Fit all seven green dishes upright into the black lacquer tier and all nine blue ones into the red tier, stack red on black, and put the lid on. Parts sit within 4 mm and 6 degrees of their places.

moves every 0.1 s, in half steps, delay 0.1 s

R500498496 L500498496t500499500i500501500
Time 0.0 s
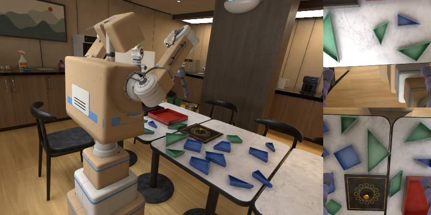C517 R528551510500600500432500573126t500426646i500574647e525482456 L460558570500600499569500428126t500575646i500426647e407485569

L500494496t500488500i500512500
L500488496i500512500
L498486496t500489500i500511500e502488490
Lt500493500i500511500
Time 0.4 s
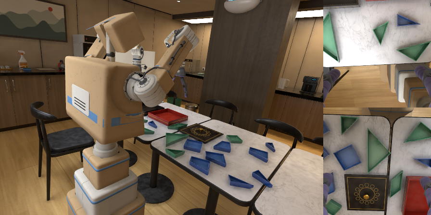C517 R528551510500600500432500573126t500426646i500574647e525482456 L460556570500600499569500428110t500563646i500437647e407485569

Lt500494500i500511500
L500498498t500495500i500509500
Lt500494500i500504500
R498496496 L500496496t500498500i500502500
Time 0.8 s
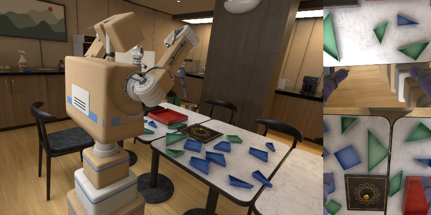C517 R528551510500600500432500573126t500426646i500574647e525482456 L460556570500600499569500428091t500556646i500449647e407483568

R498488496e498492502 L500488496t500493500i500517499e506494502
R498476496e498480502 L500474496t500498500i500501500e506482502
R500462496e498466502 L498460496t500498500i500503500e504466500
R500452496e494458504 L498450496i500492500e504456496
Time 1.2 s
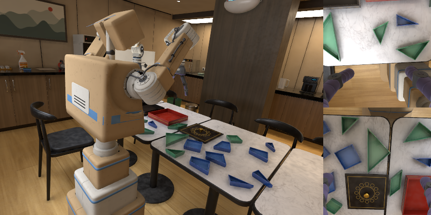C517 R527548510500600500432500573126t500426646i500574647e525480456 L460553570500600499569500428078t500551647i500456647e407481568

R498442496e488452503 L500440498e504450494
R498440496e488454505 L500440498e506450492
R500446496e492456504 L500446496e506452496
R500450496e494456504 L500448496e504454496
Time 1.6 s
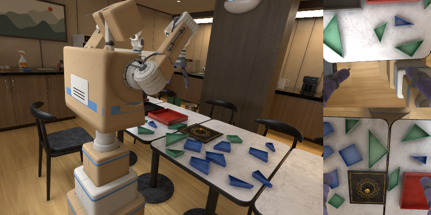C517 R527536510500600500432500573126t500426646i500574647e523470456 L460541570500600499569500428084t500551646i500450647e407471567

R500454496e496458504 L500452496e504456498
R498454496e498460504 L500454496e504456498
R498452496e498458504 L500452496e504456498
R500452496e496458504 L500452496e506456498
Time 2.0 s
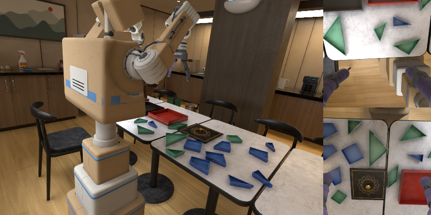C517 R527527510500600500432500573126t500426646i500574647e522461456 L460532570500600499569500428084t500551646i500450647e407462566

R500452496e496456502 L500452496e504456498
R500456496e498458502 L498454496e504458500
R500456496e498458504 L498452496e504456500
R500460496e504462504 L500458496e506460502
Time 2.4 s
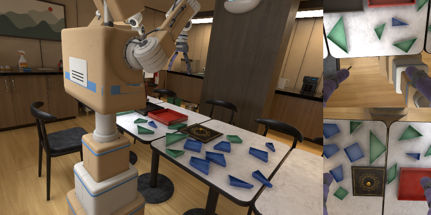C517 R528518511500600500432500573126t500426646i500574647e522451456 L460523570500600499569500428084t500551646i500450647e407452566

R498470494e508468502 L500470496e506466504
R498484494e506482502 L500484496e504482502
hold
hold
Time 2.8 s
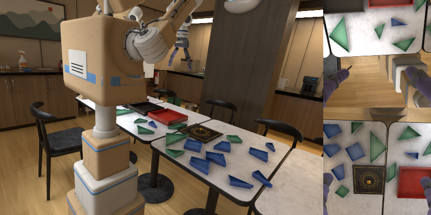C517 R527513510500600500432500573126t500426646i500574647e523444456 L460518570500600499569500428084t500551646i500450647e407446567

hold
hold
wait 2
L504500494498500498500
R500498496 L510504490496498498500
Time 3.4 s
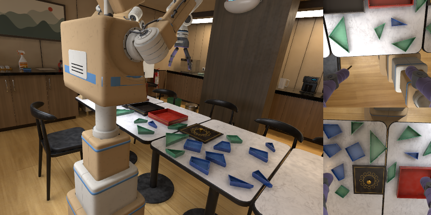C517 R527513510500600500432500573126t500426646i500574647e523444456 L460518570500600499569500428084t500551646i500450647e407446567

L517510485492496496500
L523516479488496493500
L527520473484496491500
L533524469480492491500
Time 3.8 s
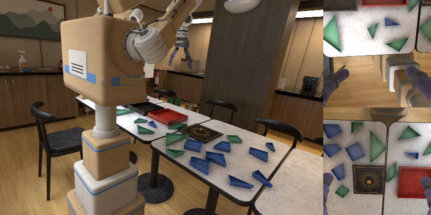C517 R528513511500600500432500573126t500426646i500574647e523444456 L465522566504600491571491430084t500551647i500450647e408449569

L538526464476490491500
L544528460472488489500
L546528456469486487500
L550528452465482486500
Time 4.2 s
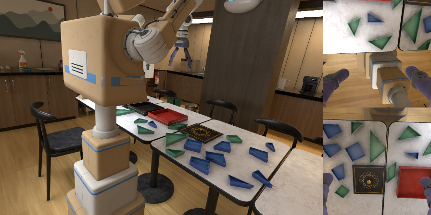C517 R528513511500600500432500573126t500426646i500574647e523444456 L473527560511597476574477437084t500551647i500450647e410455573

L550526452461480486500
L554522452455476486500e505580532
L554516456452472488500
L554512460448468490500
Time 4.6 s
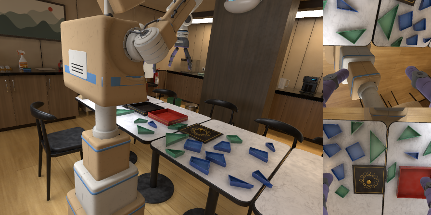C517 R528513511500600500432500573126t500426646i500574647e523444456 L484532550523585452579455459084t500551647i500450647e411467579

L551508466446464492500
L551504478442460492500
L548502492440458493500
L542500510438456495500
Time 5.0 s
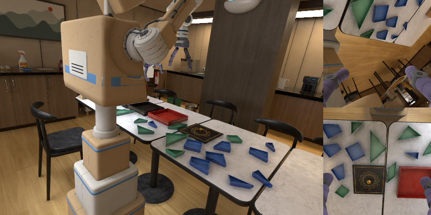C517 R528513511500600500432500573126t500426646i500574647e523444456 L495534544542561433582443500084t500551647i500450647e409484584

L535500528438452497500
L526504545436450499500
L517512563434448501500
L503518580436448503500
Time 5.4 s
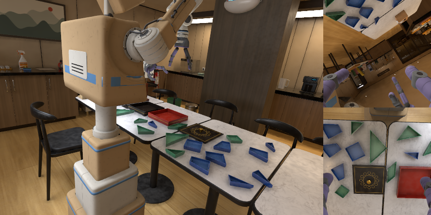C517 R528513511500600500432500573126t500426646i500574647e523444456 L502534551565530430574455549084t500551647i500450647e401503584

L488526598436444503500
L471534611436444503500
L457540620440442499500
L449542628448436496500
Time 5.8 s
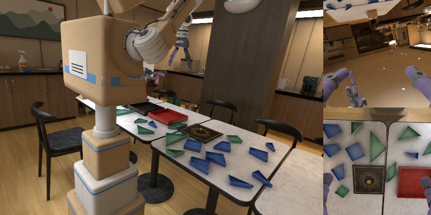C517 R528513511500600500432500573126t500426646i500574647e523444456 L500539572587506451549488586084t500551647i500450647e388518581

L453534628460426488500e440550459
L463520619469418481500e458546462
L470514601467416477500e480550463
L466532585453416476500e500558462
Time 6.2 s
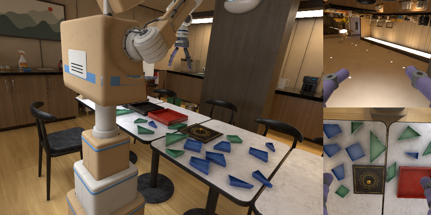C517 R527513510500600500432500573126t500426646i500574647e523444455 L492545598600491499502511599084t500551647i500450647e376527573

L451566572431412473500e516568457
L432602555411410468500e530574451
L418624537403412464500e540574448
L413628526400412458500e550568448
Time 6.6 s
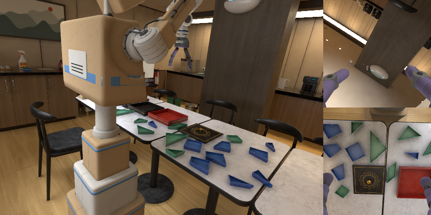C517 R528513511500600500432500573126t500426646i500574647e523444456 L481561615579491560456560566084t500551647i500450647e377539565

L417606525408412452500e558558454
L420572537416406446500e568544463
L428530555424404443500e575528479
L437494563432408441500e578512495
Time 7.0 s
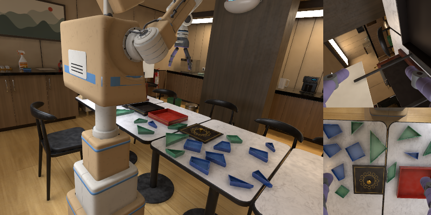C517 R528513510500600500432500573126t500426646i500574647e523444456 L462581623532522592466594490084t500551647i500450647e386550557

L446480554434416443500e576502503
L457480532436428445500
L472484511436436443500
L486490489438444443500
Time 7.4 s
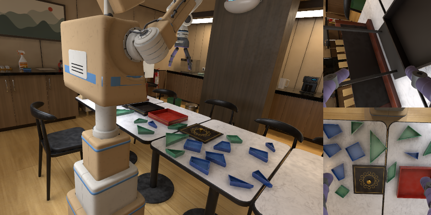C517 R528513511500600500432500573126t500426646i500574647e523444456 L451580633498558582522580444084t500551647i500450647e398551556

L499492474438452443500
L503496466442458448500
L497500466444458452500
L483508467448456458500e518492503
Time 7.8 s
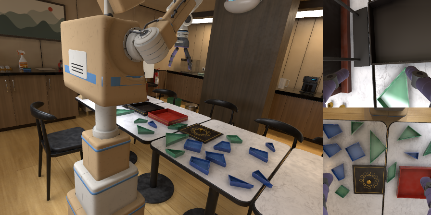C517 R528513511500600500432500573126t500426646i500574647e523444456 L450580628504586551566536434084t500551647i500450647e408549558

L463518472453456468500e502500500
L439528477459454480500e490504500
L421536481462452490500e482502501
L411538482468452497500e476504499
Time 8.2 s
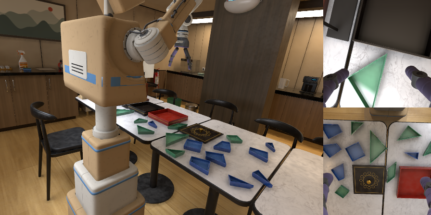C517 R528513511500600500432500573126t500426646i500574647e523444456 L441586622511597523589501454084t500551647i500450647e408549558

L409538484472456503500e472504499
L413534484478460507500e472504501
L421528485482466509500e474502501
L435520485486472507500e480500501
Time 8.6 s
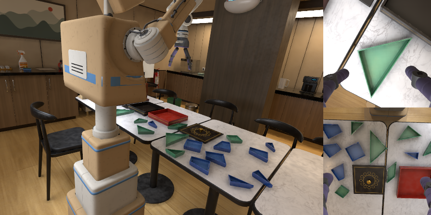C517 R528513511500600500432500573126t500426646i500574647e523444456 L423594619505600507599497483084t500551647i500450647e402550557

L450512488490480506500e486500501
L464508490492484504500e492500502
L478504493496490504500
hold
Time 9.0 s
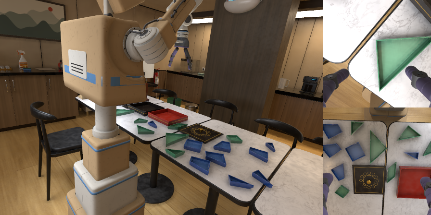C517 R528513511500600500432500573126t500426646i500574647e523444456 L413597618501600500600499497084t500551647i500450647e398551557

hold
hold
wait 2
L498492496
L500492494
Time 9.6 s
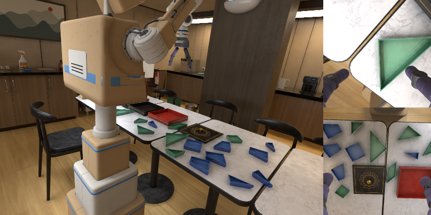C517 R528513511500600500432500573126t500426646i500574647e523444456 L413597617500600500600500498084t500551647i500450647e397551557

hold
L500496496
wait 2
L500500494t500487500i500512500
L500506490
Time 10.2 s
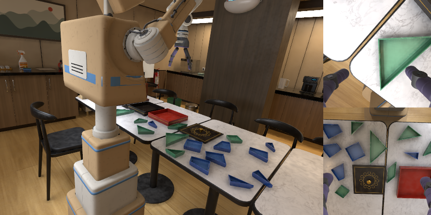C517 R528513511500600500432500573126t500426646i500574647e523444456 L413597617500600500600500498084t500550647i500450647e397551557

L503514486i500512500
L503520484i500512500
L503526482t500489500i500512500
L505528482t500488500i500512500
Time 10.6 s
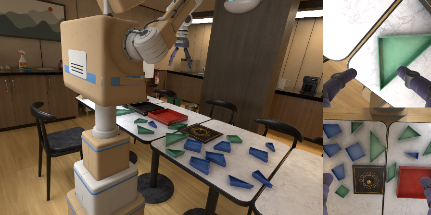C517 R528513511500600500432500573126t500426646i500574647e523444456 L413600615500600500600500498058t500538647i500463647e397552555

L505528484t500487500i500512500
L503530486t500487500i500513500
L500528490
L500522492t500490497i500513496
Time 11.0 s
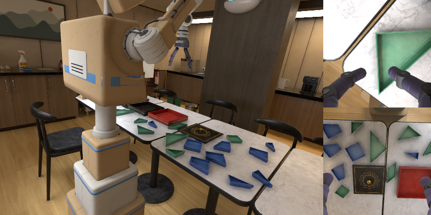C517 R528513510500600500432500573126t500426646i500574647e523444456 L414607613500600499600500498028t500523647i500478647e399555551

L500514496t500495499i500505499
L500508496t500490496i500513495
L500502496t500500501i500499502
Lt500494498i500510497
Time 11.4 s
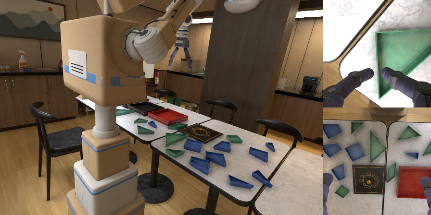C517 R528513511500600500432500573126t500426646i500574647e523444456 L414611612500600500600500498007t500512645i500489645e401555550

Lt500504502i500495503
L500496498
hold
hold
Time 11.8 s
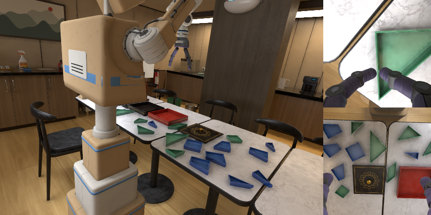C517 R528513510500600500432500573126t500426646i500574647e523444456 L414611612500600500600500498006t500513645i500490646e402555550

hold
Li500499500
hold
L500498498
L498514496
L500534496500498500500
L500546496
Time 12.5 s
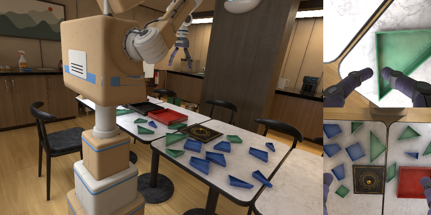C517 R528513511500600500432500573126t500426646i500574647e523444456 L414614612500600500600500498011t500514646i500486647e404555549

L502544496
L500536496
L500526496t500496500i500505500
L500514498t500495500
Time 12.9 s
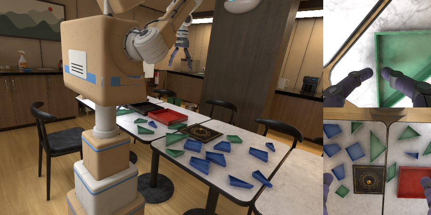C517 R528513511500600500432500573126t500426646i500574647e523444456 L414623612500600499600500499011t500514646i500486647e408555549

L500504498i500505500
L500498498t500495500i500506500
Lt500495500i500503500
Lt500491496i500514493
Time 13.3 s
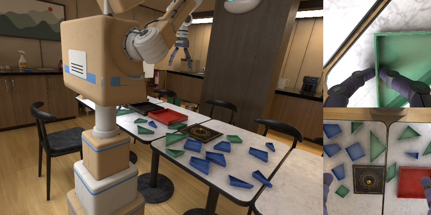C517 R528513510500600500432500573126t500426646i500574647e523444456 L414624612500600499600500499001t500509647i500491648e409555549

Lt500481488i500530481
Lt500472481i500541468
Lt500473482i500539470
L498492498500500496500i500540470
L498486498501500486500
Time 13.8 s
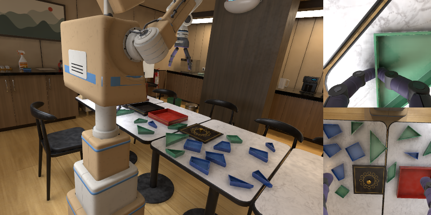C517 R528513511500600500432500573126t500426646i500574647e523444456 L414625612500600499600500499000t500507645i500493646e409555549

L496474498501500480500
L496458496501500476500
L496446498501500476500
L496438498499500478500
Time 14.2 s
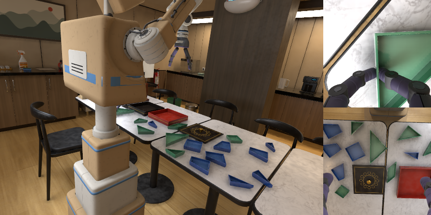C517 R528513511500600500432500573126t500426646i500574647e523444456 L414620612512599500599488499000t500507645i500493646e408556547

L496432498499500482500
L498434496
L500448496
L500470496
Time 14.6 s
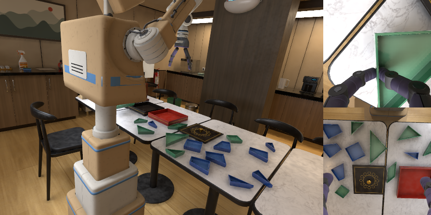C517 R528513511500600500432500573126t500426646i500574647e523444456 L414608612524597500597476499000t500507645i500493646e404556548

hold
hold
hold
L500494496500500498500
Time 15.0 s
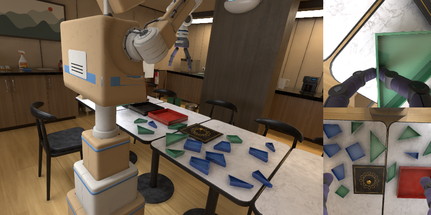C517 R528513511500600500432500573126t500426646i500574647e523444456 L414605612524597499597476499000t500507645i500493646e403556548

B500501498
B498503490
B496506479
L498496498 B495510467
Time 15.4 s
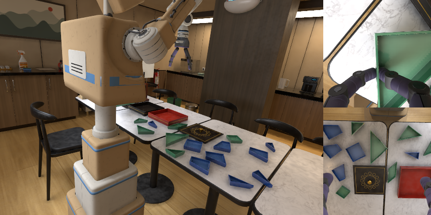C517 R528513509500600500433500574126t500426646i500574647e522444455 L416605612524597499597476497000t500507645i500493646e403556549

B494514455
B492517444
L500496498 B490520436
Lt500473482i500539471 B489523428
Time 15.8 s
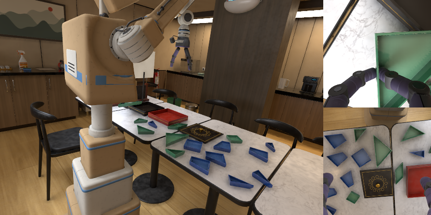C517 R528513500500600500444500583126t500426646i500574647e516444447 L431605617524597495596476484000t500507645i500493646e409556555

B489524423
B488526418
B488526417
B488526416
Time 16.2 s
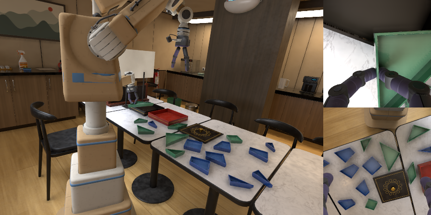C517 R525513484500600500463500593126t500426646i500574647e502444436 L456605620522597490590476464000t500507645i500493646e421556563

B489526418
B489524424
B490522429
B490520436
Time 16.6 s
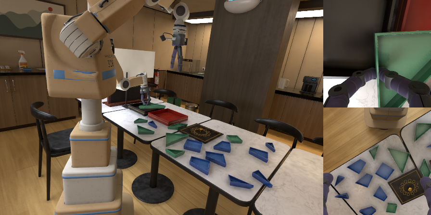C517 R518513469500600500485500599126t500426646i500574647e486444427 L482605617519597485580476444000t500507645i500493646e435556570

B492517445
B493513457
B495510468
B497506481
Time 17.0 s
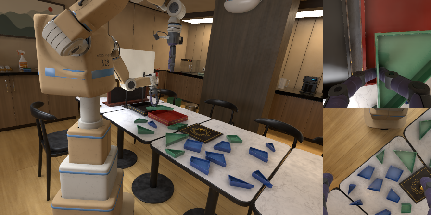C517 R512513460500600500499500600126t500426646i500574647e473444423 L498605612517597483571476433000t500507645i500493646e446556572

hold
hold
hold
L490494508500506498500 B500500500
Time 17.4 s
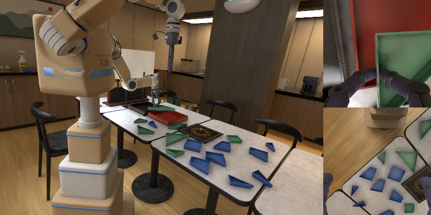C517 R512513458500600500502500600126t500426646i500574647e470444422 L500605611517597483569476432000t500507645i500493646e448556572

L479494517500512498500
L465496531500520500500
L452496538500526500500
L444494546500532500500
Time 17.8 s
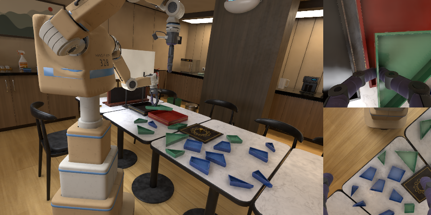C517 R511513459500600500502500600126t500426646i500574647e470444423 L496605615515597481561476425000t500507645i500493646e447556574

L440492549500534500500
L440494553500536500500
L442494554500536500500
L442494554500536500500
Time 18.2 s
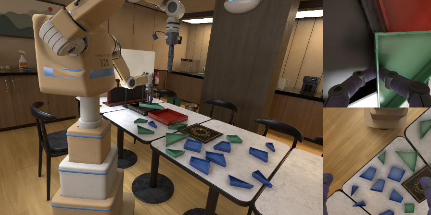C517 R511513459500600500502500600126t500426646i500574647e470444422 L484605626510597478541476412000t500507645i500493646e445554581

L440494551500536500500
L440496549500536500500
L444496552500534500500
L450496550500532500500
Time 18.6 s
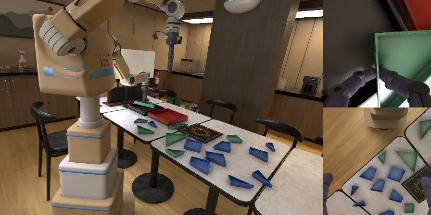C517 R511513459500600500502500600126t500426646i500574647e470444422 L472605637504597476517475405000t500507645i500493646e442551589

L458496542500526500500
L469494529502518500500
L477494517502512500500
L488494505
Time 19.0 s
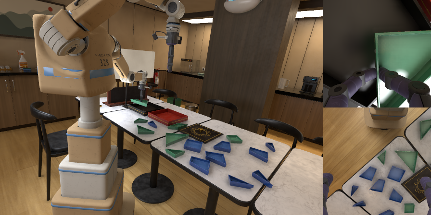C517 R511513459500600500502500600126t500426646i500574647e470444422 L465605645500597475501475403000t500507645i500493646e440547596

L494494500500502500500
L498494498
hold
L498496500
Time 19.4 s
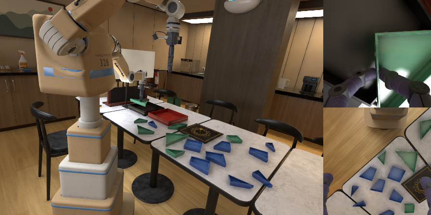C517 R511513459500600500502500600126t500426646i500574647e470445422 L464605646499597476499476403000t500507645i500493646e440546597

L496502504506500496500
L494508510512502495500
L494526506
L496540500504500498500t500472482i500539472
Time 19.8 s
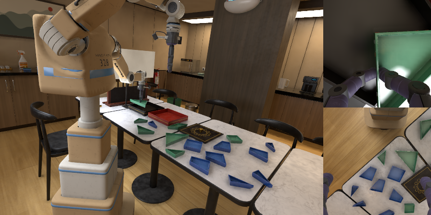C517 R511513459500600500502500600126t500426646i500574647e470444422 L463607648501598481498481402000t500507645i500493646e439547596

L498538498
L498528496
L498522496
L496522496
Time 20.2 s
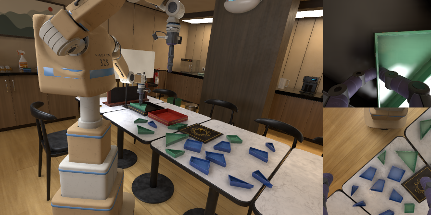C517 R511513459500600500502500600126t500426646i500574647e470444422 L463615648502598481498481402000t500507645i500493646e439547595

L496518498
L496516498
L496512498
L496508496
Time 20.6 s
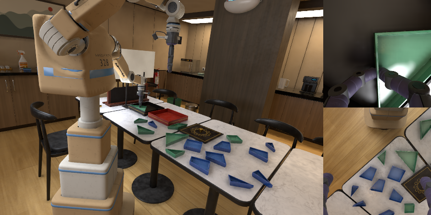C517 R511513459500600500502500600126t500426646i500574647e470444422 L463620648502598481498481402000t500507645i500493646e440547596

L496504496
L496502496
hold
hold
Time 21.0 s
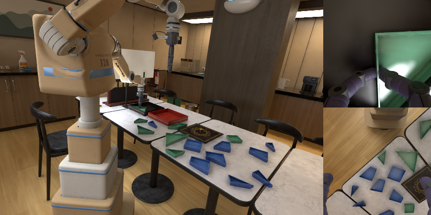C517 R511513459500600500502500600126t500426646i500574647e470444422 L462622648502598482498482402000t500507645i500493646e440547596

Lt500485492i500522489
Lt500501500i500501500
Lt500502500i500498500
Lt500503500i500496500
Lt500503500i500496500
Lt500502500
Li500498500
Lt500501500i500498500
L498492498
L498482498t500502500
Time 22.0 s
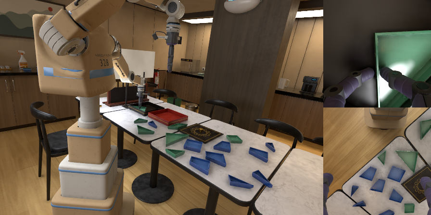C517 R511513459500600500502500600126t500426646i500574647e470445422 L462622648502598481498481402008t500512646i500488646e440547596

L498470498504500500500
L498456496510500500500
L498452494516500503500
L498454494518500503500
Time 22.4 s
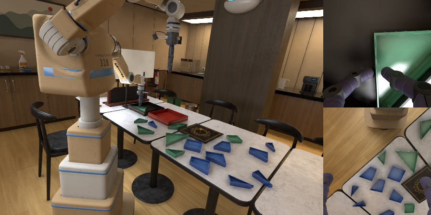C517 R511513459500600500502500600126t500426646i500574647e470444422 L462617648502599484498484401011t500514646i500487646e439549593

L505468486514502501500
L515484471508506500500
L528494447504508500500
L539498420502512500500
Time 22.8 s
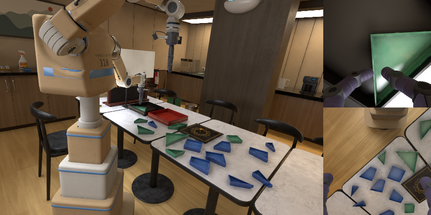C517 R511513459500600500502500600126t500426646i500574647e470445423 L464610645501600495497495400011t500514646i500487646e435555587

L547500394502516500500
L545502376502518500500
L537502371502520500500
L528502369502520500500
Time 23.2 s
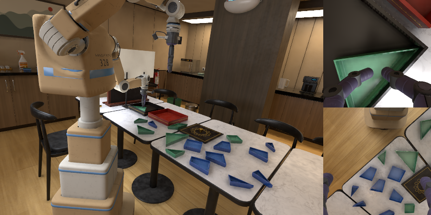C517 R511513458500600500502500600126t500426646i500574647e470445423 L473611626500600497487497401011t500514646i500487646e432561574

L518500363500520500500
L506498364500520498500
L495496374500518498500
L487496389500516498500
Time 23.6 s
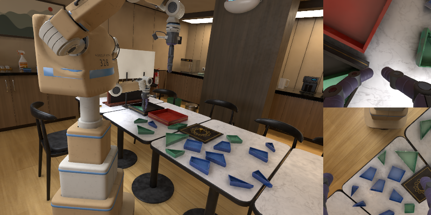C517 R511513459500600500502500600126t500426646i500574647e470445423 L477611599499600499473499404011t500514646i500487646e422565562

L482498411500512500500
L484500441500508500500
L489500468
L495498486
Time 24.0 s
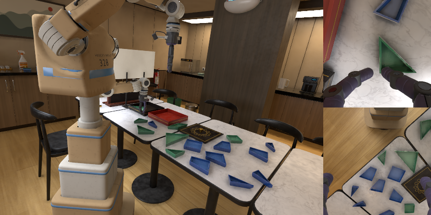C517 R511513459500600500502500600126t500426646i500574647e470445423 L474611579500600500464500407011t500514646i500487646e411566557

hold
hold
hold
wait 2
L498498500
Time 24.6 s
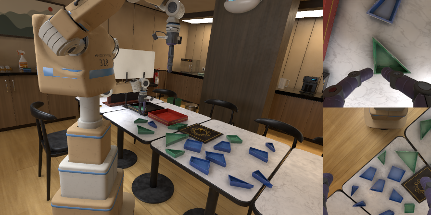C517 R511513459500600500502500600126t500426646i500574647e470445423 L474612579500600500464500407011t500514646i500487646e411566557

hold
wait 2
L500514504500502500500
L502532508
L500542504
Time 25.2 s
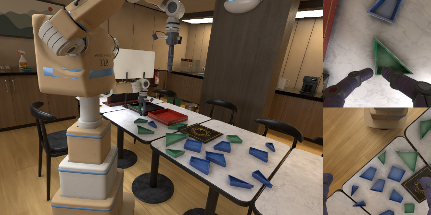C517 R511513459500600500502500600126t500426646i500574647e470445423 L474614579500600500463499407011t500514646i500487646e411566557

L498542500
L498534498
L498526498t500496500i500504500
L498514498
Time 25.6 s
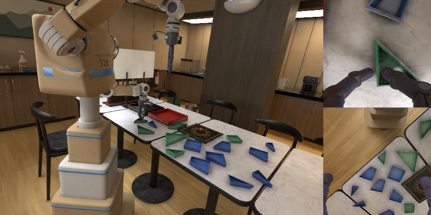C517 R511513459500600500502500600126t500426646i500574647e470445423 L474623580499600499463499407010t500514646i500487646e412566553

L498506498t500496500i500504500
L500500498t500496500i500505500
Lt500496500
Lt500501500i500501500
Lt500490495i500516492
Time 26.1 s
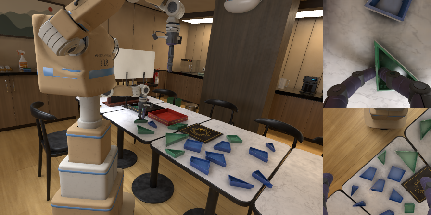C517 R511513459500600500502500600126t500426646i500574647e470445423 L474624580500600500463500407001t500509646i500491647e412566552

L498496498t500479488i500530481
L498488498t500472482i500539471
L498478498
L500458498
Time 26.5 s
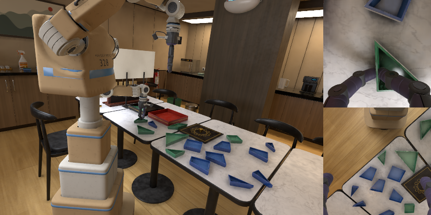C517 R511513459500600500502500600126t500426646i500574647e470445423 L474623580500600500463500407000t500507645i500494646e412566553

L500440496
L498432496
L496436498
L496458500
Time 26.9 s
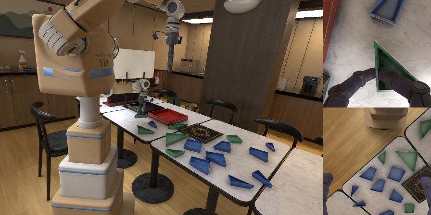C517 R511513459500600500502500600126t500426646i500574647e470445423 L474612579500600500463500407000t500507644i500494646e411566557

hold
hold
hold
L498496498 B499501497
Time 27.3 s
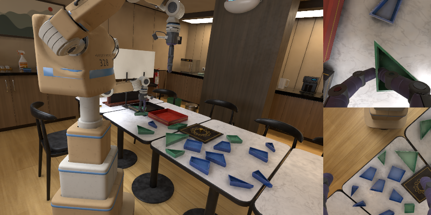C517 R511513459500600500502500600126t500426646i500574647e470445423 L474608580500600500463500407000t500507644i500494646e412566558

B495504487
B490509472
B485514457
B481517444
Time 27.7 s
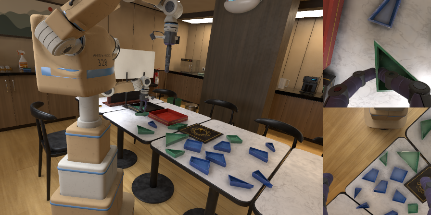C517 R508513455500600500507500600126t500426646i500574647e466444422 L477608578500600500458500409000t500507644i500494646e413566560

B477521435
B474524427
B473525423
B474525423
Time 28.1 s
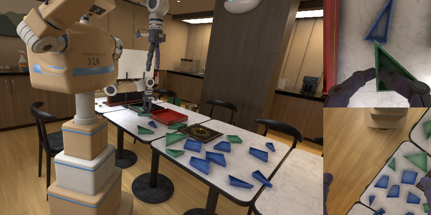C517 R491513447500600500526500597126t500426646i500574647e446444422 L485608574500600500442500419000t500507644i500494646e418566567

B475524427
B476522432
B479519440
B483515453
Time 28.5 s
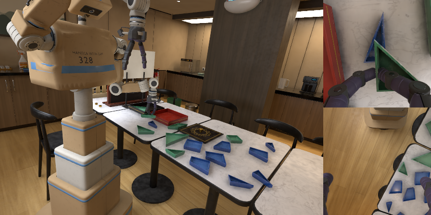C517 R473513442500600500545500589126t500426646i500574647e423445427 L492608567499600500426500432000t500507644i500494646e426566574

B489510469
B494505483
hold
hold
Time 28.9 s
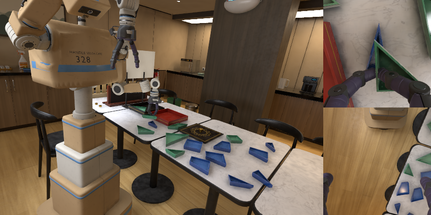C517 R466513441500600500552500586126t500426646i500574647e413445431 L495608564499600500421500438000t500507644i500494646e431566577

hold
hold
hold
hold
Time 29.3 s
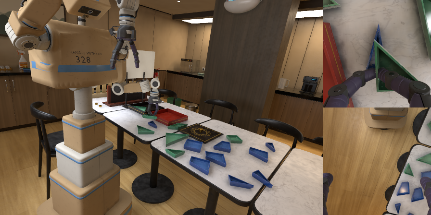C517 R466513441500600500552500586126t500426646i500574647e412445431 L495608564500600500421500438000t500507644i500494646e431566577

hold
L509496514500486500500
L523496535500468500500
L537494566500444500500
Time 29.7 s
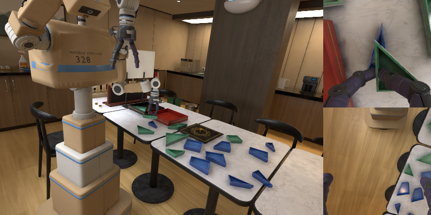C517 R466513441500600500552500586126t500426646i500574647e412445431 L497608567499600500428499431000t500507644i500494646e432566577

L544494590500426500500
L546492606500416500500
L543492616502408500500
L533494620502404498500
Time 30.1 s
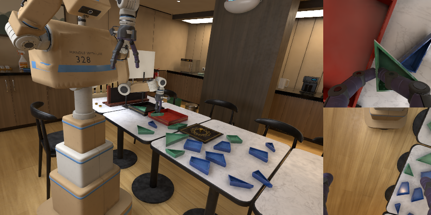C517 R466513441500600500552500586126t500426646i500574647e412445431 L505608584499600498469498405000t500507644i500493646e440565579

L521494623502404498500
L505496624502404498500
L495496626502404500500
L485496629502404500500
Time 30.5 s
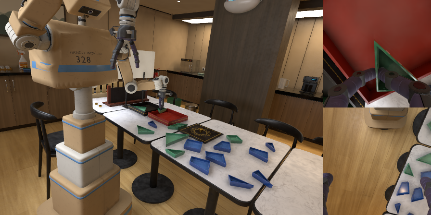C517 R466513441500600500552500586126t500426646i500574647e412445430 L509608609500600498536498407000t500507644i500493646e449562586

L477496629502404500500
L467496627502404500500
L461494624504404502500t500474484i500539471
L457494608504416502500
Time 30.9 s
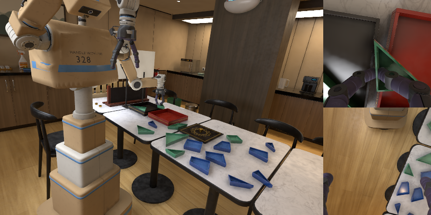C517 R466513441500600500552500586126t500426646i500574647e412445430 L505608635501600498587498450000t500507644i500493646e455557594

L458494588504428502500
L465496563502446500500
L474496539502466500500
L485496519502482500500
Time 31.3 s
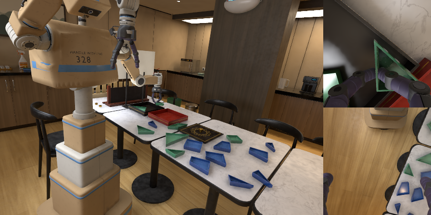C517 R466513441500600500552500586126t500426646i500574647e412445430 L498608652502600498600498494000t500507644i500494646e460552602

hold
hold
hold
L498510502502502502500
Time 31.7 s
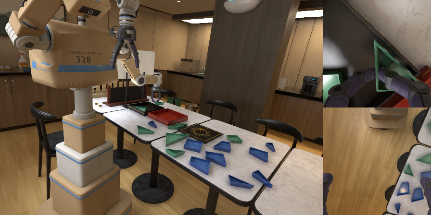C517 R466513441500600500552500586126t500426646i500574647e412445430 L497608653501600499600499499000t500507644i500494646e460551603

L498524504
L498532502502500502500
L500534500
L500536500
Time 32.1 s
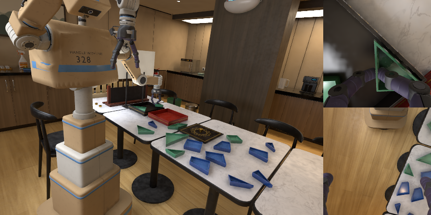C517 R466513441500600500552500586126t500426646i500574647e412445430 L497613654500600500600500498000t500507644i500494646e463550602

L500532500
L500520500
L500510500
L500504500
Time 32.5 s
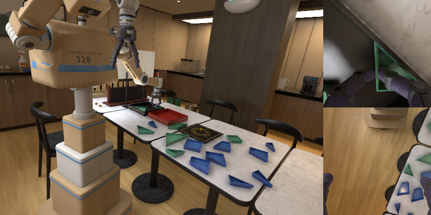C517 R466513441500600500552500586126t500426646i500574647e412445430 L498620654500600500600500499000t500507644i500494646e466549600

L500500500
L500498500
hold
hold
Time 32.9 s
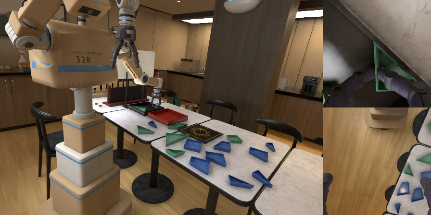C517 R466513441500600500552500586126t500426646i500574647e412445430 L498621654500600500600500499000t500506644i500493646e466549600

hold
L498496500
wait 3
Lt500479488i500535476
Lt500491496i500516492
Lt500501500i500499500
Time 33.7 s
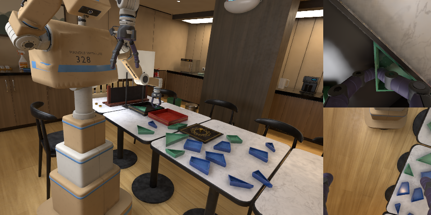C517 R466513441500600500552500586126t500426646i500574647e412445430 L498621654500600501600500499000t500507644i500493646e466549600

Lt500503500i500498500
Lt500504500i500497500
hold
Lt500501500
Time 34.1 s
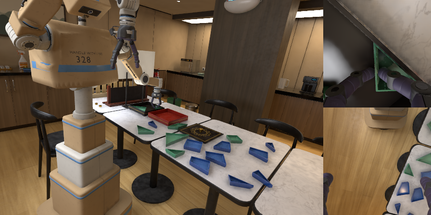C517 R466513441500600500552500586126t500426646i500574647e412445430 L498621654500600501600500499004t500510645i500489646e466549600

L496496498
Lt500501500i500498500
L498490500t500502501
L498480500t500503501i500498500
L498464500
L496452500
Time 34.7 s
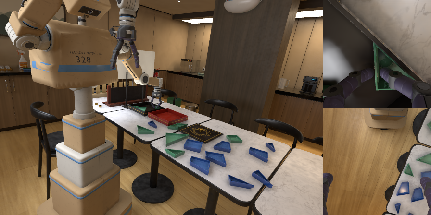C517 R466513441500600500552500586126t500426646i500574647e412445430 L498619654500600501600500499009t500513645i500487646e466549600

L498452498498500500500
L498458498
L503472484498506500500
L507486466500512500500
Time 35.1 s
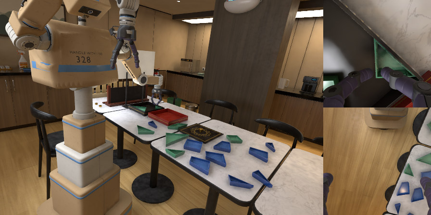C517 R466513441500600500552500586126t500426646i500574647e412445430 L498611654500600500600500498010t500514646i500487646e463549602

L515496435500522500500
L522498409500532500500
L527498387498538500500
L531498377498542500500
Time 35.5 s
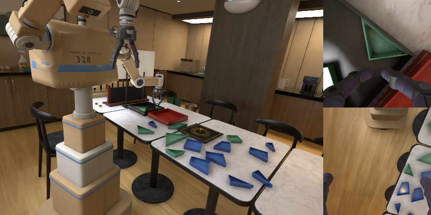C517 R466513441500600500552500586126t500426646i500574647e412445430 L502610643500600501599500484010t500514646i500487646e458554599

L533498373498544500500
L533498371498544500500
L533498373496542500500
L531498377496542498500
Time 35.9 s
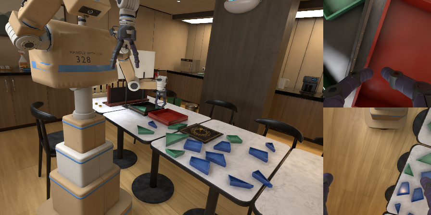C517 R466513441500600500552500586126t500426646i500574647e412445430 L508610617499600501590501456011t500514646i500487646e453559593

L531498375498544498500
L531496375498544498500
L531496373498544500500
L531498373498544500500
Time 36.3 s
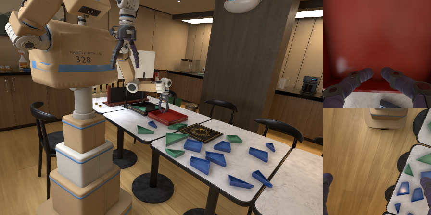C517 R466513441500600500552500586126t500426646i500574647e412445430 L515610592500600501572501431011t500514646i500487646e454560587

L533498371498544498500
L535496373498542498500
L533496375498542498500
L531496375498544500500
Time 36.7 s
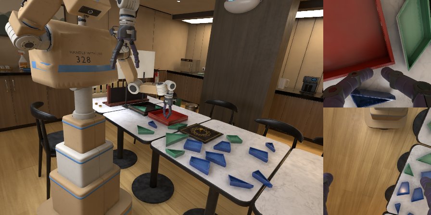C517 R466513441500600500552500586126t500426646i500574647e412444431 L522611563499600501545501411011t500514646i500487646e462560573

L531496373498544498500
L531496375498542498500
L529498387498538498500
L526496403498534498500
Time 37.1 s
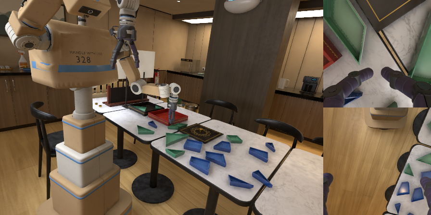C517 R466513441500600500552500586126t500426646i500574647e412444431 L529611538499600500516501401011t500514646i500487646e469555556

L521496429498526498500
L514496453498518498500
L505496476
hold
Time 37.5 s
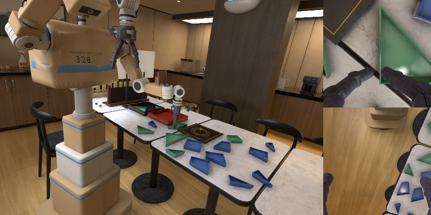C517 R466513441500600500552500586126t500426646i500574647e412444431 L533611525499600500500500400011t500514646i500487646e472551549

L498496498500500500500
hold
L498496500
hold
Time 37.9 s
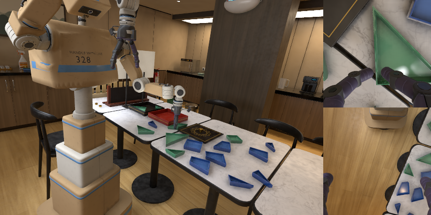C517 R466513441500600500552500586126t500426646i500574647e412444431 L533611524499600500499500400011t500514646i500487646e472551548

hold
L496496502
hold
L496496502
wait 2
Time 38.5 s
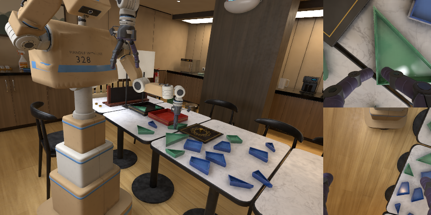C517 R466513441500600500552500586126t500426646i500574647e412444431 L533611524499600500499500400011t500514646i500487646e472551548

hold
L498516502
L500534502500502498500
L498546502
L496542502
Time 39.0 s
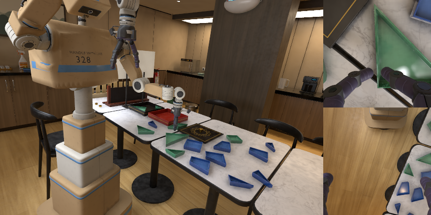C517 R466513441500600500552500586126t500426646i500574647e412444431 L533615524499600500499500400011t500514646i500487646e472551547

L496534502
L496524502t500496500i500504500
L496514500
L496506500t500496500i500504500
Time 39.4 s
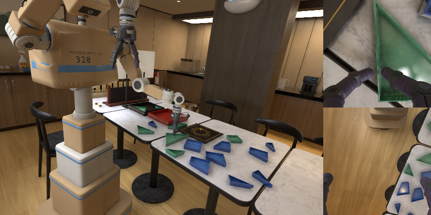C517 R466513441500600500552500586126t500426646i500574647e412444431 L533623525500600500498500400009t500513646i500487646e471550545

Lt500501500i500504500
Lt500501500i500504500
L498496502i500504500
Lt500495498i500507497
L498494500498500500500t500483492i500522487
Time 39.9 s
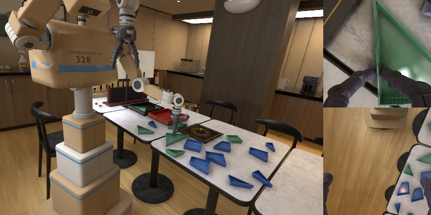C517 R466513441500600500552500586126t500426646i500574647e412444431 L533624525500600500498500400002t500512646i500493647e471550545

L498488500492500500500t500474485i500534475
L496478502486500499500t500472483i500537472
L496466504482500501500
L498452504480500501500
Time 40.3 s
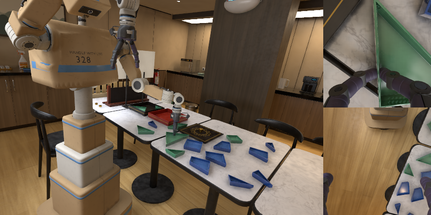C517 R466513441500600500552500586126t500426646i500574647e412444431 L533622525500600495498495400000t500509645i500495645e470552546

L498442504482500499500
L500432504484500499500i500536474
L500432502490500502500
L500440504
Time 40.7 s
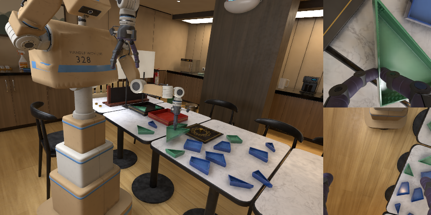C517 R466513441500600500552500586126t500426646i500574647e412444431 L533612525500598482498482402000t500509645i500495644e468554548

L497462516
L494482536
L491494564
L490496588
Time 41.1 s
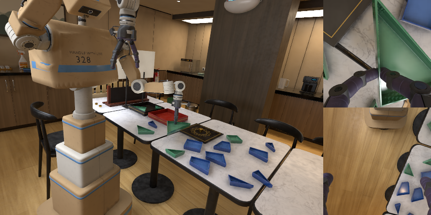C517 R466513441500600500552500586126t500426646i500574647e412444431 L533604529499598481498481402000t500509645i500495644e469554551

L490498606
L489498614
L487496616
L483496615500500500500
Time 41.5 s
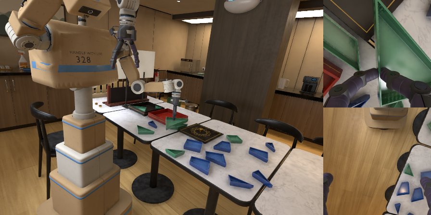C517 R466513441500600500552500586126t500426646i500574647e412444431 L532604549499598480498480402000t500509645i500495644e467557560

L477496613
L475494611
L471494607
L467494609
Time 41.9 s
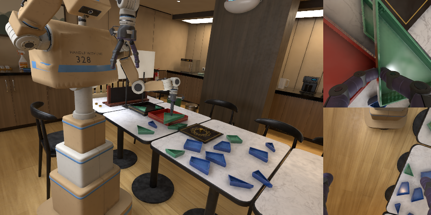C517 R466513441500600500552500586126t500426646i500574647e412444430 L529604572500598480498480402000t500509645i500495644e465558569

L463496607
L460498604
L453496606t500472482i500535475
L450496604
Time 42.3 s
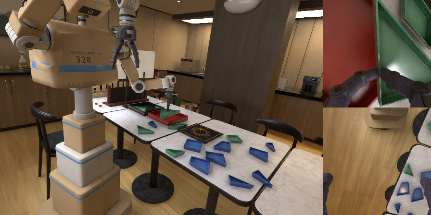C517 R466513441500600500552500586126t500426646i500574647e412444430 L522604595500598480498480402000t500509645i500495644e463559577

L448496602
L444496600
L440494598
L436494599
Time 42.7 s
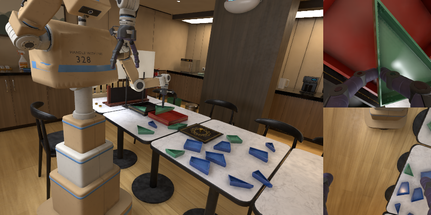C517 R466513441500600500552500586126t500426646i500574647e412444430 L512604616500598480498480402000t500509645i500495644e461558586

L434496595
L432498589
L439498577
L445498566
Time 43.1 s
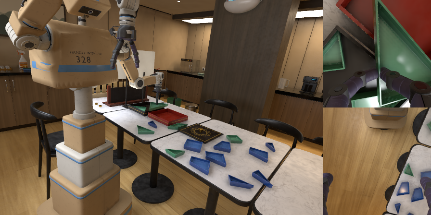C517 R466513441500600500552500586126t500426646i500574647e412445430 L499604636500598480498480402000t500509645i500495644e458556595

L458496548
L471494533
L487494515500498500500
L494496506
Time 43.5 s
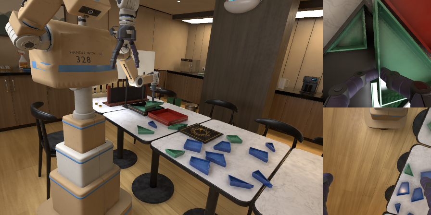C517 R466513441500600500552500586126t500426646i500574647e412445430 L490605647500598480498480402000t500509645i500495644e456553602

hold
hold
hold
Li500535476
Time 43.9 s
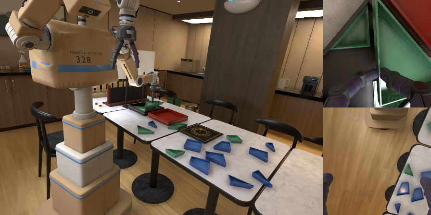C517 R466513441500600500552500586126t500426646i500574647e412445430 L490605648500598480499480402000t500509645i500495644e456553602

L498496496
hold
hold
hold
L500500502488502499500
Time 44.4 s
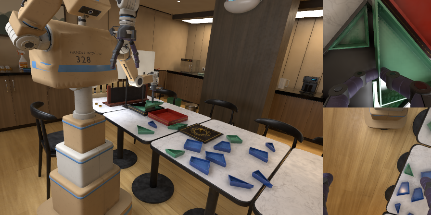C517 R466513441500600500552500586126t500426646i500574647e412445430 L490605647500598480499480402000t500509645i500495645e456554601

L504510504480502499500
L504526502484502497500
L500538498
L496536498
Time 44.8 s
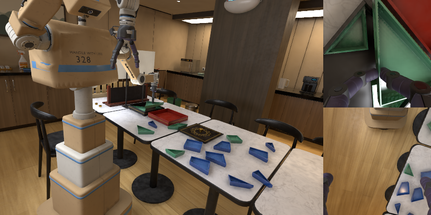C517 R466513441500600500552500586126t500426646i500574647e412445430 L491608648500596471498471404000t500509645i500495645e459550605

L496526498500500500500
L498520500
L498520500t500471481i500534477
L498520500
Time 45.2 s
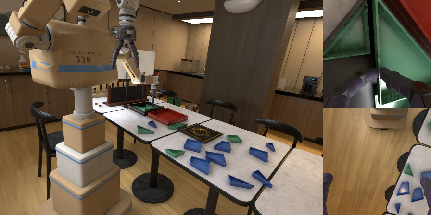C517 R466513441500600500552500586126t500426646i500574647e412445430 L491615648500596470498470404000t500509645i500495645e460549605

L496518500
L496512500
L496508500
L498504500
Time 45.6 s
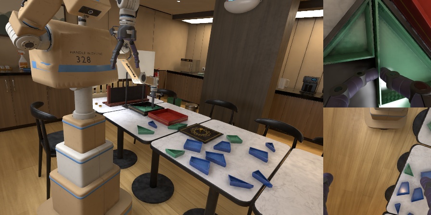C517 R466513441500600500552500586126t500426646i500574647e412445430 L491620648500596470498470405000t500509645i500495645e461548606

L498500498
hold
hold
hold
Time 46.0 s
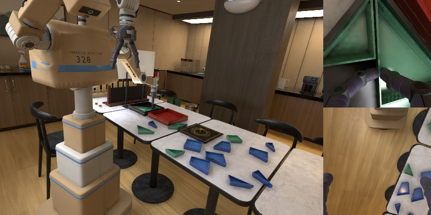C517 R466513441500600500552500586126t500426646i500574647e412445430 L491621648500596471498471404000t500509645i500495645e461548606

L498496498t500484492i500519491
Lt500501500i500501500
Lt500502500i500498500
Lt500503500i500497500
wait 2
Lt500499500
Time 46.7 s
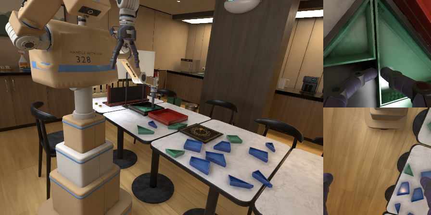C517 R466513441500600500552500586126t500426646i500574647e412445430 L491621648500596471498471404005t500513646i500492645e461548606

hold
L496492500
L496484500
L496472500506500500500
L496458498516500501500t500500499
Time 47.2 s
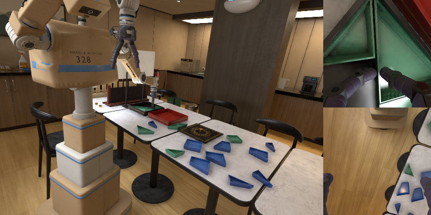C517 R466513441500600500552500586126t500426646i500574647e412445430 L491619648500596471498471404004t500512646i500492645e461548606

L496452494524500501500t500501500i500497500
L498454492528500499500t500502500i500496501
L505468484524502499500t500502501i500496501
L515484473512504501500i500497501
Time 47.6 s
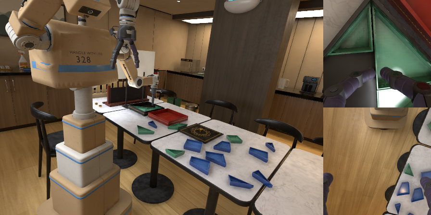C517 R466513441500600500552500586126t500426646i500574647e412445430 L491611647500599488498488401007t500513645i500489646e455555599

L530496451504508500500
L547500428502512500500
L556500406502514500500
L555498392502516498500
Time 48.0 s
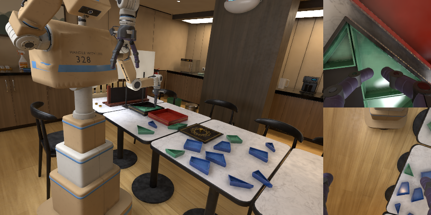C517 R466513441500600500552500586126t500426646i500574647e412445431 L499610636499600493491493401010t500514646i500487646e453558593

L547498382500516498500
L539498376500516498500
L530498369500516498500e486514449
L520498367502518498500e482514451
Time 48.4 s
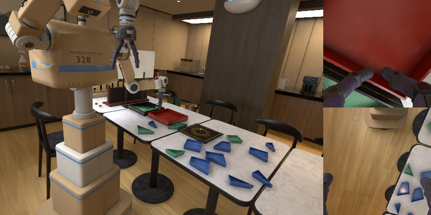C517 R466513441500600500552500586126t500426646i500574647e412445430 L509610612499600495480495402010t500514646i500487646e452562584

L512500366502518498500i500499500
L502500366500518500500
L494498366500516500500
L482496369500516498500
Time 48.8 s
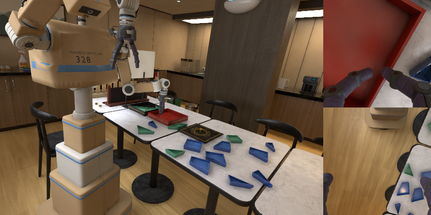C517 R466513441500600500552500586126t500426646i500574647e412445431 L511611585498600497468497405011t500514646i500486646e447564576

L467496375500516498500
L453496376500518498500
L441498383500518500500
L431498387500516500500
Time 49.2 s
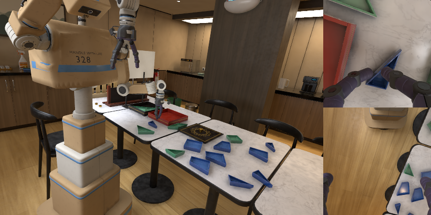C517 R466513441500600500552500586126t500426646i500574647e412444431 L504610559499600499457499410011t500514646i500486646e440565573

L428498399500516500500
L429500417500514500500
L439500437500512500500
L454500460
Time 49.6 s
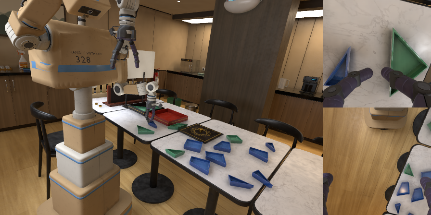C517 R466513441500600500552500586126t500426646i500574647e412445431 L490611540500600501447500415011t500514646i500486646e434566575

L471498479498504500500
L486498493
hold
hold
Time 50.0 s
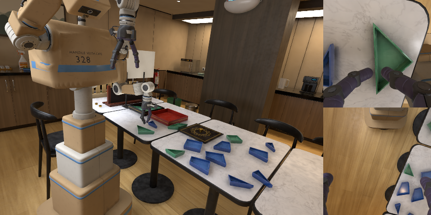C517 R466513441500600500552500586126t500426646i500574647e412445431 L485611536500600500445500416011t500514646i500486646e432566576

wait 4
L498498502
hold
hold
hold
L496514504
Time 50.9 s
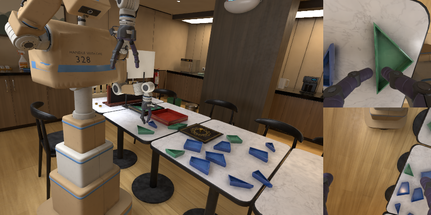C517 R466513441500600500552500586126t500426646i500574647e412445431 L485611536500600500445500416011t500514646i500486646e432566576

L496532506
L496542506
L496540502
L496534502
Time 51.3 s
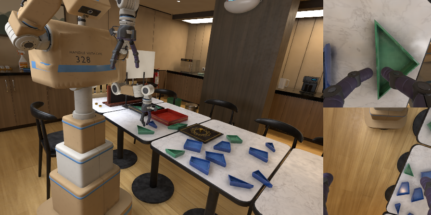C517 R466513441500600500552500586126t500426646i500574647e412445431 L485617537499600500445500416011t500514646i500486646e430566575

L498526502t500495500i500504500
L498514502
L498506502t500495500i500504500
Lt500499500i500505500
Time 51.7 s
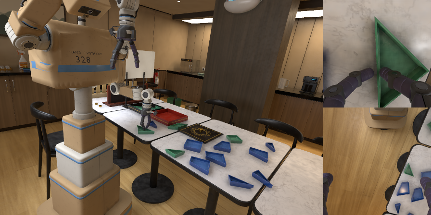C517 R466513441500600500552500586126t500426646i500574647e412445431 L484623537499600500445500416006t500511646i500489646e428566574

Lt500501500
Lt500501500i500505500
Lt500493497i500508496
L498496500t500481491i500523486
L498488498t500472483i500535474
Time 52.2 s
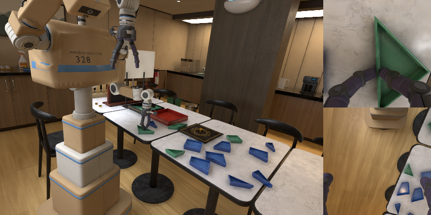C517 R466513441500600500552500586126t500426646i500574647e412445431 L484623538500600500445500416000t500509646i500493646e428566574

L498476498t500471482i500538471
L498456500498500502500
L500440500
L498432500
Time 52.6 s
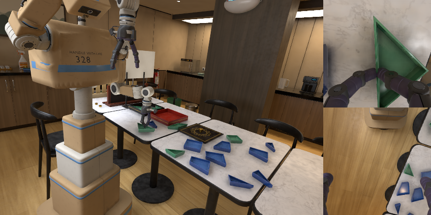C517 R466513441500600500552500586126t500426646i500574647e412445431 L484617537499600499445499416000t500507645i500494645e428566575

L500436502500502500500
L511458512500510502500
L529480525500520502500
L552494548500536502500
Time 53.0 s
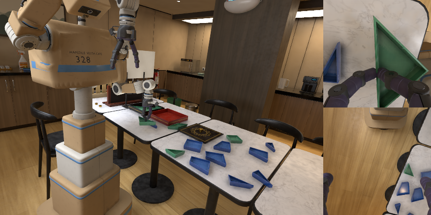C517 R466513441500600500552500586126t500426646i500574647e412445431 L486607539499600499442498419000t500507645i500494645e432566576

L571496571500550500500
L578496591500558500500
L574496603502562498500
L563496613502566498500
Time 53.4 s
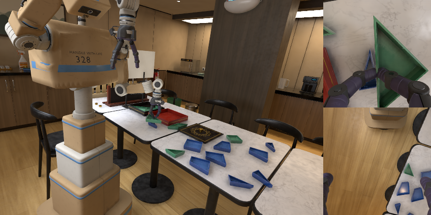C517 R466513441500600500552500586126t500426646i500574647e412445431 L501607554497600498417497444000t500507645i500494645e437566571

L549496616502566498500
L537492622502566498500
L527490623502564498500
L518490631502566498500
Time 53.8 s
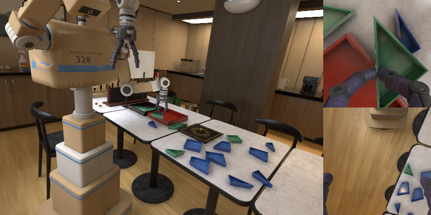C517 R466513441500600500552500586126t500426646i500574647e412444431 L511607578498600499401497486000t500507645i500494645e445565571

L508492634504566500500
L494494634504566500500
L484494633502566500500
L472492633502566498500
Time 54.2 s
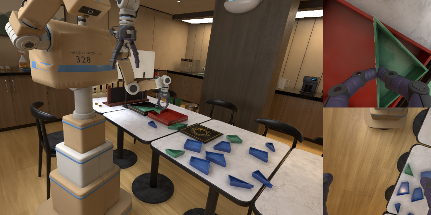C517 R466513441500600500552500586126t500426646i500574647e412444430 L512606604498600500405498532000t500507645i500494645e452563576

L465490629504564498500
L455492626504566500500
L447494622504566500500
L437496615504564500500
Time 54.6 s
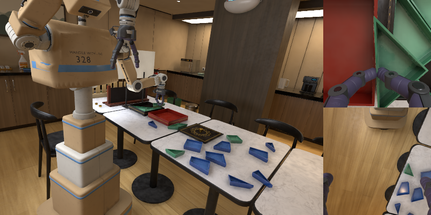C517 R466513441500600500552500586126t500426646i500574647e412444430 L505606630498600501429498571000t500507645i500494645e456560584

L429496611504564500500
L423496607502564500500
L420496603502564500500
L422498589504558500500
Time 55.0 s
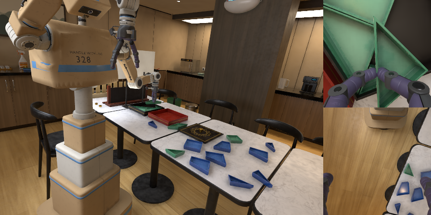C517 R466513441500600500552500586126t500426646i500574647e412445430 L491606652500600501467499594000t500507645i500494645e455557595

L431498573504548500500
L448496552504534500500
L465494535502522500500
L481494515502512500500
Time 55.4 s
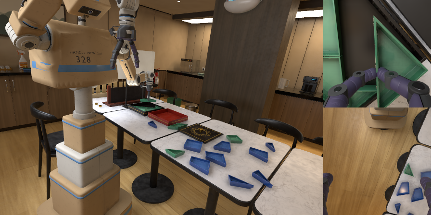C517 R466513441500600500552500586126t500426646i500574647e412445430 L479607666501600502498498600000t500507645i500494645e451553605

L492494506
hold
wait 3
L496496498
hold
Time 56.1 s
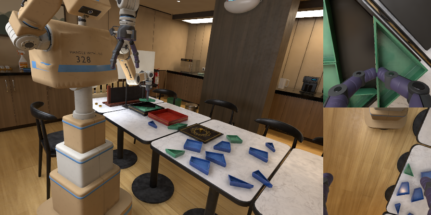C517 R466513441500600500552500586126t500426646i500574647e412445430 L478607667501600503501497600000t500507645i500494645e450552607

hold
hold
L500512496504500502500
L502530494506500502500
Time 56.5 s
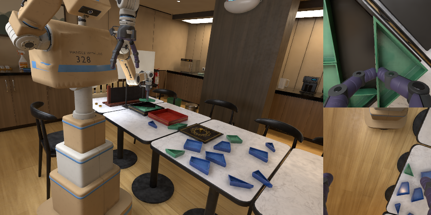C517 R466513441500600500552500586126t500426646i500574647e412445430 L478607667501600503501497600000t500507645i500494645e450552607

L500540496
L498538500502500500500
L498534502
L498526502
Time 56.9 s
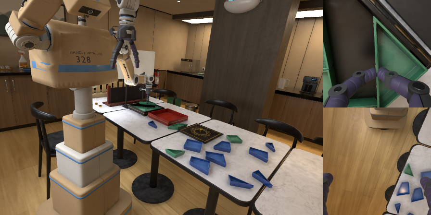C517 R466513441500600500552500586126t500426646i500574647e412445430 L478615667499600505501495600000t500507645i500494645e446553607

L498518502
L498510502
L498504502
hold
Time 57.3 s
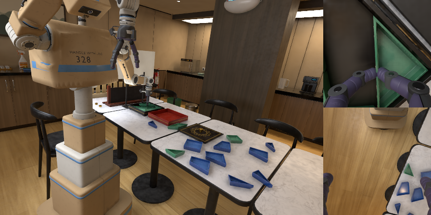C517 R466513441500600500552500586126t500426646i500574647e412445430 L478620668499600505501495600000t500507645i500494645e445552609

L496498502
hold
hold
hold
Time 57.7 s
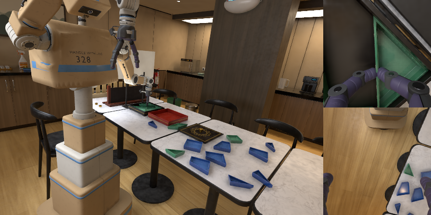C517 R466513441500600500552500586126t500426646i500574647e412445430 L478620668499600505501495600000t500507645i500494645e445552609

L498496498t500485492i500521489
Lt500499500i500501500
Lt500502500i500498500
Lt500504500i500496500
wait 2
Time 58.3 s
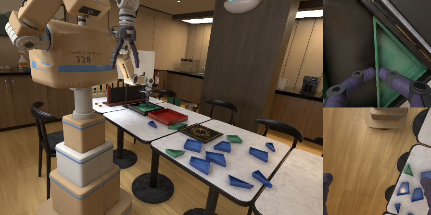C517 R466513441500600500552500586126t500426646i500574647e412445430 L478620668499600506501494600004t500510646i500490646e445552609

Lt500502500i500498500
Lt500502500i500498500
L498492500t500502500i500498500
L498482500
L498470500
L500458500498500500500
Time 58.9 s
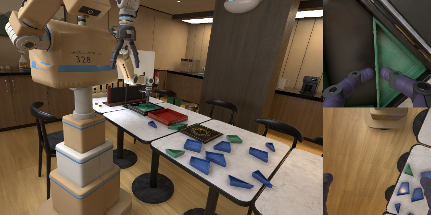C517 R466513441500600500552500586126t500426646i500574647e412445430 L478619668499600506501494600010t500514646i500487646e445552609

L500454498496500498500
L498456498494500498500
L498468498494492500500i500499500
L504482498496478500500
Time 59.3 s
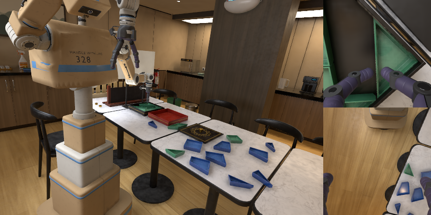C517 R466513441500600500552500586126t500426646i500574647e412445430 L478611668500600503501497600010t500514646i500487646e448552608

L510492494498458500500
L516496491500438500500
L518496491500422500500
L520498489500410500500
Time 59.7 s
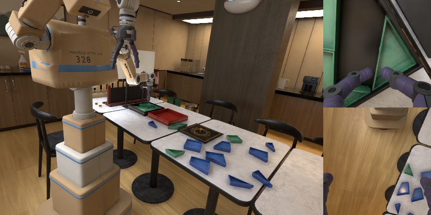C517 R466513441500600500552500586126t500426646i500574647e412445430 L481609667500600502474498597011t500514646i500486646e450552608

L522498491500408500500
L524500489500406498500
L526498489500406498500
L524498489500408500500
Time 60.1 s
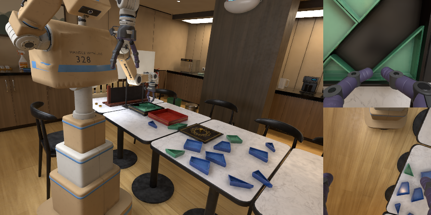C517 R466513441500600500552500586126t500426646i500574647e412445430 L486609665499600501421499561011t500514646i500486646e452552606

L524496489500408500500
L524496489500406498500
L526496489500404498500
L525496487500406500500
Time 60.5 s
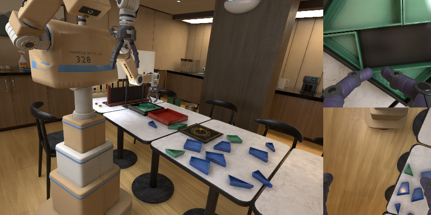C517 R466513441500600500552500586126t500426646i500574647e412445430 L491609663499600500400499500011t500514646i500486646e456551605

L525498487500406500500
L525498487502406500500
L524496489502408500500
L526496489500406500500
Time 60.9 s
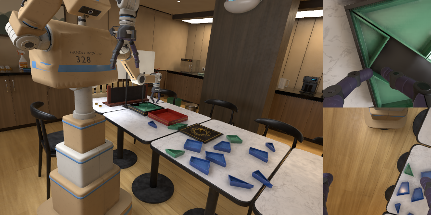C517 R466513441500600500552500586126t500426646i500574647e412445430 L497610661499600500422499438011t500514646i500486646e460549605

L526498489500406498500
L524498489500406500500
L524496489500406500500
L525494487500406500500
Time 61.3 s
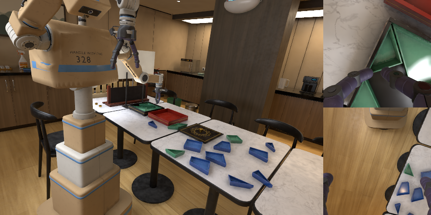C517 R466513441500600500552500586126t500426646i500574647e412445430 L503610659500600499485499401011t500514646i500486646e468545605

L523496487502412500500
L518496489502422500500
L512498491500438500500
L508496494500458500500
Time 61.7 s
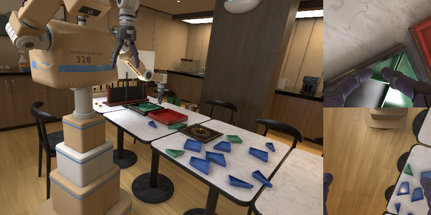C517 R466513441500600500552500586126t500426646i500574647e412445430 L508610657500600500538500407011t500514646i500486646e473541605

L504496496500476500500
hold
hold
hold
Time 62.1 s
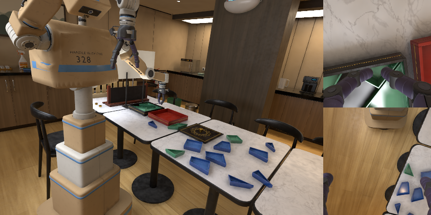C517 R466513441500600500552500586126t500426646i500574647e412444430 L509610656500600500556500417011t500514646i500486646e476538605

L496496498500500500500 B501500499
B505501495
B511503490
B518505484
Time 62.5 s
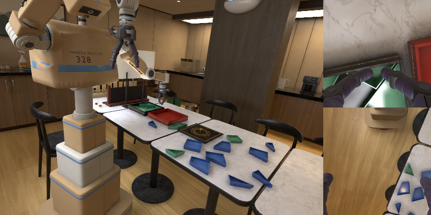C517 R466513440500600500552500585126t500426646i500574647e412445430 L511610654500600499556500417011t500514646i500486646e477538604

L500496498 B524506479
B530507474
B534508469
B539509464
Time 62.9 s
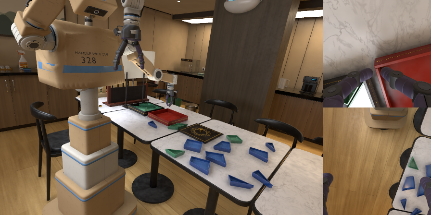C517 R472513432500600500558500582126t500426646i500574647e417445426 L531610643500600500550500414011t500514646i500486646e492538596

B543509461
B547510458
B549511456
B551511455
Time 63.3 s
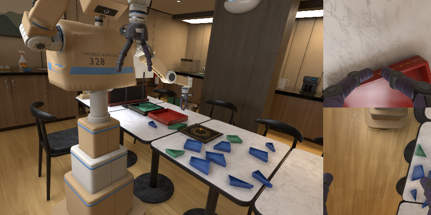C517 R480513417500600500567500575126t500426646i500574647e424445418 L562610621500600500540500408011t500514646i500486646e517538579

B551511455
B550511455
B549511455
B549511456
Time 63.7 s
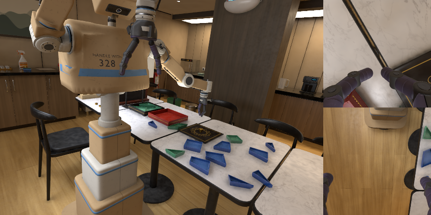C517 R487513399500600500576500565126t500426646i500574647e432445407 L595610591500600500528500404011t500514646i500486646e544538556

B545510460
B543509462
B538508466
B532508471
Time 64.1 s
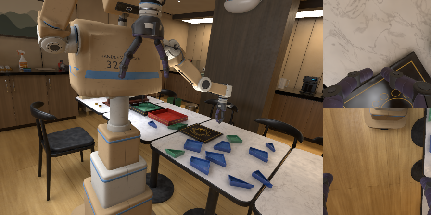C517 R492513382500600500583500556126t500426646i500574647e437444397 L620610561499600500517500401011t500514646i500486646e567538531

B527507475
B522505480
B517504485
B510503491
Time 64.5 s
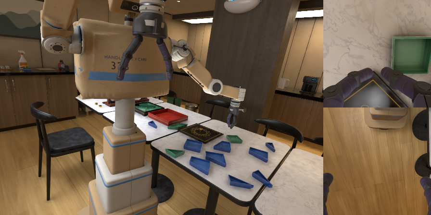C517 R493513373500600500586500551126t500426646i500574647e440444390 L633610542499600500510500401011t500514646i500486646e579538514

hold
hold
hold
hold
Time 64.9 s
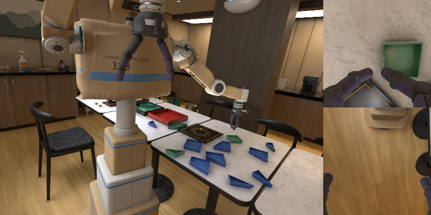C517 R493513372500600500587500550126t500426646i500574647e441444388 L635610539500600500509500400011t500514646i500486646e581538510

hold
hold
hold
hold
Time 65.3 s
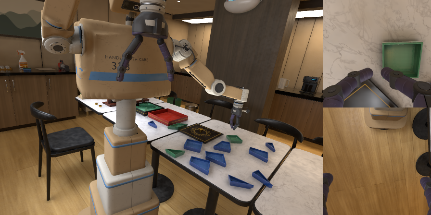C517 R494513371499600500587500550126t500426646i500574647e441445389 L635610539500600500509500400011t500514646i500486646e582538510

hold
hold
L497502486500502500500
L497508474
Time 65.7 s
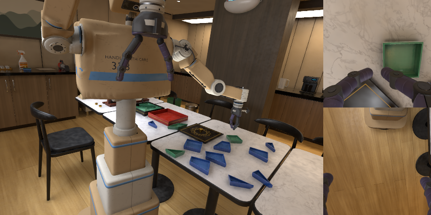C517 R493513372500600500587500550126t500426646i500574647e441444389 L635610538500600500509500400011t500514646i500486646e581538510

L497518478500502500500
L496526492
L494536500
L494540504
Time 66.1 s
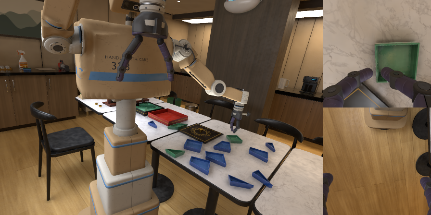C517 R493513371500600500587500550126t500426646i500574647e441445389 L635615536499600500508500400011t500514646i500486646e581539508

L496536502
L498526498t500496500i500504500
L498512498
L496504498t500496500
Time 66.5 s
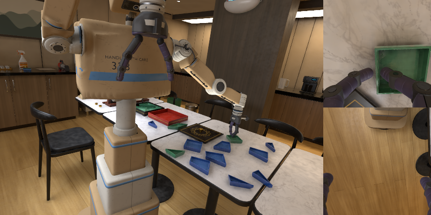C517 R493513372500600500587500550126t500426646i500574647e441444389 L635623535499600500508500400008t500512646i500488646e582538509

L496498500t500496500i500504500
Lt500496500i500504500
Lt500496500i500499500
Lt500496498i500508497
L496494500t500485491i500524486
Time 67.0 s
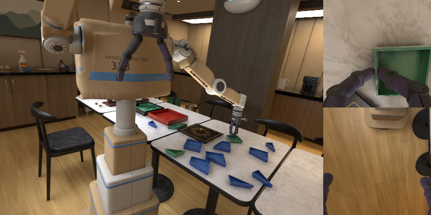C517 R493513372500600500587500550126t500426646i500574647e441444389 L635623535499600500508500400001t500507646i500490647e582538509

L496486500498500498500t500476484i500538474
L496476502494500498500t500474482i500539471
L496456504492500500500t500474483i500538473
L496438504492500500500
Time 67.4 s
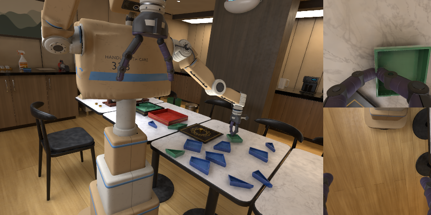C517 R494513372500600500587500550126t500426646i500574647e441444389 L635620535500600497508497400000t500506644i500492645e582539509

L496428502494500500500
L494432502496498500500
L485454513498492502500
L471480533498482502500
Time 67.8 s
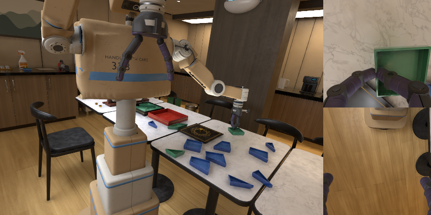C517 R493513372500600500587500550126t500426646i500574647e441444389 L635608536501600494509494401000t500505644i500492645e581539510

L452490558498470500500
L435492579498458500500
L422494593500450502500
L418496599500446502500e458518556
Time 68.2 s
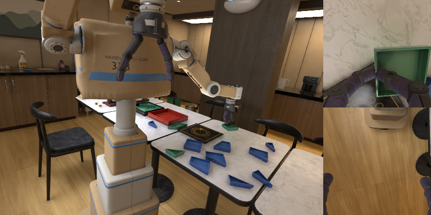C517 R493513372500600500587500550126t500426646i500574647e441444389 L625606549503600493532492405000t500505644i500492645e577542517

L416496601500444502500e450520556
L416494601500444502500
L416494603500444502500
L415496605502444500500
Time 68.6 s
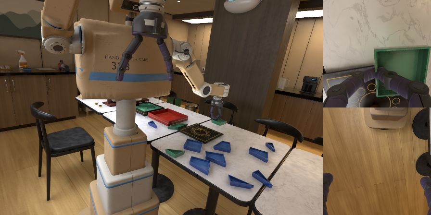C517 R493513372500600500587500550126t500426646i500574647e441445389 L607606572505600494569492428000t500505644i500492645e566545531

L415498605502444500500
L418500603502444502500
L428500589500452502500
L437498575502460502500
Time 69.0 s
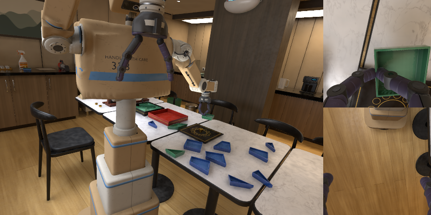C517 R493513372500600500587500550126t500426646i500574647e441445389 L593607591507600496589492456000t500505644i500492645e564542538

L454498554502470502500
L471498535502480500500
L485498515502490500500
hold
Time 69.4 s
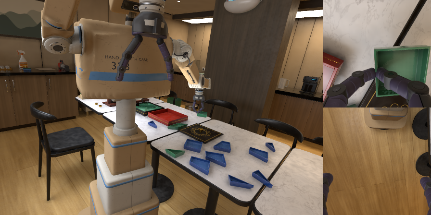C517 R493513372500600500587500550126t500426646i500574647e441445389 L585607601507600497596492474000t500505644i500492645e561537545

hold
hold
B498499501
B491495505
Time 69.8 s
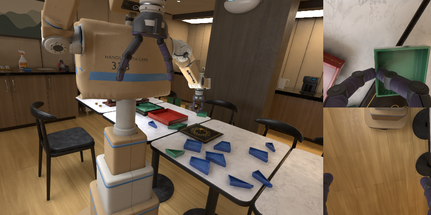C517 R493513372500600500587500550126t500426646i500574647e441445389 L585607601507600498596493475000t500505644i500492645e561537545

B481489510
B470482515
B461477520
B454473524
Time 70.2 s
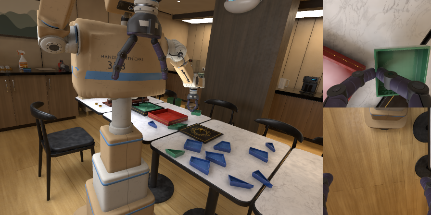C517 R486513379500600500585500553126t500426646i500574647e432444394 L567607612507600498597493478000t500505644i500492645e546537556

B448469528
B442465531
B441465531
B440464531
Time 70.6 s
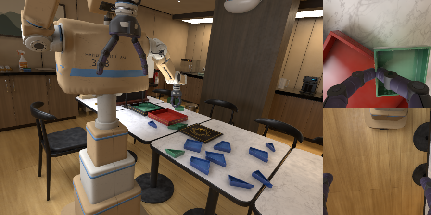C517 R472513392499600500580500559126t500426646i500574647e421444401 L537607630507600499599493485000t500505644i500492645e524537570

B442465530
B445467529
B450471526
B457475522
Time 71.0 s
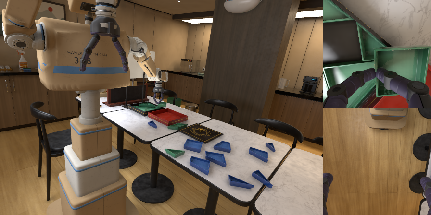C517 R455513406500600500575500566126t500426646i500574647e403445411 L499607649507600499600493494000t500505644i500492645e491537587

B468481517
B477486513
B488493507
hold
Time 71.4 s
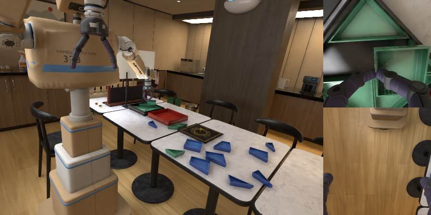C517 R445513413500600500572500569126t500426646i500574647e392445417 L478607657507600500600493498000t500505644i500492645e471537597

hold
hold
hold
hold
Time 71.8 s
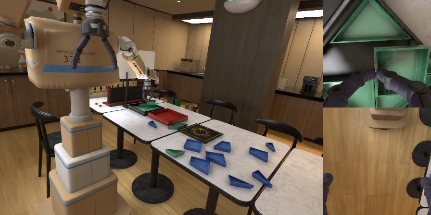C517 R446513413499600500572500569126t500426646i500574647e391445417 L478607657507600500600493498000t500505644i500492645e469537598

hold
hold
L498498500
L496510500
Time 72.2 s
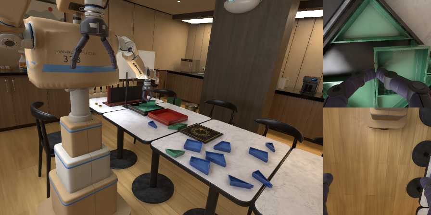C517 R445513413500600500572500569126t500426646i500574647e391445417 L478607657507600500600493498000t500505644i500492645e469537598

L494522502498500500500
L496528500
L500524500
L500524500e496506496
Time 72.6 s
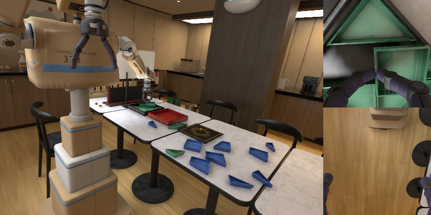C517 R445513413500600500572500569126t500426646i500574647e391445417 L478612658507600498600493498000t500505644i500492645e469536598

L498524500e494508496
L496522500e494506498
L498518500e494504500
L498514500
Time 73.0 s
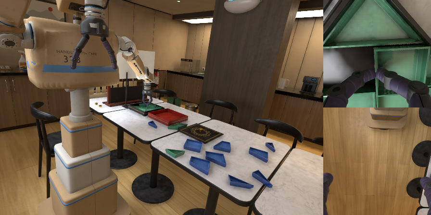C517 R445513413500600500572500569126t500426646i500574647e391445417 L478617658506600499600494498000t500505644i500492645e468537598

L498510498
L500506498
L498502500e496504498
hold
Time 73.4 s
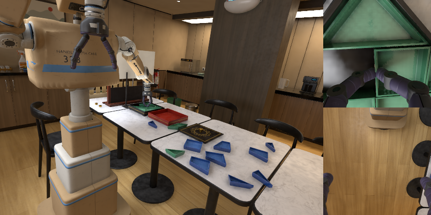C517 R445513413500600500572500569126t500426646i500574647e391445417 L479620658507600499600493499000t500505644i500492645e467538598

L496496500500500498500
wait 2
L498498498t500480488i500530481
Lt500493497i500511495
Lt500501500i500499500
Lt500503500i500497500
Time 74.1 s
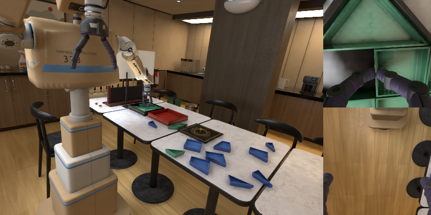C517 R445513413500600500572500569126t500426646i500574647e391445417 L478620658507600499600493499000t500506645i500492645e467539598

Lt500503500i500497500
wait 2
Lt500502500
L498494500t500503500i500499500
L496488500t500503501i500499501
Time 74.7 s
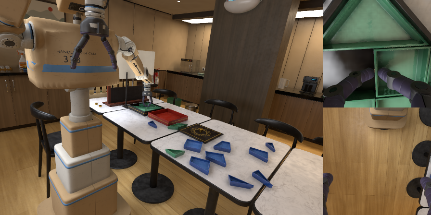C517 R445513413500600500572500569126t500426646i500574647e391445417 L479620658507600499600493499005t500510645i500488646e467539597

L496478500t500503501i500498501
L496464498500500502500
L498454498500500506500
L498454498500500508500
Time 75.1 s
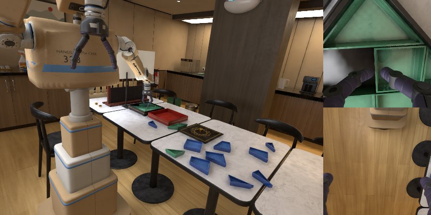C517 R445513413500600500572500569126t500426646i500574647e391445417 L478616658507600499600493499010t500514646i500487646e467539597

L500460494500500508500
L513474483500504504500
L531488467500510502500
L554496444500518500500
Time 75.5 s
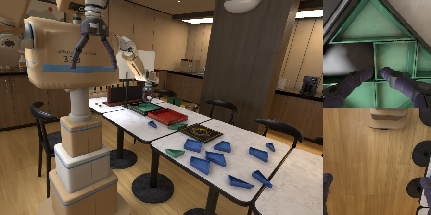C517 R445513413500600500572500569126t500426646i500574647e391445417 L480609657502600500600498498011t500514646i500487647e468541595

L573498423500524500500
L586498406500528500500
L590498396498532500500
L585498389498532500500
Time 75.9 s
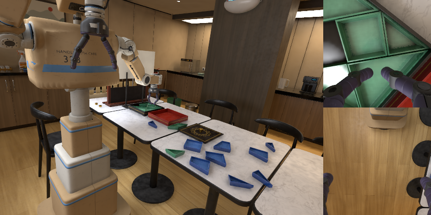C517 R445513413500600500572500569126t500426646i500574647e391445417 L494609642501600501598499482011t500514646i500487647e470548586

L579496387496532500500
L571496383496532498500e490526460
L569496377498534498500e490526458
L561496374498532500500e494522462
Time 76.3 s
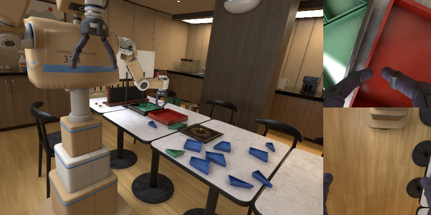C517 R445513413500600500572500569126t500426646i500574647e390445417 L511609619501600500592499460011t500514646i500486647e468554577

L558496370498532500500e501516466
L553498372498532498500
L551498374498532498500
L549500374498532500500
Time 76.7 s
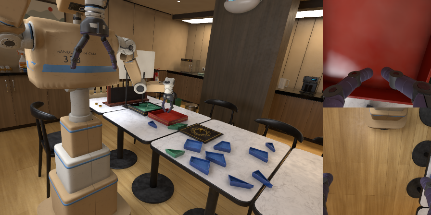C517 R445513413500600500572500569126t500426646i500574647e391445417 L523609593500600500580500440011t500514646i500486647e467558570

L543500374498532500500
L538500369498532500500
L532498369498530498500
L528496369498530498500
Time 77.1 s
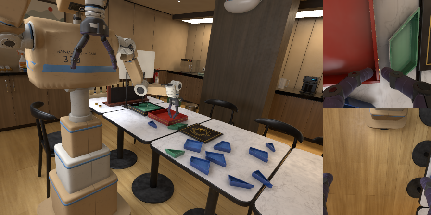C517 R445513413500600500572500569126t500426646i500574647e390445417 L533610563500600500562500422011t500514646i500486647e473559560

L524498365498532500500
L518498363500532500500
L512496362500532498500
L506496358498532498500
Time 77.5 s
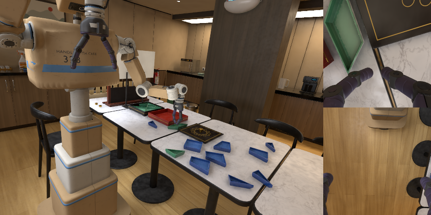C517 R445513413500600500572500569126t500426646i500574647e390445417 L537610539499600500546500411011t500514646i500486647e478558550

L502498362498532500500
L496496362498532500500
L490494359498532498500
L486492361498532498500
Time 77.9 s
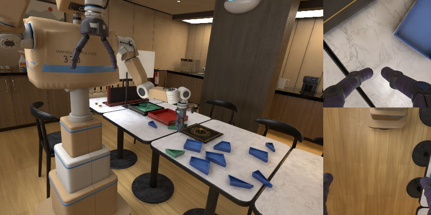C517 R445513413500600500572500569126t500426646i500574647e390444417 L538611510499600500525500403011t500514646i500486647e481556534

L482492365500530500500
L479494375500528500500
L478498401498524498500
L481498429498518498500
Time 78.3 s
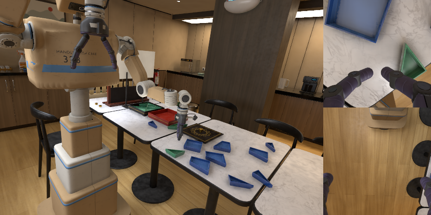C517 R445513413500600500572500569126t500426646i500574647e390444417 L535610482499600501504501400011t500514646i500486647e482550516

L486496453498512498500
L491496478
hold
hold
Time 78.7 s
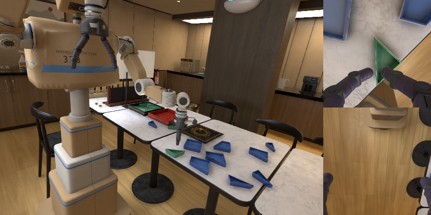C517 R445513413500600500572500569126t500426646i500574647e390444417 L533610471500600500494500400011t500514646i500486647e480546509

hold
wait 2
L498496504
hold
hold
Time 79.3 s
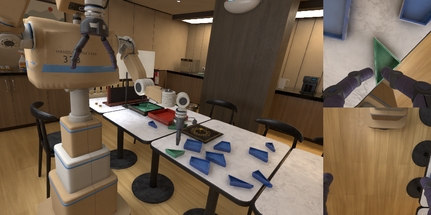C517 R445513413500600500572500569126t500426646i500574647e390444417 L533610471500600500494500400011t500514646i500486647e480546509

hold
L492514506
L488534507
L490544508
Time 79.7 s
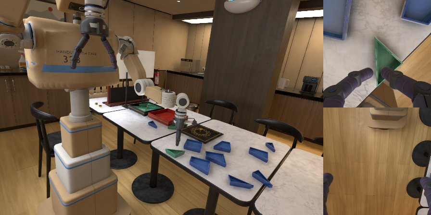C517 R445513413500600500572500569126t500426646i500574647e390444417 L532614472500600500494500400011t500514646i500486647e479547509

L494542504
L498534502
L498524500t500495500i500505500
L498512500
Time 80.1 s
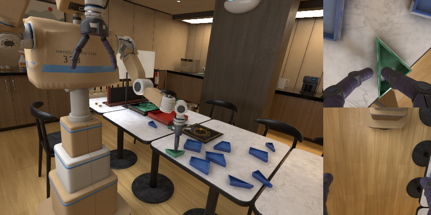C517 R445513413500600500572500569126t500426646i500574647e390444417 L532621472499600500494500400011t500514646i500487647e479546507

L496504502t500495500i500505500
Lt500495500i500505500
Lt500499500i500505500
L498498502t500490495i500516492
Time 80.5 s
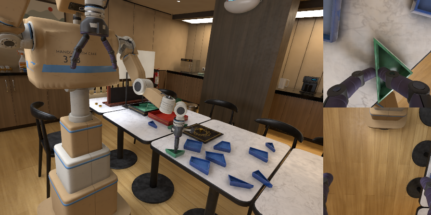C517 R445513413500600500572500569126t500426646i500574647e390444417 L532623472500600500494500400001t500508647i500491647e479546507

Lt500480488i500530481
Lt500471481i500539469
L496494502t500473482i500538471
L496486502t500472482i500539470
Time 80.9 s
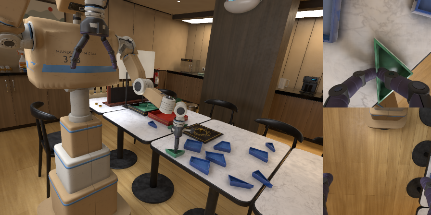C517 R445513413500600500572500569126t500426646i500574647e390444417 L532623472500600500494500400000t500507645i500494646e479546507

L498476502i500539471
L498456502
L498438502
L496430502
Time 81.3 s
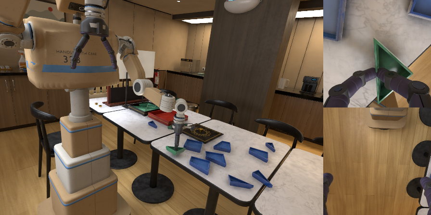C517 R445513413500600500572500569126t500426646i500574647e390444417 L532617472500600500494500400000t500506645i500494646e478547508

L496438504500498502500
L501458522
L510480544500496500500
L523494577500492500500
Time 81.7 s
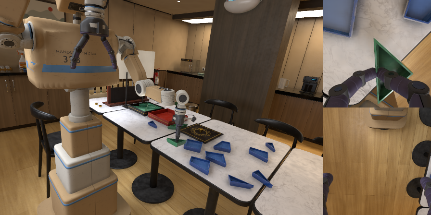C517 R445513413500600500572500569126t500426646i500574647e390444417 L532608475500600499495499400000t500506645i500494646e480548512

L538496602500486502500
L543496622500484502500
L536496632500486500500
L528494639500486500500
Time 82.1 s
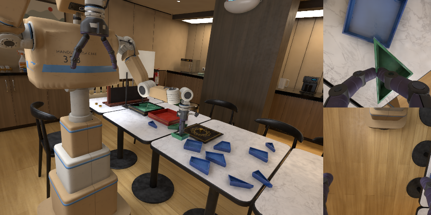C517 R445513413500600500572500569126t500426646i500574647e390444417 L540608496499600499504499400000t500506645i500494646e483551523

L522494639502484500500
L516494637502484500500
L508496632502484500500
L500496636502484500500
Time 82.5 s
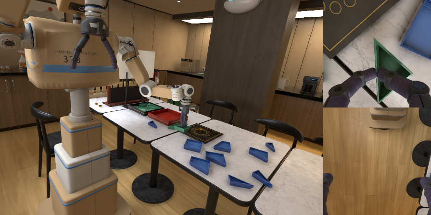C517 R445513413500600500572500569126t500426646i500574647e390444417 L545607524500600499515499401000t500506645i500494646e484554538

L492498634502486500500
L484496635502486500500
L478494637500484500500
L470492637502484500500
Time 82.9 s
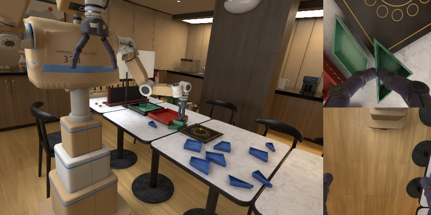C517 R445513413500600500572500569126t500426646i500574647e390444417 L544607552500600499525499403000t500506645i500494646e482556551

L464494631502486500500
L458494630502486500500
L452496630502484500500
L442496630502484500500
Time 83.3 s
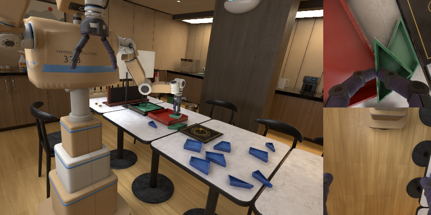C517 R445513413500600500572500569126t500426646i500574647e390445417 L537606579500600498536498407000t500506645i500494646e478556562

L437498627502484500500
L433496621502486502500
L427498621502484502500
L419500615502484502500
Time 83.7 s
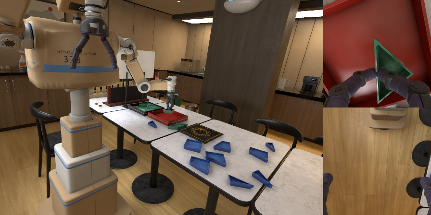C517 R445513413500600500572500569126t500426646i500574647e390445417 L525606605500600499546499411000t500506645i500494646e473556570

L411502608502486500500
L406502600502486500500
L402500598502484502500
L398498596502484502500
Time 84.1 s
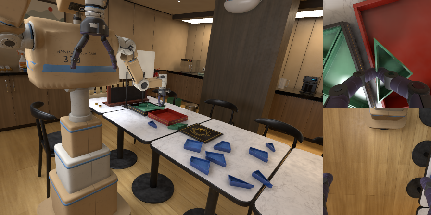C517 R445513413500600500572500569126t500426646i500574647e390445417 L507607628501600499555498416000t500506645i500494646e468554577

L392498594502484502500
L384498581502484502500
L383498569500486502500
L391498559500488502500
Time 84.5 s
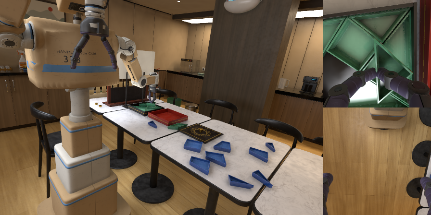C517 R445513413500600500572500569126t500426646i500574647e390445417 L485607646501600499564498423000t500506645i500494646e463551586

L412498552502490502500
L436500541502492502500
L459500526502494502500
L477498513
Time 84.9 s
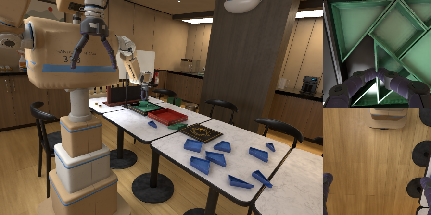C517 R445513413500600500572500569126t500426646i500574647e391445417 L470607656501600499569498428000t500506645i500494646e459547592

hold
hold
hold
Lt500473483i500539470
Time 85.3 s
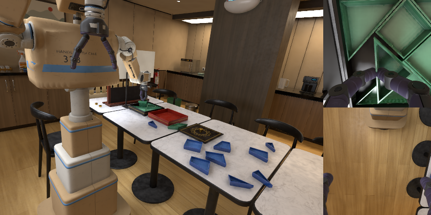C517 R445513413500600500572500569126t500426646i500574647e391445417 L468607657500600500570500428000t500506645i500494646e458546593

hold
L498498498
hold
L498498498
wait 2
L494510502500502502500
L494524506500502506500
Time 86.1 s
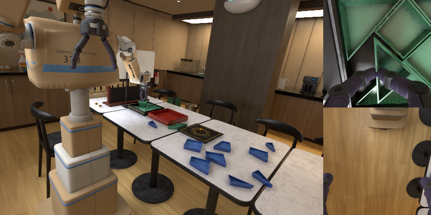C517 R445513413500600500572500569126t500426646i500574647e391445417 L468607657500600500570500428000t500506645i500494646e458546593

L496530504
L496526502
L498524500
L498522500
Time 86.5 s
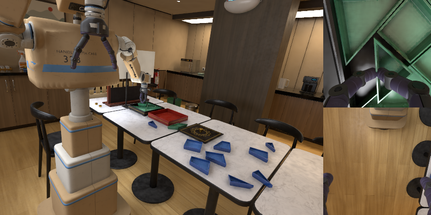C517 R445513413500600500572500569126t500426646i500574647e391445417 L467614658497600499569501428000t500506645i500494646e460545594

L498520498
L496518498
L498514498
L498508498
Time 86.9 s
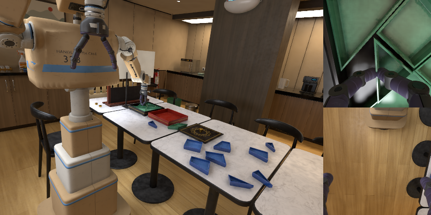C517 R445513413500600500572500569126t500426646i500574647e391445417 L467618658497600499569501428000t500506645i500494646e461544594

L498504498
L498502498
hold
hold
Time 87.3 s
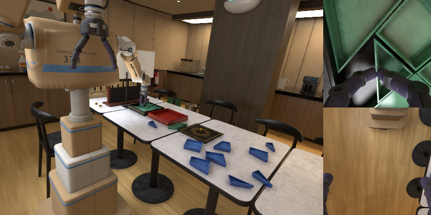C517 R445513413500600500572500569126t500426646i500574647e391445417 L468620657497600499569502428000t500506645i500494646e461544594

hold
Lt500486493i500523488
Lt500501500i500501500
Lt500502500i500498500
Lt500504500i500496500
Lt500504499i500496499
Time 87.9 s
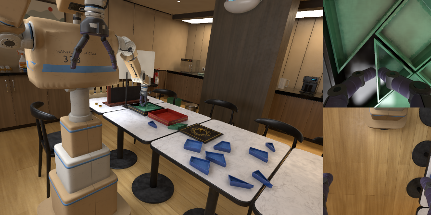C517 R445513413500600500572500569126t500426646i500574647e391445417 L468620657497600500569502428001t500509645i500491647e461544594

L498498500t500503500
Li500497500
Lt500501501
L496492500t500501501
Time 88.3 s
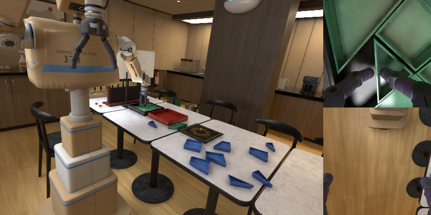C517 R445513413500600500572500569126t500426646i500574647e391445417 L468620657497600499569502428008t500513645i500488646e461544594

L498482500
L498468500t500501500
L498456500
L496454498500500498500
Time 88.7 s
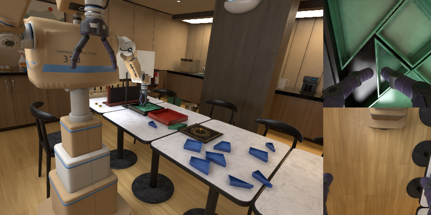C517 R445513413500600500572500569126t500426646i500574647e391445417 L468616658497600500569502428010t500514646i500487646e461545594

L498458498500500496500
L504470490498506496500t500512500i500487500
L515484479498512498500t500524500i500475500
L532494457500524500500t500533500i500466500
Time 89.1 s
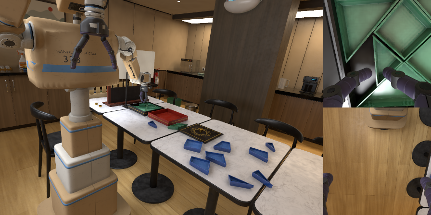C517 R445513413500600500572500569126t500426646i500574647e391445417 L469609656499600500566500425032t500525646i500477647e459547592

L549500432500538500500
L564500413498548500500
L576498401498554500500
L580496397498556498500
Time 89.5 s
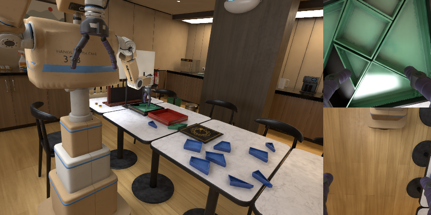C517 R445513413500600500572500569126t500426646i500574647e391445417 L480609642498600501545501411080t500549646i500452646e457554583

L579496395498556498500
L576498397498556498500
L578500397498558498500
L580502397498558498500
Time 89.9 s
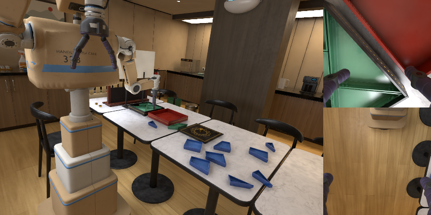C517 R445513413500600500572500569126t500426646i500574647e391445417 L496609621499600501507501400082t500549646i500451646e455560572

L580500397498558500500
L578498401498556500500
L574496401498556498500
L574496401498556498500
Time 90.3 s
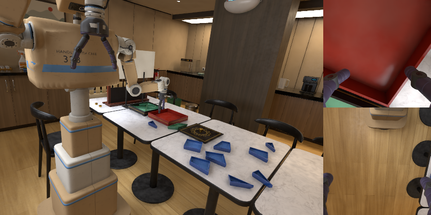C517 R445513413500600500572500569126t500426646i500574647e391445417 L513609600499600501467501406082t500549646i500451646e457562565

L576496401498556498500
L578498403498556498500
L576500401498556498500
L572500405498552498500
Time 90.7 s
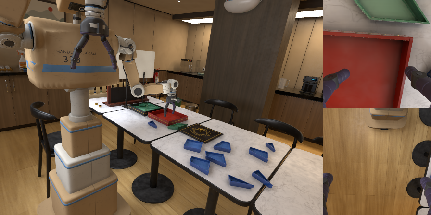C517 R445513413500600500572500569126t500426646i500574647e391445417 L528609579499600501433500426082t500549646i500451646e464562559

L562496419498544498500
L549496438498536498500
L536496455498526500500
L521498475498516498500
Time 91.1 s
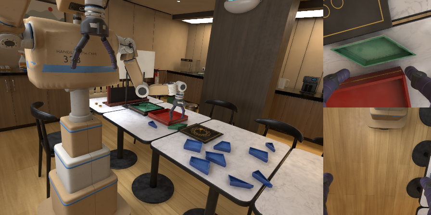C517 R445513413500600500572500569126t500426646i500574647e390445417 L540610564499600501414500449082t500549646i500451646e473560553

L508496490
hold
L498496500500500500500
hold
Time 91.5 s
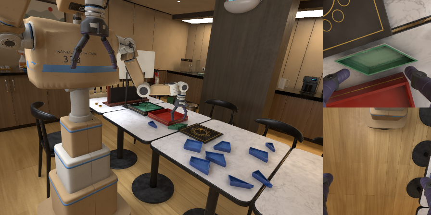C517 R445513413500600500572500569126t500426646i500574647e390444417 L542610561500600500412500453082t500549646i500451646e476559551

hold
L498520500
L498544498
L500552498
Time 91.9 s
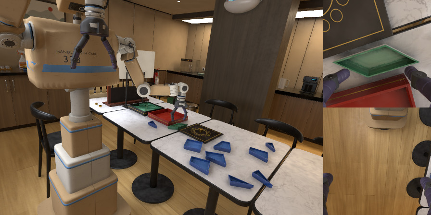C517 R445513413500600500572500569126t500426646i500574647e390445417 L543613561499600500412499453082t500549646i500451646e476559551

L500542500
L500532500
L498524500
L498512500
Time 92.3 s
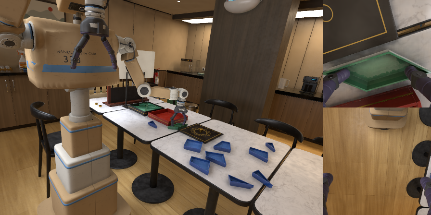C517 R445513413500600500572500569126t500426646i500574647e390445417 L543622561499600500412499453082t500549646i500451646e477559549

L498504500t500505500i500495500
L498502500t500515500i500484500
Li500482500
Lt500511500i500488500
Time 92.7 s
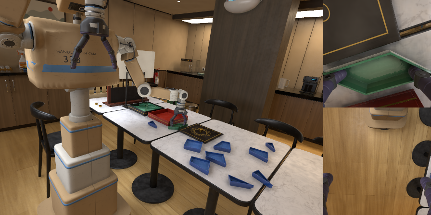C517 R445513413500600500572500569126t500426646i500574647e390445417 L543624561500600500412500453097t500557646i500443647e477559548

L496498500t500510499i500490499
Lt500511498i500488498
Lt500512497i500487497
Lt500513496i500485496
Lt500515496i500483495
Lt500516496i500482495
Lt500517495i500480494
Lt500518495i500478493
Li500477493
Lt500518495i500475492
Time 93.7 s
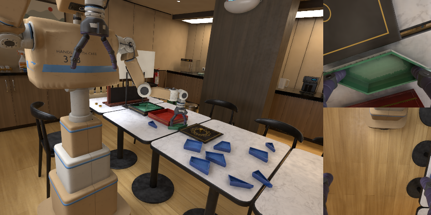C517 R445513413500600500572500569126t500426646i500574647e390445417 L544624561500600500412500453099t500559647i500444648e477559548

Li500473492
Li500472491
Lt500519494i500470490
Li500469489
Lt500520494i500468488
Li500467488
Li500465487
Li500464486
L496496500t500521494i500463485
L496492500i500462485
L498484500i500461484
L498472502t500522494i500460483
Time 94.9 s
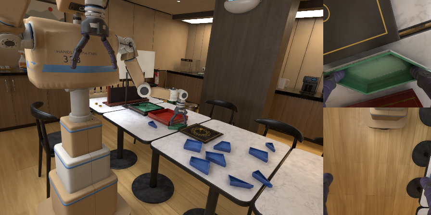C517 R445513413500600500572500569126t500426646i500574647e390445417 L543623561499600500412500453099t500558647i500442648e477559548

L496458502i500460482
L496442500t500524493i500459481
L498436500i500458481
L500432502
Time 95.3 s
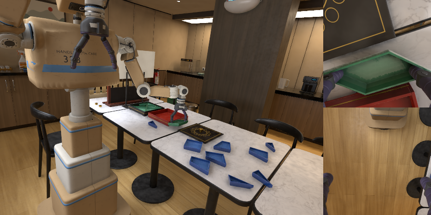C517 R445513413500600500572500569126t500426646i500574647e390445417 L543614561500600500412500453099t500556647i500440648e476559550

L492452510t500526492i500458480
L479476521t500527492
L460494540i500458479
L443498560t500528491i500457479
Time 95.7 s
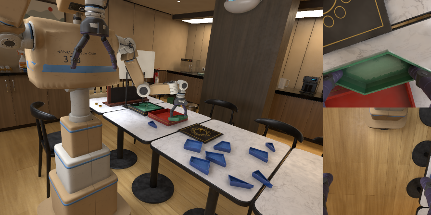C517 R445513413500600500572500569126t500426646i500574647e390445417 L541607564500600500412500453099t500556647i500440648e475559553

L433496573t500529491i500457478
L425496579
L422494583t500530491i500456478
L422494583t500530490i500456477
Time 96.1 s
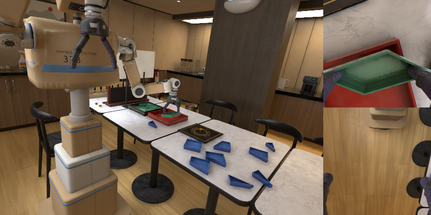C517 R445513413500600500572500569126t500426646i500574647e390445417 L527607579500600500412500453100t500555647i500439648e466562556

L422494583t500531490
L424494583
L426496583t500532490
L429498581
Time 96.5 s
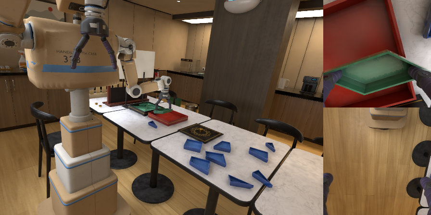C517 R445513413500600500572500569126t500426646i500574647e391445417 L512606597500600500412500453100t500555646i500439647e458563559

L429500581
L424500585
L422498585t500533490
L420496583
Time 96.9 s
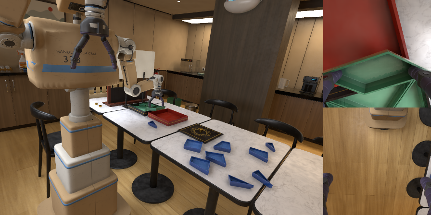C517 R445513413500600500572500569126t500426646i500574647e391445417 L498607614500600499412500453100t500555646i500439647e455563562

L421496581t500533489
L421496581t500533489
L422496583
L424496585t500534489
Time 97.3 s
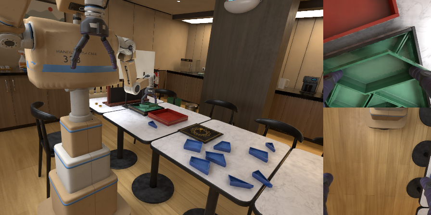C517 R445513413500600500572500569126t500426646i500574647e391445417 L482607631500600499412500453100t500556646i500440648e454561569

L426498585t500535489
L426498585t500536488
L431498581t500536488
L439496569t500536487
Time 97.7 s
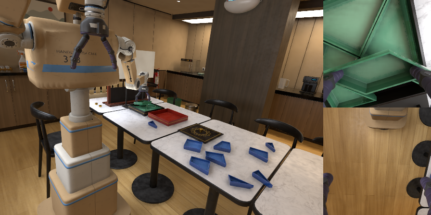C517 R445513413500600500572500569126t500426646i500574647e391445417 L467607648500600499412500453100t500558646i500441648e453556581

L452494552t500537487
L469494533t500537486
L483494519t500538486
Lt500538485
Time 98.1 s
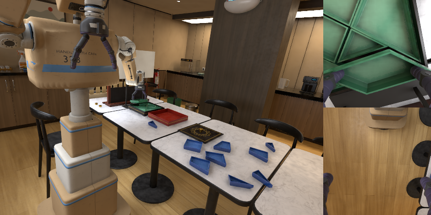C517 R445513413500600500572500569126t500426646i500574647e391445417 L459607658500600500412500453100t500559646i500442648e451550590

Lt500539484
hold
Lt500539483
hold
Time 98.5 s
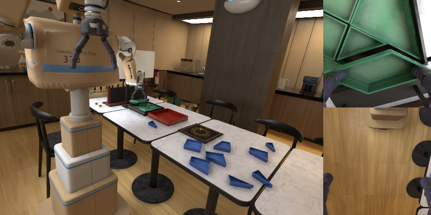C517 R445513413500600500572500569126t500426646i500574647e391445417 L459607658500600500412500453100t500561646i500445648e451549591

L494506500t500537484
L490522500500502502500t500535485
L490530500t500533486
L494528498500502502500
L498522498t500532486
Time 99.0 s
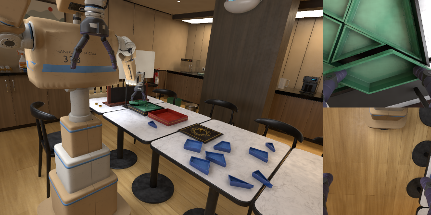C517 R445513413500600500572500569126t500426646i500574647e391445417 L457612658499600500411499454100t500562646i500445648e450549591

L498524498t500531487
L498522498
L496524498t500531488
L494528498t500530489
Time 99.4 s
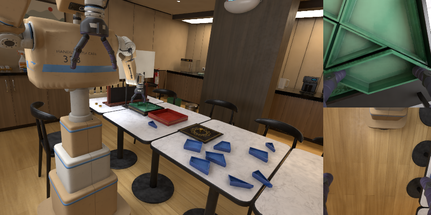C517 R445513413500600500572500569126t500426646i500574647e391445417 L458615658497600500411497455100t500561646i500444648e451549592

L494528498t500529489
L494526498
L496510498
Lt500530490
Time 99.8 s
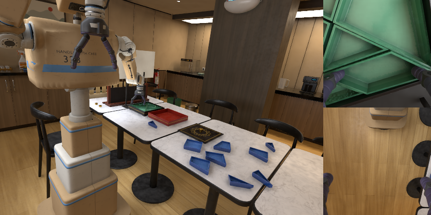C517 R445513413500600500572500569126t500426646i500574647e391445417 L458620658496600499411496454100t500560645i500443648e451548593

hold
L498500500
L498500500t500531489
hold
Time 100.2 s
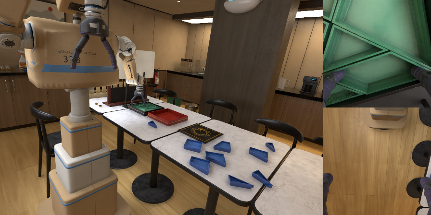C517 R445513413500600500572500569126t500426646i500574647e391445417 L457620658498600500411498454100t500559645i500442648e451548592

Lt500532489
L498496502t500531489
L500496504t500526492i500466486
Lt500501500i500499498
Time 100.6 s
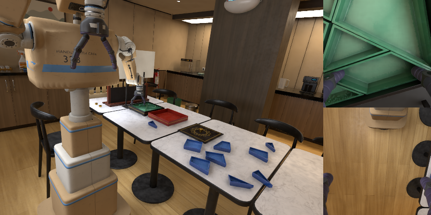C517 R445513413500600500572500569126t500426646i500574647e391445417 L458620658498600500411498454100t500559645i500443648e451548592

Lt500497501i500506499
L496490502t500494500i500503499
L496482500t500491500i500505500
L494468500t500499500i500504500
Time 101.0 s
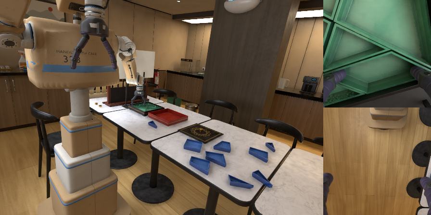C517 R445513413500600500572500569126t500426646i500574647e391445417 L458620659498600500411498454094t500557646i500446646e451548592

L496456498t500488501i500524499
L498454500500500498500t500475499i500542493
L500460500t500497500i500501500
L508474490500494498500t500499499i500497501
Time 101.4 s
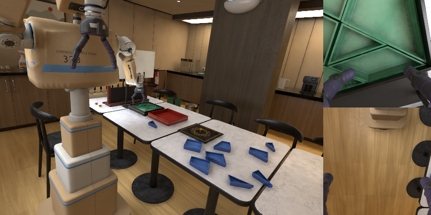C517 R445513413500600500572500569126t500426646i500574647e391445417 L458612659499600501411499454058t500542647i500468645e451549591

L523488475500484498500t500498500i500502503
L546498452498472500500t500493500
L569500433498460500500t500488500i500512500
L585500420500450500500t500488500i500513500
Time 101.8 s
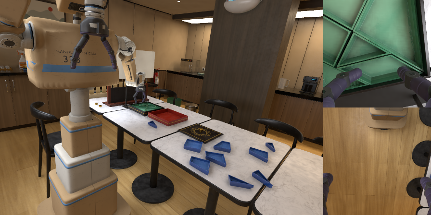C517 R445513413500600500572500569126t500426646i500574647e391445417 L464609652499600500418499442045t500536646i500474647e453554584

L598498410500444498500t500488500i500506500
L600498408498444498500t500488500i500506500
L602498406498442498500t500491500i500502499
L600500406498442498500t500492497i500516494
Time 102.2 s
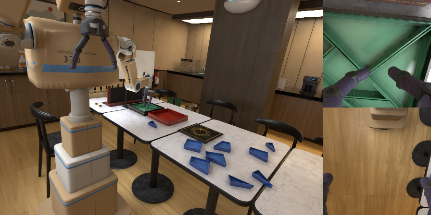C517 R445513413500600500572500569126t500426646i500574647e391445417 L484609634499600501446500416021t500521646i500483647e455559573

L600500406498442498500t500495500i500503500
L600500406498442498500t500490496i500514494
L596498408498444498500t500502501i500495502
L596496408498442498500t500501501i500495502
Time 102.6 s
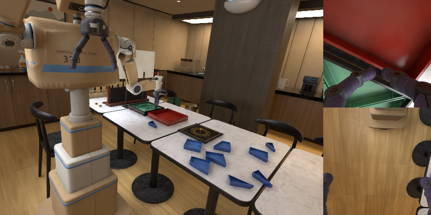C517 R445513413500600500572500569126t500426646i500574647e391445417 L503610617499600500479500402005t500513645i500491645e458560570

L596496410498442498500
L598496410500442500500t500500501
L600496408500442500500
L602494404500442498500
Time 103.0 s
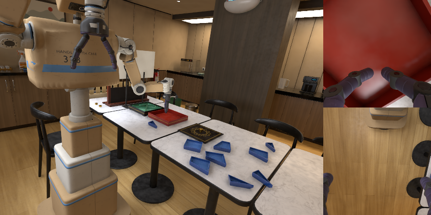C517 R445513413500600500572500569126t500426646i500574647e391445417 L522610597499600500519500402011t500514646i500487646e467559567

L598494404500442498500
L590496412500446498500
L577496425500454498500
L556496446498466498500
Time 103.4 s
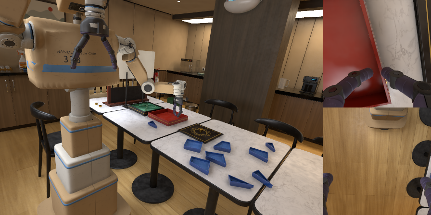C517 R445513413500600500572500569126t500426646i500574647e390445417 L543610578499600500557501418011t500514646i500487646e484553559

L537494466498478498500
L519494481500488498500
hold
hold
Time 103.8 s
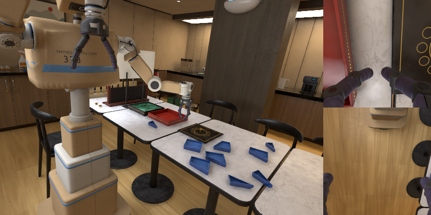C517 R445513413500600500572500569126t500426646i500574647e390444417 L552610569499600500571500429011t500514646i500487646e493547551

hold
hold
hold
B501500500
B504500499
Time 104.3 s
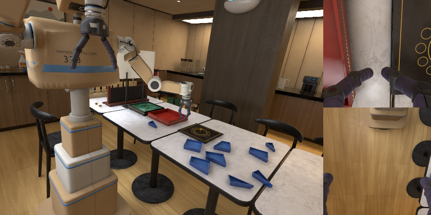C517 R445513413500600500572500569126t500426646i500574647e390444417 L552610569500600500571500429011t500514646i500487646e493548551

L496496498 B509499497
B514499495
B519499494
B523499492
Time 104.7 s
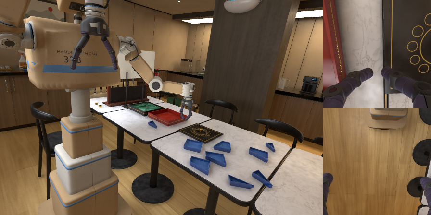C517 R447513409500600500573500569126t500426646i500574647e392445414 L556610564500600500570500429011t500514646i500487646e496548548

B527498491
B531498490
B535497489
B537497488
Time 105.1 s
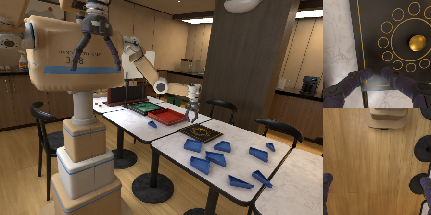C517 R452513399500600500574500567126t500426646i500574647e397445406 L565610551500600500568500427011t500514646i500487646e504548537

B541497486
B543497485
B546497485
B547497485
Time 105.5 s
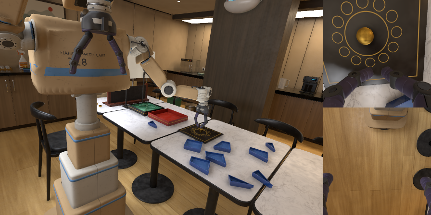C517 R459513383500600500577500564126t500426646i500574647e404445393 L577610531500600500565500424011t500514646i500487646e516548520

B549497484
B550496483
B551496483
B550497483
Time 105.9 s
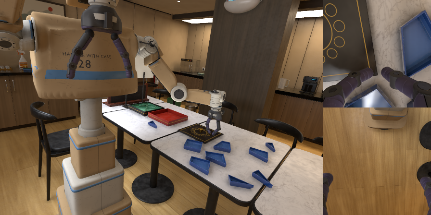C517 R466513365500600500580500560126t500426646i500574647e411445378 L592610507500600500562500421011t500514646i500487646e529548499

B550497484
B549497484
B549496484
B547496484
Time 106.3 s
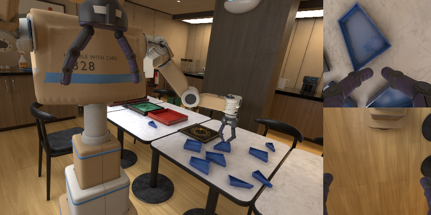C517 R473513346500600500583500556126t500426646i500574647e419444361 L605610482500600500558500419011t500514646i500487646e542548477

B544497485
L496496502 B542498486
B540498487
B536497488
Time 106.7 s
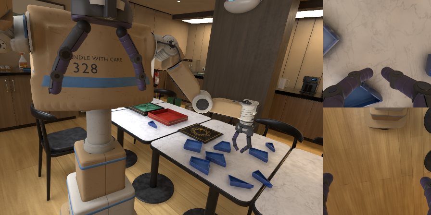C517 R478513329500600500585500553126t500426646i500574647e424444346 L615610460500600500555500416011t500514646i500487646e552548457

B532497490
B528498491
B525499492
B519499493
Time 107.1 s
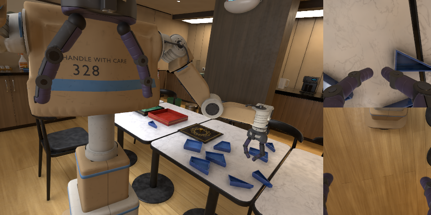C517 R481513317500600500586500550126t500426646i500574647e428444335 L622610443500600500552500415011t500514646i500487646e560548441

B515499495
B511499496
B507500498
hold
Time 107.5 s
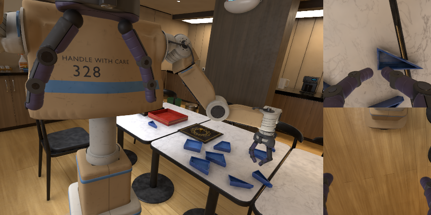C517 R482513311500600500587500549126t500426646i500574647e430444329 L625610436500600500551500414011t500514646i500487646e563548433

hold
hold
hold
hold
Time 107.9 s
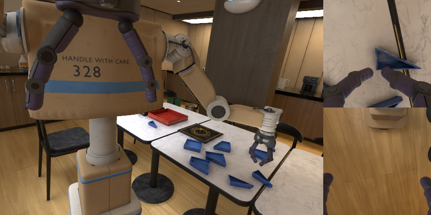C517 R483513311500600500587500549126t500426646i500574647e430444328 L625610436500600500551500414011t500514646i500487646e564548433

hold
hold
hold
L494516500
L490536500500502500500
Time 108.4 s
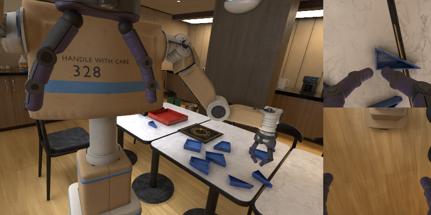C517 R483513311500600500587500549126t500426646i500574647e430445329 L625610436500600500551500414011t500514646i500487646e564548433

L490548500
L494544502
L496536500
L496524500t500495500i500505500
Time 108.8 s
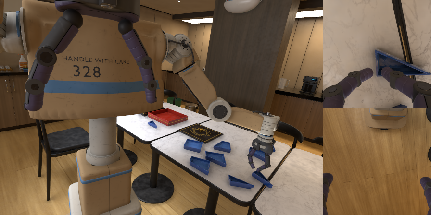C517 R483513311500600500587500549126t500426646i500574647e430444329 L624620436499600500550500413011t500514646i500487646e563547429

L496512500
Lt500495500i500505500
L496498500t500495500i500505500
Lt500495500i500501500
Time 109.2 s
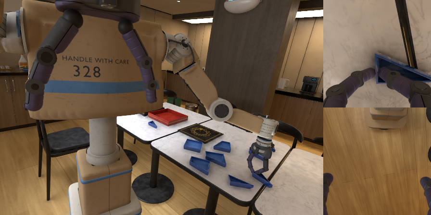C517 R483513311500600500587500549126t500426646i500574647e430444329 L624623435499600500550500413002t500510646i500491647e563547428

Lt500490495i500516492
Lt500480487i500531480
L496496502t500473481i500541469
L496486502i500539471
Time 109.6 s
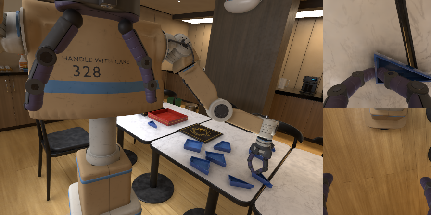C517 R483513311500600500587500549126t500426646i500574647e430444329 L624623435500600500550500413000t500507645i500492646e563547428

L496474502498500498500t500474483i500539471
L498454502
L498438502
L500426502
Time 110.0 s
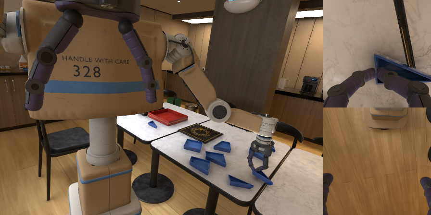C517 R483513311500600500587500549126t500426646i500574647e430444329 L624619435501600499550499413000t500506645i500493646e562549429

L498432504498502500500
L489456520498514502500
L478480541498532502500
L467494569500556502500
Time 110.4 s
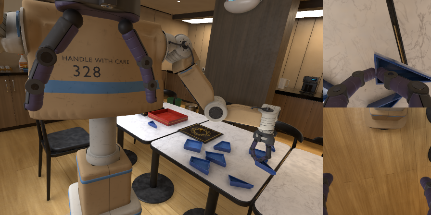C517 R483513311500600500587500549126t500426646i500574647e430444329 L624607437501600499547499412000t500506645i500493646e562549436

L456494590500578500500
L447494610500592500500
L443492620500598500500
L443494618500600500500
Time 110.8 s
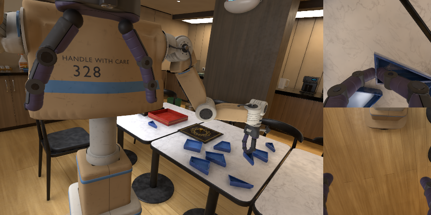C517 R483513311500600500587500549126t500426646i500574647e430444329 L616607454500600499498499400000t500506645i500493646e554555448

L443498614500600500500
L443500618502602500500
L443500620502600500500
L445496620502600502500
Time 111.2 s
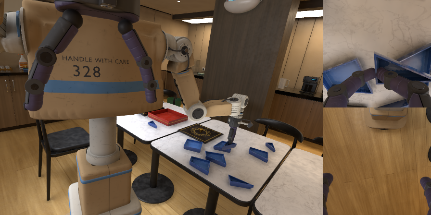C517 R483513311500600500587500549126t500426646i500574647e431445329 L605607478500600499433499426000t500506645i500493646e544558456

L443496618502600502500
L441494620502602500500
L439496618502600500500
L441496618502600500500
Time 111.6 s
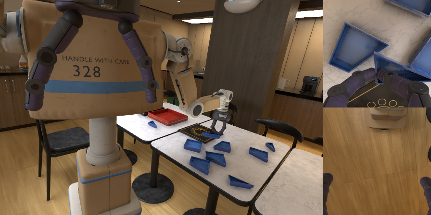C517 R483513311500600500587500549126t500426646i500574647e431445329 L594607503499600499401499487000t500506645i500493646e542557462

L445498616502598500500
L452498604502590500500
L458498588502576500500
L469498565502556500500
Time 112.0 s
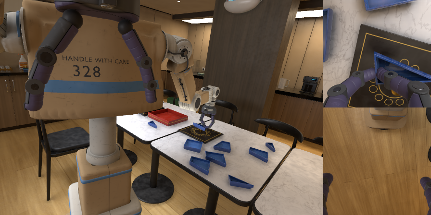C517 R483513311500600500587500549126t500426646i500574647e431445329 L583607526499600500415499553000t500506645i500493646e541552473

L480496539502536500500
L491496518502518500500
hold
hold
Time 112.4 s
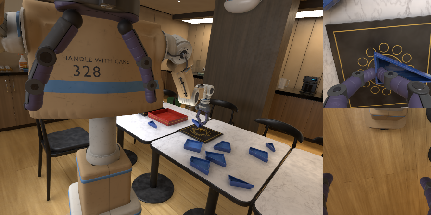C517 R483513311500600500587500549126t500426646i500574647e431445329 L579607536499600501434499575000t500506645i500493646e541548480

hold
B500501503
B500503514
B499506529
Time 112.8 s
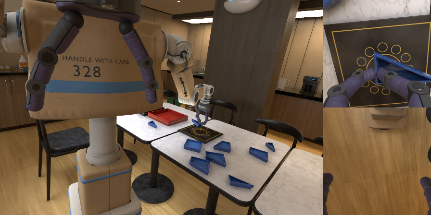C517 R483513311500600500587500550126t500426646i500574647e431445329 L578607537499600502434498575000t500506645i500493646e540548480

B498509543
B498512556
B497514567
B497515573
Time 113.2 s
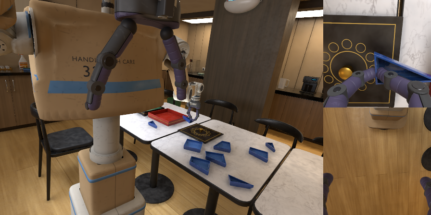C517 R499513319500600500579500561126t500426646i500574647e443445329 L563607555499600501424498565000t500506645i500493646e534548492

B496516576
B496516576
B497515571
B498514565
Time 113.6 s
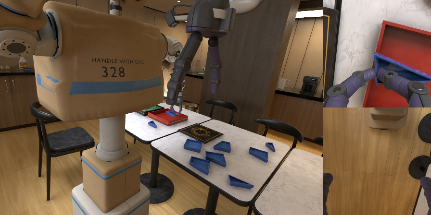C517 R522513336499600500565500576126t500426646i500574647e464445333 L534607580499600501412498548000t500506645i500493646e520548512

B498511554
B498508540
B499505525
hold
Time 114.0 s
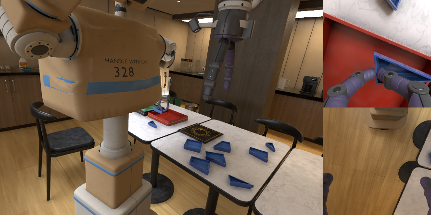C517 R534513349499600500553501585126t500426646i500574647e479445339 L512607593499600501406498535000t500506645i500493646e506548524

hold
hold
hold
hold
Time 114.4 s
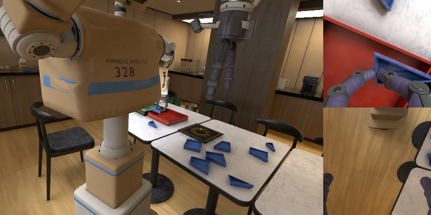C517 R535513350500600500553500585126t500426646i500574647e481445340 L511607593499600501406498534000t500506645i500493646e504548526

hold
hold
L486502499500500498500
L476510499
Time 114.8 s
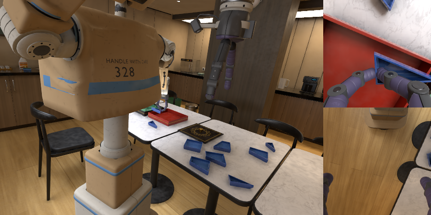C517 R535513350500600500553500585126t500426646i500574647e481445340 L511607593499600501406498534000t500506645i500493646e505548526

L478516499500498498500
L490520498
L496528498t500475484i500540470
L498534498
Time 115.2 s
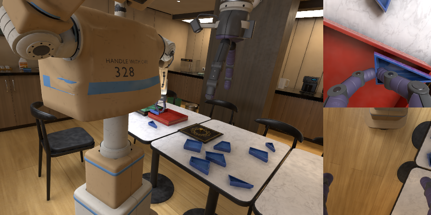C517 R535513350500600500553500585126t500426646i500574647e481445340 L508611593500600501406500534000t500506645i500493646e503548526

L498532500
L498528500
L496520498
L496512496
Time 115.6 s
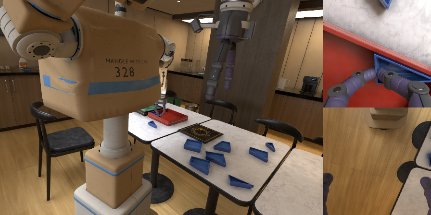C517 R535513350500600500553500585126t500426646i500574647e481445340 L508619593500600501406500533000t500506645i500493646e502547527

L496506496
L496502498
hold
hold
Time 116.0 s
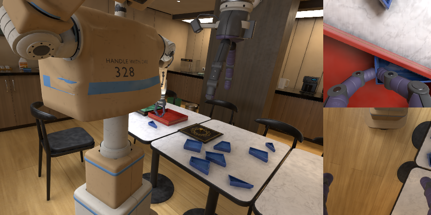C517 R535513350500600500553500585126t500426646i500574647e481445340 L508620593500600501406499534000t500506645i500493646e502547527

hold
Lt500487493i500523488
L498498498t500501500i500501500
Lt500502500i500498500
Lt500503500i500496500
Lt500503499
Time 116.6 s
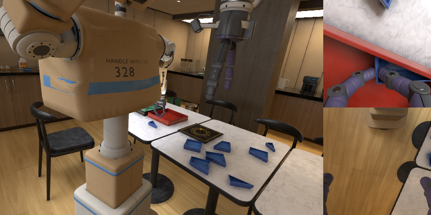C517 R535513350500600500553500585126t500426646i500574647e481445340 L508620593500600501406499533002t500509645i500491646e502547527

hold
Lt500502500i500498500
Lt500502501
L498492500t500502501
L498482500t500502501i500499500
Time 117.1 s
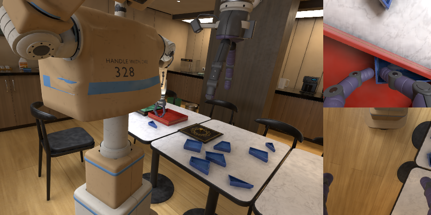C517 R535513350500600500553500585126t500426646i500574647e481445340 L508620593500600501406499533007t500512645i500488646e502547527

L498470498
L496458498
L496454500t500501500
L496460500
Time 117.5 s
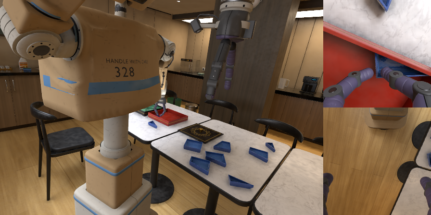C517 R535513350500600500553500585126t500426646i500574647e481445340 L508615593500600501406499533010t500513646i500487646e502548525

L506472492
L523484479498500498500
L546492458
L571496435
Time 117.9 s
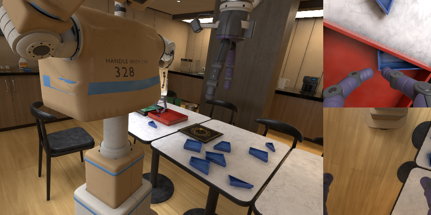C517 R535513350500600500553500585126t500426646i500574647e481445340 L510609591500600501406500534011t500514646i500487646e504550524

L587498420
L602500408
L604502404498500500500
L602500404498498500500
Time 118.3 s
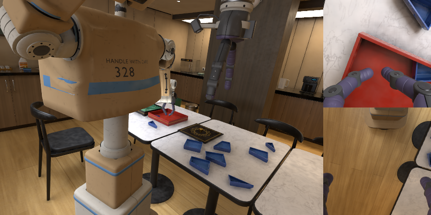C517 R535513350500600500553500585126t500426646i500574647e481445340 L526609576500600501406500533011t500514646i500487646e512558510

L600498404
L604498404
L602498408
L604498408
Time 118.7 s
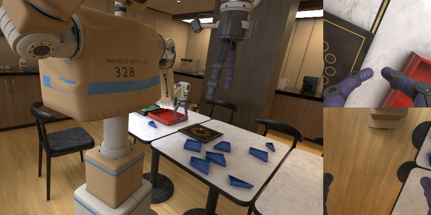C517 R535513350500600500553500585126t500426646i500574647e481445340 L548609557499600501405499533011t500514646i500487646e517562497

L602496410498498498500
L600496408
L602496404
L604498406
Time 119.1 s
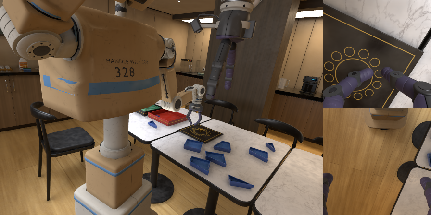C517 R535513350500600500553500585126t500426646i500574647e481445340 L569609538499600501405499532011t500514646i500487646e521562491

L604498408
L604498408498498498500
L602498408
L600498406
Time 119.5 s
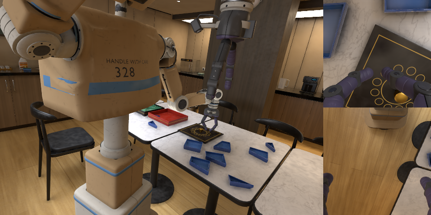C517 R535513350500600500553500585126t500426646i500574647e481445340 L590609518499600501405499531011t500514646i500487646e530560489

L594496412
L585496422
L567498439
L546498458
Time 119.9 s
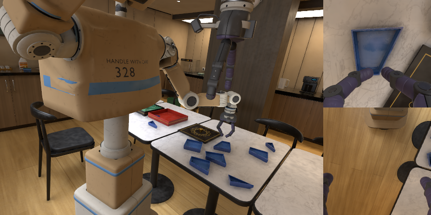C517 R535513350500600500553500585126t500426646i500574647e481444340 L610609501499600501405499531011t500514646i500487646e543553486

L525498477
L508496490500498498500
hold
L496496498
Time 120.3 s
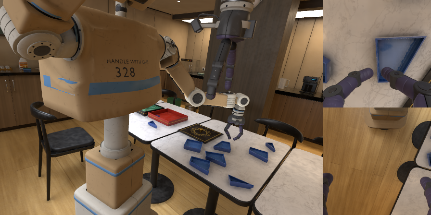C517 R535513350500600500553500585126t500426646i500574647e481444340 L617609495500600501405500530011t500514646i500487646e549549485

hold
L496510498
L494530496
L492546496
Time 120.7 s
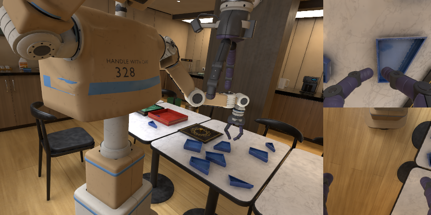C517 R535513350500600500553500585126t500426646i500574647e481444340 L617610494500600501405500530011t500514646i500487646e549549485

L494550496
L496544498
L496530500
L496516498t500496500i500504500
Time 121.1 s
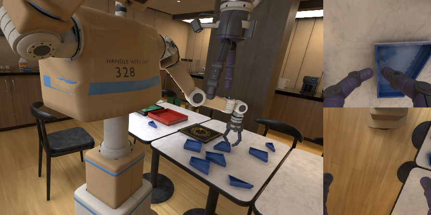C517 R535513350500600500553500585126t500426646i500574647e481444340 L616620494500600501405499530011t500514646i500487646e550548485

L496506498
Lt500496500
L496498500t500496500i500504500
Lt500496500i500504500
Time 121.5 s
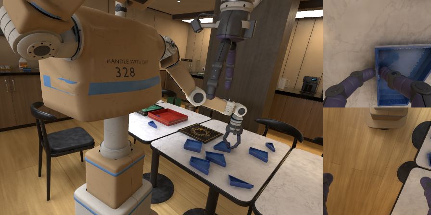C517 R535513350500600500553500585126t500426646i500574647e481444340 L616623493500600501405500530004t500510646i500490646e550548485

Lt500501500i500504500
Lt500491495i500515493
L496492498500500502500t500480488i500529481
L496482500500500504500t500471482i500538471
L498462500502500506500
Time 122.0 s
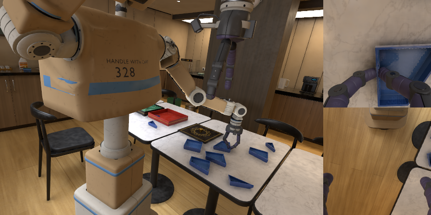C517 R535513350500600500553500585126t500426646i500574647e481444340 L616623493499600500405499530000t500508645i500494645e551547485

L498442500504500508500i500536473
L498428498504500508500
L498426498502500506500
L492438506500498506500
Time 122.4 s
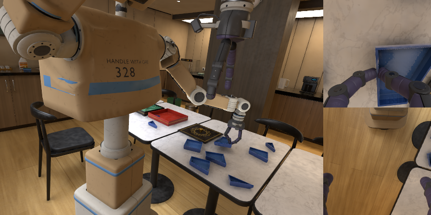C517 R535513350500600500553500585126t500426646i500574647e481444340 L616614494495600502405494530000t500507645i500494645e552547485

L477466519500492504500
L458488540500482502500
L437494561500472500500
L423494579500464500500
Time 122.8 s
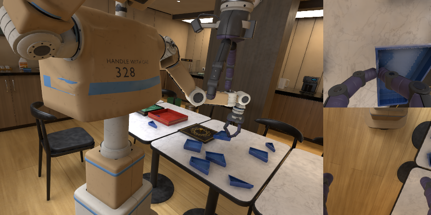C517 R535513350500600500553500585126t500426646i500574647e481444340 L613607498492600502403492524000t500507645i500494645e549549486

L412498586500460502500
L410500590500458502500
L408498594502458502500
L406496594502458502500
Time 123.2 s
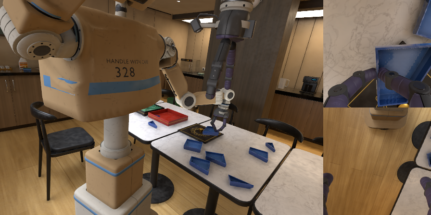C517 R535513350500600500553500585126t500426646i500574647e481444340 L597607515493600499400493498000t500507645i500494645e537556492

L410494588502458502500
L408494590500456502500
L410496592500458502500
L410496592502458502500
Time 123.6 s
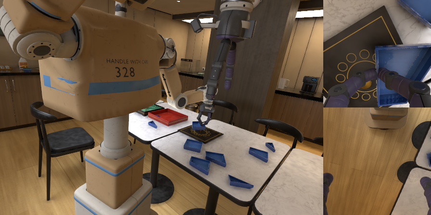C517 R535513350500600500553500585126t500426646i500574647e481445340 L578606534493600497406492468000t500507645i500494645e527559497

L408498592502458502500
L408498592502458502500
L406498594502458502500
L408496594502458502500
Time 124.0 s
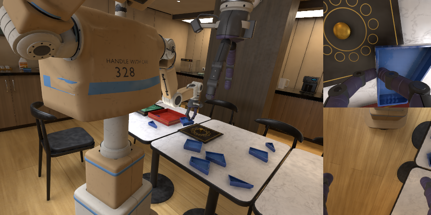C517 R535513350500600500553500585126t500426646i500574647e481445340 L560606553494600495419492441000t500507645i500494645e521558505

L408498594500458502500
L408498594500458500500
L410498594502458500500
L412498590502460502500
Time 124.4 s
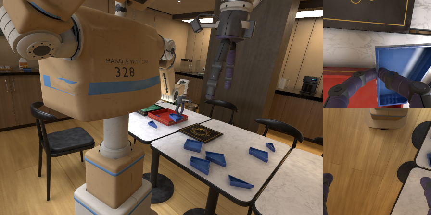C517 R535513350500600500553500585126t500426646i500574647e481445340 L542607573496600492440491420000t500507645i500494645e517554515

L425498577502466502500
L439496559502472502500
L456496540502480502500
L475496523502488502500
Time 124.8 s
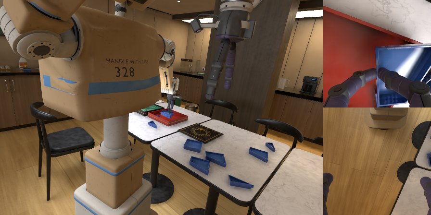C517 R535513350500600500553500585126t500426646i500574647e481445340 L525607590498600491464491407000t500507645i500494645e514543529

hold
hold
hold
L519496483500500502500
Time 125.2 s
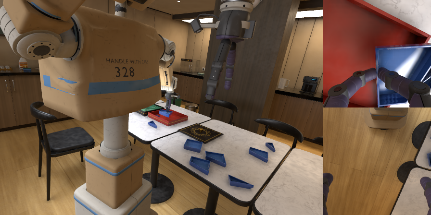C517 R535513350500600500553500585126t500426646i500574647e481445340 L523607592497600492467491406000t500507645i500494645e514542530

L539496466500500504500
L546496460498502506500
L537496466
L521496481498500502500
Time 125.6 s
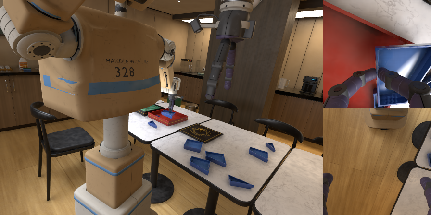C517 R535513350500600500553500585126t500426646i500574647e481445340 L530607587494600492467490406000t500507645i500494645e516546526

L506496492
L498496498
hold
B499500500
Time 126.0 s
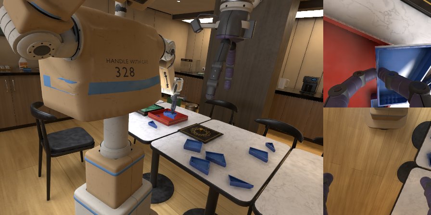C517 R535513350500600500553500585126t500426646i500574647e481445340 L533607585493599491467489406000t500507645i500494645e517546525

B492502502
B481505504
B475506505
B480505505
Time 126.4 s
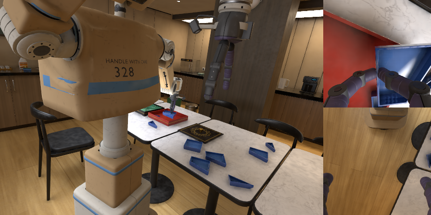C517 R534513352499600500552500585126t500426646i500574647e479445343 L530606587493599491467490406000t500507645i500494645e514546528

hold
L504494492500500500500
hold
hold
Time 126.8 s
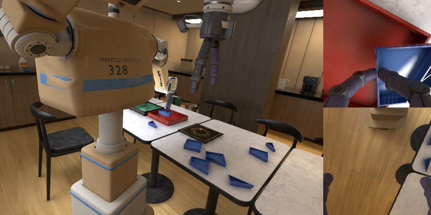C517 R529513358500600500551500586126t500426646i500574647e476445347 L524607592494599491468489406000t500507645i500494645e509546532

hold
hold
hold
hold
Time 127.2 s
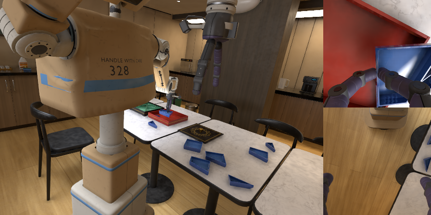C517 R530513357500600500551500586126t500426646i500574647e476445347 L524607592494599490468489406000t500507645i500494645e509546533

hold
hold
L498514500
L500530500
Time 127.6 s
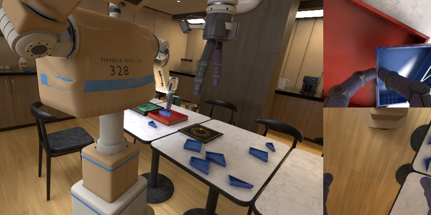C517 R530513357500600500551500586126t500426646i500574647e476445347 L524607592494599491468489406000t500507645i500494645e509546532

L500532498
L500526498502500500500
L500524498
L498522498
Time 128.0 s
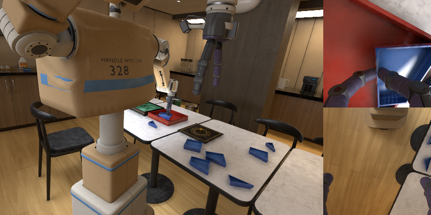C517 R530513357500600500551500586126t500426646i500574647e476445347 L525613592494599491468489406000t500507645i500494645e510546533

L498520498500500500500
L496516498
L496512496
L494510496
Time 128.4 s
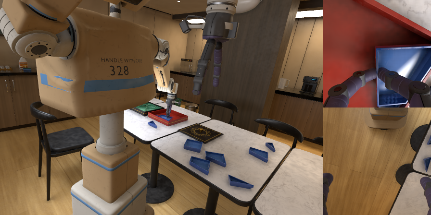C517 R530513357500600500551500586126t500426646i500574647e476445347 L525618592493599491468489406000t500507645i500494645e511545533

L494506496
hold
L496498498
hold
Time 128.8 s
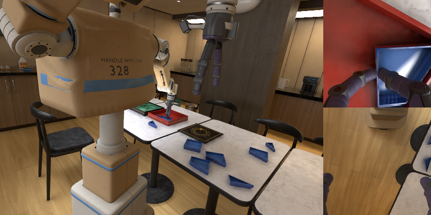C517 R530513357500600500551500586126t500426646i500574647e476445347 L524620591493599491468489406000t500507645i500494645e511545533

hold
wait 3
L498494498
hold
hold
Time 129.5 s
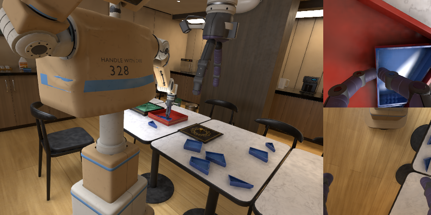C517 R530513357500600500551500586126t500426646i500574647e476445347 L524620591493599491468489406000t500507645i500494645e511545533

hold
Lt500486493i500521489
Lt500501500i500501500
Lt500502500i500498500
Lt500503500i500496500
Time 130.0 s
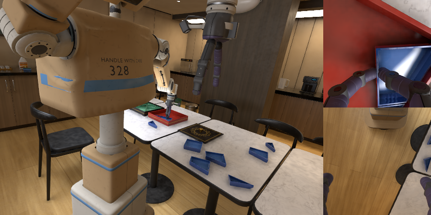C517 R530513357500600500551500586126t500426646i500574647e476445347 L524620591493599491468489406000t500509645i500494646e511545533

Lt500502499
hold
Lt500501500i500498500
Lt500502501i500497501
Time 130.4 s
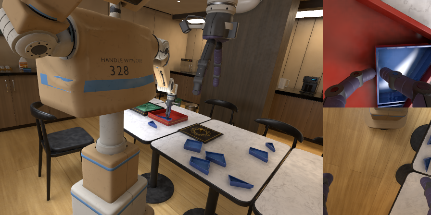C517 R530513357500600500551500586126t500426646i500574647e476445347 L524620591493599491468489406006t500512645i500490646e511545533

L498492500
L498484498
L496472498502500498500
L496458498504500496500t500501500i500499500
L496452498508500494500
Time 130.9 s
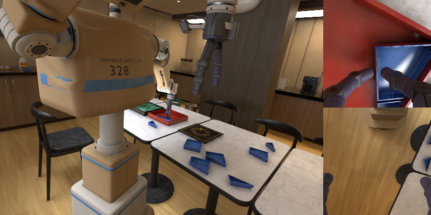C517 R530513357500600500551500586126t500426646i500574647e476445347 L524618591494599491468490406009t500513646i500487647e511546532

L496456496508500494500
L488470491506492494500
L475484485504478496500
L453496470502456498500
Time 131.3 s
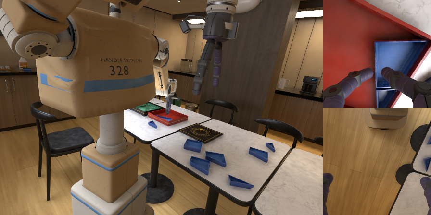C517 R530513357500600500551500586126t500426646i500574647e476445347 L524610591498600497470496405011t500514646i500487647e507551527

L428500453500434500500
L411500436500416500500
L401500428502406500500
L407502432502410500500
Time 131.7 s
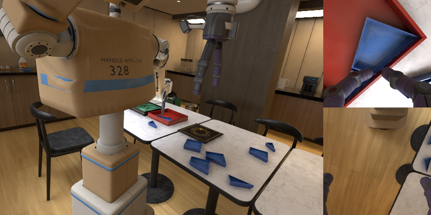C517 R530513357500600500551500586126t500426646i500574647e476445347 L511610582500600498512498401011t500514646i500487647e498557519

L415502438500418502500
L436500451500436502500
L451500466500454502500
L469500481498474500500
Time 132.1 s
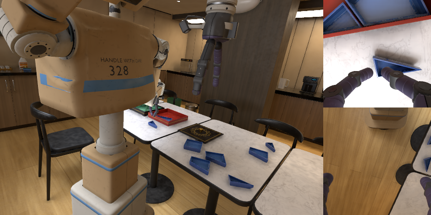C517 R530513357500600500551500586126t500426646i500574647e476445347 L493610569500600500567500425011t500514646i500487647e484562506

L484500491498490500500
hold
hold
L498496500500500500500
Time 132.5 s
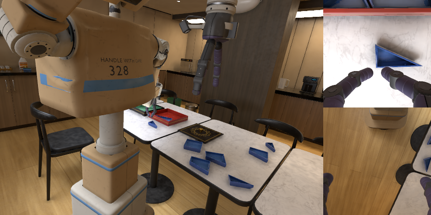C517 R530513357500600500551500586126t500426646i500574647e476445347 L490610567500600500572500431011t500514646i500487647e484562505

L498508500
L500528502
L500542502
L500544500
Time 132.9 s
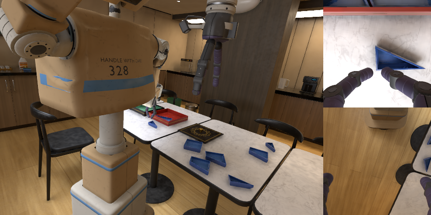C517 R530513357500600500551500586126t500426646i500574647e476445347 L490614568500600499572499431011t500514646i500487647e486562505

L496538498
L496530498
L496520500t500496500i500505500
L496510500
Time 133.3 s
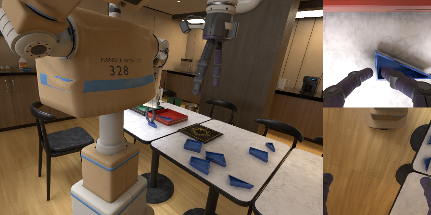C517 R530513357500600500551500586126t500426646i500574647e476445347 L490622568500600499572499431011t500514646i500487647e492563504

Lt500496500i500505500
Lt500496500i500505500
L498498500t500496500i500505500
Lt500500499i500502499
Lt500490495i500517491
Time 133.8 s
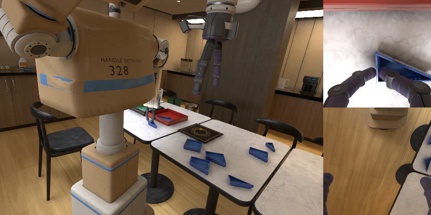C517 R530513357500600500551500586126t500426646i500574647e476445347 L490623568500600500572500431001t500509646i500492647e493563504

Lt500479488i500531479
Lt500472482i500539470
L498498500t500473483
hold
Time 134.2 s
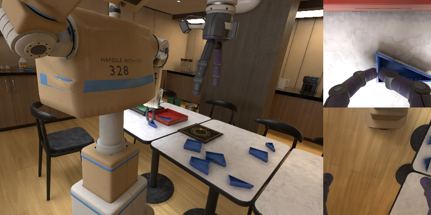C517 R530513357500600500551500586126t500426646i500574647e476445347 L490623568500600500572500431000t500507645i500494645e493563504

L498498500i500538472
hold
hold
L498490500
L498480500
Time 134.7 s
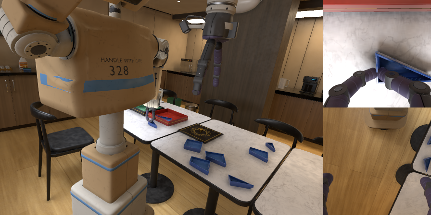C517 R530513357500600500551500586126t500426646i500574647e476445347 L490623568500600500572500431000t500507644i500494646e493563504

L498460500
L496442498
L496430498498500498500
L498436500498502498500
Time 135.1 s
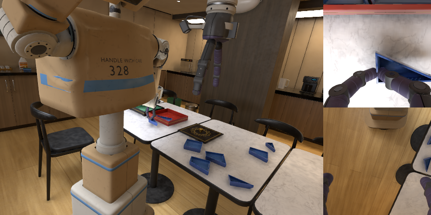C517 R530513357500600500551500586126t500426646i500574647e476445347 L490616568500600500572500431000t500507645i500494646e488563504

L514456507498512498500
L533480515498524500500
L561492527498542500500
L583494536500558498500
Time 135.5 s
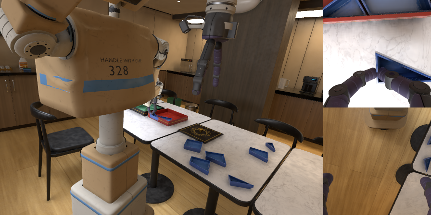C517 R530513357500600500551500586126t500426646i500574647e476445347 L493608569500600499566499425000t500507644i500494646e484561508

L598492540500570498500
L602492542500574498500
L602492544502574498500
L604494542502574498500
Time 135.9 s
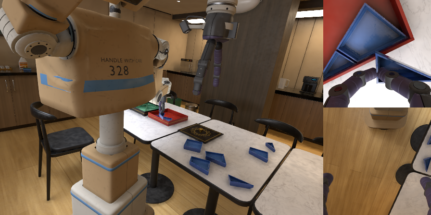C517 R530513357500600500551500586126t500426646i500574647e476445347 L512607577499600498526498404000t500507644i500494646e495559516

L592494540500566498500
L577496533500556498500
L555496526502542498500
L535496516502528498500
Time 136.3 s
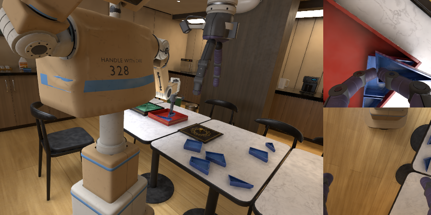C517 R530513357500600500551500586126t500426646i500574647e476445347 L532607585499600498479498402000t500507644i500494646e509553524

L516496507502514498500
hold
hold
L498496500
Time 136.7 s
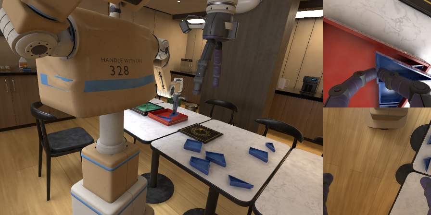C517 R530513357500600500551500586126t500426646i500574647e476445347 L537607587499600499467499406000t500507644i500494646e512551525

hold
L498500500
L500514500502500498500
L502528500
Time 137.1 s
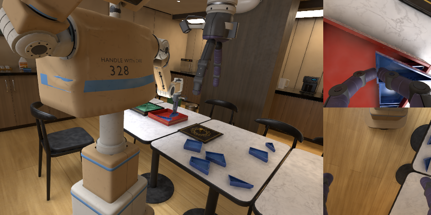C517 R530513357500600500551500586126t500426646i500574647e476445347 L537607588500600499467499406000t500507644i500494646e513551525

L500534498502500498500
L498530500
L496524498
L498522498
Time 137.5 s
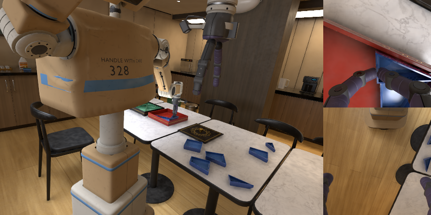C517 R530513357500600500551500586126t500426646i500574647e476445347 L538615588501600500467500406000t500507644i500494646e514551524

L498520498
L496516498
L494512498
L494510496
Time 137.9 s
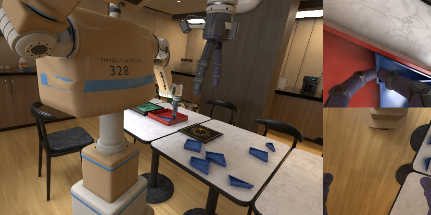C517 R530513357500600500551500586126t500426646i500574647e476445347 L538619587500600500467501406000t500507644i500494646e515551524

L496506496
L496502496
hold
hold
hold
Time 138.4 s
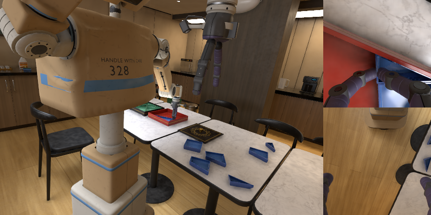C517 R530513357500600500551500586126t500426646i500574647e476445347 L537621587501600501467501406000t500507644i500494646e514552524

L498492498
L498486498
L496472500
L496460500
L496450500
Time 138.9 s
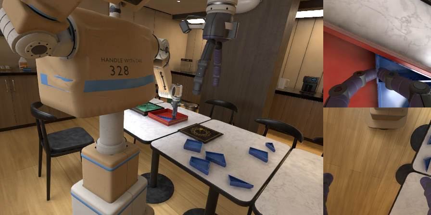C517 R530513357500600500551500586126t500426646i500574647e476445347 L537618587501600501467501406000t500507644i500494646e514552523

L496448498
L498456498
L498466498
L498480500
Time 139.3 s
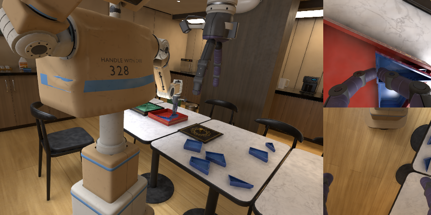C517 R530513357500600500551500586126t500426646i500574647e476445347 L537609587501600501467501406000t500507644i500494646e512553523

hold
hold
hold
L500512502
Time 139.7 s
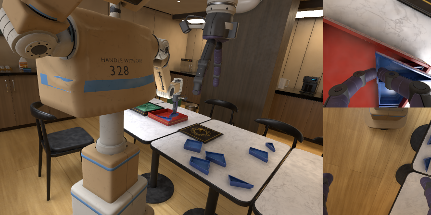C517 R530513357500600500551500586126t500426646i500574647e476445347 L537607587501600501467501406000t500507644i500494646e512552524

L504528504
L504532504
L500528500
L498524498
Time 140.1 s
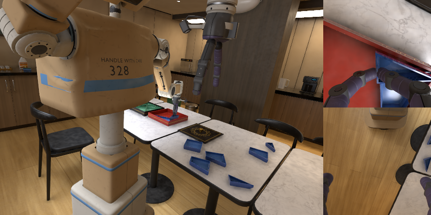C517 R530513357500600500551500586126t500426646i500574647e476445347 L538613588500600500467500406000t500507644i500494646e514551524

L498524498
L498520498
L496516498
L494512498
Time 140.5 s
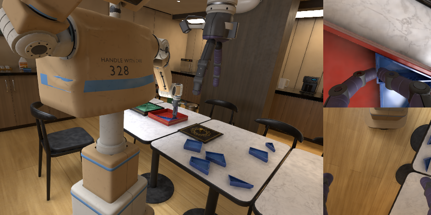C517 R530513357500600500551500586126t500426646i500574647e476445347 L538618587500600500467501406000t500507644i500494646e515551524

L494510496
L494506494
L496502494
hold
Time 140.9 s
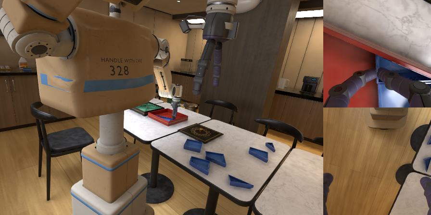C517 R530513357500600500551500586126t500426646i500574647e476445347 L537620587501600501467501406000t500507644i500494646e514552523

L498498498
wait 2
Lt500480489i500530481
Lt500493497i500511495
Lt500501500i500499500
Lt500503500i500497500
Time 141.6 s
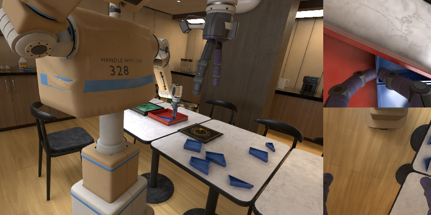C517 R530513357500600500551500586126t500426646i500574647e476445347 L537621587501600501467501406000t500508645i500493646e514552523

Lt500504500i500497500
hold
Lt500501500
Li500497500
Lt500501500
L496488500t500502501i500497500
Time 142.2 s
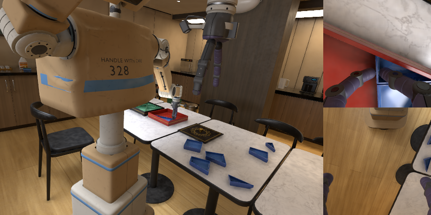C517 R530513357500600500551500586126t500426646i500574647e476445347 L537621587501600501467501406006t500512645i500490646e514552523

L496478500
L496462498500502500500
L498452498
L498452500
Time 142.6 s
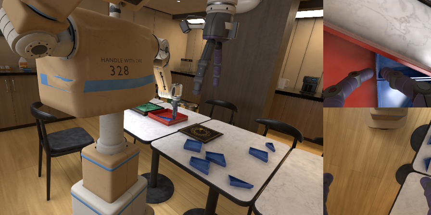C517 R530513357500600500551500586126t500426646i500574647e476445347 L537617586501600501467501406010t500514646i500487646e514552523

L502464500498498502500
L516478497498488502500
L534490495498478500500
L556498492500464500500
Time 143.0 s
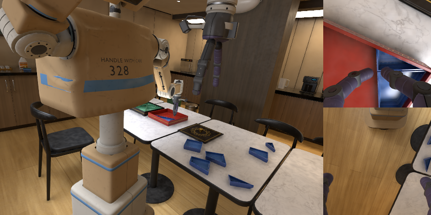C517 R530513357500600500551500586126t500426646i500574647e476445347 L539610586500600500469500405010t500514646i500487646e513552524

L570498491500458500500
L562498491500462500500
L542498494500474498500
L520498497500486498500
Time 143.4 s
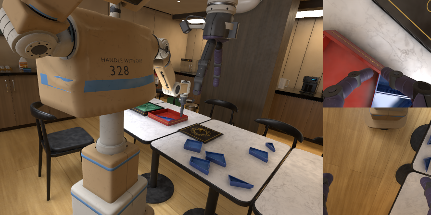C517 R530513357500600500551500586126t500426646i500574647e476445347 L551610585499600500494500400011t500514646i500487646e521548525

hold
hold
hold
hold
L498496498
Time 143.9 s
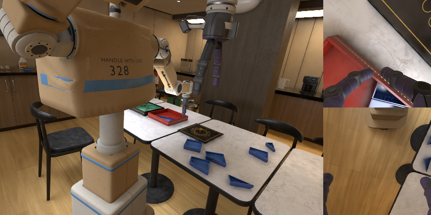C517 R530513357500600500551500586126t500426646i500574647e476445347 L554610584500600500501500400011t500514646i500487646e524546526

B502501497
B508502487
B516504472
B525506457
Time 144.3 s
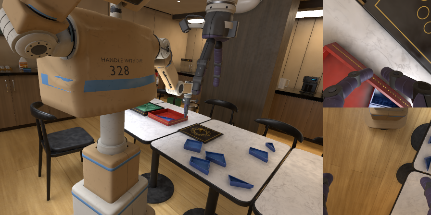C517 R530513355500600500553500585126t500426646i500574647e476445346 L559610582500600499498499400011t500514646i500487646e526546524

B533508444
B539509434
B544510426
B547510422
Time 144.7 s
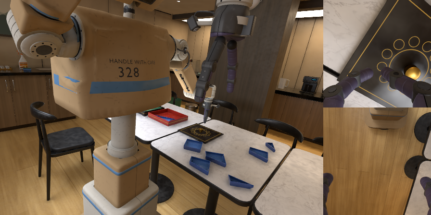C517 R531513339500600500567500575126t500426646i500574647e476445340 L597611558500600499482499402011t500514646i500487646e552546509

B547510421
B545509424
B541509432
B536508441
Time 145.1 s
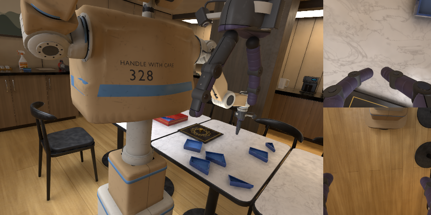C517 R528513317500600500581500559126t500426646i500574647e474445330 L640611517499600500461500408011t500514646i500487646e585546479

B528506454
B519505467
B510503483
hold
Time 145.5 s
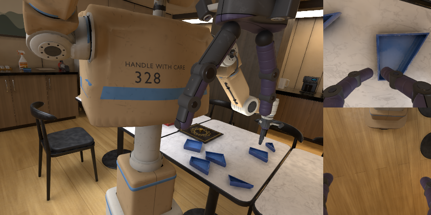C517 R524513306500600500587500548126t500426646i500574647e472444324 L659610491499600500450500413011t500514646i500487646e602546457

hold
hold
hold
hold
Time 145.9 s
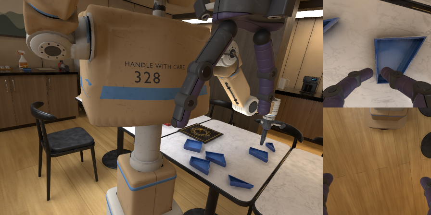C517 R524513306500600500588500548126t500426646i500574647e472444324 L660610490500600500450500413011t500514646i500487646e604546455

hold
hold
L498516502
L500536502
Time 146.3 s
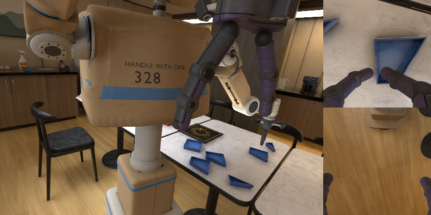C517 R524513306500600500588500548126t500426646i500574647e472445324 L660611490500600500450500413011t500514646i500487646e604546455

L500546500
L498542500
L496534500
L496524500t500495500i500504500
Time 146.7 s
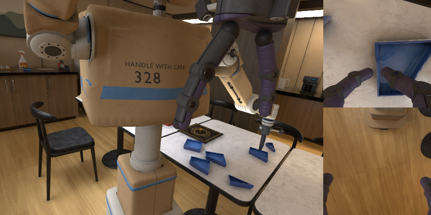C517 R524513306500600500588500548126t500426646i500574647e472445324 L660620491499600499450499413011t500514646i500487646e606544455

L496512502
L498504502t500495500
L498500500t500495500i500504500
Lt500501500i500504500
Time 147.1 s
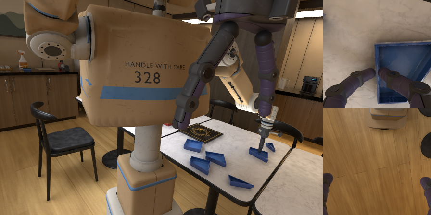C517 R524513306500600500588500548126t500426646i500574647e472445324 L660623491500600500450499413001t500508646i500490647e607543456

Lt500499500i500501500
Lt500489494i500516492
Lt500477487i500530481
Lt500471481i500539471
Lt500473482
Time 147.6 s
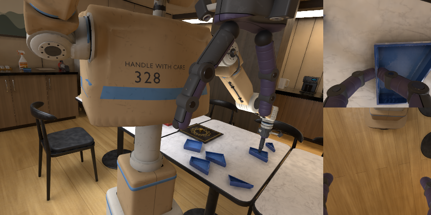C517 R524513306500600500588500548126t500426646i500574647e472445324 L660624491500600500450499413000t500506645i500492646e607543455

L494494498t500474483
hold
hold
hold
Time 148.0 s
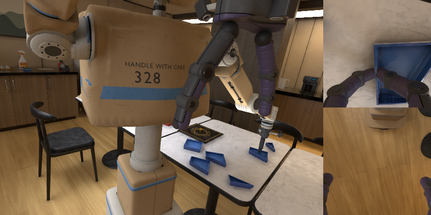C517 R524513306500600500588500548126t500426646i500574647e472445324 L660624490500600500450500413000t500506645i500492645e606544455

L498484502498500502500
L500472504494500504500
L500452504492500504500
L498436504490500504500
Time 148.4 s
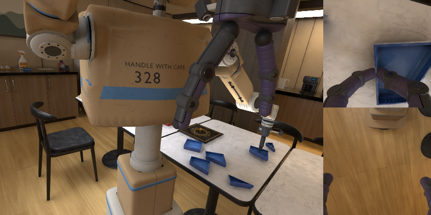C517 R524513306500600500588500548126t500426646i500574647e472445324 L660620491498600497450497413000t500506645i500492645e607542456

L496426502492500504500
L494428504494498504500
L479454515496484504500
L461480530498468502500
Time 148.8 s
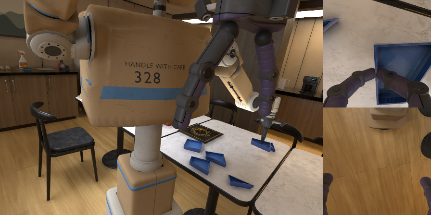C517 R524513306500600500588500548126t500426646i500574647e472445324 L659607492496600492454491412000t500506645i500492645e607542458

L432494549500444502500
L407496566500424502500
L395496576500412500500
L386496581500402500500
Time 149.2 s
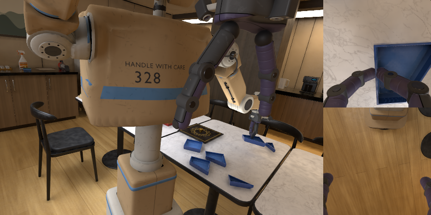C517 R524513306500600500588500548126t500426646i500574647e472445324 L646606502499600491492491401000t500506645i500492645e600546462

L386496581500400502500
L388496581500402502500
L397496572500412502500
L407498562500424502500
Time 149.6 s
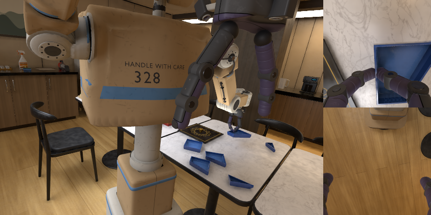C517 R524513306500600500588500548126t500426646i500574647e472445324 L624606519506600492556490418000t500506645i500492645e589549469

L432498545500444502500
L455498530500462502500
L477496515500482502500
hold
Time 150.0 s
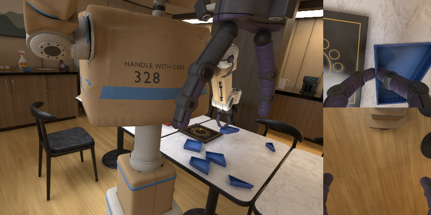C517 R524513306500600500588500548126t500426646i500574647e473445324 L612606527508600494582490443000t500506645i500492645e584548474

hold
hold
hold
hold
L498498502
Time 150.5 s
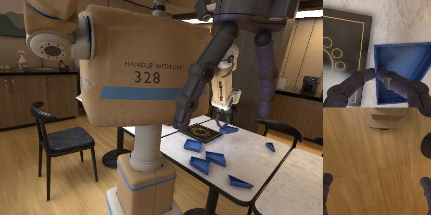C517 R524513306500600500588500548126t500426646i500574647e473445324 L611606527507600495582491444000t500506645i500492645e583548475

hold
hold
hold
B497500502
B488500507
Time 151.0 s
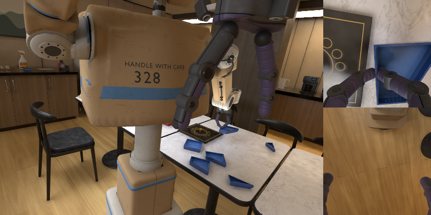C517 R524513306500600500588500548126t500426646i500574647e473445324 L612606528507600495582491444000t500506645i500492645e584548475

B475499515
B462498523
L494498506 B451497529
B442497535
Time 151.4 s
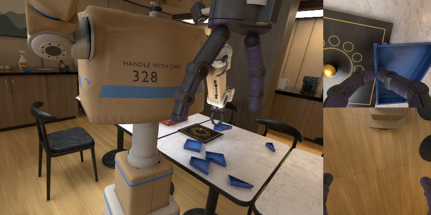C517 R524513315500600500586500552126t500426646i500574647e470444331 L602606539507600495584491447000t500506645i500492645e576547486

B436496538
B433496540
B435496539
B439496537
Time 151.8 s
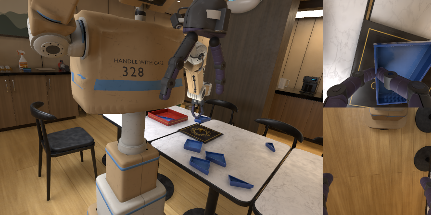C517 R518513340500600500580500560126t500426646i500574647e464445350 L573606571508600496589491456000t500506645i500492645e553548515

B447497532
B457498526
B468498519
B482499511
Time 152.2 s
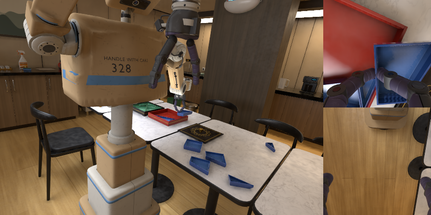C517 R511513363500600500573500568126t500426646i500574647e457445368 L542606599509600496593490465000t500506645i500492645e527548541

hold
hold
hold
hold
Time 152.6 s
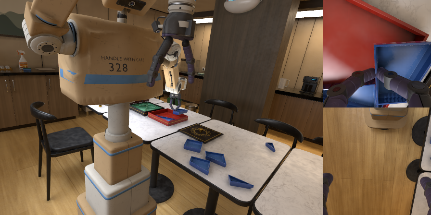C517 R510513365500600500572500569126t500426646i500574647e456445370 L539606601509600497594491466000t500506645i500492645e525548543

hold
L494518502502498502500
L494536502504498506500
L496538502
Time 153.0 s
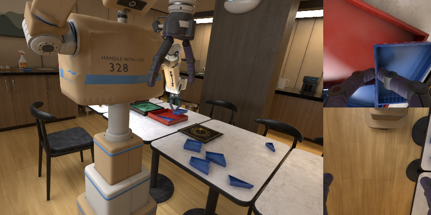C517 R510513365500600500573500569126t500426646i500574647e456445369 L538609601508600497594492467000t500506645i500492645e528548542

L496530504
L496524502
L498524500
L498522498t500475484i500539471
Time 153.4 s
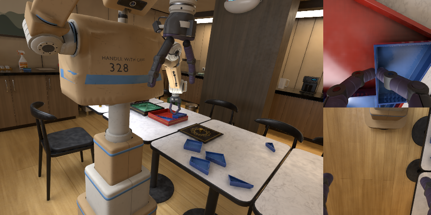C517 R511513365500600500573500569126t500426646i500574647e456445369 L538615602506600498594494467000t500506645i500492645e530547542

L500516498
L500512498502500500500
L500508498
L500506496
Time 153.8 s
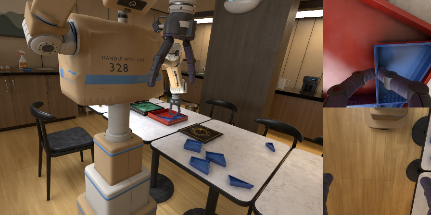C517 R511513365500600500573500569126t500426646i500574647e456445369 L539620602506600498594494467000t500506645i500493645e532547541

hold
L498500498
hold
hold
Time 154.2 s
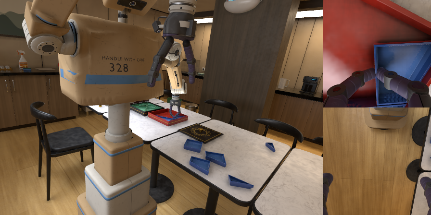C517 R511513365500600500573500569126t500426646i500574647e456445369 L539621601505600499594494467000t500506645i500493645e532548541

hold
hold
hold
L496496500
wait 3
L496498500t500487493i500522488
Lt500499500i500501500
Lt500502500i500498500
L498498500t500504500i500496500
hold
hold
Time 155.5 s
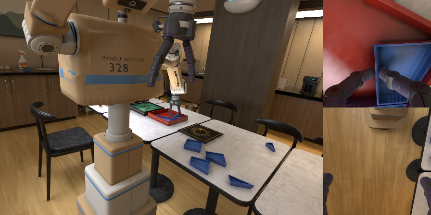C517 R510513365500600500573500569126t500426646i500574647e456445369 L539621601506600499594494467003t500510645i500490646e532548541

Lt500502500
Lt500502501i500499501
L498492500t500503501i500498501
L498482500
L496470500
L496456500500500502500
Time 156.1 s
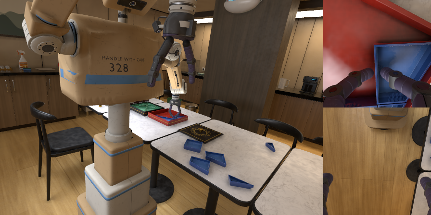C517 R511513365500600500573500569126t500426646i500574647e456445369 L539620601506600499594494467010t500513646i500487646e532548541

L498452502500500504500
L500458500500500506500
L506470494500506506500
L521484479500520502500
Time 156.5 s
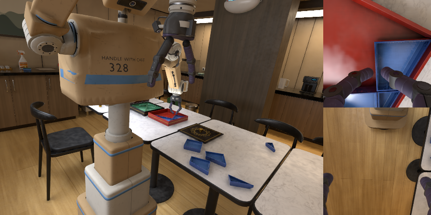C517 R510513365500600500573500569126t500426646i500574647e456445369 L539612602503600500594497467011t500514646i500487646e529548542

L544492458500540500500
L565496435498560500500
L580496415498574500500
L586498398498586498500
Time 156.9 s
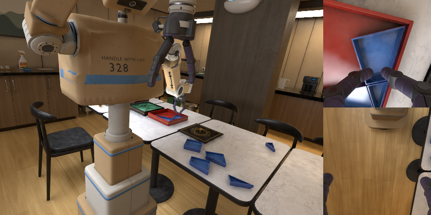C517 R510513365500600500573500569126t500426646i500574647e456445369 L547610594501600500583499444011t500514646i500487647e527552537

L587498390498588498500
L585500385498590498500
L581498383498592498500
L577496385498590498500
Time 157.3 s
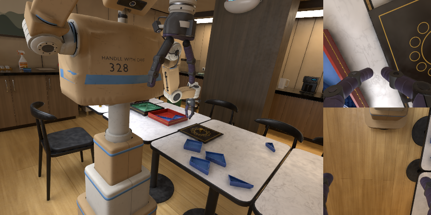C517 R511513365500600500573500569126t500426646i500574647e456445369 L565610572500600499535499406011t500514646i500487647e524558527

L573496379498592498500
L567494377498590498500
L561494372498592498500
L558496370500592498500
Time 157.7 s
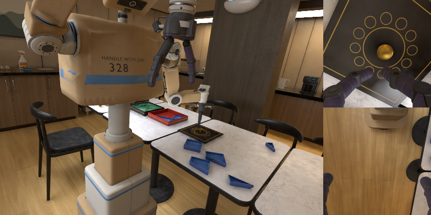C517 R511513365500600500573500569126t500426646i500574647e456445369 L580610548499600499474499404011t500514646i500487647e524561519

L554498368498592498500
L548496368498590498500
L544496364498590498500
L538496363498588498500
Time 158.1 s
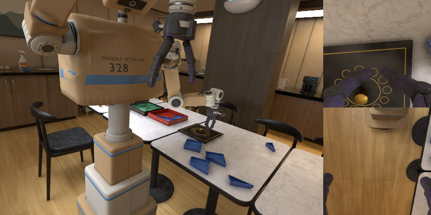C517 R511513365500600500573500569126t500426646i500574647e456445369 L591610520498600500421499439011t500514646i500487647e528563511

L532496361498590498500
L526496361498590498500
L520496361498590498500
L514496364498590498500
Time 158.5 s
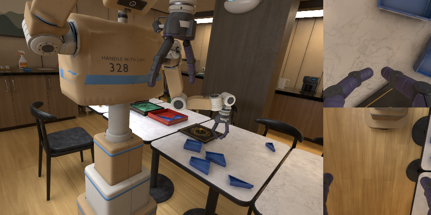C517 R511513365500600500573500569126t500426646i500574647e456445369 L598610491499600501400499498011t500514646i500487647e533563501

L508494364498590498500
L504494358498592500500
L498492362498590500500
L490494361496590500500
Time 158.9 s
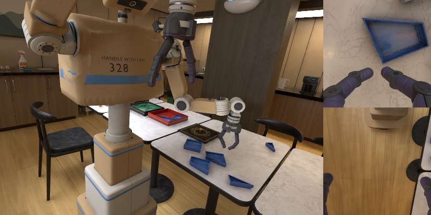C517 R511513365500600500573500569126t500426646i500574647e456444369 L600610463500600502418499558011t500514646i500487647e538561489

L484494361496590498500
L480494359498590498500
L478494367498584500500
L475498389498572500500
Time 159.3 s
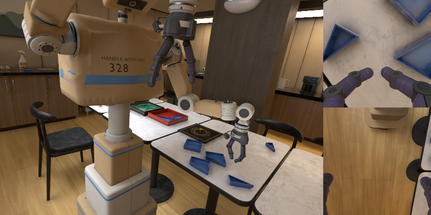C517 R511513365500600500573500569126t500426646i500574647e456444370 L597609434500600501470499595011t500514646i500487647e542556475

L476500415496558500500
L482498443496540500500
L487496465498524500500
hold
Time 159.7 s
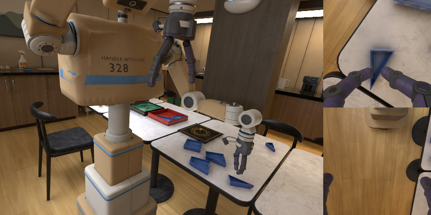C517 R511513365500600500572500569126t500426646i500574647e456444370 L592610416500600501511499599011t500514646i500487647e544550464

hold
hold
hold
hold
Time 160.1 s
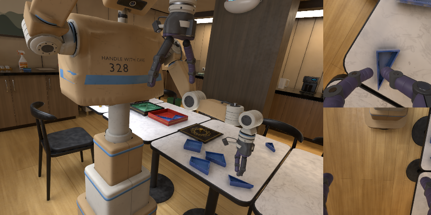C517 R511513365500600500573500569126t500426646i500574647e456444370 L592610414501600500516500599011t500514646i500487647e545549463

hold
L498496504
hold
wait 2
L494518500
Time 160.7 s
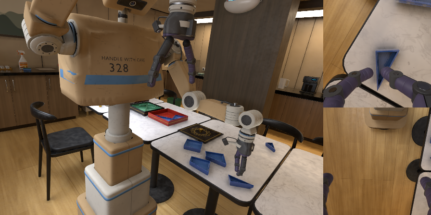C517 R511513365500600500573500569126t500426646i500574647e456444370 L592610414501600500516500599011t500514646i500487647e545549464

L492538500
L492550500
L496544500
L496534500
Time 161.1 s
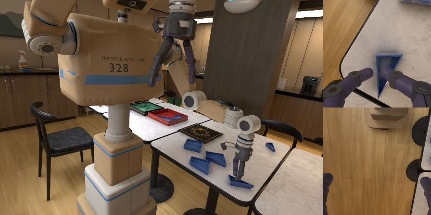C517 R511513365500600500573500569126t500426646i500574647e456444370 L591616414500600501516499599011t500514646i500487647e545549463

L496522502t500495500i500505500
L496512502
L496506502t500495500i500505500
L498500500t500495500i500505500
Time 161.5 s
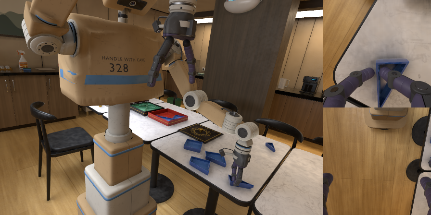C517 R511513365500600500573500569126t500426646i500574647e456444370 L591623414500600500516499599004t500510646i500490647e546548463

Lt500499500i500505500
Lt500489495i500516492
Lt500479487i500531480
Lt500471480i500539469
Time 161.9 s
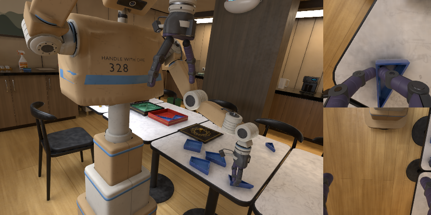C517 R510513365500600500573500569126t500426646i500574647e456444370 L591623414501600500516500599000t500508647i500493647e546548463

L498488502t500472481i500538470
L498476502t500472482i500539471
L498456502
L498440502
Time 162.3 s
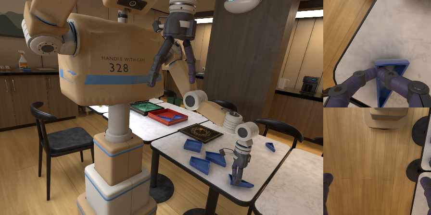C517 R511513365500600500573500569126t500426646i500574647e456444370 L591622414501600500516500599000t500507645i500494646e546548463

L498432502
L498438504
L501458518500498500500
L508482540500492500500
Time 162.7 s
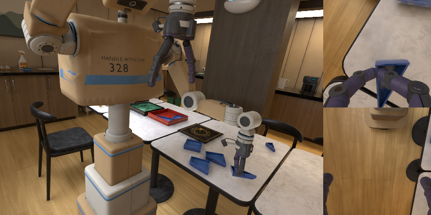C517 R511513365500600500573500569126t500426646i500574647e456444370 L591610414501600500516500599000t500507645i500494646e544550464

L519494571500486500500
L526496597500480500500
L527496617502476500500
L525498623502476500500
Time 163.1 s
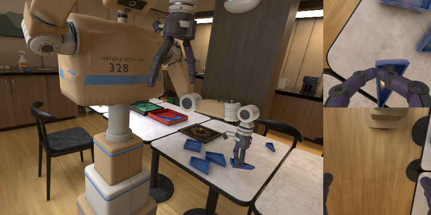C517 R511513365500600500573500569126t500426646i500574647e456444370 L595607427501600499507501600000t500507645i500494646e542554471

L522496631502474500500
L519496629500474500500
L514496631502474500500
L511496629502476500500e492512552
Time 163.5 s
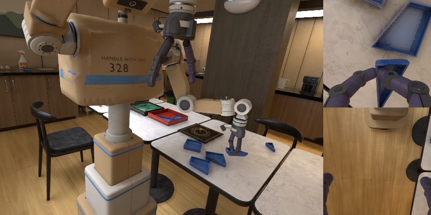C517 R511513365500600500573500569126t500426646i500574647e456444370 L601607453501600499489501599000t500507645i500494646e539559481

L507494628502476500500
L504494632502474498500
L496496632502474498500
L490498632502474500500
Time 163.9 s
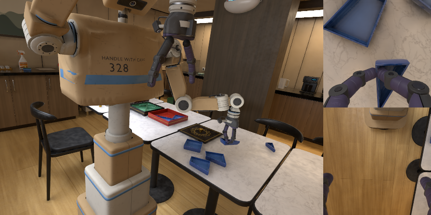C517 R511513365500600500573500569126t500426646i500574647e456444369 L603607480501600499471501596000t500506645i500494646e536561491

L484496633502474500500
L478496633502474500500
L476496631502474500500
L474496631502474500500
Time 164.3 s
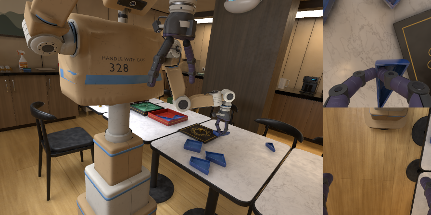C517 R511513365500600500573500569126t500426646i500574647e456445369 L601607507501600500454501589000t500506645i500494646e534562498

L473494627504476500500
L465494627504474500500
L461494624502474498500
L457496622502474498500
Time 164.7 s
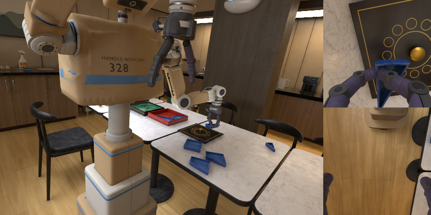C517 R511513365500600500573500569126t500426646i500574647e456445369 L596607534501600500439500579000t500506645i500494646e534562506

L451498626502474500500
L445500626502474502500
L443500620502476500500
L439498618502474500500i500539470
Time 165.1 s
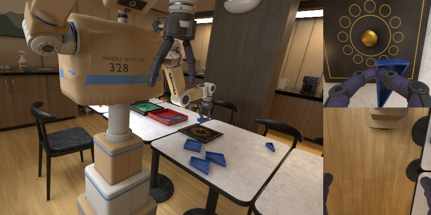C517 R511513365500600500573500569126t500426646i500574647e456445369 L587607559501600501425501567000t500506645i500494646e535560516

L437496613502474500500
L431494611502474500500
L423496611504474500500
L419498605504476502500
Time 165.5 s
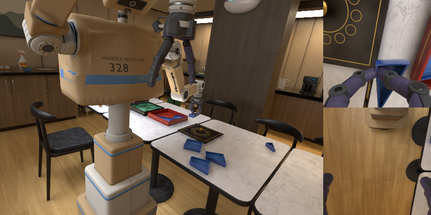C517 R511513365500600500573500569126t500426646i500574647e456445369 L574607583502600501415501552000t500506645i500494646e534555528

L424498595502478502500
L437496579502480500500
L454496556502486500500
L466498537502490502500
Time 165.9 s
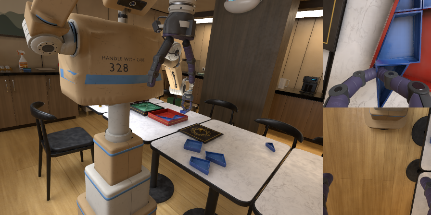C517 R510513365500600500573500569126t500426646i500574647e456445369 L560607603502600501407501538000t500506645i500494646e531548540

L481498517
hold
hold
L498498498
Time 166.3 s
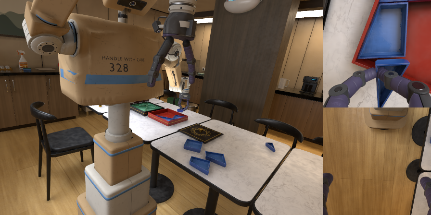C517 R510513365500600500573500569126t500426646i500574647e456445369 L556606608501600502406500534000t500506645i500494646e530546544

hold
hold
L496498498
hold
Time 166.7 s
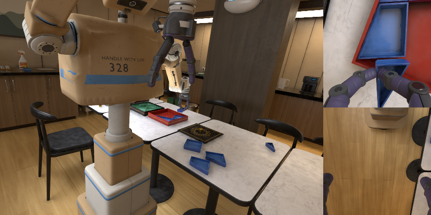C517 R511513365500600500573500569126t500426646i500574647e456445369 L556607608500600502406500534000t500506645i500494646e530546544

hold
hold
B496499500
B485495501
B471489501
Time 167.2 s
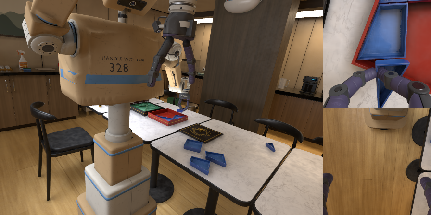C517 R510513365499600500573500569126t500426646i500574647e455445370 L556607608500600502406499534000t500506645i500494646e530546544

L490496502500500498500 B459484501
L490496502 B450481500
B445480501
B448481501
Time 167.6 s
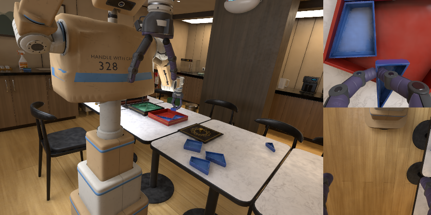C517 R495513372500600500572500569126t500426646i500574647e440444376 L540607615501600502406500534000t500506645i500494646e514546551

B454483501
B465487500
B481493500
hold
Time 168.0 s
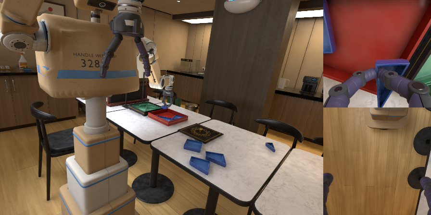C517 R477513382500600500572500569126t500426646i500574647e424445385 L522607624501600502406500534000t500506645i500494646e497546559

hold
hold
hold
hold
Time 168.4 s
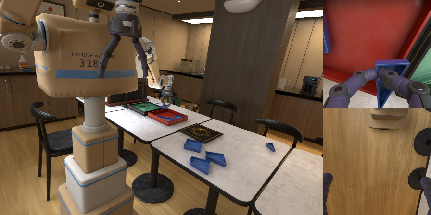C517 R477513382499600500572500569126t500426646i500574647e422445386 L521607625501600503406500534000t500506645i500494646e495546560

hold
hold
L498500498t500473483i500540469
L494514498502500498500
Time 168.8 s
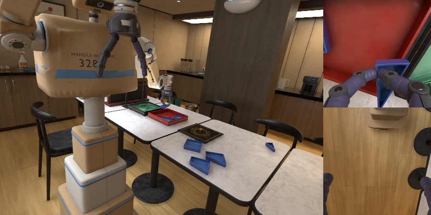C517 R476513382500600500572500569126t500426646i500574647e422445386 L521607625501600502406500533000t500506645i500494646e495546560

L490530496504500498500
L490538496
L492538498
L496534500
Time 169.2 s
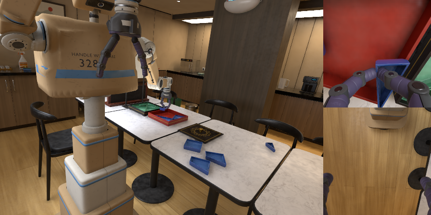C517 R476513382500600500572500569126t500426646i500574647e422445386 L520613624501600504406500533000t500507645i500494646e494547559

L496530500
L496520500
L496512502
L498504502
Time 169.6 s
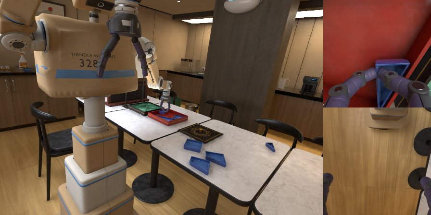C517 R476513382500600500572500569126t500426646i500574647e422445386 L519619624501600504406500534000t500507645i500494646e494547560

L498502502
hold
hold
hold
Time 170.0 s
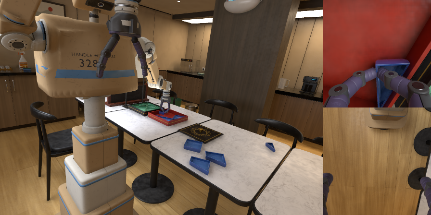C517 R476513382500600500572500569126t500426646i500574647e422445386 L519621625501600504406500534000t500507645i500494646e495546561

Lt500486493i500523487
Lt500501500i500501500
Lt500502500i500498500
Lt500504500i500496500
Lt500505500i500495500
Lt500506500i500494500
Lt500503500i500496500
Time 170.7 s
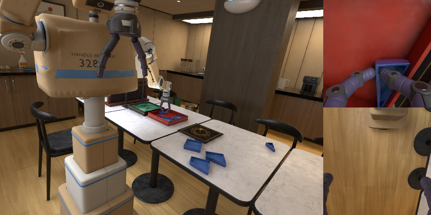C517 R476513382500600500572500569126t500426646i500574647e422445386 L519621625501600504406500533005t500511645i500490646e495546561

Li500498500
L498492498
L496484498
L496470500
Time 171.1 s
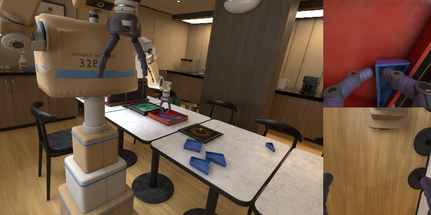C517 R476513382500600500572500569126t500426646i500574647e422445386 L519620624501600504406500533012t500514646i500486646e495546560

L498456500498500500500
L500452500496500500500
L498456500496500502500
L502470492496498502500
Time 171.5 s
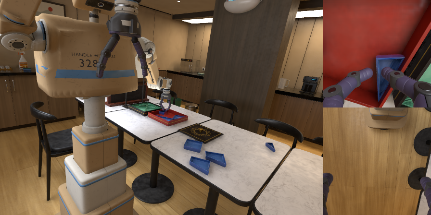C517 R476513382500600500572500569126t500426646i500574647e422445386 L519613624501600503406500533012t500514646i500486646e494547560

L511484476498492500500
L524494449498484500500
L537498420498478500500
L548498400498472500500
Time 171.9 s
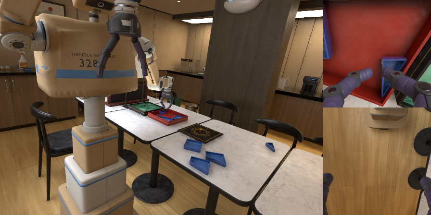C517 R476513382500600500572500569126t500426646i500574647e422445386 L522610619501600502404500528012t500514646i500486646e495550556

L553500388498468500500
L551502384498466500500
L551500380498466500500
L551500378498466498500
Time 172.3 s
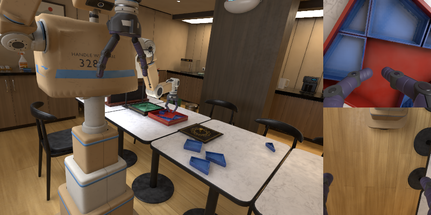C517 R476513382500600500572500569126t500426646i500574647e422445386 L532610598500600502400500507012t500514646i500486646e494558541

L549498378498466498500
L545500376498466498500
L541500378498466500500
L539500378496466500500
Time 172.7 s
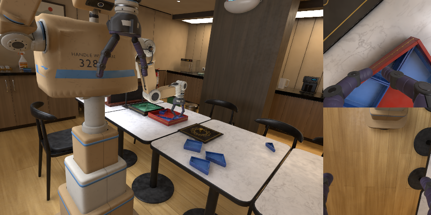C517 R476513382500600500572500569126t500426646i500574647e422445386 L543610573500600502401500483012t500514646i500486646e490563531

L539496376496468500500
L540494370498466498500
L536496369498466498500
L529498371498466498500e516498491
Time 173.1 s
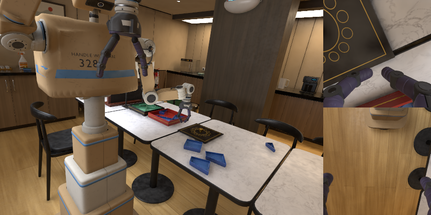C517 R476513382500600500572500569126t500426646i500574647e422445386 L551610547499600502408500461012t500514646i500486646e488564527

L527498371498466500500
L525498371498466500500
L523496373498466500500
L521494375498466498500
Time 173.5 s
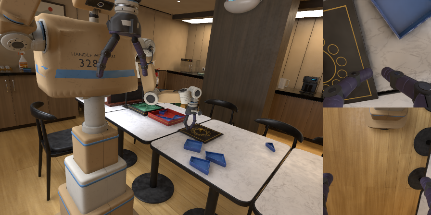C517 R476513382500600500572500569126t500426646i500574647e422445386 L557610520499600501420500441012t500514646i500486646e493563525

L519496375498464498500
L517496375498464498500
L515496377498466500500
L513498374498466500500
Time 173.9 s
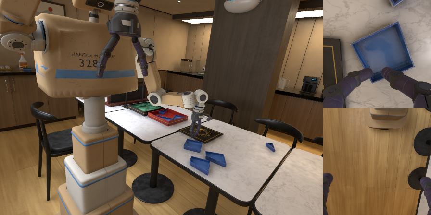C517 R476513382500600500572500569126t500426646i500574647e422444386 L561610494500600501436501423012t500514646i500486646e501562517

L510498370498466498500
L507498376498468498500
L507498392498474498500
L504498416498480498500
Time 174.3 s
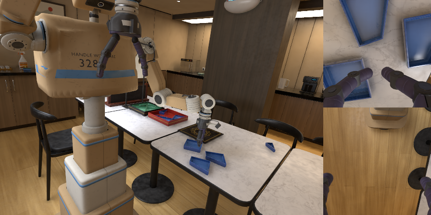C517 R477513382500600500572500569126t500426646i500574647e422444386 L564610468499600501456500410012t500514646i500486646e509557501

L501498440498486498500
L497496466498490500500
L499496488
hold
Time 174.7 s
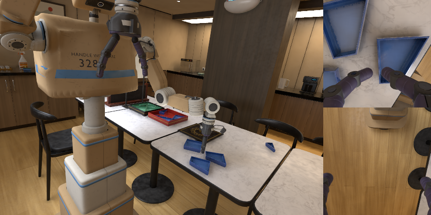C517 R477513382500600500572500569126t500426646i500574647e422444386 L564610454499600500467500406012t500514646i500486646e511553490

hold
hold
L496496500
L496500500
L498516500
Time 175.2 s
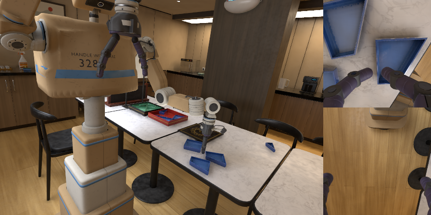C517 R477513382500600500572500569126t500426646i500574647e422444386 L565610454499600500467499406012t500514646i500486646e511553490

L500534502502500498500
L500542502
L498542502
L496532500
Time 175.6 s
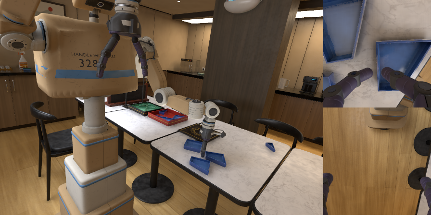C517 R477513382500600500572500569126t500426646i500574647e422444386 L565617454500600501467500406012t500514646i500486646e509553487

L496524500t500496500i500505500
L496512500
L496504500t500496500
L496500500t500496500i500505500
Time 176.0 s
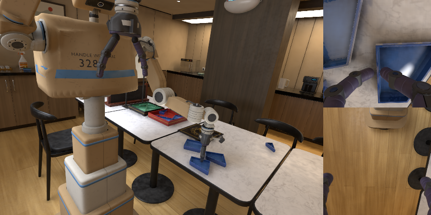C517 R477513382500600500572500569126t500426646i500574647e422444386 L565623454500600500467500406006t500512646i500489647e508552485

Lt500496500i500505500
Lt500501500i500505500
Lt500495498i500509496
Lt500484491i500525485
Lt500473484i500536473
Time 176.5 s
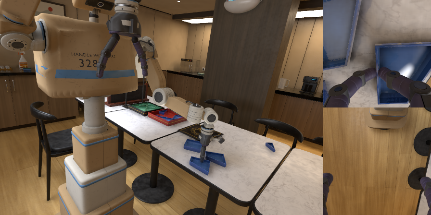C517 R476513382500600500572500569126t500426646i500574647e422444386 L565623454500600500467500406000t500509646i500493647e508552485

L498490502498500500500t500472482i500538471
L496480502494500502500
L496466504492500504500
L498446502492500504500
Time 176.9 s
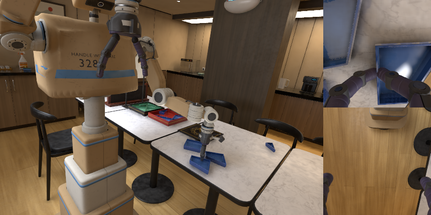C517 R477513382500600500572500569126t500426646i500574647e422444386 L565621454499600498467498406000t500507645i500494646e508553485

L498432502492500502500
L498428500494500502500
L502442510496504502500
L509468526498508502500
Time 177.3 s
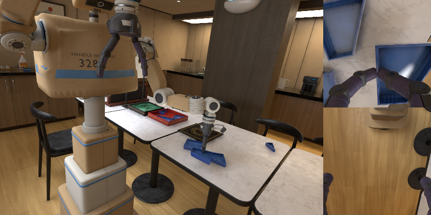C517 R476513382500600500572500569126t500426646i500574647e422444386 L565609454498600493467493406000t500507645i500494646e509554490

L516488553500514502500
L523494581500522502500
L528494605500528500500
L525494617500532500500
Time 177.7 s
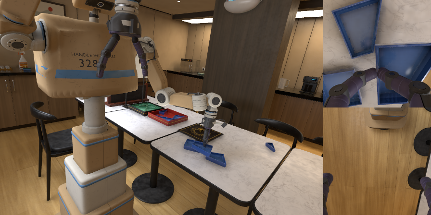C517 R477513382500600500572500569126t500426646i500574647e422444386 L569606467496600493456492411000t500507645i500494646e511555496

L523492625500534500500
L519492629500534500500
L510494631502532500500
L504496632502532500500
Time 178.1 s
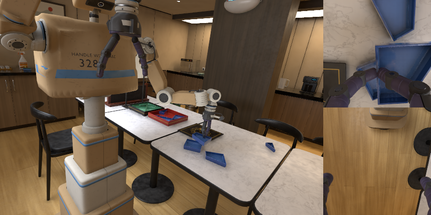C517 R477513382500600500572500569126t500426646i500574647e422444386 L574606493495600493436491424000t500507645i500494646e512557507

L498496632502534500500
L490498632502534500500
L482496633502534500500
L472496631500534500500
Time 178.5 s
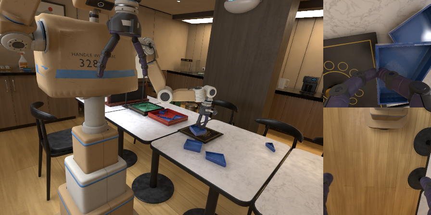C517 R477513382500600500572500569126t500426646i500574647e422444386 L574606520494600495420492441000t500507645i500494646e511557517

L467494627502532500500
L461494624502532500500
L453496624502534500500
L447500622502534500500
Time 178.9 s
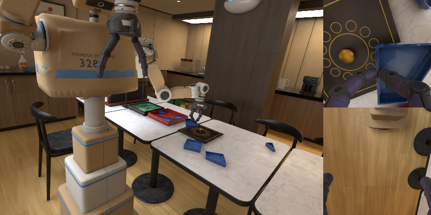C517 R476513382500600500572500569126t500426646i500574647e422444386 L566606549493600496407492464000t500507645i500494646e507558528

L441502616502534500500
L431502613502534500500
L423500607502534500500
L416498603502534502500
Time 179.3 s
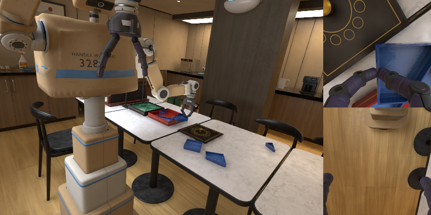C517 R477513382500600500572500569126t500426646i500574647e422444386 L555607570493600498402493484000t500507645i500494646e504558534

L412496596502532502500
L406496594502532500500
L402494590502534500500
L398494586502534502500
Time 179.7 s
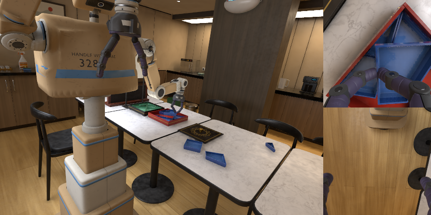C517 R476513382500600500572500569126t500426646i500574647e422445386 L538607590493600500400493507000t500507645i500494646e497558540

L401494576502532502500
L409494562502528502500
L430496543502520502500
L451498526502514502500
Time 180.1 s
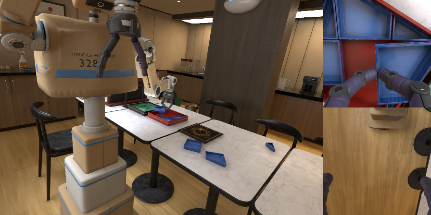C517 R476513382500600500572500569126t500426646i500574647e422445386 L519606605493600502404493528000t500507645i500494646e491557545

L469498513502508500500
hold
hold
L498498500500500502500
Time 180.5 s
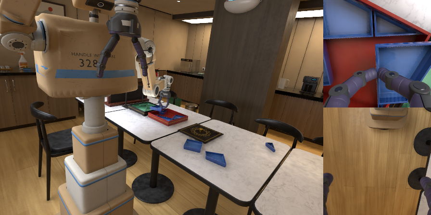C517 R476513382500600500572500569126t500426646i500574647e422445386 L514606608493600503406493533000t500507645i500494646e489557546

hold
hold
L494516496500500496500
L492536494498500494500
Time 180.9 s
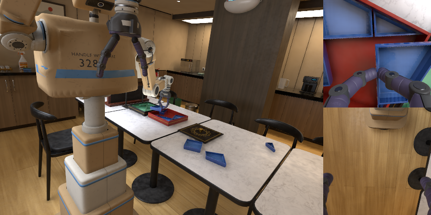C517 R476513382500600500572500569126t500426646i500574647e422445386 L514607608493600503406493533000t500507645i500494646e488558546

L494538494498500494500
L498528498
L498524500
L496524500
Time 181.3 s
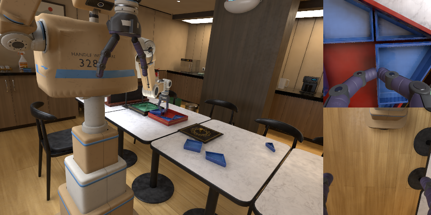C517 R476513382500600500572500569126t500426646i500574647e422445386 L514614607496600502406495533000t500507645i500494646e488558544

L496522500
L496518500
L494514500
L494510500
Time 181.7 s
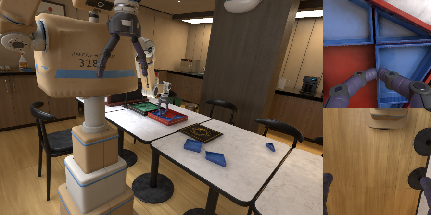C517 R476513382500600500572500569126t500426646i500574647e422445386 L513619607496600502406495533000t500507645i500494646e487558544

L494506500
L496502502
hold
L496500500
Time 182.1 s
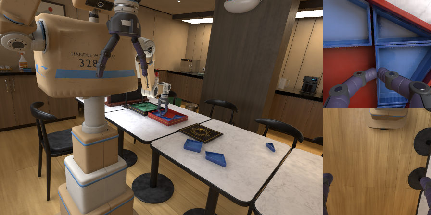C517 R476513382500600500572500569126t500426646i500574647e422445386 L513621607496600502406495533000t500507644i500494646e487558544

hold
hold
L498496500
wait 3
L498498500t500477487i500534477
Lt500490495i500516492
Lt500501500i500499500
Lt500503500i500497500
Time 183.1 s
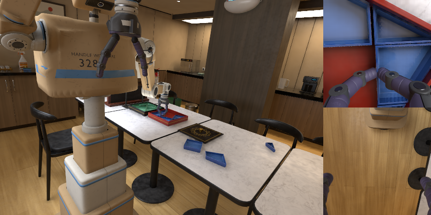C517 R476513382500600500572500569126t500426646i500574647e422445386 L513621607496600502406495533000t500508645i500494646e487558544

Lt500504500i500496500
hold
hold
Li500497500
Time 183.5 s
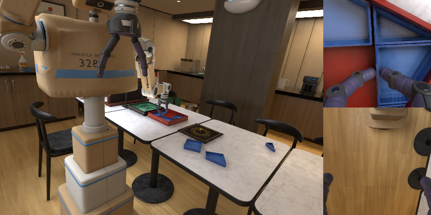C517 R476513382500600500572500569126t500426646i500574647e422445386 L513621607496600502406495533007t500512645i500489646e487558544

hold
L496492500t500501501
L496484500t500502501i500498501
L498470500
L498456500498500498500
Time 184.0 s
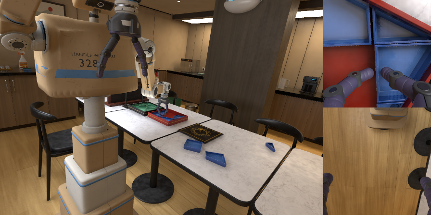C517 R476513382500600500572500569126t500426646i500574647e422445386 L513619607496600502406495533010t500514646i500487646e487558544

L498452502498500496500
L500456502496500494500
L508462498498490496500
L522464491498476498500
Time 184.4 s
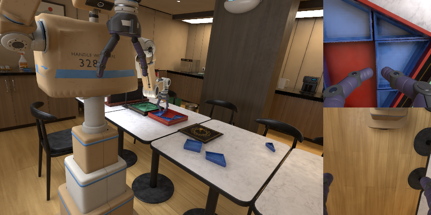C517 R476513382500600500572500569126t500426646i500574647e422445386 L513610607499600501405499533011t500514646i500486647e489558544

L551472478500454500500
L582482465500436500500
L606486454500422500500
L616486449498416500500
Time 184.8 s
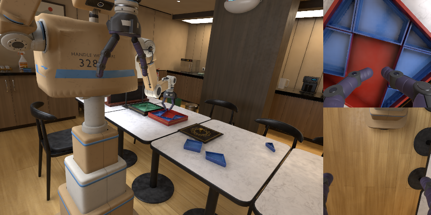C517 R476513382500600500572500569126t500426646i500574647e422445386 L526606602499600501400499497011t500514646i500486647e492558543

L618480449498412498500
L614474451500412498500
L614468453500408498500
L612466455500410498500
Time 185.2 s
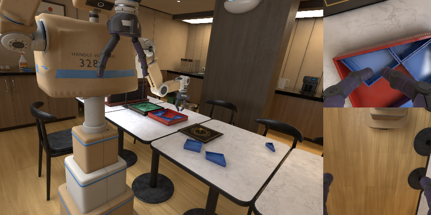C517 R477513382500600500572500569126t500426646i500574647e422445386 L550602591498600500421498439011t500514646i500486647e502554544

L614464455500410496500
L612464455500414496500
L604462458500418498500
L586464466500430498500
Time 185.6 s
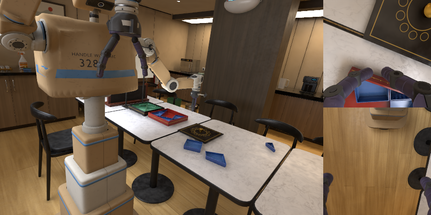C517 R477513382500600500572500569126t500426646i500574647e422445386 L574596582499600500471499404011t500514646i500486647e518545544

L561470475500448498500
L539478482500466498500
L520486491500482498500
hold
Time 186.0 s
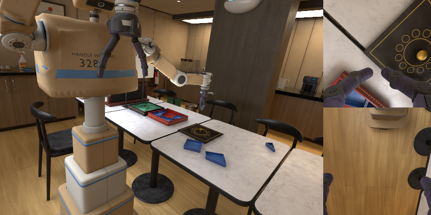C517 R477513382500600500572500569126t500426646i500574647e421444386 L586591577499600500505500400011t500514646i500486647e531534542

hold
hold
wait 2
L496494496
hold
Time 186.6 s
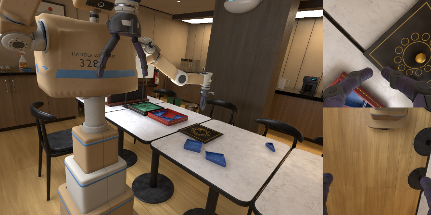C517 R477513382500600500572500569126t500426646i500574647e421444386 L587591577499600499506500400011t500514646i500486647e531533541

hold
hold
hold
B503501500
B508502500
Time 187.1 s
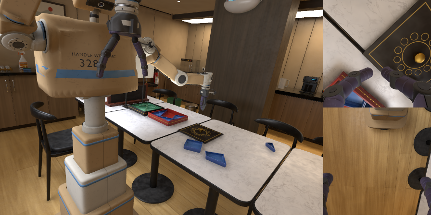C517 R477513382500600500572500569126t500426646i500574647e422444386 L587591576499600499506499400011t500514646i500486647e532533541

B513504500
B517505500
B521506500
B525507500
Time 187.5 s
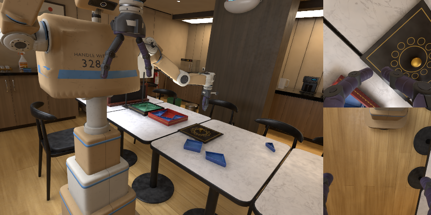C517 R481513379500600500572500569126t500426646i500574647e426445383 L591591574499600499506499400011t500514646i500486647e536533538

B529508500
B534509501
B538511501
B541512500
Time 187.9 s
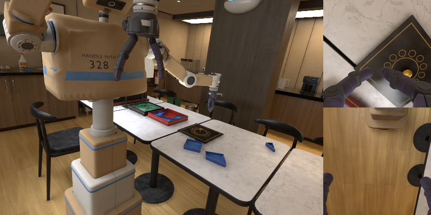C517 R491513373500600500572500569126t500426646i500574647e436445377 L601590568500600499506499400011t500514646i500486647e546533533

B544513500
B546513500
B548513500
B549514500
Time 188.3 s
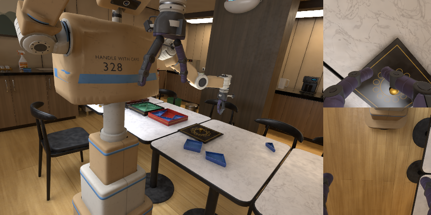C517 R507513364500600500572500569126t500426646i500574647e452445368 L617591559500600499506499400011t500514646i500486647e562533523

B551515501
B550515501
B551514500
B552514500
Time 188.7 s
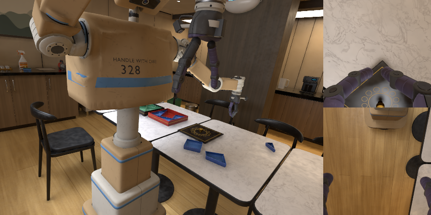C517 R526513354500600500572500569126t500426646i500574647e471445358 L635591548499600499506500400011t500514646i500486647e580533513

B553515501
B550515501
B549514500
B547513500
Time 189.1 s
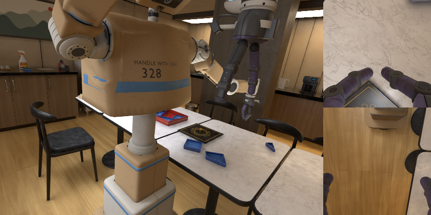C517 R545513343500600500572500569126t500426646i500574647e490444347 L654591538499600500506500400011t500514646i500486647e599533502

B545513500
B543512500
B539511500
B536510501
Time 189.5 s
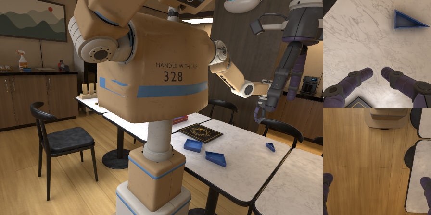C517 R561513333500600500572500569126t500426646i500574647e506444337 L671591528499600500506500400011t500514646i500486647e615533493

B532509501
B529508500
B524507500
B520506500
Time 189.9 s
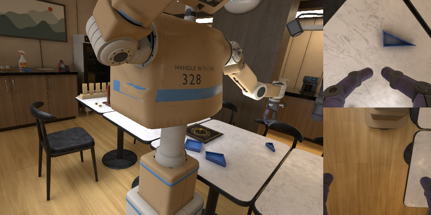C517 R574513326500600500572500570126t500426646i500574647e518444330 L683591521499600499506499400011t500514646i500486647e627533486

B515505500
B511503500
B506502500
hold
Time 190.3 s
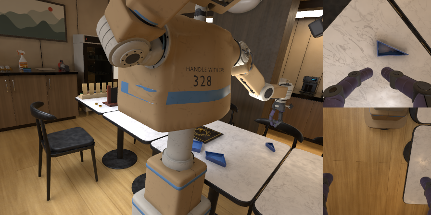C517 R580513323500600500572500570126t500426646i500574647e525444326 L689591518499600499506500400011t500514646i500486647e634533482

hold
hold
hold
hold
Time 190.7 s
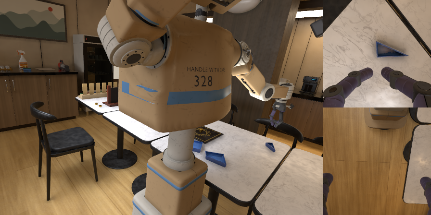C517 R580513323500600500572500570126t500426646i500574647e525444326 L689591518500600499506499400011t500514646i500486647e634533482

R496502500 L496500498
R496512500e506518504 L496510500e504510498
R494530500e506534504 L496528500e506526498
R494546502e506548502 L496544500e508536498
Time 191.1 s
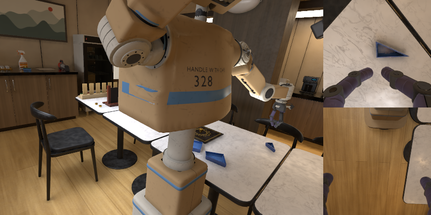C517 R581514322500600500572500570126t500426646i500574647e525445326 L689592518500600500506500400011t500514646i500486647e634534482

R496554502e504550496 L496550500e508538496
R496552500e506550496 L496548500e506540496
R496542500e506546502 L496540500e506538498
R494542502e506546502 L496540500e506540498
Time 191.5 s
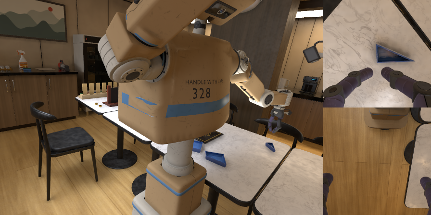C517 R581525322499600500572500570126t500426646i500574647e525455325 L689602518499600499506499400011t500514646i500486647e635542482

R494538502e504542506 L496536498e506538498
R496526500e505536512 L496524498e504536500
R496510500e505520512 Le504518500
hold
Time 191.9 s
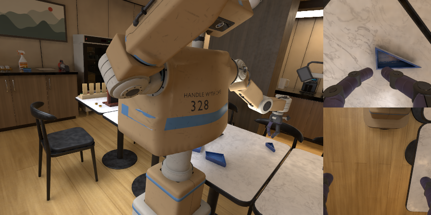C517 R580532322500600500572500570126t500426646i500574647e525463325 L689610517500600499507499400011t500514646i500486647e636551481

hold
hold
hold
L492518500
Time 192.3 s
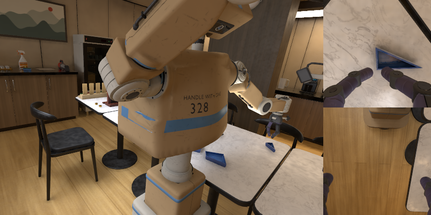C517 R580533322500600500572500570126t500426646i500574647e525464325 L689610518500600499506500400011t500514646i500486647e636551482

L488538499
L488546497
L492544500
L494534500
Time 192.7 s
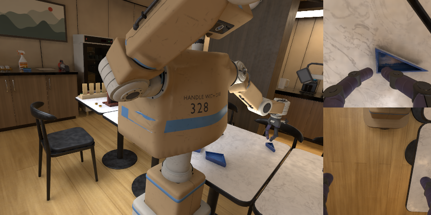C517 R580533323500600500572500570126t500426646i500574647e525464325 L688618517499600499507499400011t500514646i500486647e636553480

L496524500t500495500i500506500
L498512498502500498500
L498504498t500495500i500506499
Lt500495500i500506499
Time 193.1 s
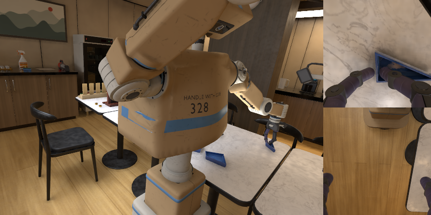C517 R580533323500600500572500570126t500426646i500574647e525464325 L688623518499600500506500400004t500511646i500490647e636552480

Lt500499500i500502499
Lt500490495i500517492
Lt500479488i500532480
L494496500t500472481i500541469
L496486500t500473482i500539470
L496474500t500473482i500540470
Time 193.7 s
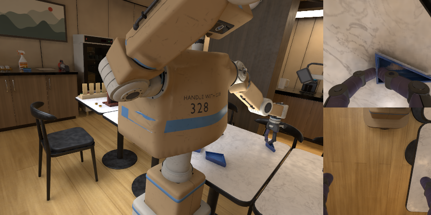C517 R580533323500600500572500570126t500426646i500574647e525464325 L688624517500600500506500400000t500507645i500494646e636553480

L496454500498500500500
L496438500
L496430502
L496436502
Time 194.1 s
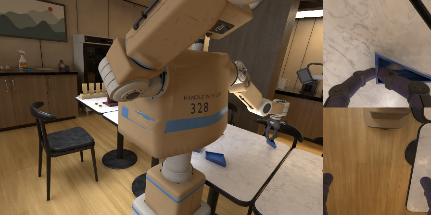C517 R580533322500600500572500570126t500426646i500574647e525464325 L688616518500600499506499400000t500507645i500494646e635553480

L498458500
L496480500
L496494498
hold
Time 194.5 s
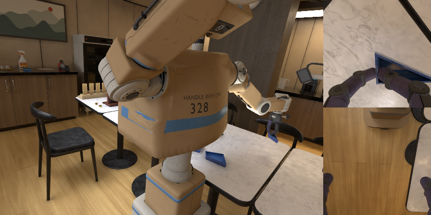C517 R580533323500600500572500570126t500426646i500574647e525464325 L688608518500600499506499400000t500507645i500494646e635552482

R496496500
R494488500e506494506 L496488498e502490498
R494474502e506478506 L496472498e502474498
R496456502e506462508 L494454498e502458498
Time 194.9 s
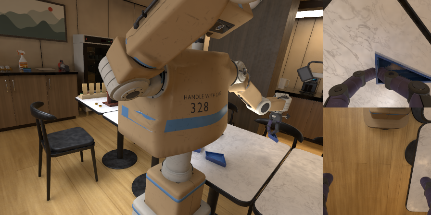C517 R580531322500600500572500570126t500426646i500574647e525463325 L688607517500600499506499400000t500507645i500494646e635552483

R496446500e507454514 L494442500e504448500
R496442500e507454516 L496440500e504446502
R496448500e505456512 L496446500e504448500
R496454502e506458506 L496452500e504450498
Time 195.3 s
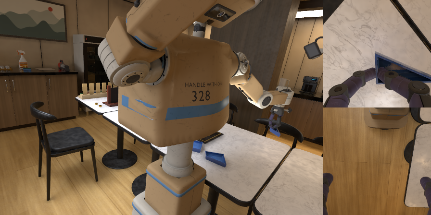C517 R580520323500600500572500570126t500426646i500574647e525454327 L688596517500600499506499400000t500507645i500494646e635543483

R496458500e506460502 L496456500e504450496
R496466500e504462496 L496462500e506450494
R496480500e504476498 L496476498e506466494
hold
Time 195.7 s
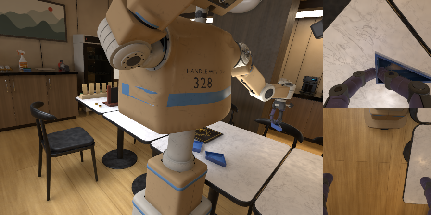C517 R581513323500600500572500570126t500426646i500574647e525445327 L688588518500600499506499400000t500507645i500494646e635533483

hold
hold
hold
L478504511500482500500
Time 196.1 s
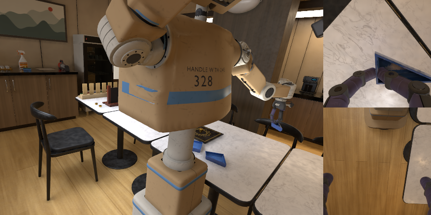C517 R581513323500600500572500570126t500426646i500574647e525444326 L688588517500600499506499400000t500507645i500494646e635532482

L457514524500462500500
L432532541500434500500
R494498502 L416546554500416500500
L414558552500410500500
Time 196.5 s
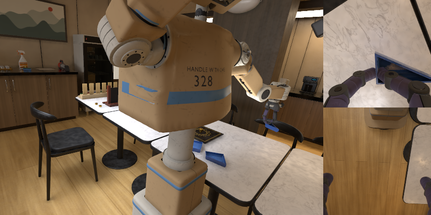C517 R581513322500600500572500570126t500426646i500574647e525444326 L679593523500600499538499407000t500507645i500494646e632535485

L426560541500416500500
L451552524502438502500
L474540511502460502500
L488522501502478502500
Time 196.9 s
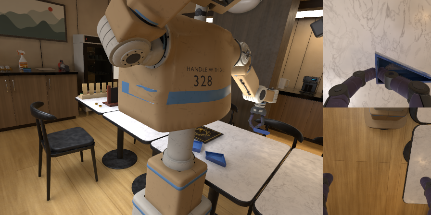C517 R580513323500600500572500570126t500426646i500574647e525444326 L667605531501600499579498438000t500507645i500494646e628538486

hold
hold
hold
hold
B498500501
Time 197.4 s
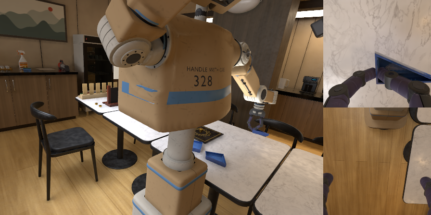C517 R580513323500600500572500570126t500426646i500574647e525444326 L666607531501600499583499444000t500507645i500494646e628538485

B492499503
B482497507
B471496511
B461495514
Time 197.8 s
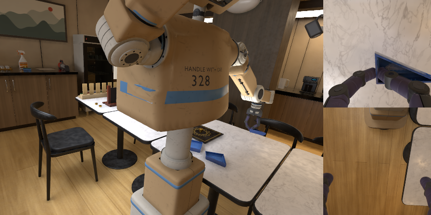C517 R578513326499600500571500571126t500426646i500574647e523444328 L661607536500600500583499445000t500507645i500494646e625538489

B452493518
B446491520
B438490523
B432490525
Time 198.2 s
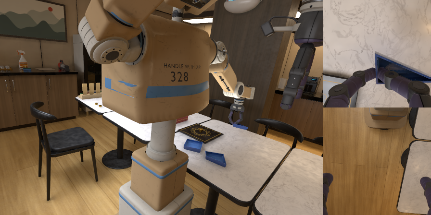C517 R566513341499600500567500574126t500426646i500574647e512444339 L638607555501600500586499449000t500507645i500494646e606538504

B430489527
B428488527
B428488527
B430489526
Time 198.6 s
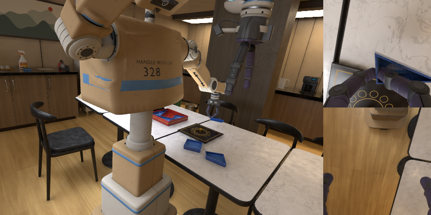C517 R547513362500600500561500579126t500426646i500574647e494444355 L603607580501600499590499455000t500507645i500494646e576538526

B432490526
B436490524
B441491522
B450492519
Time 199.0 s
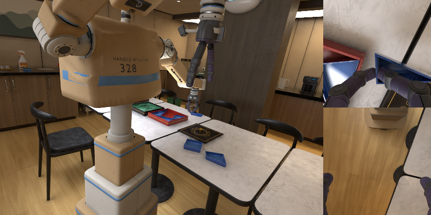C517 R528513379500600500556500583126t500426646i500574647e476445370 L568607601501600499592499462000t500507645i500494646e544538546

B458494516
B467495512
B477496509
B487498505
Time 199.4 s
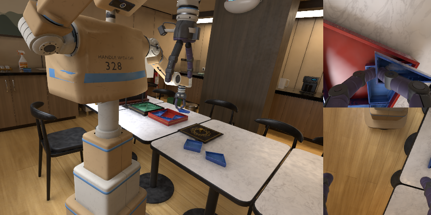C517 R516513389500600500552500585126t500426646i500574647e463445378 L547607613501600499594499466000t500507645i500494646e524538558

hold
hold
hold
hold
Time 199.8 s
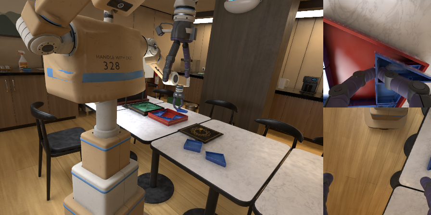C517 R515513390500600500552500586126t500426646i500574647e461445380 L545607614501600500594499466000t500507645i500494646e520538560

hold
L494496500
hold
hold
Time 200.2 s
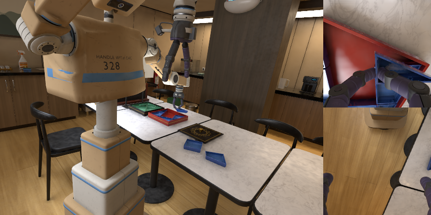C517 R515513390500600500552500586126t500426646i500574647e461444380 L544607614501600500594499466000t500507645i500494646e519538560

hold
hold
L490500506500500502500
L488508511500500504500
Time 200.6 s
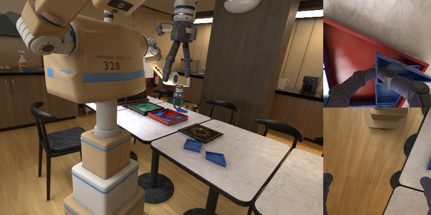C517 R515513390500600500552500586126t500426646i500574647e461444380 L544607614501600500594499466000t500507645i500494646e520538560

L490514510
L496516504
L496524498
L496532498
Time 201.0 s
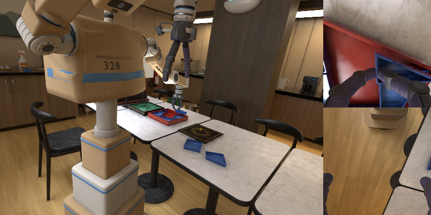C517 R515513390500600500552500586126t500426646i500574647e461444380 L543611616499600499594501466000t500507645i500494646e520536561

L496534498
L500528500
L502520498
L502512496
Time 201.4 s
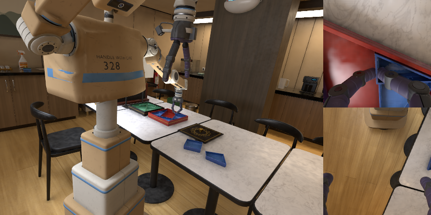C517 R515513390500600500552500586126t500426646i500574647e461444380 L543619616498600499594501466000t500507645i500494646e520535562

L502504496
L500502496
hold
hold
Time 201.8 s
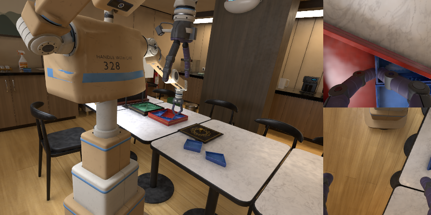C517 R515513390500600500552500586126t500426646i500574647e461444380 L544621616499600499594501466000t500507645i500494646e520535563

hold
hold
hold
L496494500
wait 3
Lt500486493i500523488
Lt500499500i500501500
Lt500502500i500498500
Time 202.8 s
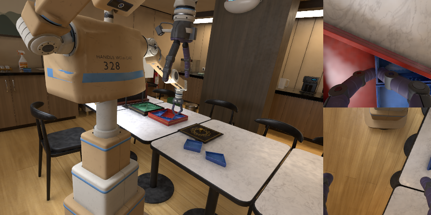C517 R515513390500600500552500586126t500426646i500574647e461444380 L544621616499600499594501466000t500507645i500493646e520535563

Lt500504500i500496500
Lt500504499i500497499
hold
Lt500501500i500497500
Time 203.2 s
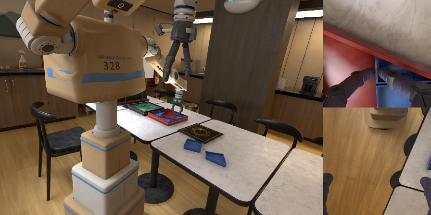C517 R515513390500600500552500586126t500426646i500574647e461444380 L544620616499600500594501466005t500511645i500490646e520535563

Lt500501501
L496490498t500502501
L496482498
L496470498
L496456496
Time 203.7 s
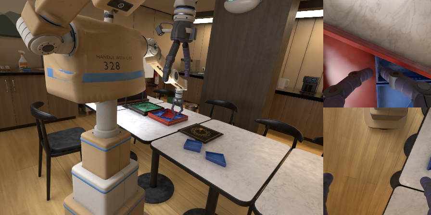C517 R515513390500600500552500586126t500426646i500574647e461444380 L544619616499600500594501466010t500514646i500487646e520535562

L496452496
L496454494500498498500
L499468486500504500500
L503482468500514500500
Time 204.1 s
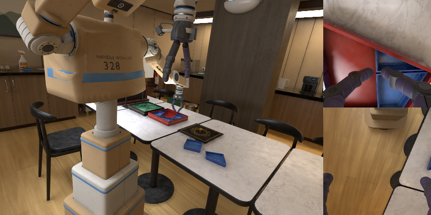C517 R515513390500600500552500586126t500426646i500574647e461444380 L544611616500600500594500467011t500514646i500487646e520536561

L518494445500528500500
L539498422498542500500
L558498404498554500500e496538452
L566498397498562500500e492538452
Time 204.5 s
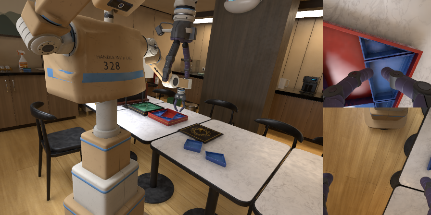C517 R515513390500600500552500586126t500426646i500574647e461444380 L548609606500600501587500450011t500514646i500487646e520542554

L565498389498564500500
L563496383498566500500
L559496382498564500500
L557498378498566500500
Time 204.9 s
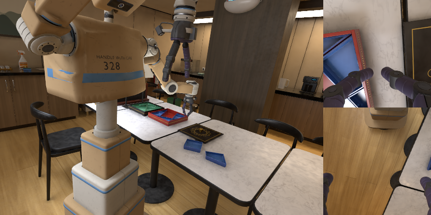C517 R515513390500600500552500586126t500426646i500574647e461444380 L562609584499600501558501418011t500514646i500487646e518550545

L553498376498566498500
L551500372498566498500
L545500372498564498500
L542498370498562500500
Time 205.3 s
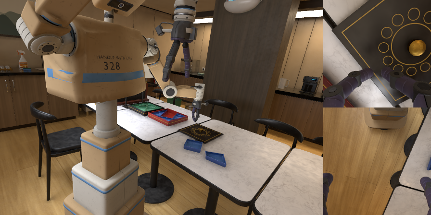C517 R515513390500600500552500586126t500426646i500574647e461444380 L574610559499600501515501401011t500514646i500487646e518553536

L538496369498548500500
L531494371
L528494369498506498500
L522494369
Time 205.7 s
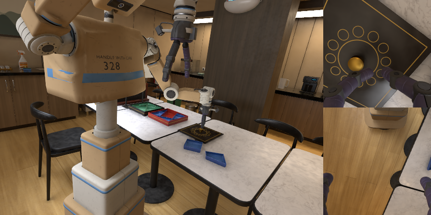C517 R515513390500600500552500586126t500426646i500574647e461444380 L582610529499600501482501402011t500514646i500487646e522553521

L517492371
L513492370
L510494368
L504496370
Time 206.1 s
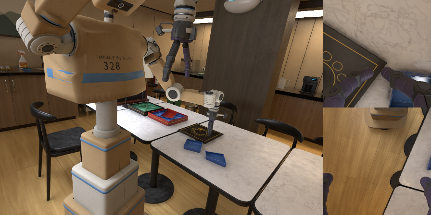C517 R515513390500600500552500586126t500426646i500574647e461444380 L586610505499600501482501402011t500514646i500487646e525550510

L499496376
L497496390
L500498414
L504498442
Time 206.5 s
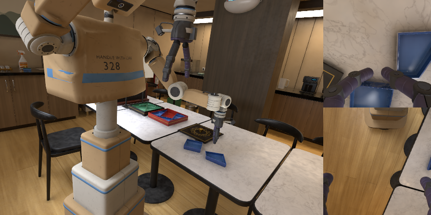C517 R515513390500600500552500586126t500426646i500574647e461444380 L587610480499600501483500402011t500514646i500487646e527544494

L505498466
hold
hold
hold
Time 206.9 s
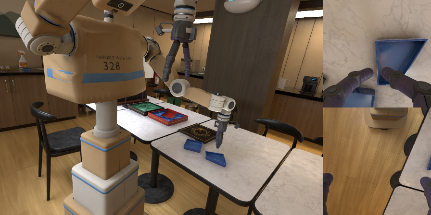C517 R515513390500600500552500586126t500426646i500574647e461444380 L588610472499600500483500402011t500514646i500487646e529539487

hold
hold
L496496502
L496496504
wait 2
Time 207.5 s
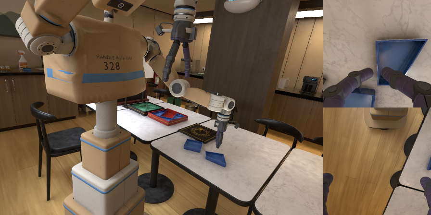C517 R515513390500600500552500586126t500426646i500574647e461444380 L588611472500600500482500402011t500514646i500487646e528540488

hold
L494514500
L492534500500502500500
L492544498
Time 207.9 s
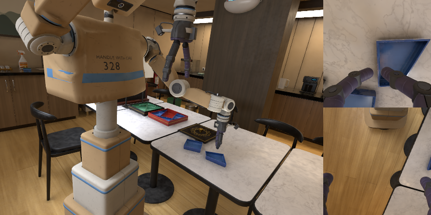C517 R515513390500600500552500586126t500426646i500574647e461444380 L588613472500600500482500402011t500514646i500487646e528540488

L494542500
L496532500
L496524500t500496500i500505500
L496512498
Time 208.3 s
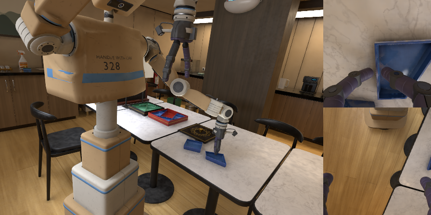C517 R515513390500600500552500586126t500426646i500574647e461444380 L587622472499600500482500402011t500514646i500487646e529539487

L496504500t500496500i500505500
L496498500t500496500i500505500
Lt500496500i500499500
Lt500499500i500502499
Lt500490495i500518491
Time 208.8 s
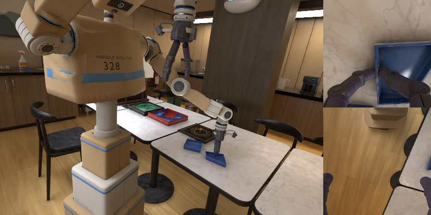C517 R515513390500600500552500586126t500426646i500574647e461444380 L587623472500600500482500402001t500508646i500491647e529539487

L496494502t500480488i500533480
L496486502498500500500t500473482i500541470
L496472504494500500500
L496452504492500502500
L496436502492500502500
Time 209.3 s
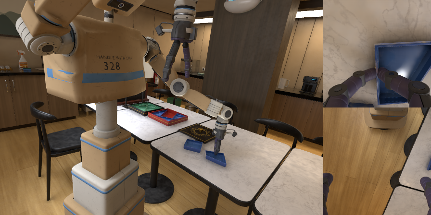C517 R515513390500600500552500586126t500426646i500574647e461444380 L587620472500600497482497402000t500507645i500494646e528541488

L500426502494500502500
L498432506496502502500
L491454522498512502500
L480480543500526502500
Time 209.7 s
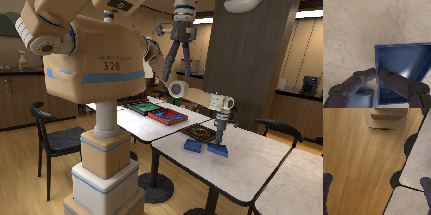C517 R515513390500600500552500586126t500426646i500574647e461444380 L588609472499600493481493402000t500507645i500494646e528542489

L481492575500546502500
L486494601500562500500
L483494621500574500500
L476494633500582502500
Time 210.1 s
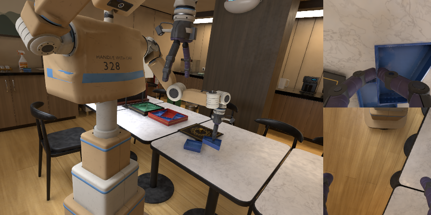C517 R515513390500600500552500586126t500426646i500574647e461444380 L585607485497600494454493411000t500507645i500494646e526548502

L470494637500584502500
L468496633500582500500
L466498631500580500500
L466500633502582502500
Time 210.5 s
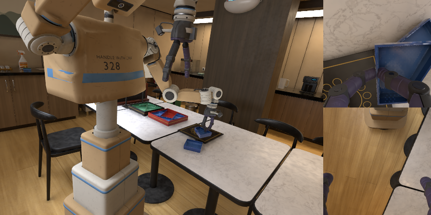C517 R515513390500600500552500586126t500426646i500574647e461444380 L580606513494600496413493452000t500507645i500494646e519555519

L460500632502584502500
L454498632502584500500
L446496634502584500500
L440494632502584500500
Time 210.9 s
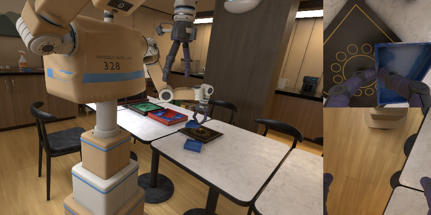C517 R515513390500600500552500586126t500426646i500574647e461444380 L573607540493600500401493507000t500507645i500494646e511558530

L439494628502582500500
L435494625502582500500
L433496619502582502500
L427498619502584502500
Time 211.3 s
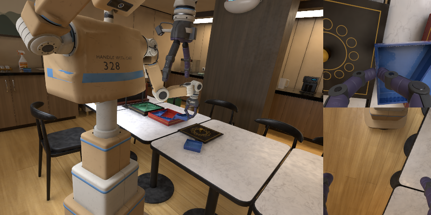C517 R515513390500600500552500586126t500426646i500574647e461444380 L561606567495600504421494561000t500507645i500494646e504560536

L427498611502582500500
L421498613502584500500
L421496611502584500500
L421496611502582500500
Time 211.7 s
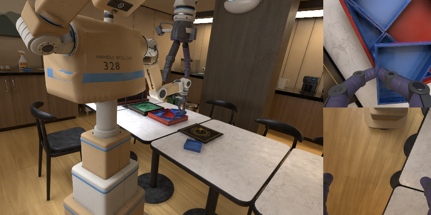C517 R515513390500600500552500586126t500426646i500574647e461444380 L547606591499600506468494595000t500507645i500494646e500559541

L428494599502574500500
L440494582504562500500
L457496558504544500500
L470496539502530500500
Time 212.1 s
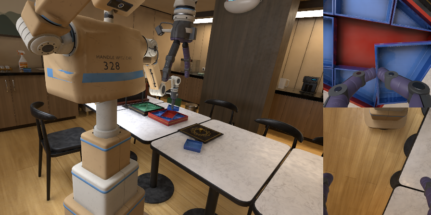C517 R515513390500600500552500586126t500426646i500574647e461444380 L531606614503600507524493597000t500507645i500494646e498555552

L485496517502514500500
hold
hold
hold
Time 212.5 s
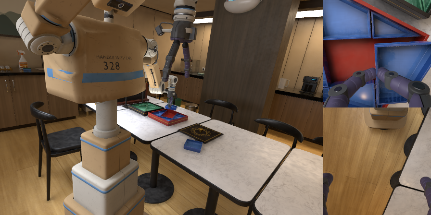C517 R515513390500600500552500586126t500426646i500574647e461444380 L529606617503600507533492594000t500507645i500494646e498554554

L498496498500500500500
L498500498
L496518498498500500500
L494536498496500500500
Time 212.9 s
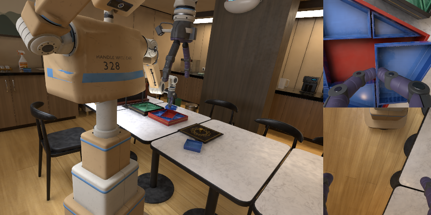C517 R515513390500600500552500586126t500426646i500574647e461444380 L529607617503600507533493594000t500507645i500494646e498554554

L494538496
L496530496
L498524498
L498522498
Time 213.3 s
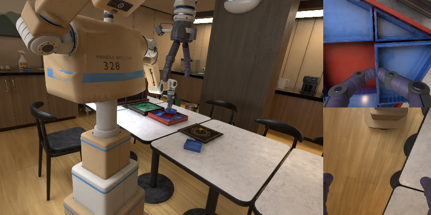C517 R515513390500600500552500586126t500426646i500574647e461444380 L529615617503600505533495594000t500507645i500494646e496554555

L498518500
L498516500
L498512500
L498510498
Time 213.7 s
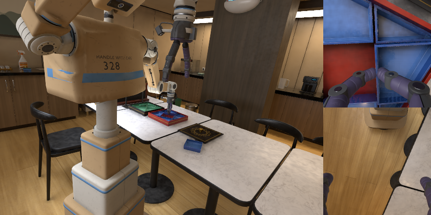C517 R515513390500600500552500586126t500426646i500574647e461444380 L529619617503600505533495594000t500507645i500494646e495554556

L500504500
L500502500
hold
hold
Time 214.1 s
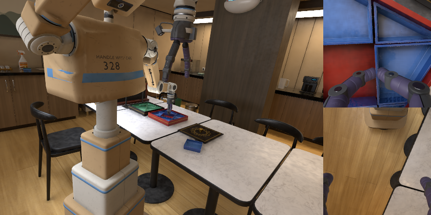C517 R515513390500600500552500586126t500426646i500574647e461444380 L529621617503600505533494594000t500507645i500494646e495553556

hold
Lt500486493i500522488
Lt500501500i500501500
Lt500502500i500498500
Lt500504500i500496500
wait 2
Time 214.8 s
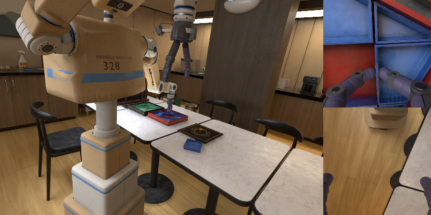C517 R515513390500600500552500586126t500426646i500574647e461444380 L529621617503600505533494594004t500510645i500490646e495553556

Lt500501500i500497500
Lt500502500
L498492498t500502501
L498484498t500502501
L496470498
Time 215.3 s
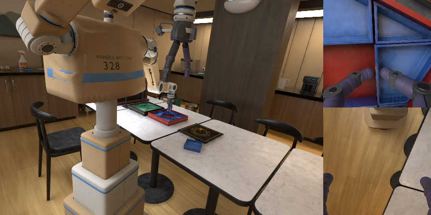C517 R515513390500600500552500586126t500426646i500574647e461444380 L529621617503600505533494594009t500513645i500487646e495553556

L496456500498502502500
L496452500496500502500
L500458500494500502500
L506470490494494502500t500512500i500487500
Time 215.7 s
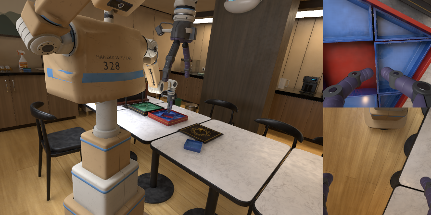C517 R515513390500600500552500586126t500426646i500574647e461444380 L529614617502600504533495594010t500514646i500487646e496553555

L517482475496484502500t500524500i500476500
L532492449498468502500t500532500i500468501
L547498424500452500500i500476500
L556498402500440500500
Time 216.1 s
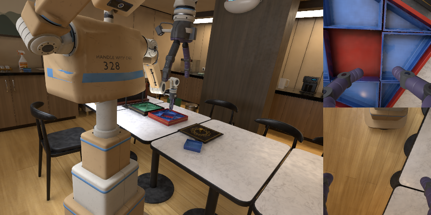C517 R515513390500600500552500586126t500426646i500574647e461444380 L533610612501600502522498598053t500536647i500467647e500554552

L561498386498434500500
L563500377498430500500
L559500372498428498500i500499500
L552498370498428498500
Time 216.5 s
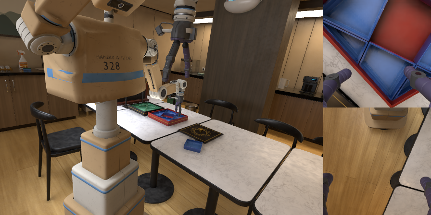C517 R515513390500600500552500586126t500426646i500574647e461444380 L547610586499600502471498596079t500548646i500453646e500561535

L542496366498428498500
L536498365498428498500
L532500367498428498500
L528500369496428500500
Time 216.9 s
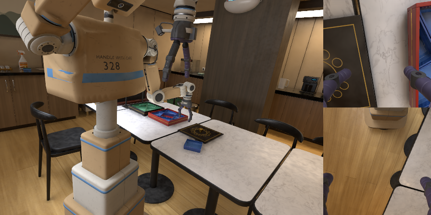C517 R515513390500600500552500586126t500426646i500574647e461444380 L556610559500600502427498569079t500548646i500453647e495564527

L524500369496430500500
L518500367498430498500
L512500360498428498500
L504496358498426498500
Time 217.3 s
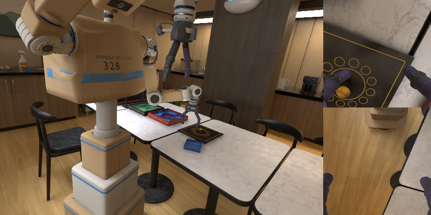C517 R515513390500600500552500586126t500426646i500574647e461444380 L560610535499600502405499532079t500548646i500453647e495564525

L500494364498428498500
L497496374498432500500
L493498392498442500500
L492498414498452500500
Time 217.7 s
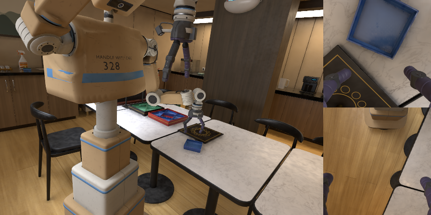C517 R515513390500600500552500586126t500426646i500574647e461444380 L561610507500600501402500482079t500548646i500453647e497564522

L492498442498468498500
L493500468498482500500
hold
L498498498500498500500
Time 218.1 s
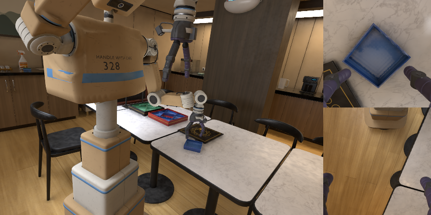C517 R515513390500600500552500586126t500426646i500574647e461444380 L560610493500600501409500458079t500548646i500453647e500564519

hold
L498496500
hold
L498508500
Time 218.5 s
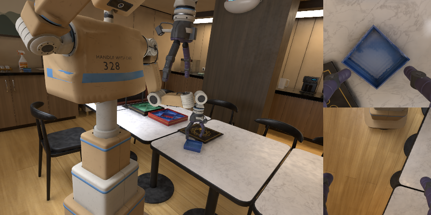C517 R515513390500600500552500586126t500426646i500574647e461444380 L560610493500600500410500457079t500548646i500453647e500563519

L502532500
L502546500
L502544500
L498536500
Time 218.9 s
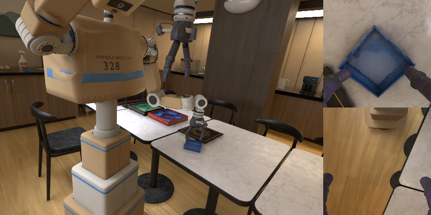C517 R515513390500600500552500586126t500426646i500574647e461444380 L560617493499600500410499457079t500548646i500453647e499564517

L496528500
L496520500
L496512500
L498504500t500512500i500488500
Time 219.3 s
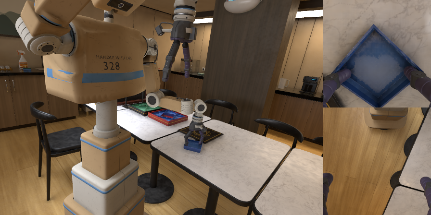C517 R515513390500600500552500586126t500426646i500574647e461444380 L560623493499600501410500457079t500548646i500453647e497564514

L498500500t500513500i500486500
Lt500512500
L498500500t500512499i500487499
Lt500514498i500485498
Lt500515497i500483497
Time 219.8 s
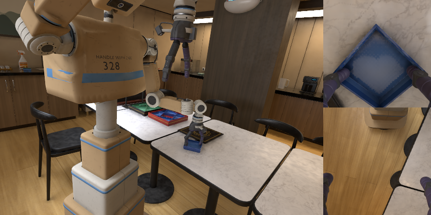C517 R515513390500600500552500586126t500426646i500574647e461444380 L561624493500600500410500457086t500553647i500450648e497564513

Lt500516496i500480496
Lt500518496i500478496
Lt500520495i500476495
Lt500522495i500474494
Lt500524494i500472493
Lt500525494i500470492
Lt500525493i500468491
Lt500526493i500466490
L496498498t500527493i500464489
L496496500i500462488
L496488500t500528492i500461487
L496476500t500529492i500459486
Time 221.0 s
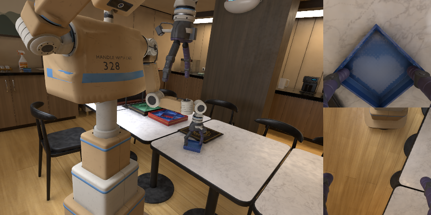C517 R515513390500600500552500586126t500426646i500574647e461444380 L560624493500600501410500457087t500553647i500450649e497564514

L498460500i500457485
L500446500t500530491i500455483
L500438500i500454482
L498436500t500531491i500452481
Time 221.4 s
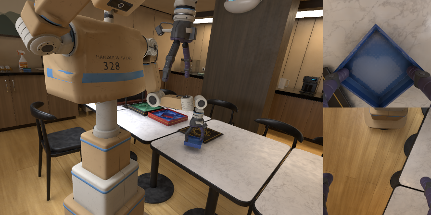C517 R515513390500600500552500586126t500426646i500574647e461444380 L561616493500600501410500457087t500553646i500449649e498564517

L498452510t500532491i500451480
L499474526t500533490i500450478
L500490552
L501494580t500534490i500450478
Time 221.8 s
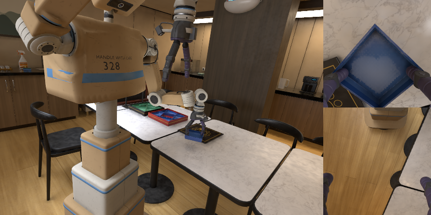C517 R515513390500600500552500586126t500426646i500574647e461444380 L561608497500600500410500457087t500551646i500448648e500563521

L498494600
L491494610t500536489
L487492612
L483494613t500537488
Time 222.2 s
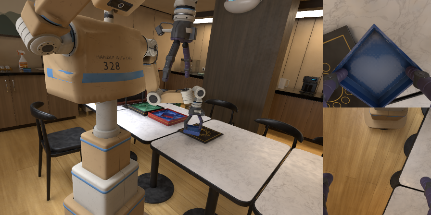C517 R515513390500600500552500586126t500426646i500574647e461444380 L561607517500600500410500457087t500551646i500447648e497564526

L479496611
L475494613
L471494609t500537489
L465496611
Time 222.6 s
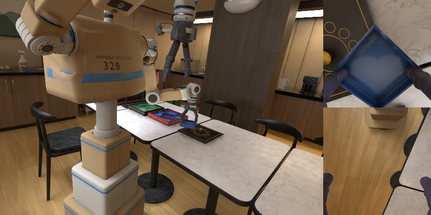C517 R515513390500600500552500586126t500426646i500574647e461444380 L557607540500600500410500457087t500551645i500447648e493564530

L461498608
L459498606
L455498606
L454496604
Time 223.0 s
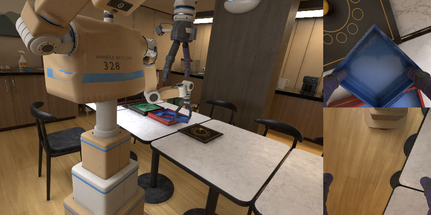C517 R515513390500600500552500586126t500426646i500574647e461444380 L549607562500600500410500457087t500551645i500447648e491563533

L452496602
L450496600
L444498598
L438498597
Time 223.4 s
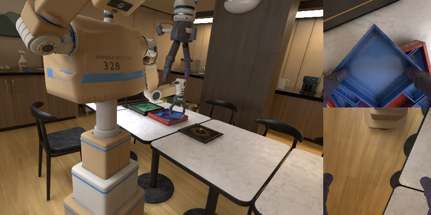C517 R515513390500600500552500586126t500426646i500574647e461444380 L540607583500600500410500457087t500551645i500447648e492562538

L438498589
L445498578
L455498558
L468498539
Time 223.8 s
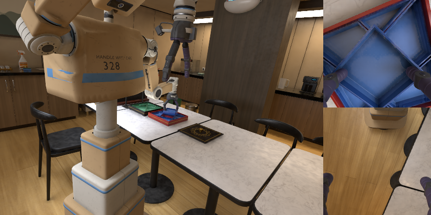C517 R515513390500600500552500586126t500426646i500574647e461444380 L529608600500600500410500457087t500551645i500447648e493560544

L481498521
L492496508
L498496500500500500500
hold
hold
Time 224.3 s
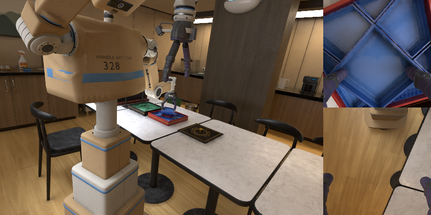C517 R515513390500600500552500586126t500426646i500574647e461444380 L526608604500600500410500457087t500551645i500447648e493559547

hold
L494512500502500498500t500536490
L492528498504500494500
L494532498
L498526500
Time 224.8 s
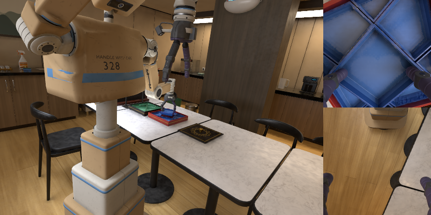C517 R515513390500600500552500586126t500426646i500574647e461444380 L525612604502600501410502457087t500551645i500447648e493560545

L498524502
L498522500
L498518500
L498516498
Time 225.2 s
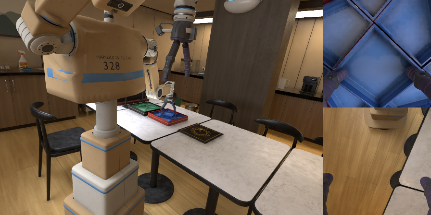C517 R515513390500600500552500586126t500426646i500574647e461444380 L526618605502600502410503457087t500551645i500447648e494560543

L498514500
L498510500
L498504500
L498500500
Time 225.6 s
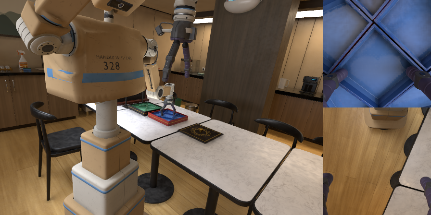C517 R515513390500600500552500586126t500426646i500574647e461444380 L526621605502600502410503457087t500551645i500447648e495560543

hold
hold
hold
hold
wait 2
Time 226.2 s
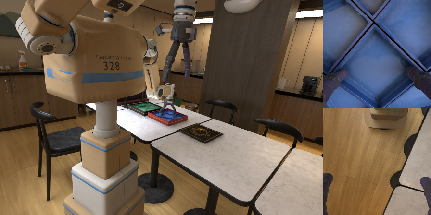C517 R515513390500600500552500586126t500426646i500574647e461444380 L526621605501600501410502457087t500551645i500447648e495560543

hold
hold
hold
hold
hold
hold
hold
hold
hold
hold
hold
hold
hold
Lt500535490
hold
hold
hold
hold
Lt500535491
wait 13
Lt500534491
hold
hold
hold
hold
hold
hold
Lt500513499i500477493
Rt500505500i500494500 L496498498t500501501i500494498
Rt500512500i500488500 L496490498t500499501i500499498
Rt500512500i500489500 L496480500t500498501i500502499
Rt500510499i500490499 L498464500t500498500i500504500
Rt500507500i500489500 L498454498498500500500i500505500
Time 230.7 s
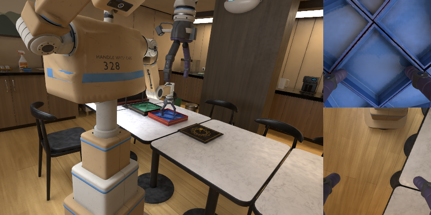C517 R515513390500600500552500586107t500438646i500562647e461444380 L525619605502600502410503457086t500550646i500448646e495560543

Rt500505500i500489500 L498454498498500502500t500495500i500510500
Rt500505500i500488500 L500458498498500502500t500484499i500526498
Rt500506500i500489500 L512468489496498500500t500493500i500508500
Rt500507500i500489500 L531474475494494500500t500495500i500512500
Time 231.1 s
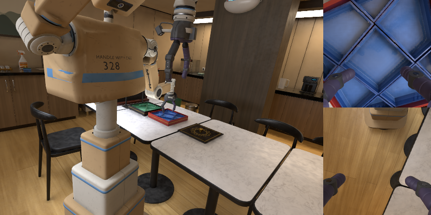C517 R515513390500600500552500586086t500445646i500548647e461444380 L526610604501600501410501457058t500539646i500464646e493559545

Rt500508500i500488500 L556488454494488498500t500489500i500511500
Rt500508500i500488500 L577498435494484498500t500489500i500512500
Rt500508500i500488500 L590504416496480498500t500488500i500512500
Rt500508500i500488500 L594504406496480498500t500489500i500505500
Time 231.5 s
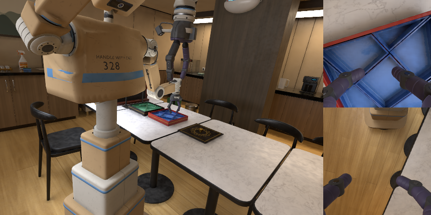C517 R515513390500600500552500586063t500455646i500535647e461444380 L539609594502600497414500449037t500529646i500475646e496559543

Rt500508500i500488500 L594502400498480498500t500495500i500505500
Rt500512500i500489500 L590498396500480498500t500495500
Rt500512500i500494500 L587496388500478500500t500492497i500514495
Rt500512500i500496500 L581496381500478500500t500499500i500501500
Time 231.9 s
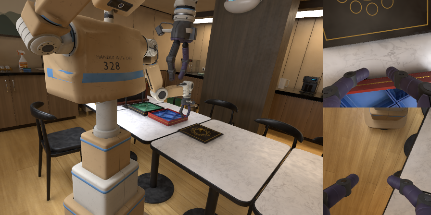C517 R515513390500600500552500586038t500467646i500521647e461444380 L558610573502600498422500437022t500520646i500481646e502560537

Rt500509500 L575494375502478500500t500492497i500512496
Rt500507498i500487496 L567490373502480500500t500502501i500494502
Rt500505500i500499500 L560484368500480502500t500502501i500495502
Rt500508498i500490497 L552480366500480502500
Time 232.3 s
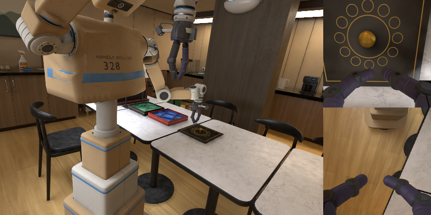C517 R515513390500600500552500586019t500479645i500514645e461444380 L573609548501600500433501426012t500516645i500487645e508559532

Rt500502501i500505502 L542478364500478500500
Ri500505501 L534476363498478498500
L524476363498482498500
Rt500499500 L518478365496488498500
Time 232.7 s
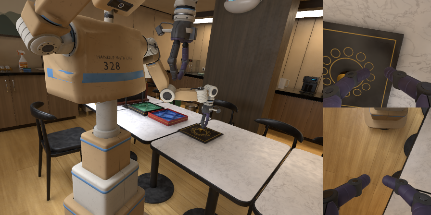C517 R515513390500600500552500586018t500482646i500517646e461444380 L581605520500600501445501417020t500518646i500482647e516556525

L510476362496492496500
L502474358494496494500
L492472362492500490500
L484470361491502488500
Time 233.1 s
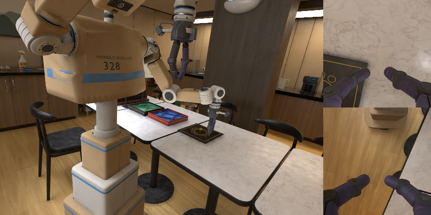C517 R515513390500600500552500586021t500481646i500519647e461444380 L583601492503600499449500414020t500518646i500482647e521554514

L472472367491500484500e494496448
L460478366489500482500
L441484369485500475500
L429486373481500471500
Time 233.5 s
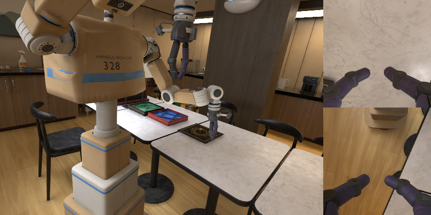C517 R515513390500600500552500586021t500481646i500519647e461444380 L577597464515599492448501414020t500518646i500482647e519553504

L435476375477500465500
L451464378474502459500
L463460390468502451500
L468466413466500447500
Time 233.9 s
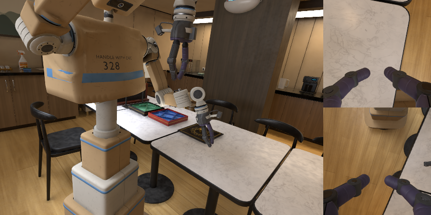C517 R515513390500600500552500586021t500481646i500519647e461444380 L566591438540589477448501415020t500518646i500482647e511557500

L474474441466500443500e389536511
L480482461466500443500e400532538
L487490481476500461500e436520537
L492496494
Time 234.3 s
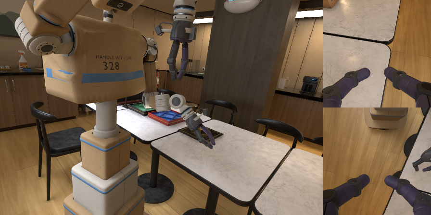C517 R514513390500600500552500586021t500481646i500519647e461444380 L562587426568561459448500414020t500518646i500482647e492563501

hold
L500500502500502498500
hold
hold
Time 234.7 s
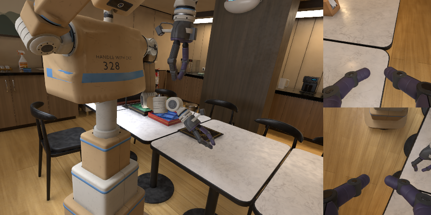C517 R515513390500600500552500586021t500481646i500519647e461444380 L562587425570558457448500415020t500518646i500482647e489564503

hold
hold
R496498502 L500498500
R494496502
L500498500
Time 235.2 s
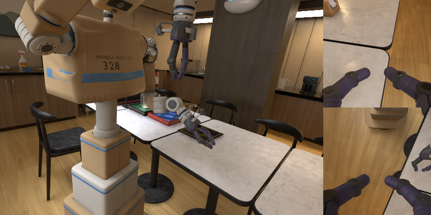C517 R515513390500600500552500586021t500481646i500519647e461444380 L562587425570558457448500415020t500518646i500482647e489564504

hold
hold
L498496502
B500500503
B498502512
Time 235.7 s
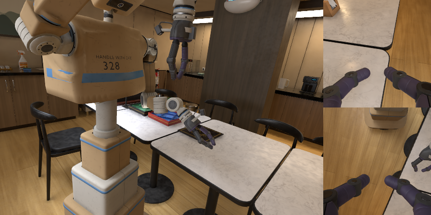C517 R514513390500600500552500586021t500481646i500519647e461444380 L563587425570557457448500415020t500518646i500482647e489564504

B496504525
B494506538
B492508551
B490510561
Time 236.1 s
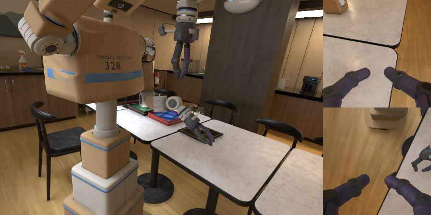C517 R518513397500600500546500589021t500481646i500519647e465444383 L564587435572558462453500412020t500518646i500482647e485564509

B489511570
B488512576
B487512580
B487512581
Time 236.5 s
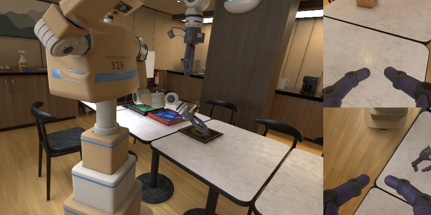C517 R527513419500600500528500596021t500481646i500519647e477444395 L565587465578558476471500404020t500518646i500482647e474564522

B487512581
B488512576
B489511569
B491509560
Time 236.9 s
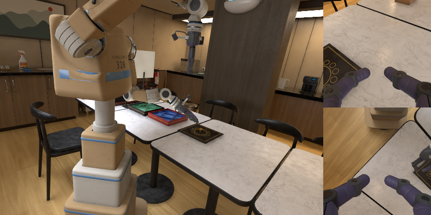C517 R532512449500600500504500600021t500481646i500519647e491444416 L557587504582557496495500400020t500518646i500482647e453564537

B492508550
B494506537
B496504524
B499502511
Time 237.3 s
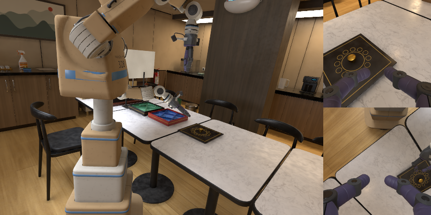C517 R531513465500600499491501600021t500481646i500519647e494444425 L550587522582557506508500400020t500518646i500482647e444564541

B501502509
B503505517
B504509531
B506512544
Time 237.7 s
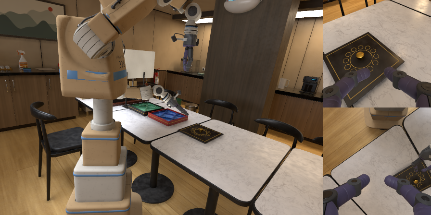C517 R532513469500600500487500599021t500481646i500519647e496444429 L548587527581558510512500401020t500518646i500482647e441564543

B507515555
B508518566
B509520572
B510522579
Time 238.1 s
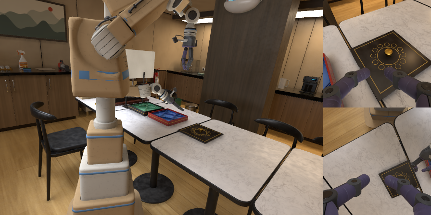C517 R534513491500600500473500596021t500481646i500519647e505444445 L541587550579558522527500404020t500518646i500482647e433564550

B510523581
B509523580
B509522578
B509520572
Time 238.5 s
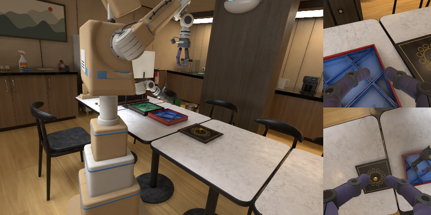C517 R531513524500600500451500587021t500481646i500519647e512444473 L524587584572558539548500412020t500518646i500482647e419564559

B508518566
B507516557
B506513545
B504509532
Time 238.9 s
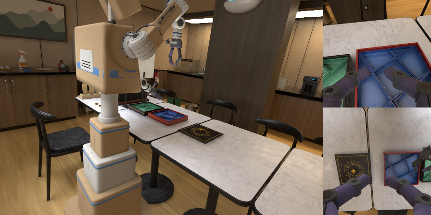C517 R522513550500600499436500577021t500481646i500519647e514444496 L504587608563558552563500423020t500518646i500482647e406564563

B502505518
hold
hold
hold
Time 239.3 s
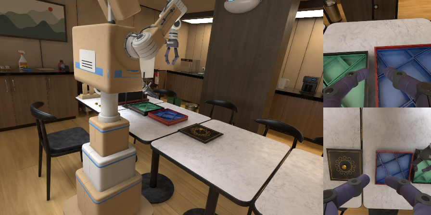C517 R518512559500600500431500572021t500481646i500519647e514444504 L497587614560557556568500427020t500518646i500482647e402564564

hold
hold
hold
R496502506502494500500
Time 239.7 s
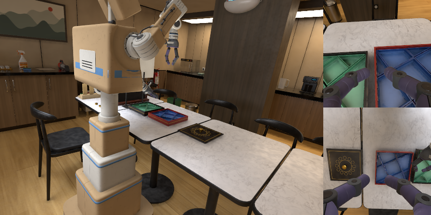C517 R518513558500600500431500573021t500481646i500519647e514444504 L497587614560558556568500427020t500518646i500482647e402564564

R489512524508482502500
R480522543514468503500e515530521
R473530563520456505500e521546529
R464534583528446507500e525558533
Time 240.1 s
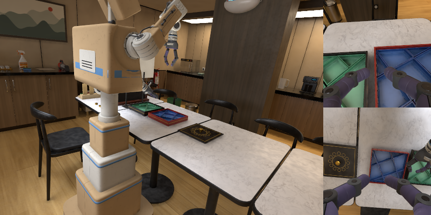C517 R516515563499600504423496564021t500481646i500519647e515447506 L497587614560558556568500427020t500518646i500482647e402564564

R458536598538442508500e531570533
R455534608546444506500e533582533
R459534616552448506500e531596535
R471532615554456504500e529604529
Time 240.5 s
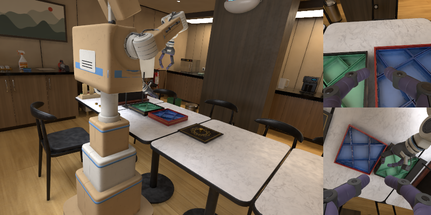C517 R509523583489596525406482527021t500481646i500519647e520460513 L497587614560558556568500427020t500518646i500482647e402564564

R489536612556468502500e529616523
R514542601552486500500e523624517
R538552586546502498500e520630505 Le502500502
R561562569538518498500e516636493
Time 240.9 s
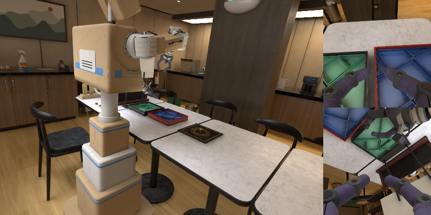C517 R506530607478582553403476497021t500481646i500519647e524482518 L497587614560558556568500427020t500518646i500482647e402564564

R584570548530532497500e511636484
R603580518516544499500e503630474
R619596487504554500500e497626468
R622614455492558504500e490620462
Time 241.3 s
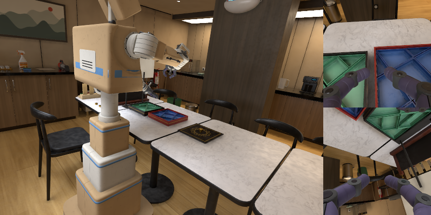C517 R522544618490571570403477510021t500481646i500519647e526507516 L497587614560558556568500427020t500518646i500482647e402564564

R611620429482556505500e486602459
R594624408474550507500e482586461
R572618399470542509500e479572465
R550600406472532511500e481554471
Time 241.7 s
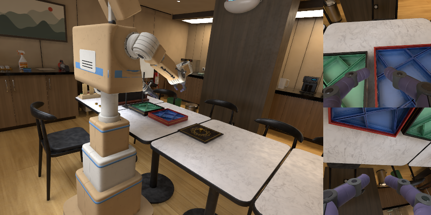C517 R545569605512579561415477546021t500481646i500519647e524528508 L497587614560558556568500427020t500518646i500482647e402564564

R531574423478524509500e487538479
R516546447484516505500e493522486
R505518474e496508496
R500502492
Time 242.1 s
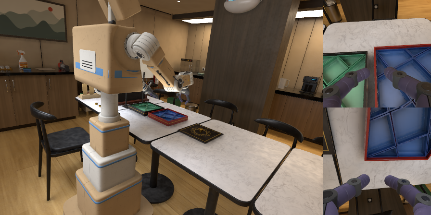C517 R553587589515589544426481564021t500481646i500519647e520538503 L497587614560558556568500427020t500518646i500482647e402564564

hold
hold
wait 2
R498494500
R498494502
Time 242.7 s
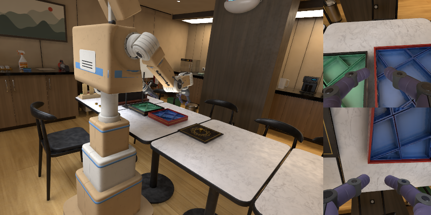C517 R553587588515589544426481565021t500481646i500519647e520538503 L497587614560558556568500427020t500518646i500482647e402564564

hold
hold
hold
R496498498 L498498498
R496510498e506506502 L498508498e502510500
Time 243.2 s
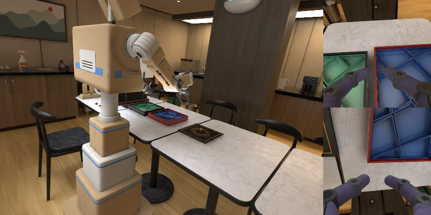C517 R553587589515589544426481565021t500481646i500519647e520538503 L497587614560558556568500427020t500518646i500482647e402564564

R498526498e510520502 L498526498e502528500
R500542496e512532503 L498544498e502542500
R500552496e512538501 L498554500e500546500
R498548498e510536502 L498548500e500544500
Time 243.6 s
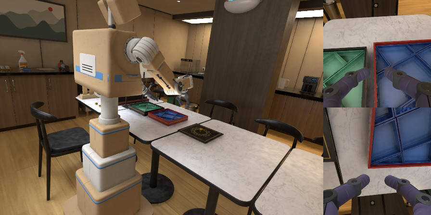C517 R553594589515589544426481565021t500481646i500519647e521542503 L497594614560558556568500427020t500518646i500482647e402569564

R498544498e508536502 L498544498e502544502
R498538498e508536504 L500538498e504542502
R498540498e508536504 L500540498e504544502
R498532498e510534504 L498532498e506544504
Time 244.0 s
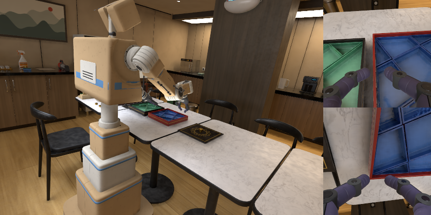C517 R553604589515589544426481565021t500481646i500519647e523550502 L497603614560558556568500427020t500518646i500482647e401578564

R498516498e510522506 L498516498e506532504
R498500498
hold
hold
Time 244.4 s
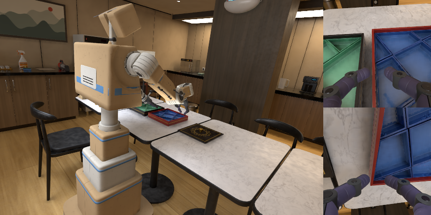C517 R553607589516589544426481565021t500481646i500519647e524556503 L497607614560557556568500427020t500518646i500482647e402585564

L498498500
hold
R500502504
R505508512
R505522512
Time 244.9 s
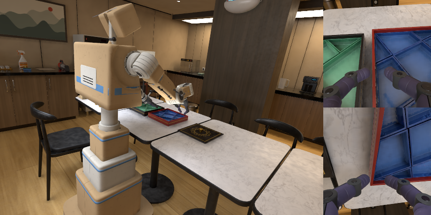C517 R553608590515589544426481565021t500481646i500519647e525554504 L497607614560558556568500427020t500518646i500482647e402585564

R504538506
R500546500
R498546498
R498538496
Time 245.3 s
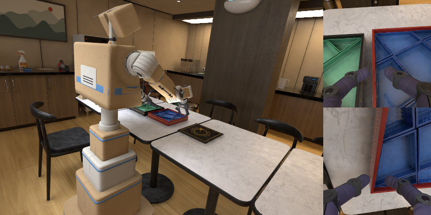C517 R554615591515589543426481565021t500481646i500519647e524553505 L497607614560558556568500427020t500518646i500482647e402585564

R498528496
R498518496
R496510498
hold
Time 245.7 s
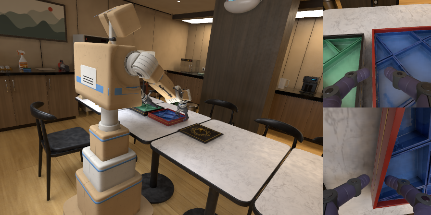C517 R554621591515589544426481565021t500481646i500519647e523554505 L497607614560558556568500427020t500518646i500482647e402585564

hold
Rt500502500i500498500
Rt500505500i500495500
hold
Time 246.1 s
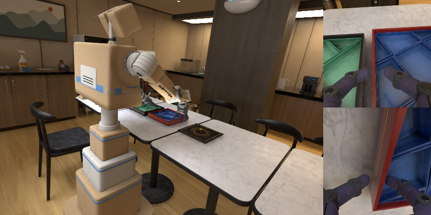C517 R554622591515589544426481565019t500482646i500518647e523554505 L497607614560558556568500427020t500518646i500482647e402585564

Rt500505500i500495500
Rt500505500i500499500
Rt500505500
Rt500505500i500501500
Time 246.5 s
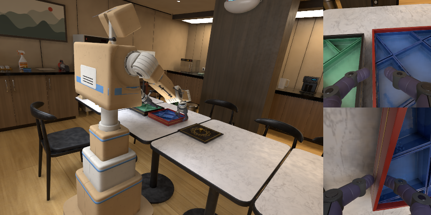C517 R554622591515589544426481565009t500488646i500515647e523554505 L497607614560558556568500427020t500518646i500482647e402585564

Rt500501500i500498499
Rt500508496i500485494
Rt500518490i500471485
Rt500527483i500460474
Rt500527482i500460473
Rt500527483
hold
hold
hold
hold
hold
hold
hold
hold
hold
hold
hold
hold
hold
Rt500526484
hold
hold
hold
hold
hold
hold
hold
Ri500460473
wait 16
R502496494 L502498496
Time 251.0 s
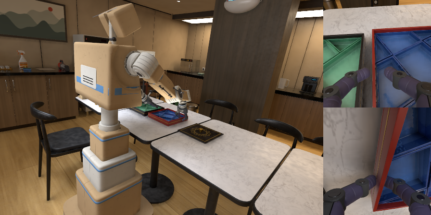C517 R554622591515589544426481565003t500492645i500512646e523554505 L497607614560558556568500427020t500518646i500482647e402585564

R508496490 L510500496
R521496485 L522502493
R533494479498502500500t500525484i500460472 L532504491500498500500
R541494478 L536504490
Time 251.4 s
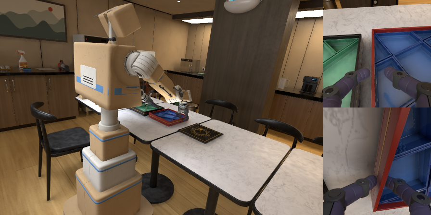C517 R556622590515589544426481565003t500493645i500512646e524554505 L500608614560557556568500427020t500518646i500482647e404584564

R541494480 L534504489500498500500e534490505
R531494483 L524502491e523492515
R521494487 L516502495e515494517
R512494491 L508500498e510496510
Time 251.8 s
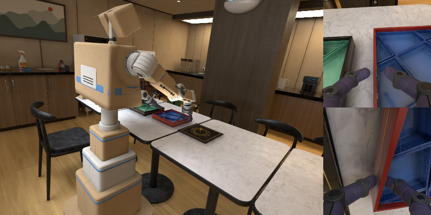C517 R563622587515589543426481565003t500493645i500512646e527550505 L507609612559557557569500428020t500518646i500482647e410582564

L502498498e506498506
hold
L498496498
hold
Ri500459472
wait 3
Rt500525485
hold
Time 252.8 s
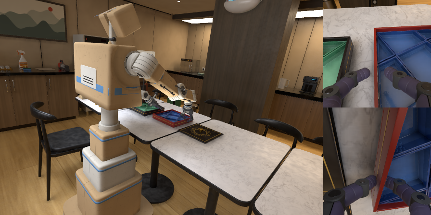C517 R564622587515589543426481565003t500493645i500512646e527550505 L507609612559558557569500428020t500518646i500482647e411582565

L498508498
L496524496
L496538496
L498542498
L498536500
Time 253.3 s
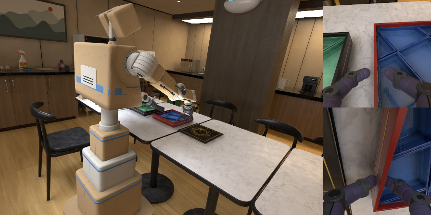C517 R564622587515589543426481565003t500493645i500512646e527550505 L507615612559558557569500428020t500518646i500482647e410583564

L498528500
L498518498
L498510498
hold
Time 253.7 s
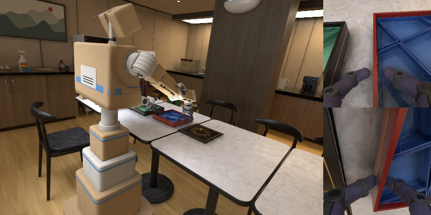C517 R564622587515589543426481565003t500493645i500512646e527550505 L507621612559558557569500428020t500518646i500482647e410583564

hold
L500498498i500501500
Lt500496500i500505500
hold
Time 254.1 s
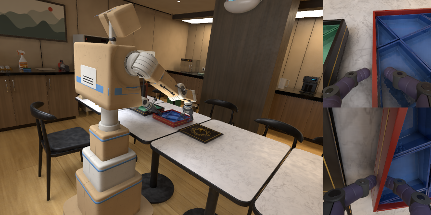C517 R564622587515589543426481565003t500493645i500512646e527550505 L507622612559558557569500428020t500518646i500482647e410583564

Lt500496500i500505500
Lt500496500i500505500
Lt500496500i500505500
Lt500496500i500500499
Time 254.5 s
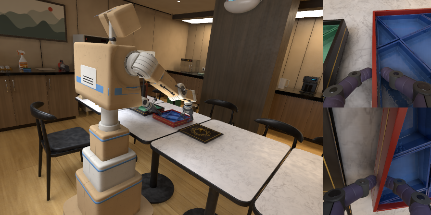C517 R564622587515589543426481565003t500493645i500512646e527550505 L507622612559558557569500428008t500512646i500487647e410583564

L498496498t500496500
Lt500497499i500508497
Ri500459471 Lt500489494i500523490
Lt500479487i500536479
Lt500473483i500541472
Lt500473483
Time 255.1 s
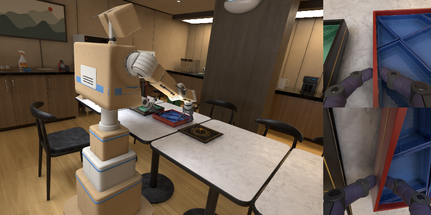C517 R564622587515589543426482565003t500493645i500512646e527550505 L507622612559558557569500428003t500509645i500490646e410583564

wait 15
Rt500524485
hold
hold
hold
Li500539473
hold
hold
hold
hold
hold
hold
hold
hold
Lt500473483
hold
hold
hold
hold
hold
hold
hold
Li500539474
Rt500524486
R500494494
R500492494 L498494498
R500490494i500459470 L498492498
R500486494 L498488498
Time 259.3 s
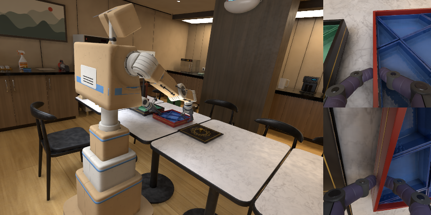C517 R564622586515589543426482565003t500492645i500512646e527550505 L507622612559558557569500428003t500509645i500490646e410583564

R498476496 L498478498500498498500
R498462496t500525485 L498466500
R498448498 L498450498e505496512
R496436498i500459471 L498438498
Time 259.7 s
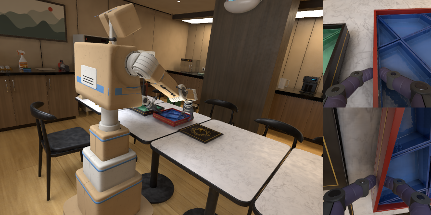C517 R564618586516589543427482565003t500492645i500512646e528551503 L507618611559558557570500428003t500509645i500490646e410583563

R496434500 L496438500
R496444498 L496446500
R490460500502502500500 L492460508500504500500
R480476499502508500500 L487476517500510500500
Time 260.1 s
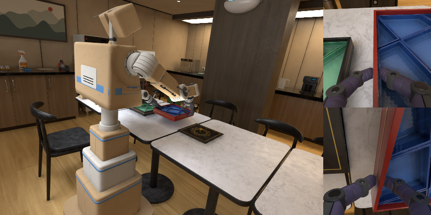C517 R564608586516589543427482565003t500492645i500512646e530550502 L507607611559558557570499428003t500509645i500490646e411582565

R462486500500516500500 L479488533500516500500
R450490502500522500500 L472494543500522498500
R446492504500520500500 L470496545500522498500
R458494502500514500500i500460471 L477496533500516500500
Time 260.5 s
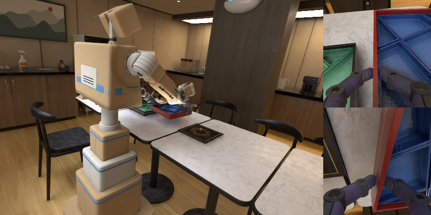C517 R557607587521589541435481574003t500492645i500511646e526555502 L504606619565558549561499420003t500509645i500490646e404584570

R476494501500510500500 L487496517500510500500e483500517
R490494498 L496494506
hold
hold
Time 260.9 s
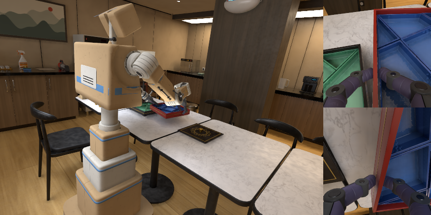C517 R553607587523589539439482578003t500492645i500511646e523557502 L502606622568558545556499417002t500509645i500490646e399584573

hold
B500503502
B500512508
B500527517
B499542527
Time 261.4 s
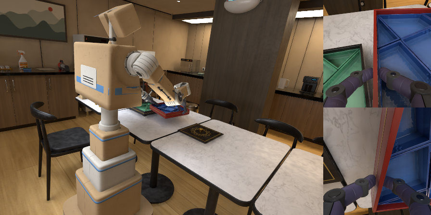C517 R552607589523589540439481577003t500492645i500511646e522557504 L500606623567558546556500417002t500509645i500490646e397584574

B498552533
B498559537
B498559537
B498554535
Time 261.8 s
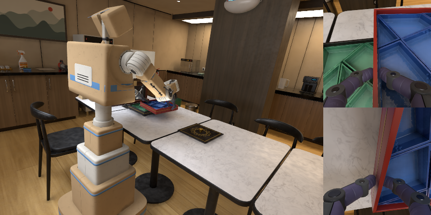C517 R528607614520589541432482571003t500492645i500511646e507557526 L474606644563558551563499423002t500509645i500490646e376584585

B499544529
B500530520
B500514509
hold
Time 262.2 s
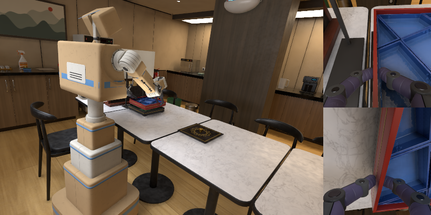C517 R506607634516589542427482566003t500492645i500511646e492558544 L449606660559558556569499428002t500509645i500490646e358584593

R502494494
hold
hold
hold
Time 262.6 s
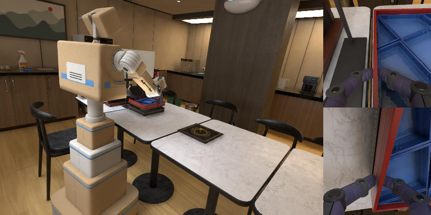C517 R506607634516589543426482565003t500492645i500511646e491557545 L449606660559558557570500428002t500509645i500490646e357584593

hold
hold
R500498496
R500502500 L498498500500500502500
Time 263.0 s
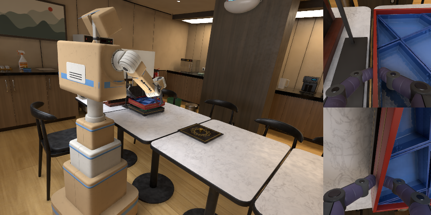C517 R505607635516589543426482565003t500492645i500511646e491557545 L449606660559558557570499428002t500509645i500490646e357584593

R500506502498500502500 L498502502498500502500
R498506502 L498506502
R498506500 L498506500
R498502496 L498504496
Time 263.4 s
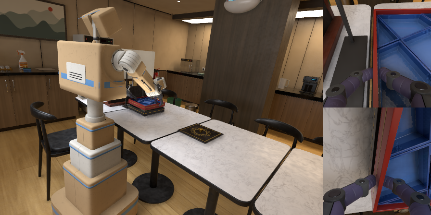C517 R506609635515590542427482565003t500492645i500511646e492556546 L449607660558559556570499428002t500509645i500490646e357584593

R498500494 L498500494
R498498492 L498498492
R498496492 L498498492
R498498492 L498498494
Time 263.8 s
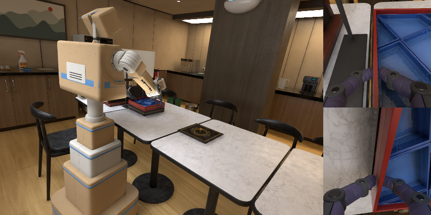C517 R506611635515590542427482565003t500492645i500511646e492557545 L449609660558559556570499428002t500509645i500490646e357584592

R498498496498500502500 L498500496498500500500
R498500496 L498502496496500500500
R498498498496500500500 L498504496496500500500
R498500496 L498504496
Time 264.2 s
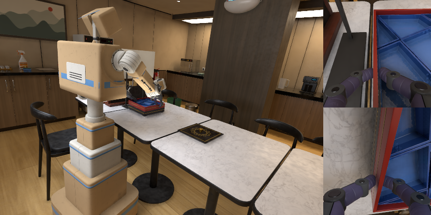C517 R506612635514590541427482566003t500492645i500511646e492557546 L449610660558560555570498429002t500509645i500490646e357584592

L498502498
R500500496
hold
hold
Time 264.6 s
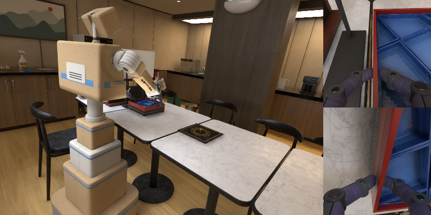C517 R506612635515591540427483566003t500492645i500512646e491556547 L449611660558560555570498428002t500509645i500490646e357584592

hold
hold
hold
hold
hold
hold
hold
hold
hold
hold
hold
hold
hold
hold
hold
hold
hold
hold
hold
hold
hold
hold
hold
Lt500473482i500539475
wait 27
L498494498
hold
hold
hold
hold
hold
hold
hold
Rt500524486i500461473 Lt500474484i500537476
Rt500512494i500479490 L498496498t500487494i500520491
Rt500499500i500500501 Lt500501500i500500501
Rt500498500i500502500 Lt500502500i500498500
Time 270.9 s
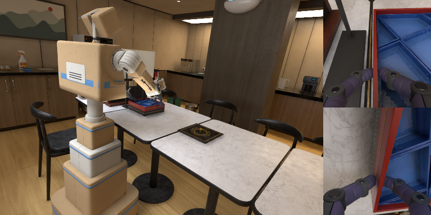C517 R506612635515591540427483566005t500491645i500512646e491556547 L448611660558560555570498429004t500510645i500489647e357584592

Rt500496500i500504500 L500498498t500504500i500496500
Rt500492500i500506499 Lt500506500i500493499
Rt500491501i500506500 Lt500508500i500493499
Ri500504500 Lt500504501i500495500
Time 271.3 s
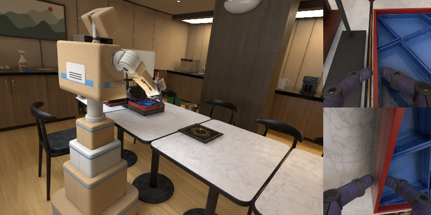C517 R506612634515591540427483566015t500485645i500517646e491556547 L449611660558560555570498428015t500516645i500485646e357584592

Rt500498500i500501500 Li500498500
R498492498i500499500 L498494498
R498484498 L500488498
R498470498 L500476500
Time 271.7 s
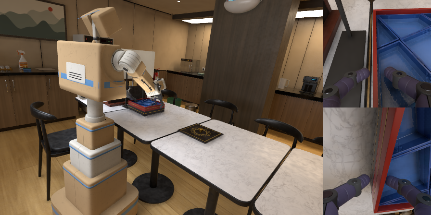C517 R506612634515591540427483566021t500481646i500519646e491556547 L449611659558560555570498428021t500519646i500481646e357584592

R498458498 L502460500
R498450498 L500450500
R498446500t500497500i500502500 L500446498
R504458492500504502500t500486500i500514500 L502448494502502498500
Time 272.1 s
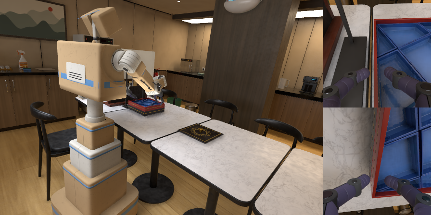C517 R506604634515590540427483566021t500481646i500519646e491555548 L449603660558560555570498428020t500518646i500481646e358584593

R517478479500514506500t500486500 L511452486508506494500
R534494457501528512500 L525446477514510489500
R551496436503542518500t500496500i500505500 L539428466523516483500e498500506
R563496423503552522500 L548410460529520477500e498500508
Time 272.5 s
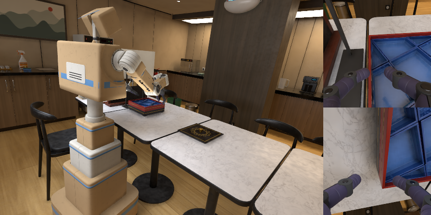C517 R510600629515591539437478575048t500467646i500532646e491556547 L452592657564553556566499425020t500518646i500481646e359584594

R570494417503558526500 L552404456533524475500e498498506
R570494417503562526500 L554402454533526473500e504496506
R570498415503562526500 L554402454533526473500e508496510
R572498413503562526500 L554398452533526473500e513494517
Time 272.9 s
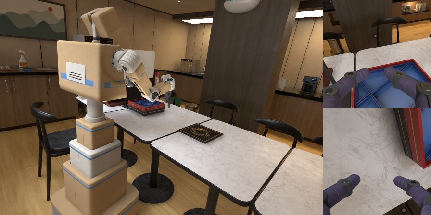C517 R525599613513592536477467592049t500467646i500533646e488563542 L464573648580528553553507415020t500518646i500481646e358583595

R572496415503562526500 L554398452533524473500e521490523
R572492417501562524500 L552406456531524475500
R572492413501564526500 L546418460527522477500
R572494413503562524500 L531436469521516483500
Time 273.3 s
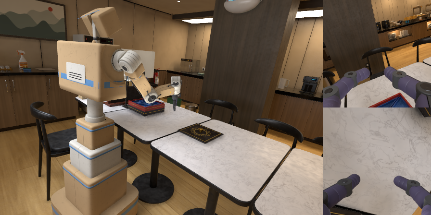C517 R539599595510594533524465591049t500467646i500533646e487565541 L475553639591503542541518410020t500518646i500481646e362582599

R570496411503562524500 L521456479514510489500
R572496411503562524500 L510474488508506492500
R572494413503562526500 L502488496504504496500
R572494417503560526500
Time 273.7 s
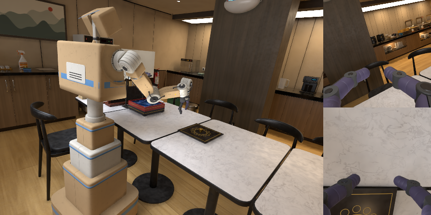C517 R554600577507594532566472570049t500467646i500533646e492564538 L480545635593492535536523410020t500518646i500481646e366580601

R570494417503560524500
R570494415503562524500
R572494411503564524500
R566494419503556522500
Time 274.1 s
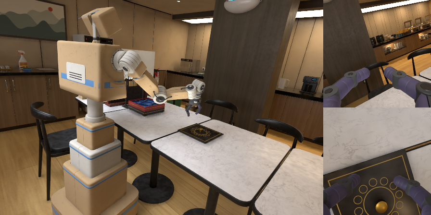C517 R569599560503594533593486534049t500467646i500533646e503561531 L480545635593492535536524410020t500518646i500481646e365580602

R559492430503550520500
R544492448501538516500
R530494463500526510500
R515496481500516504500
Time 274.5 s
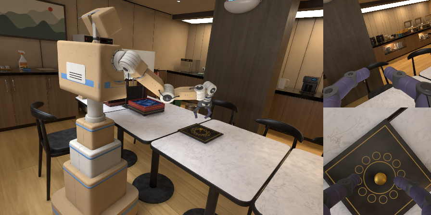C517 R581599547500594534600499503049t500467646i500533646e514556521 L480545635593492535536524410020t500518646i500481646e365580602

R504496492
hold
hold
R496500500 L498496498
R498522500
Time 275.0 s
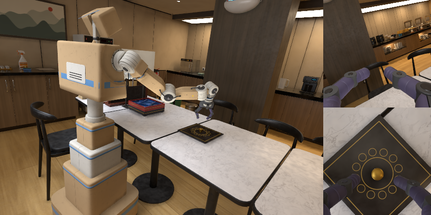C517 R582599545501594534600500498049t500467646i500533646e516555519 L480545635593492535536523410020t500518646i500481646e365580602

R498548500
R498562498
R496566498
R496558500
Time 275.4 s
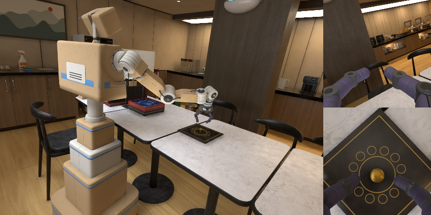C517 R582607545500594534600501498049t500467646i500533646e516557517 L480545635593492535536523410020t500518646i500481646e365580602

R496546500
R498530500
R498522498
R498514500
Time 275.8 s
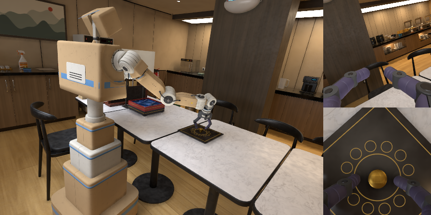C517 R582618545500594534600500498049t500467646i500533646e516558514 L480545635593492535536523410020t500518646i500481646e365580602

R496506500
hold
hold
hold
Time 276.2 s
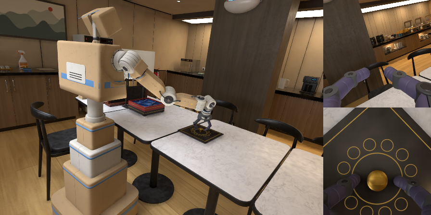C517 R583621545501594534600500498049t500467646i500533646e516558513 L480545635593492535536523410020t500518646i500481646e365580602

Rt500504500i500496500
hold
Rt500504500i500495500
Rt500504500i500496500
Rt500504500i500496500
Rt500504500i500496500
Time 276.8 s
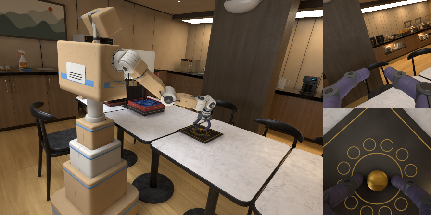C517 R583621545501594534600500498040t500471646i500528646e516558513 L480545635593492535536523410020t500518646i500481646e365580602

Rt500504500i500496500
Rt500504500i500496500
Rt500504500i500496500
Rt500504500i500496500
Rt500499500i500499500
Rt500510497i500484495
Rt500522491i500469486
Rt500530485i500459476
hold
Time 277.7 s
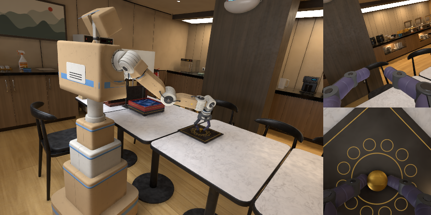C517 R583621545501594534600500498024t500480646i500520646e516558513 L480545635593492535536523410020t500518646i500481646e365580602

R498494500t500530485i500459476
R498490500t500527487i500461479
R498480500t500521491i500469485
R496466500t500515495i500477491
R496450500t500518493i500473488
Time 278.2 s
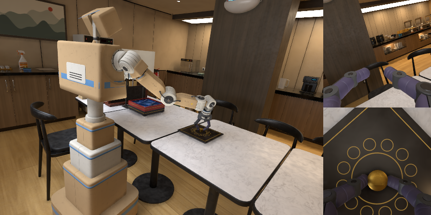C517 R583620545501594534600500498023t500480645i500520646e516558513 L480545635593492535536523410020t500518646i500481646e365580602

R498434500t500515494i500477491
R498426498t500519492i500473488
R498424498t500522491i500469485
R496428500t500524489i500465482
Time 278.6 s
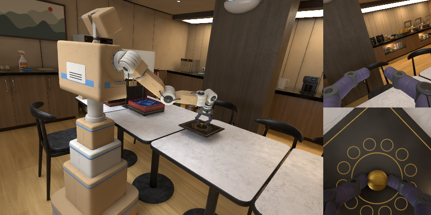C517 R583609545501594534600500498024t500480646i500520646e515557516 L480545635593492535536523410020t500518646i500481646e365580602

R496430502t500527487i500462479
R489450514t500529485i500458475
R481468529500502500500
R466484555500506500500
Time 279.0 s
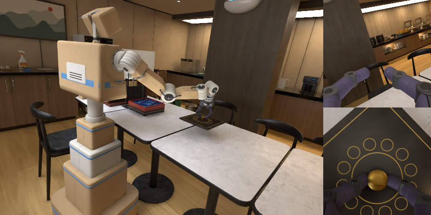C517 R582596547501594534600500498023t500481645i500520646e515555521 L480545635593492535536523410020t500518646i500481646e365580602

R455492576500510500500
R446494588500512500500
R444494590502512500500
R444494590502510500500
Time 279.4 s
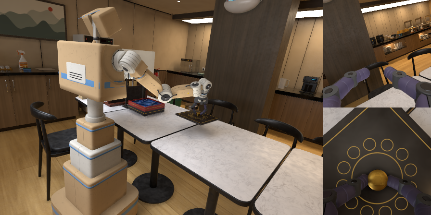C517 R575596560503594533600500491023t500481645i500520646e509558528 L480545635593492535536523410020t500518646i500481646e365580602

R444494590500510500500
R446492592500512500500
R446492594502512500500
R444492596502512500500
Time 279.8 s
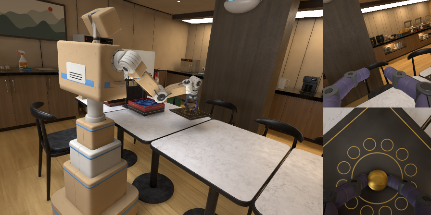C517 R565595579506594533599500483022t500481645i500520646e501560534 L480545635593492535536523410020t500518646i500481646e365580602

R442492594502512500500
R444494596502512500500
R446494596502510500500
R446492598502510500500
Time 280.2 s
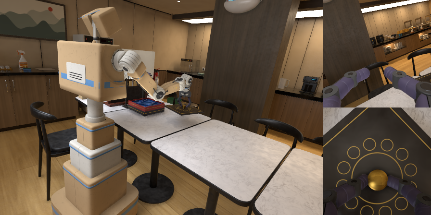C517 R554595599508594533597500475022t500481645i500520646e497559540 L480545635593492535536523410020t500518646i500481646e365580602

R446490594502512500500
R448492582500510498500e496460536
R455494568500508498500e499460532
R468496549502506500500
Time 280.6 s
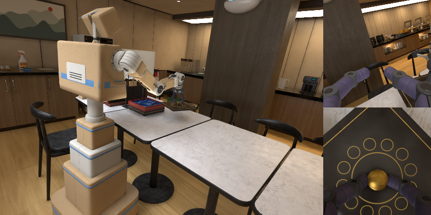C517 R544595619511594532595500467022t500481645i500520646e495552547 L480545635593492535536523410020t500518646i500481646e366580602

R481494531
R489492514502502500500
hold
R498492498
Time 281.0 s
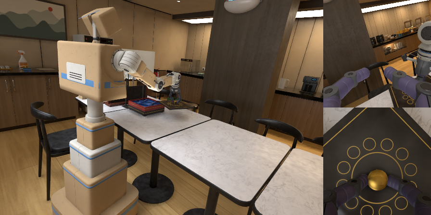C517 R540595626512594531593500464022t500481645i500520646e495548551 L480545635593492535536523410020t500518646i500481646e366580602

hold
hold
hold
hold
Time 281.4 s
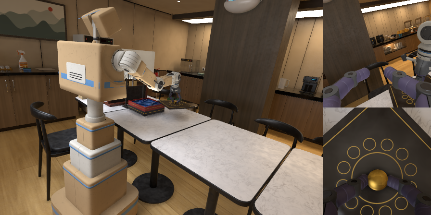C517 R540595627512594532593500464022t500481645i500520646e495548551 L480545635593492535536523410020t500518646i500481646e366580602

R496494496
R496496494
hold
R498494496
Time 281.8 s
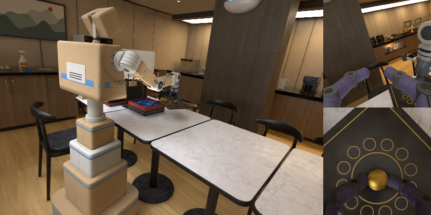C517 R539595626512594532593500464022t500481645i500520646e494548551 L480545635593492535536523410020t500518646i500481646e366580602

hold
hold
B498501504
B490503516
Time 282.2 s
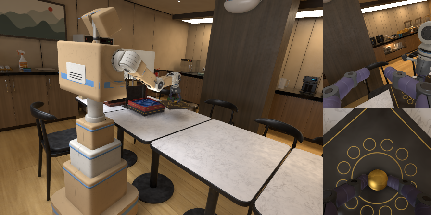C517 R540595626512594532593500464022t500481645i500520646e495548551 L480545635593492535536523410020t500518646i500481646e366580602

B480506533
B470509550
B464511561
B460512568
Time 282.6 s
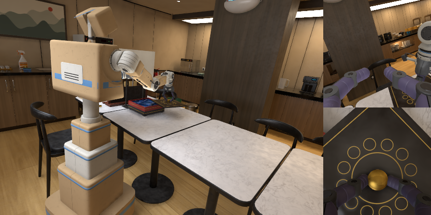C517 R521595635509594533597500475022t500481645i500520646e486549554 L461544637589492545545523414020t500518646i500481646e353580594

B460512569
B461512565
B468510553
B476507540
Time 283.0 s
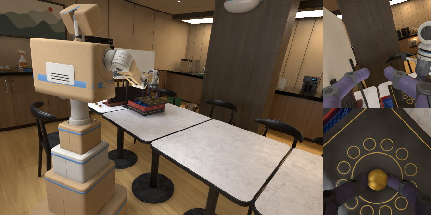C517 R487595645503594534600500493022t500481645i500520646e468548559 L427544636579492560560523424020t500518646i500481646e330580574

B487504522
hold
hold
hold
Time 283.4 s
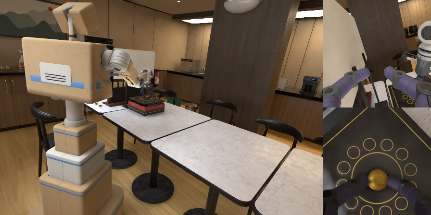C517 R477595647501594534600500498022t500481645i500520646e461547560 L418545634576492565564523427020t500518646i500481646e322580564

hold
hold
hold
hold
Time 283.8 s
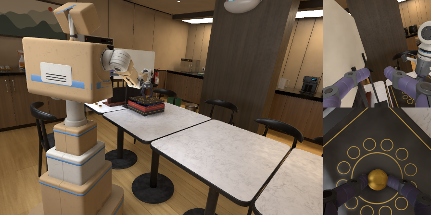C517 R477595646501594534600500498022t500481645i500520646e461548560 L418544634576492565564523427020t500518646i500481646e322580564

hold
hold
hold
R496500500506500500500
R494508504510502498500
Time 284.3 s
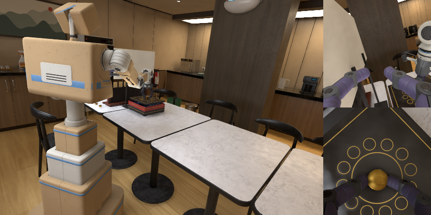C517 R477595647501594534600500498022t500481645i500520646e461548560 L418545634576492565564523427020t500518646i500481646e322580564

R494512504
R498508500
R500504496
R498500492
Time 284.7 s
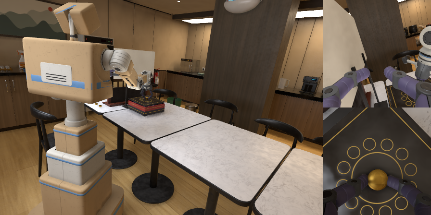C517 R477598648502593538600500497022t500481645i500520646e460550559 L418545634576492565564523427020t500518646i500481646e322580564

R498498492
R496498490
R498498492498500500500
R496500494
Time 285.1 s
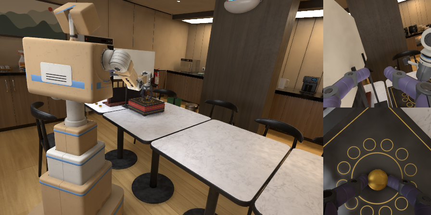C517 R477599647502592538600499497022t500481645i500520646e460552558 L418545634576492564564523427020t500518646i500481646e322580564

R498500498496500500500
R498502498496500500500
R498502498
R498500498
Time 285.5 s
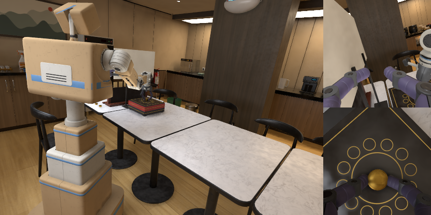C517 R477601647501593536600500497022t500481645i500520646e460550559 L418545634576492565564523427020t500518646i500481646e322580564

hold
hold
R498494498
hold
hold
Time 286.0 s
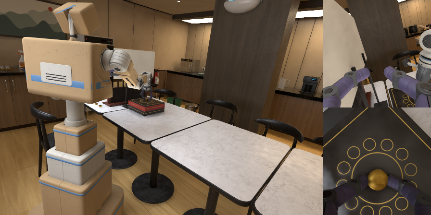C517 R477601647502594535600499497022t500481645i500520646e460550559 L418545634576492565564523427020t500518646i500481646e322580564

hold
R498494496
hold
hold
hold
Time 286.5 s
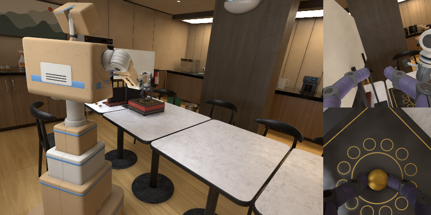C517 R477601647502594535600499497022t500481645i500520646e460550559 L418545634576492565564523427020t500518646i500481646e322580564

Rt500527487i500460477
R498496496t500513495i500479492
Rt500499500i500500501
Rt500498500i500502500
Rt500496500i500504500
Rt500489500i500511499
Rt500488500i500513499
Rt500492500i500508500
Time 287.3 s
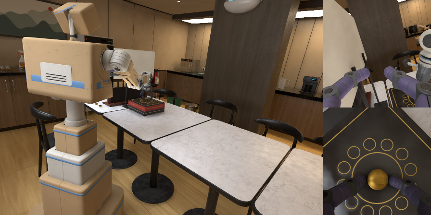C517 R477601647502593535600499497039t500472646i500528646e460550559 L418545634576492565564523427020t500518646i500481646e322580564

hold
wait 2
R498494498
R498488498
R498472494
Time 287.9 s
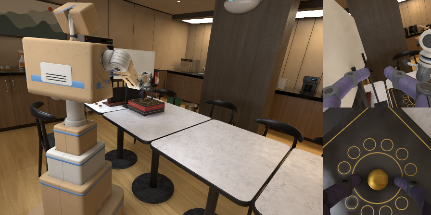C517 R477600647501593535600499497050t500467646i500533646e460550559 L418545634576492565564523427020t500518646i500481646e322580564

R499454484t500498500i500501500
R493440468t500486500i500513500
R486436447498500500500t500474500i500525500
R483440427t500466500i500535500
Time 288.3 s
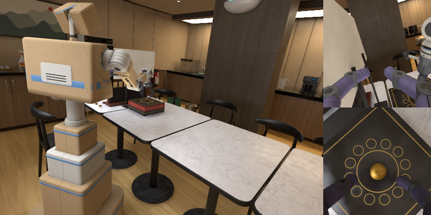C517 R476591643502593536600499497064t500459646i500540647e459552558 L418545634576492564564523427020t500518646i500481646e322580564

R482448415t500471500i500527500
R483462421t500484500i500518499
R485476439t500495500
R490488464t500499500
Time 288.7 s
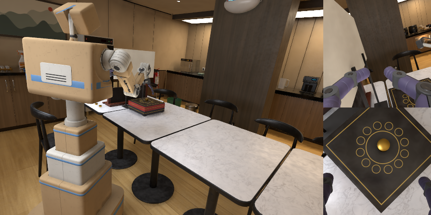C517 R473582628502593536600499497126t500425646i500573647e456562551 L418544634576492564564523427020t500518646i500481646e322580564

R495494484
R498498494
hold
Rt500501500
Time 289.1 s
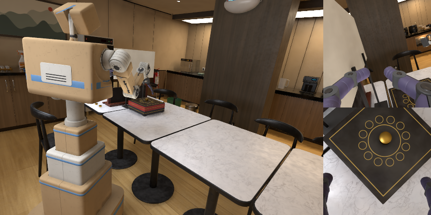C517 R472581625502594535600499497126t500425646i500574646e455564549 L418545634576492565564523427020t500518646i500481646e322580564

hold
hold
hold
hold
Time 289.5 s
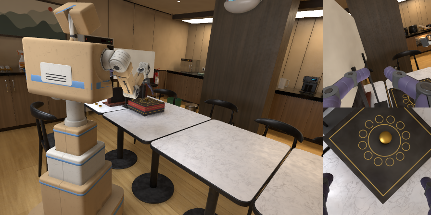C517 R472581625502594535600499497126t500426646i500574646e456564549 L418545634576492565564523427020t500518646i500481646e322580564

hold
hold
hold
hold
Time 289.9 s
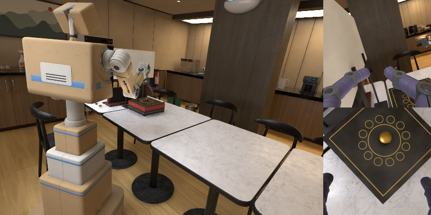C517 R472581625502594535600499497126t500426646i500574646e456564549 L418545634576492565564523427020t500518646i500481646e322580564

done
